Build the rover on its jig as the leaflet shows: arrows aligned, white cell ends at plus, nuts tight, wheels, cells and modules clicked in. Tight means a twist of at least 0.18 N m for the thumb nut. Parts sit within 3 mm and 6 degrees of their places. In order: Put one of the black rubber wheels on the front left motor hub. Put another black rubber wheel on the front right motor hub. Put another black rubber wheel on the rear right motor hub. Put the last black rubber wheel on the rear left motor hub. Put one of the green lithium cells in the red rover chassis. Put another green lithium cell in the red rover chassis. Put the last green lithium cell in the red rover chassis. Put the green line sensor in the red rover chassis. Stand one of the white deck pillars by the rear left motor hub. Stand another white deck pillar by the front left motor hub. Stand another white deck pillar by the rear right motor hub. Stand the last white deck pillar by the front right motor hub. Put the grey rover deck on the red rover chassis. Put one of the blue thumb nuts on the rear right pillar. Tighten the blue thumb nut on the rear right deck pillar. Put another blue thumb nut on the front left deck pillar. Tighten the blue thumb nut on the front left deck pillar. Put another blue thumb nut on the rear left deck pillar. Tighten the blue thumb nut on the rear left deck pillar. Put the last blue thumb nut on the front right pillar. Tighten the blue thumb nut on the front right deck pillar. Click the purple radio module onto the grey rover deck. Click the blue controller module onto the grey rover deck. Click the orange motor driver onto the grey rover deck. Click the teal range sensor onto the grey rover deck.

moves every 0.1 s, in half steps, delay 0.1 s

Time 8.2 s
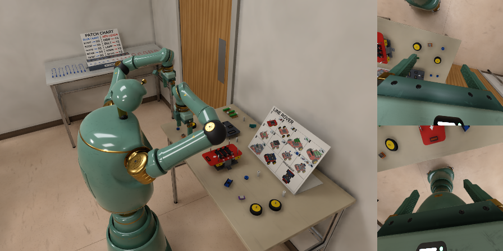C535 R487692511500600500546500411110e518646446 L464685607500600500454500589110e395650618

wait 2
L501500498501498498500
L504500500499496497500
R498498499 L509502500498494495500
R498498499 L511502501498492492500
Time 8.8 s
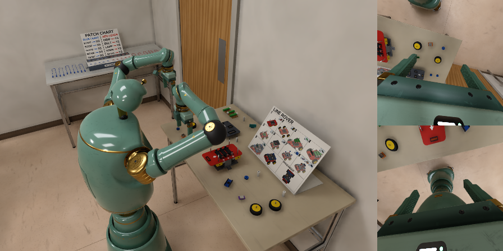C535 R487692511500600500546500411110e518646446 L465685607501600499452501588110e395651618

L513504500499490490500e493500501
L520504502499488486500e493502501
L526504503500486484500e493502501
L531502506499484481500e492506502
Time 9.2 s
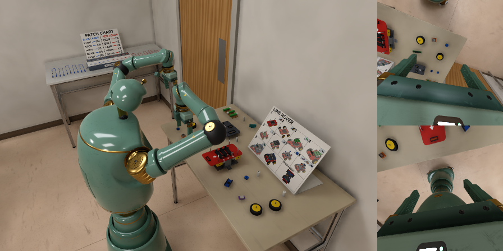C535 R487692511500600500546500411110e518646446 L469686608510600499446506584110e394651618

L535500507498484478500e492506502
L538500509498484474500e489508503
L544498515498482470500e486510504
L550492518498482465500e486510504
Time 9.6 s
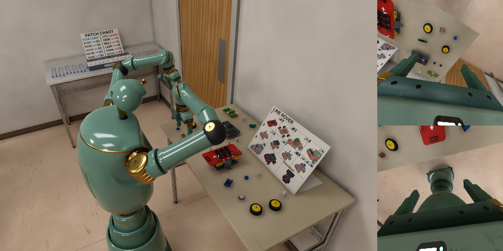C535 R487692511500600500546501411110e518646446 L477686610526596500438517576110e392652619

L553488520499484463500e486512504
L557480522501486460500e485510503
L560474523501488455500e485510503
L559464525503490452500e484514505
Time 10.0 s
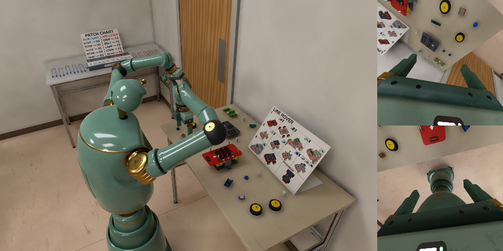C535 R487692511500600500546501411110e518646446 L490682615555584504437538568110e389654619

L556456526505492448500e482514504
L556446523507496445500e482516504
L551436519508500443500e482516504
L543428512509504441500e482518504
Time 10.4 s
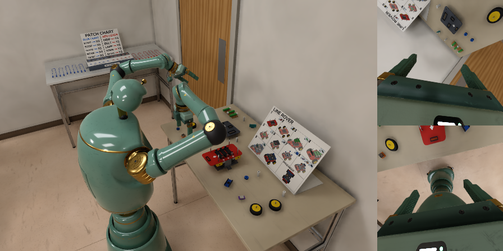C535 R487692511500600500546501411110e517646446 L502671620582557510453556569110e386657620

L536420506512508440500e482518504
L525416495515514440500e482520504
L514414483518520442500e480518503
L501414469521524441500e483516502
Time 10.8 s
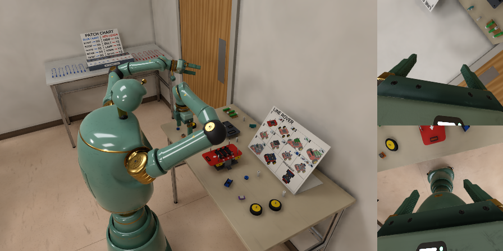C535 R487692511500600500546501411110e517646446 L508656620597522506482562576110e384660621

L490418456526528444500e483516502
L479426443532534445500
L469444435540536451500e492518502
L466466432547536460500e495512502
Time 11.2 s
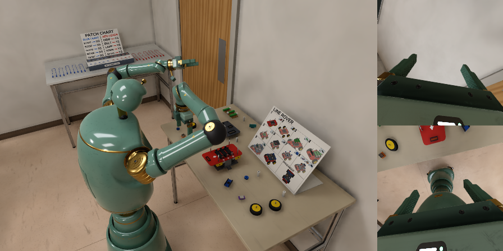C535 R487692511500600500546501411110e518646446 L505639610597483484522544587110e381663621

L467492430552536467500e501510503
L470516434555534475500e505508503
L473538440559530484500e508504502
L478558447559528491500e510506503
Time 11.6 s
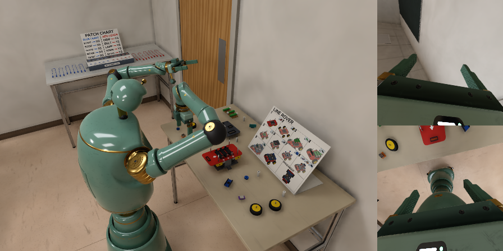C535 R487692511500600500546501411110e518646446 L498641594583477450551497586110e381665622

L481574456561528497500e510506503
L481588467560526503500e514506503
L479600480559526509500e514506503
L477608492557524513500e514506503
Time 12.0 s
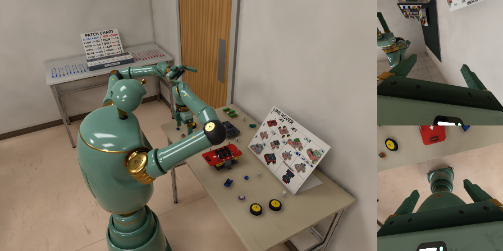C535 R487692511500600500546501411110e518646446 L494656587573500432564467569110e382667622

L474612502557522517500e508504502
L474612515555520521500e511500501
L471610528553516524500e514506503
L469608540551514528500e508506502
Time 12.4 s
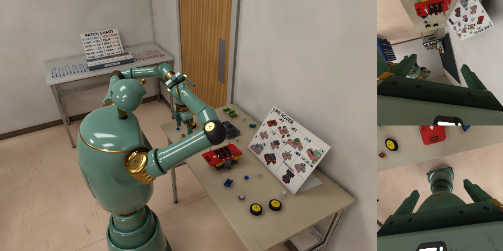C535 R487692511500600500546501411110e518646446 L489681588559538429579453541110e384668623

L468600551548510528500e512504502
L465590556546508529500e512504502
L464582562543504530500e508506502
L462574566541502529500e508504502
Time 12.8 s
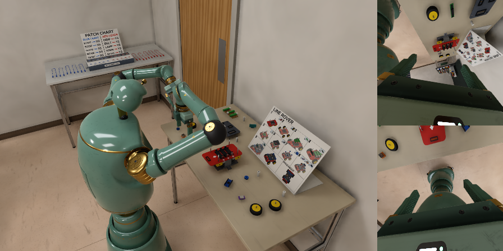C535 R487692511500600500546501411110e518646446 L480704601541574446591463518110e386670623

L464564567538500530500e508504502
L465554565535498528500e511502501
L466548563533496527500e508502502
L467538562532494524500e505504503
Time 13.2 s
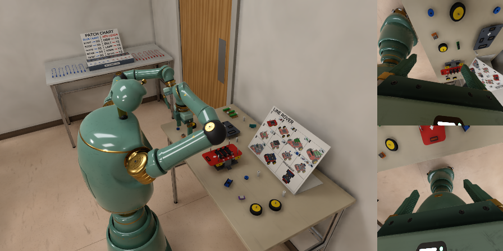C535 R487692511500600500546500411110e518646446 L474716614526590465596476512110e388671623

L467530557529494522500e508502502
L468524551525494521500e505502503
L472518547522494519500e505502503
L477514542519492515500e505502503
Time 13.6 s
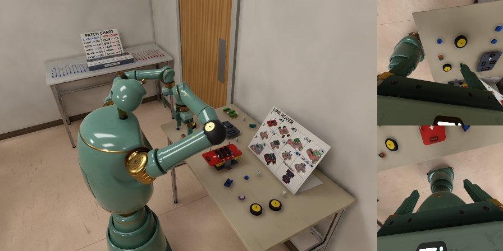C535 R487692511500600500546501411110e518646446 L466723627511598486599491513110e389672624

Re501500498 L478510536517494514500e504504500
L481508531514494512500e504504500
L485506524513496509500e504502500
L488504518510496507500e504502500
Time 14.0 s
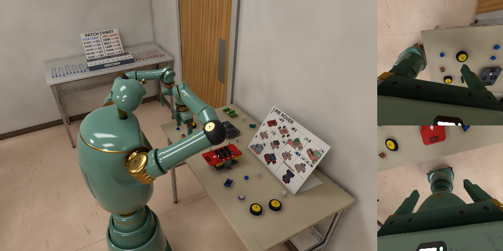C535 R487692511500600500546501411110e518646446 L462725634502600497599498517110e390672624

L492502511506496506500
L494500506504498502500
hold
hold
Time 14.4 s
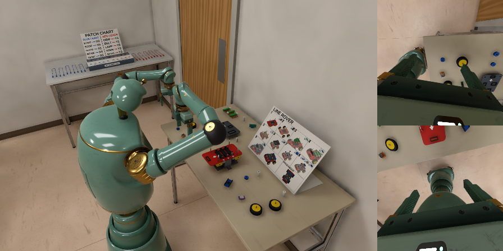C535 R487692511500600500546500411110e518646446 L461725635500600500598500519110e390673624

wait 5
B501500501
B504502506
B509505514
B514507521
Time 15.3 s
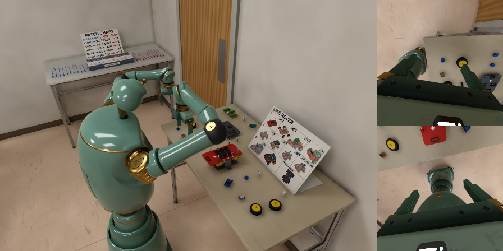C535 R487692513500600501547501412110e518646447 L460725637500600500598500520110e389673624

B518510527
B521511532
B523512535
B523513536
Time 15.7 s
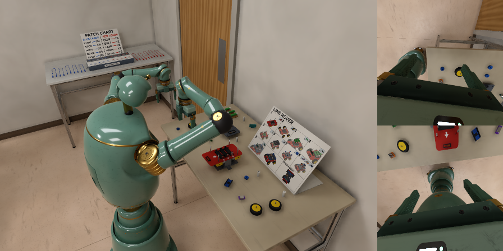C535 R490692528500600500555500416110e525646463 L452725649500600500596500528110e383673630

B523513535
B521511532
B519509527
B514507521
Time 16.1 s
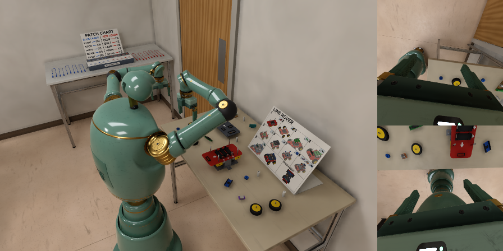C535 R491692545500600500563500422110e533646485 L441725662500600500593500538110e374673636

B510505514
B505503507
hold
hold
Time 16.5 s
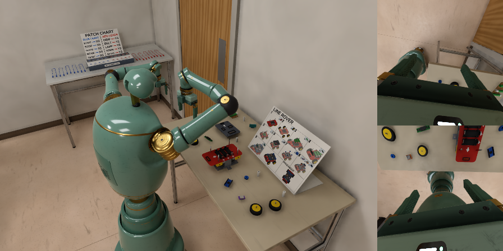C535 R491692551500600500565500424110e536646495 L437725666500600500591500541110e370673638

hold
hold
hold
hold
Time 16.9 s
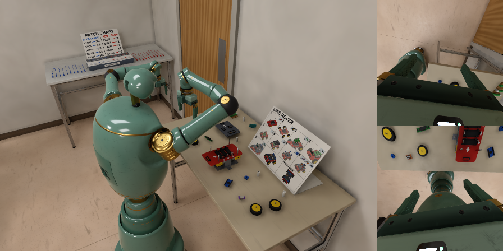C535 R491692551500600500565500424110e536646495 L437725666500600500591500541110e370673638

hold
R500514509505504496468
R502532522507508490500
R505560537511516483500
R507584549517522477500
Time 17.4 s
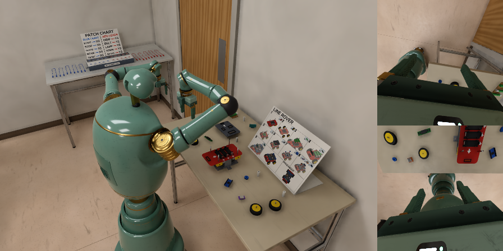C535 R491695553503600503563500422078e536647496 L437725666500600500591500541110e370673638

R511600559520526472500
R513608564520528468500
R513610564519530465500
R512606561517530464500e454544589 Le500498500
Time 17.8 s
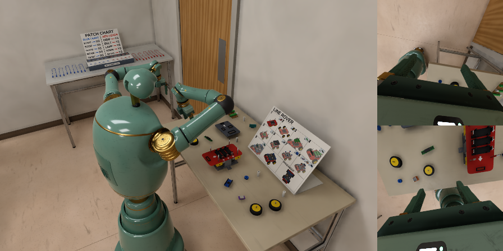C535 R494719567527595513545499411078e530655514 L437725666500600500591500541110e370673638

R511606560516528463500
R508602557515526465500
R505588546511522472500
R502574533507516479500
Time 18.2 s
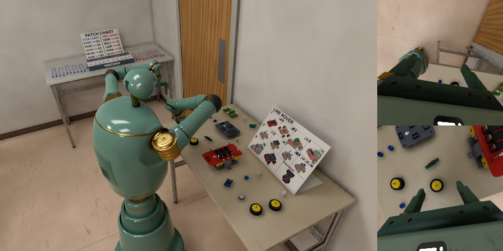C535 R496741580553584513526499403078e517666532 L437725666500600500591500541110e370672638

R499546518505508487500
R499526506
hold
hold
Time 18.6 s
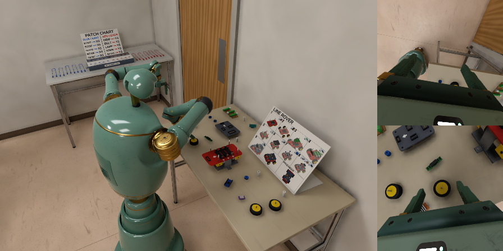C535 R496750583560579512520500402078e512671536 L437725666500600500591500541110e370672638

hold
hold
R501510498500502500500
R503520499
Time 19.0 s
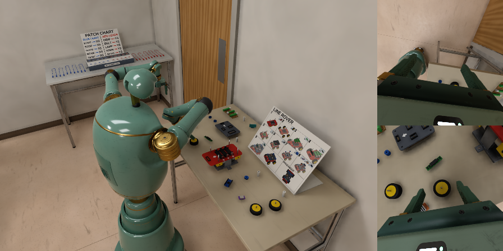C535 R496750583560579512520500402078e512671536 L437725666500600500591500541110e370672638

R504532500
R504538500
R507538499e502532501
R507532499e505530498
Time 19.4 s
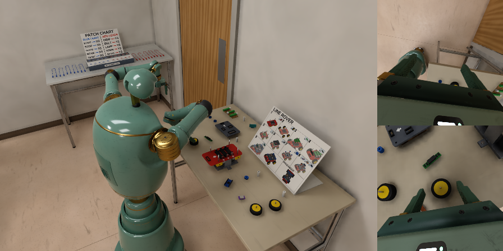C535 R498758583560579512519500402078e512675537 L437725666500600500591500541110e370672638

R507528499
R506526501
R504520500
R502514501
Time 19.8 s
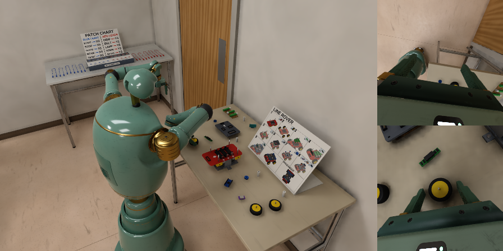C535 R499764584560579512519500402078e512681537 L437725666500600500591500541110e370672638

hold
hold
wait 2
R501500498501500498460
R501500498501500498460
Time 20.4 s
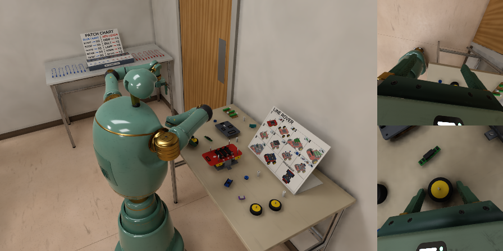C535 R499765584560579512519500402078e512682537 L437725666500600500591500541110e370672638

R498500499500500500460
R498498499500500500490
R500498500500500500490
R500490500500500500490
R501482498500500504500
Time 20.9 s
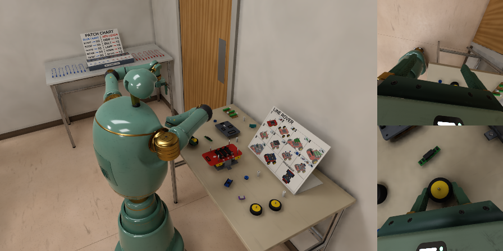C535 R499765584561578512519500402056e512682537 L437725666500600500591500541110e370672638

R501480494499504515500
R504480488496508528500
R506488485494512545500
R508498481494516558500
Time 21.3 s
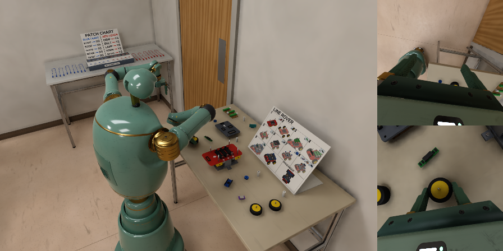C535 R500761582549587508516501401056e521681531 L437725666500600500591500541110e370672638

R509502480494516565500
R507502479495516568500
R506500481497518569500e555560416
R506498481500518568500
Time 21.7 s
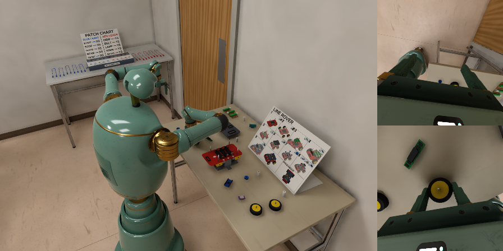C535 R501761579510599501505501400056e532687518 L437725666500600500591500541110e370672638

R506496481503518570500
R507494483506518569500
R508494486507516567500
R508494486509516564500
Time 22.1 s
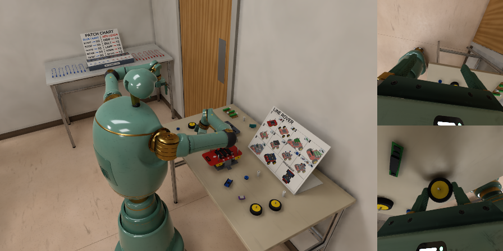C535 R503760575461592505491501400056e539700502 L437725666500600500591500541110e370672638

R507498488508514552500
R505504491507510538500
R500510496504506522500
R499512497
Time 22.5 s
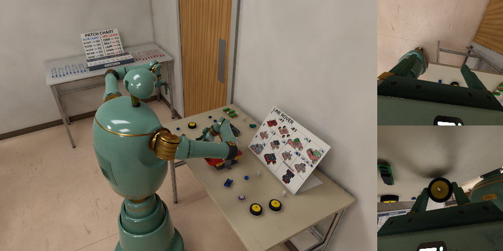C535 R504760573429569515480501402056e539711492 L437725666500600500591500541110e370672638

hold
hold
hold
R498500499500500500522
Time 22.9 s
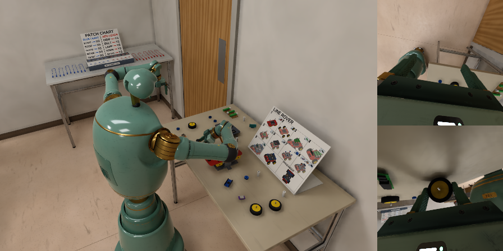C535 R504761572428567516480501402056e539711492 L437725666500600500591500541110e370672638

hold
hold
R500498500
R500500500499500493500
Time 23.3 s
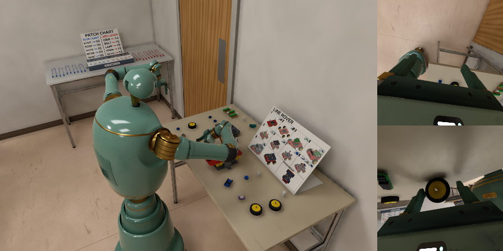C535 R504761572428567516480501402078e539712492 L437725666500600500591500541110e370672638

R500502500496500482500
R497504501493500467500
R496506500490500451500
R497506501489500441500
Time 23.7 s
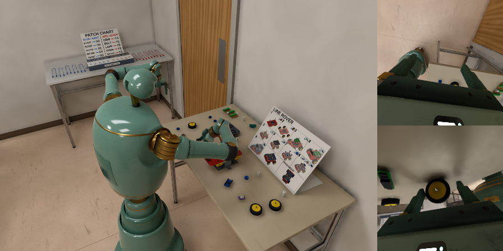C535 R504762573437577514480501402078e540709493 L437725666500600500591500541110e370672638

R499506502487500440500
R500504500487500440500
R500500500489500441500
R501498498490500447500
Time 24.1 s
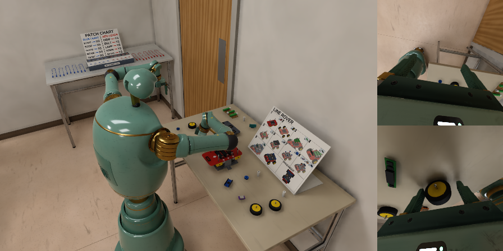C535 R504764573475597506480501402078e540698502 L437725666500600500591500541110e370672638

R501498498492500457500
R500498500495500472500
R500498500
hold
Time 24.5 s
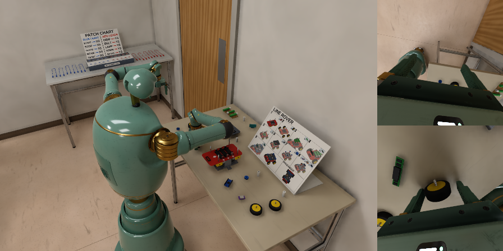C535 R504764573508600500480501402078e536690513 L437725666500600500591500541110e370672638

hold
hold
R498500499500500500460
R498500499500500500460
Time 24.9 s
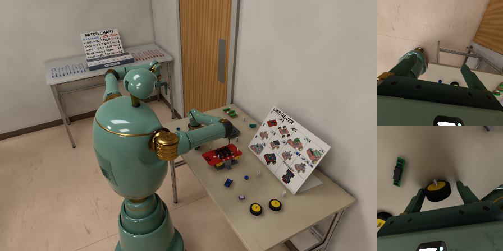C535 R504764573508600500480501402078e536690513 L437725666500600500591500541110e370672638

R499498497500500500460
R501498498500500500490
R500494500500500500490
R498488499500500500490
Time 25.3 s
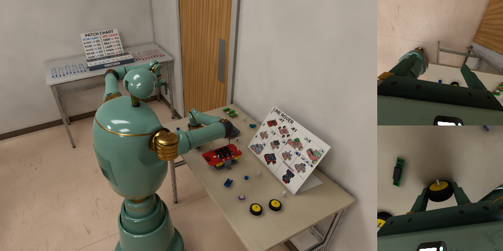C535 R504764573508600500480501402056e536690513 L437725666500600500591500541110e370672638

R502480492500506500500
R509474484499516502500
R516474475501530503500
R521482461501546503500e521510457
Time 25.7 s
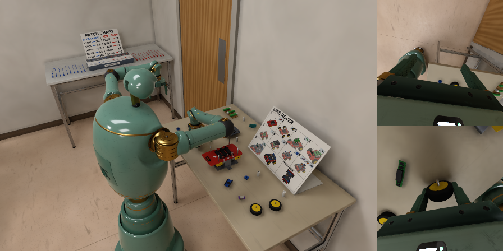C535 R505760571507600499475501403056e537688511 L437725666500600500591500541110e370672638

R526490453500554504500e525516445
R528494449502558505500
R528494449503560504500
R529492450503560504500
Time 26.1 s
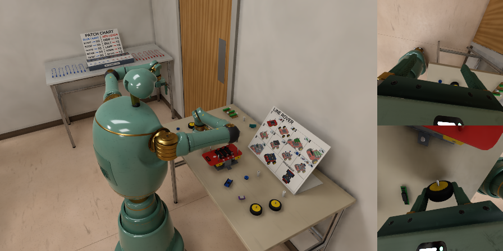C535 R511757561503600498436501423056e543690496 L437725666500600500591500541110e370672638

R525494454503554504500
R521500461504546502500
R514504474502532501500
R507508488500516500500
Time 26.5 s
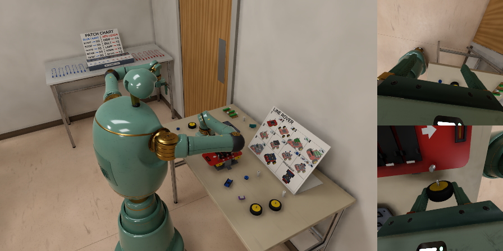C535 R516756552501600500414501449056e546692487 L437725666500600500591500541110e370672638

R502506496
hold
R500500500500500500500
hold
hold
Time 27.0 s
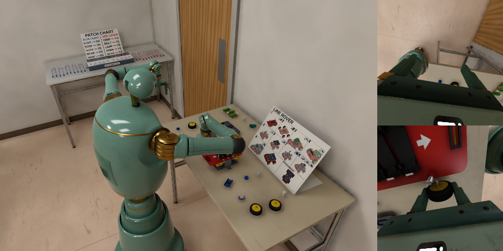C535 R517758551501600500410501456056e546693485 L437725666500600500591500541110e370672638

R502498496
R504498493
R506500489
R507500488
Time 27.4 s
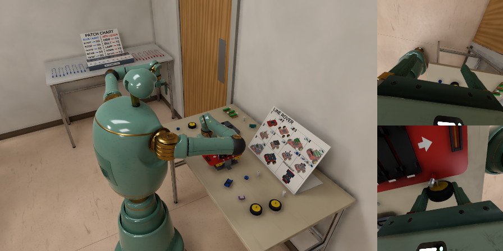C535 R518758550501600500410501456056e546693484 L437725666500600500591500541110e370672638

R506500489
R505498491
hold
hold
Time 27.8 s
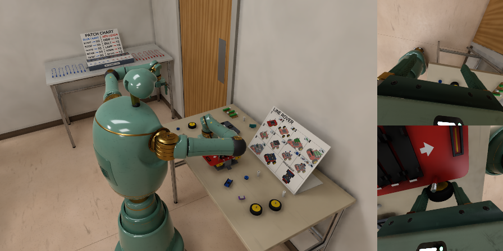C535 R519758548501600500410501456056e546693482 L437725666500600500591500541110e370672638

hold
R500498500
R497498505
R495498509
R495498509
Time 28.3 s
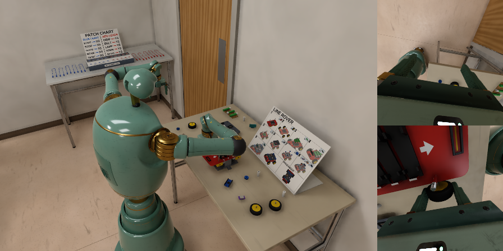C535 R519758549501600500410501456056e546693483 L437725666500600500591500541110e370672638

hold
R497498501
hold
hold
R499500497
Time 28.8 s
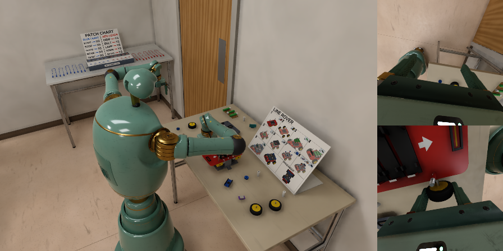C535 R518758550501600500410501456056e546693484 L437725666500600500591500541110e370672638

R498500495500498500500
R500502491
R502500488
R504500488
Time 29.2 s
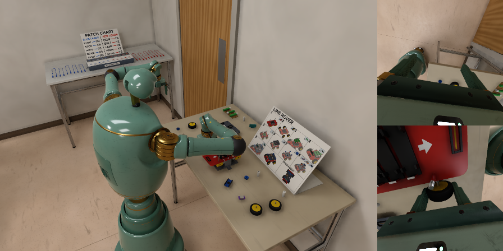C535 R518758548501600500411501455056e546693483 L437725666500600500591500541110e370672638

R503498490
hold
R499498493498500499500
hold
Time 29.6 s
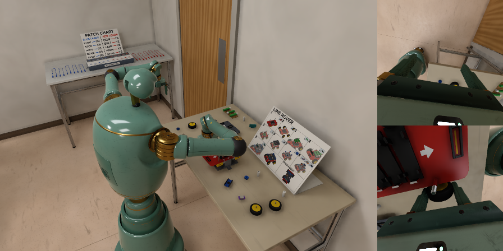C535 R519758547501600500411501455056e547693481 L437725666500600500591500541110e370672638

R498498499
hold
R500498496
R502498492
R504500488
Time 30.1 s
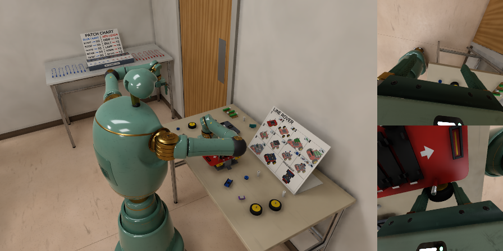C535 R519758547501600500411501455056e547693481 L437725666500600500591500541110e370672638

R506500485
R505498487
R504498488
hold
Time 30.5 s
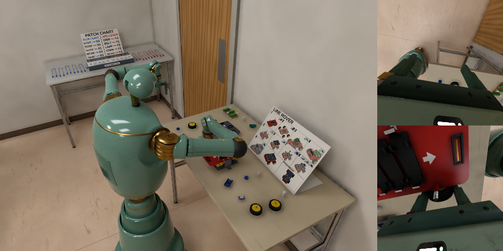C535 R520758546501600501411501454056e547693479 L437725666500600500591500541110e370672638

hold
hold
R501500494
R499500497
R497498501
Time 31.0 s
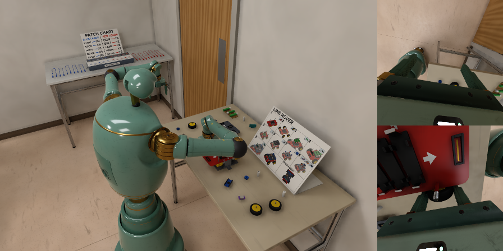C535 R520758546501600501411501454056e547693479 L437725666500600500591500541110e370672638

R495498504
hold
hold
hold
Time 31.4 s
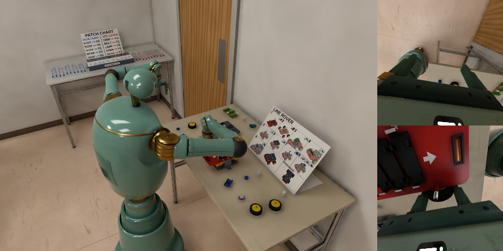C535 R519758546501600500411501455056e547693480 L437725666500600500591500541110e370672638

hold
R498498499500500500516
hold
hold
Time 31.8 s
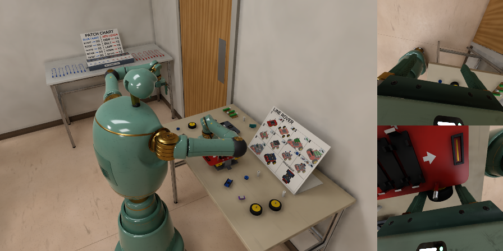C535 R519758546501600500411501455072e547693480 L437725666500600500591500541110e370672638

R500500500
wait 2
R500494500
R500486500
R498468499
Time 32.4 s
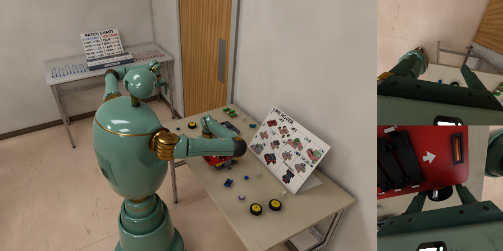C535 R519758546501600500411501455072e547692481 L437725666500600500591500541110e370672638

R498448499502500501500
R502426496504502502500
R504406493507502504500
R510402482511504506500
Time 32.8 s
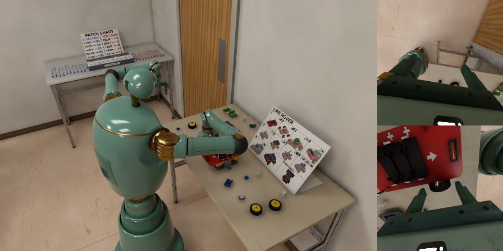C535 R519747546501600501411501455072e547687479 L437725666500600500591500541110e370672638

R516416466512504507500
R531442442514506508500
R548470419516506509500
R557488399516506509500
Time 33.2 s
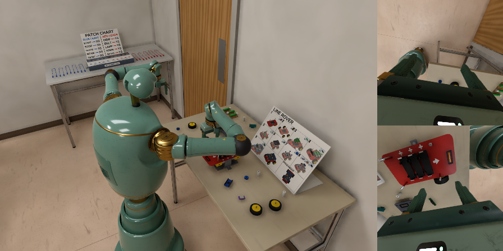C535 R523730539497599511409501458072e548680464 L437725666500600500591500541110e370672638

R556496392517508507500
R555496391519508508500
R554498393519506508500
R554498393517506507500
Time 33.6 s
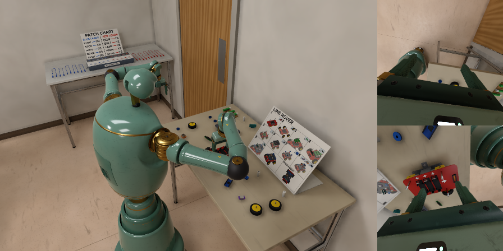C535 R535728517492597524407501463072e537682432 L437725666500600500591500541110e370672638

R554496393517508507500
R552496392519508508500
R552496392519508508500
R553496390518508505500e432496454
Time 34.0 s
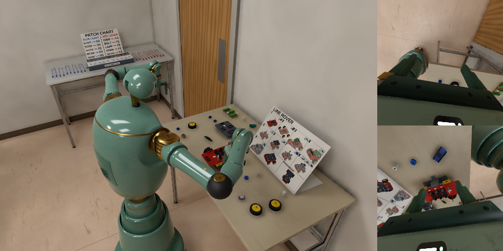C535 R547727494488592538405501468072e518680410 L437725666500600500591500541110e370672638

R553496390518506505500e442502464
R552498392518506505500
R553498394518506505500
R552506401518508505500
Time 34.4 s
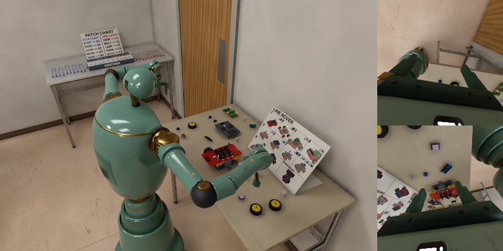C535 R558726471487585551404501473072e505679402 L437725666500600500591500541110e370672638

R550518411518506505500
R540544431516506504500
R525576454512506502500e516516509
R514592474510504503500e521524511
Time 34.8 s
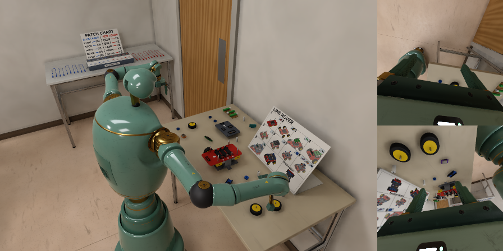C535 R568731452487576563402501478072e505679402 L437725666500600500591500541110e370672638

R510588490506502501500
R506566497504502500500
R501538498
R498514499
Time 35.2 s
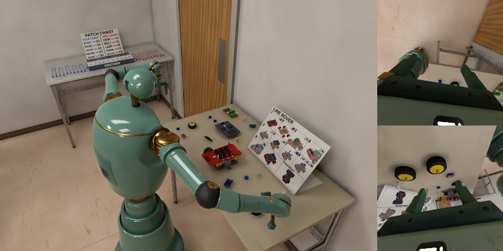C535 R571748448487572568402501481072e510683404 L437725666500600500591500541110e370672638

R497504501
hold
hold
hold
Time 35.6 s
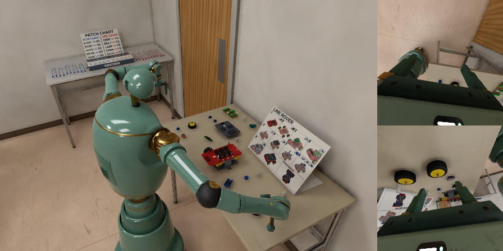C535 R571750448487572568402501481072e511683405 L437725666500600500591500541110e370672638

R499510502500500500506
R500524504
R501540507
R499548511
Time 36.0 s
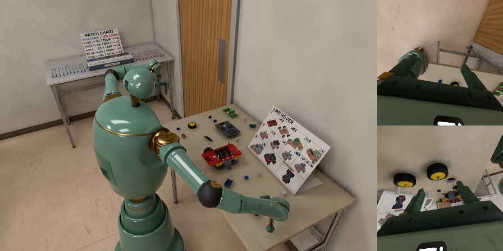C535 R571754449487572569402501481078e512683405 L437725666500600500591500541110e370672638

R499544511
R497536510498500499500
R498526508
R497518505
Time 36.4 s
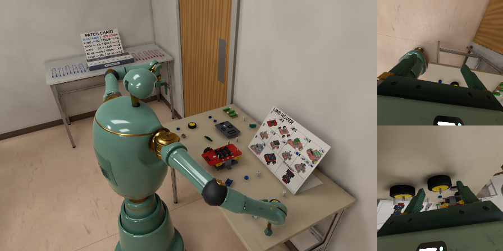C535 R570763451487572568402501481078e516684408 L437725666500600500591500541110e370672638

hold
hold
hold
R500500500
R500500500500500500460
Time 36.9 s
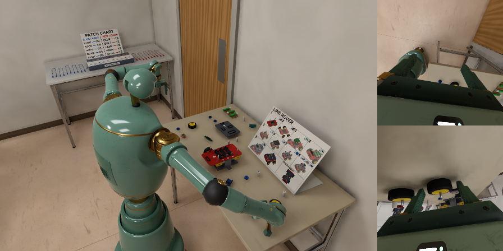C535 R570765451487572568402501481078e517685409 L437725666500600500591500541110e370672638

R500500500500500500460
R500498500500500500460
R500498500500500500490
R498498499500500500490
R498490499500500500490
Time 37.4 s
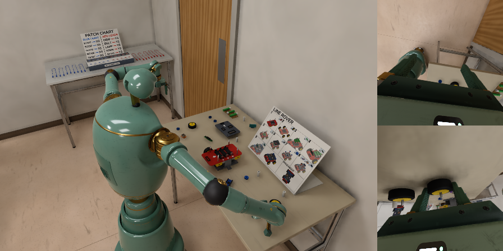C535 R570765451487572568402501481056e517685409 L437725666500600500591500541110e370672638

R499480502497500501500
R496464507488496498500
R492452514473494495500
R489458524456492490500
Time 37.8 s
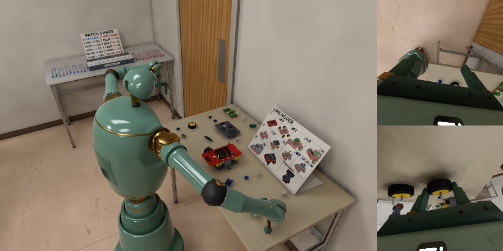C535 R570761452487575565402501480056e514684407 L437725666500600500591500541110e370672638

R488470535443490487500
R491486543438488484500
R492498548434488483500
R490502552435488481500
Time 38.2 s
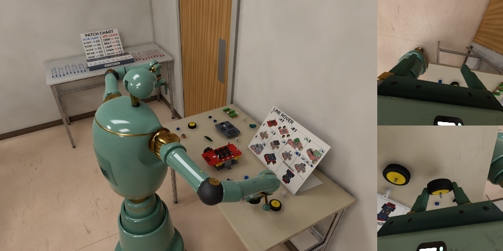C535 R568754459492595531404500473056e513680406 L437725666500600500591500541110e370672638

R492500553435488478500
R492498553435488476500
R491498554435488476500e584528593
R494504553436488475500e581532610
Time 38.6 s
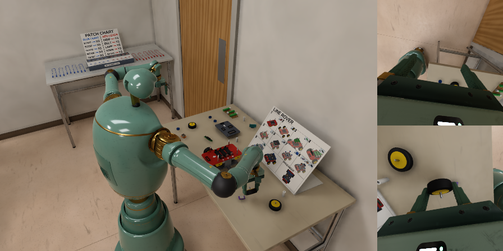C535 R566754471509597478407500463056e531685423 L437725666500600500591500541110e370672638

R497514548441488475500e575518622
R492532536451490480500e560500619
R496532520464494483500e542486598
R496526507481496490500e522490560
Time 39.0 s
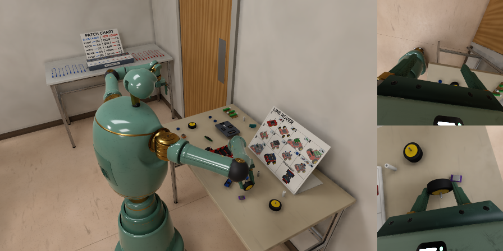C535 R565757480525581447410500457056e542687441 L437725666500600500591500541110e370672638

R498516499492498498500e507500524
R499508497e502500505
hold
hold
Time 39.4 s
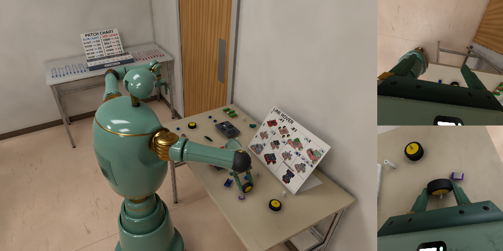C535 R565762480530574440411500455056e545686450 L437725666500600500591500541110e370672638

hold
R498500499500500500522
hold
R500498500
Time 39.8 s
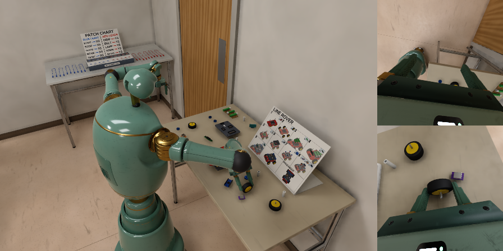C535 R565762481530575440411500455078e545686450 L437725666500600500591500541110e370672638

R500498500
R500500500502500501500
R500502500512500504500
R499502497522500510500e487492461
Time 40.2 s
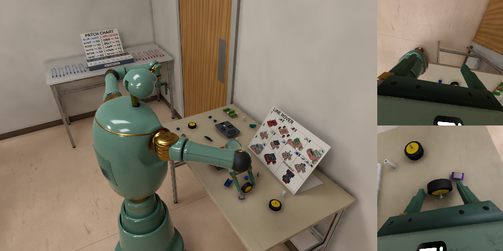C535 R565762481530575441411500455078e545686450 L437725666500600500591500541110e370672638

R498504495534500516500
R499506497543500521500
R499508497548500524500
R501506498548500524500
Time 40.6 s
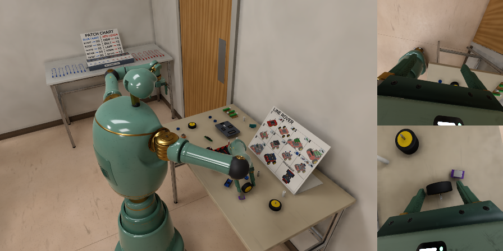C535 R565763480519591463411500455078e538685433 L437725666500600500591500541110e370672638

R502504496550500525500
R502502496548500524500
R501500498541500517500
R500498500530500512500
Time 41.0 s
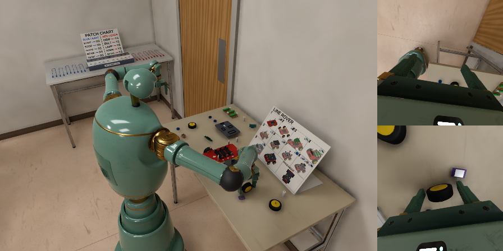C535 R565764480503600493411500455078e531685423 L437725666500600500591500541110e370672638

R500498500517500507500
hold
hold
R501498498500500500460
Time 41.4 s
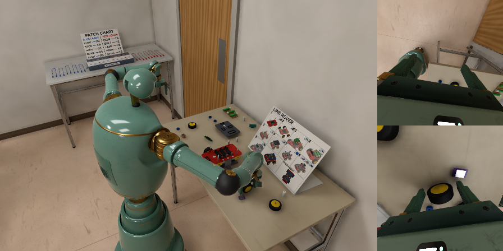C535 R565764480498600507411501455078e528684420 L437725666500600500591500541110e370672638

R501498498500500500460
R500500500500500500460
R500500500500500500490
R498498499500500500490
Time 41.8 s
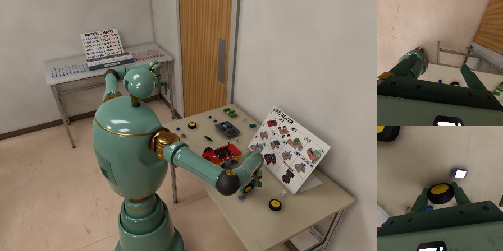C535 R565764480498600507411501455056e528684419 L437725666500600500591500541110e370672638

R497492501500500500490
R496482503
R490468510
R480454521497500501500
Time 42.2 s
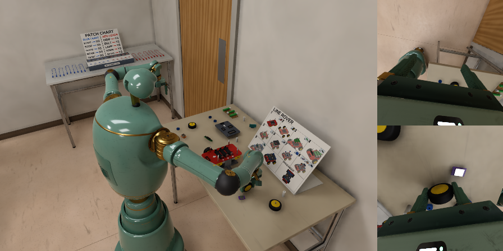C535 R564760481498600507411501455056e528684419 L437725666500600500591500541110e370672638

R463448539496500500500
R447452556496500498500
R437468566496500498500
R431484572496500500500
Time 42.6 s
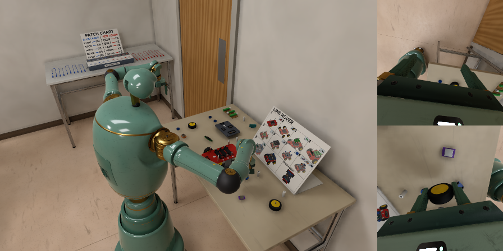C535 R556751490499600505411501455056e529683420 L437725666500600500591500541110e370672638

R430502574496500500500
R434516571496500500500
R442530562496500498500
R455534546e527510551
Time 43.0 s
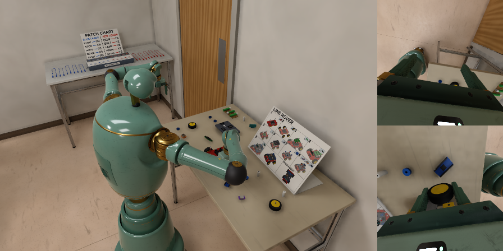C535 R541754507500600500410500456056e539686435 L437725666500600500591500541110e370672638

R472528526500500500500
R488516509
R496508503
R498502499
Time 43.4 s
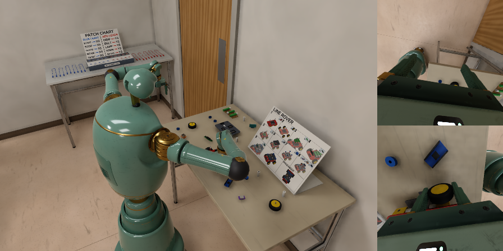C535 R537758510500600500410500456056e541687440 L437725666500600500591500541110e370672638

hold
hold
R499498502502500501500
R498498504504500502500
R496500507504500502500
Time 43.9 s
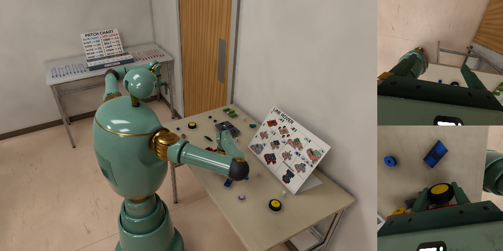C535 R537758510500600501410500456056e541687439 L437725666500600500591500541110e370672638

R494500511
R494498511
R495498509
hold
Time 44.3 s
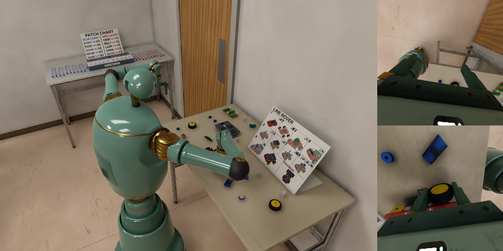C535 R536758512499600502410500456056e541687440 L437725666500600500591500541110e370672638

hold
hold
R498500504
R496500507
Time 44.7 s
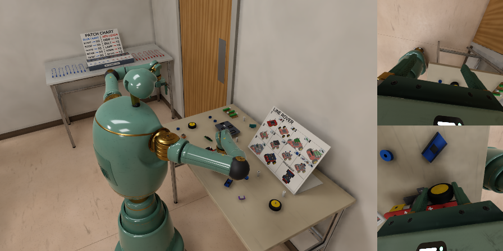C535 R535758513499600502410500456056e542687441 L437725666500600500591500541110e370672638

R496500512
R496500512
R494502511
R494502511
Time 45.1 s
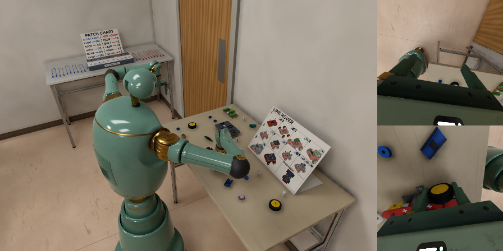C535 R535758515499600502410500456056e542687443 L437725666500600500591500541110e370672638

hold
hold
hold
R496502507
R500500504
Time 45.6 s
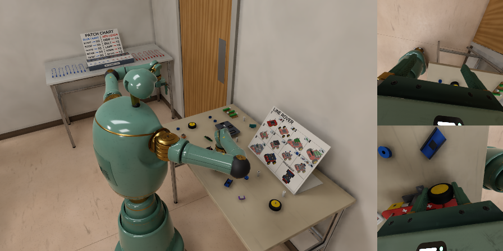C535 R535758515499600501410500456056e543688444 L437725666500600500591500541110e370672638

R500500500
R501500498
R501500498
hold
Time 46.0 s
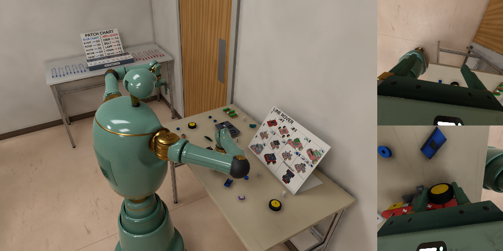C535 R535758515499600502410500456056e542688443 L437725666500600500591500541110e370672638

hold
hold
R501500498
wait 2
R499500497
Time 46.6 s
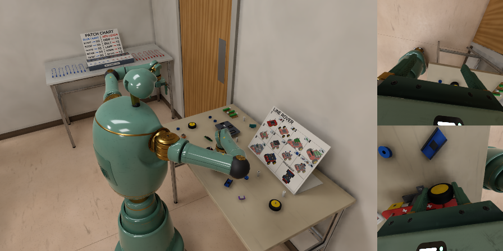C535 R535758514499600502410500455056e542687443 L437725666500600500591500541110e370672638

hold
hold
R500500500502500501522
R499500502
hold
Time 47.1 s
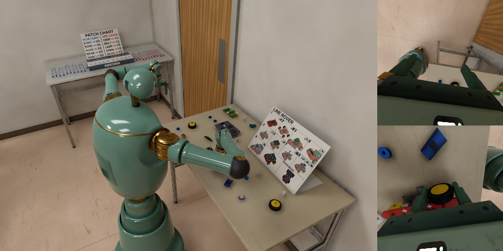C535 R535758514498600502410500456078e542688442 L437725666500600500591500541110e370672638

R499498502
R498490499
R502482496
R510472490503502499500
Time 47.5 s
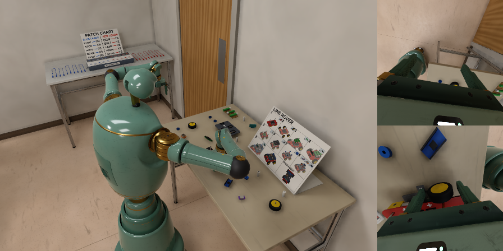C535 R535756514498600503410500455078e542687442 L437725666500600500591500541110e370672638

R520466479506506501500
R539472457512510507500
R560482435520516509500
R572488421527520510500
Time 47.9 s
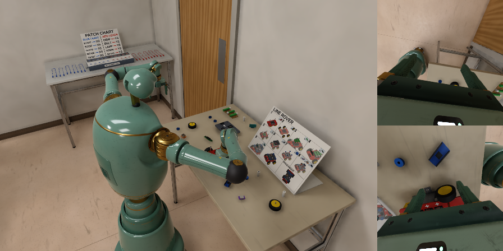C535 R541751508496599510408500460078e538685434 L437725666500600500591500541110e370672638

R579492413527520510500
R581494414527520508500
R582496417530522507500
R582496417528522506500
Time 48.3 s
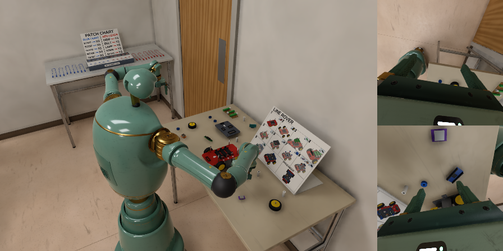C535 R558749490492595531403500475078e524683415 L437725666500600500591500541110e370672638

R581496414529522505500
R582494415530522503500e482504483
R587494415529522502500e495508493
R586494417529522502500
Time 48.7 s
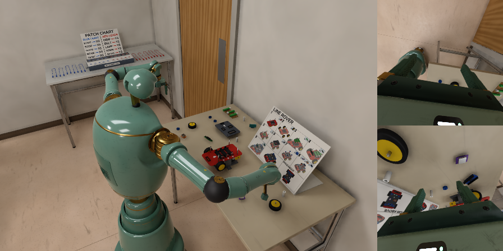C535 R576748472496585552400500491078e517682409 L437725666500600500591500541110e370672638

R582496420528520499500
R566502433523516499500
R549506452517512498500
R528510474508508498500
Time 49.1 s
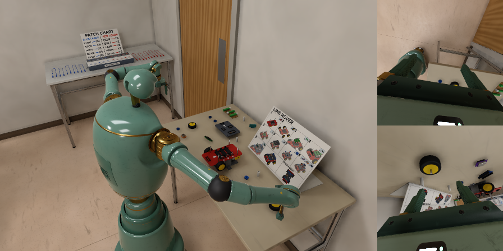C535 R592748456503574567400500505078e521683412 L437725666500600500591500541110e370672638

R507512490
R499508497500500500500
hold
hold
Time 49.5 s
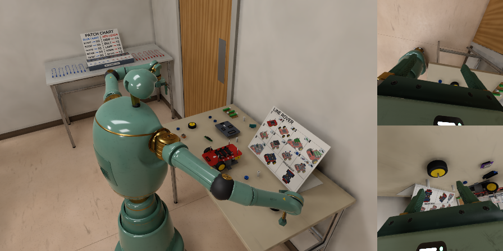C535 R595750453505572569400501507078e524685415 L437725666500600500591500541110e370672638

hold
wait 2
R499498502
R498498504
hold
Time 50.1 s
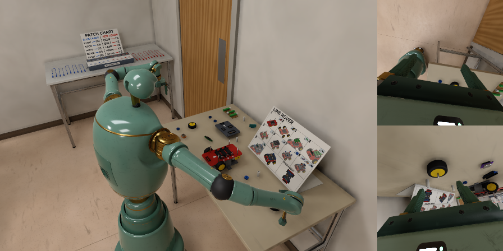C535 R595750453505572569400501507078e524685415 L437725666500600500591500541110e370672638

hold
hold
R500510500
R499520502
R500532504
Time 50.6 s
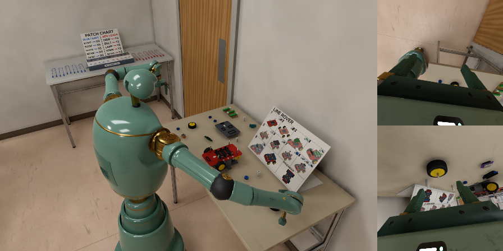C535 R595751454505572569400501507078e524685415 L437725666500600500591500541110e370672638

R502540505
R501538507
R500534509
R500528509
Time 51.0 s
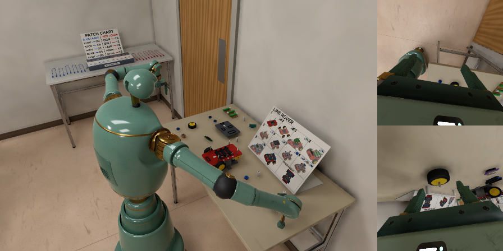C535 R595758455505572569400501507078e527687418 L437725666500600500591500541110e370672638

R501524507
R500520504
R499514506e509500509
hold
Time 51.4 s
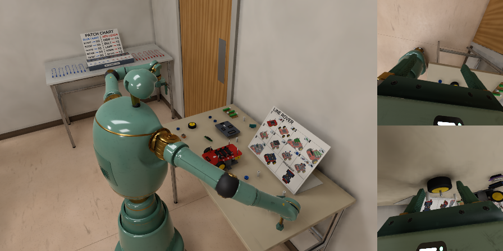C535 R595764457505572569400501507078e529688421 L437725666500600500591500541110e370672638

hold
hold
R500500500
R500500500500500500460
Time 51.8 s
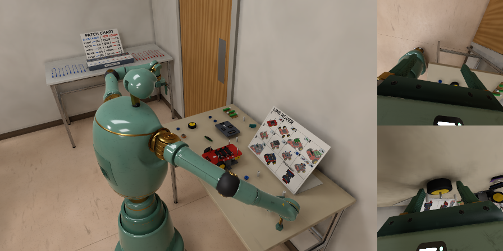C535 R595765457505572569400501507078e529688421 L437725666500600500591500541110e370672638

R500500500500500500460
R498498499500500500460
R498498499500500500490
R500498500500500500490
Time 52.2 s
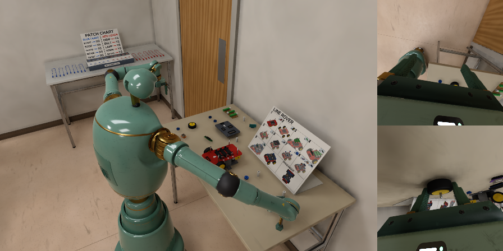C535 R595765457505572569400501507056e529688421 L437725666500600500591500541110e370672638

R500492500500500500490
R496482503497500501500
R490470510486496501500
R484462521472490501500
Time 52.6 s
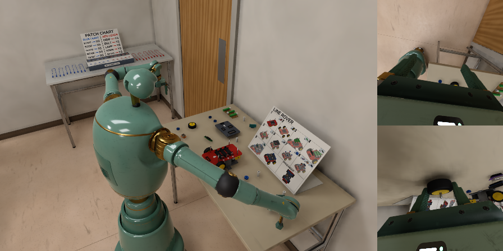C535 R594762458504575566400500506056e527686419 L437725666500600500591500541110e370672638

R480462532456482501500
R479470539441478500500
R481480544434478496500
R481490547433478493500
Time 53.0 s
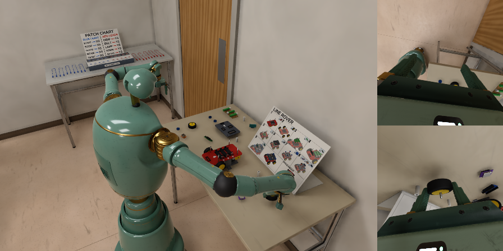C535 R590756465498592538400501493056e526684417 L437725666500600500591500541110e370672638

R480496549431476492500
R480498549431476490500e550488568
R480498549433476484500e554484581
R480502549433476482500
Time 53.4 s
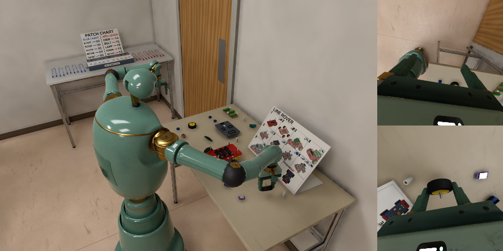C535 R586755476505599484404501474056e537681432 L437725666500600500591500541110e370672638

R481512547435478481500
R484518546439478478500
R486524538450482480500
R491526529463486484500
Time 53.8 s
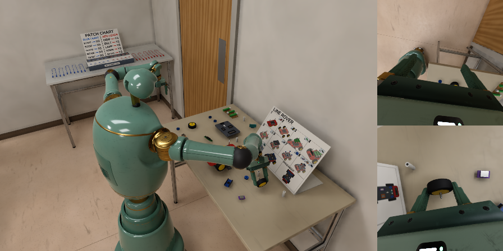C535 R583758486525581446409501459056e546680455 L437725666500600500591500541110e370672638

R494522515481492492500
R497516505492496498500
hold
R497502501
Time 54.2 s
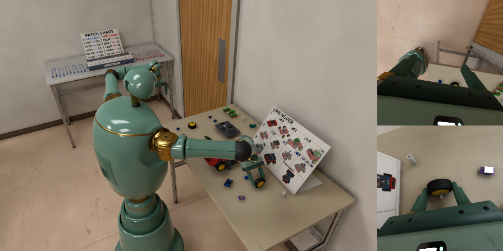C535 R582762488530574440410500455056e547682462 L437725666500600500591500541110e370672638

hold
hold
R498498499500500500522
hold
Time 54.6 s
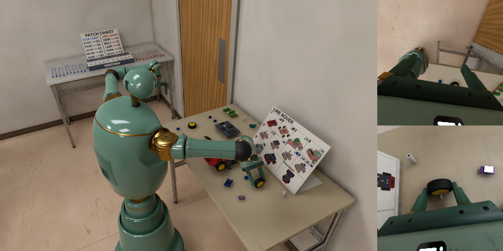C535 R582762488530574440411500455063e548682462 L437725666500600500591500541110e370672638

hold
R501500498
R501500498502500501500
R500502500512500504500
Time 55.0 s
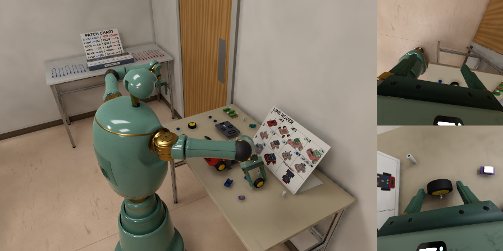C535 R582762488529575440410500455078e547682462 L437725666500600500591500541110e370672638

R500502500522500510500
R500506496534500516500
R500506496543500521500
R499506497548500524500
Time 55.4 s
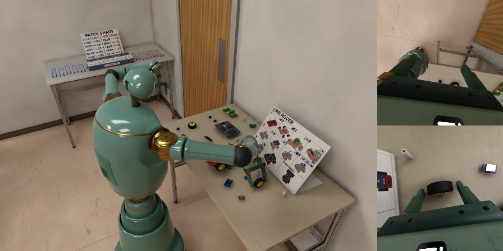C535 R582763488520589459410500455078e545683450 L437725666500600500591500541110e370672638

R498504499548500524500
R500502500548500524500
R501500498548500524500
R501498498541502517500
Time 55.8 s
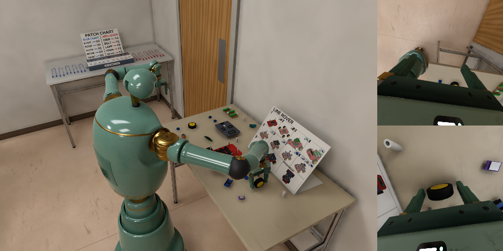C535 R582764488503600493411500455078e540685436 L437725666500600500591500541110e370672638

R501498498530502512500
R498498499517500507500
hold
R500500500
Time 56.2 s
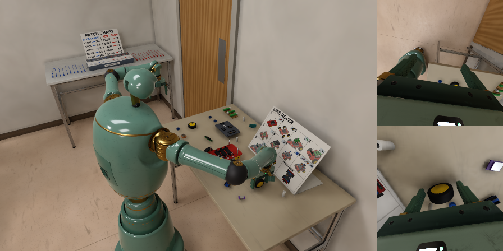C535 R582764488498600507410501456078e538685433 L437725666500600500591500541110e370672638

hold
R500500500500500500460
R498498499500500500460
R498498499500500500460
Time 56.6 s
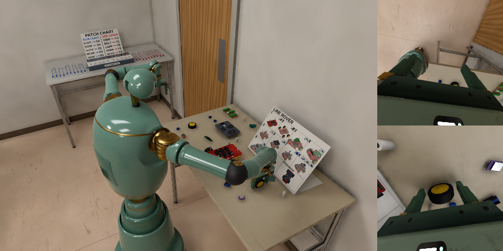C535 R582764488498600507410501456056e538686433 L437725666500600500591500541110e370672638

R500500500500500500490
R500498500500500500490
R498492499500500500490
R496484503
R493468512
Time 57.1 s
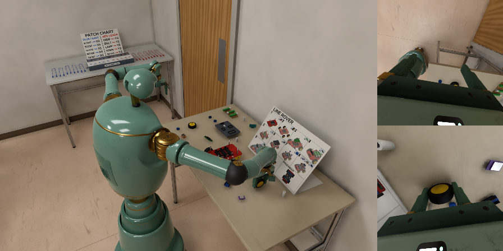C535 R582763488498600507410501456056e537685432 L437725666500600500591500541110e370672638

R489452528
R479446548497500501500
R468454562496500500500
R461470577495500497500
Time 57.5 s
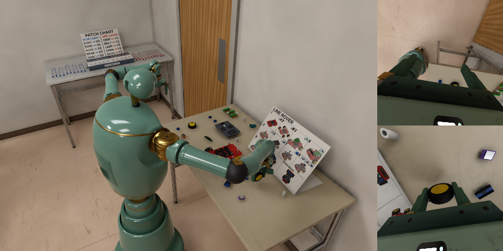C535 R579753495498600506410500456056e539683435 L437725666500600500591500541110e370672638

R455486587495500497500
R456504590
R460518585496500500500
R466528570496500498500e518506562
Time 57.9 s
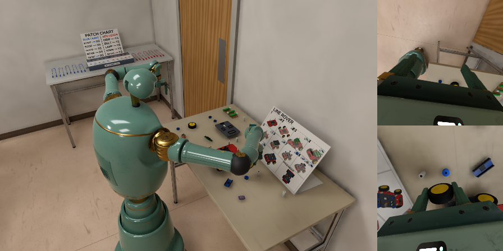C535 R570752513499600502410500456056e545683448 L437725666500600500591500541110e370672638

R473532554
R482526529
R492516511500500500500
hold
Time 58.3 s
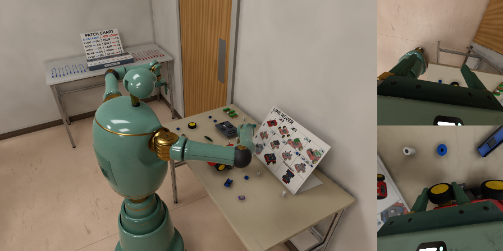C535 R565757523500600500410500456056e546685455 L437725666500600500591500541110e370672638

R500502500
hold
hold
R497496501
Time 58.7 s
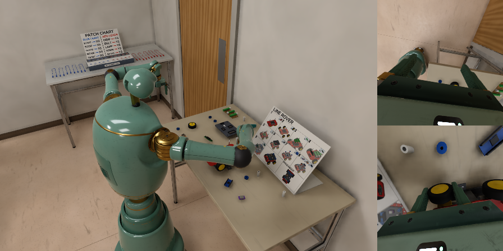C535 R565758524500600500410500456056e546685456 L437725666500600500591500541110e370672638

R495496504
R495496509498498499500
R493498512
R494498511500500500500
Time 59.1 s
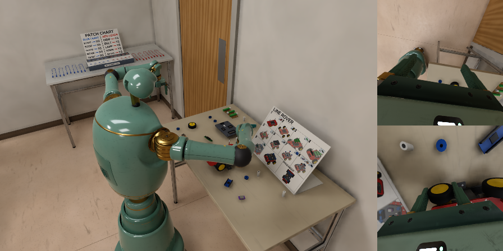C535 R564758525501600499411500455056e547685457 L437725666500600500591500541110e370672638

R496498507
R498498504
R497498501
hold
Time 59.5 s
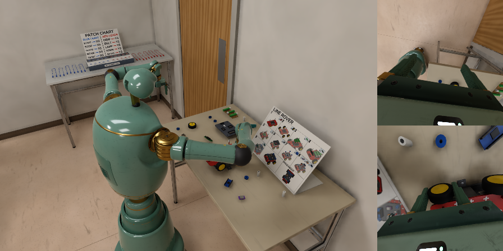C535 R564758526501600499410500456056e547685458 L437725666500600500591500541110e370672638

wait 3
R496498503
R494498506
R494498511
R492498514
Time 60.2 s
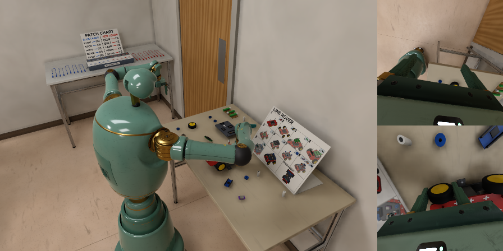C535 R563758527501600499410500456056e547685459 L437725666500600500591500541110e370672638

R493498512
R493498510
hold
hold
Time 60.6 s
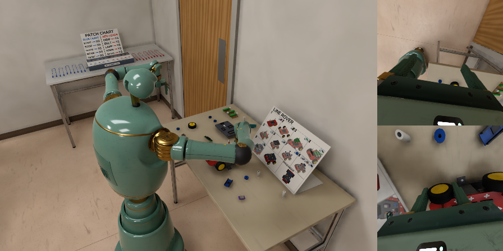C535 R563758528501600499411500455056e547685460 L437725666500600500591500541110e370672638

R495498504
R499498502
R501496498
R501496494
hold
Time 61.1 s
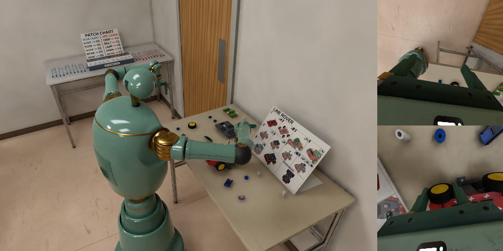C535 R563758528501600499411500455056e547685460 L437725666500600500591500541110e370672638

hold
R501498498
hold
hold
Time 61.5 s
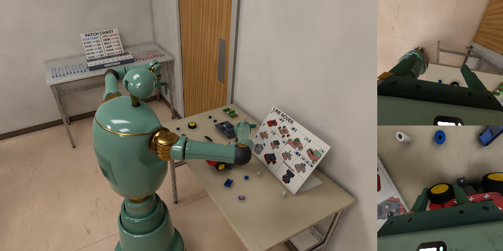C535 R563758528501600499410500456056e547685459 L437725666500600500591500541110e370672638

R498498499500500500516 L498500499500500500468
hold
hold
hold
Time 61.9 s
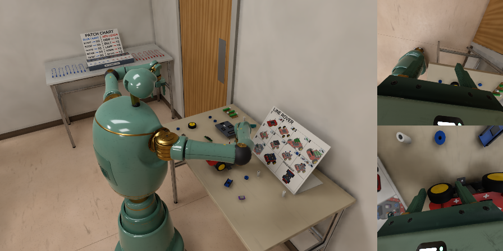C535 R563758528501600499410500456072e547685459 L437725666500600500591500541078e370672638

L500498500
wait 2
R498494499 L505500496502506501500
R498486499 L512504491505514503500
R497468496 L526510482512530504500
R497450494 L542518473516546504500
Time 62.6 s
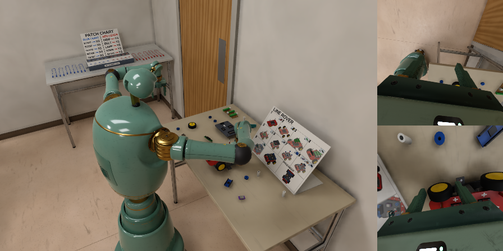C535 R563756528501600499410500456072e547685459 L439726665499600503594500534078e371672638

R490432485 L550522466521558503500
R480418478 L554524463524562502500
R468412467 L557524463523562499500
R459416457 L559524462522564496500
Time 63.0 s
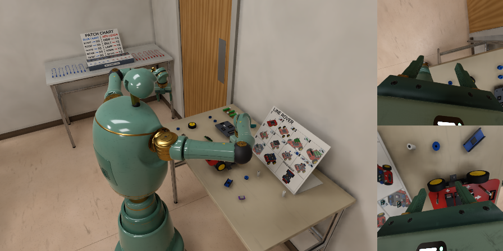C535 R560740524501600500410501456072e546679454 L450731658501598519600501491078e377672640

R448434445 L559522462523564492500
R437456432 L559522462522564489500
R431480422 L559520462519562485500
R428494420499500502500 L562522461518562484500
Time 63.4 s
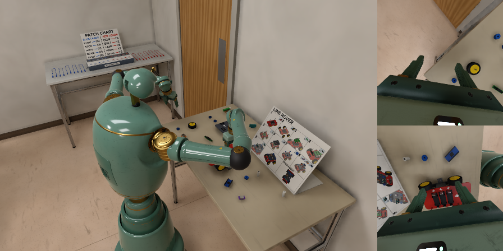C535 R548728511501600500410501456072e542674441 L462737650518593530585501447078e381674641

R439500433 L563522459517564482500
R458500452 L562522456515566481500
R479500475499500502500 L560522457511564479500
L561522458511562476500e502522501
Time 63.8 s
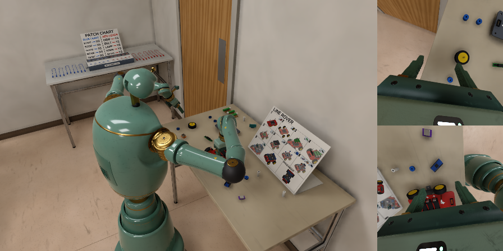C535 R537728499501600500410501455072e534677426 L477742640547585524546500411078e383680641

L563522459507562474500e506522501
L562522456504562475500e511524501
R498498499 L551522461503554479500e518522501
L537522470500540484500
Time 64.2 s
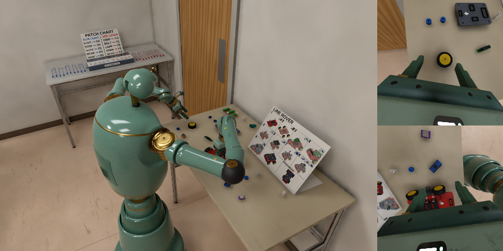C535 R537728499500600500410500456072e534677426 L489747632565576505507500400078e385683641

L521518482499524490500
L508514493498510495500
L502508501
L499502502
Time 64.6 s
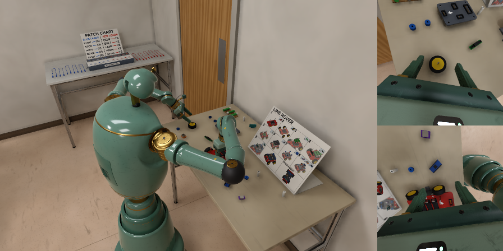C535 R537728499500600500410500455072e534677426 L493751629569572494492500400078e388686642

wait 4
L499500502
hold
hold
L500512500
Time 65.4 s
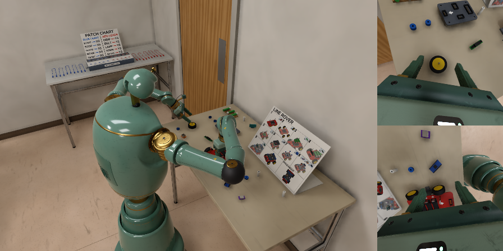C535 R537728499500600500410500455072e534677426 L493751629569572494492500400078e388686642

L504526497
L508538498
L509544496
L510542499
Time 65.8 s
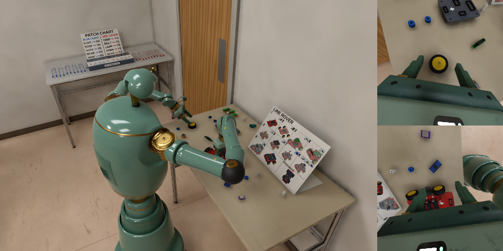C535 R537728499500600500410500455072e534677426 L494756629569572494492500400078e390689641

L510536499
L507526499
L504518500
L503510499
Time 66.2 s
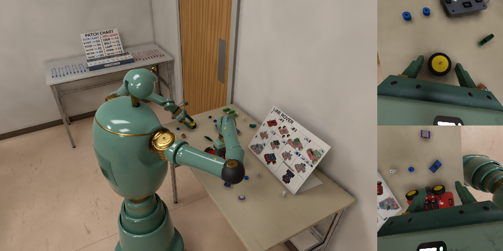C535 R537728499500600500410500455072e534677426 L496764629569572494492500400078e393694641

hold
hold
hold
L498498499500502500460
L500498500500502500460
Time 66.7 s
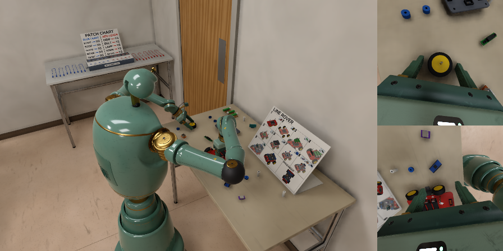C535 R537728499500600500410500455072e534677426 L497765629569572494492500400078e394694641

L500500500500500500460
L500500500500500500490
L500496500500500500490
L500488500500500500490e499488502
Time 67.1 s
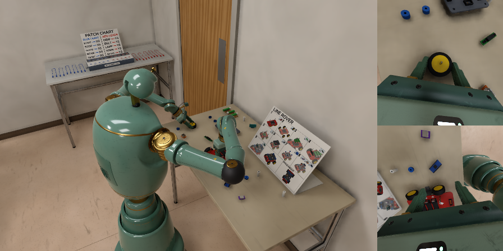C535 R537728499500600500410500455072e534677426 L497765629569572494491500400056e394694641

L499472502500500504500e503472504
L497454501501500514500e509458505
L496436498504500527500e528436504
L495418497505500541500
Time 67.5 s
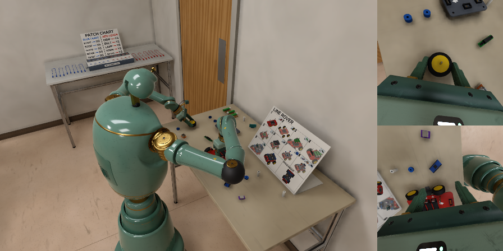C535 R537728499500600500410500455072e534677426 L497760629566575494492500400056e395689641

L489406499505500553500
L484404500504500559500
L484402500504500559500
L485404499505500557500
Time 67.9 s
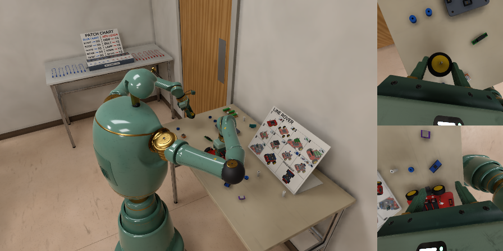C535 R537728499500600500410500455072e534677426 L494742630537593497492500400056e405671640

L488416496504500548500
L493438496502500533500
L496462500503500520500
hold
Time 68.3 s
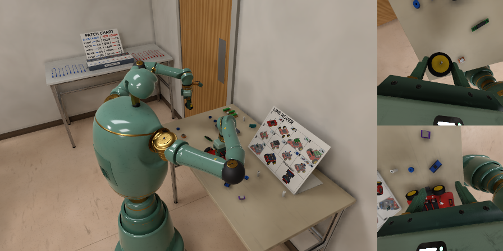C535 R537728498500600500410500455072e534677426 L492723629503600500492500400056e420655631

L498496499
L500498500499500502500
hold
L501500498500500500500
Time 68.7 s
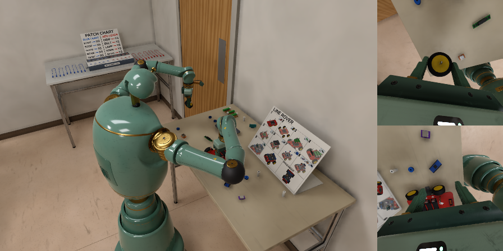C535 R537728499500600500410500455072e534677426 L492722630500600500492500400056e421655631

hold
L498498499
B500502495
B501505487
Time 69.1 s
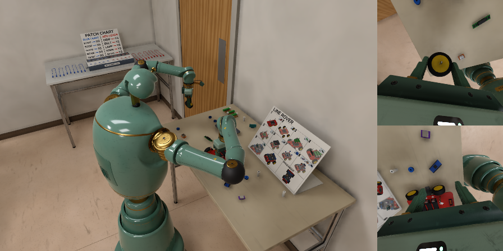C535 R537728499500600500410500455072e534677426 L492722629500600500492500400056e421655631

B502509477
B502512468
B503516459
B504519451
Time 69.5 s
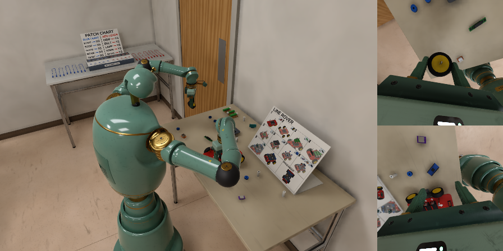C535 R535728494500600500408500461072e527677422 L498722628500600500485500401056e427655633

B505522443
B505524437
B506527430
B506528426
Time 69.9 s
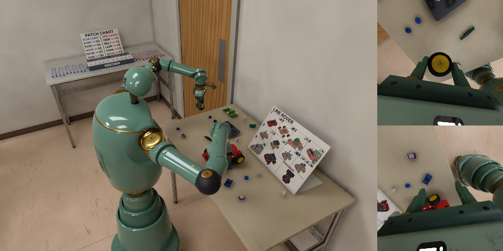C535 R527728483500600500403500477072e507677413 L513722621500600500469500405056e444655638

B507529422
B507531419
R500500500 B507532418
B507531418
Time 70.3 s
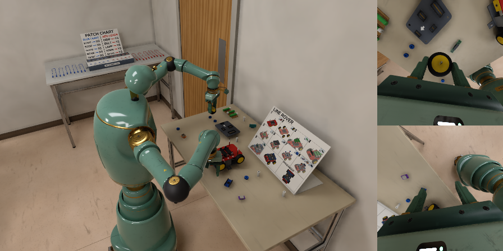C535 R511728469500600500400500503072e470677406 L533722605500600500446500416056e475655639

B508531418
B508531419
B507529423
B506527427
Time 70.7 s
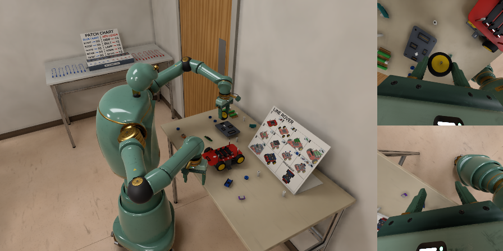C535 R496728460500600500403500524072e447677407 L547722589500600500429500429056e494655636

B505526432
B505523440
B505521447
B504518454
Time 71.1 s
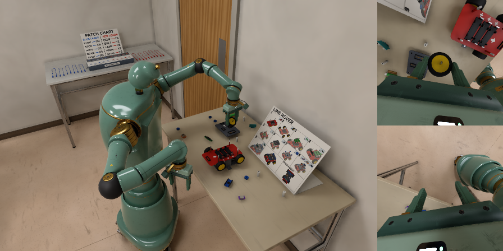C535 R480728455500600500410500543072e421677413 L556722572500600500416500445056e513655628

B502514462
B502511472
B501508481
B501503491
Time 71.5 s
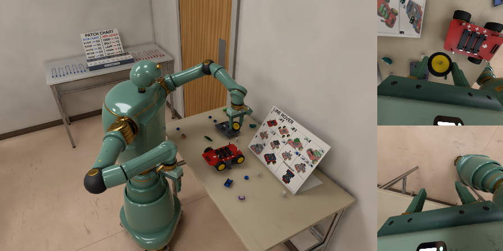C535 R471728454500600500415500553072e408677419 L559722561500600500411500455056e524655622

hold
hold
hold
hold
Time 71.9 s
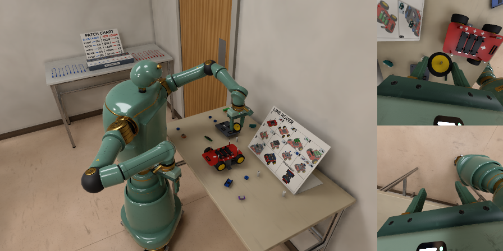C535 R470728454500600500416500555072e406677420 L560722559500600500410500457056e525655620

hold
hold
L486498513504500502500
L469496528509500505500
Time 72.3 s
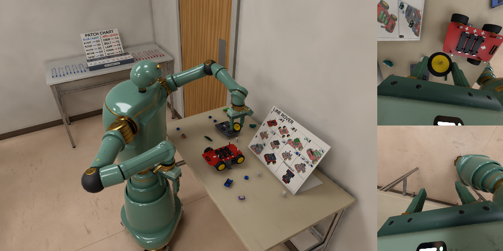C535 R470728454500600500416500555072e406677420 L560722559500600500410500457056e525655621

L446496553519500508500
L427498572526500512500
L416498584528500515500
L410498590530500516500
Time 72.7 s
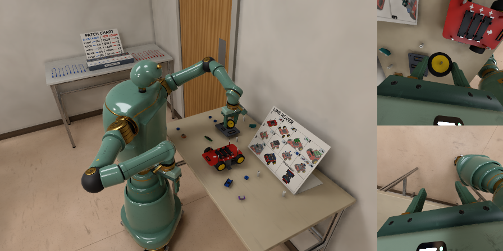C535 R470728454500600500416500555072e406677420 L547722571494599514410501457056e522650628

L411502593533500515500
L416510588533500515500
L426534578530500516500e501516519
L438562564528500515500e516540509
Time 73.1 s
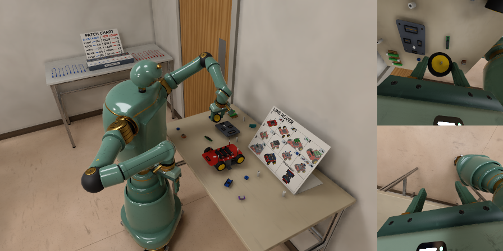C535 R470728454500600500416500555072e406677420 L531723588486593532410501457056e519647634

L446586553525500513500e527566501
L455598546524500511500e530574496
L458602543522500510500e527580487
L461602538520500509500e524582486
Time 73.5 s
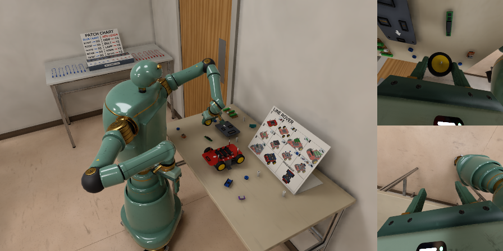C535 R470728454500600500416500555072e406677420 L520740600477584550410500457056e524659635

L468588530514500508500e517574486
L475566521511500506500e510554490
L485538510
L494520503
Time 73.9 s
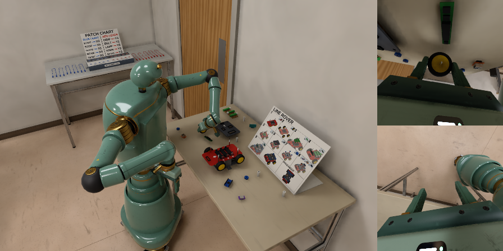C535 R470728454500600500416500555072e406677420 L513758607472575559410500457056e528675632

hold
L500502500
hold
hold
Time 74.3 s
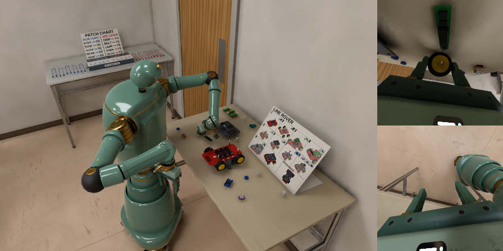C535 R470728454500600500416500555072e406677420 L512761607472575560410500457056e528677631

L497498501500500500522
hold
L500500500
L500500500
L500500500498500499500
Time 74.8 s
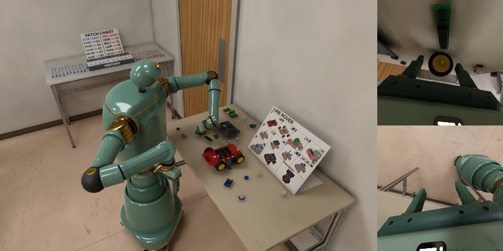C535 R470728454500600500416500555072e406677420 L512761607472575560410500457078e528677631

L499502502491500495500
L499504502480500491500
L496504503466500484500
L496506503455500478500e456506606
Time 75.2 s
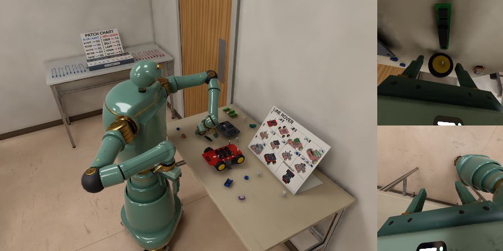C535 R470728454500600500416500555072e406677420 L512762607474580554410500457078e527676636

L497504501451500478500e440520620
L499504502451500478500
L500504500452500476500
L498504499453500477500
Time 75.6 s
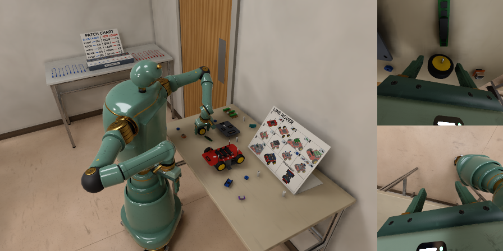C535 R470728454500600500416500555072e406677420 L512763608489597523410500457078e515679659

L498500499462500482500
L499498502473500487500
L500500500485500494500
L500500500495500497500
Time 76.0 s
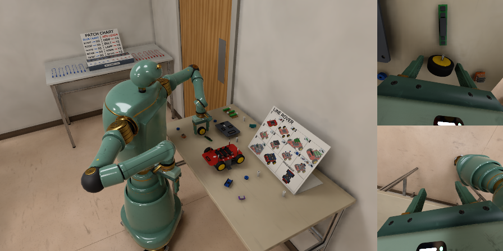C535 R470728454500600500416500555072e406677420 L512764608503600495410500457078e498683676

hold
hold
L499500502500500500460
L500500500500500500460
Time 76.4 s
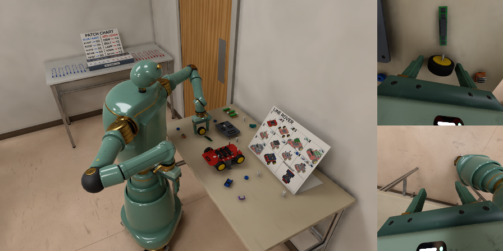C535 R470728454500600500416500555072e406677420 L512764607504600493410501457078e496683677

L498500499500500500460
L498500499500500500490
L500498500500500500490
L500492500500500500490
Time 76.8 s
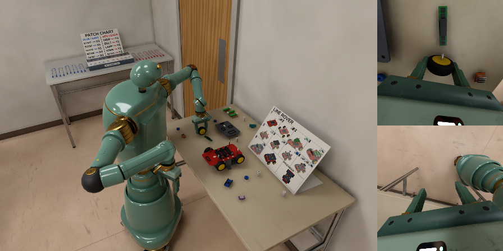C535 R470728454500600500416500555072e406677420 L512764607504600493410501457056e496683677

L501482498
L508466489
L519454474501500503500
L534450455503500504500
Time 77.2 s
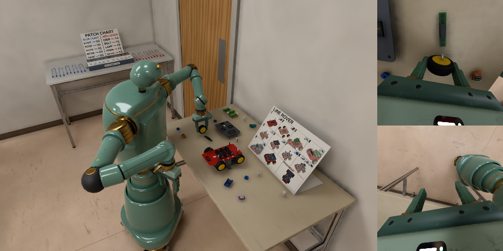C535 R470728454500600499416500555072e406677420 L513759606504600493410500457056e496682677

L550452438504500502500
L561466426504500502500
L565480422504500502500e575472411
L567492418
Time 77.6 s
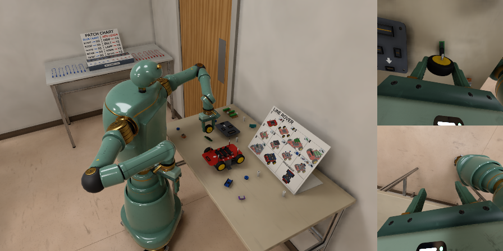C535 R470728454500600499416500555072e406677420 L524750592501600496410499457056e510677665

L569500415503500499500
L566512415
L564524421502500501500
L554532434502500501500
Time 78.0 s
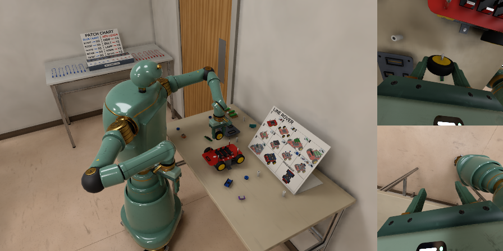C535 R470728454500600499416500555072e406677420 L538751574500600498410499457056e523675644

L538532450
L522524471
L510516490
hold
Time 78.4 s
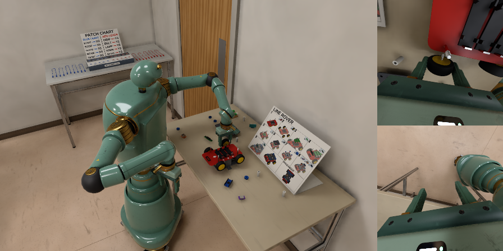C535 R470728454500600499416500555072e406677420 L546757564500600499410499457056e528678631

hold
hold
hold
L499500497
L501500494
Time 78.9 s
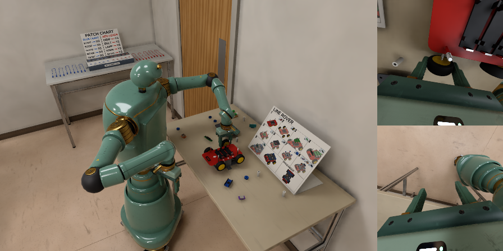C535 R470728454500600500416500555072e406677420 L546758564500600499410499457056e528679630

L503500490
L504500488
L503500490
L504498493
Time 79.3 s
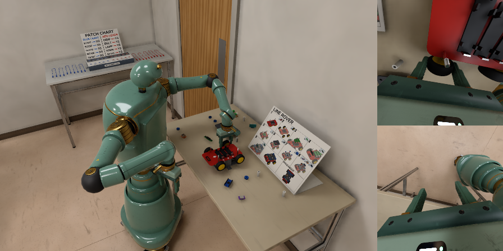C535 R470728454500600500416500555072e406677420 L547758562500600499410499457056e529679628

hold
hold
hold
L501498498
L503498495
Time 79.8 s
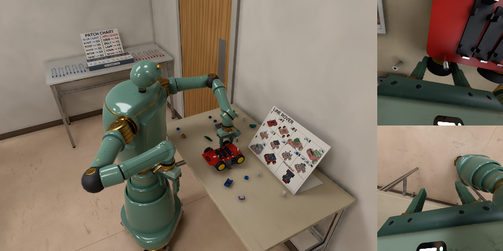C535 R470728454500600500416500555072e406677420 L547758562500600499410499457056e529680627

L504500488
L505500487
L504498488
L504500488
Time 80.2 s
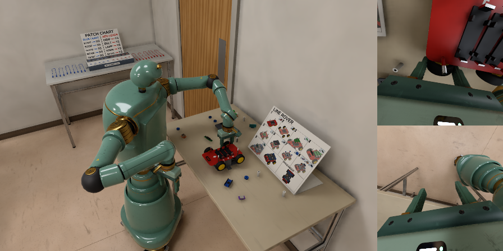C535 R470728454500600499416500555072e406677420 L548758560500600499410499457056e529680625

L504500488
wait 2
L503500495
L501500498
L498500504
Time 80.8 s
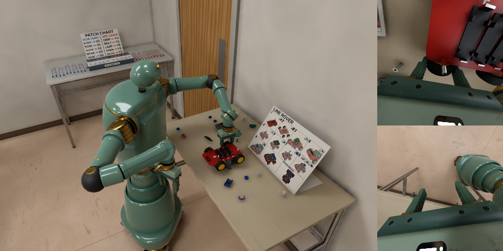C535 R470728454500600499416500555072e406677420 L548758560499600500410499457056e529680625

L494500506
L494500506
hold
hold
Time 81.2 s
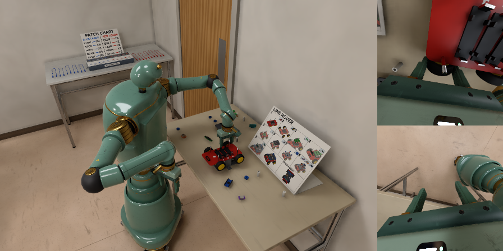C535 R470728454500600500416500555072e406677420 L547758561500600499410499457056e529680627

L499500502500500500516
hold
L501500503
hold
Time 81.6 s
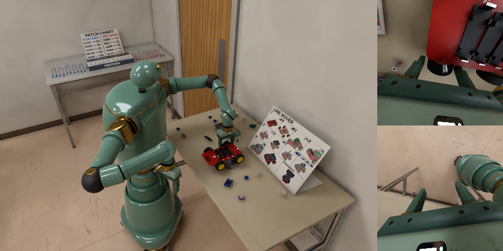C535 R470728454500600500416500555072e406677420 L547758561500600499410499456072e529680627

L500490500
L498480504
L501462512500496500500
L503448520500490500500
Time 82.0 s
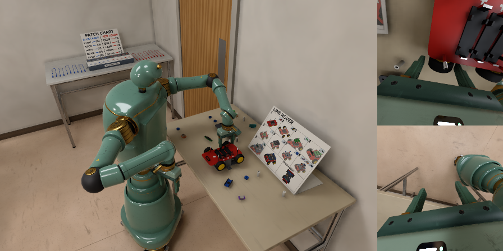C535 R470728454500600500416500555072e406677420 L547755562500600499410499456072e529679627

L510436540498478499500
L516432563496466498500
L520438584496458495500
L524452599496452495500
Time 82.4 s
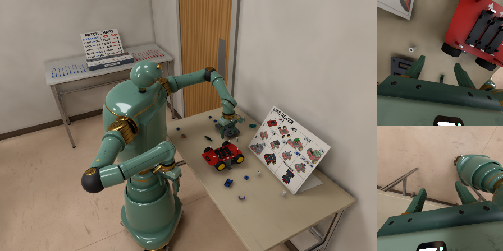C535 R470728454500600500416500555072e406677420 L550742572502600497420500440072e526672637

L528472608496448495500
L532486613496446495500
L534496618498446495500e450506575
L531500619498444495500e448508567
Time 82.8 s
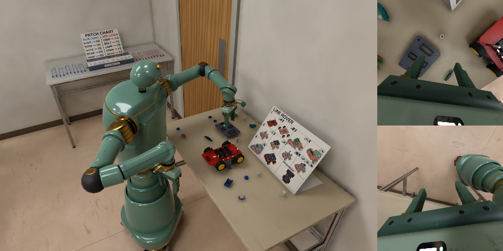C535 R470728454500600500416500555072e406678420 L557736598508600495453499412072e514672660

L531502619499444493500
L533500620499444493500
L530502621501446494500
L530502621502446492500
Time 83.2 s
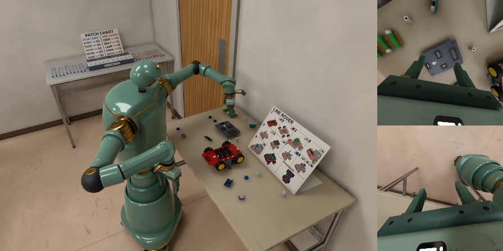C535 R470728454500600500416500555072e406677420 L563737623514599498492499400072e503675672

L526510619502446492500
L526522616502446492500
L524542606504450493500
L524558595506454494500
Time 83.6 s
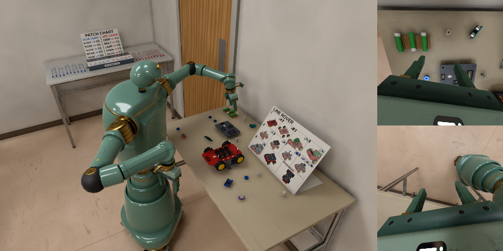C535 R470728454500600500416500555072e406677420 L569741647519598506531499405072e496679677

L518560576505464496500
L512552554503474495500
L507536529502486496500
L502520508
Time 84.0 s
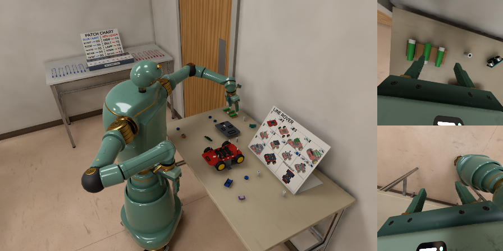C535 R470728454500600500416500555072e406677420 L571752659519597511549500413072e495681678

L500508500
L500502500
hold
hold
L499508497500502500460
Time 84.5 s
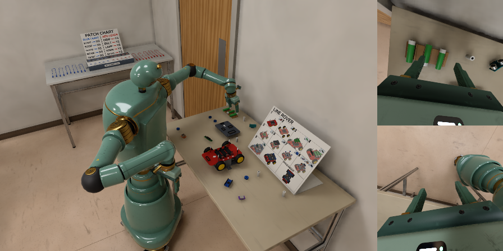C535 R470728454500600500416500555072e406677420 L572754659520597512550500413072e496682677

L498518495500502500460
L500530496500504500467
L503534495498506499500e507500495
L500534496
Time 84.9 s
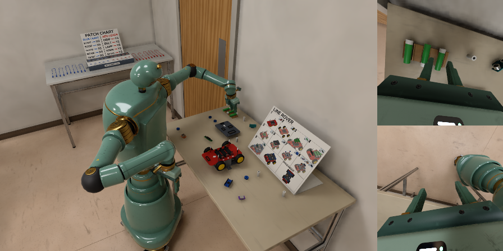C535 R470728454500600500416500555072e406677420 L572757658520597511548500412031e497682677

L499528497
L497522501
L500514500
hold
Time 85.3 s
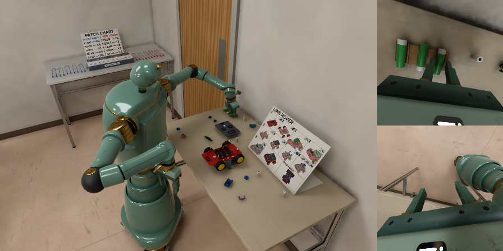C535 R470728454500600500416500555072e406677420 L572764658520597510546500411026e498683675

hold
hold
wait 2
L498498499
hold
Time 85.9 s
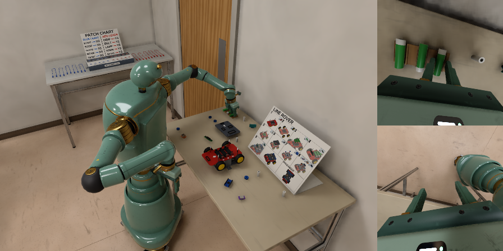C535 R470728454500600500416500555072e406677420 L572765658520597510547500411026e499683675

hold
hold
L500500500500500500474
hold
hold
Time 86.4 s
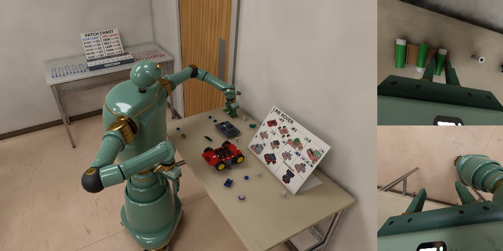C535 R470728454500600500416500555072e406677420 L572765658520597510547500411024e499683675

hold
L498496499
L497488501
L487476495
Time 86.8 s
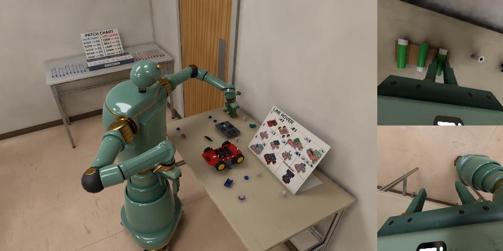C535 R470728454500600500416500555072e406677420 L572764657520597510546500411017e498683676

L469466486
L456454476500504500500
L448438470500510500500
L458420468502514501500
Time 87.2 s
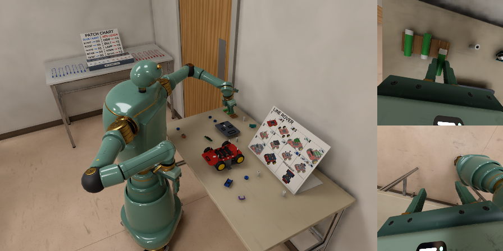C535 R470728454500600500416500555072e406677420 L565756654521597510545499411017e493682679

L476400473501520503500
L491396470499526502500
L496404461499530502500
L491428441502532501500
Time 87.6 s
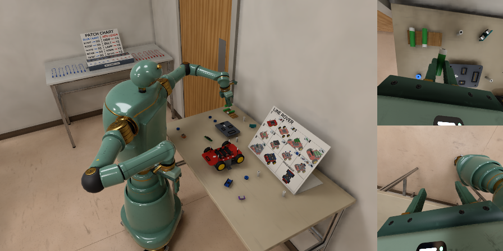C535 R470728454500600500416500555072e406677420 L560733646523597506527500404017e488680682

L487458411502538501500
L486480388500542500500e543480475
L487492377499544502500e552476467
L486496374497544501500e556474460
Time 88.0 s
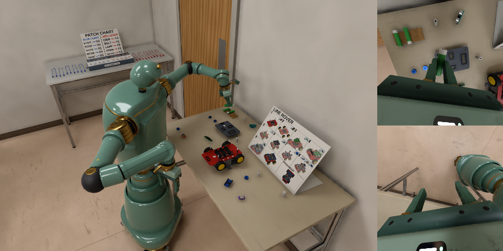C535 R470728454500600499416500555072e406677420 L557727624523597500498501400017e496676677

L485500376497544501500e557478454
L485500376498544499500e559480446
L485502376500544500500e560482439
L486502374499544502500e561482429
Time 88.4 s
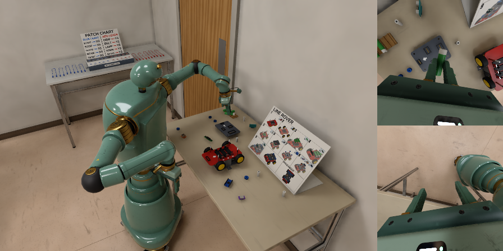C535 R470728454500600499416500555072e406677420 L555727602522597494470501405017e506673669

L486500374497544501500
L485498376498544499500
L483498377498544499500
L484498375497544501500
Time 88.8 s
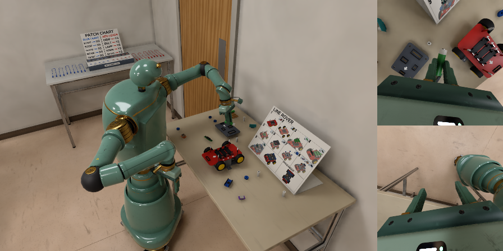C535 R470728454500600499416500555072e406676420 L552727576519597488441501419017e518669653

L484500375497544501500
L485510385498542499500
L486528399498540499500
L489548424498534499500
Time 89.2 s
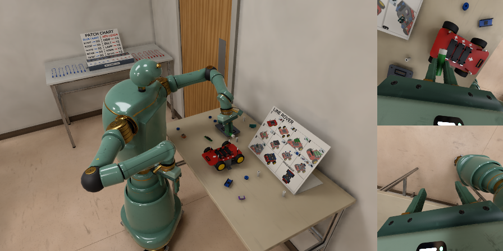C535 R470728454500600499416500555072e406676420 L549729551513598482419500442017e527669632

L493566451498526499500e512532457
L494562474498516499500e508532477
L495542488497508501500e504522488
L497520496
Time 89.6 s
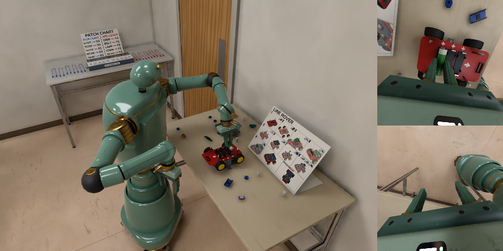C535 R470728454500600500416500555072e406677420 L548742541510597480410500456017e530676622

L497508501500502500500
hold
hold
L501502503
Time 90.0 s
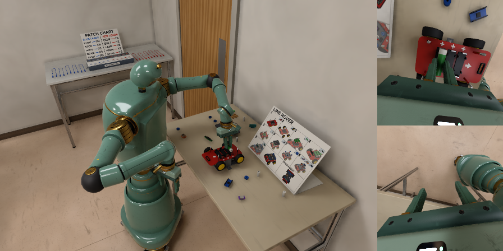C535 R470728454500600500416500555072e406677420 L547743541510597479410500457017e530676621

L502506505502498501500
L502514505
L499520502
L497522501
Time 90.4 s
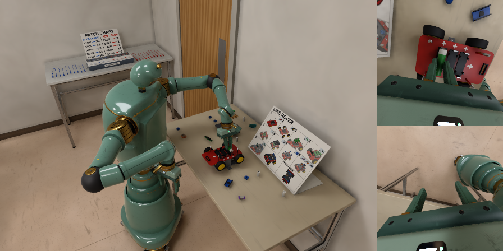C535 R470728454500600500416500555072e406677420 L548746542509598480410500456017e530678621

L497520501
L499520502
L499518502
L499514502
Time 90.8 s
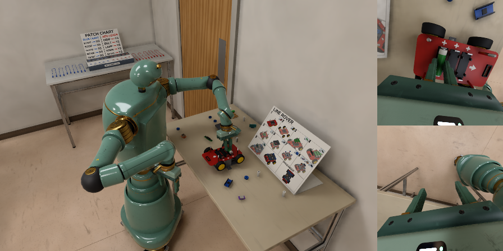C535 R470728454500600500416500555072e406677420 L548748542510598480410500456017e530679621

hold
hold
hold
L499508502
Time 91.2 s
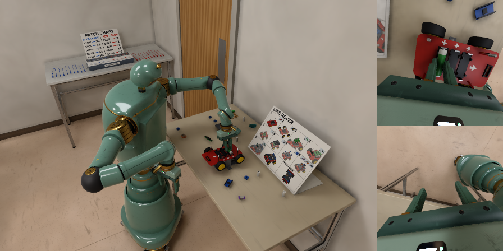C535 R470728454500600500416500555072e406677420 L548749542510598480410500456017e530679621

L499504502
L497500501
L497496501
L497494501
hold
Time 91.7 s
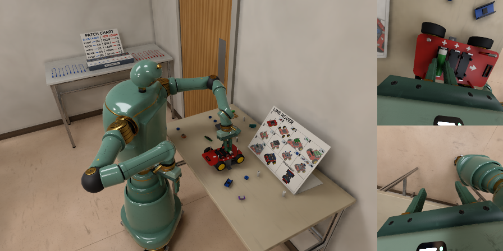C535 R470728454500600500416500555072e406677420 L548749542509598480410500456017e530679621

hold
L500496500
L500498500500500500514
L500498500500500500509
hold
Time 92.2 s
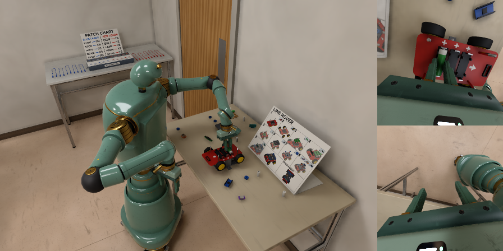C535 R470728454500600500416500555072e406677420 L548748542509598480410500456031e530679621

hold
hold
L499492502
L499478502
L501454507502504501500
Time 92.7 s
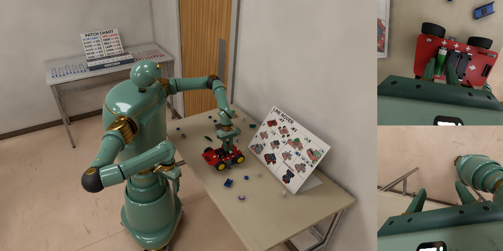C535 R470728454500600500416500555072e406677420 L548748542509598480410500456026e530679621

L502434517504510502500
L504428539506518501500
L506432560506524501500
L511450585507532504500
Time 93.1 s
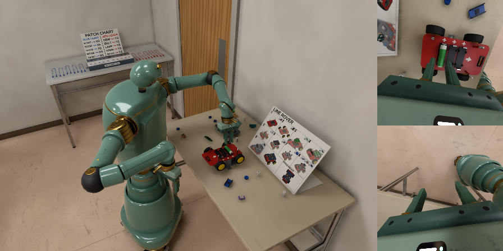C535 R470728454500600500416500555072e406677420 L549734547507598482406501465026e528669628

L513474605512536504500
L517494616512538502500
L516502622512538502500
L516502625512538502500
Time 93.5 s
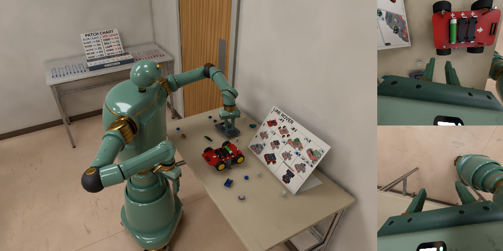C535 R470728454500600500416500555072e406677420 L551729566502599487401501487026e524666639

L517500623513538500500
L517502620512538499500
L516504622512538499500
L516502625513540498500
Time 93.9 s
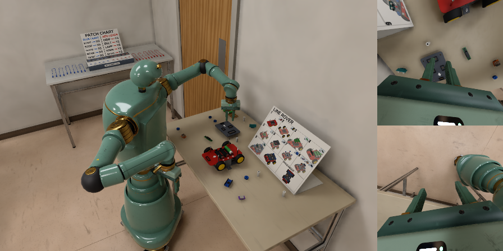C535 R470728454500600500416500555072e406677420 L556729595500600496402500519026e514666658

L520500627514540496500
L521500625514538496500
L521500625512538495500
L522498628512538495500
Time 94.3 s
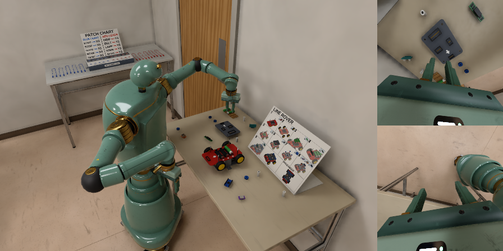C535 R470728454500600500416500555072e406677420 L560729618502600503410501543026e507667667

L522496628512538495500
L523498622511538492500
L525502618509538491500
L522518610509536491500
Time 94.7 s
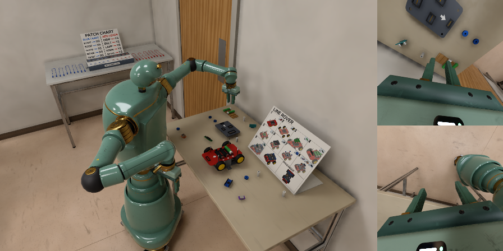C535 R470728454500600500416500555072e406677420 L565728644508599508426501567026e497672676

L517538598509534491500
L513570573508530493500
L507592549507526495500
L504588530506518494500
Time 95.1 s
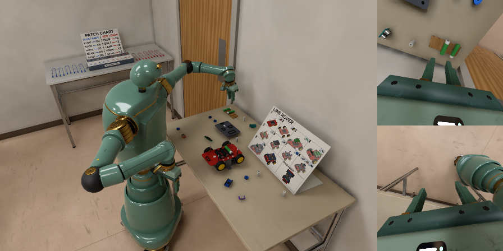C535 R470728454500600500416500555072e406677420 L569736663516598509445501583026e490677680

L502570517503512495500
L500546509502508496500
L498526504
L497512501
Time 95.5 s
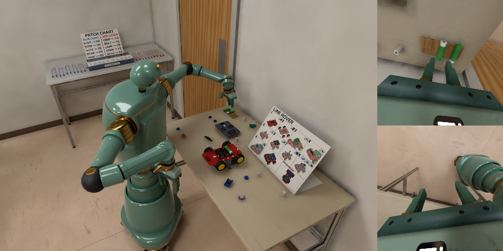C535 R470728454500600500416500555072e406677420 L569751668519598510454500589026e490680681

hold
hold
hold
L500510500
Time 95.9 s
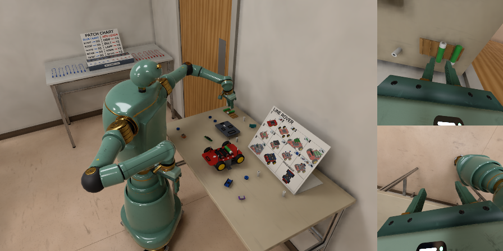C535 R470728454500600500416500555072e406677420 L569753668520598510454500589026e490680681

L498520499
L498530499
L498536499
L498534499e506512494
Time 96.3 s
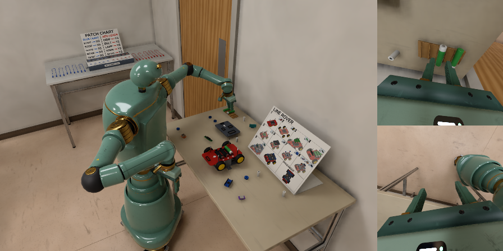C535 R470728454500600500416500555072e406677420 L569758668520598510454500589026e491681680

L498526499
L497520501
L500514500
hold
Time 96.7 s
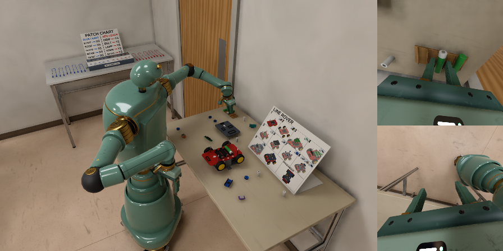C535 R470728454500600500416500555072e406677420 L569764667520598510454500589026e492682680

hold
hold
L500500500500500500474
hold
hold
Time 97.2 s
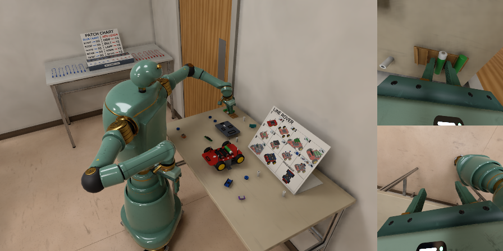C535 R470728454500600500416500555072e406677420 L569764667520598510454500589025e493683679

hold
L497494501
L497486501
L499470493500496500500
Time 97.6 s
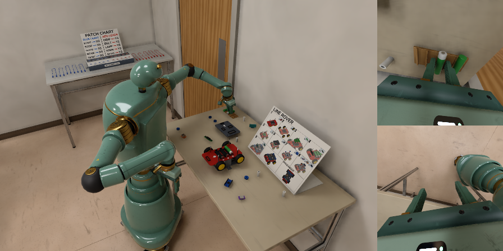C535 R470728454500600500416500555072e406677420 L569764667519598510454500589024e492683679

L496448482500492500500
L492428468500486500500
L488414450500478500500
L488406439500474500500
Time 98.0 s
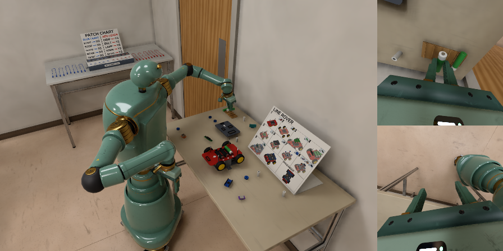C535 R470728454500600500416500555072e406677420 L568754664519597511449500586017e490682681

L489404433499472502500
L488410425499470502500
L485426419500470500500
L482446408500468500500
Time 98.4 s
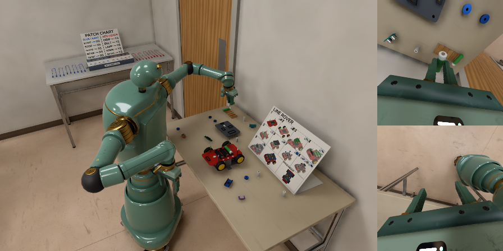C535 R470728454500600499416500555072e406677420 L565734650517598514432501574017e493678679

L479470395499466502500
L477488387501464503500
L476496385499464502500
L476498385500464500500
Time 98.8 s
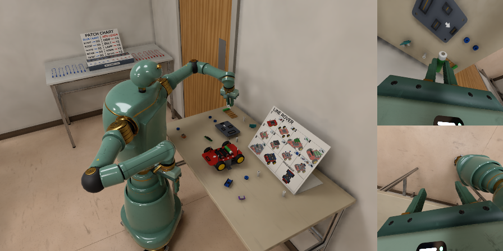C535 R470728454500600499416500555072e406677420 L561727629512597519416500555017e504672670

L475498386500464500500e561480426
L477498387498464499500
L476500385497462501500
L476500385497462501500
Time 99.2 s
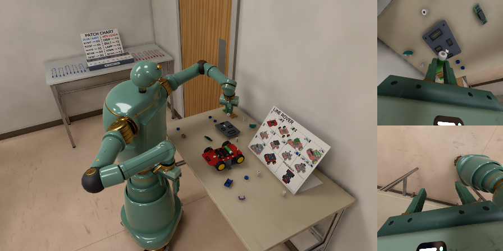C535 R470728454500600499416500555072e406678420 L556726601506597522404500527017e519668650

L477500383498464499500
L476500380498464499500
L476500380500464500500
L475506382500464500500
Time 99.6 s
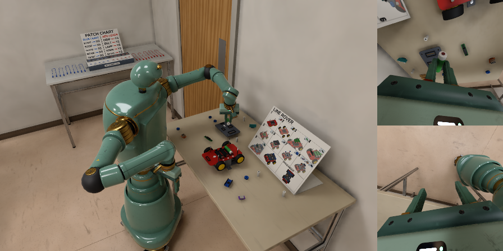C535 R470728454500600499416500555072e406678420 L550727576500597522400500499017e528669629

L475514386498464499500
L476528394498464499500
L477544396498466499500
L480554407498470499500
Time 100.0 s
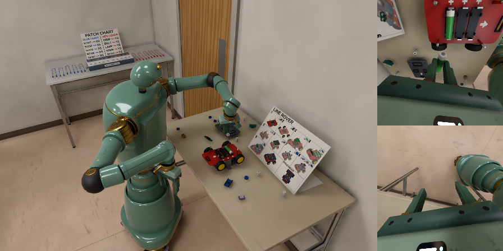C535 R470728454500600499416500555072e406678420 L545731552494597522404500473017e530675607

L485552423498474499500
L489542449496482498500
L494528474496490498500
L499514490e498520492
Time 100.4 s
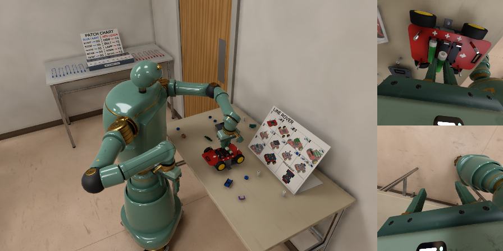C535 R470728454500600500416500555072e406678420 L541741538491597520410500457017e529682596

hold
hold
hold
hold
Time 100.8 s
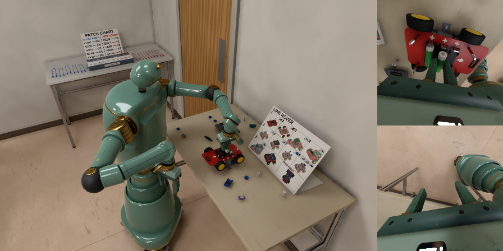C535 R470728454500600500416500555072e406677420 L541742537491598520410500456017e529684595

hold
L499498502505500503500
L499498502511500506500
L499498502516500509500
L499496502519500508500
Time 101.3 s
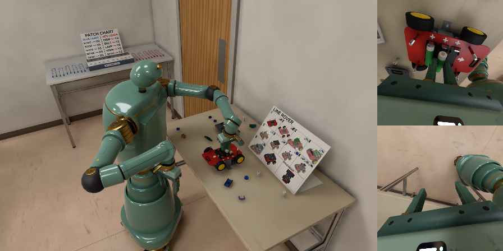C535 R470728454500600500416500555072e406677420 L541742537488596525410500456017e528683593

L499496502517500507500
L499496502513500505500
hold
hold
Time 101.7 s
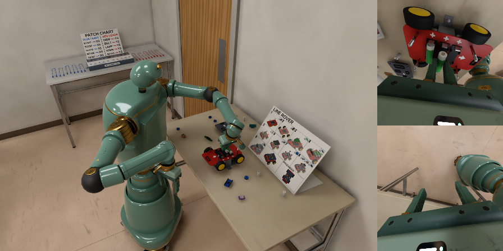C535 R470728454500600500416500555072e406677420 L541742538483592535410500456017e526681585

hold
L498504499
L498510499
L497516501
L499520502
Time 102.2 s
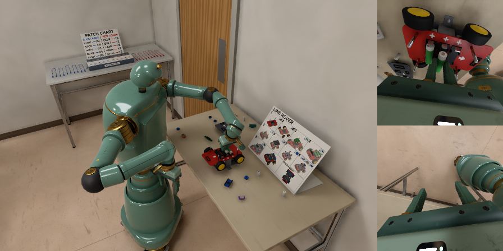C535 R470728454500600500416500555072e406677420 L541743538483592535410500456017e525682584

L499524502497500501500
L497522501
L499520502
L499518502
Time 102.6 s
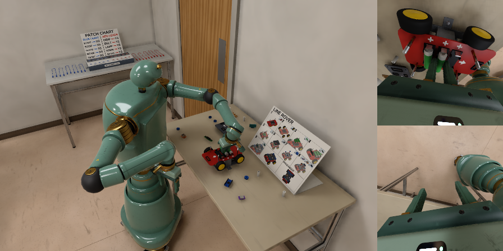C535 R470728454500600500416500555072e406677420 L541747538483592534410500456017e525685585

L499512502
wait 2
L499508502
L499502502
L499496502
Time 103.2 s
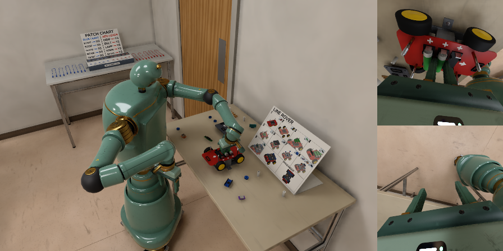C535 R470728454500600500416500555072e406677420 L541748538483592534410500456017e525685585

L497492501
L497490501
hold
L500494500
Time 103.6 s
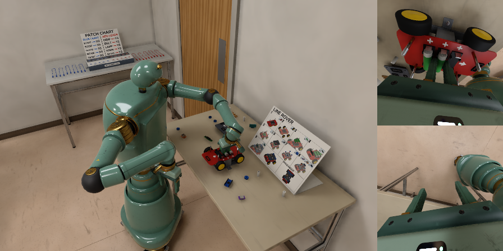C535 R470728454500600500416500555072e406677420 L541747538483593534410500456017e526684585

hold
hold
L497498501502500501514
L497498501502500501505
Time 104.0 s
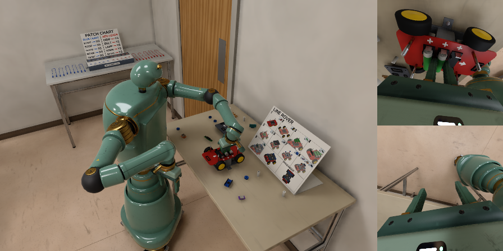C535 R470728454500600500416500555072e406677420 L541747538483593534410500456017e526684585

hold
L502498501
L502490501
L502478505
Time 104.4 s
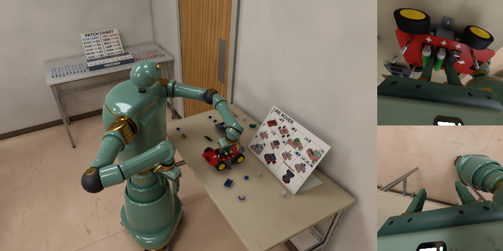C535 R470728454500600500416500555072e406677420 L541746538482592535410499456022e525683584

L502464522496494498500
L505452541495486497500
L509446567493478496500
L511444588492470493500
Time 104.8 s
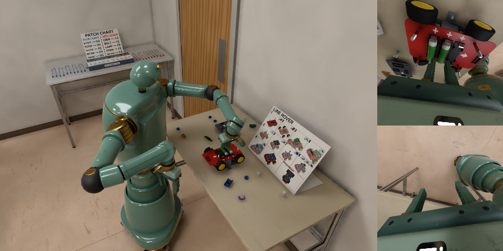C535 R470728454500600500416500555072e406677420 L541740542482593532412500452022e528680591

L514450601490466493500e512490629
L515458606489464492500
L515474611490462493500
L514488612491462491500
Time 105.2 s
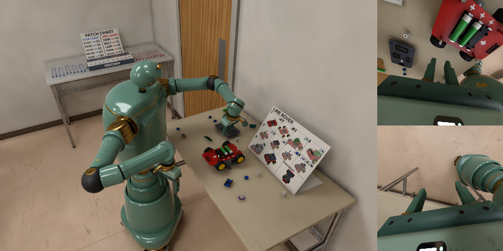C535 R470728454500600500416500555072e406677420 L544729562482596520426500433022e530677618

L514498617492462489500
L515502620492462489500
L517502620492462489500
L517502620495462488500
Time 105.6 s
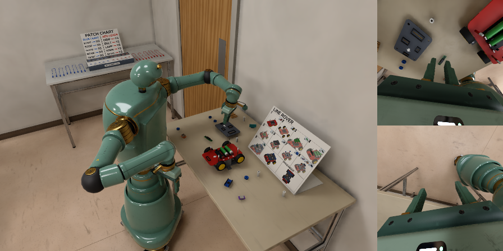C535 R470728454500600500416500555072e406677420 L547728586486599508448500415022e523679645

L517500620496462486500
L518500621496462486500
L518500621498462487500
L519500620499462486500
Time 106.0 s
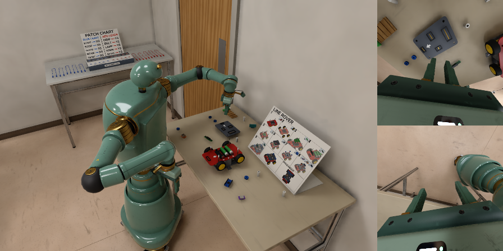C535 R470728454500600500416500555072e406677420 L551728612494600501474499404022e509681666

L518500621499462486500
L517502623501464485500
L516506622501462485500
L514518617503464486500
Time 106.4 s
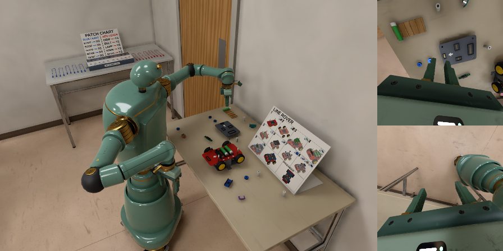C535 R470728454500600500416500555072e406677420 L555729638505600500502499400022e494681678

L514538612503464486500
L516558604505466487500
L516572597505468487500
L513576589504472488500
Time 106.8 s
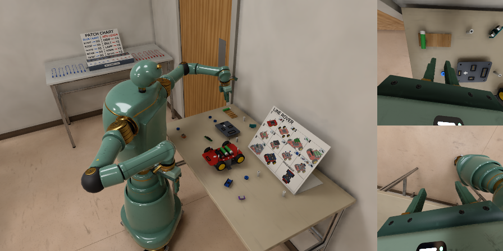C535 R470728454500600500416500555072e406677420 L559737662514599504528500404022e484681684

L509570571505476491500
L507558549504482493500
L503538524503490495500
L501520507
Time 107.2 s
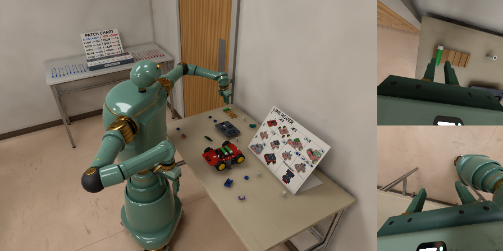C535 R470728454500600500416500555072e406677420 L561752678519598510546500411022e482682685

hold
hold
hold
hold
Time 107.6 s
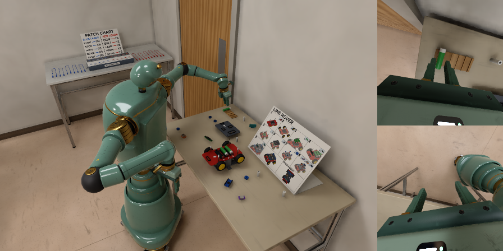C535 R470728454500600500416500555072e406677420 L561754678520597511546500411022e482682685

L501508498500502500504
L501518498500504500500
L501530498500506500500
L499534497500506500500
L499532497500504500500
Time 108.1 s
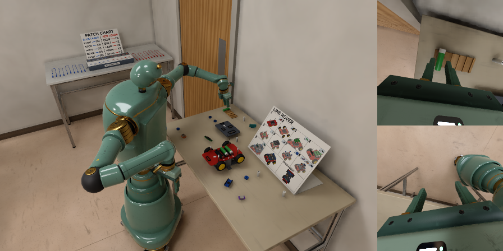C535 R470728454500600500416500555072e406677420 L561758678520597510544500410026e483683684

L501526498
L500520500
L500512500
L500506500
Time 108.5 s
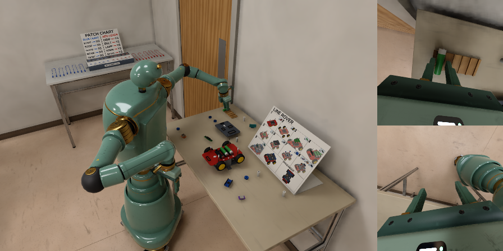C535 R470728454500600500416500555072e406677420 L561764678520597510542500409026e484684684

hold
hold
L500500500500502500474
hold
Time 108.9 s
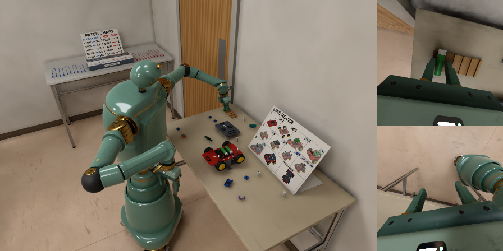C535 R470728454500600500416500555072e406677420 L562765678520597510542500409026e485684683

hold
hold
L499498502
L500492500
L499480497
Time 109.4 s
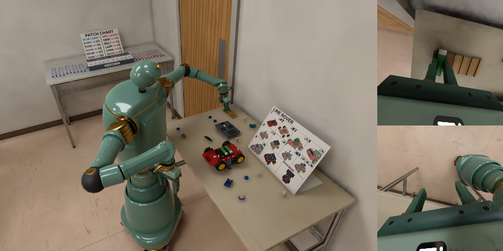C535 R470728454500600500416500555072e406677420 L561764678520597509541500409017e485684683

L495462479500506500500
L491446459500514500500
L487434436500520500500
L483428418500526500500
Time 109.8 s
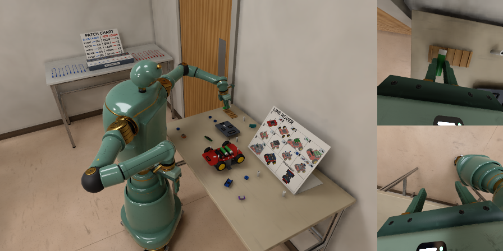C535 R470728454500600500416500555072e406677420 L560756672521597508535500406017e482683684

L483426406500532500500
L481424401499532502500
L482424399499532502500
L481428401499532502500
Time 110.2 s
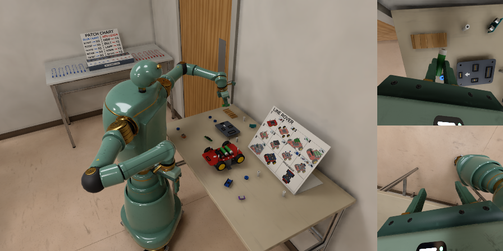C535 R470728454500600499416500555072e406677420 L557739652523597504514500401017e481681685

L482438399497532501500
L481450396499534502500
L480468389499534502500e552500476
L478482381500536500500e556500469
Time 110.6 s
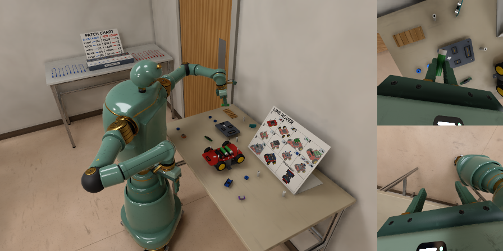C535 R470728454500600499416500555072e406677420 L552727627523597497486500401017e491681680

L475492379500536500500e559498463
L473500378497536501500
L475502382497536501500
L477502383500536500500
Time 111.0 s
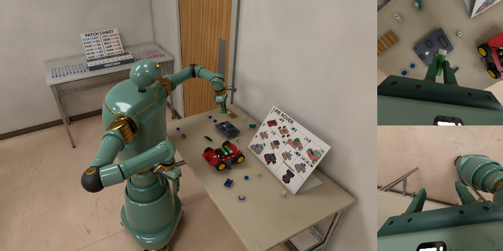C535 R470728454500600499416500555072e406677420 L548726605521597492464500407017e501681674

L476502380500536500500
L475504379498536499500
L474510381497536501500e559502421
L476518385497536501500
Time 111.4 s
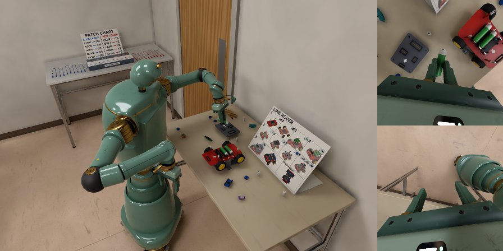C535 R470728454500600499416500555072e406677420 L542728577518597486438500422017e518683654

L479526384498536499500
L478532381498536499500
L475536382498536499500
L474538388498534499500
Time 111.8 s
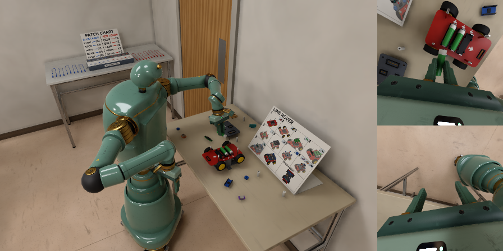C535 R470728454500600499416500555072e406677420 L538733555514597482421500438017e526685638

L478536406498528499500
L483532427497522501500
L490524456497514501500
L495516479500508500500
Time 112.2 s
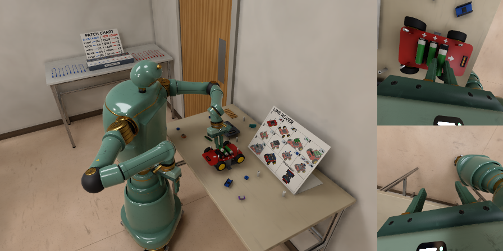C535 R470728454500600500416500555072e406677420 L534741536510597480410500455017e530690618

hold
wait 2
L499500502
hold
L499500502
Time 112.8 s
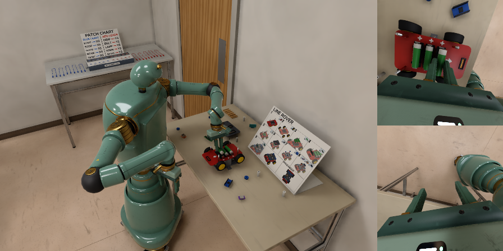C535 R470728454500600500416500555072e406677420 L534742535510597480410500457017e530690617

L499500502
L499500502
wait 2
L500502500
L502508501498498499500
L502514501
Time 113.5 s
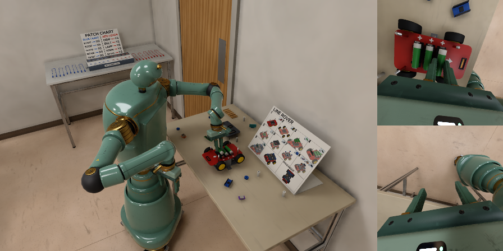C535 R470728454500600500416500555072e406677420 L534743535510597479410500457017e530690618

L502516501
L500516500
L498516499500500500500
L498518499
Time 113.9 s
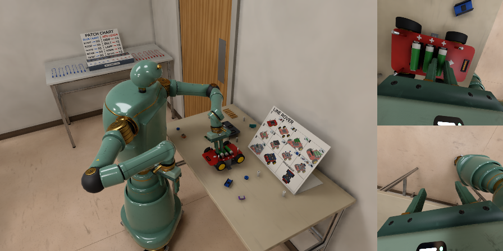C535 R470728454500600500416500555072e406677420 L534747535510597479410500456017e530692618

L500518500
L500520500
L500518500
hold
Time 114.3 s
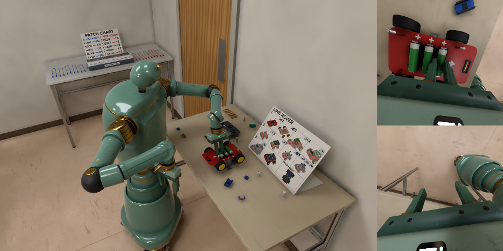C535 R470728454500600500416500555072e406677420 L534749535511597479410500456017e529694618

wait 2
L500510500
L500504500
L500498500
L500494500
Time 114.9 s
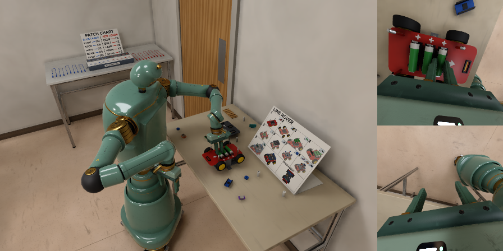C535 R470728454500600500416500555072e406678420 L534749535511597479410500456017e529694618

hold
hold
hold
L498500499500500500515
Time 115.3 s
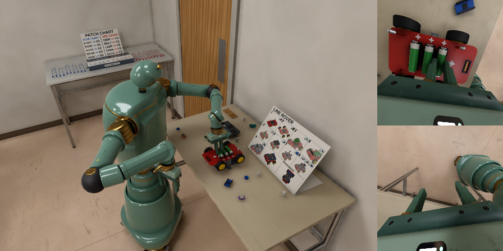C535 R470728454500600500416500555072e406677420 L534748535510597479410500456017e529694618

L498502499500500500505
L499502502
L503500504
L499490502
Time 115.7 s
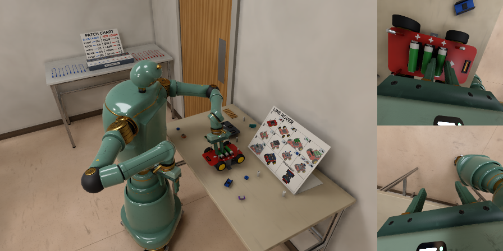C535 R470728454500600500416500555072e406677420 L534749535510597479410500456022e529694618

L496476503
L494460515502498501500
L493446535504496502500
L486438559505494503500
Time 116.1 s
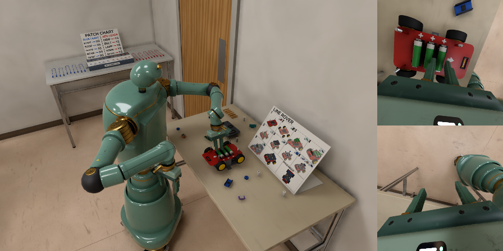C535 R470728454500600500416500555072e406677420 L534742537510597480411500455022e530691619

L481436581509490505500
L477448597511488506500
L476466607511488506500
L476488615510488507500
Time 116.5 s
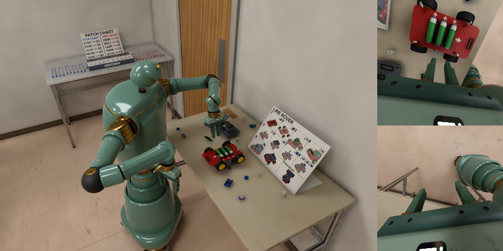C535 R470728454500600500416500555072e406677420 L529730557508599487415500448022e527681636

L476508615511488508500
L478532604511488508500
L480556592511490508500
L482576579510490507500
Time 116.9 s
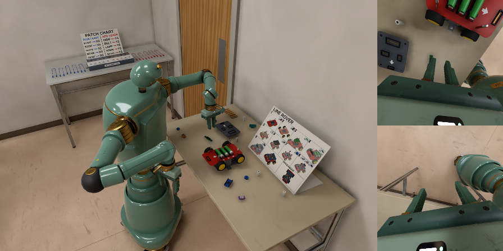C535 R470728454500600500416500555072e406677420 L524736580504600494419499441022e518683654

L485584569509490505500
L487576554507492504500
L490558540505496503500
L493536521
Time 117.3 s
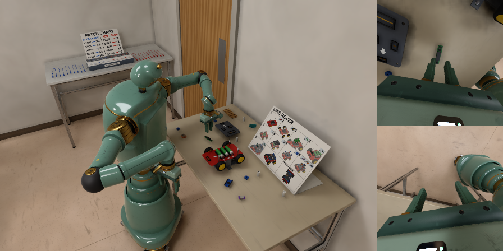C535 R470728454500600500416500555072e406677420 L522751591501600499423500436022e513688661

L498520508
hold
hold
hold
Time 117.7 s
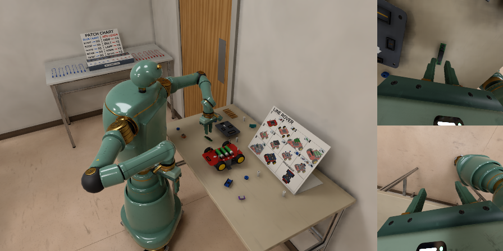C535 R470728454500600500416500555072e406677420 L522754592501600499423500436022e511690663

hold
hold
L498498499
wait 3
L501508498500498500510
L501518498
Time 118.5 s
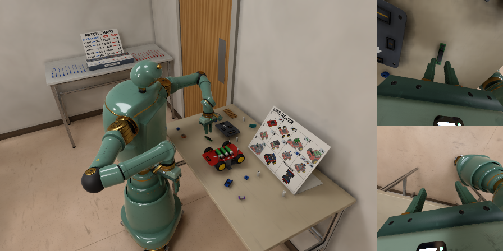C535 R470728454500600500416500555072e406677420 L522755592501600499423500436029e512690663

L501528498
L501532498
L499530497
L498524499500500500500
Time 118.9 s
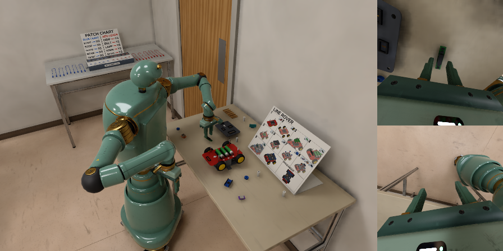C535 R470728454500600500416500555072e406677420 L522761592500600500424500436032e512693662

L498518499
L498514499
hold
hold
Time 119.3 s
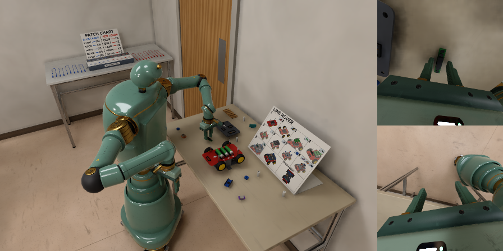C535 R470728454500600500416500555072e406677420 L522765591500600500423500436032e512695661

hold
L500500500500500500468
hold
hold
L499498502
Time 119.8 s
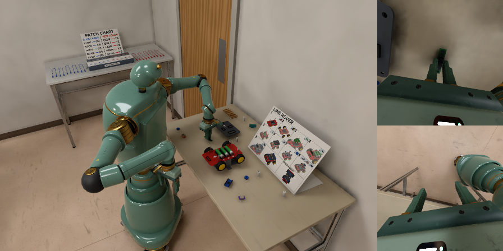C535 R470728454500600500416500555072e406677420 L522765591500600500423500436011e512695661

L499494502
L500486500
L500468496
L499442490500502500500
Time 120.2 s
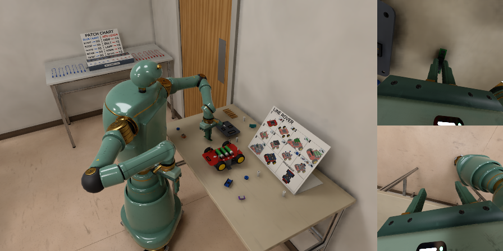C535 R470728454500600500416500555072e406677420 L522763591500600500423500436011e512693661

L498418478500504500500
L499400468500506500500
L500394459502506501500
L499396452501508503500
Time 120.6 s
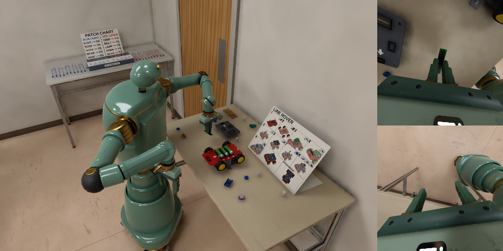C535 R470728454500600500416500555072e406677420 L522747587501600499422500438011e515688659

L497416435499508502500
L494444415500508500500
L493472396500510500500
L492486384500510500500
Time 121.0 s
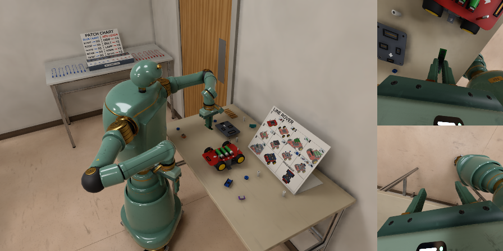C535 R470728454500600499416500555072e406677420 L521730574500600500419500442011e523680645

L491496382498510499500
L492504380498510499500
L493518387498510499500
L495536397498510499500
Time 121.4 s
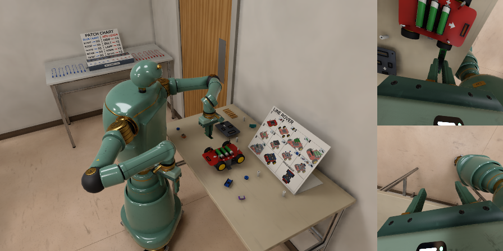C535 R470728454500600499416500555072e406677420 L519729546500600501414500449011e530679613

L495554413496510498500
L494566435496508498500
L496558457
L498540478
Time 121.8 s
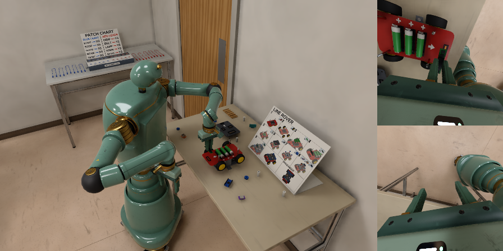C535 R470728454500600499416500555072e406677420 L518740529500600500411500455011e529686598

L499520493
hold
hold
hold
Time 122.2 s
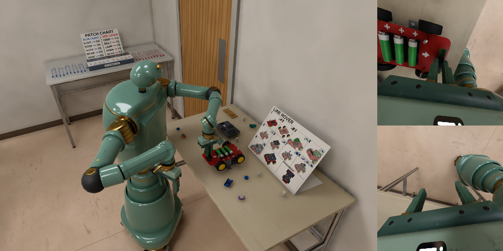C535 R470728454500600500416500555072e406677420 L518744527501600499411500455011e529688598

L500504500500502500500
L498510499
L498516499501502503500
L498518499
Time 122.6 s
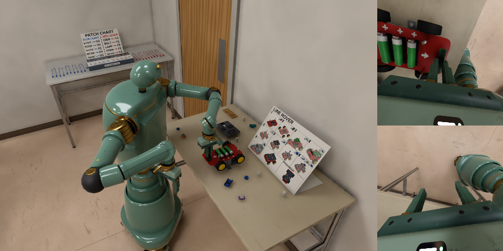C535 R470728454500600500416500555072e406677420 L518746527500600500410500456011e529689597

L498516499500500500500
L497514501
hold
hold
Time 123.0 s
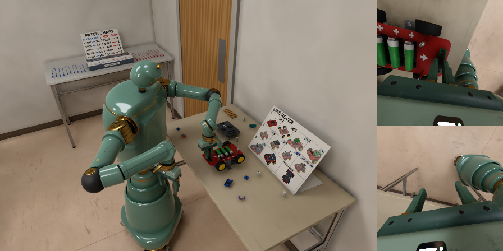C535 R470728454500600500416500555072e406677420 L518748526500600500410500456011e529690597

hold
L499502502
L499498502
L499496502
L499492502
hold
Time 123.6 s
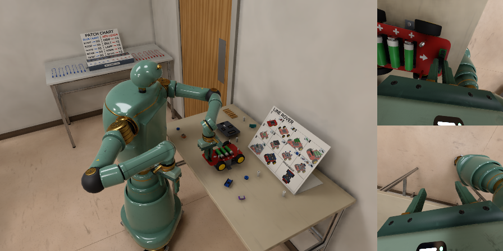C535 R470728454500600500416500555072e406677420 L518748526500600499410500456011e529690597

hold
hold
L500498500501500498521
hold
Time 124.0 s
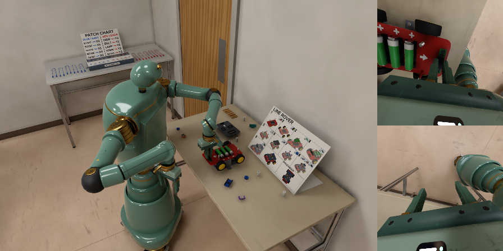C535 R470728454500600500416500555072e406677420 L518748526499600499410499456011e529690597

hold
L500500500500500500500
hold
hold
L498494499
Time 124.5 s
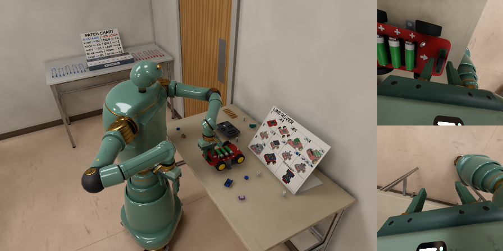C535 R470728454500600500416500555072e406677420 L518747526500600500410500456032e529689597

L500486500
L507472508
L517458523500502500500
L532448542500504500500
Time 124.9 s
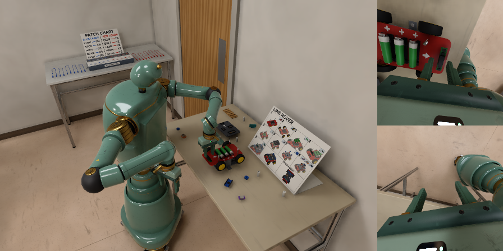C535 R470728454500600500416500555072e406677420 L519743527500600499410500456032e529687598

L546442557500508500500
L559442571500510500500
L567450577502510501500
L570464581502510501500
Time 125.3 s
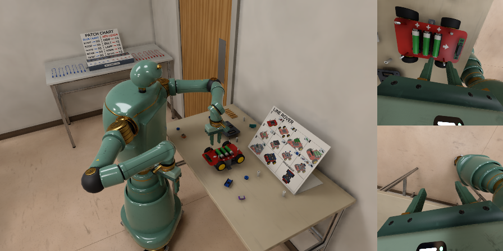C535 R470728454500600500416500555072e406677420 L532730542500600499407500463032e530677614

L570482586500508500500
L572498589500508500500
L577506589500510500500
L572520585503510499500
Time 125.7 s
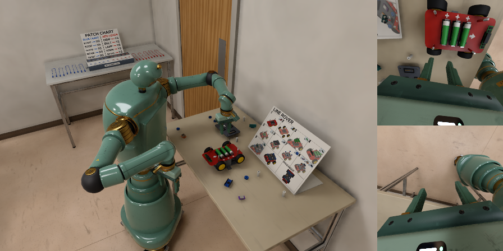C535 R470728454500600500416500555072e406677420 L546729559500600499405499468032e529675627

L567540577501510498500
L563558573501508498500
L558568570501508498500
L549570561500508500500
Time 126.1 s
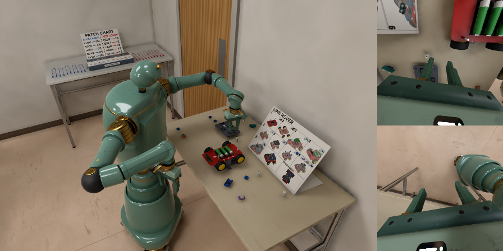C535 R470728454500600500416500555072e406677420 L560738575500600499403500475032e526678637

L540562547500506500500
L527544530
L512526516
L503512504
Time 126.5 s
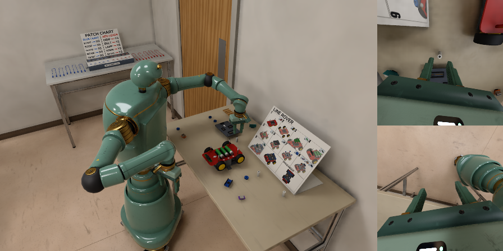C535 R470728454500600500416500555072e406677420 L568750584499600499402499478032e525683641

hold
hold
hold
L497510501
L495522502
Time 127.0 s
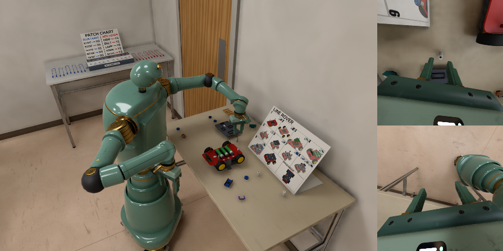C535 R470728454500600500416500555072e406677420 L568751584500600499402499478032e525684641

L496532503501502498500
L497536501
L497534501
L498530499
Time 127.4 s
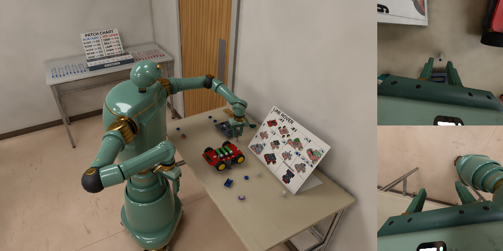C535 R470728454500600500416500555072e406677420 L567758584500600500402500479032e525688640

L500522500
L500516500
hold
hold
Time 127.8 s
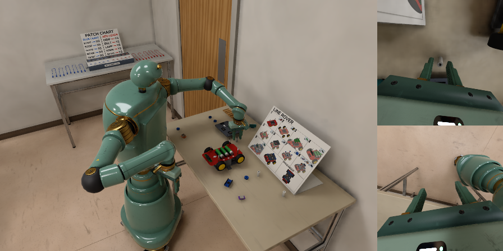C535 R470728454500600500416500555072e406677420 L567763584500600500402500479032e525690640

hold
L500498500500500500468
hold
hold
hold
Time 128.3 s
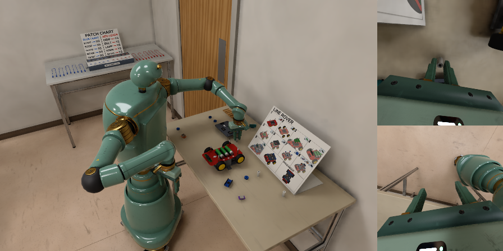C535 R470728454500600500416500555072e406677420 L568763584500600500402500479013e525690640

L497494501
L497486501
L494472490500502500500
L485454474500506500500
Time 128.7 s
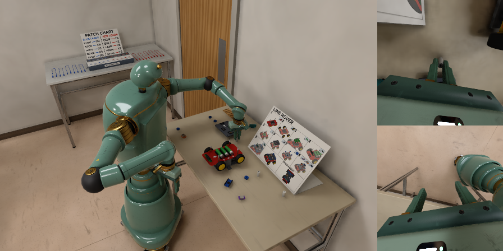C535 R470728454500600500416500555072e406677420 L567761584500600500402500479012e525689640

L473438453500512500500
L462428436500518500500
L453422422499522502500
L450424416499524502500
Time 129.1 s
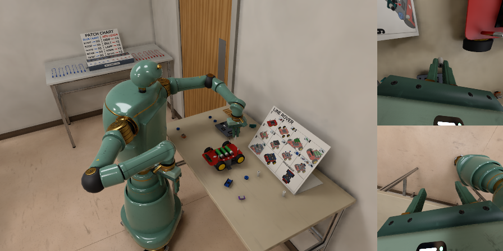C535 R470728454500600500416500555072e406677420 L561747573501600500401501490012e527681635

L454430421500522500500e512470448
L463444434500518500500
L473462453499514502500
L486482476
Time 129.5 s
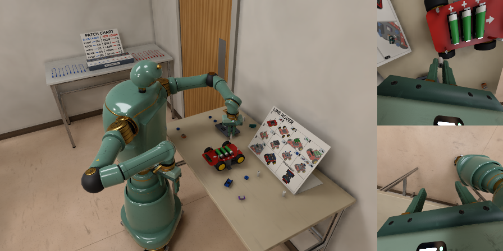C535 R470728454500600500416500555072e406677420 L553735559501600500400501503012e529677627

L494494490500502500500
hold
hold
hold
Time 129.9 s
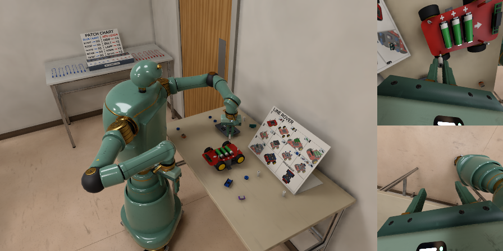C535 R470728454500600500416500555072e406677420 L551733555500600500400500507012e529675624

L500504500
L499510497
L500520496
L499528497
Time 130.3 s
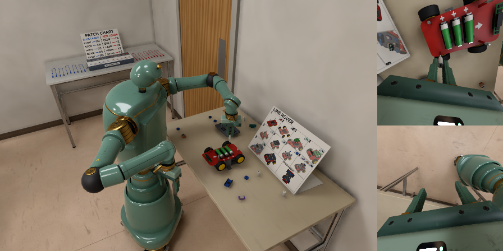C535 R470728454500600500416500555072e406677420 L551734555500600500400500507012e529676623

L498532499
L498532499
L498532499
L498532499
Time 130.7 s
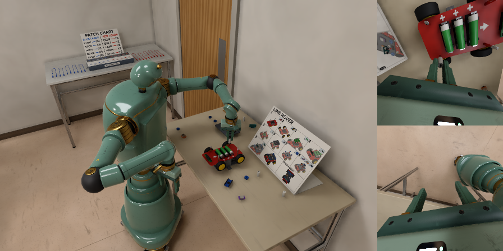C535 R470728454500600500416500555072e406677420 L551742554500600500400500507012e530681623

L500526500
L500518500
L500508500
L497502501
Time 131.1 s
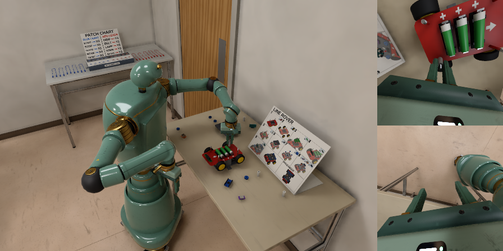C535 R470728454500600500416500555072e406677420 L551746554500600500400500507012e530683622

hold
hold
L500500500500500500519
hold
hold
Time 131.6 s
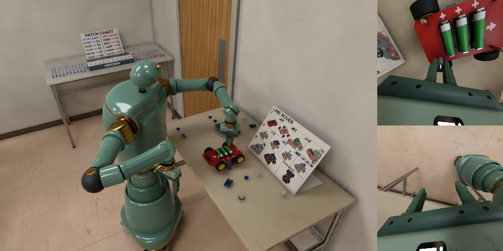C535 R470728454500600500416500555072e406677420 L551747554500600499400500507032e530683622

hold
L499498502
L499490502
L499482502
L502468508
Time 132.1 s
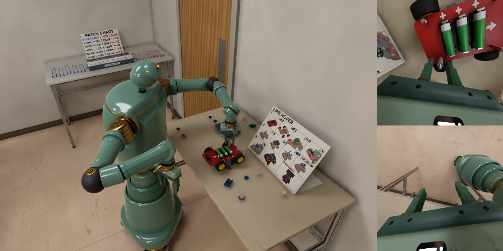C535 R470728454500600500416500555072e406677420 L551746554500600500400500507031e530683623

L508462518500498500500
L517470544500492500500
L528484570500486500500
L540500594499484502500
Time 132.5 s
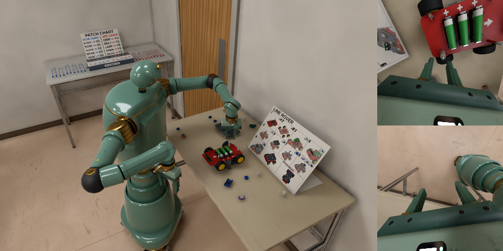C535 R470728454500600500416500555072e406677420 L553739559500600499400500504031e529679627

L544510608500482500500
L546512616502480501500
L548510617502480501500
L547510614500480500500
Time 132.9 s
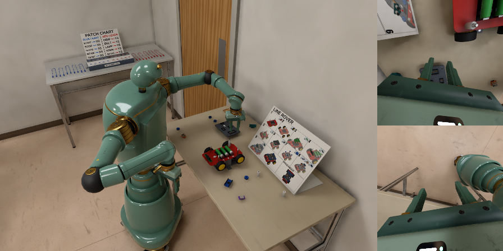C535 R470728454500600500416500555072e406677420 L562741581500600499400500491031e525679642

L546510609501480498500
L547510610501480498500
L546510609500480500500
L546512612502480501500
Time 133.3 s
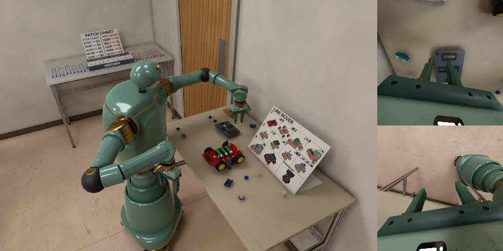C535 R470728454500600500416500555072e406677420 L572743605500600499403500476031e519680653

L548514613503480499500
L549512615501482498500
L547510614501482498500
L537512591501484498500
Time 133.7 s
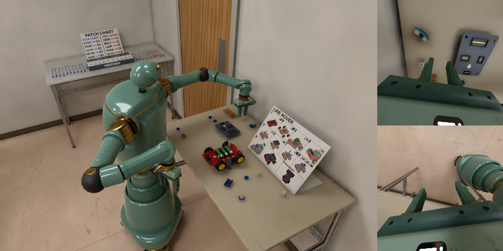C535 R470728454500600500416500555072e406677420 L583746630500600499407499462031e517682657

L527518563501488498500
L517516532
L506512510
L502506501
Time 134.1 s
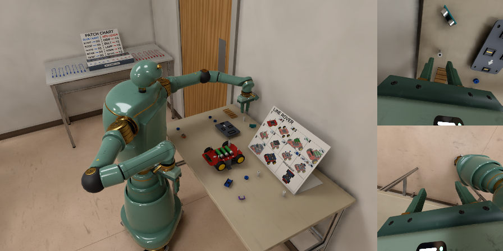C535 R470728454500600500416500555072e406677420 L589749644500600499411499454031e518684655

hold
hold
L499512497
L498524495
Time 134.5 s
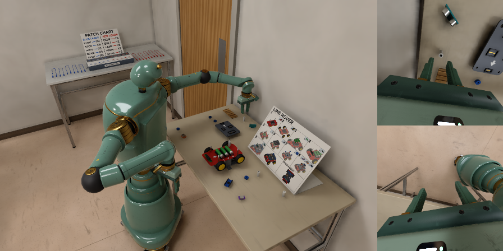C535 R470728454500600500416500555072e406677420 L589750644500600499411500454031e518684655

L498534495502498501500
L500538496
L499538497500500500500
L499534497
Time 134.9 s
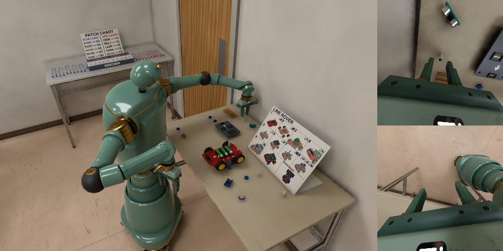C535 R470728454500600500416500555072e406677420 L589757644500600500411500454031e519688653

L498526499
L497518501
hold
L500502500
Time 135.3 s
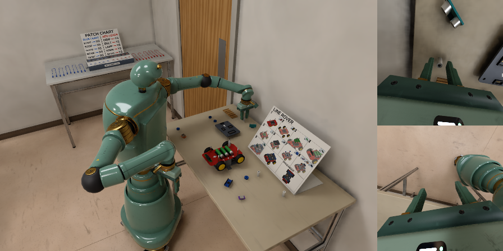C535 R470728454500600500416500555072e406677420 L589763643500600500411500454031e519691652

hold
hold
L500498500500500500469
hold
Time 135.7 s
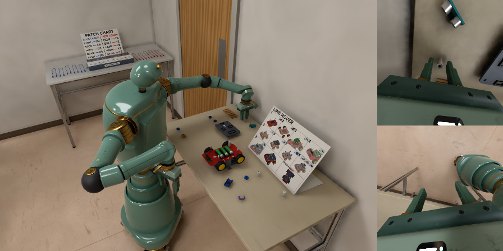C535 R470728454500600500416500555072e406677420 L589764643500600500411500454031e519691652

hold
hold
L498498499
L496490498
L496480495
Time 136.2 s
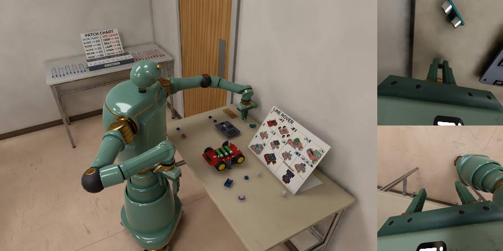C535 R470728454500600500416500555072e406677420 L589763643500600500411500454012e519690652

L486468479500496500500
L473462458500494500500
L454462430500490500500
L439466410499488502500
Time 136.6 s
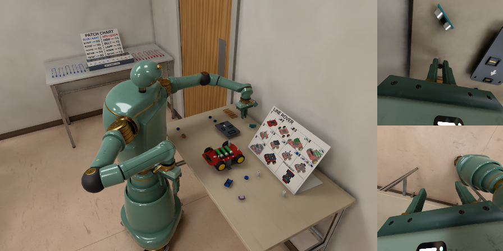C535 R470728454500600500416500555072e406677420 L585756637501600500413501451012e516686657

L434470400499486502500
L434474398499486502500
L433476398499486502500
L431476397499486502500
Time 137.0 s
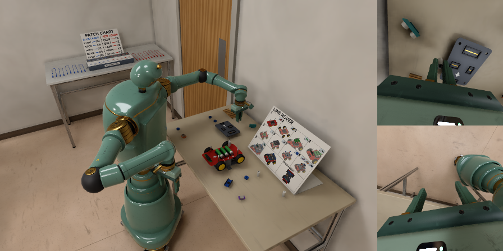C535 R470728454500600500416500555072e406677420 L571750615501600500418501442012e515684659

L432474395499484502500
L434474396499484502500
L434472396499486502500
L434470396499486502500
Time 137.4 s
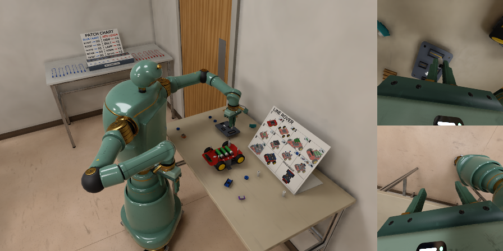C535 R470728454500600500416500555072e406677420 L558746596501600500424501434012e518684655

L430470394499486502500
L429470391500486500500
L432472395500486500500
L432474395497486501500
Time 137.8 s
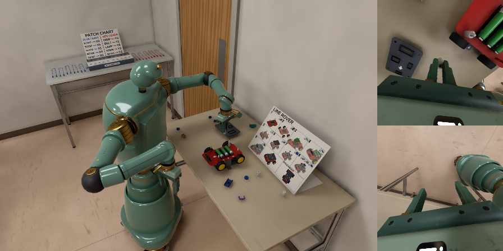C535 R470728454500600499416500555072e406677420 L544739573501600501432501427012e525683642

L431476397497486501500
L433474398499486502500
L439480410500488500500
L452488429500490500500
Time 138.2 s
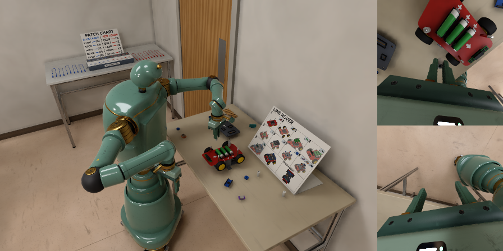C535 R470728454500600499416500555072e406677420 L529734551500600500440500420012e530682622

L471498457
L486504479497498501500
hold
hold
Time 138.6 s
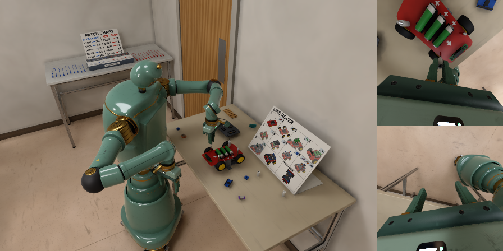C535 R470728454500600500416500555072e406677420 L522733540500600500444500417012e530682611

hold
L497504501
L497512501
L500522500
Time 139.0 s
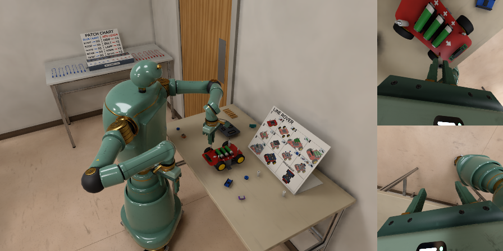C535 R470728454500600500416500555072e406677420 L522734540500600499444500417012e530683611

L500528500
L501536503
L501546503
L502534501500500500500
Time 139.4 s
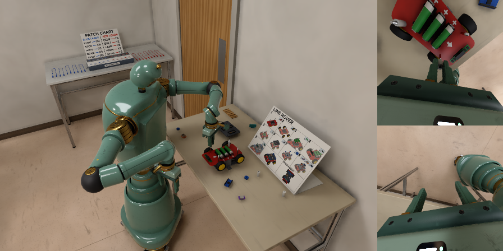C535 R470728454500600500416500555072e406677420 L522739540500600500444500417012e530686612

L500530500
L500530500
L500524500
L500514500
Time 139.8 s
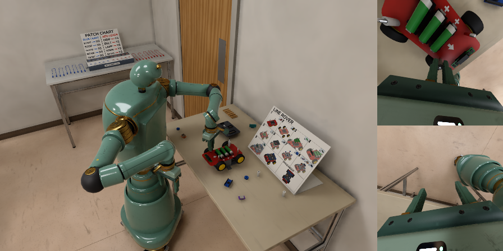C535 R470728454500600500416500555072e406677420 L522745540501600499444500417012e530690612

hold
hold
hold
L500500500502500501514
hold
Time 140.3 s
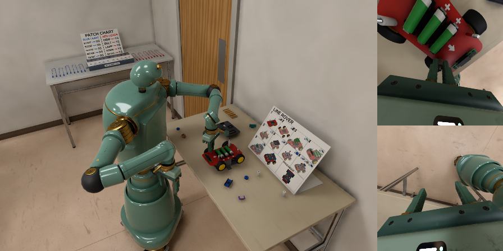C535 R470728454500600500416500555072e406677420 L522747540501600500444500417012e530691611

L500498500500500500500
hold
L499494502
L499486502
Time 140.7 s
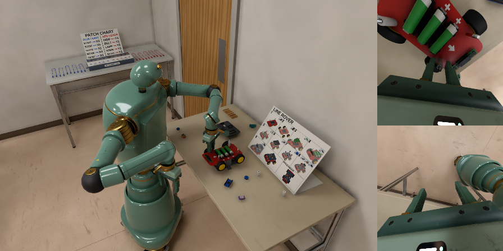C535 R470728454500600500416500555072e406677420 L522747540500600500444500417026e530690611

L499472502
L497456505
L498442517
L502434535
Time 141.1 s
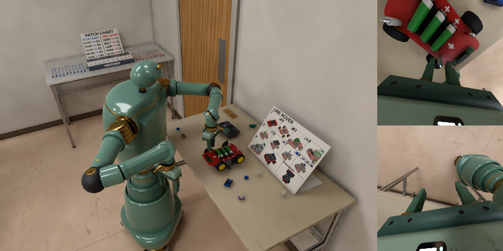C535 R470728454500600500416500555072e406677420 L522742541500600500444500417026e530687612

L503438558
L503454583
L504474602
L505490617
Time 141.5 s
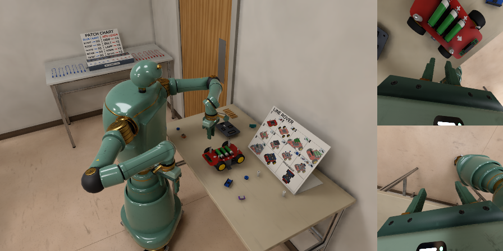C535 R470728454500600500416500555072e406677420 L522729552501600499444500417026e530680624

L505496621
L500496621
L499496620
L501498619
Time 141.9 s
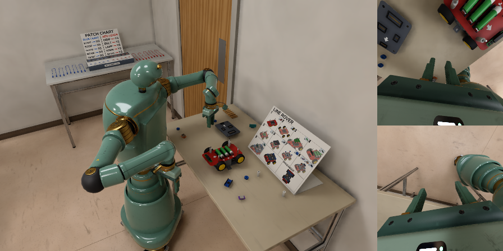C535 R470728454500600500416500555072e406677420 L523728577501600499444500417026e521678649

L503500620
L502502615
L500504596
L500502568
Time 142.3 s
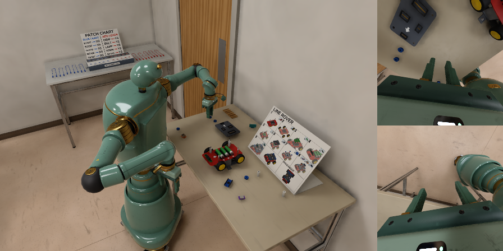C535 R470728454500600500416500555072e406677420 L524727602501600499444500417026e504679671

L499500540
hold
hold
L500500500
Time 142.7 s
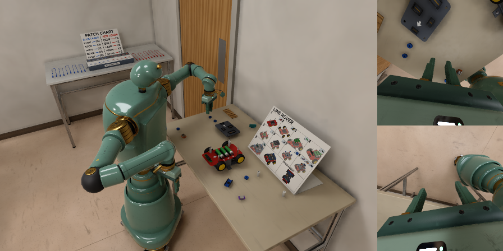C535 R470728454500600500416500555072e406677420 L524728612500600499444500417026e496679677

hold
B501498502
B503493510
B505486522
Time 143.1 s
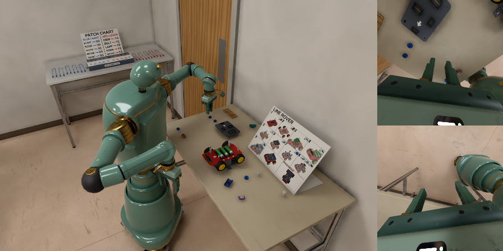C535 R470728454500600499416500554072e406677420 L524728612500600500444500417026e496679677

B509479533
B512472544
B515466553
B518461562
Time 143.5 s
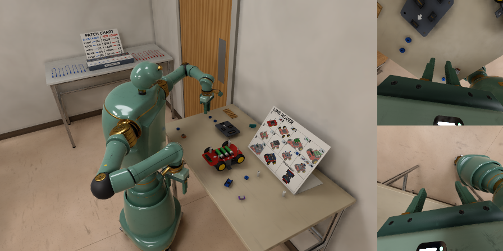C535 R480728450500600499411500547072e420677410 L519728612500600500452500412026e485679675

B520457568
B521453574
L500500500 B522450578
B523450579
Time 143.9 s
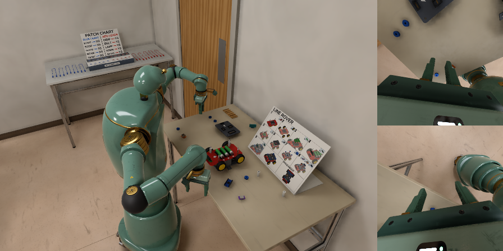C535 R507728445500600500403500525072e462677391 L508728612500600500473500404026e458679664

B524450580
B523451578
B521453574
B520456568
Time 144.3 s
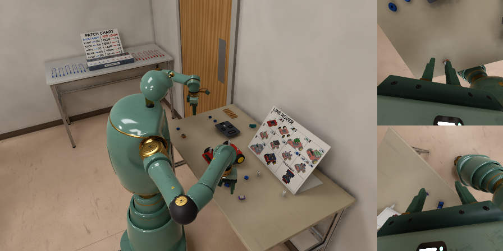C535 R535728447500600500400500502072e503677384 L497728609500600500496500400026e437679648

B518461561
B515466553
B512472543
B509479533
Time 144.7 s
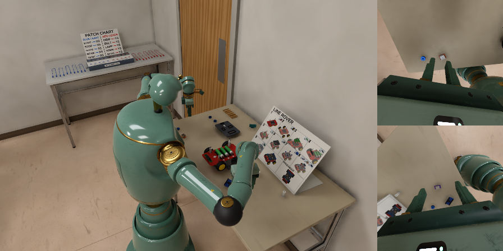C535 R554728451500600500401500486072e527677384 L491728606500600500512500401026e426679637

B505487521
B502494509
hold
hold
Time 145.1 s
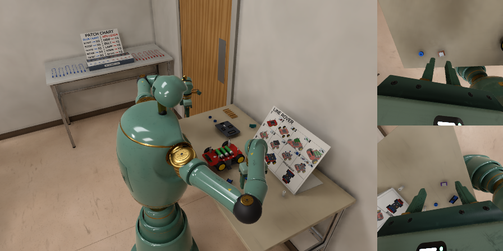C535 R561728454500600500402500480072e540677385 L488728604500600500519500402026e422679631

hold
hold
R506504515500496500460
R514508533500490500500
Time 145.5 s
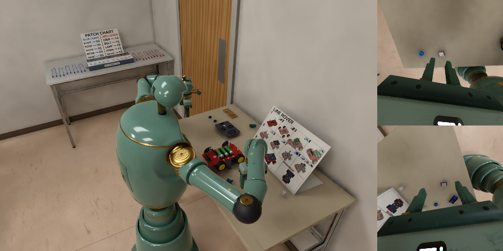C535 R561728454500600500402500480072e539677385 L488728604500600500519500402026e422679631

R526518557500484500500
R537528579500476500500
R544536595500472500500
R548538601503470499500
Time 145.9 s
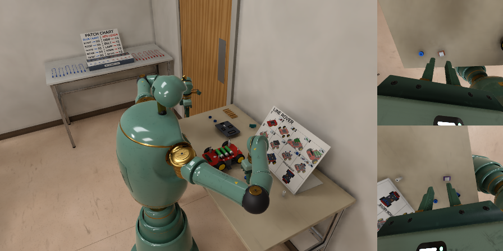C535 R567733468500600499406500466032e553676400 L488728604500600500519500402026e422679631

R548538604503470499500
R546536604501468498500
R547536605501470498500
R548538601503472499500
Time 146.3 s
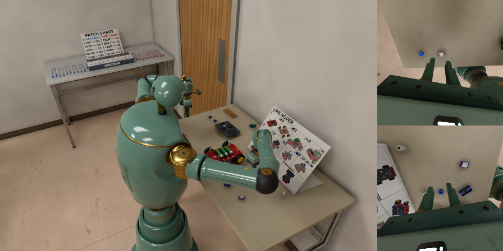C535 R576740488500600499415499448032e562678417 L488728604500600500519500402026e422679631

R538538582503476499500
R523534558502482496500
R511524531502490496500
R505514512
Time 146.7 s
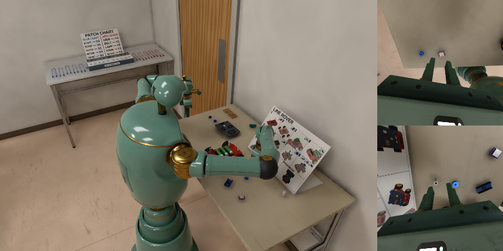C535 R584748505500600500425499434032e567681436 L488728604500600500519500402026e422679631

hold
hold
hold
hold
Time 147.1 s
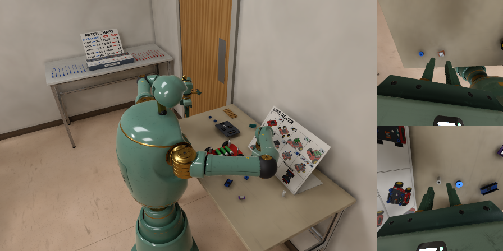C535 R585750507501600500426501433032e567683437 L488728604500600500519500402026e422679631

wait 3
R502510501
R504522502
R504534502499498502500
R501540503
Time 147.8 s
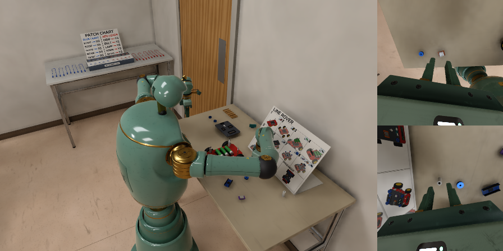C535 R585753507501600500426501433032e567684438 L488728604500600500519500402026e422679631

R499538502
R501532498
R501524498
R498518499
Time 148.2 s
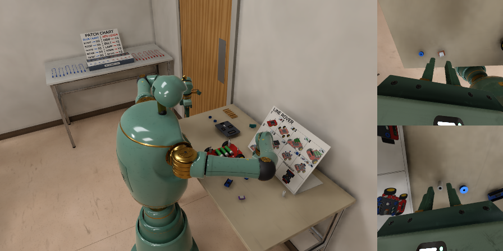C535 R586761508500600500427500432032e567688440 L488728604500600500519500402026e422679631

hold
R498502499
hold
hold
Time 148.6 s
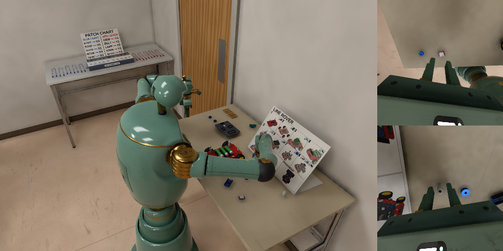C535 R586763507500600500427500432032e567690440 L488728604500600500519500402026e422679631

R500498500500500500468
hold
hold
hold
R500494500
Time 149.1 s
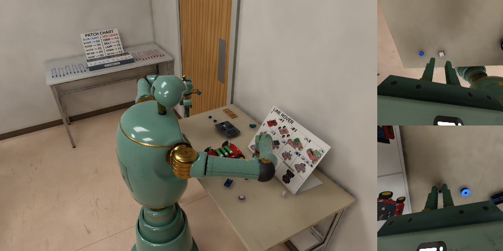C535 R586763507500600500427500432013e567689440 L488728604500600500519500402026e422679631

R498486499
R496468503
R491444509500496500500
R483420518500492500500
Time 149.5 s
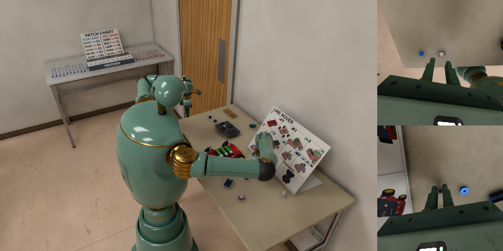C535 R585758508500600500427500432013e567686440 L488728604500600500519500402026e422679631

R472402526500490500500
R463398535500488500500
R456410544500486500500
R446436557499486502500
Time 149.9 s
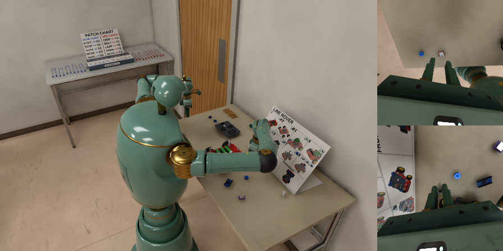C535 R579738514501600501433501426013e567674444 L488728604500600500519500402026e422679631

R433466573500484500500
R429488575500484500500
R437502566500486500500
R454506548502490501500
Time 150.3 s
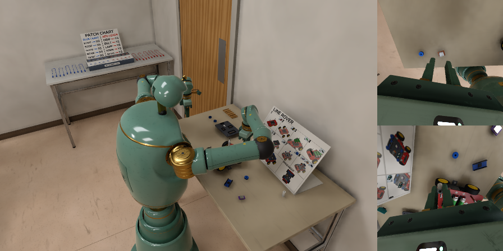C535 R566732529501600500442500419013e566672458 L488728604500600500519500402026e422679631

R475508525502494501500
R490506510
hold
R500500500
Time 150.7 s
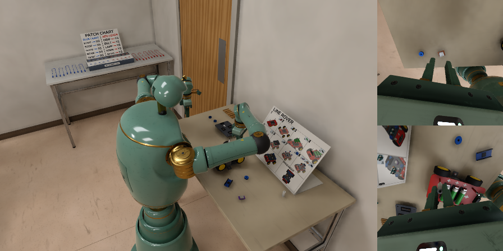C535 R561733534500600500445500417013e565672462 L488728604500600500519500402026e422679631

hold
hold
R498506499
R497514501
R497526501501498498500
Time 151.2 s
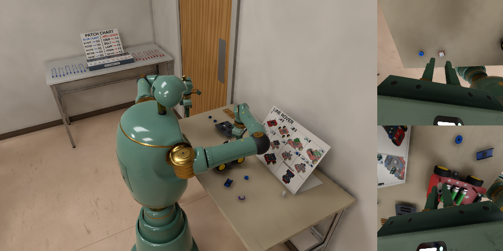C535 R561734534500600500445500417013e565673462 L488728604500600500519500402026e422679631

R499536502
R500542500500500500500
R500542500
R500534500
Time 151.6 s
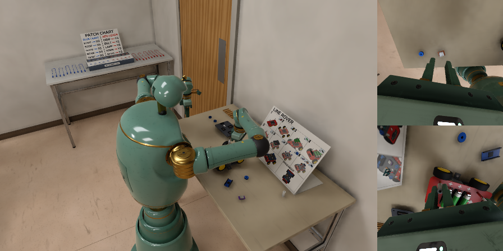C535 R561742535500600500445500416013e565677463 L488728604500600500519500402026e422679631

R500524500
hold
hold
hold
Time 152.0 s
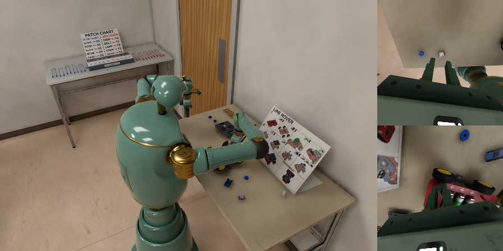C535 R561747535500600500445501416013e565680463 L488728604500600500519500402026e422679631

R498500499500500500519
hold
hold
hold
R500494500
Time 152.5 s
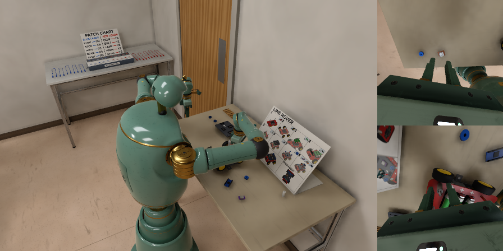C535 R560747535500600500445501416032e565680463 L488728604500600500519500402026e422679631

R500486500
R502476496
R505466491500502500500
R518466476500506500500
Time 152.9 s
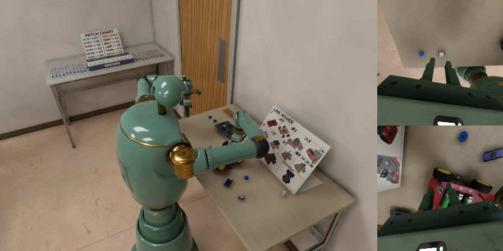C535 R561743534500600500445501417032e565679463 L488728604500600500519500402026e422679631

R535478453500510500500
R552494430500516500500
R564506416500520500500
R570512408500520500500
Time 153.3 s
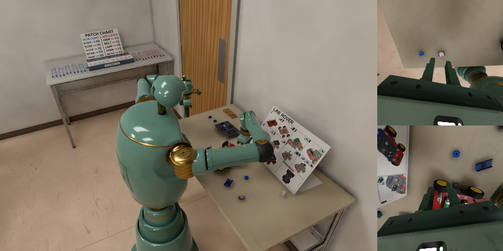C535 R569740523501600501437501422032e567676453 L488728604500600500519500402026e422679631

R572514405500520500500
R573512403498522499500
R573512403498522499500
R571512407500522500500
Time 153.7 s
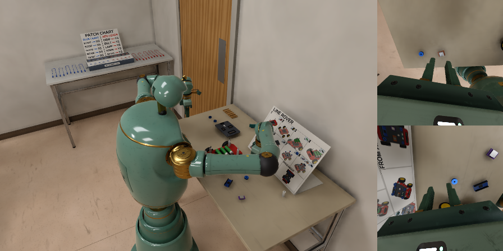C535 R585743503501600501426501433032e567677435 L488728604500600500519500402026e422679631

R571514407500522500500
R570514408498522499500
R569512410498520499500
R559514421500518500500
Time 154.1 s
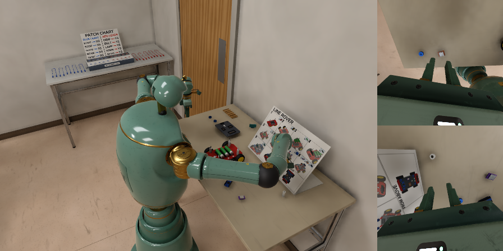C535 R601746483500600500416501446032e564678422 L488728604500600500519500402026e422679631

R544520440500514500500
R527520462498510499500
R512514482
R503508495
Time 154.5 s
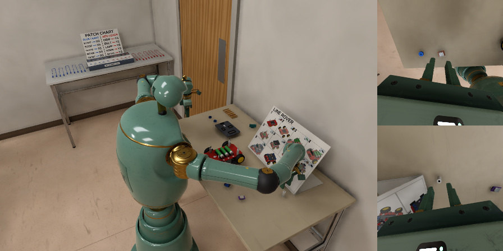C535 R609750471500600500411500454032e562680417 L488728604500600500519500402026e422679631

hold
hold
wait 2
R499510502
R500522504
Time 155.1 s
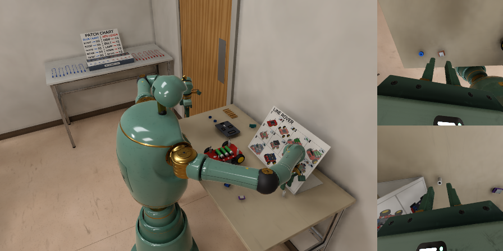C535 R609751471501600500411501454032e562681417 L488728604500600500519500402026e422679631

R501532503
R501536503
R500536500
R500532500
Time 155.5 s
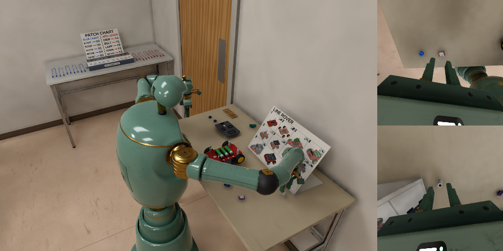C535 R609757472500600500411500454032e563684419 L488728604500600500519500402026e422679631

R498524499
R498516499
hold
hold
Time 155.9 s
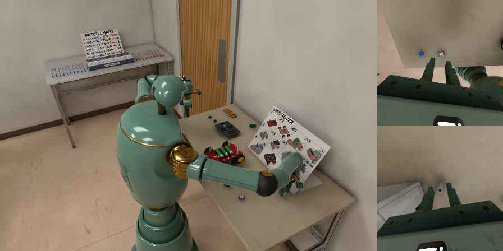C535 R609763472500600500411500454032e563687420 L488728604500600500519500402026e422679631

R500498500
hold
R500500500500500500468
hold
hold
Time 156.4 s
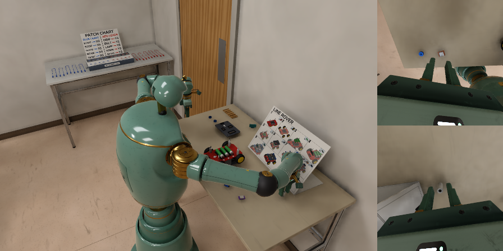C535 R610763472501600500411500454015e563687420 L488728604500600500519500402026e422679631

hold
R498496499
R497490501
R494482503
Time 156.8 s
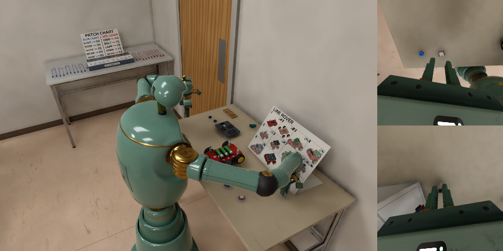C535 R609762472501600500411501454013e563687419 L488728604500600500519500402026e422679631

R479470514500504500500
R459460525500508500500
R435458544500514500500
R415464556500518500500
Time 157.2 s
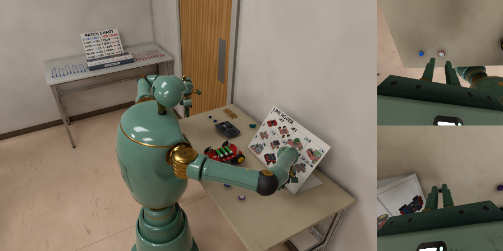C535 R603756476501600500409501457013e563684418 L488728604500600500519500402026e422679631

R403466561501520503500
R400466562501520503500
R398464563501520503500
R395462564499520502500
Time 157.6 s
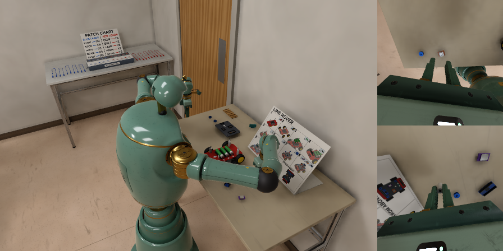C535 R583748489501600500404501471013e563681419 L488728604500600500519500402026e422679631

R393462563500520500500
R393466563500520500500
R396466562501520503500
R398464563501520503500
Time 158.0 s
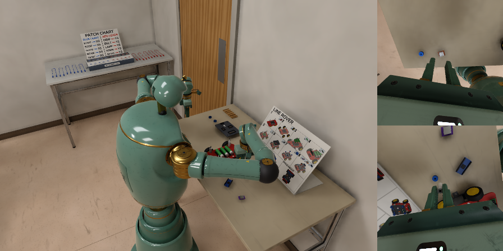C535 R558740504501600500401501488013e566679432 L488728604500600500519500402026e422679631

R397464565501520503500
R402468563500518500500
R415476556500516500500e498506588
R431486544501514503500
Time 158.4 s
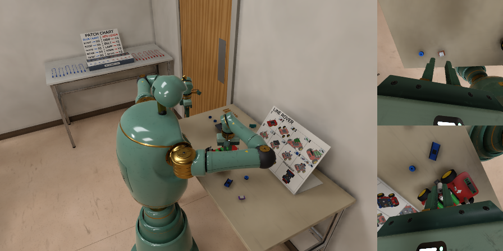C535 R540734515502600500400502500013e567678446 L488728604500600500519500402026e422679631

R456496526501508503500
R480502512
R494502503500502500500
hold
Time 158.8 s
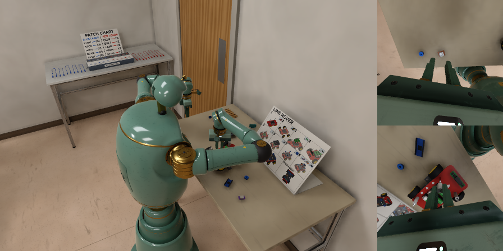C535 R532733520501600500400501505013e566680457 L488728604500600500519500402026e422679631

hold
R501508498
R501516498502498501500
R501528498
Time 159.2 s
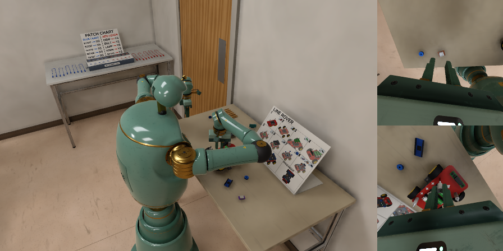C535 R532734520501600500400501506013e566680457 L488728604500600500519500402026e422679631

R501536498
R500540500
R499540502
R499530502
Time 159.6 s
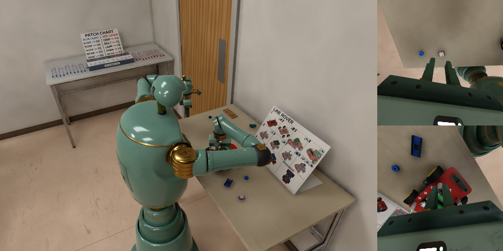C535 R533742520500600500400500505013e566685456 L488728604500600500519500402026e422679631

R500522500
R501512498
hold
hold
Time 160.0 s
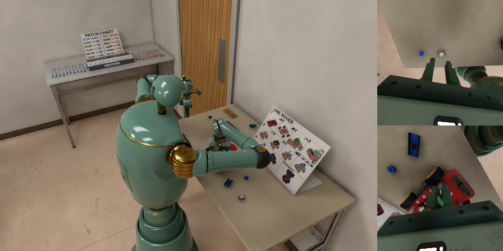C535 R533746520500600500400500505013e566688456 L488728604500600500519500402026e422679631

hold
R498498499500500500515 L500500500500500500540
R498498499500500500513 L500498500500500500540
L498498499500500500540
L498498499500500500534
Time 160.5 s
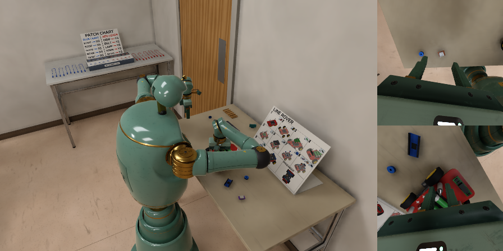C535 R533746520500600500400500505026e566688456 L488728604500600500519500402070e422679631

hold
hold
R500496500 L507502499500504500500
R500488500 L522504501500512500500
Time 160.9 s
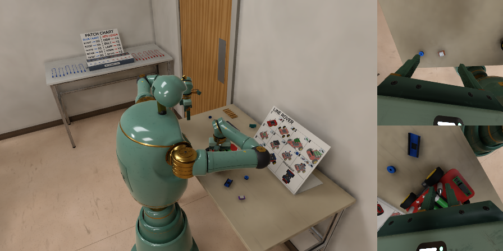C535 R532746520500600500400500505026e566688456 L488728604500600500518500402095e422679631

R502476496 L546508507500526500500
R504464493 L575516513500540500500
R510458478 L595522518501552498500
R518464455 L604524518501560498500
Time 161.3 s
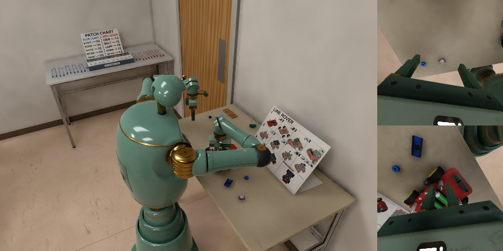C535 R533740519500600500400500505026e566685456 L500730606500600500496500400095e431679632

R529474429 L607522517501562498500
R537482406 L610522516501562498500
R541486399 L610524514501560498500
R542486398 L610528516501560498500
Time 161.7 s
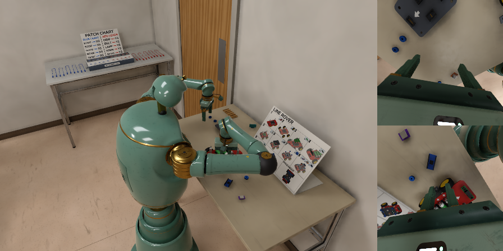C535 R540735503500600501400500505026e567680439 L523736611500600500452500412095e452680631

R543486400 L610528516501560498500
R543486400 L610526514501560498500
R544484399 L598524512502554496500
R545482400 L573526508502540496500
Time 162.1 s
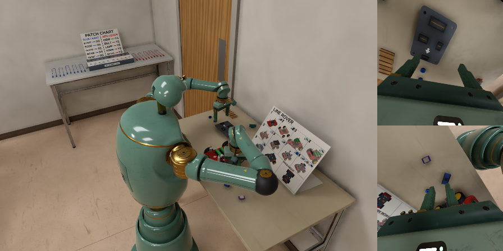C535 R549732482500600501400500505026e560678413 L547742614499600499419499441095e474680623

R544482403 L545522506501524498500
R541484404 L520518504501512498500
R536486417 L505510503
R523490440
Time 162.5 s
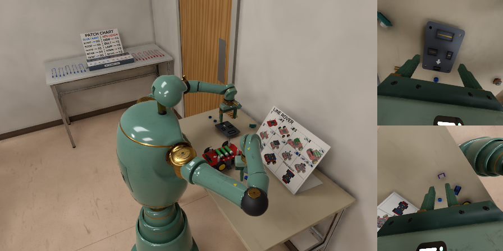C535 R558729462500600501400500505026e546677392 L555746615500600500411500454095e484682616

R513494464
R506498485
R502500496
hold
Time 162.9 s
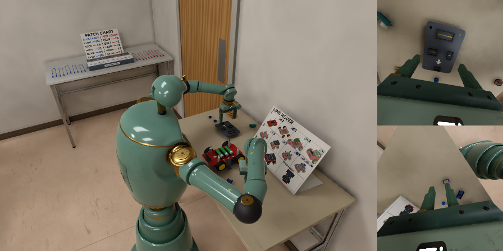C535 R561728455500600501400500505026e540678385 L555747615500600500411500454095e483683616

hold
L500512500
L500526500
L498540499
L498546499498498499500
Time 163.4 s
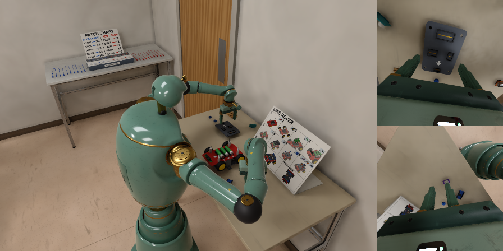C535 R561728455500600500400500505026e540678386 L555750615500600500411500454095e484686616

L498544499
L498536499
L498528499
L500520500
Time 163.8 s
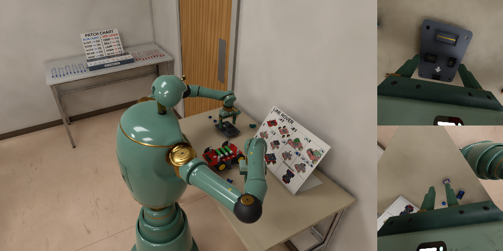C535 R561728455500600500400500505026e540678386 L555759615500600499411500453095e484689615

L500510500
hold
hold
L498498499500500500460
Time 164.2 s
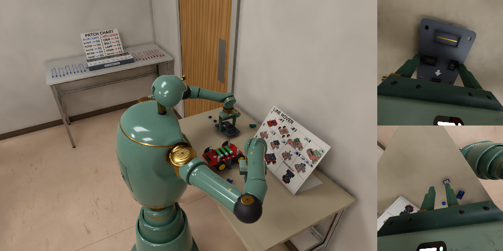C535 R561728455500600500400500505026e540678386 L555762615500600499411500454095e484691615

L498498499500500500460
L498498499500500500460
L500500500500500500490
L500498500500500500490
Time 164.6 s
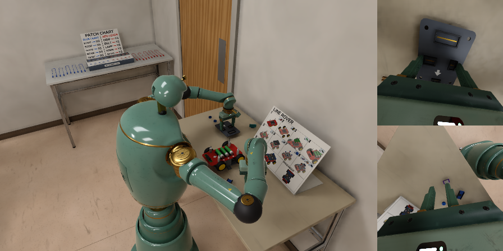C535 R561728455500600500400500505026e540678386 L555761615500600499411500454080e484691615

L498490499500500500490
L497478496500498500500
L497454485500490500500
L496432470500480500500
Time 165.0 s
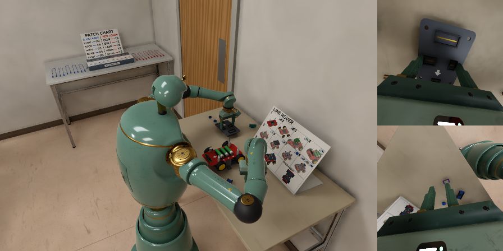C535 R561728455500600500400500505026e540678386 L555758614500600499412500452080e484690615

L494414453500468500500
L489406440500458500500
L485404431499452502500
L484410425499450502500
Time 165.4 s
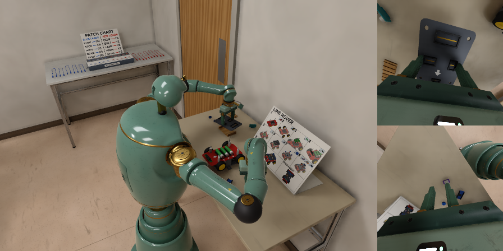C535 R561728455500600500400500505026e540678386 L553740604501600500427501431080e482681617

L482432411499448502500
L482460399499444502500
L480482387499438502500
L478494381500436500500
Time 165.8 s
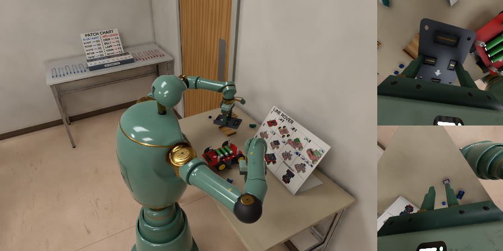C535 R561728455500600500400500505026e540678386 L549728584501600500460500408080e484675616

L477500378500436500500
L475504377497436501500
L475512379497438501500
L476520385500438500500e546544448
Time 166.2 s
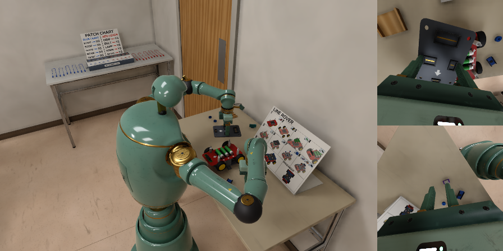C535 R561728455500600500400500505026e540678386 L544729554501600500513500401080e495680606

L479526400500446500500
L485530423500458500500
L489524453498474499500
L494514478498488499500
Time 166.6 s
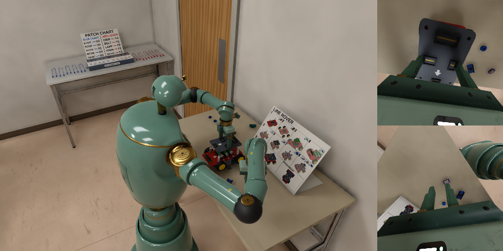C535 R561728455500600500400500505026e540678386 L540735537501600501543500410080e501689597

L497506494500496500500
L498502499
hold
hold
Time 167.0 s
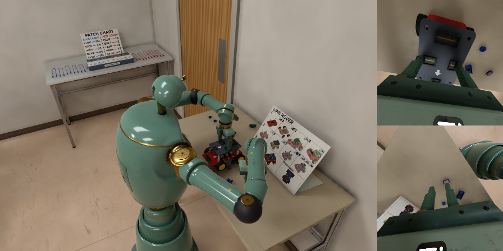C535 R561728455500600500400500505026e540678386 L540736537500600501545500411080e502690597

L497502501
L495506502498500499500
L495512502
L497514501
L499514502
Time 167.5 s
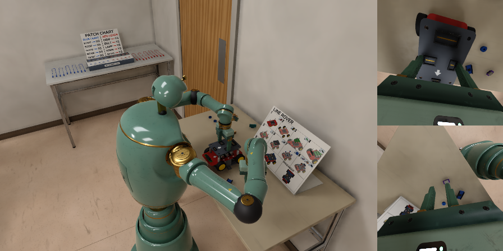C535 R561728455500600500400500505026e540678386 L539737537501600500545499411080e501691597

L499510502
hold
hold
hold
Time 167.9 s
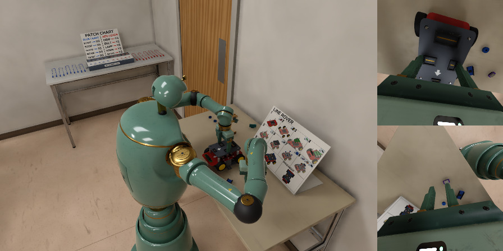C535 R561728455500600500400500505026e540678386 L539740537501600500545499411080e501692598

L498504499
L497508501
L497510501
L498510499
L498506499
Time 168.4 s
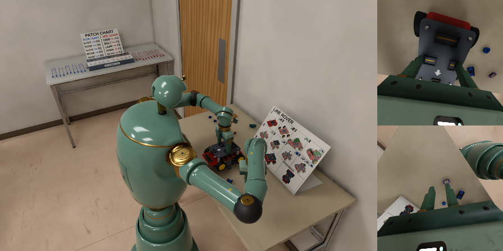C535 R561728455500600500400500505026e540678386 L539741537501600500545499411080e500693598

hold
hold
R500498500500500500515 L500502500500500500514
hold
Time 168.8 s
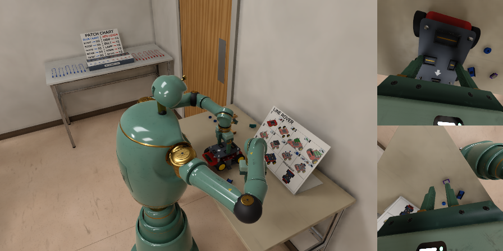C535 R561728455500600500400500505026e540678386 L539742537501600500545500411084e501694597

L498500499
hold
R500502504498496499500 L498496499
R501506512498488499500 L500488500
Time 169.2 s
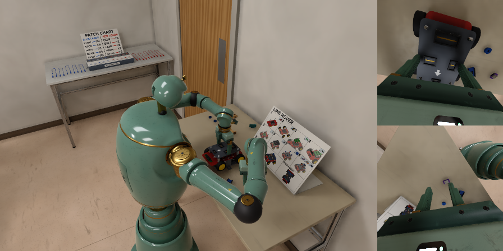C535 R561727455500600500400500505041e540678386 L539742537501600500545500411094e501694597

R502512526500474500500 L493478510
R506522544500458500500 L481470526
R510528558500446500500 L464470549
R510530565500438500500 L445476572
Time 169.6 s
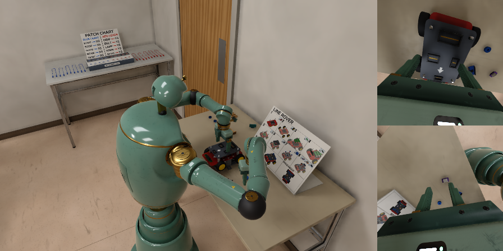C535 R562730461500600500401500486041e545678390 L537738539501600500545500411094e499691600

R509532567503436499500 L431482585
R508534566503436499500 L428484591
R509536564500436500500 L425484591
R509534567500436500500 L425484591
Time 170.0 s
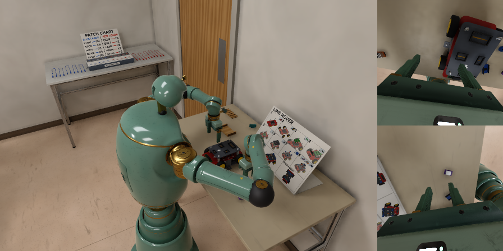C535 R564739476500600500421500438041e557679406 L522734559501600500545499411094e479688619

R508534568501436498500 L423486595e386492559
R509532567503438499500e528500565 L423486595
R512528566503438499500 L424486593
R512526566501438498500 L426486594
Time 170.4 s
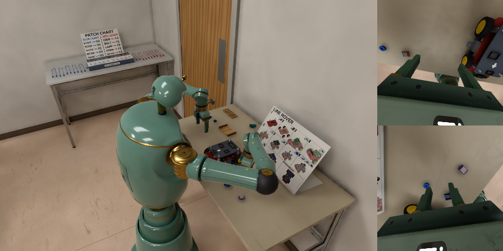C535 R566746491500600500458500409041e564680421 L507731579501600500545499411094e453685630

R510530558501446498500 L424490593
R506528544500460500500 L425492589
R505524525500474500500 L436492572
R501518510 L456492551
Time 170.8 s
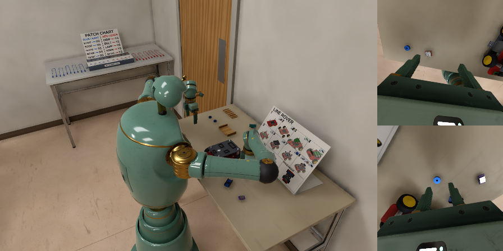C535 R568752502500600500491500400041e566681431 L493729596501600500545499411094e431683632

R502510501503498499500 L477496531
L491498513
R500500500
R498500499500500500500
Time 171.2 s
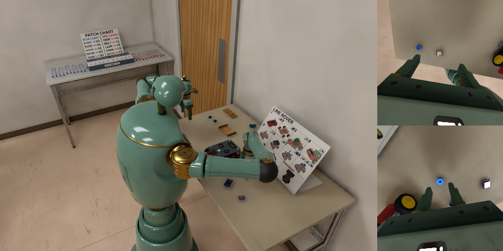C535 R568754503500600501496501400041e566682432 L487728603501600500545500410094e421682630

hold
R500504500
R500512500
R500524500
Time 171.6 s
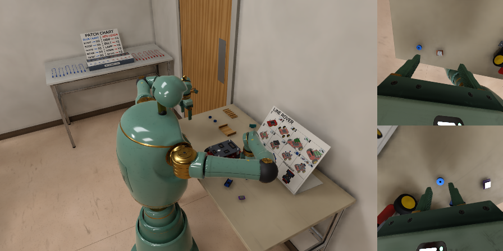C535 R568755503500600501496501400041e566683432 L486728603501600500545500411094e421682631

R498532499
R498534499
R498532499
R500526500
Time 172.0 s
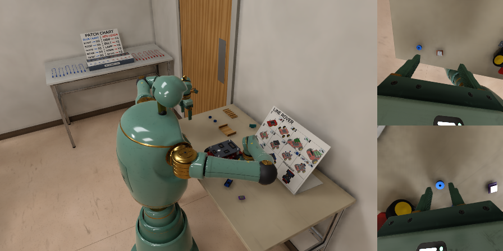C535 R568763503500600501496501400041e566687433 L487728603501600500545500411094e421682631

R500518500
R500510500
hold
hold
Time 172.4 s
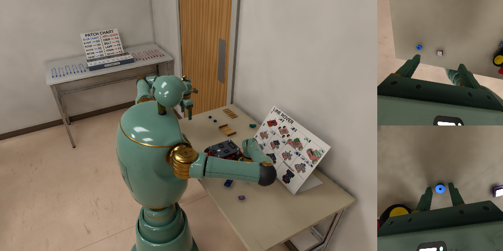C535 R568766503500600501496501400041e566688434 L487728603501600500545500411094e421682631

hold
R498500499500500500460
hold
hold
hold
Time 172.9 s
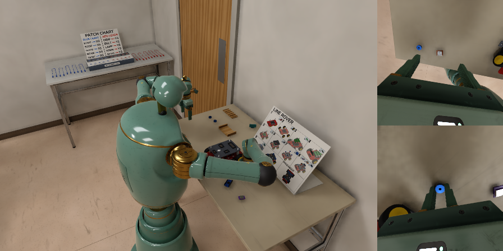C535 R568766503500600501496501400022e566689434 L487728603501600500545500411094e421682631

R500494500
R500486500
R498468504500496500500
R497444510500492500500
R496422520500486500500
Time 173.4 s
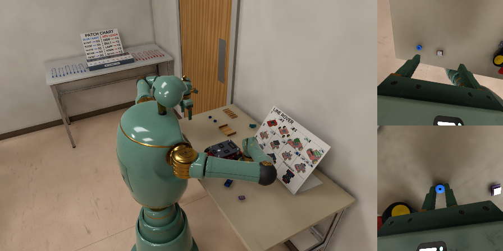C535 R568761504500600501498501400022e567685434 L487728603501600500545500411094e421682631

R493404530498480499500
R488398539498476499500
R484404550499472502500
R483428566499468502500
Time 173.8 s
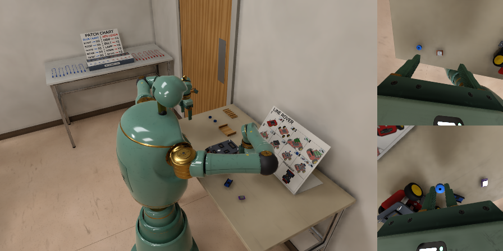C535 R566741511501600501513500401022e567673440 L487728603501600500545500411094e421682631

R479458584500464500500
R478482591500466500500
R479500584500470500500
R483508561503478499500
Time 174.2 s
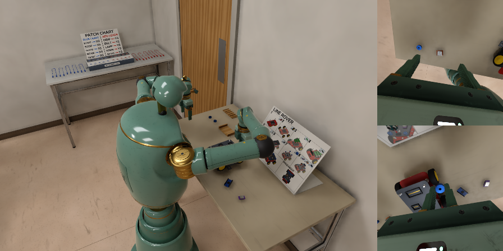C535 R562733528500600499538500407022e565669459 L487728603501600500545500411094e421682631

R490510531503488499500
R497506510
R499504502
hold
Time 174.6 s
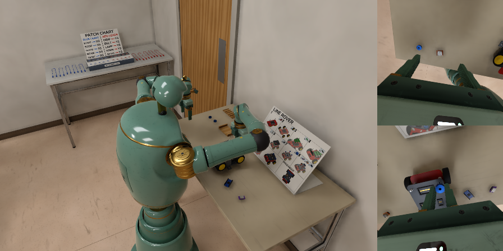C535 R560735535500600500545500411022e564670463 L487728603501600500545500411094e421682631

hold
hold
R497504496
R497508496
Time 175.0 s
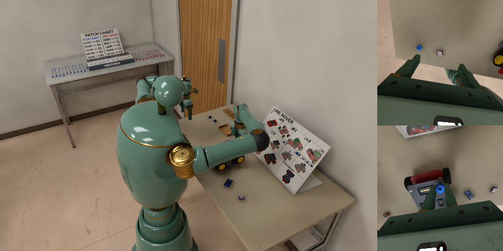C535 R560735535500600501545500411022e564670463 L487728603501600500545500411094e421682631

R497514496
R499518497
R499516497
R498514499
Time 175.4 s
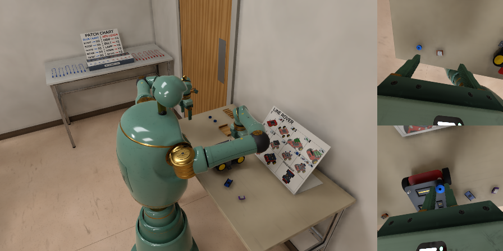C535 R560738534500600501545501411022e565671462 L486728603501600500545500411094e421682631

hold
hold
hold
hold
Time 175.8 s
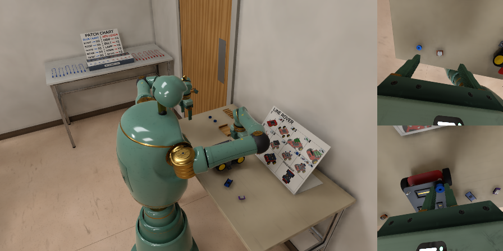C535 R560739534500600500545500411022e565672463 L487728603501600500545500411094e421682631

R500500500500522500500
R500500500500550500500
R500500500500580500500e502520501
R499500502500602500500
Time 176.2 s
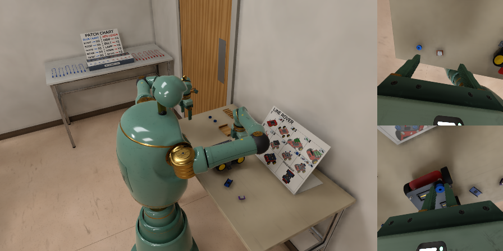C535 R560739535500600500521500402022e565673463 L486728603501600500545500411094e421682631

R500500500500612500500
R502500501501614498500
R502500501501616498500
R502502501500614500500
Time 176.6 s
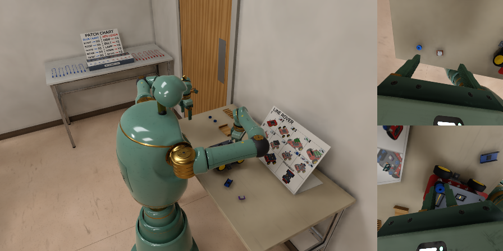C535 R560739535501600500434501425022e565678462 L486728603501600500545500411094e421682631

R502502501500616500500e500528500
R502502501500616500500
R503500499501614498500
R501500498501616498500
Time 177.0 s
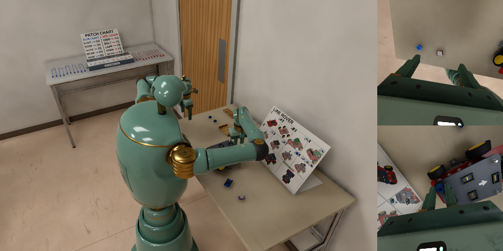C535 R561739535500600500400500501022e565684462 L486728603501600500545500411094e421681630

R501500498500616500500
R503500499500614500500e498530504
R501500498500616500500
R501500498500614500500
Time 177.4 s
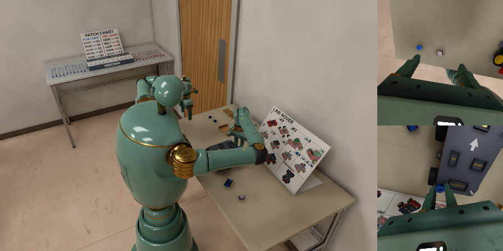C535 R561739534500600500435500576022e565690462 L486728603501600500545500411094e421682631

R501500498500614500500
R499500497498616499500
R499500497498614499500
R499502497500614500500e498508499
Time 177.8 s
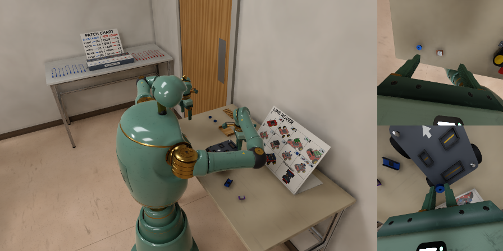C535 R561739534500600499505501600022e565693462 L486728603501600500545500411094e421682631

R499502497500616500500e501500498
R497502496500616500500e501498498
R497502496500614500500e501502498
R497502496500616500500e501500498
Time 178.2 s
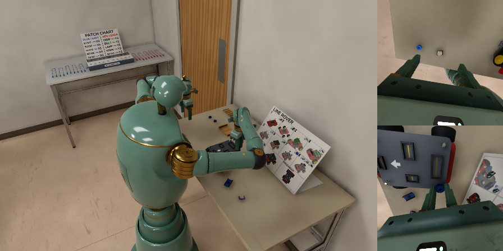C535 R560739533500600500585500553022e564695462 L487728603501600500545500411094e421682631

R496500498500616500500
R496500498500606500500
R498500499500566500500
R498500499499524502500
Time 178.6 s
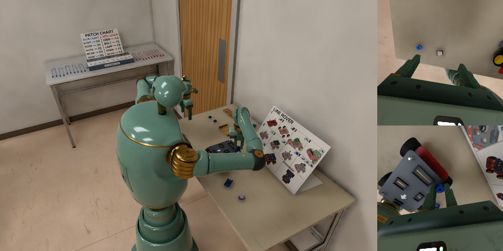C535 R560739534500600500599500488022e564697462 L487728603501600500545500411094e421682631

hold
R499500497500500500500
hold
hold
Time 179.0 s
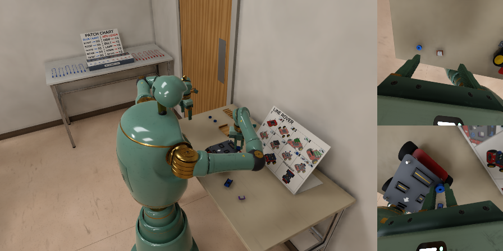C535 R560739534500600500599500483022e564697463 L487728603501600500545500411094e421682631

R498502499500488500515
R498502499500470500509
R500502500500434500500
R500498500500400500500
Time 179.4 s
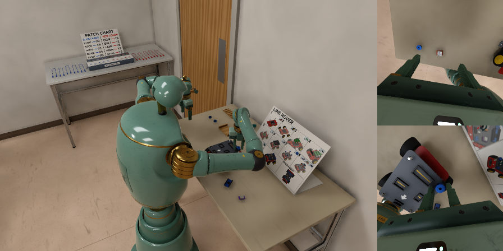C535 R560740533500600500600500508031e564696462 L487728603501600500545500411094e421682631

R500498500500386500500
R500500500500382500500
R500500500500382500500
R500498500500380500500
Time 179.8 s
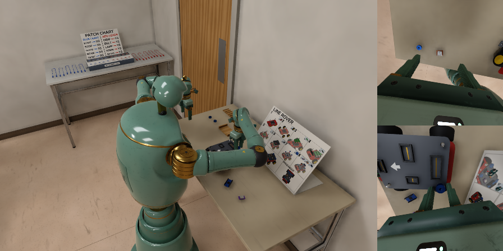C535 R560740533500600499567500574031e565691462 L487728603501600500545500411094e421682631

R500498500500380500500
R498498499500382500500
R498498499500382500500
R501500498500382500500
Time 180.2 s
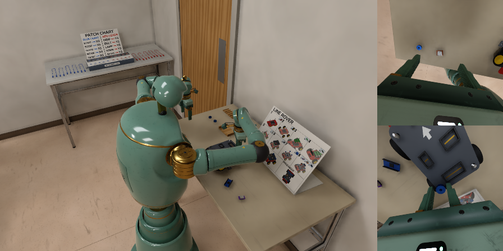C535 R560740533501600499475501597031e566683462 L487728603501600500545500411094e421682631

R501500498499380502500
R500498500499382502500
R500498500500382500500
R498500499500382500500e498486499
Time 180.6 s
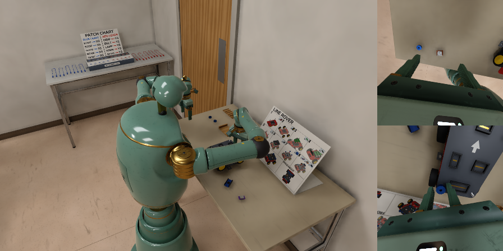C535 R561740533501600499409501542031e565677462 L487728603501600500545500411094e421682631

R498498499500382500500
R498500499500380500500
R500500500500380500500
R500498500499380502500
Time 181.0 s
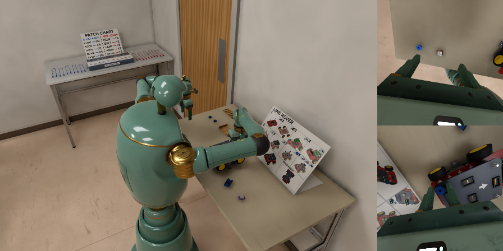C535 R561740534501600500406501466031e565675462 L487728603501600500545500411094e421681630

R500498500499382502500
R500498500502382501500
R500498500502380501500
R499500497500382500500
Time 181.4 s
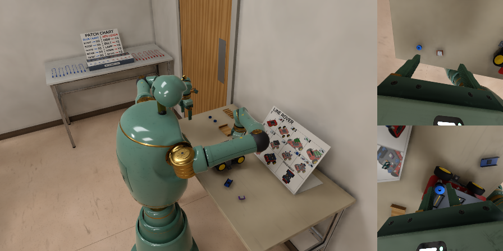C535 R560740534500600501478501403031e564670463 L487728603501600500545500411094e421681630

R498500499500382500500
R500498500500390500500
R500498500500430500500
hold
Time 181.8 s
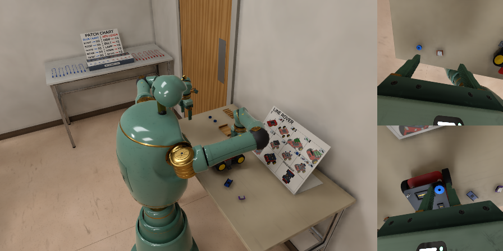C535 R560740534500600501546501411031e564667463 L487728603501600500545500411094e421681630

hold
hold
R498498499498524499469
R498500499500550500500
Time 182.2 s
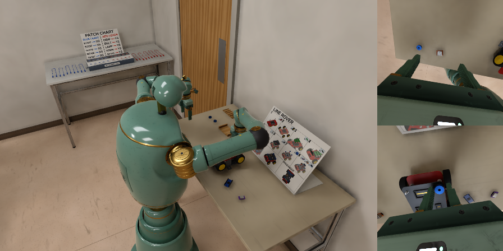C535 R560740534500600501548501412031e564667463 L487728603501600500545500411094e421681630

R498500499500580500500
R500500496500604500500e505518496
R499500497500616500500
R501500498500618500500
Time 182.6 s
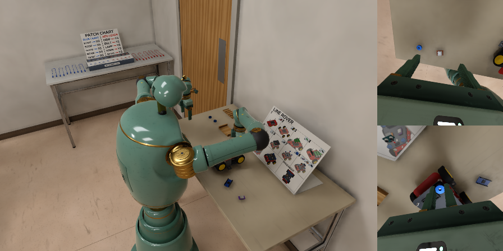C535 R560740535500600500475500403021e564670463 L486728603501600500545500411094e421682631

R502500496500616500500
R500500496500618500500
R500500496500620500500
R500500496500616500500
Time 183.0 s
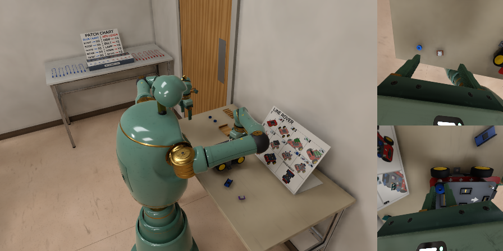C535 R561740534500600500410500456021e565673463 L487728604501600500545500411094e421682631

R500500496498616499500
R500500496498618499500e503526495
R500500496501618498500
R500500496500618500500
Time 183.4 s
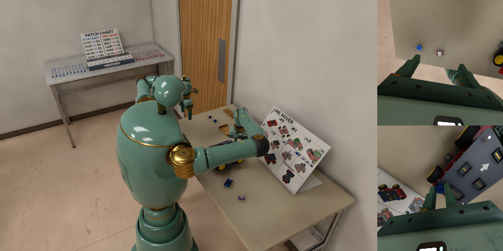C535 R561740534501600500408500540021e565678462 L487728603501600500545500411094e421682631

R500500496498616499500
R500500496498618499500
R499500497500616500500
R499500497500616500500
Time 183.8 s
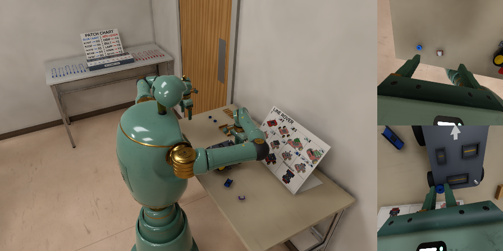C535 R561740534500600500461500592021e566681462 L487728603501600500545500411094e421682631

R499500497500618500500
R499500497500616500500
R499500497500616500500
R499500497500616500500e497534501
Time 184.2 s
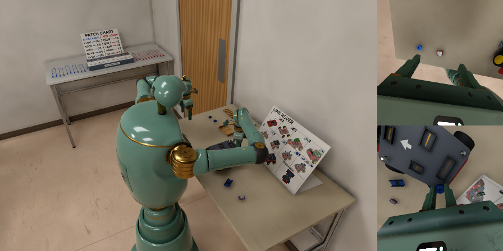C535 R560740534500600499545500590021e565686462 L487728603501600500545500411094e421682630

R499500497500616500500
R499500497500618500500
R499500497500616500500
R500500496500610500500
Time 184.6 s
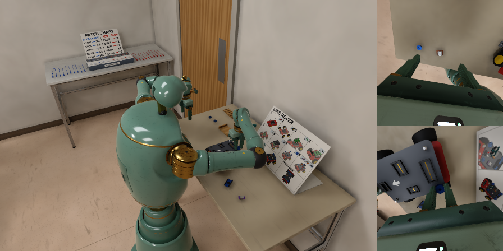C535 R560740534500600500597500525021e565693462 L486728603501600500545500411094e421682631

R500500496500570500500
hold
hold
R500500496500500500500
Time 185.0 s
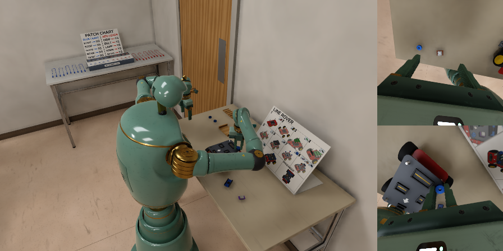C535 R560740534499600500599501483021e564697462 L486728603501600500545500411094e421682631

hold
hold
R499500497500486500515
R499500497500468500510
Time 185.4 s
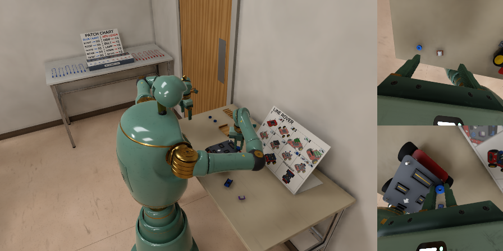C535 R560740534499600500599501486022e564697462 L486728603501600500545500411094e421682631

R499500497500432500500
R500498500500400500500
R499498502500384500500
R497498501500382500500
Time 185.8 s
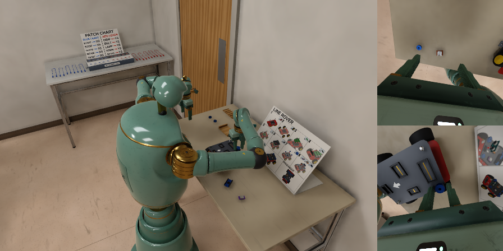C535 R560740533499600500592501538031e565693462 L487728603501600500545500411094e421682631

R498498499500382500500
R501498498500382500500
R501498498500380500500e501478498
R498498499500380500500
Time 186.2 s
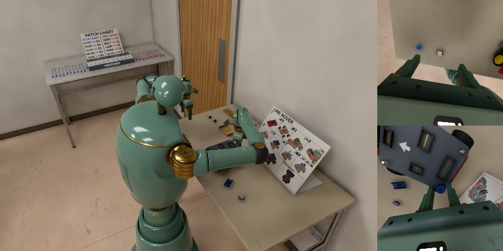C535 R560740533500600499518501598031e565686462 L487728603501600500545500411094e421682630

R498498499500382500500
R500498500500382500500
R500498500502382501500
R500498500502382501500
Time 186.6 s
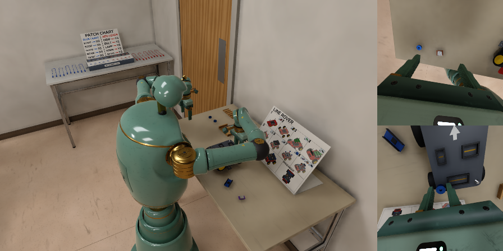C535 R560740533501600499444501583031e565681462 L487728603501600500545500411094e421682630

R501498498500382500500
R500498500500382500500
R500498500500382500500
R498500499500382500500
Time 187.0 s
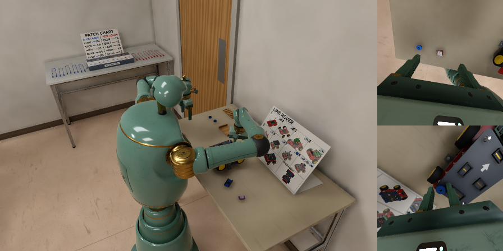C535 R561740534501600500400501499031e565675462 L487728603501600500545500411094e421682630

R498500499500382500500
R498498499500380500500
R500498500500380500500
R500500500500382500500
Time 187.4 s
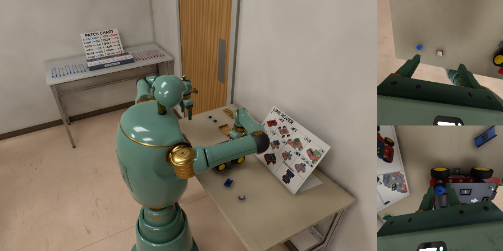C535 R561740534501600500429501429031e565672462 L487728603501600500545500411094e421682630

R498500499499382502500e498492504
R498498499499382502500
R500498500500382500500
R500498500500388500500
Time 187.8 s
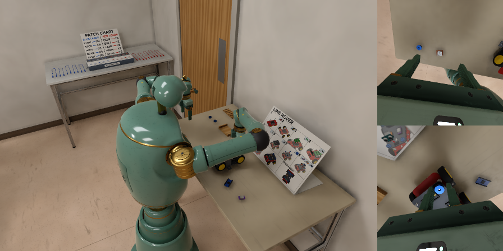C535 R560740534500600500509500400031e564669463 L487728603501600500545500411094e421682630

R498500499500430500500
R500500500500474500500
hold
hold
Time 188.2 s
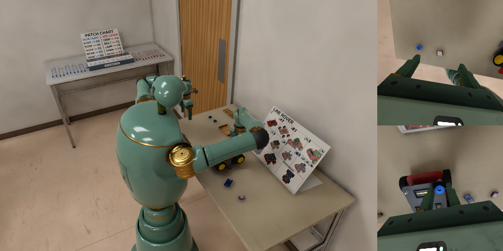C535 R560740534500600500550501414031e564667464 L487728603501600500545500411094e421682631

R498498499500524500469
R498498499500552500500
R501500498500582500500
R501500498500604500500
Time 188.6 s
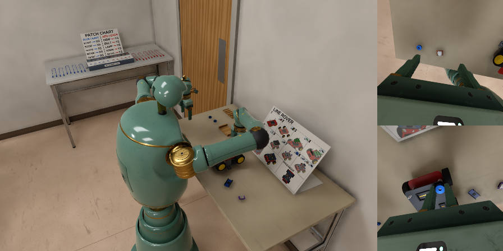C535 R560740534500600500527500404022e564668464 L486728603501600500545500411094e421682630

R501500498501614498500
R501500498501616498500
R501500498500618500500
R501500498500616500500e504522497
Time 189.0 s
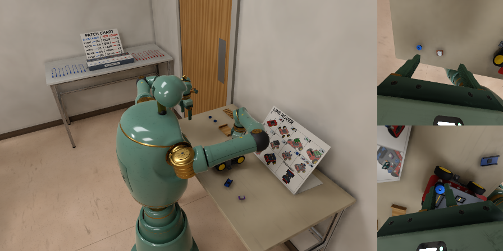C535 R560740534501600500446501416021e564670463 L486728603501600500545500411094e421682630

R501500498500618500500
R502500496500618500500
R502500496500616500500
R504500497500616500500
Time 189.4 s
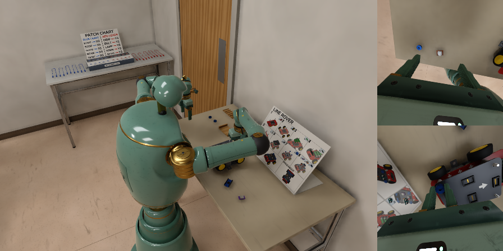C535 R561740534500600500400500497021e565675462 L486728603501600500545500411094e421682630

R502500496500618500500
R502500496498618499500
R502500496498616499500
R501500498500618500500
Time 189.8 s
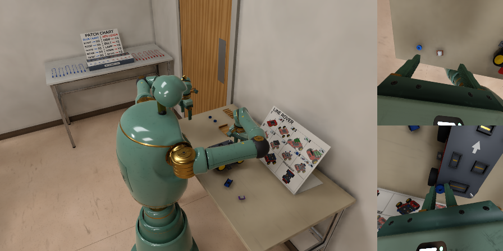C535 R561740534500600499425500567021e565678462 L486728603501600500545500411094e421682630

R502500496501618498500e501530498
R502500496498616499500
R500500496500616500500
R499500497500616500500
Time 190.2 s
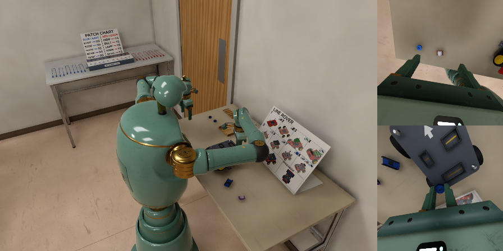C535 R560740533500600500514500599021e566685461 L486728603501600500545500411094e421682631

R499500497500616500500
R499500497500616500500
R499500497500614500500
R499500497500616500500
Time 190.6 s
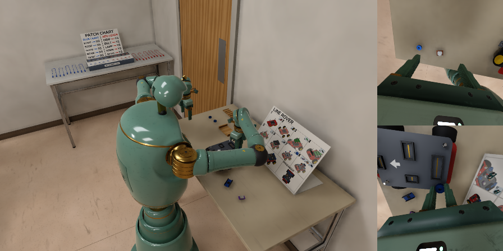C535 R560740533500600500584500554021e565691461 L486728603501600500545500411094e421682630

R499500497500616500500
R499500497500608500500e494534503
R499500497500568500500
R499500497500524500500
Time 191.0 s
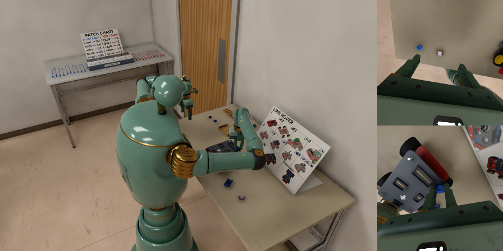C535 R560740534500600500599500488021e564696462 L486728603501600500545500411094e421682630

R499500497500504500500
hold
R501500498500496500514
R501500498500486500510
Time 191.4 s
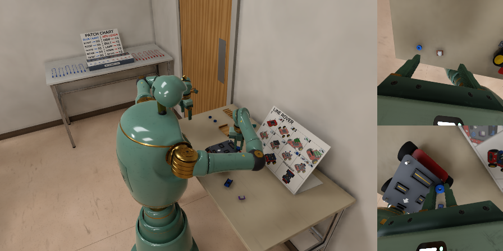C535 R560740534500600500599500483031e564697462 L487728603501600500545500411094e421682630

R498498499500470500500
R497498501500434500500
R499498502500400500500
R502498501500384500500
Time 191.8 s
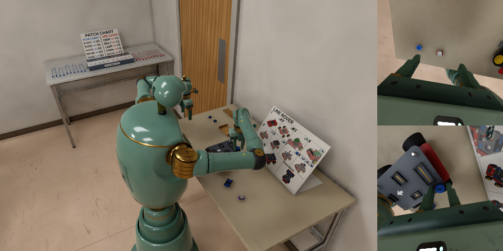C535 R560740534500600500596500529031e565693462 L487728603501600500545500411094e421682631

R500498500500382500500
R498498499500382500500
R498498499500382500500
R500498500500380500500
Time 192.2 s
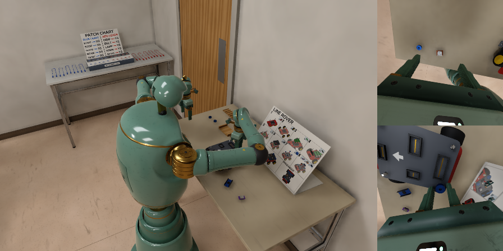C535 R560740533500600499549501587031e565688462 L487728603501600500545500411094e421682630

R500498500500380500500
R498498499500382500500
R498498499500382500500
R498498499500382500500
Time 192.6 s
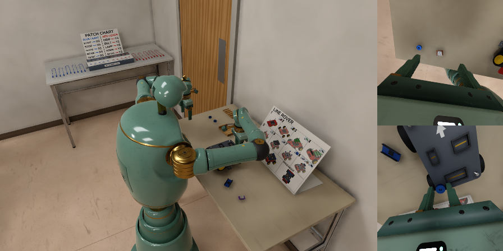C535 R560740533500600499464501593031e566682462 L487728603501600500545500411094e421682631

R500498500500380500500e499484502
R500498500500382500500
R500500500500382500500
R498500499499382502500
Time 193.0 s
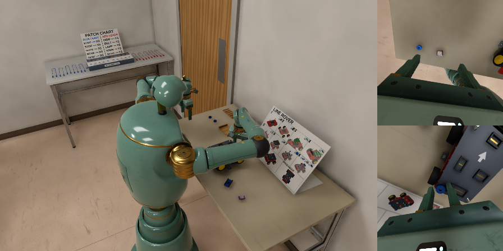C535 R561740534501600500405501531031e565677462 L487728603501600500545500411094e421682630

R498498499499382502500
R500498500500382500500
R500498500500380500500
R500498500500380500500
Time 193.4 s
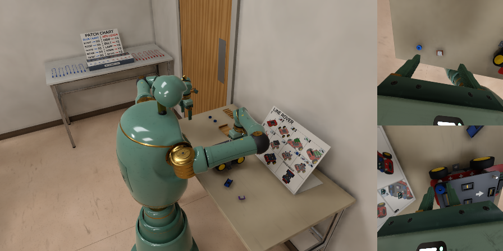C535 R561740534501600500422501437031e565672463 L487728603501600500545500411094e421682630

R498500499500382500500
R498500499499380502500
R500498500499382502500
R501498498500380500500
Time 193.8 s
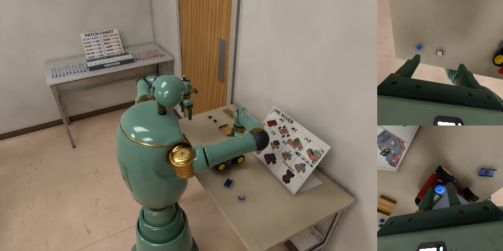C535 R560740534500600500488500401031e564669463 L487728603501600500545500411094e421682630

R498500499500390500500
R498500499500430500500
R500498500500474500500
hold
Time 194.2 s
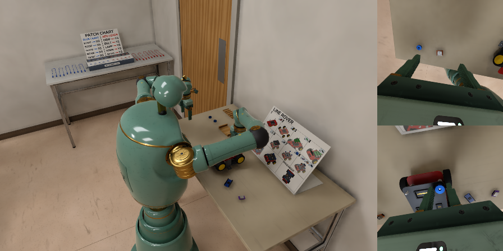C535 R560740534500600500549500413031e564667464 L487728603501600500545500411094e421682630

hold
R498500499500524500469
R498500499500550500500
R498500499500580500500
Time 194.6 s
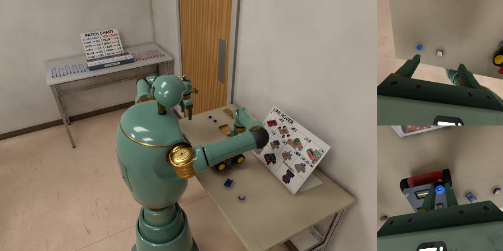C535 R560740534500600500534500406022e564667464 L486728603501600500545500411094e421682630

R501500498500604500500e505520496
R501500498500614500500
R499500497500618500500
R499500497500618500500
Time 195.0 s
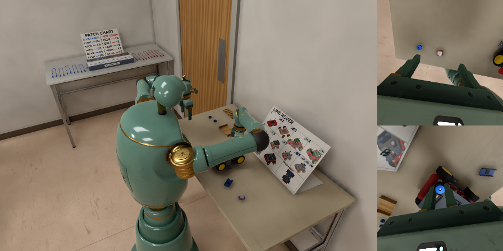C535 R560740534500600500465500406022e564670463 L486728603501600500545500411094e421682630

R501500498500616500500
R501500498500618500500
R501500498501616498500
R501500498501616498500
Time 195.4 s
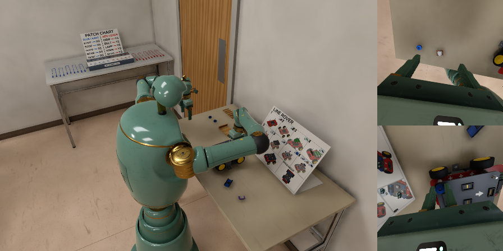C535 R561740534501600500403500476022e565674463 L486728603501600500545500411094e421682630

R499500497500616500500
R499500497500618500500
R501500498500616500500
R501498498500616500500
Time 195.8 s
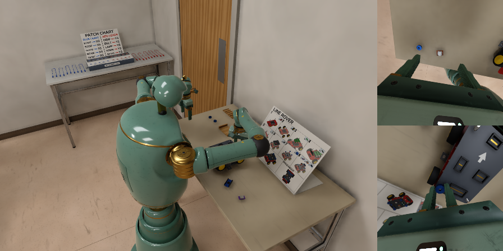C535 R561740534500600500413501549022e565677462 L487728603501600500545500411094e421682630

R501498498500618500500e501528498
R501500498500618500500
R501500498500616500500
R501500498500616500500
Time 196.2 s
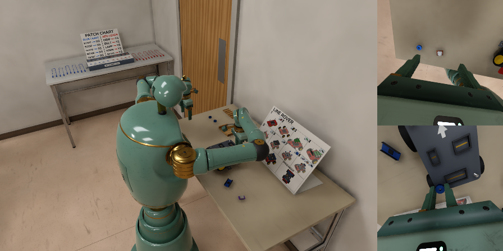C535 R560740534500600499492501600022e565683462 L486728603501600500545500411094e421681630

R501500498500616500500
R501500498500616500500
R501500498498616499500
R501500498498618499500
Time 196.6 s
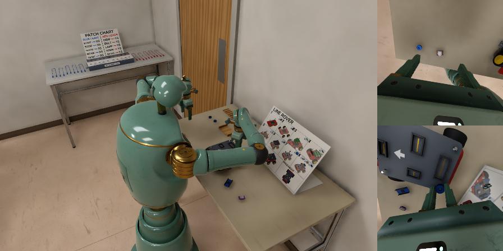C535 R560740534500600499571501571021e565689462 L486728603501600500545500411094e421682630

R501498498500616500500
R501498498501616498500e495536502
R501500498501610498500
R501500498500568500500
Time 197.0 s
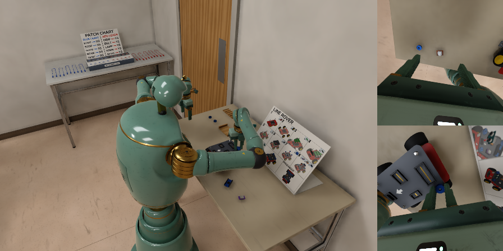C535 R560740534500600500600500503021e564694462 L486728603501600500545500411094e421682630

R501500498500526500500
hold
hold
R501498498500486500514
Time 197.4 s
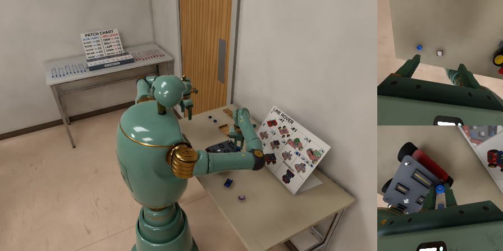C535 R560740534500600500598500482021e564696463 L486728603501600500545500411094e421682630

R499498497500468500510
R498498499500434500500
R497498501500404500500
R500498500500388500500
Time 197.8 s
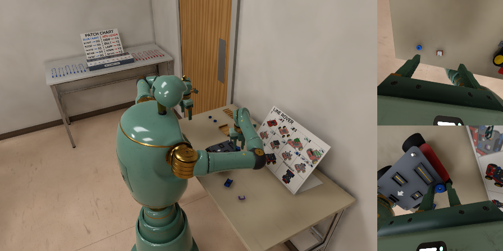C535 R560740534499600500599501516031e564694462 L487728603501600500545500411094e421682630

R498498499500386500500
R498498499500386500500
R498498499500386500500
R500498500500388500500
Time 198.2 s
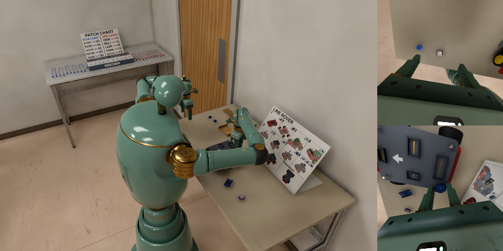C535 R560740533500600499553501585031e565688462 L487728603501600500545500411094e421682630

R500498500500388500500
R500500500500386500500
R500500500500386500500
R500498500500388500500
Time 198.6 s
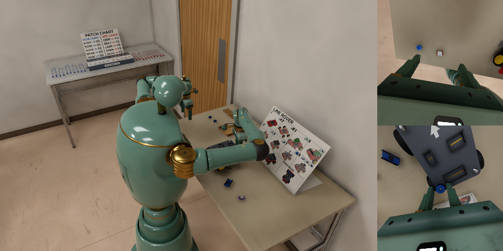C535 R560740533501600499463501593031e565681462 L487728603501600500545500411094e421682630

R498498499500386500500
R498498499500386500500
R498500499500386500500
R501498498500386500500e499488502
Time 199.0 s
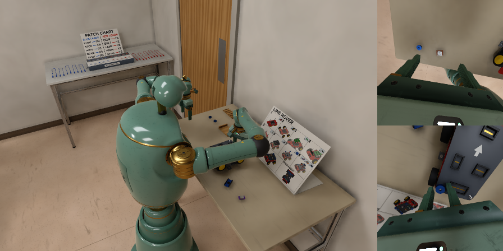C535 R561740534501600500406501534031e565676462 L487728603501600500545500411094e421682630

R501498498499386502500
R500498500499386502500
R497498501500388500500
R498498499500388500500
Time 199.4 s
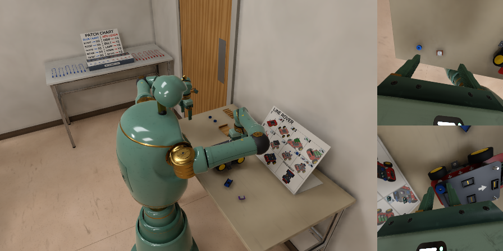C535 R561740534501600500412501452031e565672463 L487728603501600500545500411094e421682630

R499500497500386500500
R501500498500386500500
R498498499499388502500
R500498500499386502500
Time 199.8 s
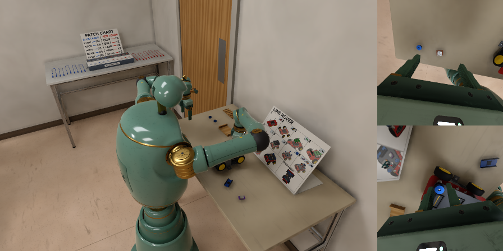C535 R560740534501600500467501405031e564670463 L487728603501600500545500411094e421682630

R500498500500386500500
R498500499500386500500
R498498499500396500500
R500498500500434500500
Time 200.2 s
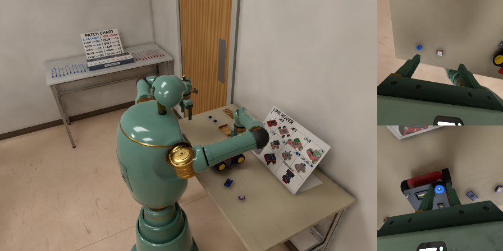C535 R560740534500600500548500413031e564667464 L487728603501600500545500411094e421682630

R500500500500476500500
hold
hold
R498498499500524500469
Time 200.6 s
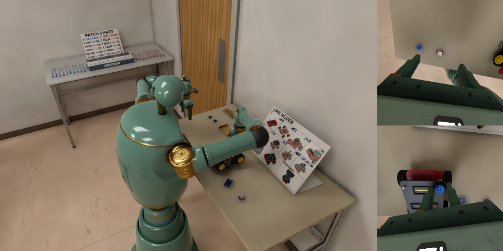C535 R560740534500600500565500424031e563666464 L487728603501600500545500411094e421682630

R498498499500550500500
R498500499500580500500
R501500498500602500500
R501500498500612500500
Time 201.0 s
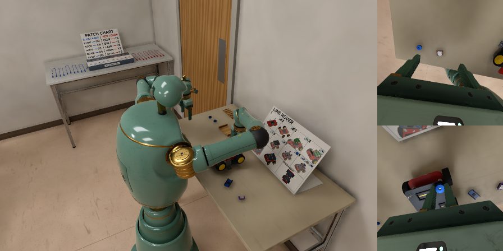C535 R560740534500600500525500403021e564667464 L486728603501600500545500411094e421682630

R501500498500614500500e505520496
R501500498500616500500
R501500498500614500500
R501500498500616500500
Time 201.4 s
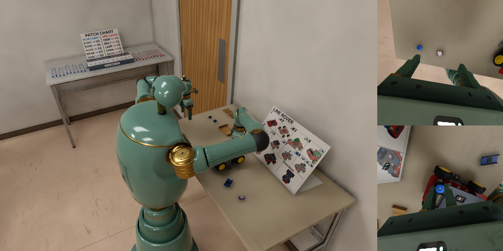C535 R560740535500600500436500423021e564671463 L487728603501600500545500411094e421682630

R501500498500616500500
R501500498500614500500
R501500498500614500500
R501500498500614500500
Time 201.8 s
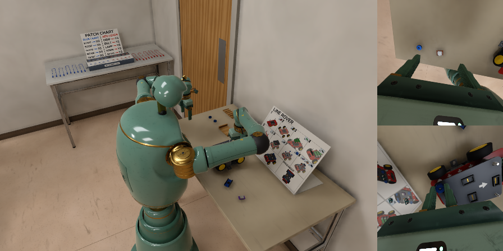C535 R561740534500600500400500498021e565674463 L486728603501600500545500411094e421682630

R502500496500614500500
R502500496500612500500
R501500498500614500500e502526496
R501500498498616499500
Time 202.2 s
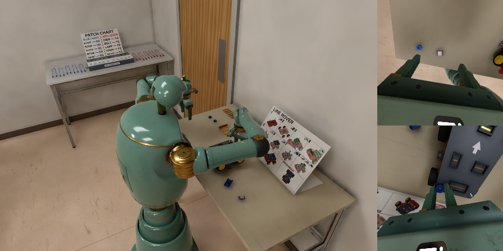C535 R561740534500600500424500565021e565677462 L486728603501600500545500411094e421682630

R501500498500616500500
R501500498500614500500
R502500496500616500500
R501500498500614500500
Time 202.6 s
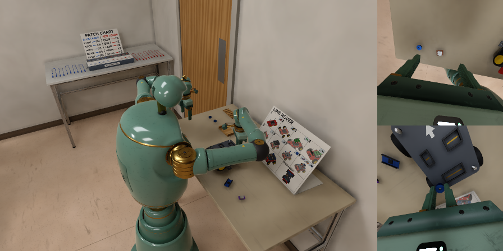C535 R560740534500600500500500600021e566682462 L486728603501600500545500411094e421682630

R499498497498614499500
R499498497498616499500
R499498497500606500500e497532501
R499498497500566500500
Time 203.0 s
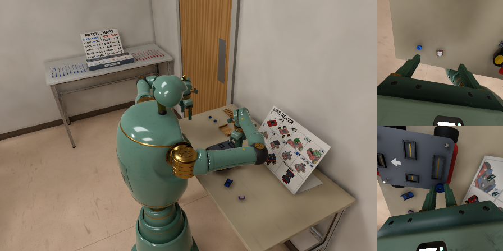C535 R560740534500600499581501559021e565689462 L487728603501600500545500411094e421682630

R501498498500524500500
hold
hold
R501500498500526500500
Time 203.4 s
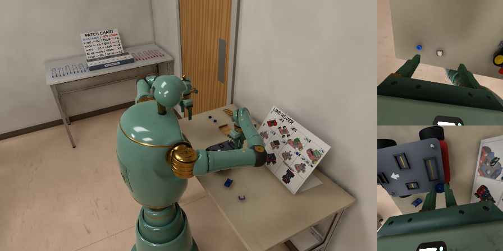C535 R560740534499600500587501550021e565691462 L486728603501600500545500411094e421682630

R501500498500548500500
R501500498500536500500
hold
R501500498500502500500
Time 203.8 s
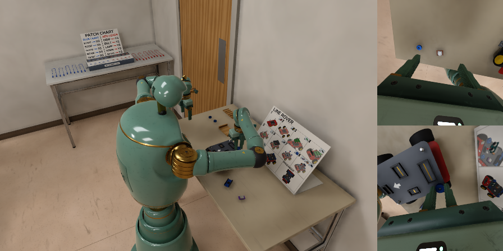C535 R560740534499600500596501528021e565692462 L486728603501600500545500411094e421682630

hold
hold
R501500498500522500500
R501500498500546500500
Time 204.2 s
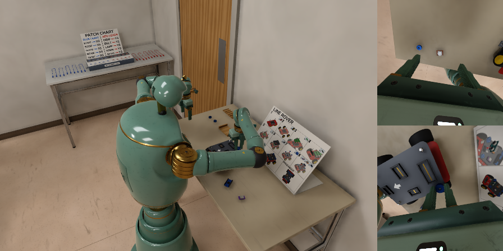C535 R560740534499600500597501526021e565692462 L486728603501600500545500411094e421682631

R501498498500568500500
R501498498500576500500
R501498498500552500500
hold
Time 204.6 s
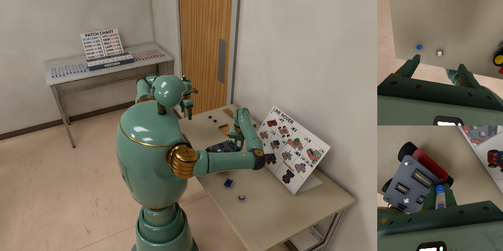C535 R560740534499600500597501475021e564696462 L486728603501600500545500411094e421682630

hold
hold
R501498498501536498500
R501498498501566498500e490536506
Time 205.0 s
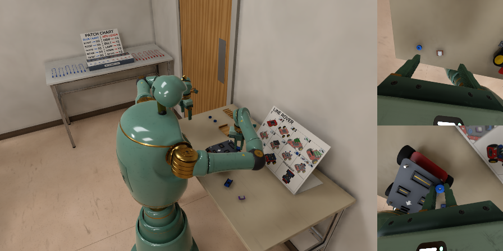C535 R560740534499600500596501471021e564696462 L486728603501600500545500411094e421682631

R501498498500550500500
R501498498500520500500
hold
hold
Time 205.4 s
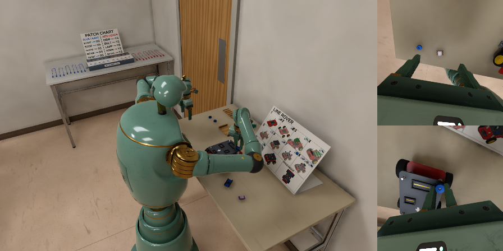C535 R560740534500600500583501444021e563701463 L486728603501600500545500411094e421681630

R501498498500486500514
R501498498500468500510
R501498498500432500500e504488497
R498498499500398500500
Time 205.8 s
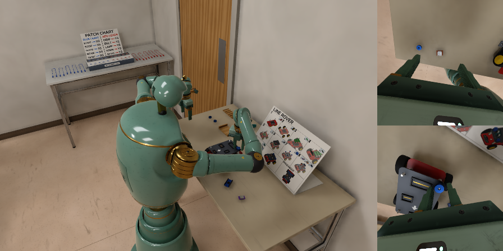C535 R560740534499600500594501467031e563700463 L487728603501600500545500411094e421681630

R498500499500384500500
R498498499500380500500
R498498499500382500500
R500498500500382500500
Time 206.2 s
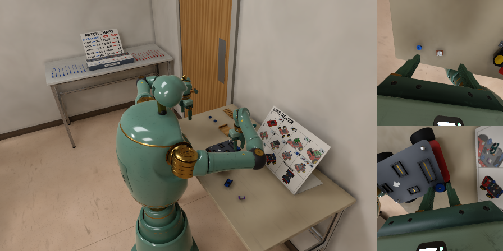C535 R560740533500600499591501541031e564695462 L487728603501600500545500411094e421681630

R500498500500380500500
R500498500500380500500
R498498499500380500500
R500498500500380500500
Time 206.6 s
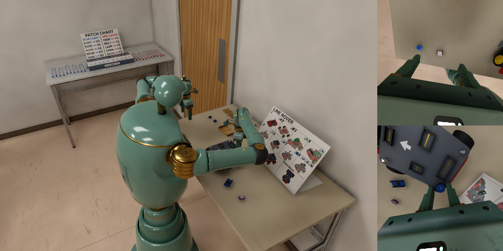C535 R560740533500600499514501599031e565686462 L487728603501600500545500411094e421681630

R500498500500382500500e501480498
R500500500500382500500
R500500500500382500500
R500498500499382502500
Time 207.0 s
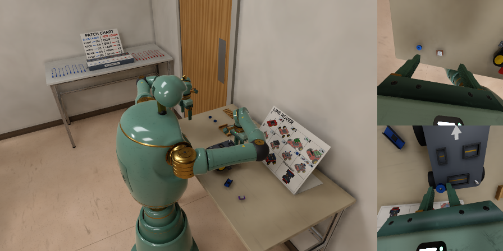C535 R561740533501600499442501581031e565682462 L487728603501600500545500411094e421681630

R498498499499380502500
R498498499500382500500
R498500499502380501500
R498498499502380501500
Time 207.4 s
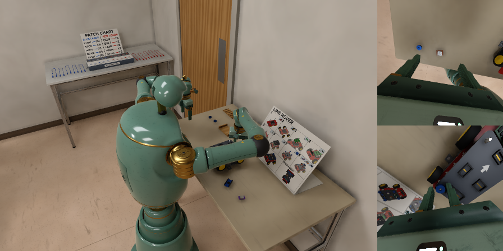C535 R561740534501600499400501505031e565677462 L487728603501600500545500411094e421681630

R499498497500382500500
R498498499500390500500
R500500500500432500500
R500500500500474500500
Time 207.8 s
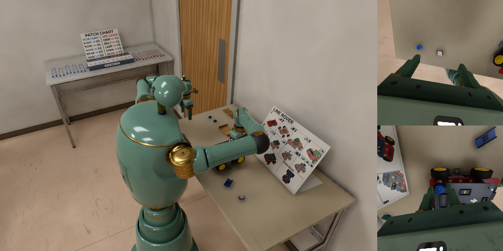C535 R561740534501600500427501431031e565672462 L487728603501600500545500411094e421681630

hold
hold
R498498499500524500469
R498498499500552500500e503516495
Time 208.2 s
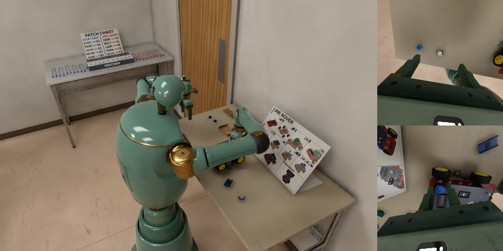C535 R561740534501600500430501429031e565672463 L487728603501600500545500411094e421681630

R499500497500582500500
R499500497500604500500
R499498497500616500500
R499498497500618500500
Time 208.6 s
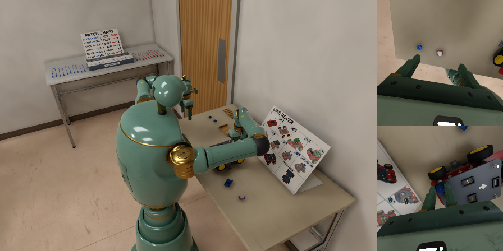C535 R561740534501600500400501496022e565676462 L486728603501600500545500411094e421682630

R499498497500618500500
R498498499500618500500
R498498499500618500500
R498498499500608500500
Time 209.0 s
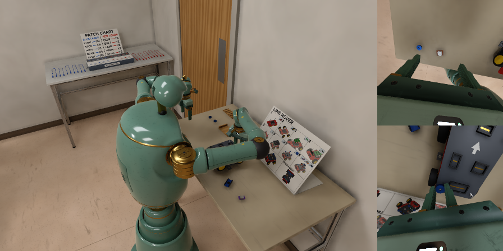C535 R560740533500600499426501567022e566680462 L487728603501600500545500411094e421682630

R499498497500568500500
R499498497500526500500
hold
hold
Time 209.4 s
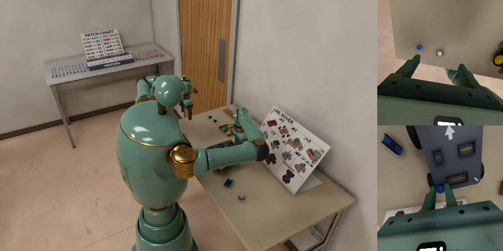C535 R560740533500600499459501591022e566683462 L487728603501600500545500411094e421682630

R501498498500522500500
R501498498500548500500
R501498498501580498500
R501498498501604498500e499528502
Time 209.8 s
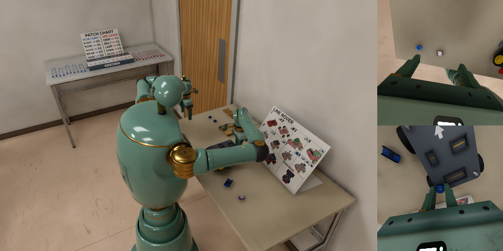C535 R560740533500600499483501598022e566684462 L486728603501600500545500411094e421682630

R501498498500616500500
R501498498500618500500
R501498498500616500500
R501498498500618500500
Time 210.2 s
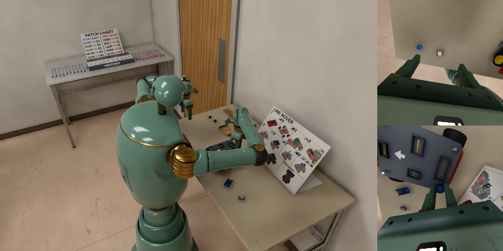C535 R560740534500600500563500578022e565690462 L486728603501600500545500411094e421682630

R501498498500618500500
R500498500500610500500
R500500500500570500500
R500500500500526500500
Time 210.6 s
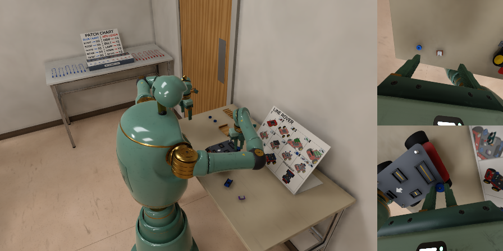C535 R560740534499600500600501509021e564695462 L487728603501600500545500411094e421682630

hold
hold
R500500500500502500515 L500500500500500500460
R500500500500500500512 L500500500500500500460
L500500500500500500460
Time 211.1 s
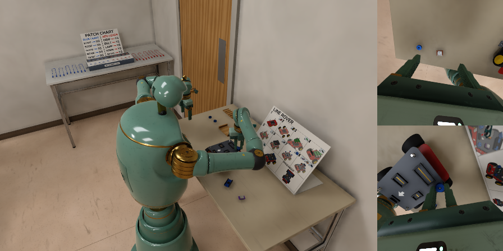C535 R560740534499600500600501504022e564696462 L487728603501600500545500411081e421682630

hold
R498496499 L498498499500498500500
R498490499 L497502501500490500500
R499484497 L494506506500480500500
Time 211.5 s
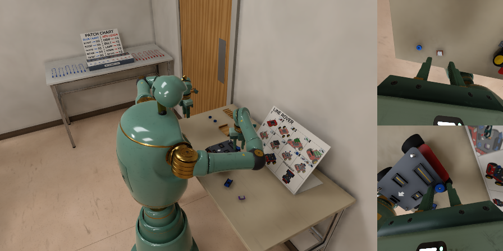C535 R560740534499600500600501504033e564696463 L487728603501600500545500411041e421682631

R499476481 L487514511500464500500
R499468461 L482522516500450500500
R499472431 L482526517500442500500
R499480409 L481526519500438500500
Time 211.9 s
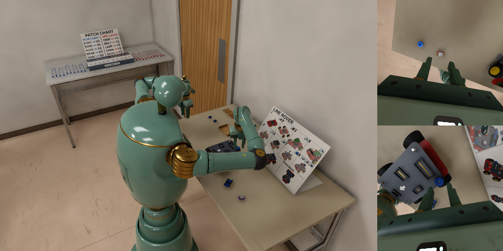C535 R560735530499600500600501504033e565693459 L484731606501600500566500425041e417682630

R501486394e504504400 L480528521500436500500
R498490390 L477528522500436500500
R498492387 L477528522500434500500
R500492386 L480528521502436501500
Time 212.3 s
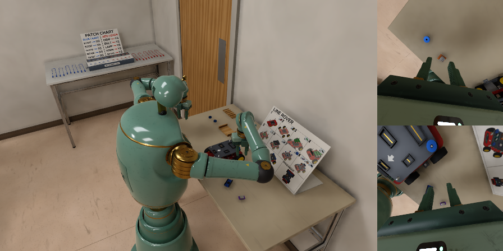C535 R560732509500600501600500504033e566693438 L480737610500600500593500463041e410682628

R501492385 L480528521502436501500
R500492382 L477528522500436500500
R498488383 L477528522500436500500
R497488384 L480528521500436500500
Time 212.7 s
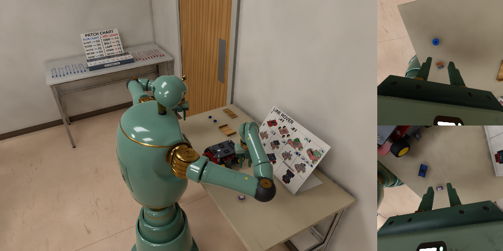C535 R560730482500600501600500504033e557690408 L476745615500600500599500516041e404681625

R498490390 L481528522500436500500
R498492399 L480526521500440500500
R497494421 L484528516500452500500
R498496449 L487528511502466501500
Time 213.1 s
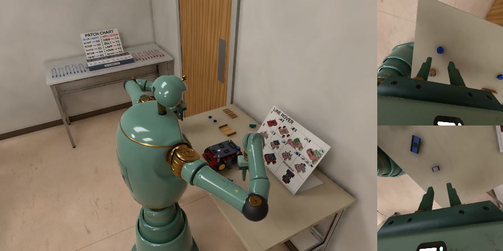C535 R560728459500600500600500504033e543686389 L472751619500600500581500558041e401680624

R499498477 L494522506502482501500
L499514502500494500500
L500506500
L498502499
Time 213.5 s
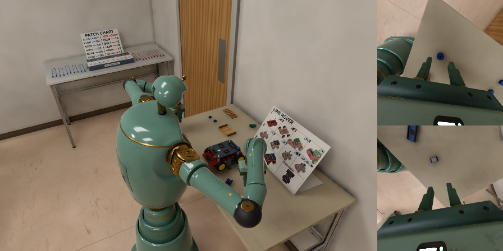C535 R559727455499600500600501504033e541685386 L471755620500600500574500567041e401680624

hold
hold
L500512500
L500526500
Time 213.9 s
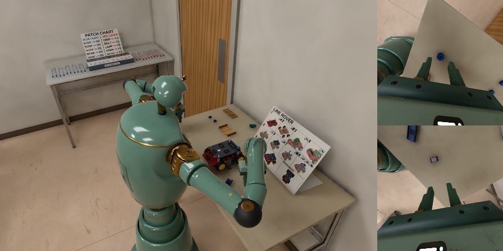C535 R559727455499600500600501504033e541685386 L471755620500600500574500567041e401680624

L500538500
L501542498501498498500
L501534498
L500522500
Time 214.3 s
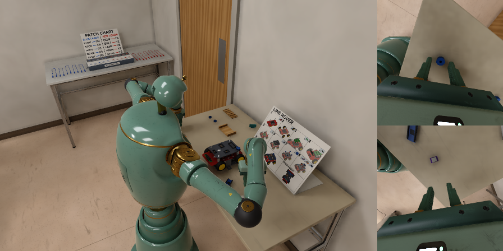C535 R559727455499600500600501504033e541685386 L471764620500600500574500568041e404682625

L500510500
hold
hold
L500500500500500500460
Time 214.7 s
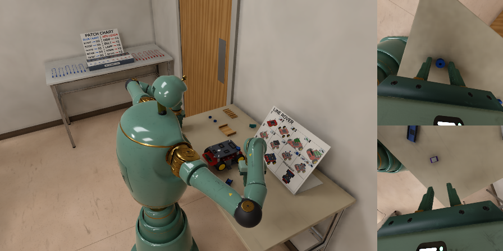C535 R559727455499600500600501504033e541685386 L471766620500600500574500568041e404682625

hold
hold
hold
L499498497
L501490498
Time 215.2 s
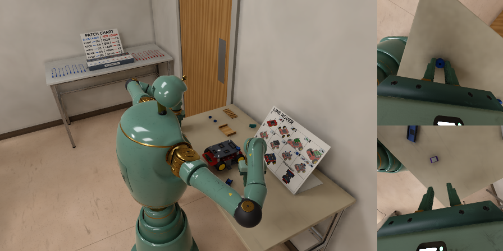C535 R559727455499600500600501504033e541685386 L471766620500600500573500568022e404682625

L504482497500502500500
L518472484500504500500
L537464470500506500500
L558464452500512500500
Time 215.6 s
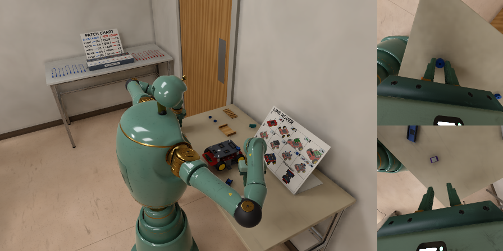C535 R559727455499600500600501504033e541685386 L474761618500600500575499566022e405682625

R501500498 L575466438500516500500
L582468428500518500500e598522526
L585470423499518502500e610514523
L585468423500518500500
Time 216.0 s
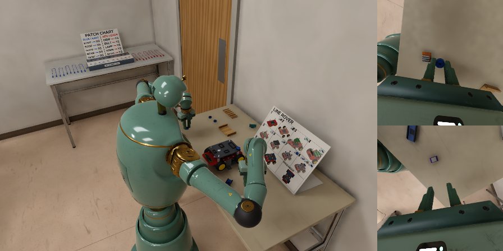C535 R560727455499600500600501504033e541685386 L490754604500600501582500557022e420687630

L583468422500518500500
L574466417500518500500
L564468412500518500500
L551470402498518499500
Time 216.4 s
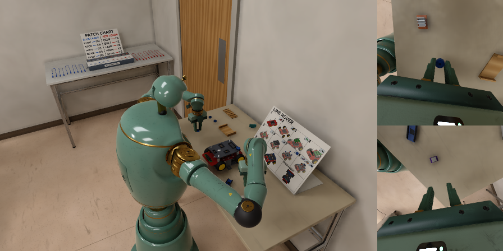C535 R560727455499600500600501504033e541685386 L508746585499600501590500544022e452689630

L542472393498518499500
L535470389498518499500
L531466392498518499500
L528466390498518499500e601482443
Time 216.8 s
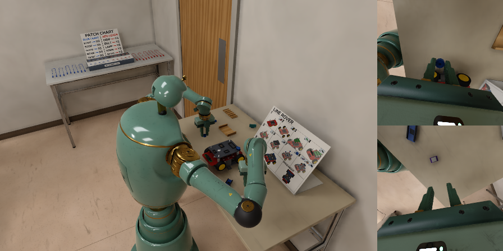C535 R560727455499600500600501504033e541685386 L515741564500600501594500533022e469689624

L526470393500516500500
L521478407500514500500
L519484426498512499500
L513492455498508499500
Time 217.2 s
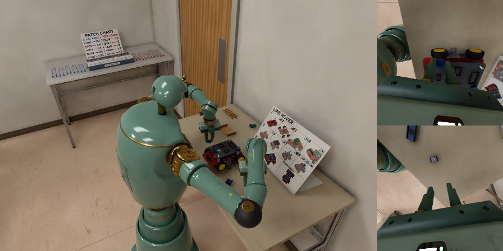C535 R560728455499600500600501504033e541685386 L521735543500600501597500522022e490686611

L506500481
hold
hold
hold
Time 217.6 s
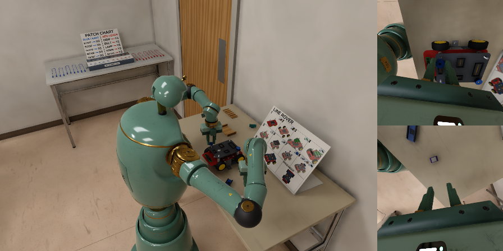C535 R560727455499600500600501504033e541685386 L522735539500600501598500520022e495685606

L500504500
L501510503
L501516503498502499500
L499518502
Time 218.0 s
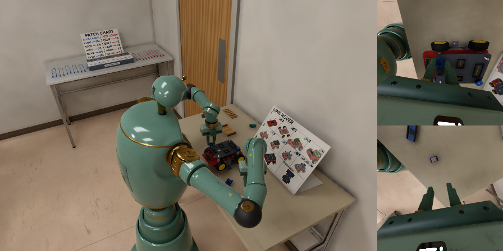C535 R560727455499600500600501504033e541685386 L522737539500600501598500520022e494686606

L499516502500500500500
L499514502
hold
hold
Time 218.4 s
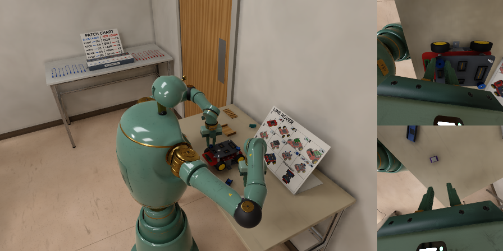C535 R560727455499600500600501504033e541685386 L522739539500600500598500519022e494688607

L502504501500522500500
L502504501500550500500
L502504501500580500500
L504504502501604498500
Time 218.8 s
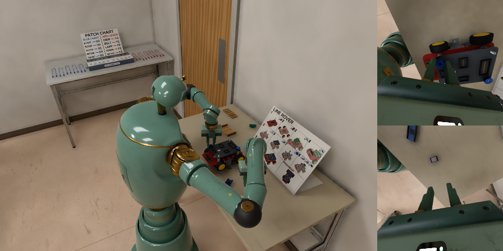C535 R559727455499600500600501504033e541685386 L522739539500600500600500495022e494687607

L504504502501614498500
L504502502501618498500
L504502502501616498500
L502504501501616498500
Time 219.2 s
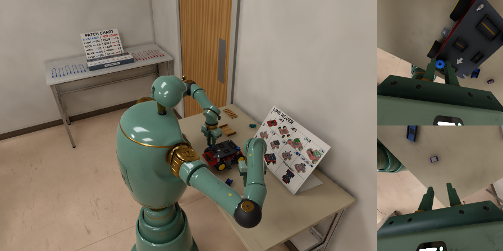C535 R559727455499600500600501504033e541685386 L522739540500600500563500423022e494680607

L503504499501618498500
L503504499500618500500
L503504499500616500500
L501504498501616498500
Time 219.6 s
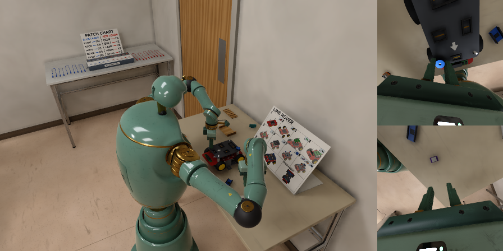C535 R559727455499600500600501504033e541685386 L522739540500600500483500401022e495673606

L501504498499618497500
L501504498498616499500
L500502500500618500500
L500502500500618500500
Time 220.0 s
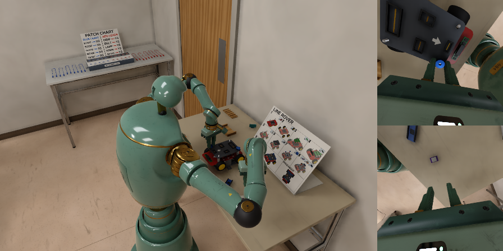C535 R559727455499600500600501504033e541685386 L522740540500600499414500448022e495668605

L500502500501618498500
L500502500501616498500
L500502500500616500500
L499502502500618500500
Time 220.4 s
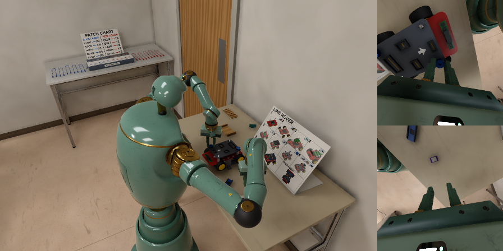C535 R559727455499600500600501504033e541685386 L523740540500600500405500532022e495663603

L499502502500616500500
L499502502500616500500
L501502503500616500500
L501502503500616500500
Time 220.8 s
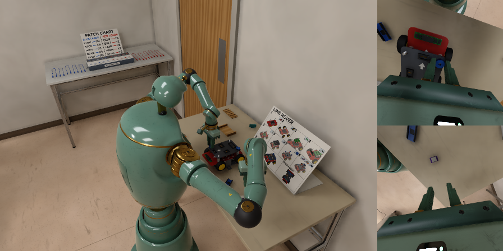C535 R560727455499600500600501504033e541685386 L523740540499600499462500592022e494659602

L501502503501618498500
L501502503501610498500
L501502503500568500500
L501502503500528500500
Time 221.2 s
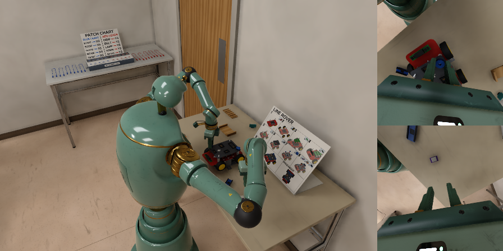C535 R560727455499600500600501504033e541685386 L523740539499600500539500592022e494656601

hold
hold
L502502501500488500515
L502502501500470500509
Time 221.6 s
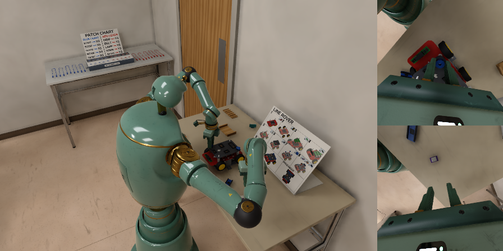C535 R559727455499600500600501504033e541685386 L523740539499600500544501590022e494656601

L500502500500434500500
L500502500500400500500
L498502499500384500500
L498502499500382500500
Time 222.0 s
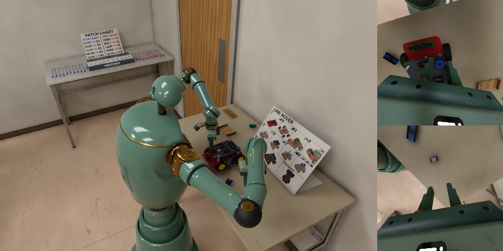C535 R560727455499600500600501504033e541685386 L523740540499600499478501597031e494659602

L500500500500382500500
L500500500500380500500
L500500500500382500500
L498500499500382500500
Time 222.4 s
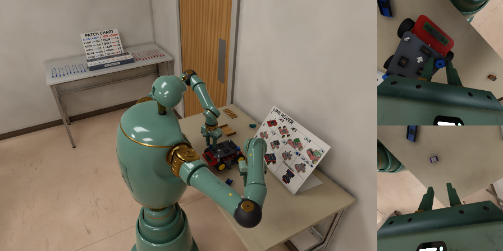C535 R560727455499600500600501504033e541685386 L523741541500600499411500545031e494663603

L498500499500382500500
L498500499500382500500
L498498499500380500500
L498498499500380500500
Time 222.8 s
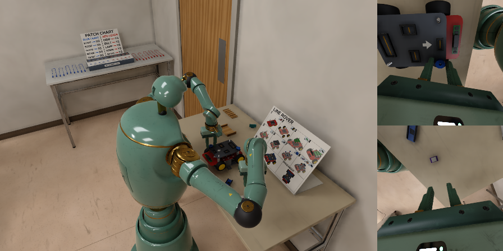C535 R560727455499600500600501504033e541685386 L523741541500600499404500470031e495666604

L500500500500382500500
L500500500500382500500
L500500500500382500500
L498500499500382500500
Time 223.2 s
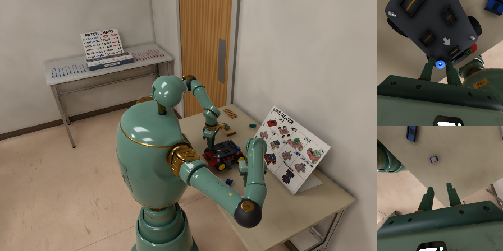C535 R560727455499600500600501504033e541685386 L522740541500600499462500407031e495671606

L498500499500380500500
L498500499500382500500
L500500500500382500500
L499500502502382501500
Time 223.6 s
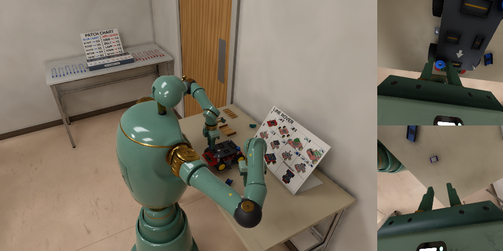C535 R560727455499600500600501504033e541685386 L522741540501600500557499418031e494679607

L497500501502382501500
L498500499500380500500
L501500498500380500500
L500500500500388500500
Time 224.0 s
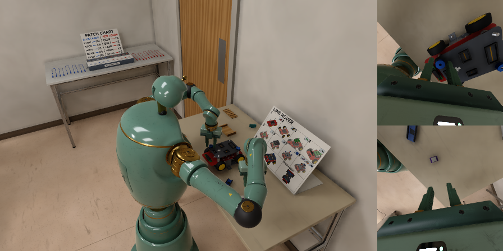C535 R560727455499600500600501504033e541685386 L522741539500600500598500482031e494684607

L498500499500432500500
L498500499500476500500
hold
hold
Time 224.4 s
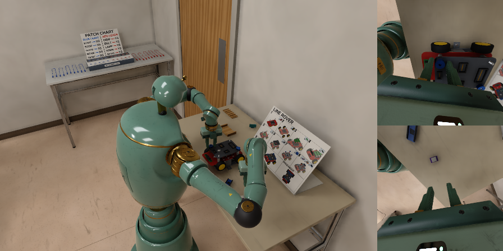C535 R560727455499600500600501504033e541685386 L522741539500600500597500523031e494689607

L500500500500524500469
L500498500500552500500
L500498500500582500500
L500498500500604500500
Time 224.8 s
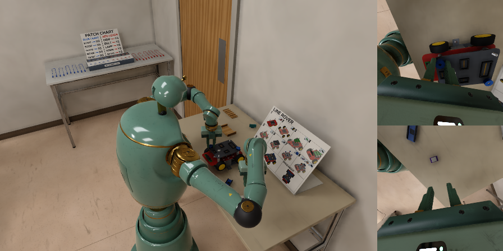C535 R560727455499600500600501504033e541685386 L522741539500600500599500489022e494686607

L500498500500614500500
L500498500500616500500
L500498500501616498500
L500498500499618497500
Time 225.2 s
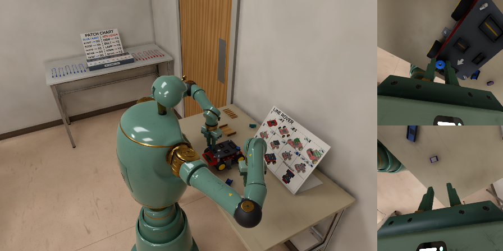C535 R560727455499600500600501504033e541685386 L522741540500600500565500424022e495681606

L500498500498616499500
L500498500500616500500
L500498500501618498500
L498498499500616500500
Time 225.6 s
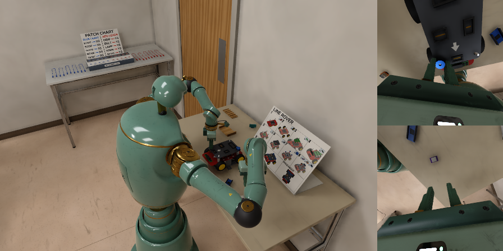C535 R560727455499600500600501504033e541685386 L522741540500600500485500401021e495674606

L497498501500616500500
L497498501500616500500
L497498501500616500500
L499498502500616500500
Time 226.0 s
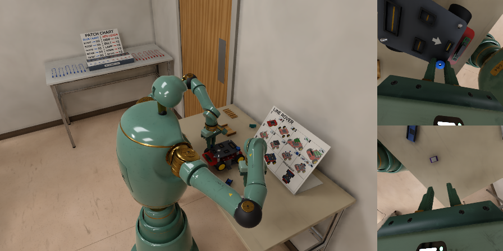C535 R560727455499600500600501504033e541685386 L522741541500600500410500457021e495667604

L500498500500616500500
L500498500500616500500
L500498500500618500500
L500498500500618500500
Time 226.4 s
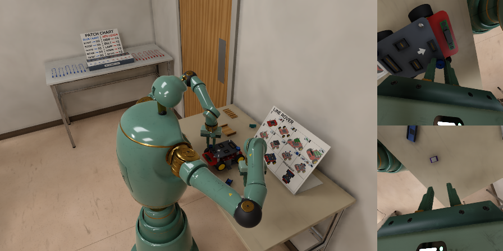C535 R560727455499600500600501504033e541685386 L523741541500600500409500541021e495662603

L500498500500616500500
L500498500500616500500
L500498500500616500500
L500498500500616500500
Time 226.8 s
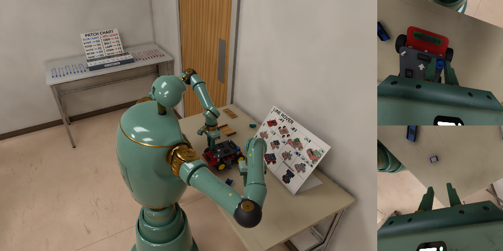C535 R560727455499600500600501504033e541685386 L523741540499600500462500593021e495659602

L500498500500616500500
L500498500500608500500
L500498500500568500500
hold
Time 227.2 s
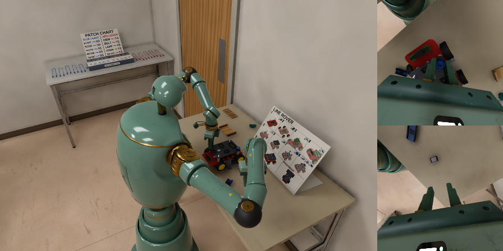C535 R560727455499600500600501504033e541685386 L523741539499600500540500592021e495656600

hold
hold
L500498500500488500515
L500498500500472500510
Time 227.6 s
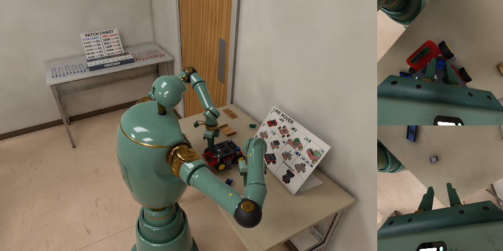C535 R560727455499600500600501504033e541685386 L523741539499600500543500590021e495656600

L500498500500436500500
L500496500500400500500
L499498502500384500500
L497500501500380500500
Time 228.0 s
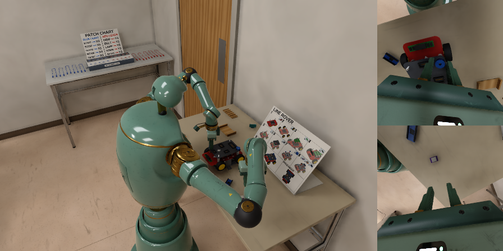C535 R560727455499600500600501504033e541685386 L523741540499600500489500599031e495657601

L497498501500380500500
L498498499500380500500
L500500500500382500500
L499500502500382500500
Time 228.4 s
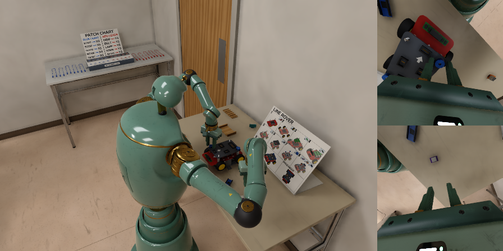C535 R560727455499600500600501504033e541685386 L523740541500600500416500554031e495661602

L499500502500382500500
L498500499500382500500
L498500499500380500500
L500500500501382498500
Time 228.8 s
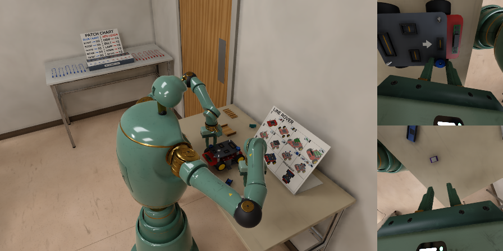C535 R560727455499600500600501504033e541685386 L522741541500600499408499460031e494667604

L500500500501382498500
L498498499500380500500
L498498499500380500500
L500500500500382500500
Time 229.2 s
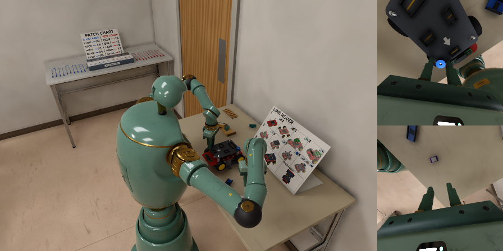C535 R560727455499600500600501504033e541685386 L522740541500600500463500407031e494670605

L500500500500382500500
L498500499500380500500
L498500499500382500500
L500500500500382500500
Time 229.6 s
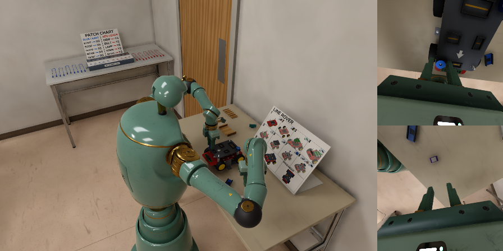C535 R560727455499600500600501504033e541685386 L521741540500600500557500418031e494678607

L500500500500382500500
L500500500500382500500
L498500499500382500500
L498500499500390500500
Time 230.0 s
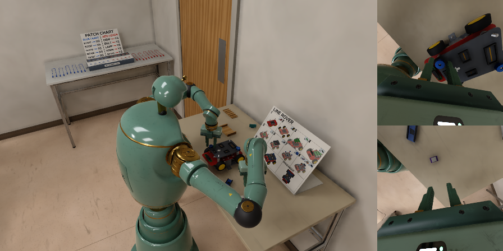C535 R560727455499600500600501504033e541685386 L522741540500600500598500481031e494684607

L498500499502430501500
hold
L498500499500496500500
hold
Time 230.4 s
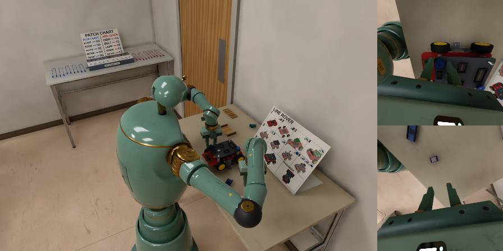C535 R560727455499600500600501504033e541685386 L522741539500600501597500523031e494688607

hold
L500498500500524500469
L500498500500552500500
L500498500500580500500
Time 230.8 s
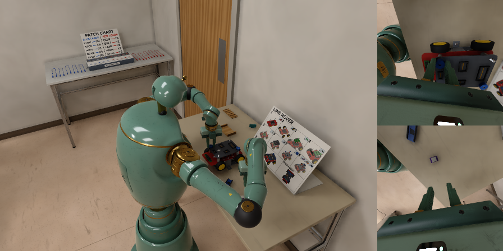C535 R560727455499600500600501504033e541685386 L522741539500600500599500511022e494688607

L500498500500604500500
L500498500500614500500
L500498500500616500500
L500498500500616500500
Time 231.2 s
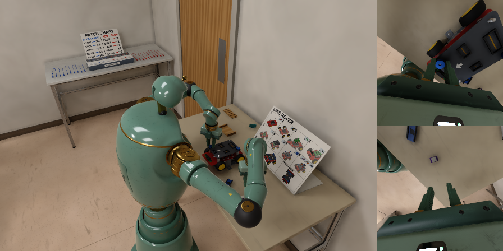C535 R560727455499600500600501504033e541685386 L522741540500600500573500432022e494680607

L498498499501616498500
L498498499501618498500
L498498499500616500500
L498498499500616500500
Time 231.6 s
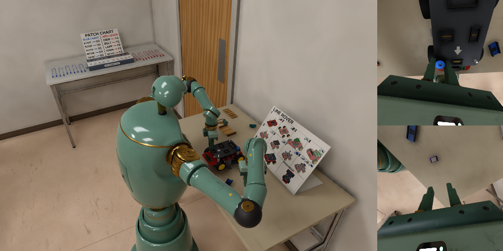C535 R560728455499600500600501504033e541685386 L522741540500600500506500400022e495675606

L498498499500616500500
L500498500500618500500
L500498500500616500500
L500498500500614500500
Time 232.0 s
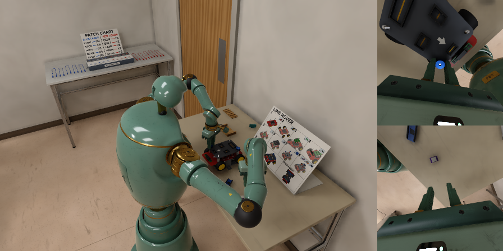C535 R560727455499600500600501504033e541685386 L522741541500600500428500431022e495669605

L498498499498616499500
L498498499498618499500
L498498499500618500500
L500498500500616500500
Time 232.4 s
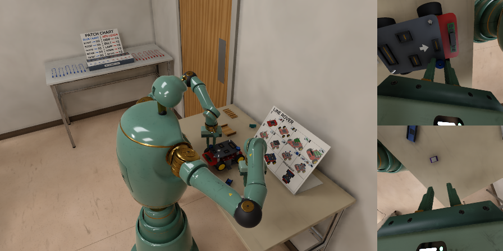C535 R560727455499600500600501504033e541685386 L523741540500600499402500521022e495663603

L499498502500616500500
L499498502501616498500
L499498502501616498500
L499498502500618500500
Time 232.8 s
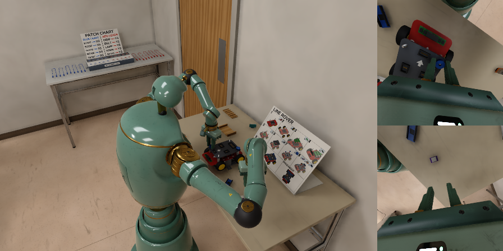C535 R560727455499600500600501504033e541685386 L523741540500600500443500582022e495660602

L499500502500616500500
L499500502500616500500
L500500500500608500500
L500500500500568500500
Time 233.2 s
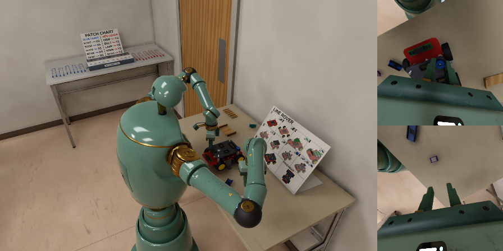C535 R560727455499600500600501504033e541685386 L523741540499600500524500597022e494657600

L500500500500526500500
hold
hold
L500498500500488500515
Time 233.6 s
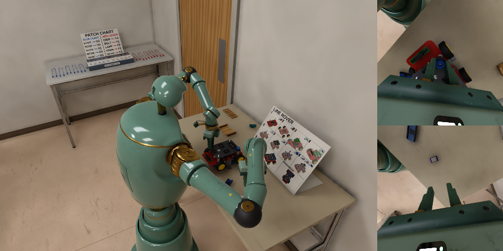C535 R560727455499600500600501504033e541685386 L523741539499600500544500590022e494656600

L500498500500472500509
L500498500500434500500
L497500501500400500500
L497500501500386500500
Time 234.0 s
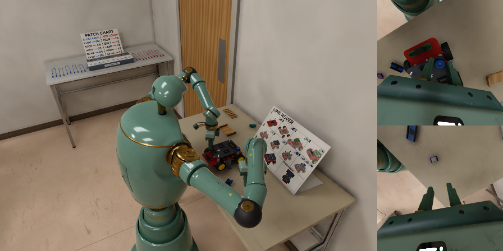C535 R560727455499600500600501504033e541685386 L523741540499600500510500599031e494657600

L497500501500382500500
L500498500500380500500
L500498500500382500500
L499500502500382500500
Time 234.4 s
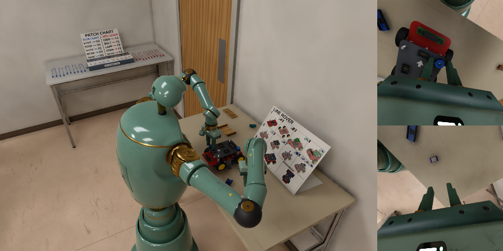C535 R560727455499600500600501504033e541685386 L523741541499600499430500572031e494660602

L499498502500380500500
L498500499500380500500
L499500497500382500500
L498500499500382500500
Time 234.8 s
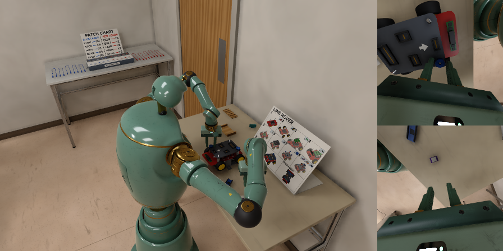C535 R560727455499600500600501504033e541685386 L522741541500600499400500491031e494664604

L500500500500382500500
L499500502500382500500
L500498500500380500500
L500498500500380500500
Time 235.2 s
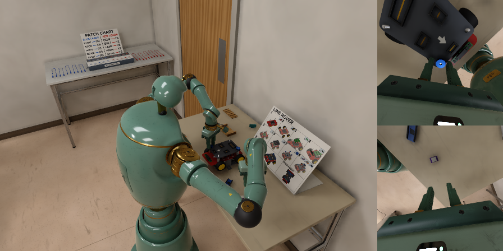C535 R560727455499600500600501504033e541685386 L522741541500600499453499412031e494670606

L498500499502382501500
L498500499502382501500
L498500499500382500500
L500500500500382500500
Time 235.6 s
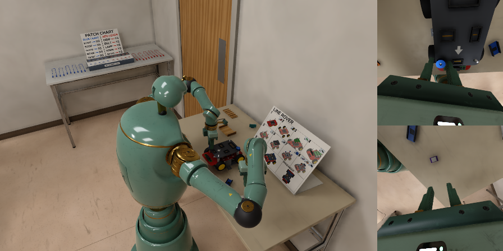C535 R560727455499600500600501504033e541685386 L521741540500600500528500404031e494675606

L500498500500382500500
L500498500500382500500
L498500499500382500500
L498502499502382501500
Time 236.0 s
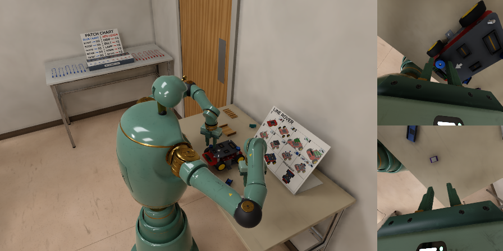C535 R560727455499600500600501504033e541685386 L522741540500600500592500460031e494682607

L498500499502390501500
L500500500500430500500
hold
L498500499500496500500
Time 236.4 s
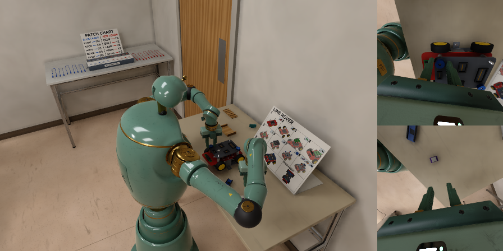C535 R560727455499600500600501504033e541685386 L522741539500600500597500523031e494688607

L498498499
hold
L499500502500506500469
L500500500500524500500
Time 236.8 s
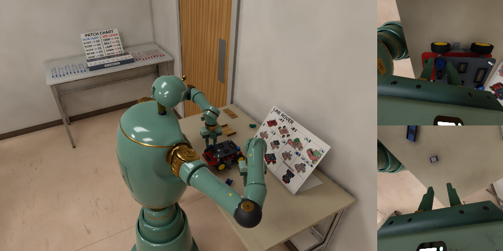C535 R560727455499600500600501504033e541685386 L522741539500600500597500523031e494688607

L500500500500548500500
L500500500500578500500
L500498500500604500500
L500500500500614500500
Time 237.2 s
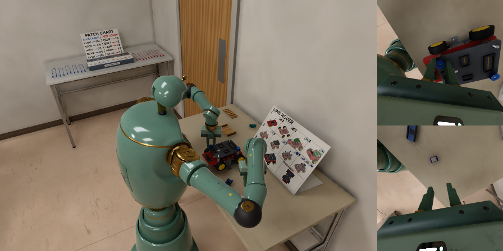C535 R560727455499600500600501504033e541685386 L522741540500600500598500478022e494685607

L500500500500616500500
L500500500501616498500
L499500497501616498500
L499500497500616500500
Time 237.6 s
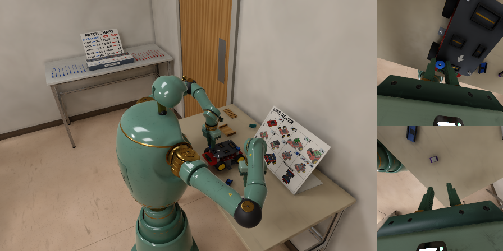C535 R560727455499600500600501504033e541685386 L522741540500600500537500407022e495676606

L501500498500616500500
L501500498500616500500
L501500498498616499500
L499500497498616499500
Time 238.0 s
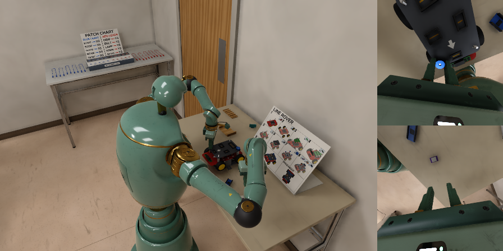C535 R559727455499600500600501504033e541685386 L522741540500600500453500412022e495670605

L499500497500614500500
L498500499500616500500
L498500499500618500500
L498500499500616500500
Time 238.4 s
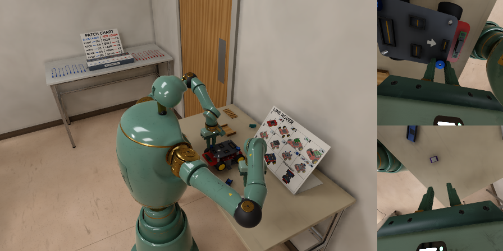C535 R560727455499600500600501504033e541685386 L523741540500600500402500478022e495665603

L497500501498616499500
L497500501498616499500
L499500502501616498500
L499500502501618498500
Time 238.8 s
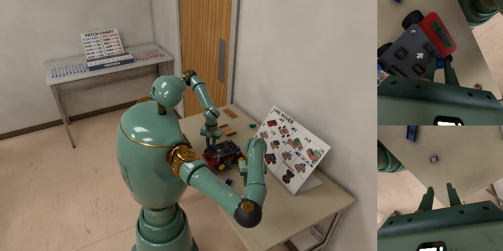C535 R560727455499600500600501504033e541685386 L523741540500600499413500550022e495662603

L499500502500618500500
L499500502500616500500
L499500502500614500500
L499500502501616498500
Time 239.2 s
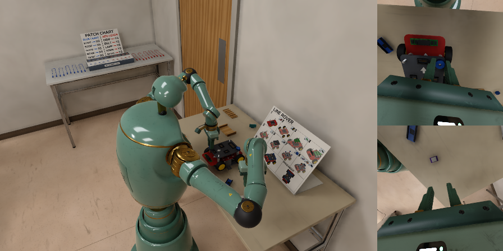C535 R560727455499600500600501504033e541685386 L523741540499600499483500599022e495658601

L499500502501608498500
L500498500500568500500
hold
L500498500500504500500
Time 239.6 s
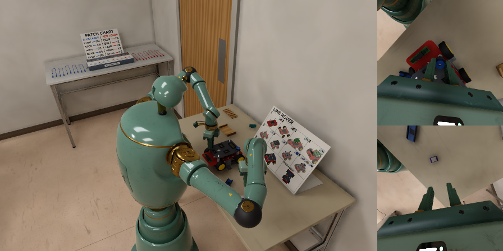C535 R560727455499600500600501504033e541685386 L523741539499600500544500590022e494656600

hold
hold
L500498500500488500515
L500498500500470500509
L500498500500436500500
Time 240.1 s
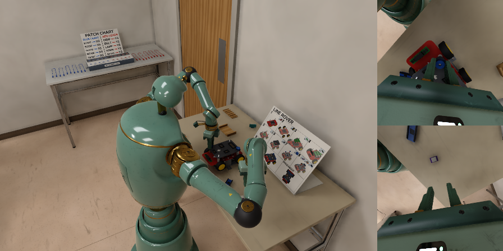C535 R560727455499600500600501504033e541685386 L523741539499600500538500592036e494656600

L499500502500406500500
L499500502500390500500
L498500499500386500500
L498498499500386500500
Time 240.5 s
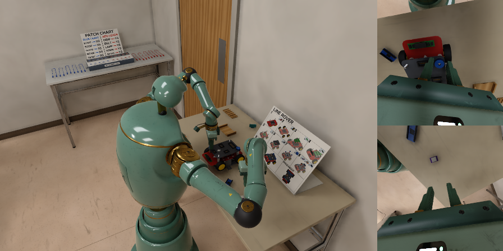C535 R560727455499600500600501504033e541685386 L523741540499600500471500596031e494659601

L498498499500386500500
L498500499500386500500
L500500500500388500500
L500500500500388500500
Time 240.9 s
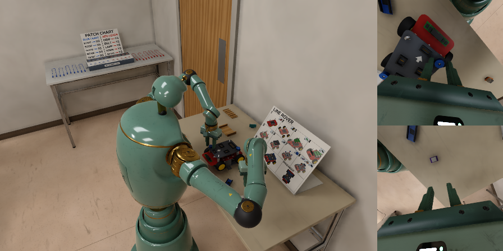C535 R560727455499600500600501504033e541685386 L523741541500600499409500541031e494662603

L500500500500386500500
L498500499500384500500
L498500499500386500500
L497500501500388500500
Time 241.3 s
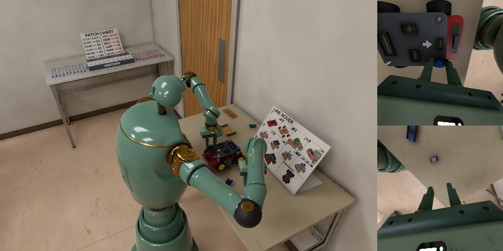C535 R560727455499600500600501504033e541685386 L522741541500600499409500459031e494667605

L499500502500388500500
L500500500500386500500
L501498498500386500500
L498500499502386501500
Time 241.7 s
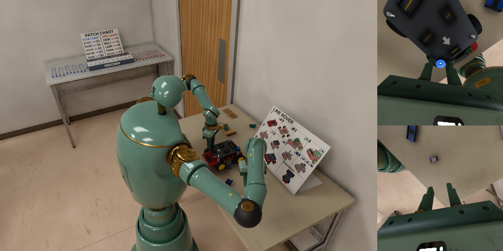C535 R560727455499600500600501504033e541685386 L522741541500600499469499405031e494672606

L498500499502386501500
L498500499500388500500
L499500502500388500500
L499498502500388500500
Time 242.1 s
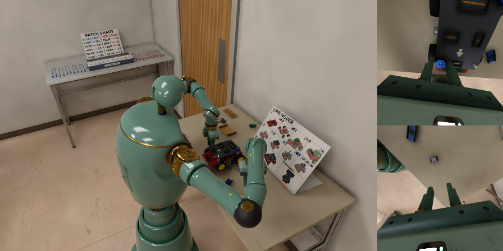C535 R560727455499600500600501504033e541685386 L521741540500600500541500409031e494677607

L500498500500388500500
L498500499502386501500
L498500499502386501500
L498500499500388500500
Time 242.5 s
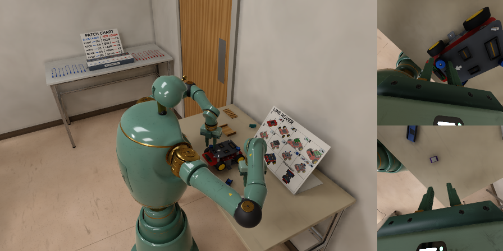C535 R560727455499600500600501504033e541685386 L522741540500600500596500471031e494683607

L500500500500394500500
L500500500500434500500
L498500499500476500500
hold
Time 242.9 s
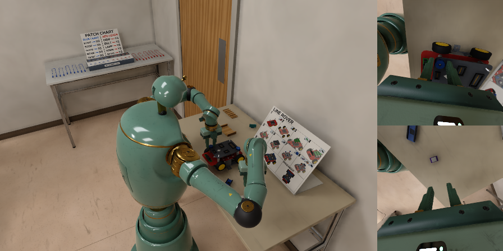C535 R560727455499600500600501504033e541685386 L522741539500600500592500539031e494689607

L498500499500500500500
hold
L500498500
L500498500500504500469
L500498500500524500500
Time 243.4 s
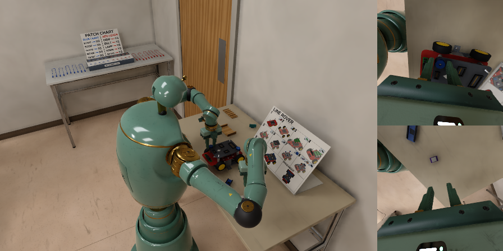C535 R560727455499600500600501504033e541685386 L522741539500600500591500541031e494689607

L498500499500548500500
L500500500500578500500
L500500500500602500500
L500500500501614498500
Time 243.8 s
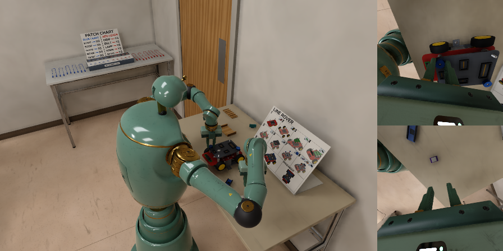C535 R560727455499600500600501504033e541685386 L522741539500600500600500497022e494686607

L500500500501614498500
L500500500500614500500
L500500500500614500500
L500500500500614500500
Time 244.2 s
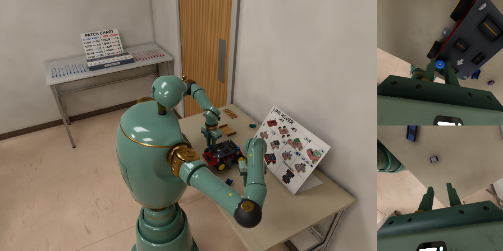C535 R560727455499600500600501504033e541685386 L522741540500600500564500424022e495679607

L500500500501614498500
L498500499501616498500
L498500499500616500500
L498500499500614500500
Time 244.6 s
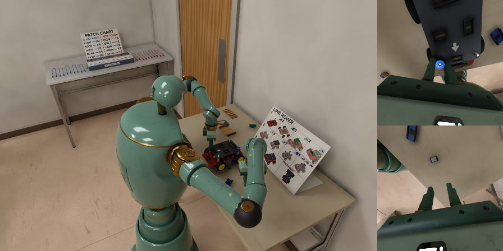C535 R560727455499600500600501504033e541685386 L522741540501600500474500403022e495671605

L498500499500614500500
L498500499500614500500
L498500499500614500500
L498500499500616500500
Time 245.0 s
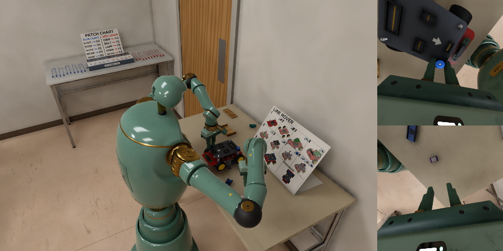C535 R560727455499600500600501504033e541685386 L522741540500600500416500446022e495667604

L498500499500614500500
L498500499500614500500
L497500501500614500500
L497498501500614500500
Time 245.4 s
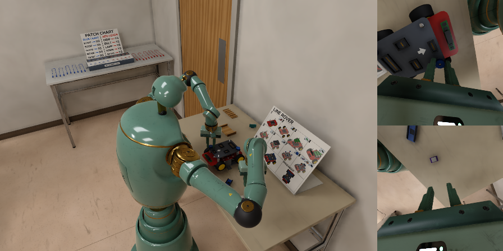C535 R560727455499600500600501504033e541685386 L523741540500600499408500538022e495662602

L499498502500614500500
L499498502500616500500
L500498500500608500500
L498500499500566500500
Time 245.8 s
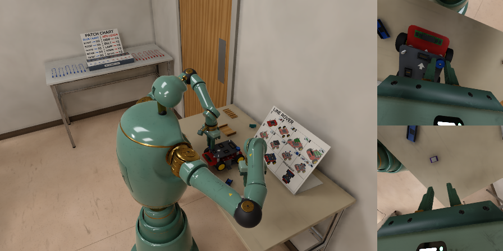C535 R560727455499600500600501504033e541685386 L523741540499600500457500590021e495659601

L498500499500524500500
hold
hold
L498500499500528500500
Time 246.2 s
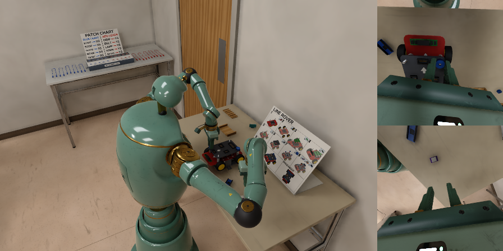C535 R560727455499600500600501504033e541685386 L523741540499600500475500597021e495658601

L498500499500552500500
L499500497500540500500
hold
L501500498498504499500
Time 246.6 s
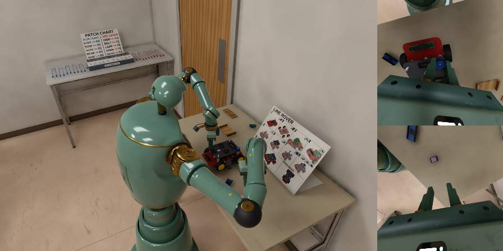C535 R560727455499600500600501504033e541685386 L523741540499600500499500600021e495657600

hold
hold
L501500498500528500500
L500500500500550500500
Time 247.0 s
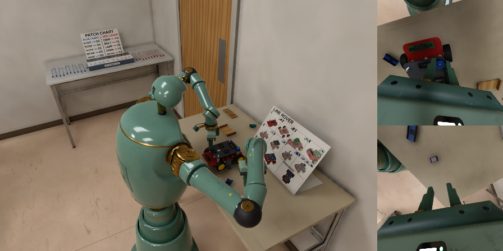C535 R560727455499600500600501504033e541685386 L523741540499600500502500600022e494657600

L500500500500538500500
hold
hold
L499498497498502499518
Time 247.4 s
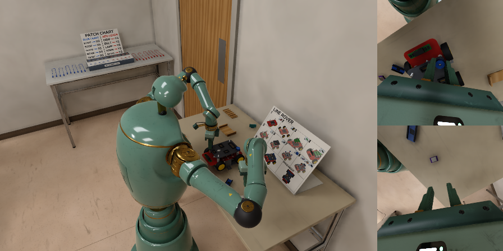C535 R560727455499600500600501504033e541685386 L523741539499600500524500597022e495656600

hold
hold
L499500502
L499498502
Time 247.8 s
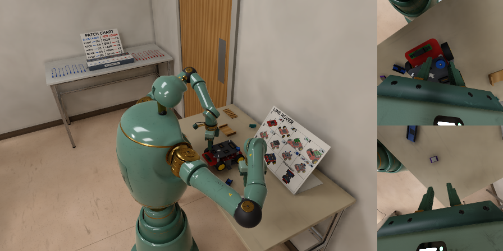C535 R560727455499600500600501504033e541685386 L523741539499600499525501597040e494656600

L499490502
L501482503500496500500
L502476513500480500500
L503474524502460501500
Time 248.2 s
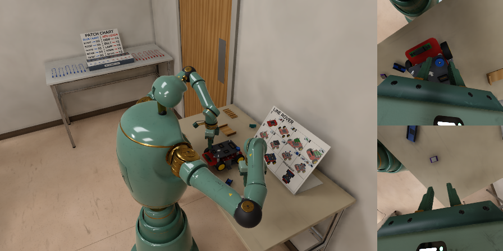C535 R560727455499600500600501504033e541685386 L523738540500600499522501598040e493655601

L504482539502436501500
L506492551500416500500
L508498561500404500500
L508498561500402500500
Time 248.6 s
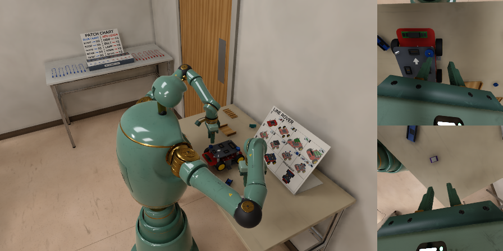C535 R560727455499600500600501504033e541685386 L525735551500600499462501592040e486655608

L506498560500400500500
L507498558500400500500
L506500560502398501500
L506500560502400501500
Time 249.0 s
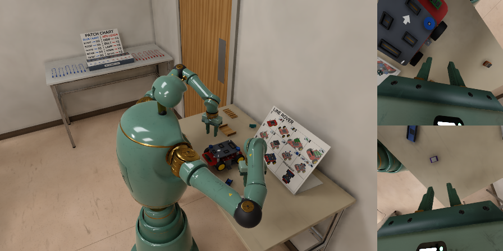C535 R560727455499600500600501504033e541685386 L526735565500600499409500542040e479658615

L511500560501400498500e471506520
L511500563501398498500
L510498562500400500500
L507498558500402500500
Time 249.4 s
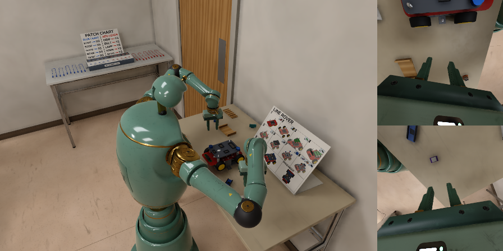C535 R560727455499600500600501504033e541685386 L527735577501600499403500477040e474659619

L509498559502398501500
L509498559502400501500
L508500561500400500500
L510502562501400498500
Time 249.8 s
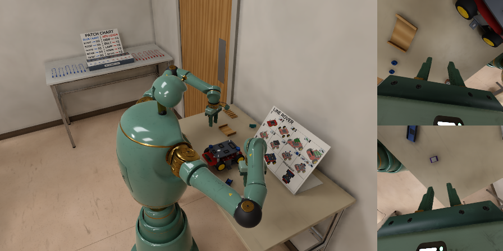C535 R560727455499600500600501504033e541685386 L529735589500600499444500417040e468662623

L508502561500400500500
L506500560500400500500e485504508
L508498561502400501500e488504505
L509500559502402501500e493512505
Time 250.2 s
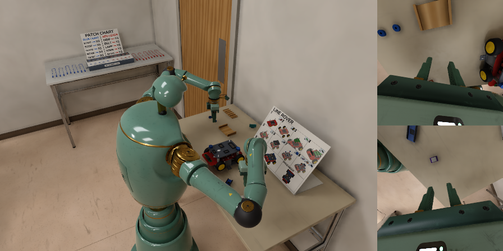C535 R560727455499600500600501504033e541685386 L530735604500600500525500403040e464665625

L509506559500400500500e493512505
L509512559501400498500e495512504
L509518559503400499500e500522504
L509526559502400501500e503528504
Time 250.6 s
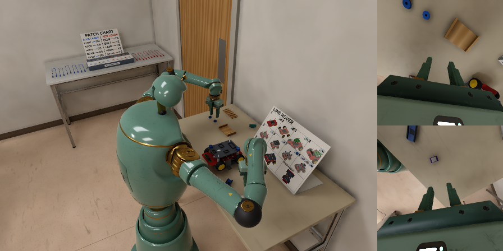C535 R559728455499600500600501504033e541685386 L532738616500600500584500446040e463669627

L510528558500400500500e504524502
L507530554500400500500
L507528554500400500500
L510528558503400499500
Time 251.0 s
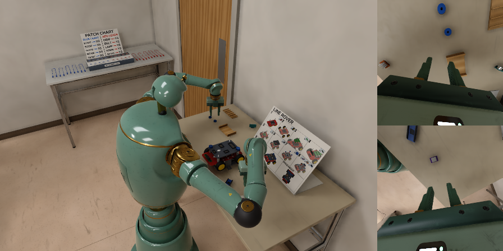C535 R560727455499600500600501504033e541685386 L535744626500600500600500508040e464673627

L508530557503402499500
L507530554501406498500
L506530544500422500500
L506528531500444500500
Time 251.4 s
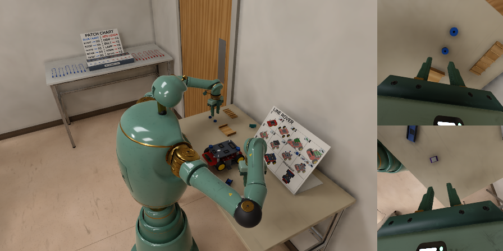C535 R560727455499600500600501504033e541685386 L537751639500600500566501575040e468680626

L502522517503468499500
L500514504503488499500
hold
L500500500
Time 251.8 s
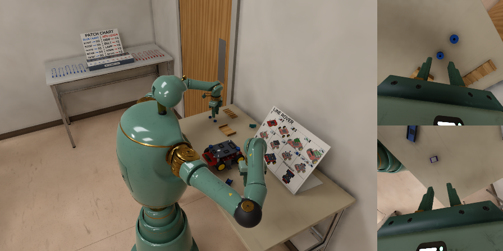C535 R560727455499600500600501504033e541685386 L538754642500600500554500584040e469682625

hold
hold
L498510499
L499522497
L501532498
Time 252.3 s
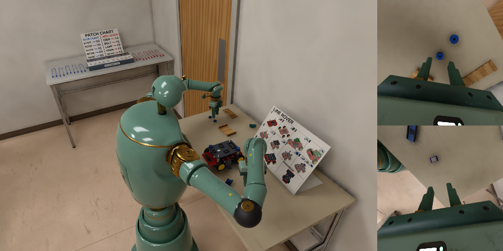C535 R560727455499600500600501504033e541685386 L538756642500600501554500584040e469683625

L500536500498500499500
L500536500
L500530500
L500522500
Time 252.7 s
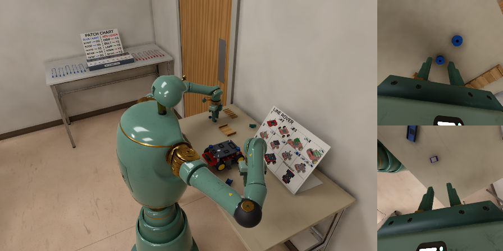C535 R560727455499600500600501504033e541685386 L538764641500600500554500584040e470687624

L500514500
hold
hold
hold
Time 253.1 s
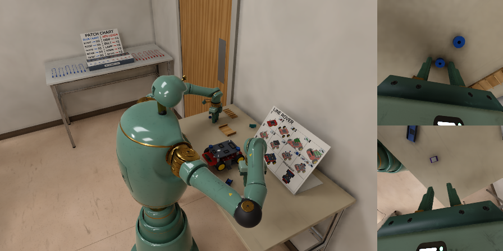C535 R560727455499600500600501504033e541685386 L538766642500600500554500584040e471689624

hold
L498500499500500500460
hold
hold
L500498500
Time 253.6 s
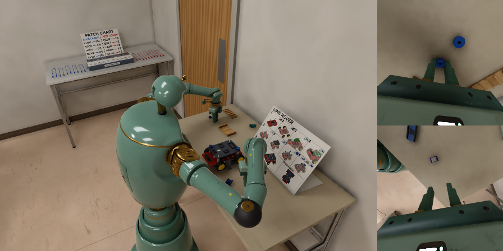C535 R560727455499600500600501504033e541685386 L538766641500600500554500584022e471689624

L500496500
L501490498
L500484496500502500500
L502472476500504500500
L505464453500508500500
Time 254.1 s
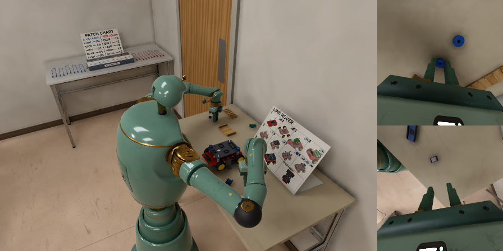C535 R560727455499600500600501504033e541685386 L538764641500600500555500584022e470687624

L510462423500514500500
L512466402500518500500
L514464390499520502500e513470493
L516462383499520502500
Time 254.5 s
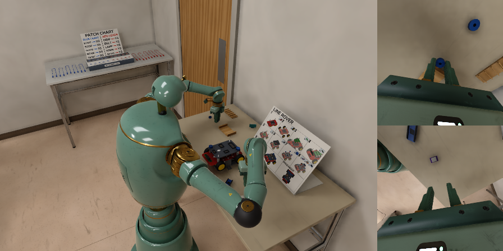C535 R560727455499600500600501504033e541685386 L540757626500600501562499578022e470683625

L515460381499520502500
L517462382500522500500
L517462382498522499500
L517464384497520501500
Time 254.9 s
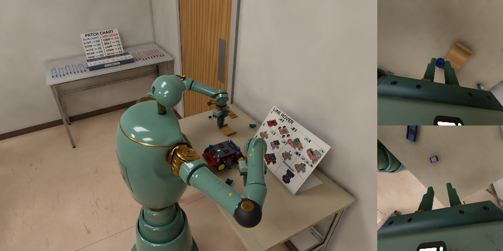C535 R560727455499600500600501504033e541685386 L544749601500600501573499568022e475678622

L517466384499520502500
L518466382500522500500
L519464381498522499500
L517466384498520499500
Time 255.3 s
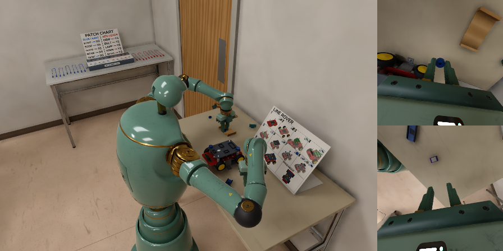C535 R560727455499600500600501504033e541685386 L547742576500600501583500556022e486674614

L514474398500516500500
L509482421500514500500
L505492453
L503500479498504499500
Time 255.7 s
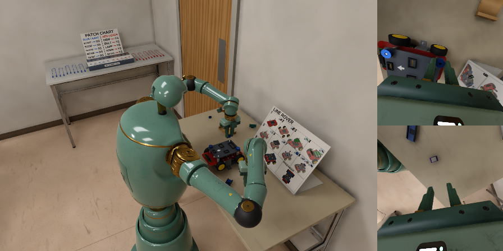C535 R560728455499600500600501504033e541685386 L551736553500600501590500544022e497671602

hold
hold
hold
L499502502
L499506502
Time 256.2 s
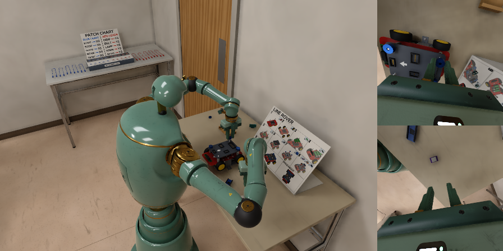C535 R560727455499600500600501504033e541685386 L551736552500600500590500543022e498671602

L500512500
L500516500
L500514500e501498498
L500508500e501498498
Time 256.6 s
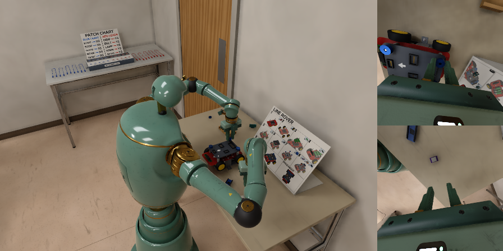C535 R560727455499600500600501504033e541685386 L551739552500600500590500543022e498673601

L500502500
hold
hold
L500500500500524500500
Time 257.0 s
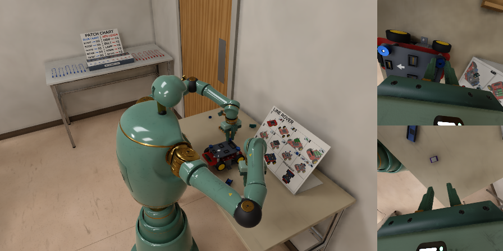C535 R560727455499600500600501504033e541685386 L551740552500600500590500543022e498672601

L499500502500550500500
L499500502500580500500
L499500502500602500500
L499502502500614500500
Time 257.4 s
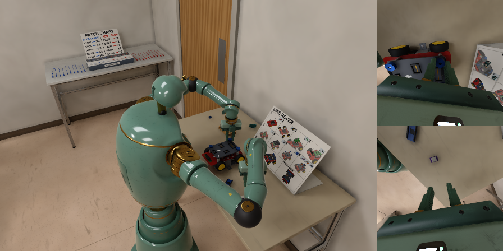C535 R560727455499600500600501504033e541685386 L550740552500600500600500500022e498671601

L499502502501614498500
L499502502501614498500
L499502502501616498500
L501502503500616500500
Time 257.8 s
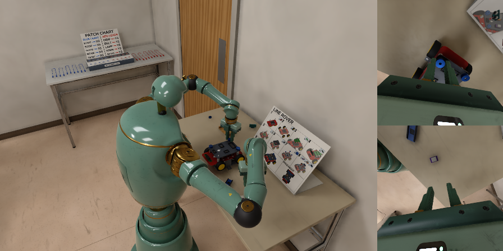C535 R560727455499600500600501504033e541685386 L550740553500600500566500425022e498668600

L501502503500616500500
L501502503501614498500
L501502503501616498500
L501502503500616500500
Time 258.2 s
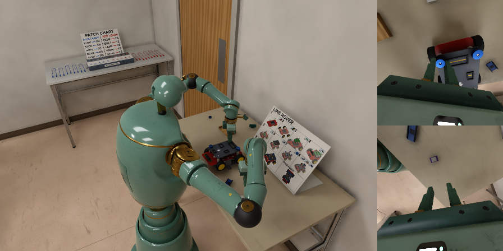C535 R559727455499600500600501504033e541685386 L550740554501600500476500403022e498665600

L501500503500614500500
L501500503501616498500
L502500501501616498500
L502500501500616500500
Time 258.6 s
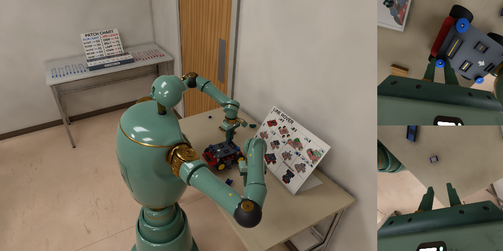C535 R560727455499600500600501504033e541685386 L551740555500600499416500446022e498664599

L502500501500614500500
L502502501501614498500
L502502501501616498500
L500500500500616500500
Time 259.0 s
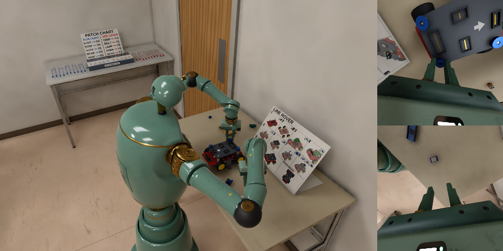C535 R560727455499600500600501504033e541685386 L551740554500600499404500527022e498662598

L500500500500616500500
L500500500500616500500
L500500500500616500500
L500500500501614498500
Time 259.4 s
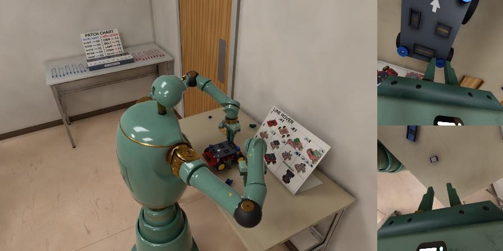C535 R560727455499600500600501504033e541685386 L552740554499600499458500591021e498661598

L500500500501608498500
L500500500500568500500
hold
L499500502500504500500
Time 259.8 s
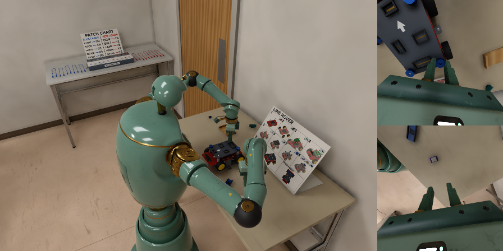C535 R560727455499600500600501504033e541685386 L552740553500600500519500598021e498661597

hold
hold
L500500500502488501514
L500500500500470500510
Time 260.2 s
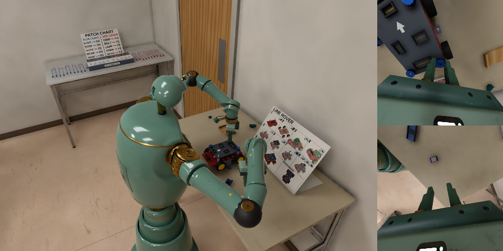C535 R560727455499600500600501504033e541685386 L552740553499600500516500599025e499661597

L500498500500434500500
L498498499500400500500
L496498498500384500500
L498500499500382500500
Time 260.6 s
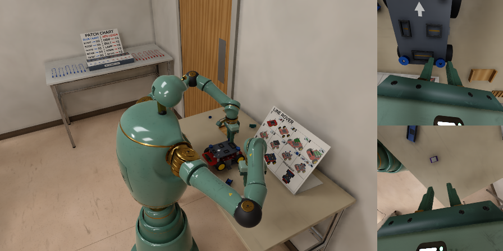C535 R560727455499600500600501504033e541685386 L552740553499600500453500588031e498661597

L498500499500382500500
L498500499500380500500
L497498501500382500500
L500498500501382498500
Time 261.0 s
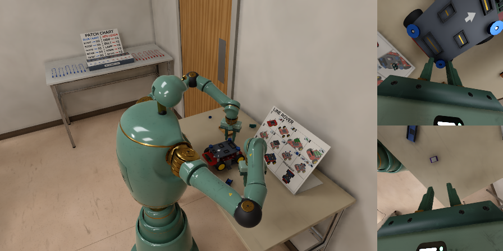C535 R560727455499600500600501504033e541685386 L552740554499600499405500530031e499662598

L500500500501382498500
L498500499500380500500
L498500499500382500500e499502502
L500500500500382500500
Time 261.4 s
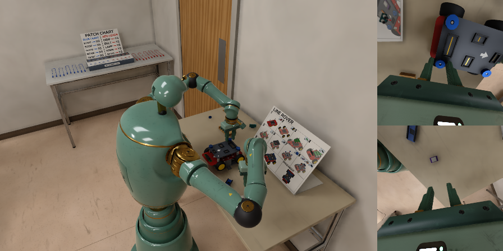C535 R560727455499600500600501504033e541685386 L551740554500600500416500446031e498664599

L498498499500380500500
L497498501500382500500
L497500501501382498500
L500500500501382498500
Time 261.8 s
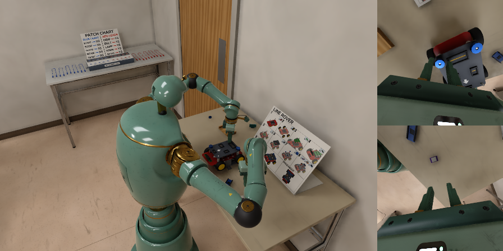C535 R560727455499600500600501504033e541685386 L550740554500600500499500400031e498666599

L498498499500382500500
L500498500500380500500
L500498500500380500500
L500500500500382500500
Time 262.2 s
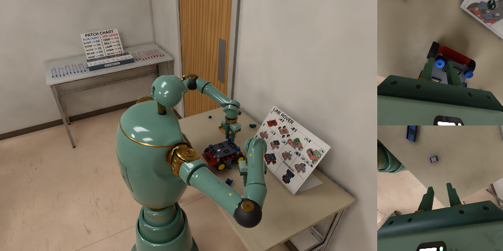C535 R560727455499600500600501504033e541685386 L550740553500600501577500436031e498668600

L498500499500382500500
L500500500500382500500
L498500499500380500500
L500500500500390500500
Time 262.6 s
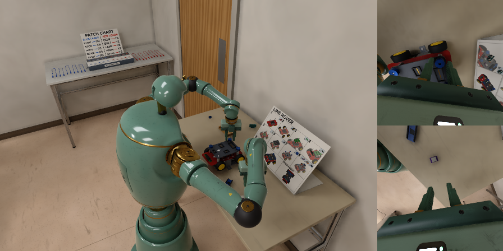C535 R560727455499600500600501504033e541685386 L551740553500600500600500508031e498671601

L500498500500432500500
L498500499500474500500
hold
hold
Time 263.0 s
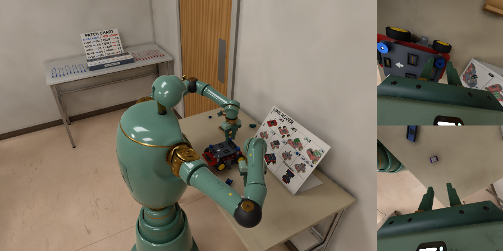C535 R560727455499600500600501504033e541685386 L551740552500600500588500548031e498673601

L500498500500524500469
L500498500500552500500
L497500501500582500500
L499500502500604500500
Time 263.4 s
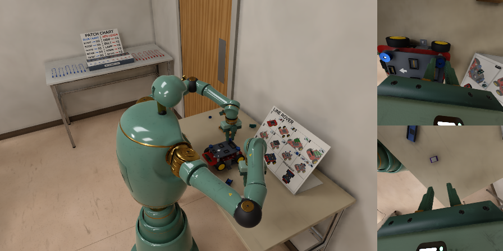C535 R560727455499600500600501504033e541685386 L551740552500600500597500524022e498672601

L499500502500614500500
L499500502500618500500
L499500502501616498500
L499500502501616498500
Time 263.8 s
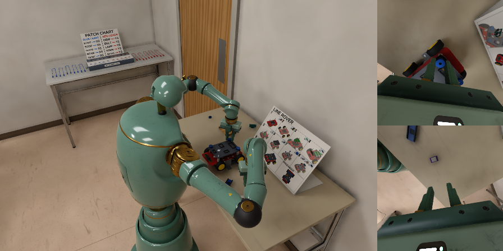C535 R560727455499600500600501504033e541685386 L550740553500600500583500444022e498669601

L500500500500616500500
L500500500500618500500
L500500500500616500500
L502500501500616500500
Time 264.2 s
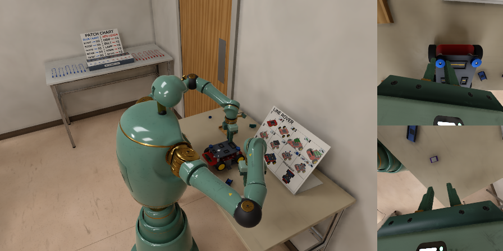C535 R560727455499600500600501504033e541685386 L550740554500600500511500401022e498667600

L502500501498616499500
L502500501499618497500
L501500498498616499500
L501500498500616500500
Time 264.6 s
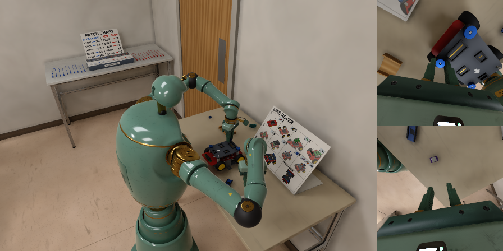C535 R560727455499600500600501504033e541685386 L550740555500600500431500428022e498665599

L501500498500616500500
L500500500500618500500
L500500500500616500500
L500500500500618500500
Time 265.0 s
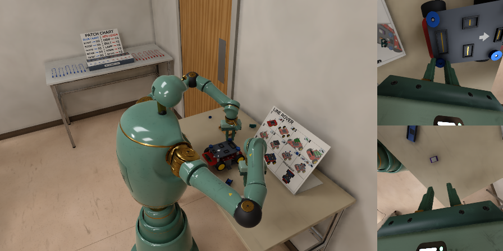C535 R560727455499600500600501504033e541685386 L551740554500600500401500516022e498663598

L500500500500616500500
L498500499500616500500
L498500499500616500500
L500500500500616500500
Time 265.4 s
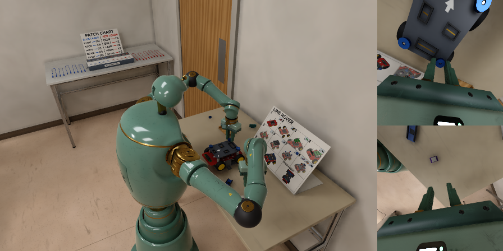C535 R560728455499600500600501504033e541685386 L552740554500600500439500579022e498662598

L498500499500618500500
L498500499500610500500
L498500499500568500500
hold
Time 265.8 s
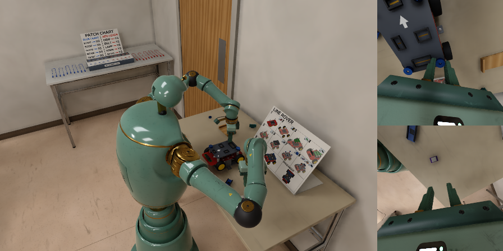C535 R560727455499600500600501504033e541685386 L552740553500600500517500598022e498661597

L499500502500504500500
hold
hold
L497500501500488500514
L497500501500470500509
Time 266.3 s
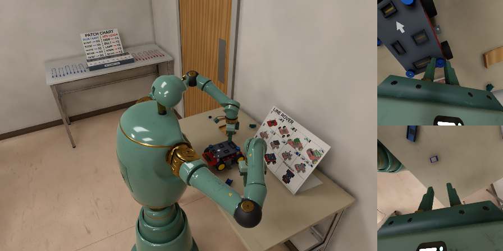C535 R560727455499600500600501504033e541685386 L552740553500600500518500598026e498661597

L498498499500434500500
L498498499500400500500
L500500500500384500500
L500500500500382500500
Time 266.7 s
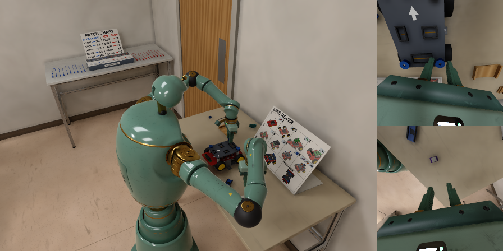C535 R560727455499600500600501504033e541685386 L552740553500600500474500596031e498661597

L498498499500382500500
L498498499500380500500
L498500499500380500500e499502502
L500500500501382498500
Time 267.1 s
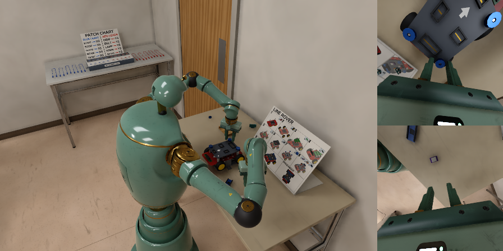C535 R560727455499600500600501504033e541685386 L551740554499600500409500541031e498662598

L500498500501382498500
L500498500498382499500
L500500500498380499500
L498500499500380500500
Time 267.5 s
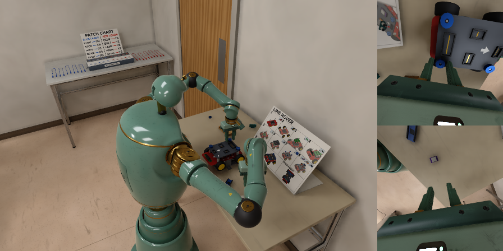C535 R560728455499600500600501504033e541684386 L551740554500600499410500456031e498663598

L498500499500380500500
L497498501500382500500
L499498502500382500500
L497500501500380500500
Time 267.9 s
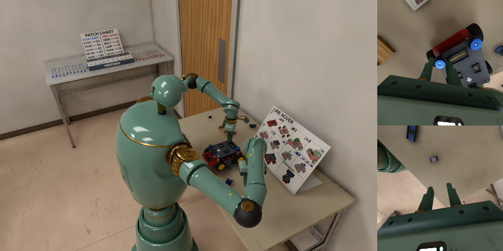C535 R560727455499600500600501504033e541684386 L550740554501600500477500403031e498666600

L498500499500382500500
L500498500500384500500
L500500500500380500500e503506499
L500500500500380500500
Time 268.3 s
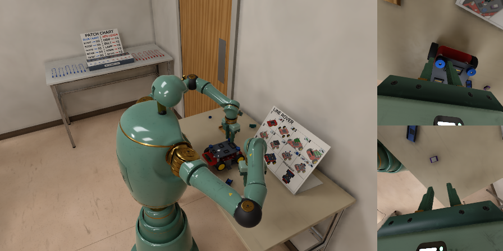C535 R560727455499600500600501504033e541685386 L550740553501600500569500427031e498668601

L498498499500382500500
L498498499500380500500
L500500500500382500500
L499500502500388500500
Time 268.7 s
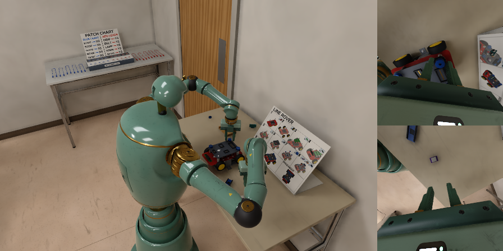C535 R560727455499600500600501504033e541685386 L550740553500600500600500496031e498670601

L499500502500430500500
L498500499500474500500
hold
hold
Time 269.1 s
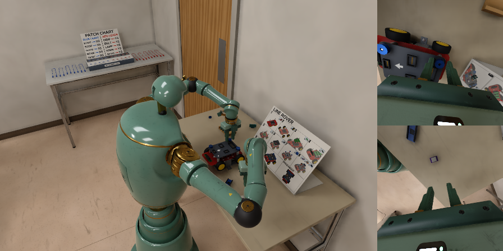C535 R560727455499600500600501504033e541685386 L551740553500600501588500548031e498672602

L500498500500524500469
L499498502500552500500
L500498500500582500500
L500498500500604500500
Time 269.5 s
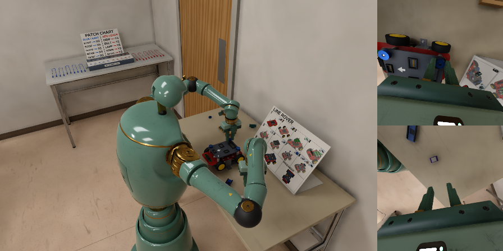C535 R560727455499600500600501504033e541685386 L551740553500600500595500532022e498672601

L500500500500614500500
L500500500500616500500
L500500500500616500500
L501500498500618500500
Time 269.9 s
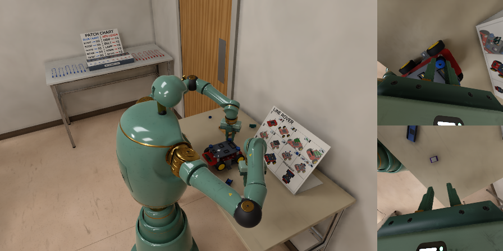C535 R560727455499600500600501504033e541685386 L550740553500600500589500454022e498669601

L501500498501618498500
L501500498501616498500
L501500498500616500500
L501500498500616500500
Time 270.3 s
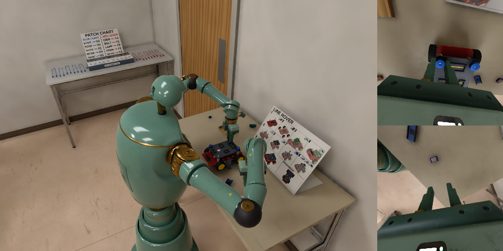C535 R560727455499600500600501504033e541685386 L550741554500600500522500402022e498666600

L501500498500616500500
L501500498500616500500
L501498498500616500500
L499498497498618499500
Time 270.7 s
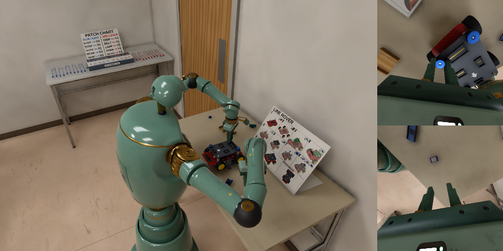C535 R560727455499600500600501504033e541685386 L550741554500600500440500420022e499664598

L499498497498618499500
L499498497498618499500
L499498497500616500500
L499498497500616500500
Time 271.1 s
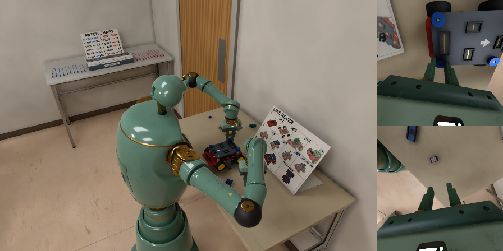C535 R560727455499600500600501504033e541685386 L551741554500600500400500494022e499663598

L498498499500616500500
L498500499500616500500
L498500499500618500500
L498500499500618500500
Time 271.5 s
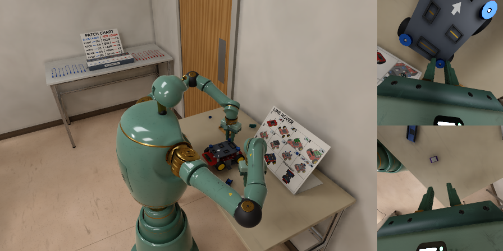C535 R560727455499600500600501504033e541685386 L552741554500600500431500572022e499661597

L498500499500616500500
L498500499500608500500
L498500499500568500500
L498500499500526500500
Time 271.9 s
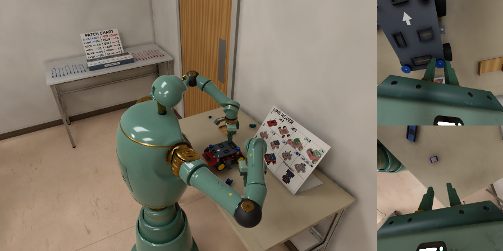C535 R560727455499600500600501504033e541685386 L552741553500600500508500600022e498661597

hold
hold
L498498499500488500515
L499498497500470500509
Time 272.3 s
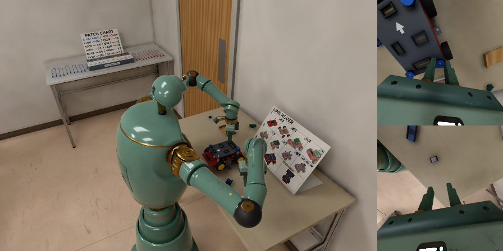C535 R560727455499600500600501504033e541685386 L552741553500600500520500598022e498660597

L501498498500434500500
L502498501500400500500
L500498500500384500500
L500498500500382500500
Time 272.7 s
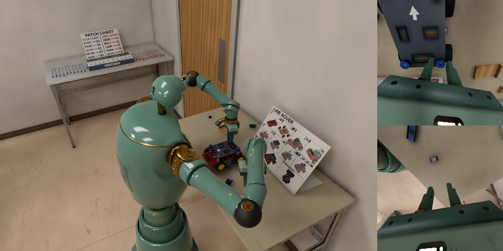C535 R560727455499600500600501504033e541685386 L552740553500600500464500593031e499661597

L500500500500380500500
L497500501498380499500
L497500501498382499500
L499498502500382500500e501498498
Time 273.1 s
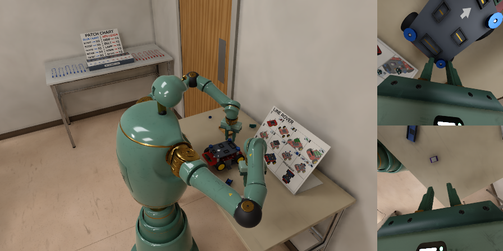C535 R560727455499600500600501504033e541685386 L552740554500600499405500531031e498663598

L500498500500380500500
L499498497500380500500
L498500499500380500500
L499500502500380500500
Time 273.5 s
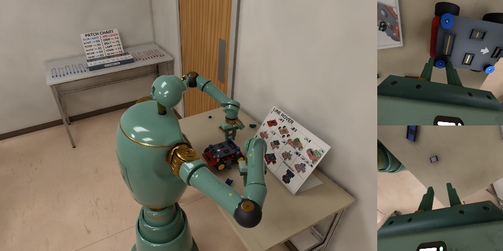C535 R560727455499600500600501504033e541685386 L551740554500600499410500456031e498663598

L500500500500382500500
L500500500500382500500
L498500499500380500500
L498498499500380500500
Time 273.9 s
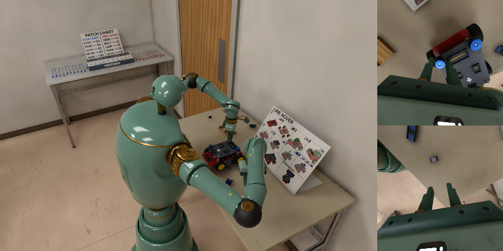C535 R560727455499600500600501504033e541685386 L550741554500600500477500403031e498665599

L499498502502382501500
L499498502502382501500
L500500500500380500500
L498500499500382500500
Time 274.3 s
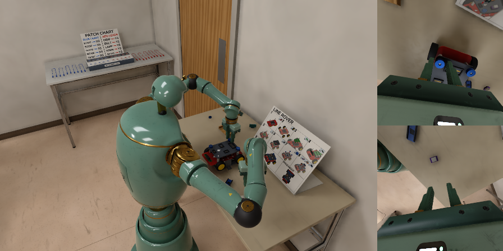C535 R560727455499600500600501504033e541685386 L550740553500600500561500421031e498667600

L498500499500382500500
L498500499500382500500
L500498500500382500500
L500498500500388500500
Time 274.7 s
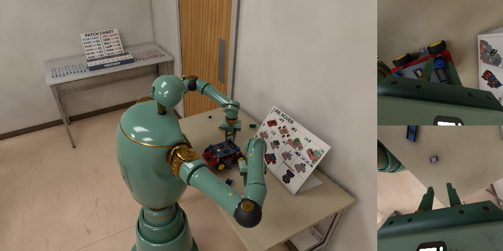C535 R560727455499600500600501504033e541685386 L551740553500600500600500496031e498670601

L500498500500430500500
L498500499500474500500
hold
L498500499500500500500
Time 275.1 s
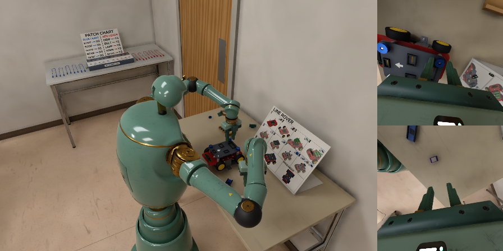C535 R560727455499600500600501504033e541685386 L551740552500600500588500548031e498672601

hold
L500498500500504500469
L500498500500524500500
L498500499500548500500
L500500500500580500500
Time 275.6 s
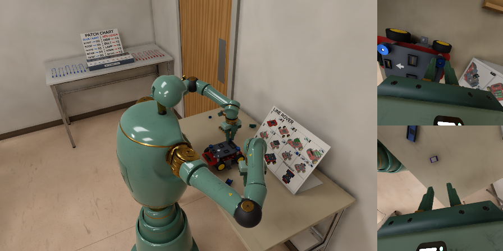C535 R560727455499600500600501504033e541685386 L551740552500600500591500541021e498672601

L500500500501604498500
L499500502501614498500
L499500502500616500500
L499500502500618500500
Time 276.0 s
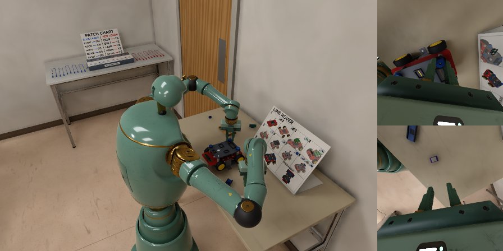C535 R560727455499600500600501504033e541685386 L550740552500600500596500473021e498669600

L502500501500616500500
L502500501501616498500
L502500501501618498500
L502500501501616498500
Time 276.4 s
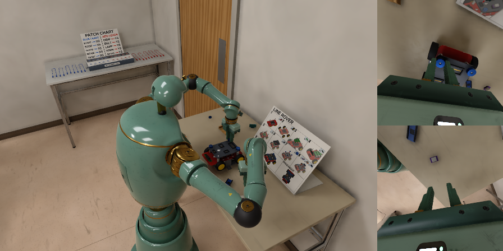C535 R559727455499600500600501504033e541685386 L550740553500600500532500405021e498666599

L500500500500616500500
L502500501500616500500
L502500501500618500500
L503500499500618500500
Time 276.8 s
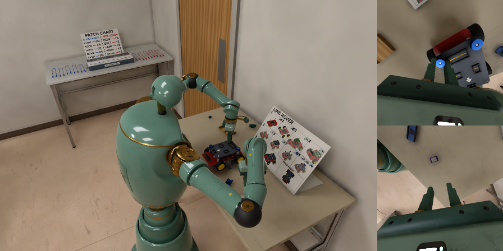C535 R560727455499600500600501504033e541685386 L550740554500600500459500409021e498664599

L503500499498616499500
L501500498498616499500
L501500498500616500500
L501500498500618500500
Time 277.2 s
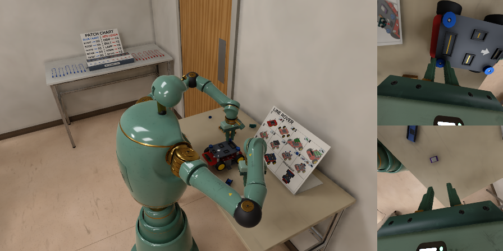C535 R560727455499600500600501504033e541685386 L551741555500600500404500473021e498663598

L501500498500616500500
L501500498500616500500
L501500498500618500500
L499500497500618500500
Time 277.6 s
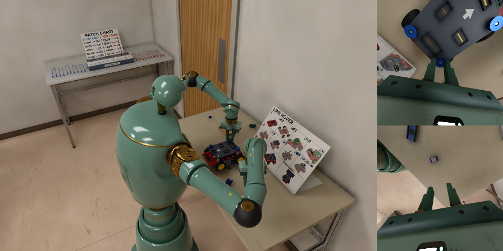C535 R560727455499600500600501504033e541685386 L552741554500600500417500555021e499662597

L498500499500616500500
L498500499500616500500
L498500499500610500500
L498500499500570500500
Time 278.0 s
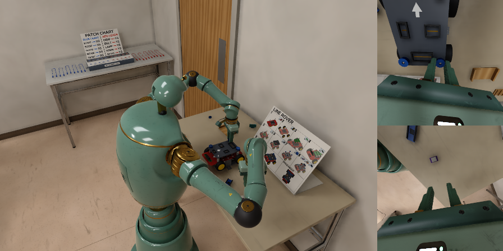C535 R560727455499600500600501504033e541685386 L552741553500600500499500600021e499661597

hold
L498500499500504500500
hold
hold
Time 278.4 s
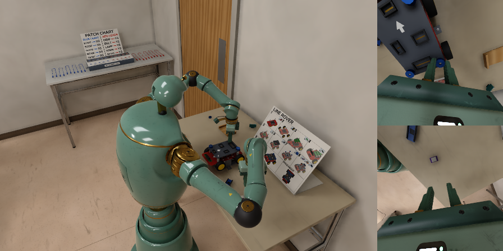C535 R560727455499600500600501504033e541685386 L552741553500600500519500598021e499660597

L497500501500488500515
L497498501500470500510
L499498502500436500500
L500498500500404500500
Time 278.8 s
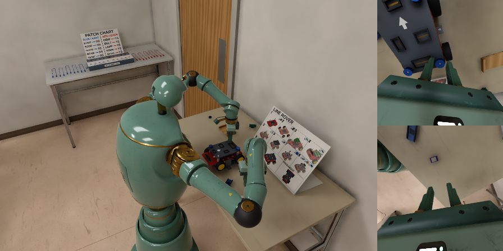C535 R560727455499600500600501504033e541685386 L552741553500600500495500600031e498661597

L498498499500390500500
L498498499500388500500
L499500502500388500500
L499500502500386500500
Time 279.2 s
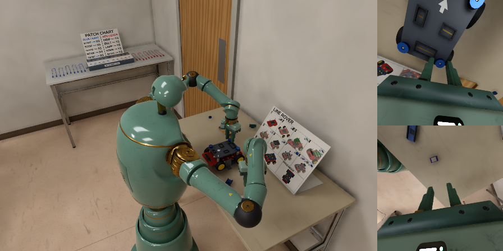C535 R560727455499600500600501504033e541685386 L552740554499600500423500564031e499662597

L500500500500386500500
L499500497501386498500e500500500
L498498499501388498500
L500498500498386499500
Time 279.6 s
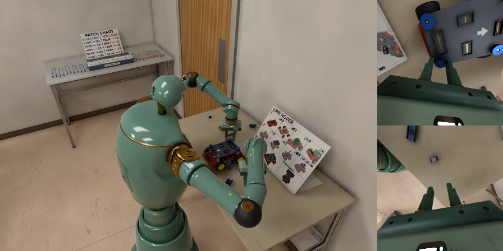C535 R560728455499600500600501504033e541685386 L551741554500600500400500496031e499662598

L500500500498386499500
L500500500500386500500
L498500499500386500500
L498498499500386500500
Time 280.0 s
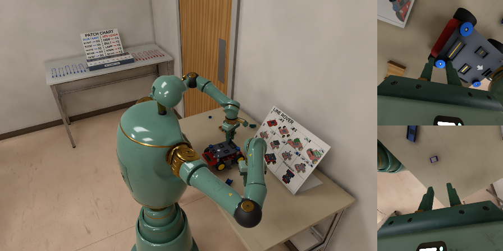C535 R560727455499600500600501504033e541685386 L551741554500600500437500422031e498664599

L497498501500388500500
L499500502500388500500
L500500500500386500500
L500498500500386500500
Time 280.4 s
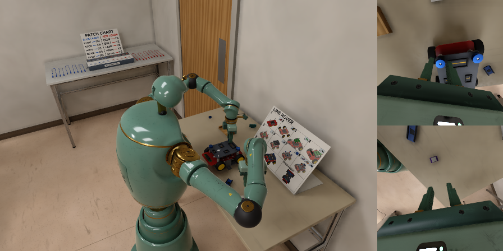C535 R560727455499600500600501504033e541685386 L550741554501600500516500401031e498666600

L498498499500386500500
L498500499500386500500
L500500500500386500500
L499500502502388501500
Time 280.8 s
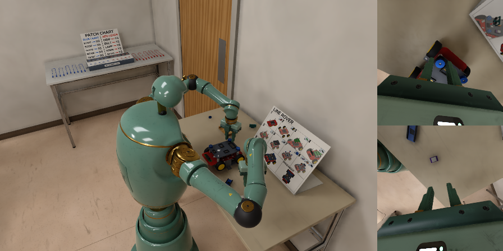C535 R560727455499600500600501504033e541685386 L550741553501600500584500446031e498668600

L498498499500386500500e499504502
L498498499500388500500
L498500499500386500500
L500500500500394500500
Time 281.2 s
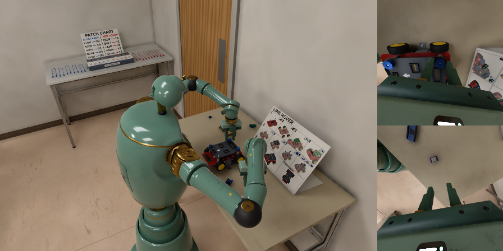C535 R560727455499600500600501504033e541685386 L551740553500600501593500537031e498671601

L500500500500432500500
hold
hold
hold
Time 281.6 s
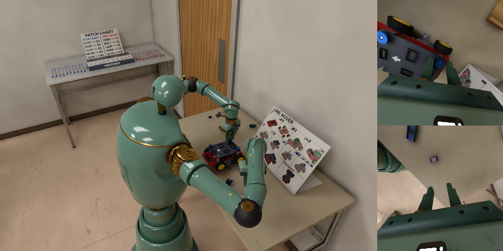C535 R560727455499600500600501504033e541685386 L551741553500600501578500563031e498672601

L500500500500524500469
L498500499500550500500
L500498500500580500500
L500498500500602500500
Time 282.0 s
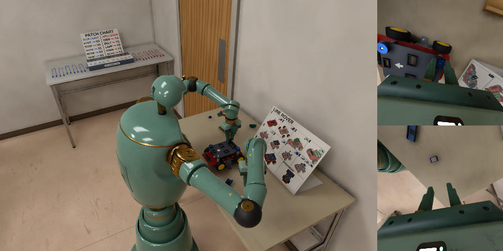C535 R560727455499600500600501504033e541685386 L551741553500600500591500541021e498671601

L500498500500612500500
L500498500500614500500
L500498500500614500500
L500498500500616500500
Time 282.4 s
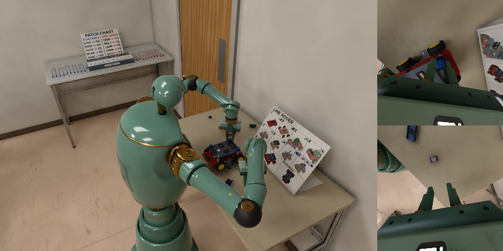C535 R560727455499600500600501504033e541685386 L550741553500600500587500451021e498668600

L500498500500614500500
L500498500500612500500
L501498498500612500500
L501498498500614500500
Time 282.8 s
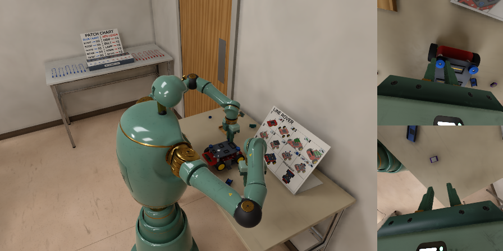C535 R560727455499600500600501504033e541685386 L550741553500600500532500405021e498666599

L501498498498616499500
L501498498498614499500
L499498497498616499500
L499498497500616500500
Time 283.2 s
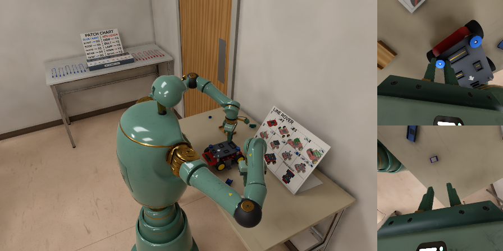C535 R560727455499600500600501504033e541685386 L550741554500600500450500413021e499664599

L499496497500616500500
L499496497498614499500
L499498497498614499500
L498498499500616500500
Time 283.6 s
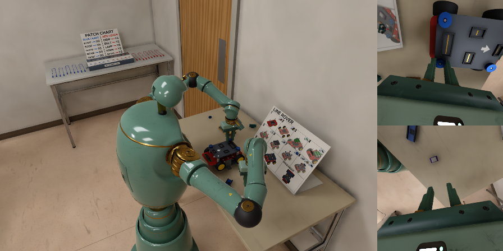C535 R560727455499600500600501504033e541685386 L551741554500600500402500481021e499663598

L498498499500614500500
L498496499500614500500
L498496499500616500500
L498496499500610500500
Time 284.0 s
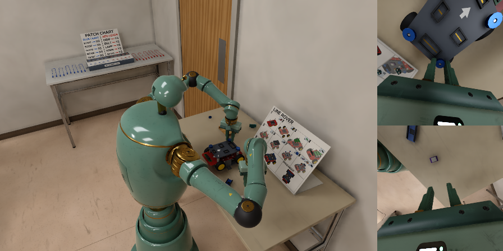C535 R560728455499600500600501504033e541685386 L552741554500600500420500561021e498662598

L500496500500568500500
L500498500500526500500
hold
L500498500
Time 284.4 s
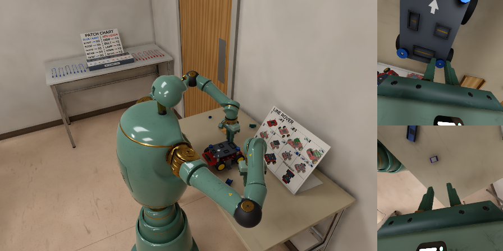C535 R560727455499600500600501504033e541685386 L552741553500600500451500587022e498661597

L500498500500504500500
L500498500500524500500
L500498500500548500500
L500498500500570500500
L498498499500580500500
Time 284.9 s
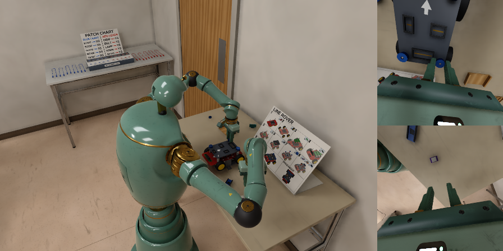C535 R560727455499600500600501504033e541685386 L552741553499600500473500596022e499661597

L498498499500554500500
L498498499500522500500
hold
hold
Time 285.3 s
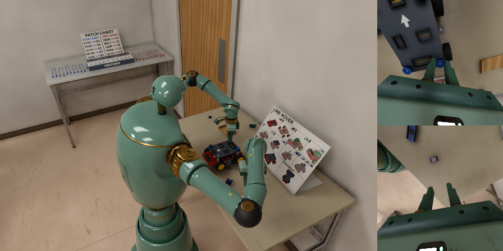C535 R560727455499600500600501504033e541685386 L552741553499600500505500600022e499660597

L498498499500488500514
L498498499500472500509
L498498499500440500500
L500500500500410500500
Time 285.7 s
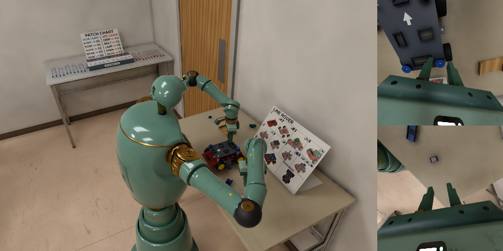C535 R560727455499600500600501504033e541685386 L552740553499600500490500599031e499661597

L501500498500396500500
L501500498500394500500
L500498500500394500500
L499498502501394498500
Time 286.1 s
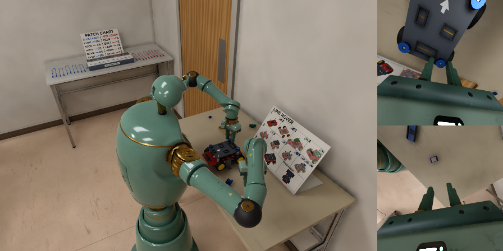C535 R560727455499600500600501504033e541685386 L552740553499600500424500565031e499662597

L497500501501392498500
L498500499500392500500e500500500
L498498499500394500500
L500498500500400500500
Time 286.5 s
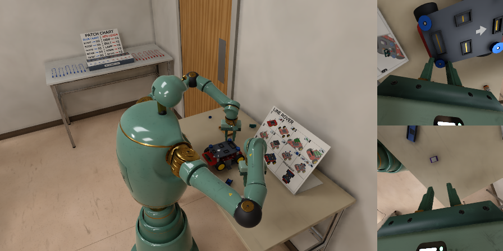C535 R560727455499600500600501504033e541685386 L551740554500600500400500501031e499662598

L498498499498436499500
hold
L500500500500498500500
L500500500
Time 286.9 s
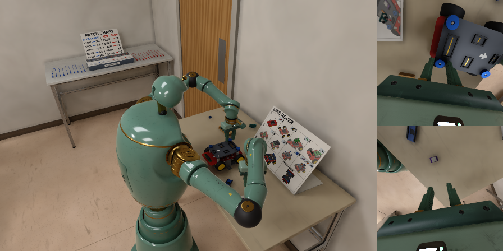C535 R560727455499600500600501504033e541685386 L551740554500600499411500455031e498663598

hold
L498498499501504498469
L498498499501522498500
L498500499500546500500
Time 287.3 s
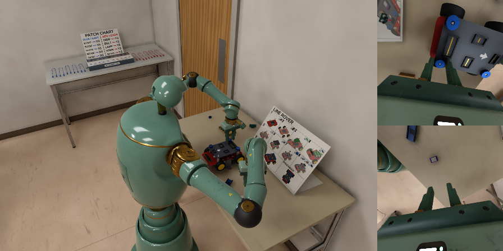C535 R560727455499600500600501504033e541685386 L551740554500600500410500456022e499663598

L498500499500570500500
L500500500500580500500
L500498500500556500500
hold
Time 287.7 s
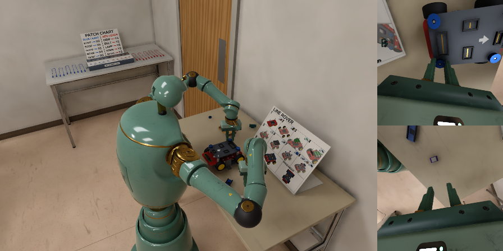C535 R560727455499600500600501504033e541685386 L551740554500600499400500504022e499662598

hold
hold
L500498500500524500500
L500498500500550500500
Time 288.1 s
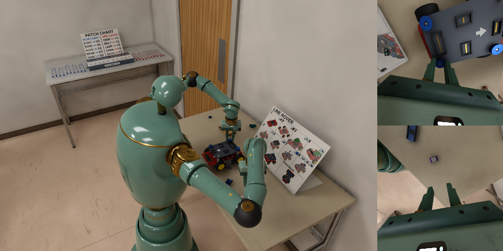C535 R560727455499600500600501504033e541685386 L551740554500600499400500508022e499662598

L500498500500572500500
L502500501500580500500
L502500501501554498500
L502500501501520498500
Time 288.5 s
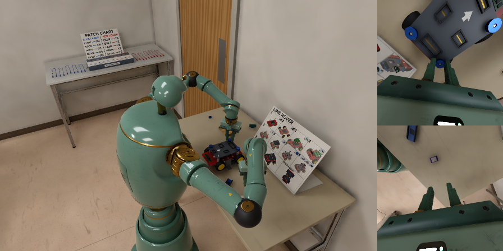C535 R559727455499600500600501504033e541685386 L551740554499600499415500553022e499661597

hold
hold
L502500501500500500520
hold
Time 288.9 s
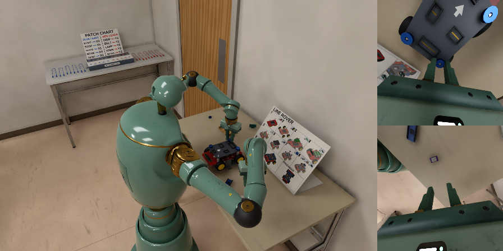C535 R559727455499600500600501504033e541685386 L551740554500600500420500560021e499661597

hold
hold
L498496499
L498490499
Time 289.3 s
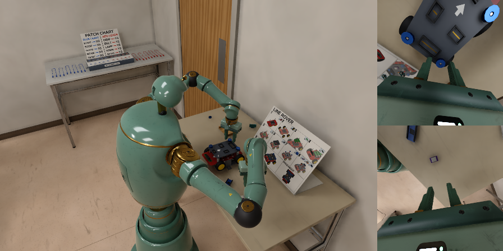C535 R560727455499600500600501504033e541685386 L552740554500600500420500560041e499661597

L497484501500496500500
L495478513500482500500
L494478528500462500500
L488490548500436500500
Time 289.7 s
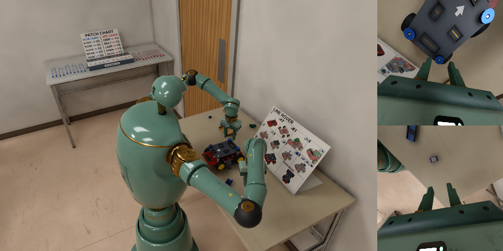C535 R560727455499600500600501504033e541685386 L551736556500600500413500548041e496659599

L486504563500416500500
L482510570500406500500
L481512574500400500500
L481512574500400500500
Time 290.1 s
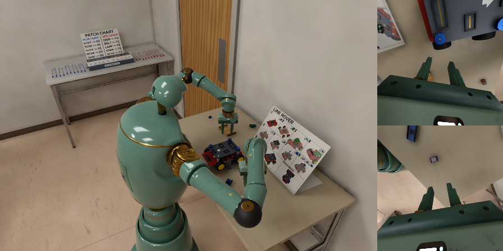C535 R560727455499600500600501504033e541685386 L547738571500600499401500483041e489661608

L483512573500402500500
L482512575500400500500
L484510576500400500500
L482510575502400501500e465506527
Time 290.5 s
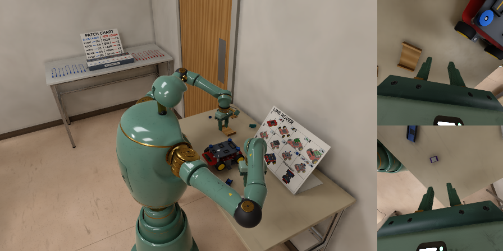C535 R560727455499600500600501504033e541685386 L543740585500600499432500427041e483663614

L482510575502400501500
L485510574501400498500
L485510574501402498500
L485510574500402500500
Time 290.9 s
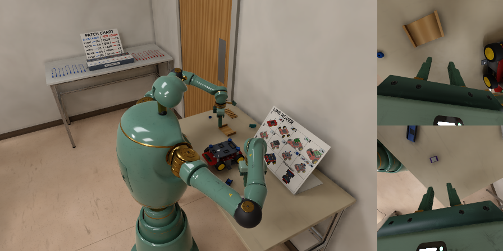C535 R560727455499600500600501504033e541685386 L539743603501600500509500400041e473666621

L485508574502402501500
L485510574502400501500
L483510573500400500500
L481512572500400500500
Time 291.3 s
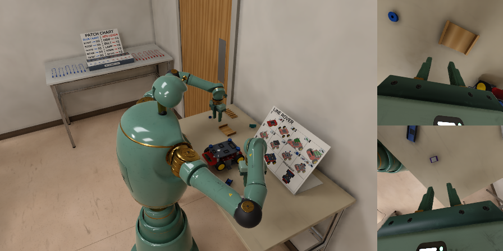C535 R560727455499600500600501504033e541685386 L536745618501600500574500433041e467670625

L481512572500400500500e484512509
L483512573500400500500e487510507
L483512573500400500500
L483512573502400501500
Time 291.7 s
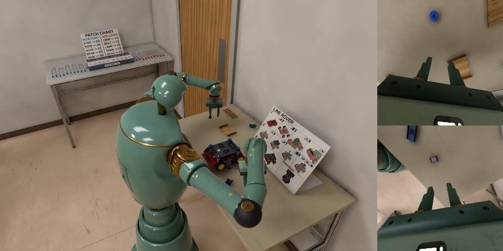C535 R560727455499600500600501504033e541685386 L533748633500600500600500500041e464673627

L481512572502402501500
L481512572500402500500
L484512571501406498500
L486516559502424501500
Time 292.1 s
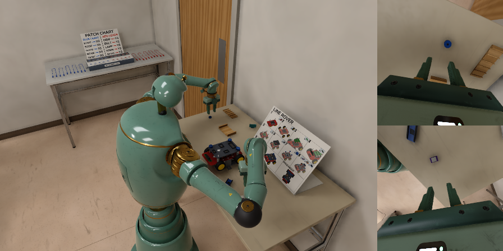C535 R560727455499600500600501504033e541685386 L530751649500600500575500567041e463677627

L491518541502444501500
L496514520501470498500
L498512508501488498500
hold
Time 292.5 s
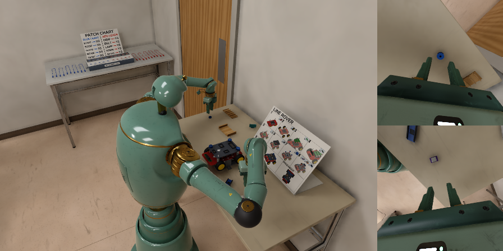C535 R560727455499600500600501504033e541685386 L529754655500600500554500584041e464680627

hold
L499500497
hold
L498500499
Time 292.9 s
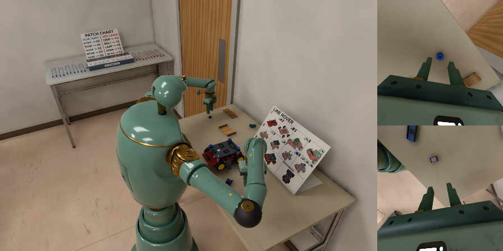C535 R560727455499600500600501504033e541685386 L529755655500600500554500584041e464680627

L500508500
L501518498
L501530498
L501536498
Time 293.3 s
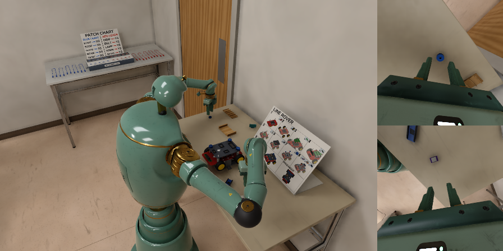C535 R560727455499600500600501504033e541685386 L529757654500600500554500584041e465681627

L501536498
L503528499
L501522498
L500514500
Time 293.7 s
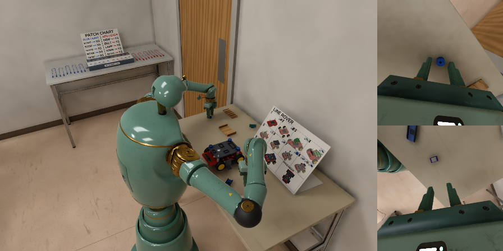C535 R560727455499600500600501504033e541685386 L530765654500600500554500584041e467686626

L500506500
hold
hold
L498498499499500502460
hold
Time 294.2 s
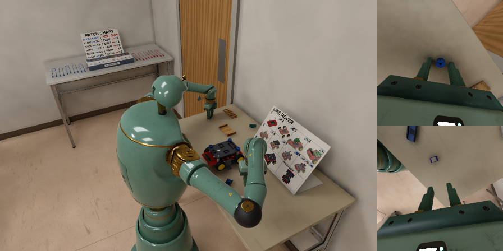C535 R560727455499600500600501504033e541685386 L530766654500600500554500584041e467686626

L500500500
hold
L500494500
L500486500
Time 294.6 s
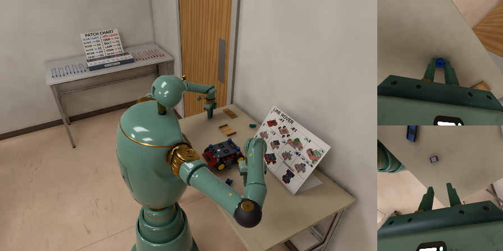C535 R560727455499600500600501504033e541685386 L530766654499600500554501584022e468686625

L499472488501504498500
L500454470500508500500
L499442447500512500500
L500438420500518500500
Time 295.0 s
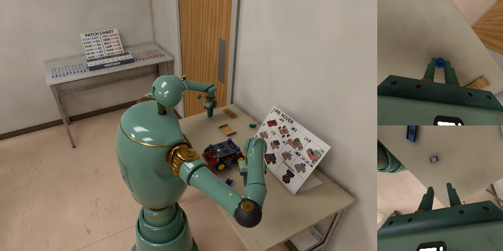C535 R560727455499600500600501504033e541685386 L530761652500600500556500583022e465683627

L499436406499522502500e477452505
L501432402499524502500e484450500
L502430401499526502500
L501432398497526501500
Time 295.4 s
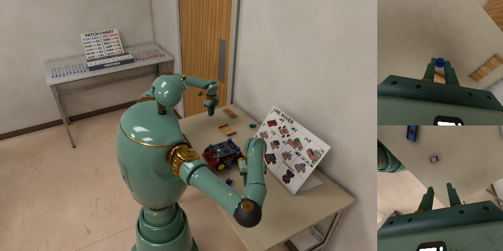C535 R560727455499600500600501504033e541685386 L530747633500600501568499573022e460673628

L503440394497526501500
L503454390499526502500
L503472386499526502500
L503488381497526501500
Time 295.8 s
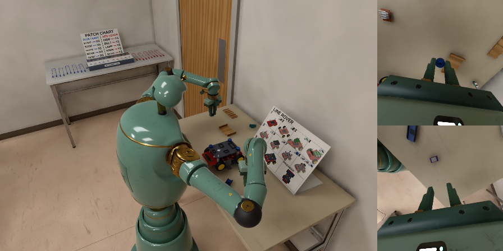C535 R560727455499600500600501504033e541685386 L531734608500600501582499557022e462665626

L501496377497528501500
L500498379499528502500
L501498380500528500500e558486468
L504500379498528499500
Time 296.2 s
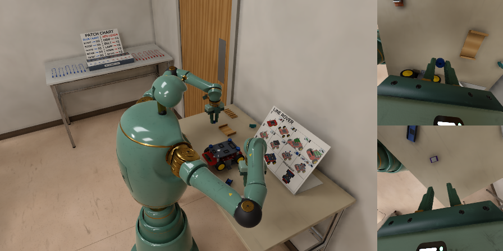C535 R560727455499600500600501504033e541685386 L531733586499600501591500542022e470664623

L503500381498528499500
L499502381497528501500
L498502378497528501500
L497502376498528499500
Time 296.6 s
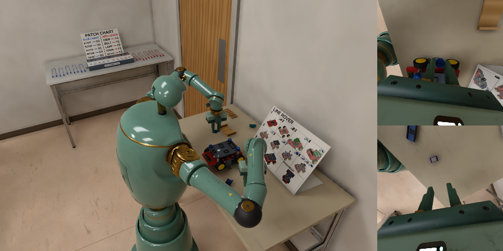C535 R560727455499600500600501504033e541685386 L531733561500600501597500523022e483662613

L498500378498528499500
L500500379497528501500
L502502387497526501500
L502504403498522499500
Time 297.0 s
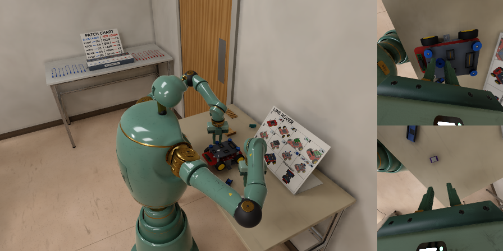C535 R560727455499600500600501504033e541685386 L531733532499600501600501500022e501662594

L501508430498514499500
L500510462498508499500
L499508486
hold
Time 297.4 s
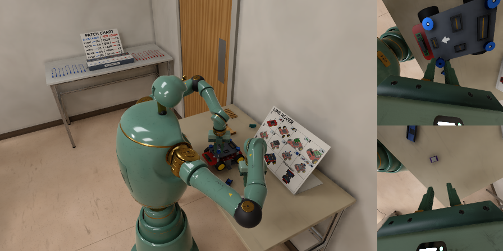C535 R560727455499600500600501504033e541685386 L531735520500600500600500490022e506664586

hold
L500498500
hold
L500502500
L502506501
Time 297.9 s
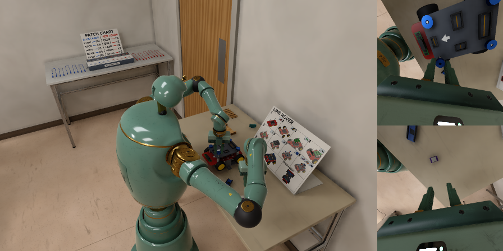C535 R560727455499600500600501504033e541685386 L531736519500600500600500490022e506664586

L502512501502500501500
L497516501
L497518501
L498514499
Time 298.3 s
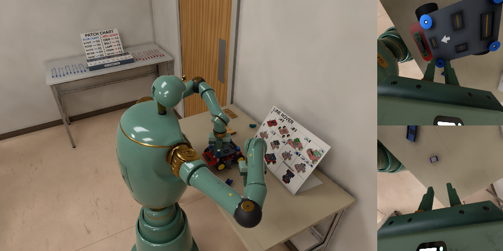C535 R560727455499600500600501504033e541685386 L531738520500600501600501490022e506665586

L498510499
L500502500
hold
hold
L498502499500524500500
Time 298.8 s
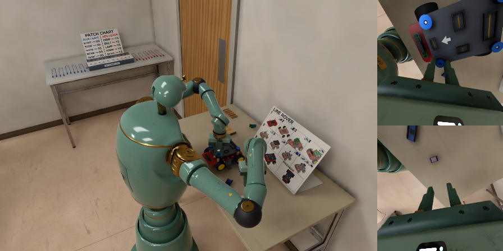C535 R559727455499600500600501504033e541685386 L531740520499600501600501490022e507666586

L498502499500552500500
L497502501500580500500
L497502501500602500500
L497502501500612500500
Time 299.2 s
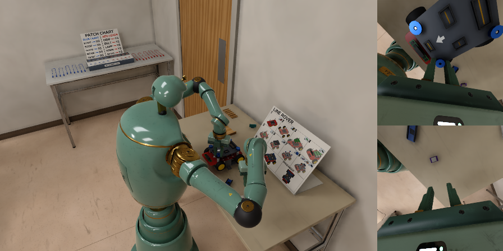C535 R560727455499600500600501504033e541685386 L531740520500600501591501458022e506665585

L497502501500616500500
L497502501500616500500
L499502502500616500500
L499502502499616502500
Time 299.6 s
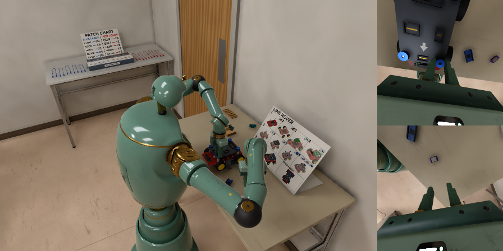C535 R560727455499600500600501504033e541685386 L530740521501600501529501404022e506662584

L500502500499616502500
L500504500500616500500
L500504500500616500500
L501504503500616500500
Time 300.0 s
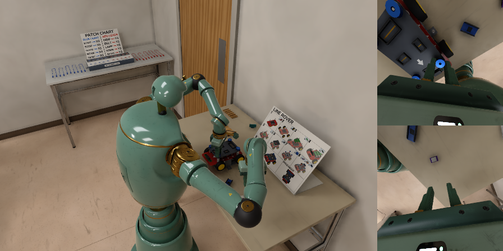C535 R560727455499600500600501504033e541685386 L531740521500600500448500415022e506659583

L501504503500616500500
L501504503500616500500
L501504503500616500500
L499504502500616500500
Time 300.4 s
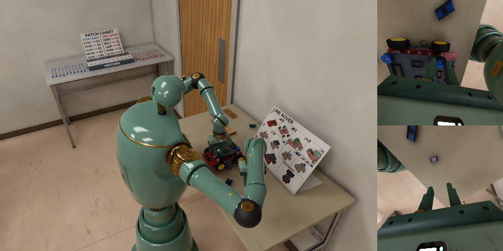C535 R559727455499600500600501504033e541685386 L532740522500600500400500494022e505657582

L500504500500614500500
L500504500502616501500
L500504500502616501500
L500504500500616500500
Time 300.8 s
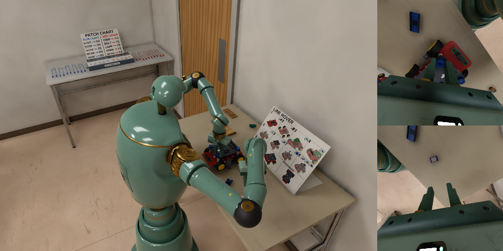C535 R560727455499600500600501504033e541685386 L532740521500600500422500562022e505656581

L500504500499616502500
L500504500500616500500
L500504500500616500500
L500504500500616500500
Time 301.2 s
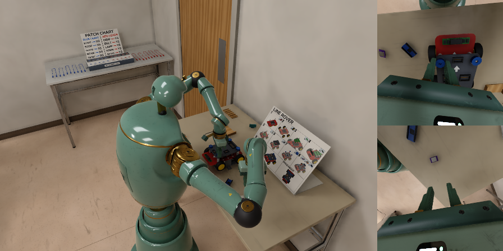C535 R560727455499600500600501504033e541685386 L532740520500600500495500600022e505655581

L500504500500606500500
L500504500500568500500
L500504500500526500500
hold
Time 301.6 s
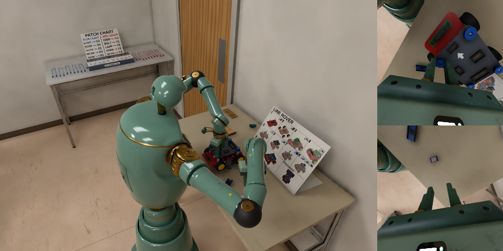C535 R559727455499600500600501504033e541685386 L532740520499600500561500579022e505654580

hold
L500504500500490500514
L500504500500472500509
L498502499500434500500
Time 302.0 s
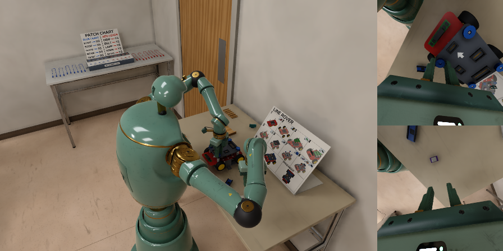C535 R560727455499600500600501504033e541685386 L532741520499600500558500581036e505654580

L496498498500400500500
L498498499500384500500
L498498499500380500500
L498500499501380498500
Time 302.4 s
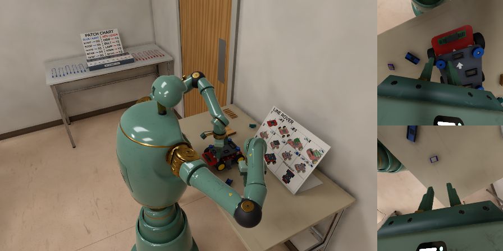C535 R560727455499600500600501504033e541685386 L532741520499600500501500600031e505655581

L497500501501380498500e500500500
L499500502500380500500
L499500502500382500500
L500500500500382500500
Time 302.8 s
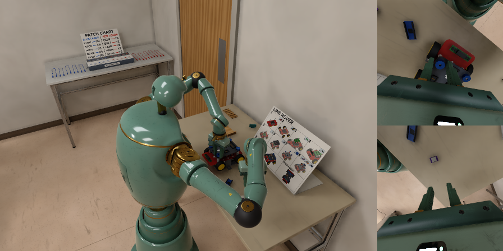C535 R560727455499600500600501504033e541685386 L532741521500600500416500554031e505656581

L500500500500382500500
L500500500500382500500
L498498499501380498500
L500498500501382498500
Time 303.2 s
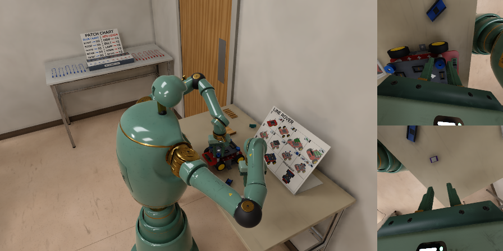C535 R560727455499600500600501504033e541685386 L531741521499600500402499480031e506658582

L500500500500380500500
L499500502500380500500
L499500502501380498500
L498498499501380498500e501506503
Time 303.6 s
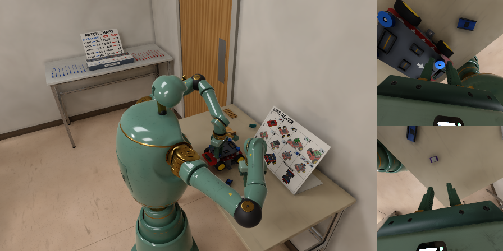C535 R560727455499600500600501504033e541685386 L531741521500600500453500412031e506660583

L498500499500382500500
L498500499500380500500
L500500500500380500500
L500498500501380498500
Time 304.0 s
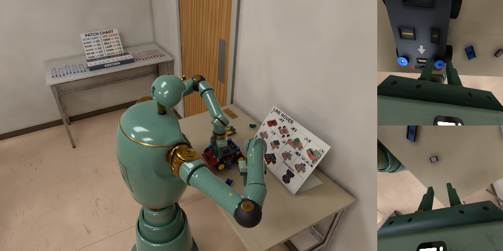C535 R560727455499600500600501504033e541685386 L530741520500600500549500413031e506663584

L500500500501380498500
L498500499500380500500
L497500501500388500500
L497498501500430500500
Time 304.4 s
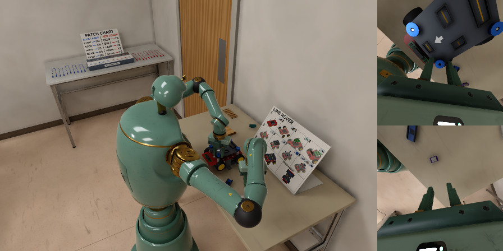C535 R560727455499600500600501504033e541685386 L531741520500600501596500472031e506666585

L498498499500474500500
hold
hold
L500500500500524500469
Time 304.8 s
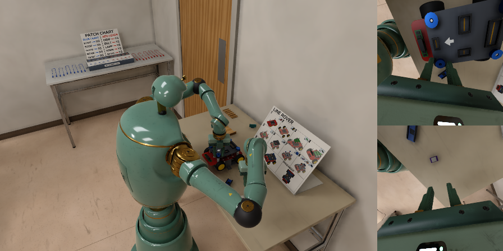C535 R560727455499600500600501504033e541685386 L531741520500600501600500503031e507667586

L500500500500552500500
L497500501500582500500
L497500501500604500500
L497500501500614500500
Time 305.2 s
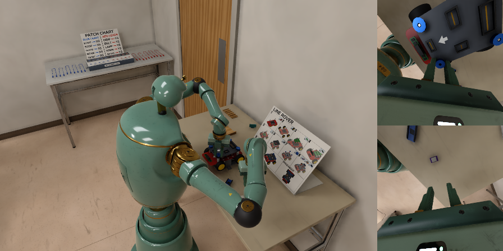C535 R560727455499600500600501504033e541685386 L531741520500600501595500468022e506666585

L498498499500616500500
L498500499500618500500
L498500499500616500500
L498498499500618500500
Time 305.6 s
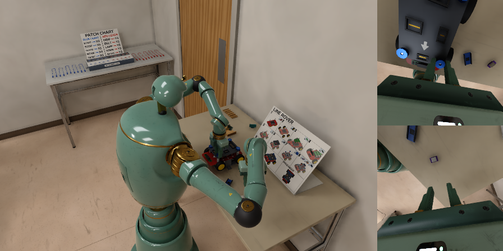C535 R560727455499600500600501504033e541685386 L530741521500600500538500408022e506662584

L498498499500616500500
L500498500500616500500
L498498499500618500500
L498498499500618500500
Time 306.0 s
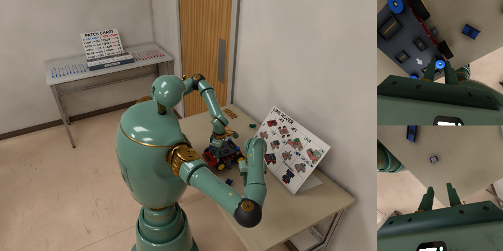C535 R560727455499600500600501504033e541685386 L531741521500600500454500411022e506660583

L500500500500616500500
L500500500500618500500
L500500500500618500500
L500500500500618500500
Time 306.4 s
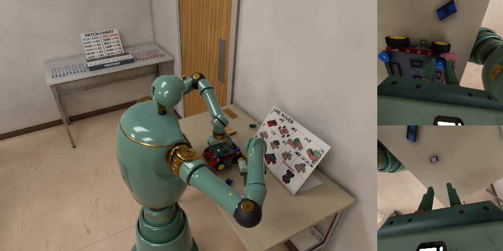C535 R560727455499600500600501504033e541685386 L531741521500600500403500477022e505657582

L500500500500616500500
L500500500500618500500
L500500500500616500500
L500500500500616500500
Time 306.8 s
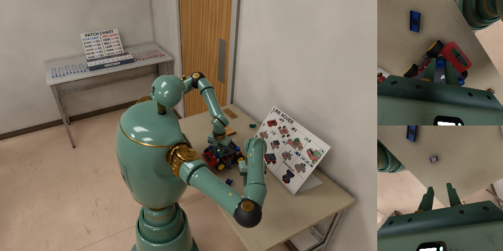C535 R560727455499600500600501504033e541685386 L532741521500600500420500560022e505656581

L500500500502618501500
L500500500502618501500
L498500499500616500500
L498500499500616500500
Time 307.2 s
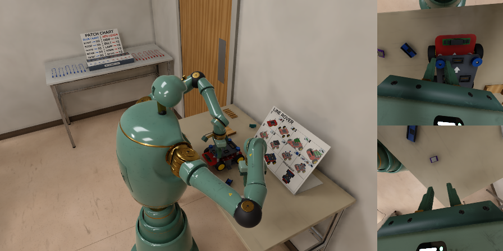C535 R560727455499600500600501504033e541685386 L532741520499600500504500600022e505654580

L500500500500610500500
L500500500500570500500
L500500500500526500500
hold
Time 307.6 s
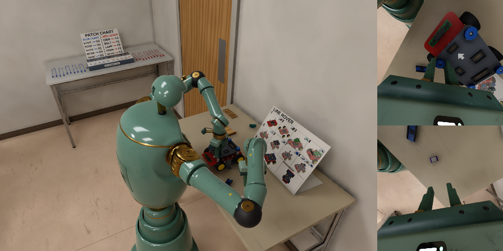C535 R560727455499600500600501504033e541685386 L532741520500600500563500578022e505654580

hold
L500500500500488500514
L497498501500470500509
L497498501500434500500
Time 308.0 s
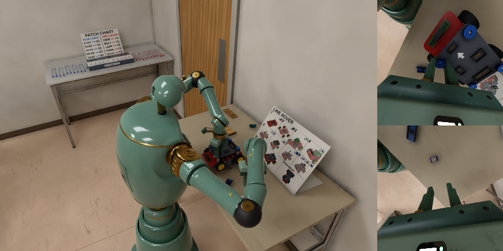C535 R560727455499600500600501504033e541685386 L532741520500600500561500579023e505654580

L498498499500400500500
L498498499500384500500
L498498499500380500500
L498500499500380500500
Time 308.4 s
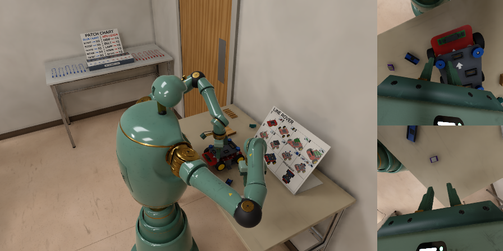C535 R560727455499600500600501504033e541685386 L532741520499600500490500599031e505655581

L500500500500380500500
L500500500501380498500e500500500
L498500499501380498500
L498500499500382500500
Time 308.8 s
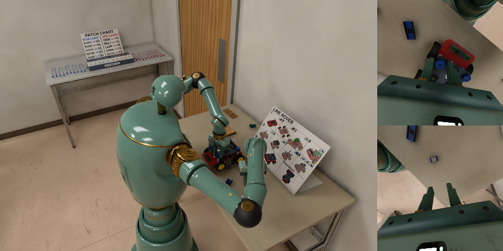C535 R560728455499600500600501504033e541685386 L532741521500600500422500563031e505656581

L500498500500380500500
L499498502500380500500
L499498502501380498500
L497500501501382498500
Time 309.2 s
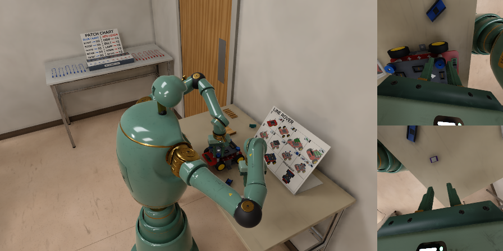C535 R560727455499600500600501504033e541685386 L531741521499600500405499469031e506657582

L498500499501382498500
L500500500500382500500
L500500500500380500500
L500498500501382498500
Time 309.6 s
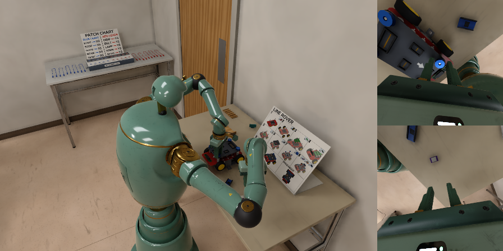C535 R560727455499600500600501504033e541685386 L530741521500600500453500412031e506659583

L498498499501380498500
L498500499500380500500
L497500501500380500500
L499500502501382498500
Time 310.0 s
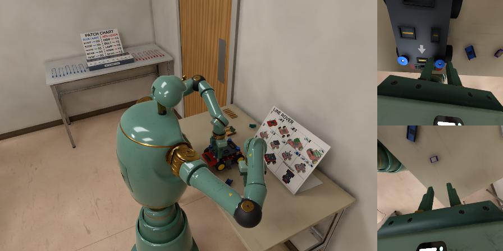C535 R560727455499600500600501504033e541685386 L530741520500600501539501408031e506662584

L500500500501382498500e501508503
L498500499500380500500
L498498499500388500500
L499500502500432500500
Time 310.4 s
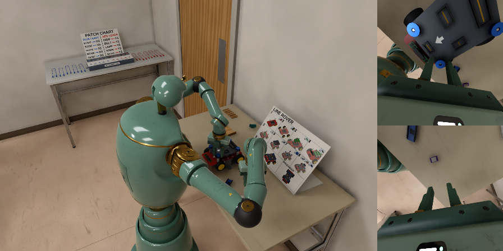C535 R560727455499600500600501504033e541685386 L530741520500600501596500472031e506665585

L500500500500474500500
hold
hold
L498498499500524500469
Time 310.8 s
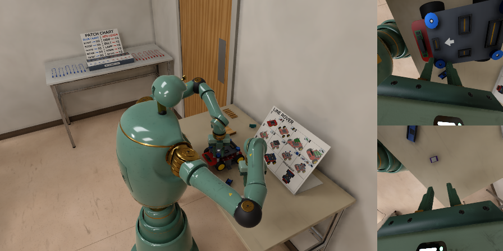C535 R560727455499600500600501504033e541685386 L531741520500600501600500503031e506666586

L500498500500552500500
L498500499500582500500
L498500499500604500500
L500500500500616500500
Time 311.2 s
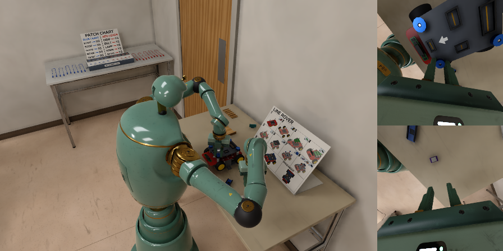C535 R560727455499600500600501504033e541685386 L530741520500600501591500459021e506664585

L500500500500616500500
L500500500500616500500
L500500500500616500500
L501500498500616500500
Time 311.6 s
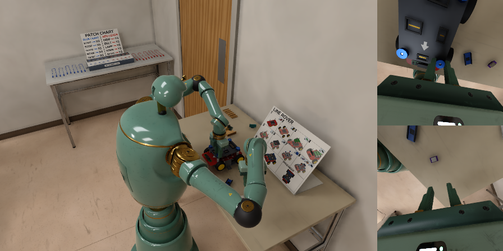C535 R560727455499600500600501504033e541685386 L530741520500600501538501408021e506661584

L501500498500618500500
L501500498500618500500
L500500500500616500500
L498500499500618500500
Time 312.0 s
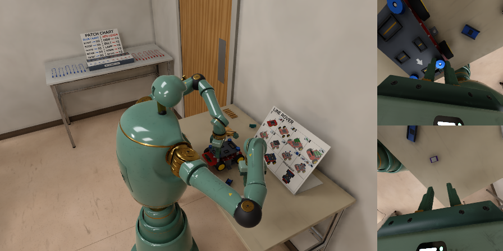C535 R560727455499600500600501504033e541685386 L531741521501600500454500411021e506659583

L498500499499616502500
L498500499499618502500
L498500499500618500500
L498500499500616500500
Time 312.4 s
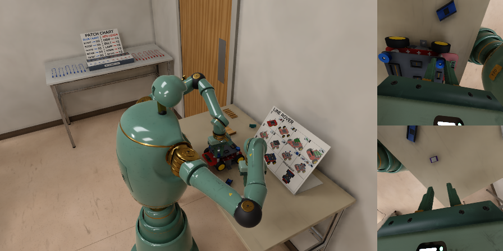C535 R560727455499600500600501504033e541685386 L532741521500600500401500489021e506657581

L496500500500616500500
L496500500500618500500
L496500500500618500500
L496500500502618501500
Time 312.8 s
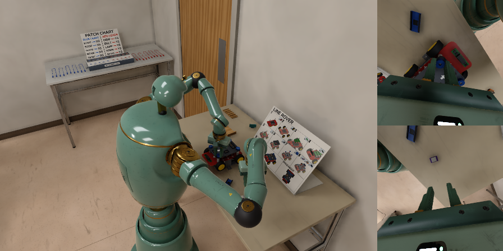C535 R560728455499600500600501504033e541685386 L532741521500600500427500568021e505655581

L496500500502618501500
L496500500499616502500
L495500502501616503500
L496500503502618501500
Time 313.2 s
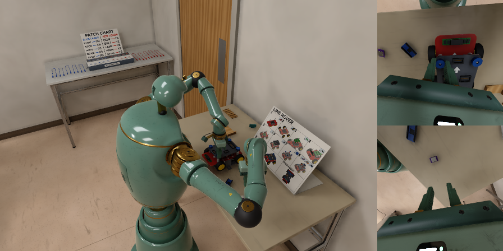C535 R560728455499600500600501504033e541685386 L532741520500600500494500600021e505654580

L496500503502610501500
L496500503502568501500
L496500503502526501500
hold
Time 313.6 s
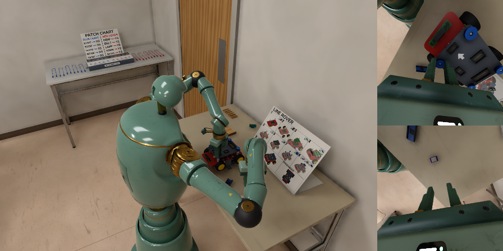C535 R560728455499600500600501504033e541685386 L532741520500600500563500578021e505654580

hold
L497500501500486500515
L497500501500468500510
L498498499502434501500
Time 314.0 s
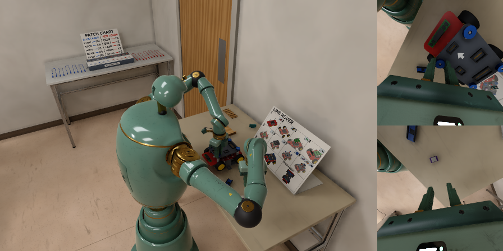C535 R560728455499600500600501504033e541685386 L531741520500600500561500579036e505654580

L498498499502400501500
L498498499500384500500
L498498499500382500500
L500498500500382500500
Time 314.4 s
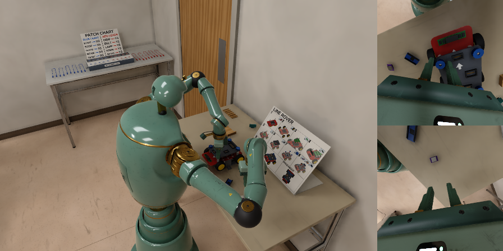C535 R560728455499600500600501504033e541685386 L532741520499600500500500600031e505655580

L501498498501380498500
L500498500501380498500
L498500499500382500500e500500500
L500500500500382500500
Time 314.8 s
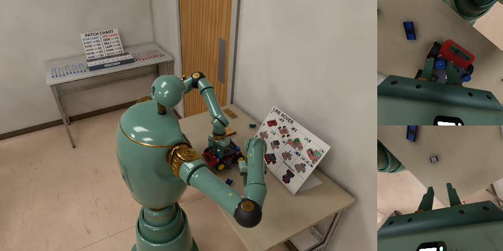C535 R560727455499600500600501504033e541685386 L532741521499600500423499563031e505656581

L500500500501380498500
L499500502501380498500
L499500502498380499500
L499500502498380499500
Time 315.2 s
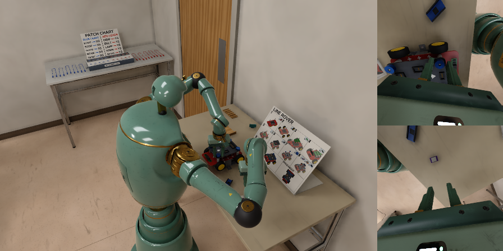C535 R560727455499600500600501504033e541685386 L531741521500600500405500470031e506657582

L498498499500382500500
L499498497502380501500
L501500498501380498500
L498500499501382498500
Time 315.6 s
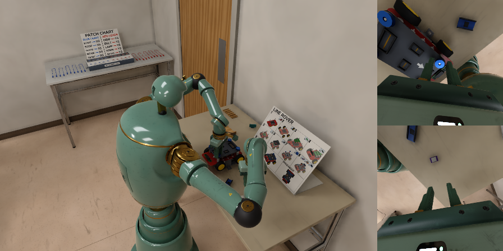C535 R560727455499600500600501504033e541685386 L531741521500600500464500407031e506659583

L497500501500382500500
L498500499500380500500
L500500500500380500500
L500498500500380500500
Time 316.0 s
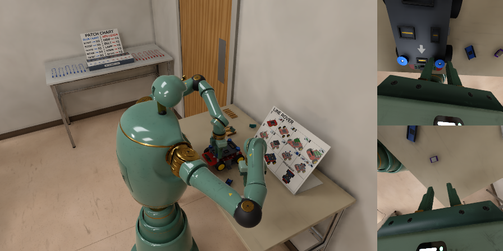C535 R560727455499600500600501504033e541685386 L530741520500600500539500408031e506661583

L499498502500380500500
L497500501500382500500
L498500499502388501500
L498498499500428500500
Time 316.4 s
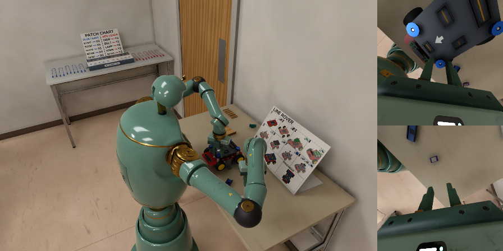C535 R560727455499600500600501504033e541685386 L530741520500600500598500482031e507666585

L500498500
L500500500500496500500
hold
hold
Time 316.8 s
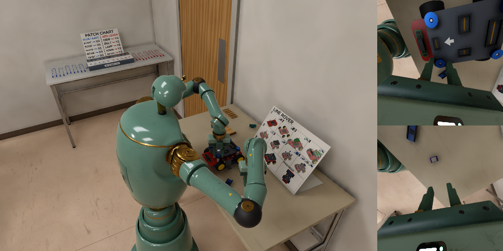C535 R560727455499600500600501504033e541685386 L531741519500600500600500503031e507666586

L497498501500524500469
L497498501500552500500
L500498500500582500500
L498500499500604500500
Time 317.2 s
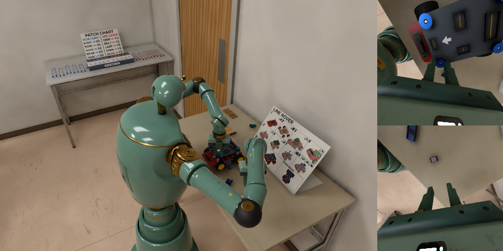C535 R560727455499600500600501504033e541685386 L531741519500600500599500485021e506665585

L498500499500614500500
L500498500500618500500
L500498500500618500500
L500498500500618500500
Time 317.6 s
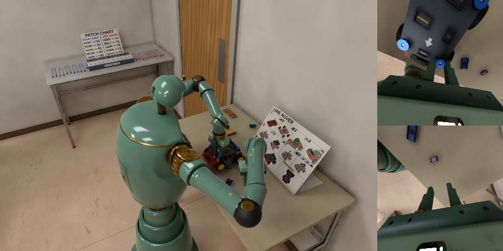C535 R560727455499600500600501504033e541685386 L530741520500600500548501412021e506661584

L497498501500618500500
L497498501500616500500
L497498501500616500500
L498500499500618500500
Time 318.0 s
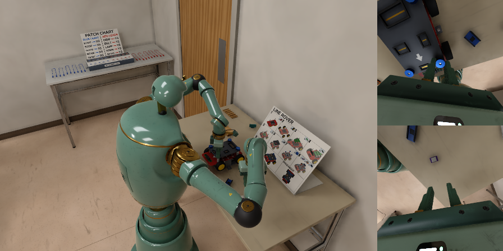C535 R560728455499600500600501504033e541685386 L530741521500600500465500406021e506659583

L498500499500618500500
L498498499499616502500
L498498499499618502500
L498500499499618502500
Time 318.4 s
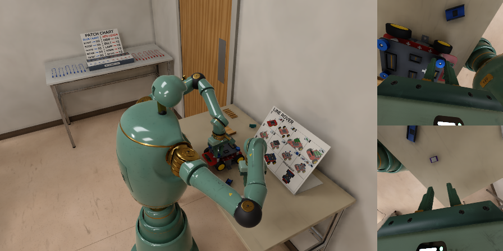C535 R560728455499600500600501504033e541685386 L531741522500600500410500457021e506657582

L498500499500618500500
L498500499500616500500
L500498500499616502500
L500498500499618502500
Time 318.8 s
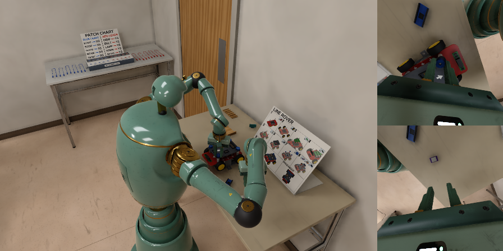C535 R560728455499600500600501504033e541685386 L532741521500600500414500551021e505655581

L500500500500616500500
L498500499500616500500
L498500499500616500500
L498500499500618500500
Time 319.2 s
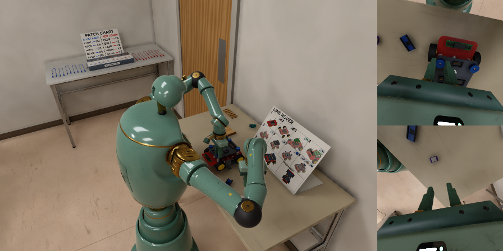C535 R560727455499600500600501504033e541685386 L532741520500600500483500598021e505654580

L498500499500618500500
L498500499500610500500
L497500501500568500500
L497500501500524500500
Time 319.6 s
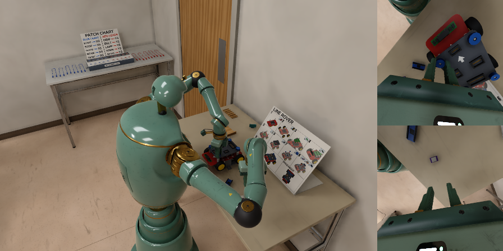C535 R560727455499600500600501504033e541685386 L532741520500600500554500584021e505654580

hold
hold
L497500501502488501514
L497498501502470501510
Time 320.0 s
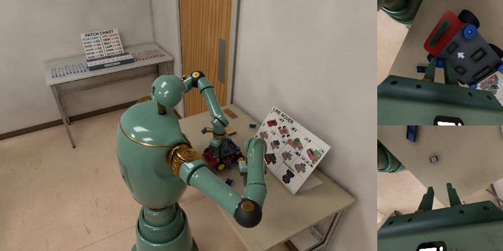C535 R560728455499600500600501504033e541685386 L532741520500600500563500578021e505654580

L500498500500436500500
L500498500498406499500
L499500502500390500500
L499498502500386500500
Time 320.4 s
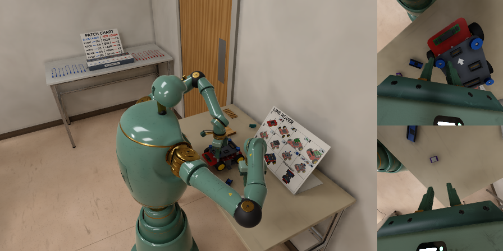C535 R560727455499600500600501504033e541685386 L532741520499600500524500597031e505654580

L500498500500384500500
L500500500500386500500e500500500
L500500500501388498500
L498498499501388498500
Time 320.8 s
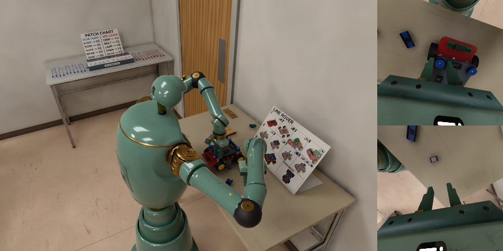C535 R560727455499600500600501504033e541685386 L532741521499600500443499582031e505655581

L498498499500388500500
L497500501500386500500
L497500501501386498500
L497500501501386498500
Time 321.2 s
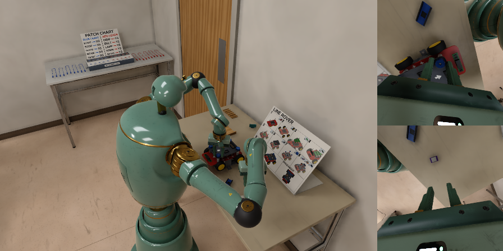C535 R560727455499600500600501504033e541684386 L532741521499600500401499513031e505656581

L498500499498386499500
L498500499498386499500
L500498500500388500500
L500498500500388500500
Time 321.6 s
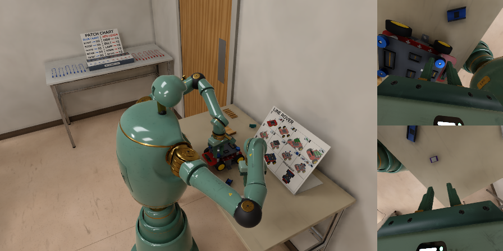C535 R560727455499600500600501504033e541684386 L531741521500600500425500434031e506658582

L500500500500386500500
L499500502502388501500
L500498500503386499500
L498498499501386498500
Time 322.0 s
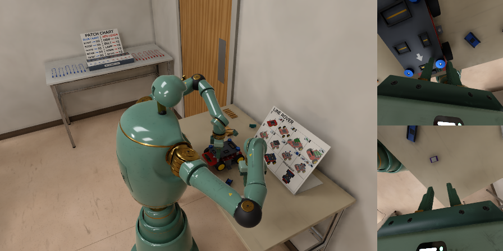C535 R560727455499600500600501504033e541684386 L530741521500600500509500400031e506661583

L498500499500386500500e502508501
L498500499500388500500
L500498500500388500500
L500498500500386500500
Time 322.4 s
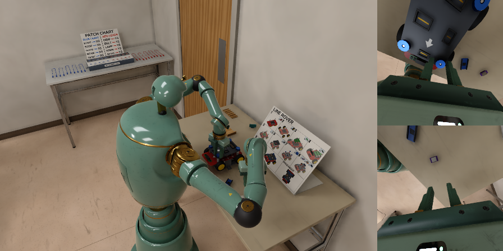C535 R560727455499600500600501504033e541685386 L530741520500600501580501440031e506663584

L500500500500386500500
L500500500500394500500
L500500500501432498500
hold
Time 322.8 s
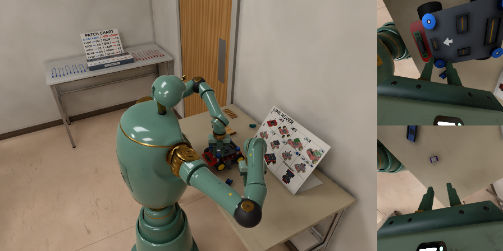C535 R560727455499600500600501504033e541685386 L531741520500600500600500508031e506665586

L498500499500496500500
hold
hold
L499498502500524500469
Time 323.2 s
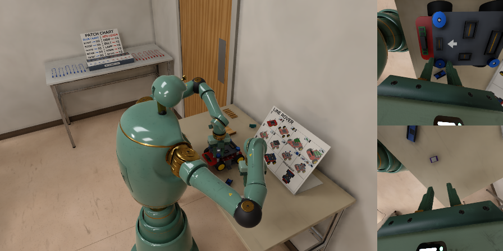C535 R560727455499600500600501504033e541685386 L531741520500600501598500520031e506666586

L497498501500552500500
L498500499500580500500
L498500499500602500500
L498500499500612500500
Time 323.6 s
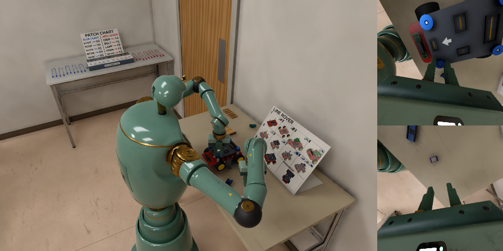C535 R560727455499600500600501504033e541685386 L531741520500600501597500475021e506664585

L498500499500614500500
L498500499500614500500
L498500499500614500500
L497500501500614500500
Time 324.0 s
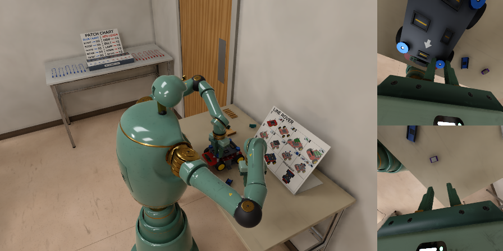C535 R560728455499600500600501504033e541685386 L530741520500600500554500416021e506661584

L497500501500614500500
L497500501500614500500
L497500501500614500500
L497500501500614500500
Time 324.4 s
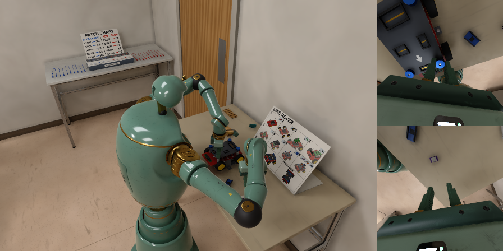C535 R560728455499600500600501504033e541685386 L531741521500600500463500407021e506658583

L497500501500614500500
L497500501500616500500
L497500501500616500500
L497500501500614500500
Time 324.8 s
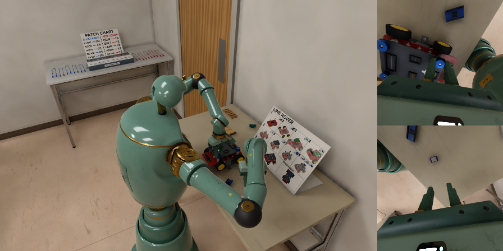C535 R560728455499600500600501504033e541685386 L531741521500600500406500467021e505657582

L497500501502614501500
L497500501502614501500
L497500501500614500500
L499500502499614502500
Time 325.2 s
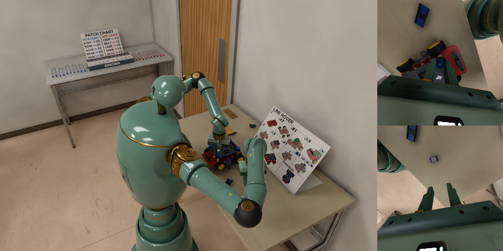C535 R560727455499600500600501504033e541685386 L532741521500600500408500539021e505656581

L499498502499614502500
L499498502500614500500
L500498500501608498500
L498498499500570500500
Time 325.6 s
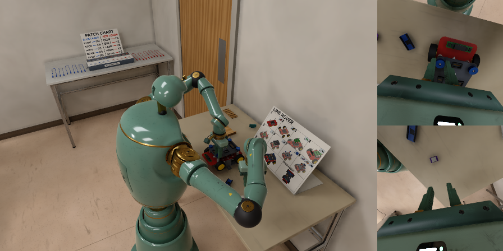C535 R560728455499600500600501504033e541685386 L532741521499600500468500595022e505655581

L498498499500526500500
hold
hold
L500498500500524500500
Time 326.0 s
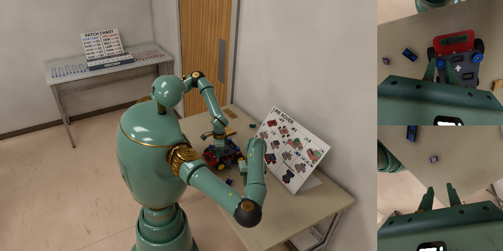C535 R560727455499600500600501504033e541685386 L532741520499600500498500600022e505654581

L500498500500550500500
L500498500500572500500
L498500499500578500500
L498500499500552500500
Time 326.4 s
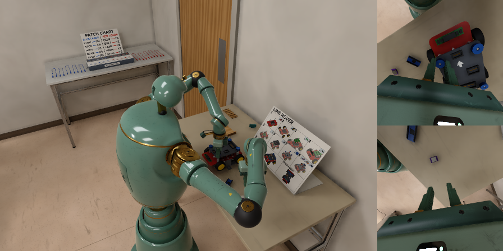C535 R560727455499600500600501504033e541685386 L532741520499600500530500595022e505654580

L498500499500522500500
hold
hold
L498498499500490500514
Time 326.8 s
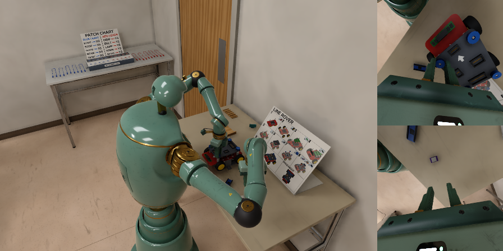C535 R560727455499600500600501504033e541685386 L532741520499600500551500586022e505654580

L498498499500472500509
L498498499500440500500
L499500502500410500500
L499500502500396500500
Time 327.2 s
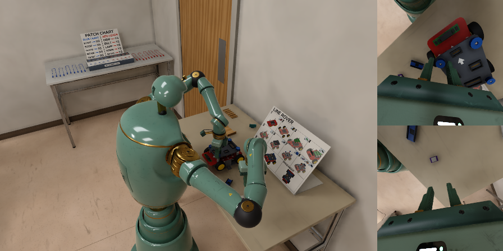C535 R560727455499600500600501504033e541685386 L532741520499600500530500595031e505654580

L500498500500392500500
L500498500500394500500
L500498500501392498500e500500500
L500500500501392498500
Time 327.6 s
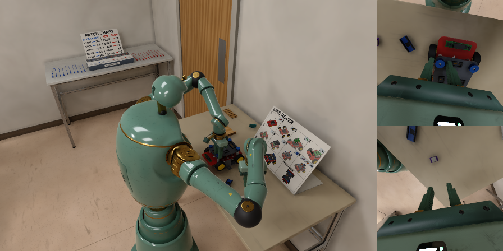C535 R560727455499600500600501504033e541685386 L532741521499600500446500584031e505655581

L498500499500392500500
L498498499500392500500
L500498500500400500500
L500500500500436500500
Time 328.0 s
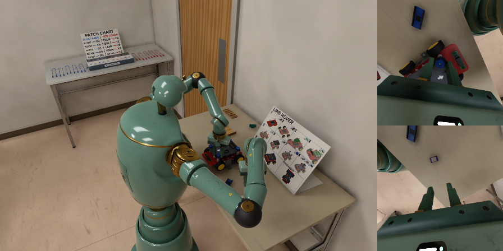C535 R560727455499600500600501504033e541685386 L531741521499600500404499530031e505656581

hold
hold
hold
L497498501500524500469
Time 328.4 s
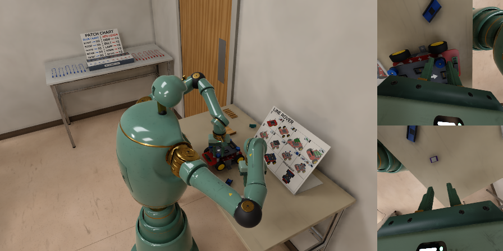C535 R560727455499600500600501504033e541685386 L531741521499600500400499502031e505656581

L497498501500550500500
L497500501500572500500
L498500499500580500500
L498498499500554500500
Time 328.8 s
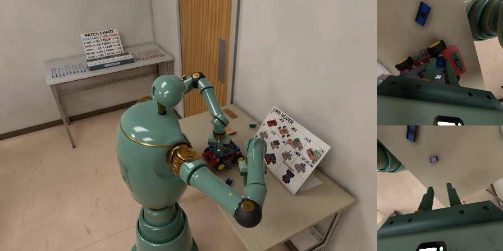C535 R560727455499600500600501504033e541685386 L532741521500600500408500540022e505656581

hold
L497498501500504500500
hold
L497498501500504500500
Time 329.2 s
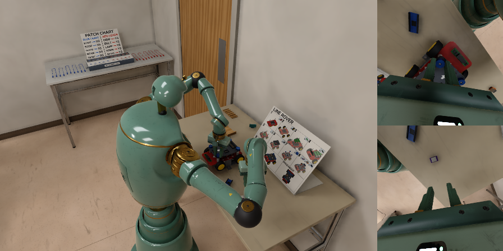C535 R560728455499600500600501504033e541685386 L532741521500600500416500554022e505655581

L497498501500524500500
L497498501500548500500
L497498501500570500500
L497498501500580500500
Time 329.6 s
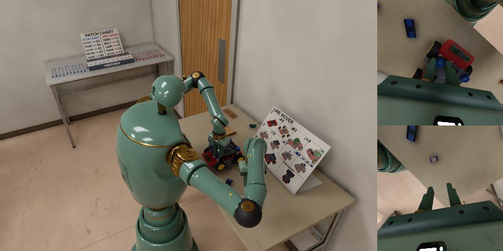C535 R560728455499600500600501504033e541685386 L532741521500600500432500573022e505655581

L497500501500554500500
hold
hold
hold
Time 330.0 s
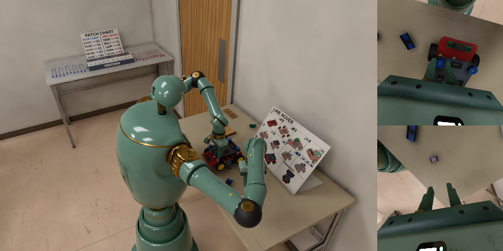C535 R560728455499600500600501504033e541685386 L532741521500600500457500590021e505655581

R497498501500500500504 L497500501501502503514
L497500501501502503512
hold
R500500500501500498497 L500498500
R500502500500496500500 L500494500
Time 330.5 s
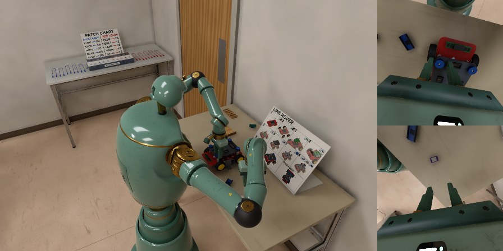C535 R559727455499600500600501504037e541685386 L531741521499600500458499591033e505655581

R498504504500488500500 L500488500
R496512507500474500500 L494478511501498498500
R493520512500456500500 L485470524500494500500
R493526517500444500500 L472472547500490500500
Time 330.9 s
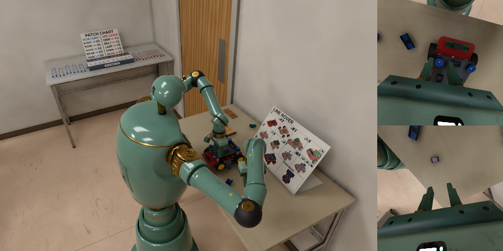C535 R559729455499600500599501514034e541685387 L531738522499600500457499590033e504653582

R493530517500438500500 L460482574500484500500
R492532519500436500500 L452488592500480500500e438478580
R492532519501436498500 L447490598500480500500e427482583
R492530519501436498500 L444492599500478500500e419488581
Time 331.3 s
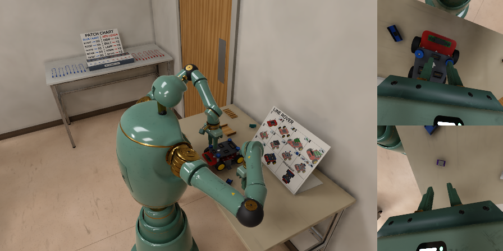C535 R558735459499600500583501556034e543687389 L524734536500600500448500585033e494648595

R495530518500434500500 L445492602500478500500
R495530518500434500500 L444490604502478501500
R494532519500436500500 L444488604502478501500
R494532519500436500500 L445488602501478503500
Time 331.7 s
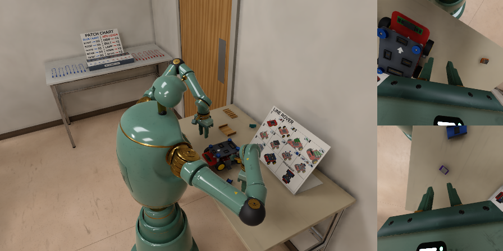C535 R557742463500600499547501588034e546690392 L512732558501600499435501576033e475647613

R495532518500438500500 L447490601501478503500
R496532516501446498500 L451492603502478501500e378548552
R495530513501458498500 L452492606502478501500e377574547
R497524510500474500500 L449492602502478501500e380582533
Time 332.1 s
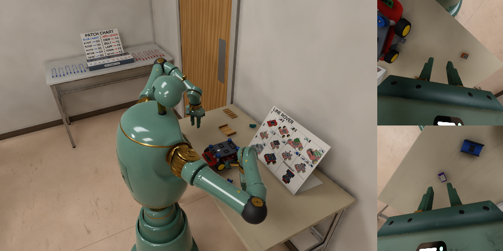C535 R556750467500600499500501600034e549693396 L500729582501600499423501563033e442657628

R498518504500488500500 L448492599504478502500e385580519
R498510499 L453494582504482502500e411562504
L469494558504488502500e441542500
R500500500500500500500 L482496533502492501500e470524497
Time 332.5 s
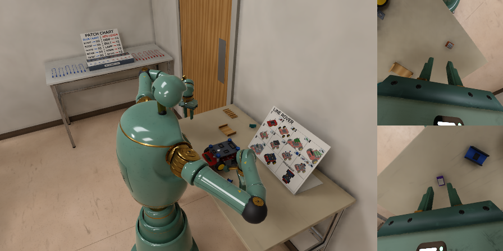C535 R556754468500600499492501600034e549694396 L490728601501600499415501552033e422671630

hold
L499500506
L499500502
hold
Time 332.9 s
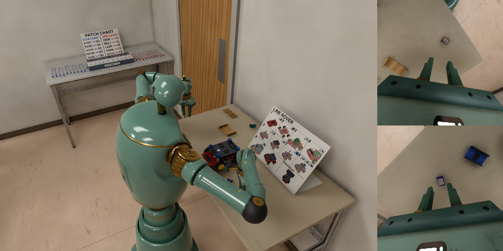C535 R556754468500600499491501600034e549694396 L489728604501600499413501550033e420672630

R500504500
R502512501
R502522501500498500500
R502530501
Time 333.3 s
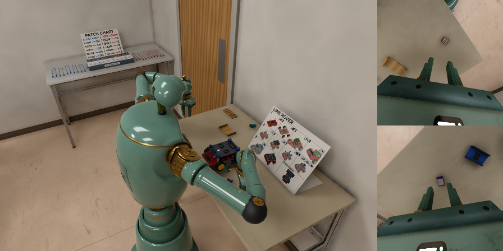C535 R556755468500600499491501600034e549695397 L489728604501600500413501550033e420672630

R502534501
R502530501
R500524500
R498518499
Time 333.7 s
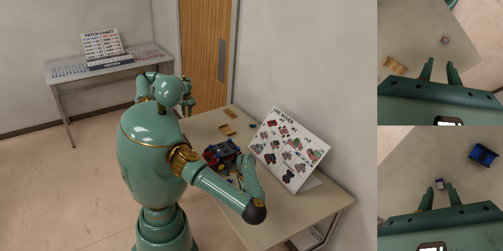C535 R557762468500600499491501600034e549698397 L489728604501600500413501550033e420672630

R498510499
hold
R500500500
hold
hold
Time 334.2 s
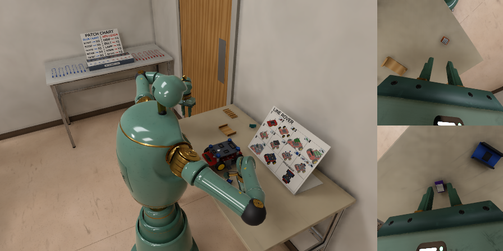C535 R557765468500600499491501600034e549699398 L489728604501600500413501550033e420672630

R497500501
R496502500500498500500
hold
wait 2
R500500500500500500466
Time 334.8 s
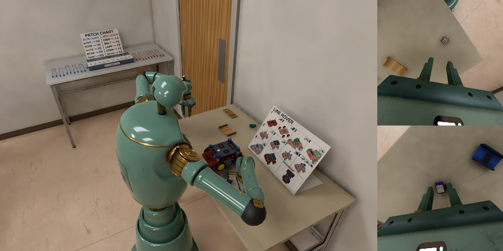C535 R556765468500600499490501599034e549699398 L489728604501600500413501550033e420672630

hold
hold
hold
R498494499
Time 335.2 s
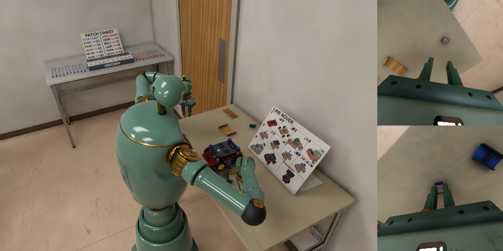C535 R556765468500600499490501599015e549699398 L489728604501600500413501550033e420672630

R497486501
R496470507500498500500
R497450519500496500500e516480513
R493432535500494500500e527476526
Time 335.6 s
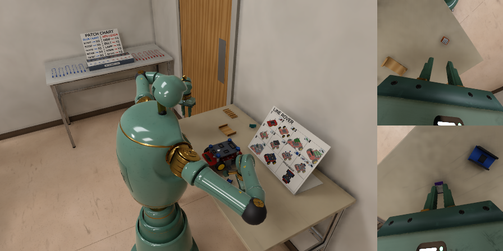C535 R556760469500600499489501599015e549698398 L489728604501600500413501550033e420672630

R488418551500490500500
R485412560500488500500
R484414567499488502500
R481430576499488502500
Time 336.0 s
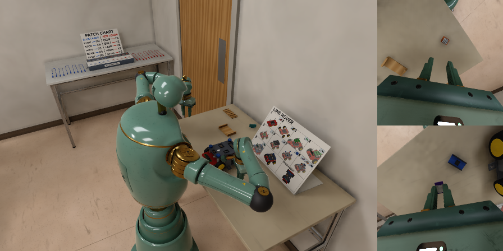C535 R554743480501600500482501598015e557693407 L489728604501600500413501550033e420672630

R477452588500486500500
R474474598502484501500
R472492606502484501500
R473500608502484501500
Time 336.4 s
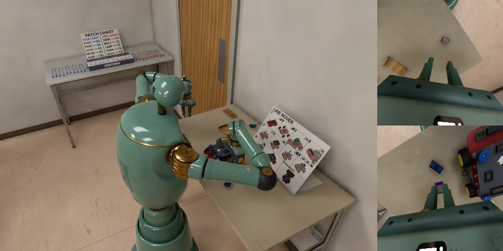C535 R549734500500600499471501596015e565689428 L489728604500600500413501550033e420672630

R474498611503484499500
R479498602503486499500
R483506586503488499500
R488510560503490499500
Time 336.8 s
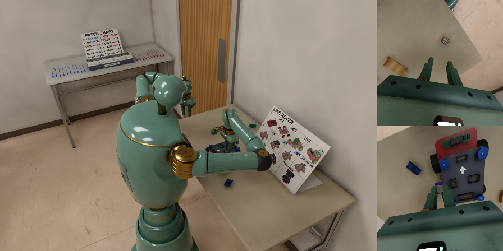C535 R543734524500600499460501592015e566688457 L489728604500600500413501550033e420672630

R494510531
R500508513
hold
R500500500500500500500
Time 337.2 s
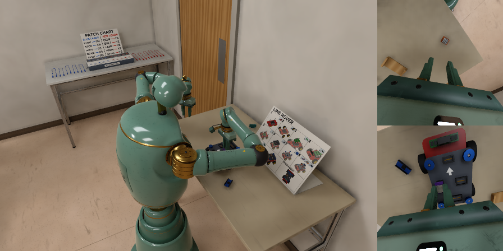C535 R543736529500600500458500591015e565689461 L489728604501600500413501550033e420672630

hold
hold
R502504501
R504510502
R501516503
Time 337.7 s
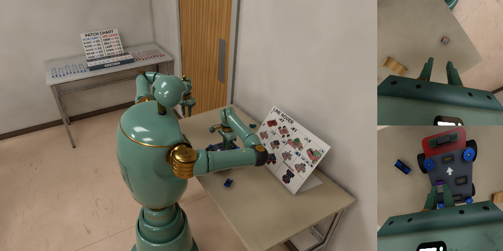C535 R543737529500600500458500591015e565689461 L489728604501600500413501550033e420672630

R499518502
R500516500
R500512500
R499510502
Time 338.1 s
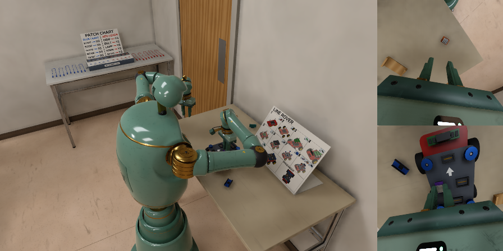C535 R543739529500600500458500591015e565691461 L489728604501600500413501550033e420672630

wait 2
R500506500
R500502500
R500498500
R500494500
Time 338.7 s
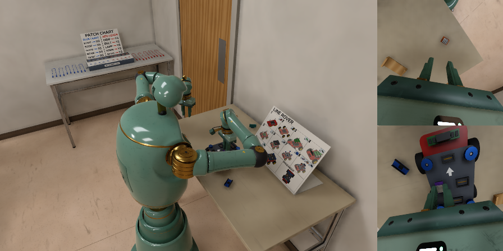C535 R543739529500600499458501591015e565691461 L489728604501600500413501550033e420672630

hold
hold
R497496501500500500531
R497498501
R498500499
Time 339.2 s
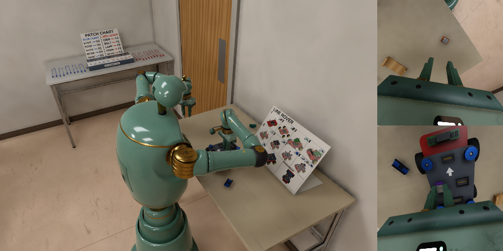C535 R543739530500600499457501591025e565690461 L489728604501600500413501550033e420672630

R501500498
R499490497
R498480495500498500500
R498474478500492500500
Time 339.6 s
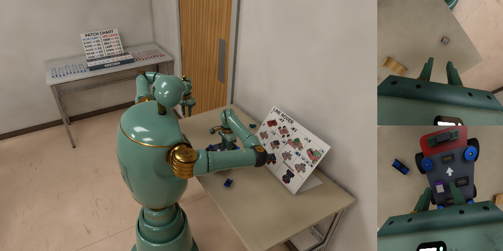C535 R543738529500600499457501590046e565689461 L489728604501600500413501550033e420672630

R500476459500484500500
R500484429500470500500
R499494406500460500500
R496512398500454500500
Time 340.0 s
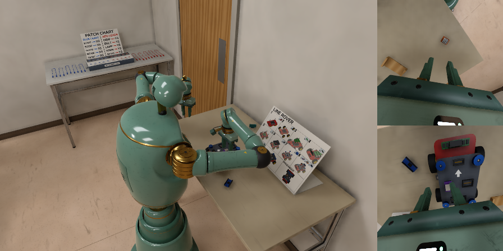C535 R543734521500600500446500584046e567686453 L489728604501600499413501550033e420672630

R496530402499454502500
R497554417497460501500
R498574433497464501500
R498574453500472500500
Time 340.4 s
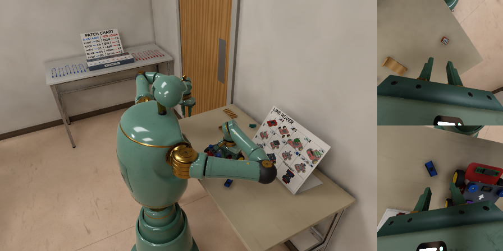C535 R543740501500600500422500563046e566687433 L489728604501600499413501550033e420672630

R497562469500480500500
R498540483
R499522493500496500500
hold
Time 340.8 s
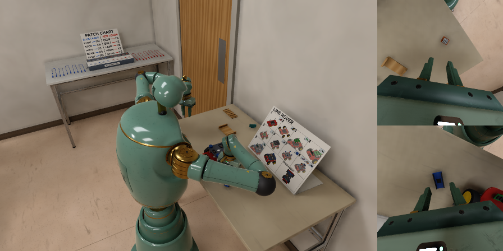C535 R542753494500600500413500550046e564693425 L489728604501600500413501550033e420672630

hold
hold
R501508498500502500500
R503520499500504500500
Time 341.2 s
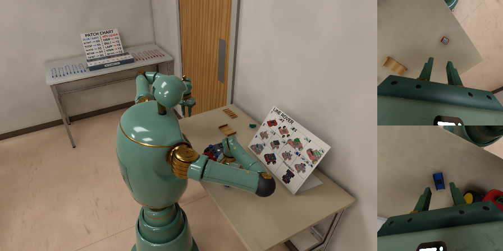C535 R543755493500600500413500550046e564694424 L489728604501600500413501550033e420672630

R503530499500504500500
R503536499498504499500
R503534499
R500528500500502500500
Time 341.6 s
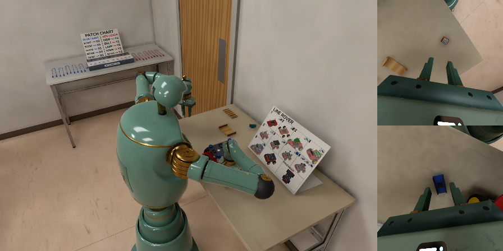C535 R544762493500600499415501552046e563698425 L489728604501600500413501550033e420672630

R498520499
R498514499
R500506500
R500502500
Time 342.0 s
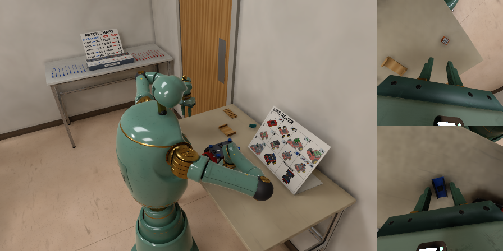C535 R543766493500600499415501553046e563700425 L489728604501600500413501550033e420672630

hold
hold
R500500500500500500460
R500500500500500500460
R498498499500500500464
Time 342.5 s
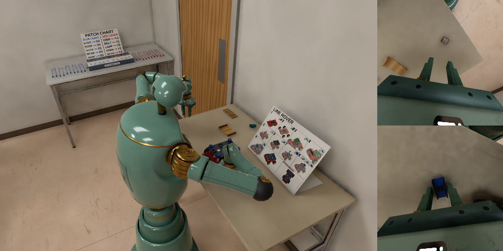C535 R544766493500600499415501553027e563700425 L489728604501600500413501550033e420672630

R498498499
hold
R500492500
R499480502500498500500
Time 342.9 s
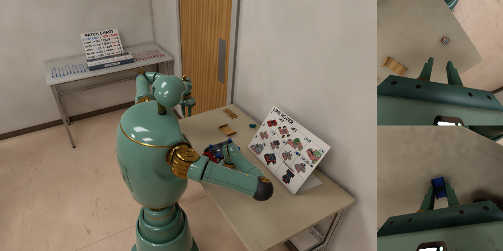C535 R543766493500600499415501553027e563700425 L489728604501600500413501550033e420672630

R501458507500494500500
R501436514500486500500
R503416524500478500500
R506402535500470500500
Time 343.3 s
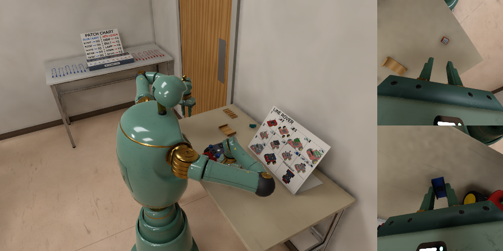C535 R544755495501600500411501546027e564695426 L489728604501600500413501550033e420672630

R509398539500466500500
R508400543500464500500
R510418558500462500500
R511442572499458502500
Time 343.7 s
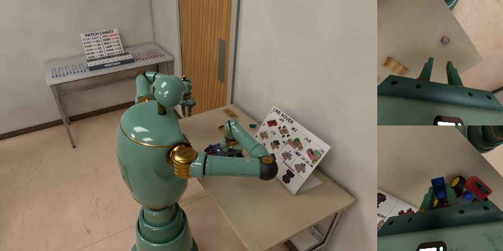C535 R546734505501600500403501522027e567682434 L489728604501600500413501550033e420672630

R515470590500454500500
R520492602503450499500
R522510605503448499500
R522522603503450499500
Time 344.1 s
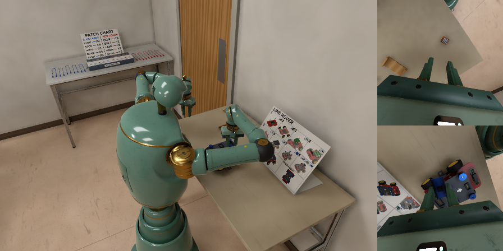C535 R549729524500600499401500487027e567674452 L489728604500600500413501550033e420672630

R519532587503458499500
R515536565501468498500
R509530537501480498500
R503518515
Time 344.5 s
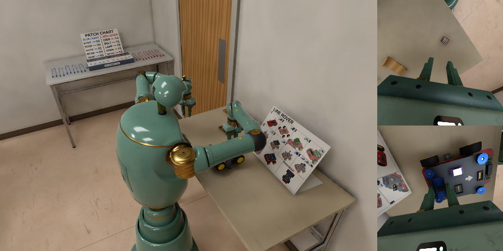C535 R553736542500600499409500459027e563676471 L489728604500600500413501550033e420672630

R500508504503498499500e501516498
R500504500
hold
hold
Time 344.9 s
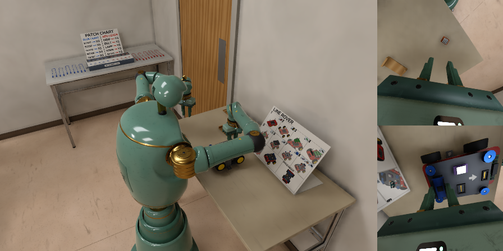C535 R553737543500600500409500458027e563678471 L489728604501600500413501550033e420672630

R498504499
R499508497
R501514498
R501518498
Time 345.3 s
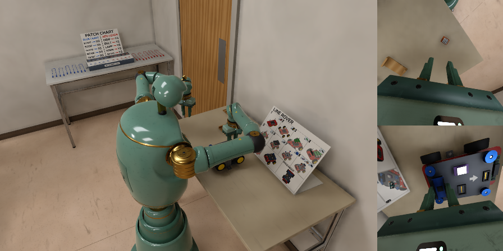C535 R553738543501600500409501458027e563678471 L489728604501600500413501550033e420672630

R500516500
R501512498
R501508498
hold
hold
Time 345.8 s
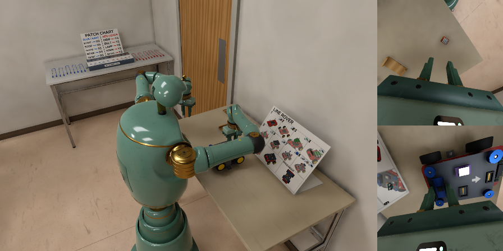C535 R553740543500600500409500458027e563680471 L489728604501600500413501550033e420672630

R499504497
R499500497
R499496497
R501494498
R501492498
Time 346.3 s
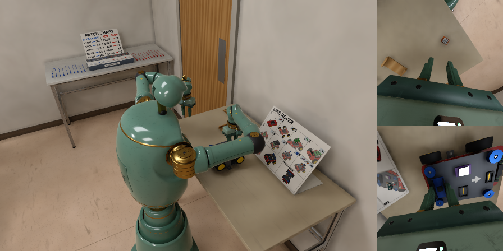C535 R553740543500600500409500458027e563680471 L489728604501600500413501550033e420672630

hold
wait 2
R499496497498502499514 L498498499500500500505
R499498497498502499513
R498500499500500500500
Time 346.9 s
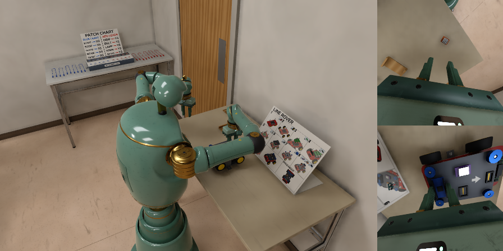C535 R553740543501600500409501459041e563679471 L489728604501600500413501550038e420672630

R500500500 L501502498499502502500
R500490500 L496516495496508503500
R500478496 L489536492493514505500
R501466478 L479566489484526512500
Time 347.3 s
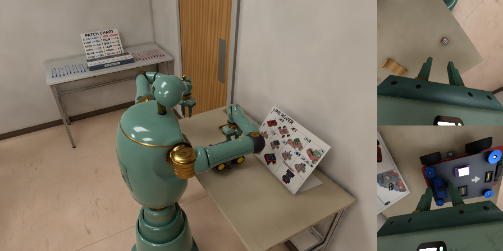C535 R553739543501600500409501458040e563679471 L489729604499600498415500552038e420672630

R502462454 L472588485480534516500
R508462422 L472590485482534516500
R509466396 L480572487487526511500e519522503
R509472379 L489546492492514507500e514518503
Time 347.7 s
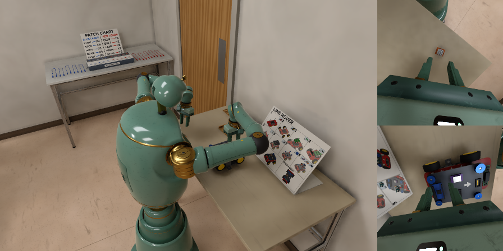C535 R554732533501600500409501458040e565674461 L483746601487598487428500569038e423676631

R508480377 L495524497496506503500e506512501
R508488377 L498508499
R510494376
R511498374
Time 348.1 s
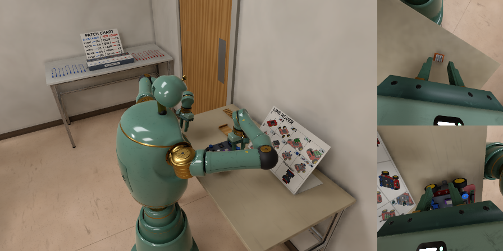C535 R556727504501600501409502458040e565672429 L482753600483597484433500574038e425679631

R509500371
R508500368
R510498369
R509500375
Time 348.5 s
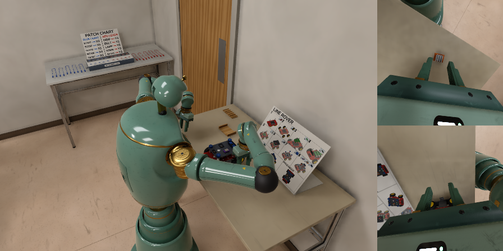C535 R559727477501600501409501458040e553673401 L482753600483597484433500574038e424679631

R507502386
R505502416
R502502446
R503500474
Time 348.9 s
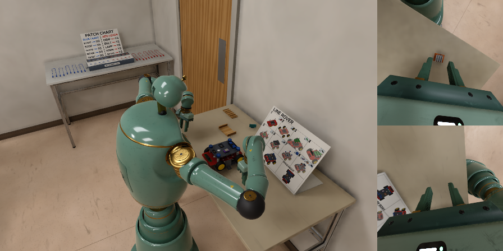C535 R560727456501600501409501458040e540677385 L482753599484597485433500574038e424679631

hold
hold
hold
L501508498
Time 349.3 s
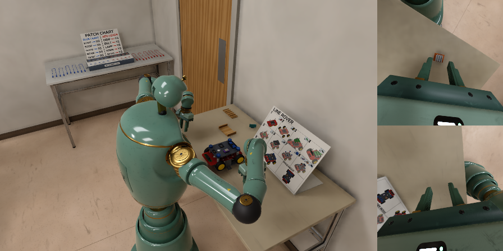C535 R560727454501600500409501458040e539677385 L482753600483597485433500574038e425679631

L501520498500502500500
L501530498
L499536497500502500500
L498534499500502500500
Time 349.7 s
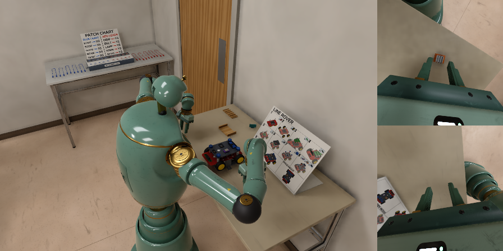C535 R560728454501600500409501458040e539677385 L482757599483597485434500575038e426680631

L497528501
L500520500
L500514500
L498508499
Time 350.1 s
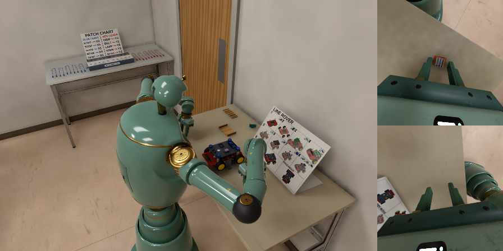C535 R560727454501600500409501458040e539677385 L482763599483597485434500575038e429681632

hold
hold
hold
L500500500500500500462
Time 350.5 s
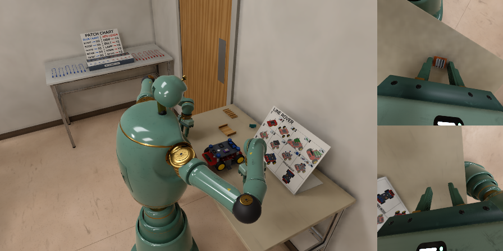C535 R560727454501600500409501458040e539677385 L482764599483597485434500575038e429681632

hold
hold
hold
L500494500
L500486500
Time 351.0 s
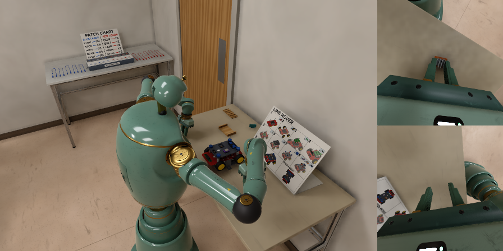C535 R560728454501600500409501458040e539677385 L482764599483597485434500575019e429681632

L507472495500502500500
L518454484
L531436469502506501500
L545422454502508501500
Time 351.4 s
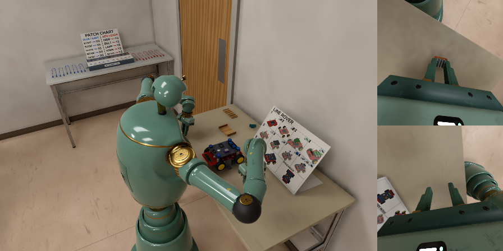C535 R560727454501600500409501458040e539677385 L484759598483597485435500576019e430680632

L555416445500508500500e575456495
L557416442497508501500e577450492
L560428439498510499500
L565448435500510500500
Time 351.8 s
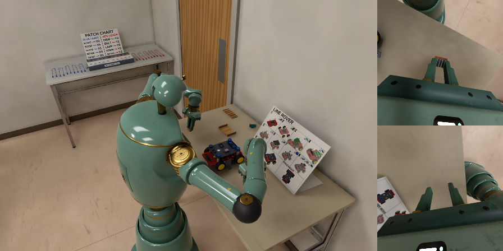C535 R560728454501600500409501458040e539677385 L496739585481597487440499580019e449669630

L573466428498512499500
L579486418497512501500
L582498417498510499500
L582504415499510497500
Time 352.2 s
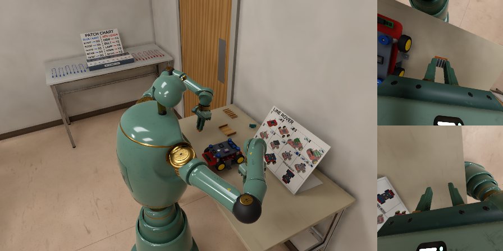C535 R560727454501600500409501458040e539677385 L512733569479597489448499585019e473665621

L584506416499512497500
L584504416498512499500
L579504422498510499500
L565506435499508497500
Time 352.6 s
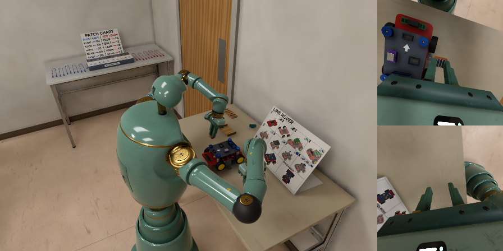C535 R561728454501600500409501458040e539677385 L530734551478597490455499589019e493666606

L546508457499506497500
L526508478499504497500
L511506492
hold
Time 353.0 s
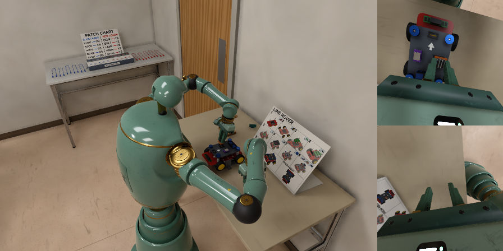C535 R561728454501600500409501458040e539677385 L538735543479597491459499591019e499667599

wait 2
L500500500
hold
L498504499
L496510498
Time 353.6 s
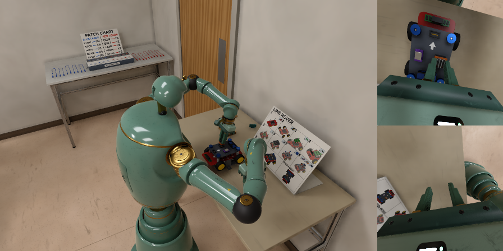C535 R560728454501600500409501458040e539677385 L539736543479597491458500591019e499667599

L497516496
L497518496
L498516499
L498514499
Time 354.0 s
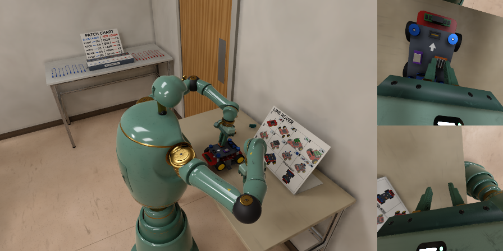C535 R560727454501600500409501458040e539677385 L538739543479597491458500591019e500669599

hold
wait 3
L498508499
L498504499
L498500499
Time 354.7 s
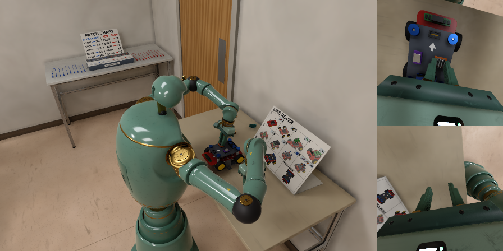C535 R560728454501600500409501458040e539677385 L538739543479597491459500591019e500669599

L499496497
hold
hold
hold
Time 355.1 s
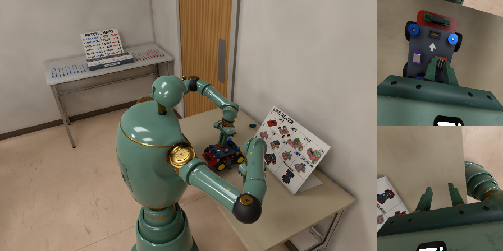C535 R561728454501600500409501458040e539677385 L538739542479597491458500591019e500669599

L500498500500500500514
L500502500499500502512
hold
L497500501500500500500
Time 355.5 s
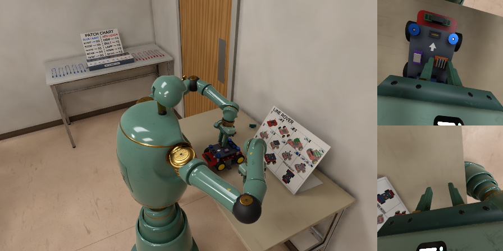C535 R560727454501600500409501458040e539677385 L538739542479597491458500591031e500669598

L497490501
L499482502
L500472500502500496500
L503466499505500491500
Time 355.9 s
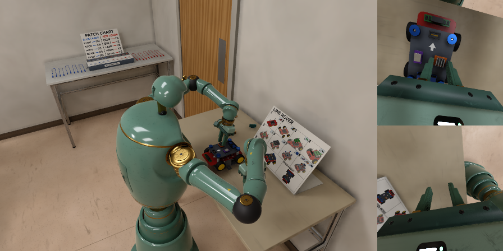C535 R560728454501600500409501458040e539677385 L538737543480597491458500591031e499668599

L504464500508500481500
L507464504512500474500
L505470503511500476500
L503480499507500483500
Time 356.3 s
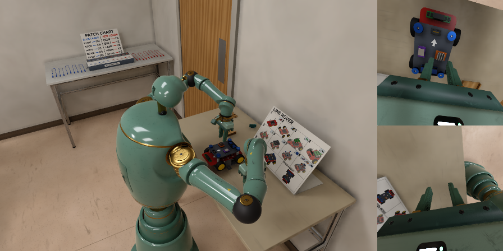C535 R560727454501600500409501458040e539677385 L540729543494600497458500591031e497662599

L501490498505500491500
hold
hold
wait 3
B500501495
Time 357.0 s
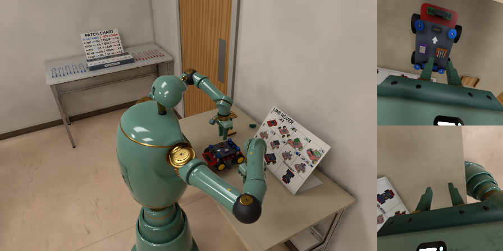C535 R560728454501600500409501458040e539677385 L540727543499600500458500591031e496659599

B499503484
B498506473
B498509462
B497511451
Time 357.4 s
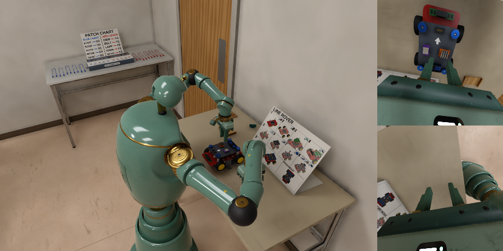C535 R557728449501600500407501464040e530677380 L541727539499600500463499593031e503659597

L499500502 B496513442
B496515435
B496517428
B496518424
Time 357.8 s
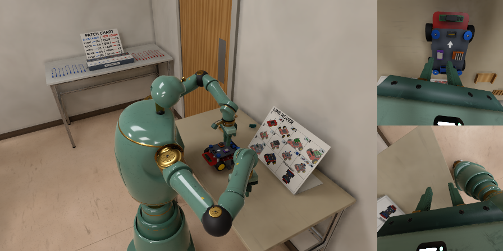C535 R544728435501600500402501481040e503677372 L545727526499600500481499598031e518659590

B496518421
B496518419
B496518421
B496518423
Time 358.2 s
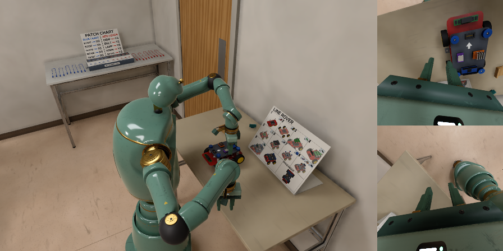C535 R526728422501600500400501501040e477677368 L545727511499600501501499600031e530659581

B496517428
B496515434
B497513443
B497511451
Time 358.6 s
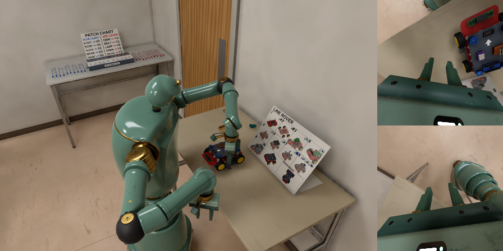C535 R503727412501600500403501525040e440677371 L542727493500600501525499597031e545659563

B497509462
B498506472
B499503484
hold
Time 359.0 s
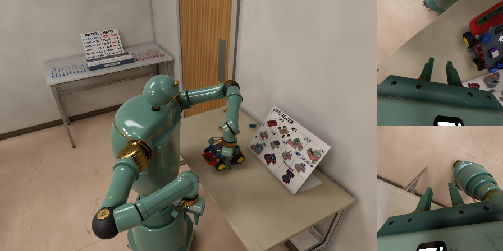C535 R492727409501600500406501534040e429677374 L540727487500600501534499594031e549659557

hold
hold
hold
hold
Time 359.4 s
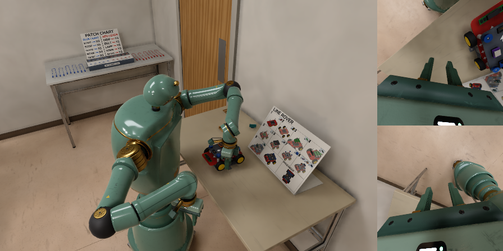C535 R491728409501600500406501535040e427677375 L540727486500600501535499594031e549659557

L504498509500486500500
L508498523500470500500
L518498542500446500500
L526498557500424500500
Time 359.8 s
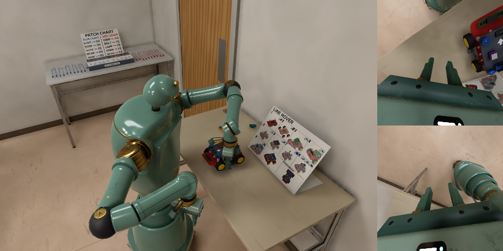C535 R491728409501600500406501535040e427677375 L541727488500600501525499597031e549659559

L529500568500410500500
L531500574500404500500
L532498572500402500500
L532498572500400500500
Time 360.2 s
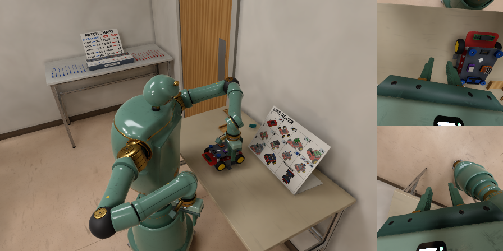C535 R492728409501600500406501535040e427677375 L547727502499600500463500593031e550661573

L532498572501400498500
L532500572503402499500
L531500574502402501500
L529500573500402500500
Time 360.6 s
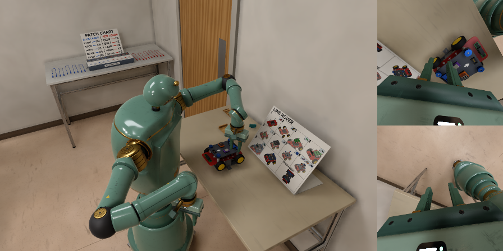C535 R491728409501600500406501535040e427677375 L554727518500600500410500544031e548664589

L529498573500400500500
L530498571500402500500
L532498572503402499500
L534498571503402499500
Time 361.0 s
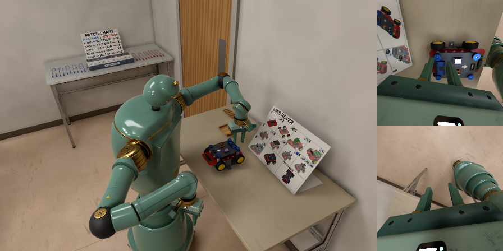C535 R491728409501600500406501535040e427677375 L561727536500600499407499463031e541669606

L534496571500402500500
L533496570500402500500
L531496569501402498500
L530498571503402499500
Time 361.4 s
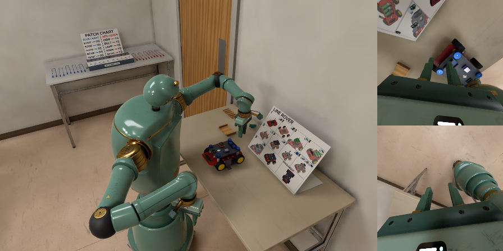C535 R491727409501600500406501535040e427677375 L567726549500600499448499415031e536671614

L530500571502402501500
L532502572500402500500
L532502572501404498500
L531500574503402499500
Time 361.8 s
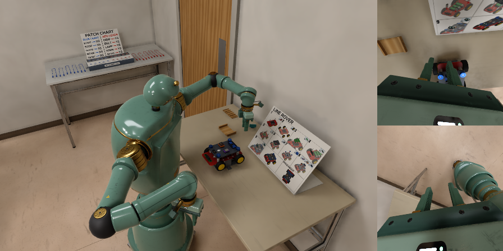C535 R491728409501600500406501535040e427677375 L573726563500600500518499402031e530675621

L533500573502402501500
L533506570500402500500e482504517
L533516570501400498500e482502516
L531526569501402498500e487510511
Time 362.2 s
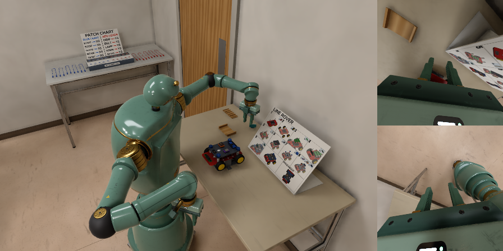C535 R491728409501600500406501535040e427677375 L580727578500600500580500439031e526677626

L530534571500402500500
L529540573500402500500
L528538570501402498500
L529536568503402499500
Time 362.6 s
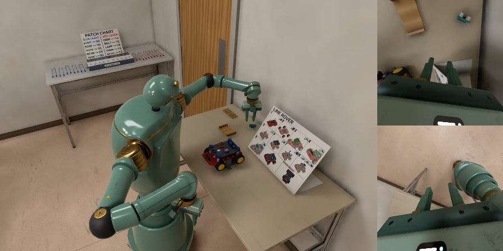C535 R492727409501600500406501535040e427677375 L587734593500600500600500508031e523679628

L531536569500402500500
L530538566500402500500
L530538566501402498500
L528536561501406498500
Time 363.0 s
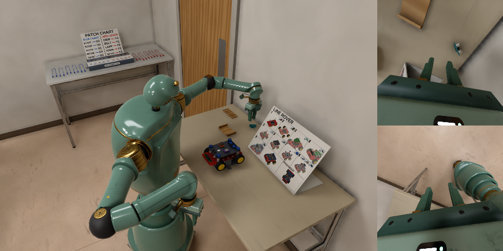C535 R492727409501600500406501535040e427677375 L594742608499600500569501573031e524682627

L523534549501426498500
L517532536501446498500
L509526521501470498500
L504516509500488500500
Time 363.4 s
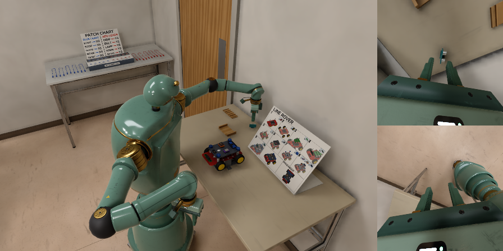C535 R492728409501600500406501535040e427677375 L600751620499600500515500599031e528686624

L502506501
hold
hold
hold
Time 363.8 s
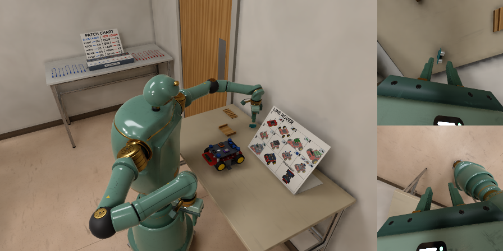C535 R492728409501600500406501535040e427677375 L600752620499600500513500599031e528686624

L499508502501502498500
L501520503
L501530503500502500500
L502536501500504500500e507506492
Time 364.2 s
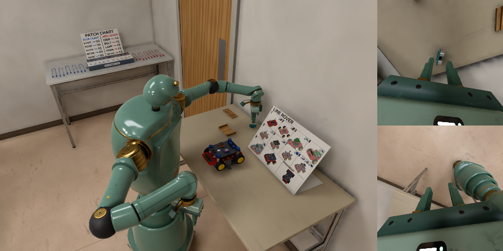C535 R491727409501600500406501535040e427677375 L601755621500600500514500599031e528687624

L500536500
L500528500
L499522502
L499514502
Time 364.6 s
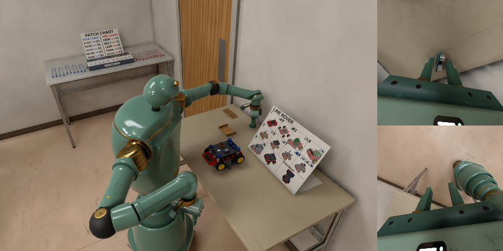C535 R491727409501600500406501535040e427677375 L601763621500600500515500599031e530690622

L499506502
hold
hold
L500500500500500500469
hold
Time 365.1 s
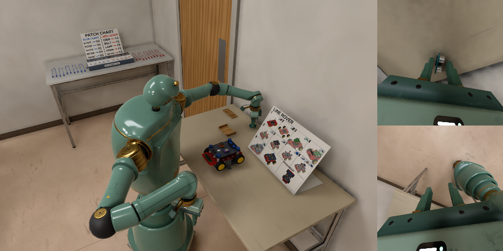C535 R491727409501600500406501535040e427677375 L601764621500600500515500599031e530690622

hold
L498498499
L498496499
L498490499
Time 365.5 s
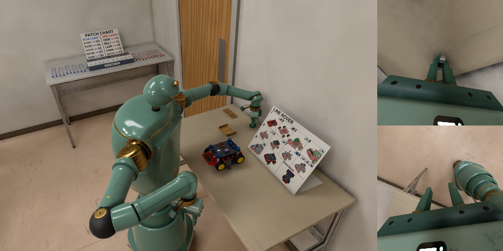C535 R491728409501600500406501535040e427677375 L601764621500600500515500599013e530690621

L498482499500504500500
L496474498500520500500
L493470496500540500500
L490472490500564500500
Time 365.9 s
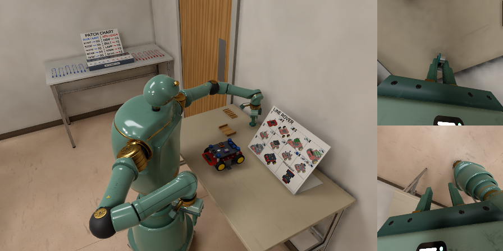C535 R492728409501600500406501535040e427677375 L600759621500600500530500595013e528688623

L487474486500584500500
L488476484500592500500
L488478484500596500500
L488480484502596501500
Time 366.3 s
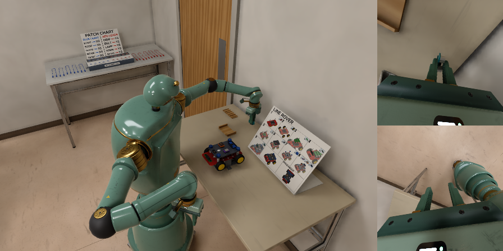C535 R491728409501600500406501535040e427677375 L597754617501600500582499557013e526686626

L485480485502596501500
L485480485499596502500
L484480484499598502500
L484484482500598500500
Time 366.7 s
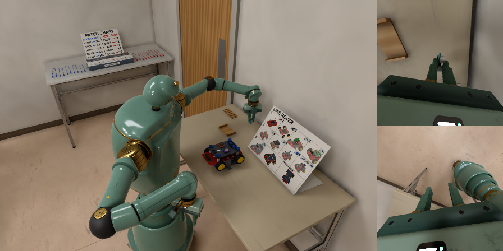C535 R491728409501600500406501535040e427677375 L594750614500600500600500498013e524684628

L484486484500598500500
L484490484500596500500
L484494482500596500500e492490507
L483498482502596501500e493490505
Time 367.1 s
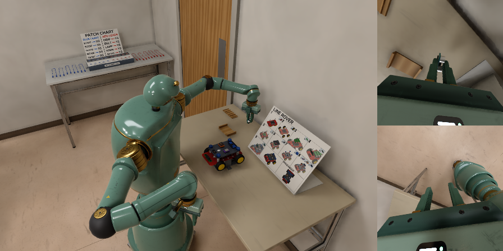C535 R491728409500600500406501535040e427677375 L590748611501600501566500425013e521683630

L483498482500596500500
L483500482499596502500
L483500482499598502500
L483500482500596500500
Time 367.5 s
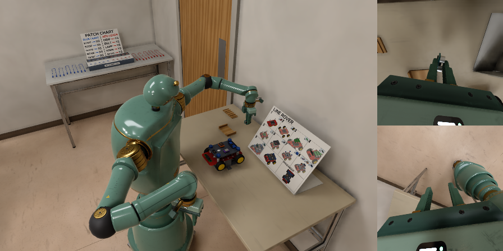C535 R491727409501600500406501535040e427677375 L587748608501600500510500400013e520682631

L483498482500596500500
L482498483500596500500
L482498483500598500500
L483498482500596500500
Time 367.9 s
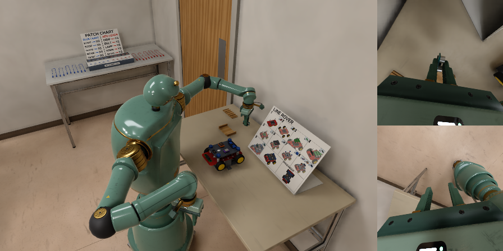C535 R491728409501600500406501535040e427677375 L583748604501600500435501424013e517682632

L483498482499598502500
L483500482499598502500
L481500481500596500500
L482500483500596500500
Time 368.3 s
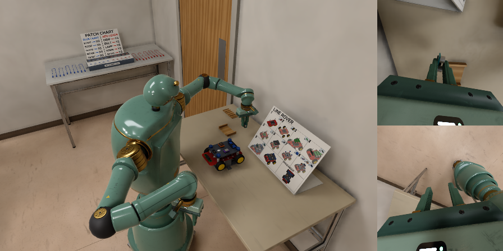C535 R492728409501600500406501535040e427677375 L580748600501600500401501486013e516682633

L482500483500598500500
L484500482500596500500e501492503
L484500482502596501500
L485498481502592501500
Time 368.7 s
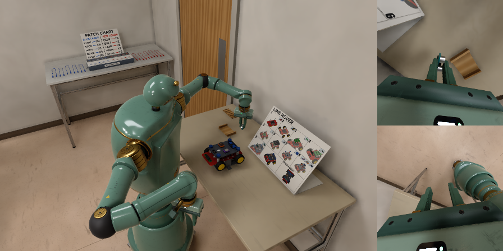C535 R491727409501600500406501535040e427677375 L577748596501600500417501556013e515681633

L484500482499584502500
L487498486499564502500
L490498493500542500500
L495498497500522500500
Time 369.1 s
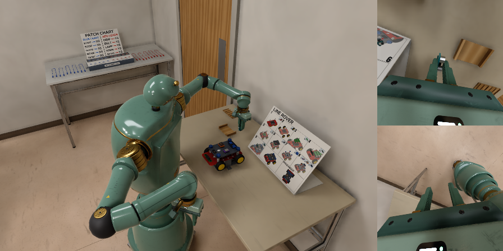C535 R491728409501600500406501535040e427677375 L574748592500600500453500588013e515681634

hold
hold
L500500500 B500499501
B499495510
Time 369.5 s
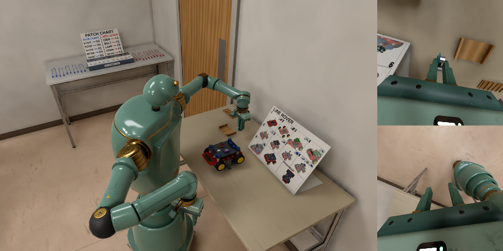C535 R492727409501600500406501535040e427677375 L574748592500600500456500590013e515681634

B496486527
B494476544
B494469555
L497496496501502498500 B494467560
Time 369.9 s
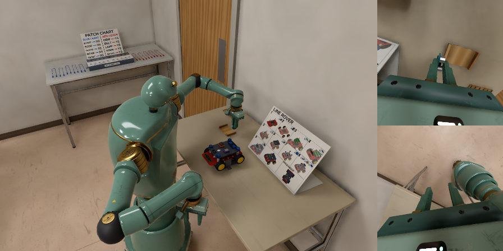C535 R497727408501600499403501526040e435677369 L562748599500600500447500585013e503681634

B494470557
L501500503500500500500 B495476546
B496484529
hold
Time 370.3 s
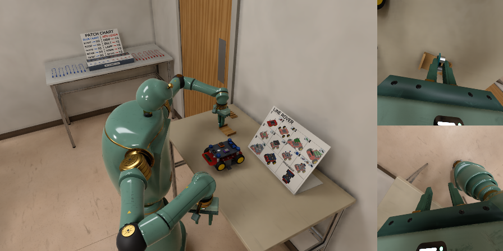C535 R507727408501600500401501511040e452677360 L543748606500600500436500576013e477681632

hold
hold
hold
hold
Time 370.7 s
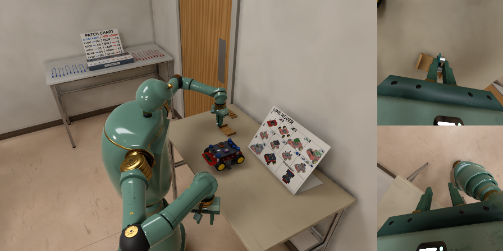C535 R508727408501600500401501510040e454677359 L542748606500600500435500576013e474681631

L497486489500494500500
L495470477500486500500
L490448456500476500500
L484432437500468500500
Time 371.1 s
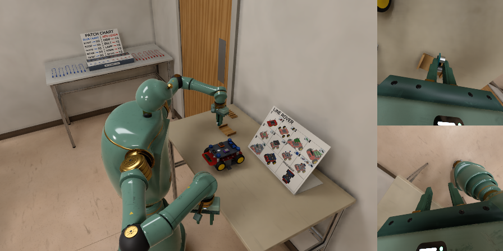C535 R507727408501600500401501511040e454677359 L541744603500600500430500571013e474681631

L481426422500460500500
L481432414499456502500
L481450405499452502500
L480470398499450502500
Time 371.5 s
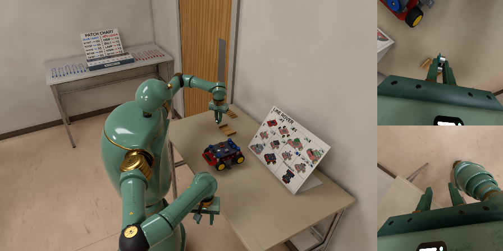C535 R507727408501600500401501511040e454677359 L537728584500600501410500543013e480677629

L478486390497448501500
L476496385497448501500e567486464
L475502382498446499500
L476508380498446499500
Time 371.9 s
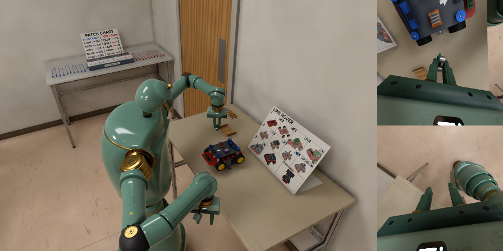C535 R507727408501600500401501511040e454677359 L532726563500600501400500510013e491675624

L478516386497448501500
L479524391497448501500
L481530405498456499500
L483530422498464499500
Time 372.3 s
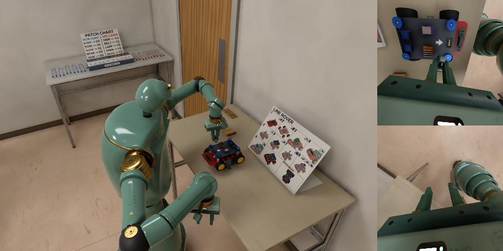C535 R507728408501600500401501511040e454677359 L528730540500600501404500471013e508676610

L490524451497478501500
L496516478497490501500
L497508494
hold
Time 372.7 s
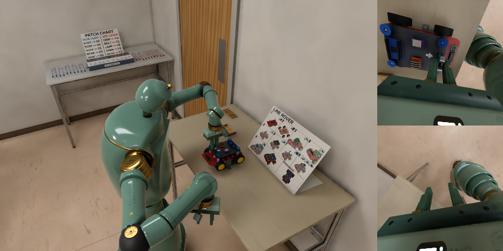C535 R507728408501600500401501511040e454677359 L526735531500600500409500458013e516680602

hold
hold
L500504500
L502508501501498498500
L500514500
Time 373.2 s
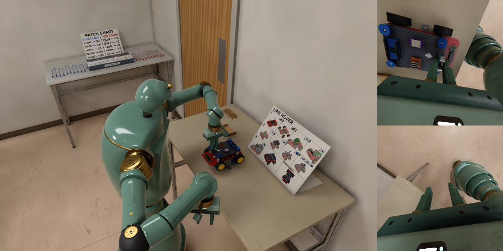C535 R507728408501600500401501511040e454677359 L526736531500600500409500458013e516681601

L498518499
L498516499
L500512500
L500508500
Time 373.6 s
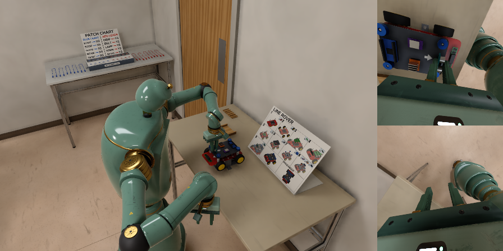C535 R507727408501600500401501511040e454677359 L526738531501600500410501457013e516683601

hold
hold
L498504499
L498498499
L498494499
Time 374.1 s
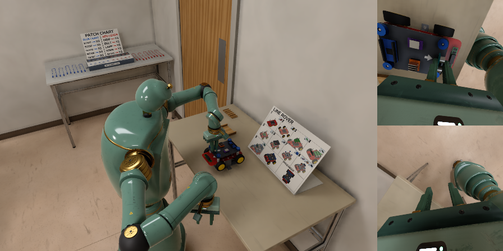C535 R507728408501600500401501511040e454677359 L526739531501600500410501457013e516683601

L500492500
L500490500
hold
hold
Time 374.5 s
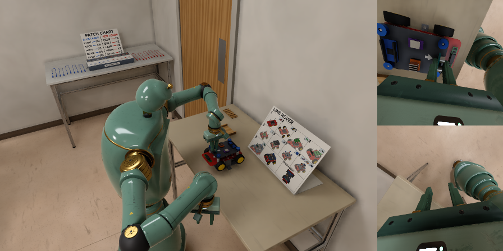C535 R507727408501600500401501511040e454677359 L526738531500600500410500457013e516682601

hold
hold
hold
L497500501
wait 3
L499496502
L499492502
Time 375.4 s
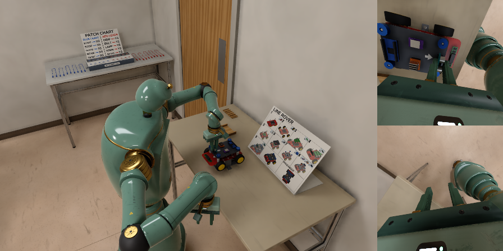C535 R507728408501600500401501511040e454677359 L526737531501600500409501457013e516682601

L500490500
L500490500
hold
hold
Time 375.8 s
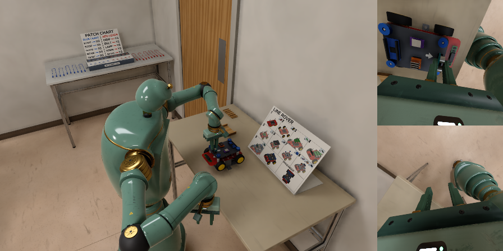C535 R507728408501600500401501511040e454677359 L526736531501600500409501457013e516681601

hold
L498502499499498502500
L499508497
L499514497
L498518499
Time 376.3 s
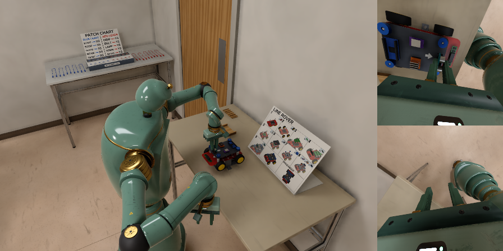C535 R507728408501600500401501511040e454677359 L526736531500600500410500457013e516682601

L498516499
L498512499
L498512499
hold
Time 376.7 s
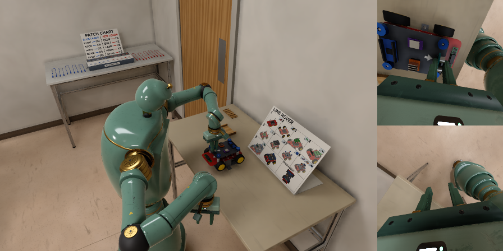C535 R507728408501600500401501511040e454677359 L526739530500600500410500457013e516683601

hold
L498508499
L498502499
L497498501
L497494501
hold
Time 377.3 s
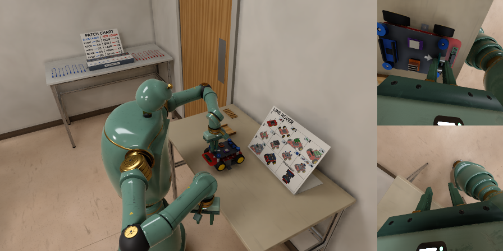C535 R508728408501600500401501511040e454677359 L526738530500600500410500457013e516683601

hold
hold
hold
L498494499
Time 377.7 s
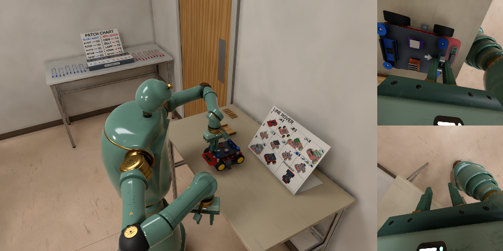C535 R507727408501600500401501511040e454677359 L526738530500600500410500457013e516682601

L498490499
L498488499
L500490500
L500492500
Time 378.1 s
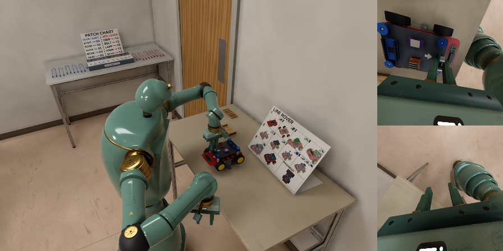C535 R507727408501600500401501511040e454677359 L525736530500600500410500457013e516682601

L500496500
hold
hold
L500504500
L500510500
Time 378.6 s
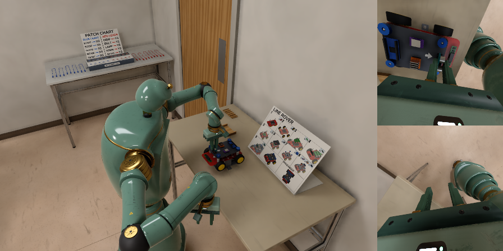C535 R507728408501600500401501511040e454677359 L526736530500600500410500457013e516681601

L497518501
L497520501
L497518501
L498516499
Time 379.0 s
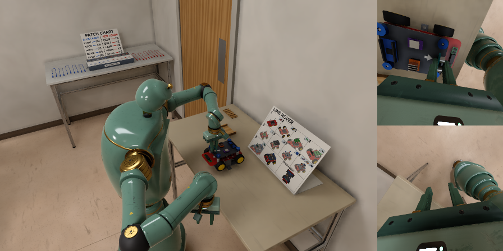C535 R507727408501600500401501511040e454677359 L526739530500600500410500457013e516683601

L497516501
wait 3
L500510500
L500504500
L500498500
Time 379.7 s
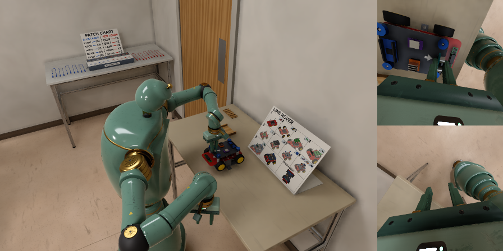C535 R507728408501600500401501511040e454677359 L526739530500600500410500457013e516683601

L500494500
hold
hold
hold
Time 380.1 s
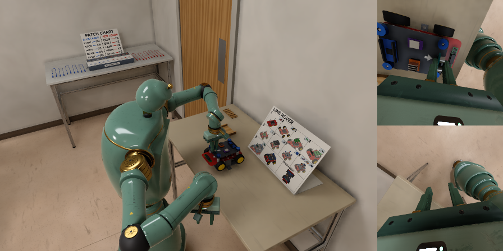C535 R508727408501600500401501511040e454677359 L526738530500600499410499457013e516683601

L498498499501500498515
L498500499501500498513
hold
L499500502
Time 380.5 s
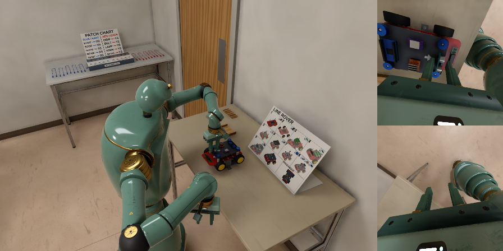C535 R507727408501600500401501511040e454677359 L526738530500600500410500456027e516683601

L499490502
L498480504
L498470517
L498466533
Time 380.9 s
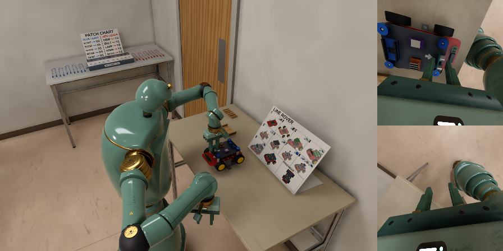C535 R507728408501600500401501511040e454677359 L525736531500600500410500457026e515680603

L499466561
L497470585
L496472600
L497472603
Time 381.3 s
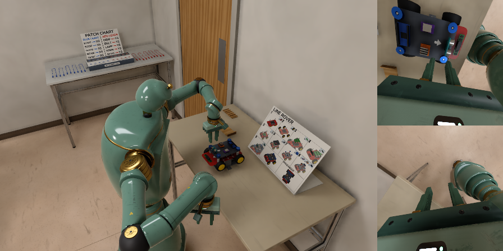C535 R507728408501600500401501511040e454677359 L525729545501600499410500457026e502677616

L498476601
L498480597
L498484574
L499488547
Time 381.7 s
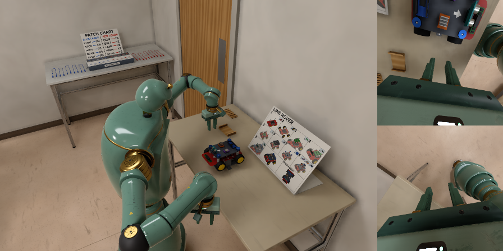C535 R507728408501600500401501511040e454677359 L525724564501600499410500457026e488676625

L501494523
hold
hold
hold
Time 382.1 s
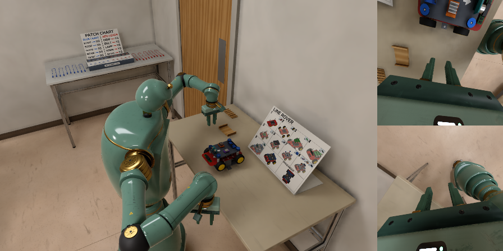C535 R507728408501600500401501511040e454677359 L525723570500600499410500457026e483677628

hold
hold
hold
hold
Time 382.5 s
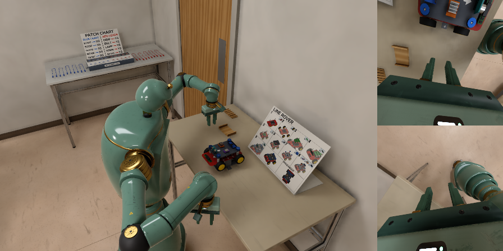C535 R507727408501600500401501511040e454677359 L525723570500600500410500457026e483677628

hold
hold
hold
hold
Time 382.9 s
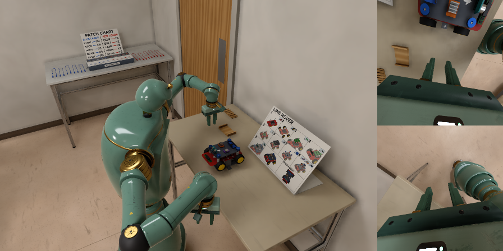C535 R507727408501600500401501511040e454677359 L525723570500600500410500457026e483677628

done
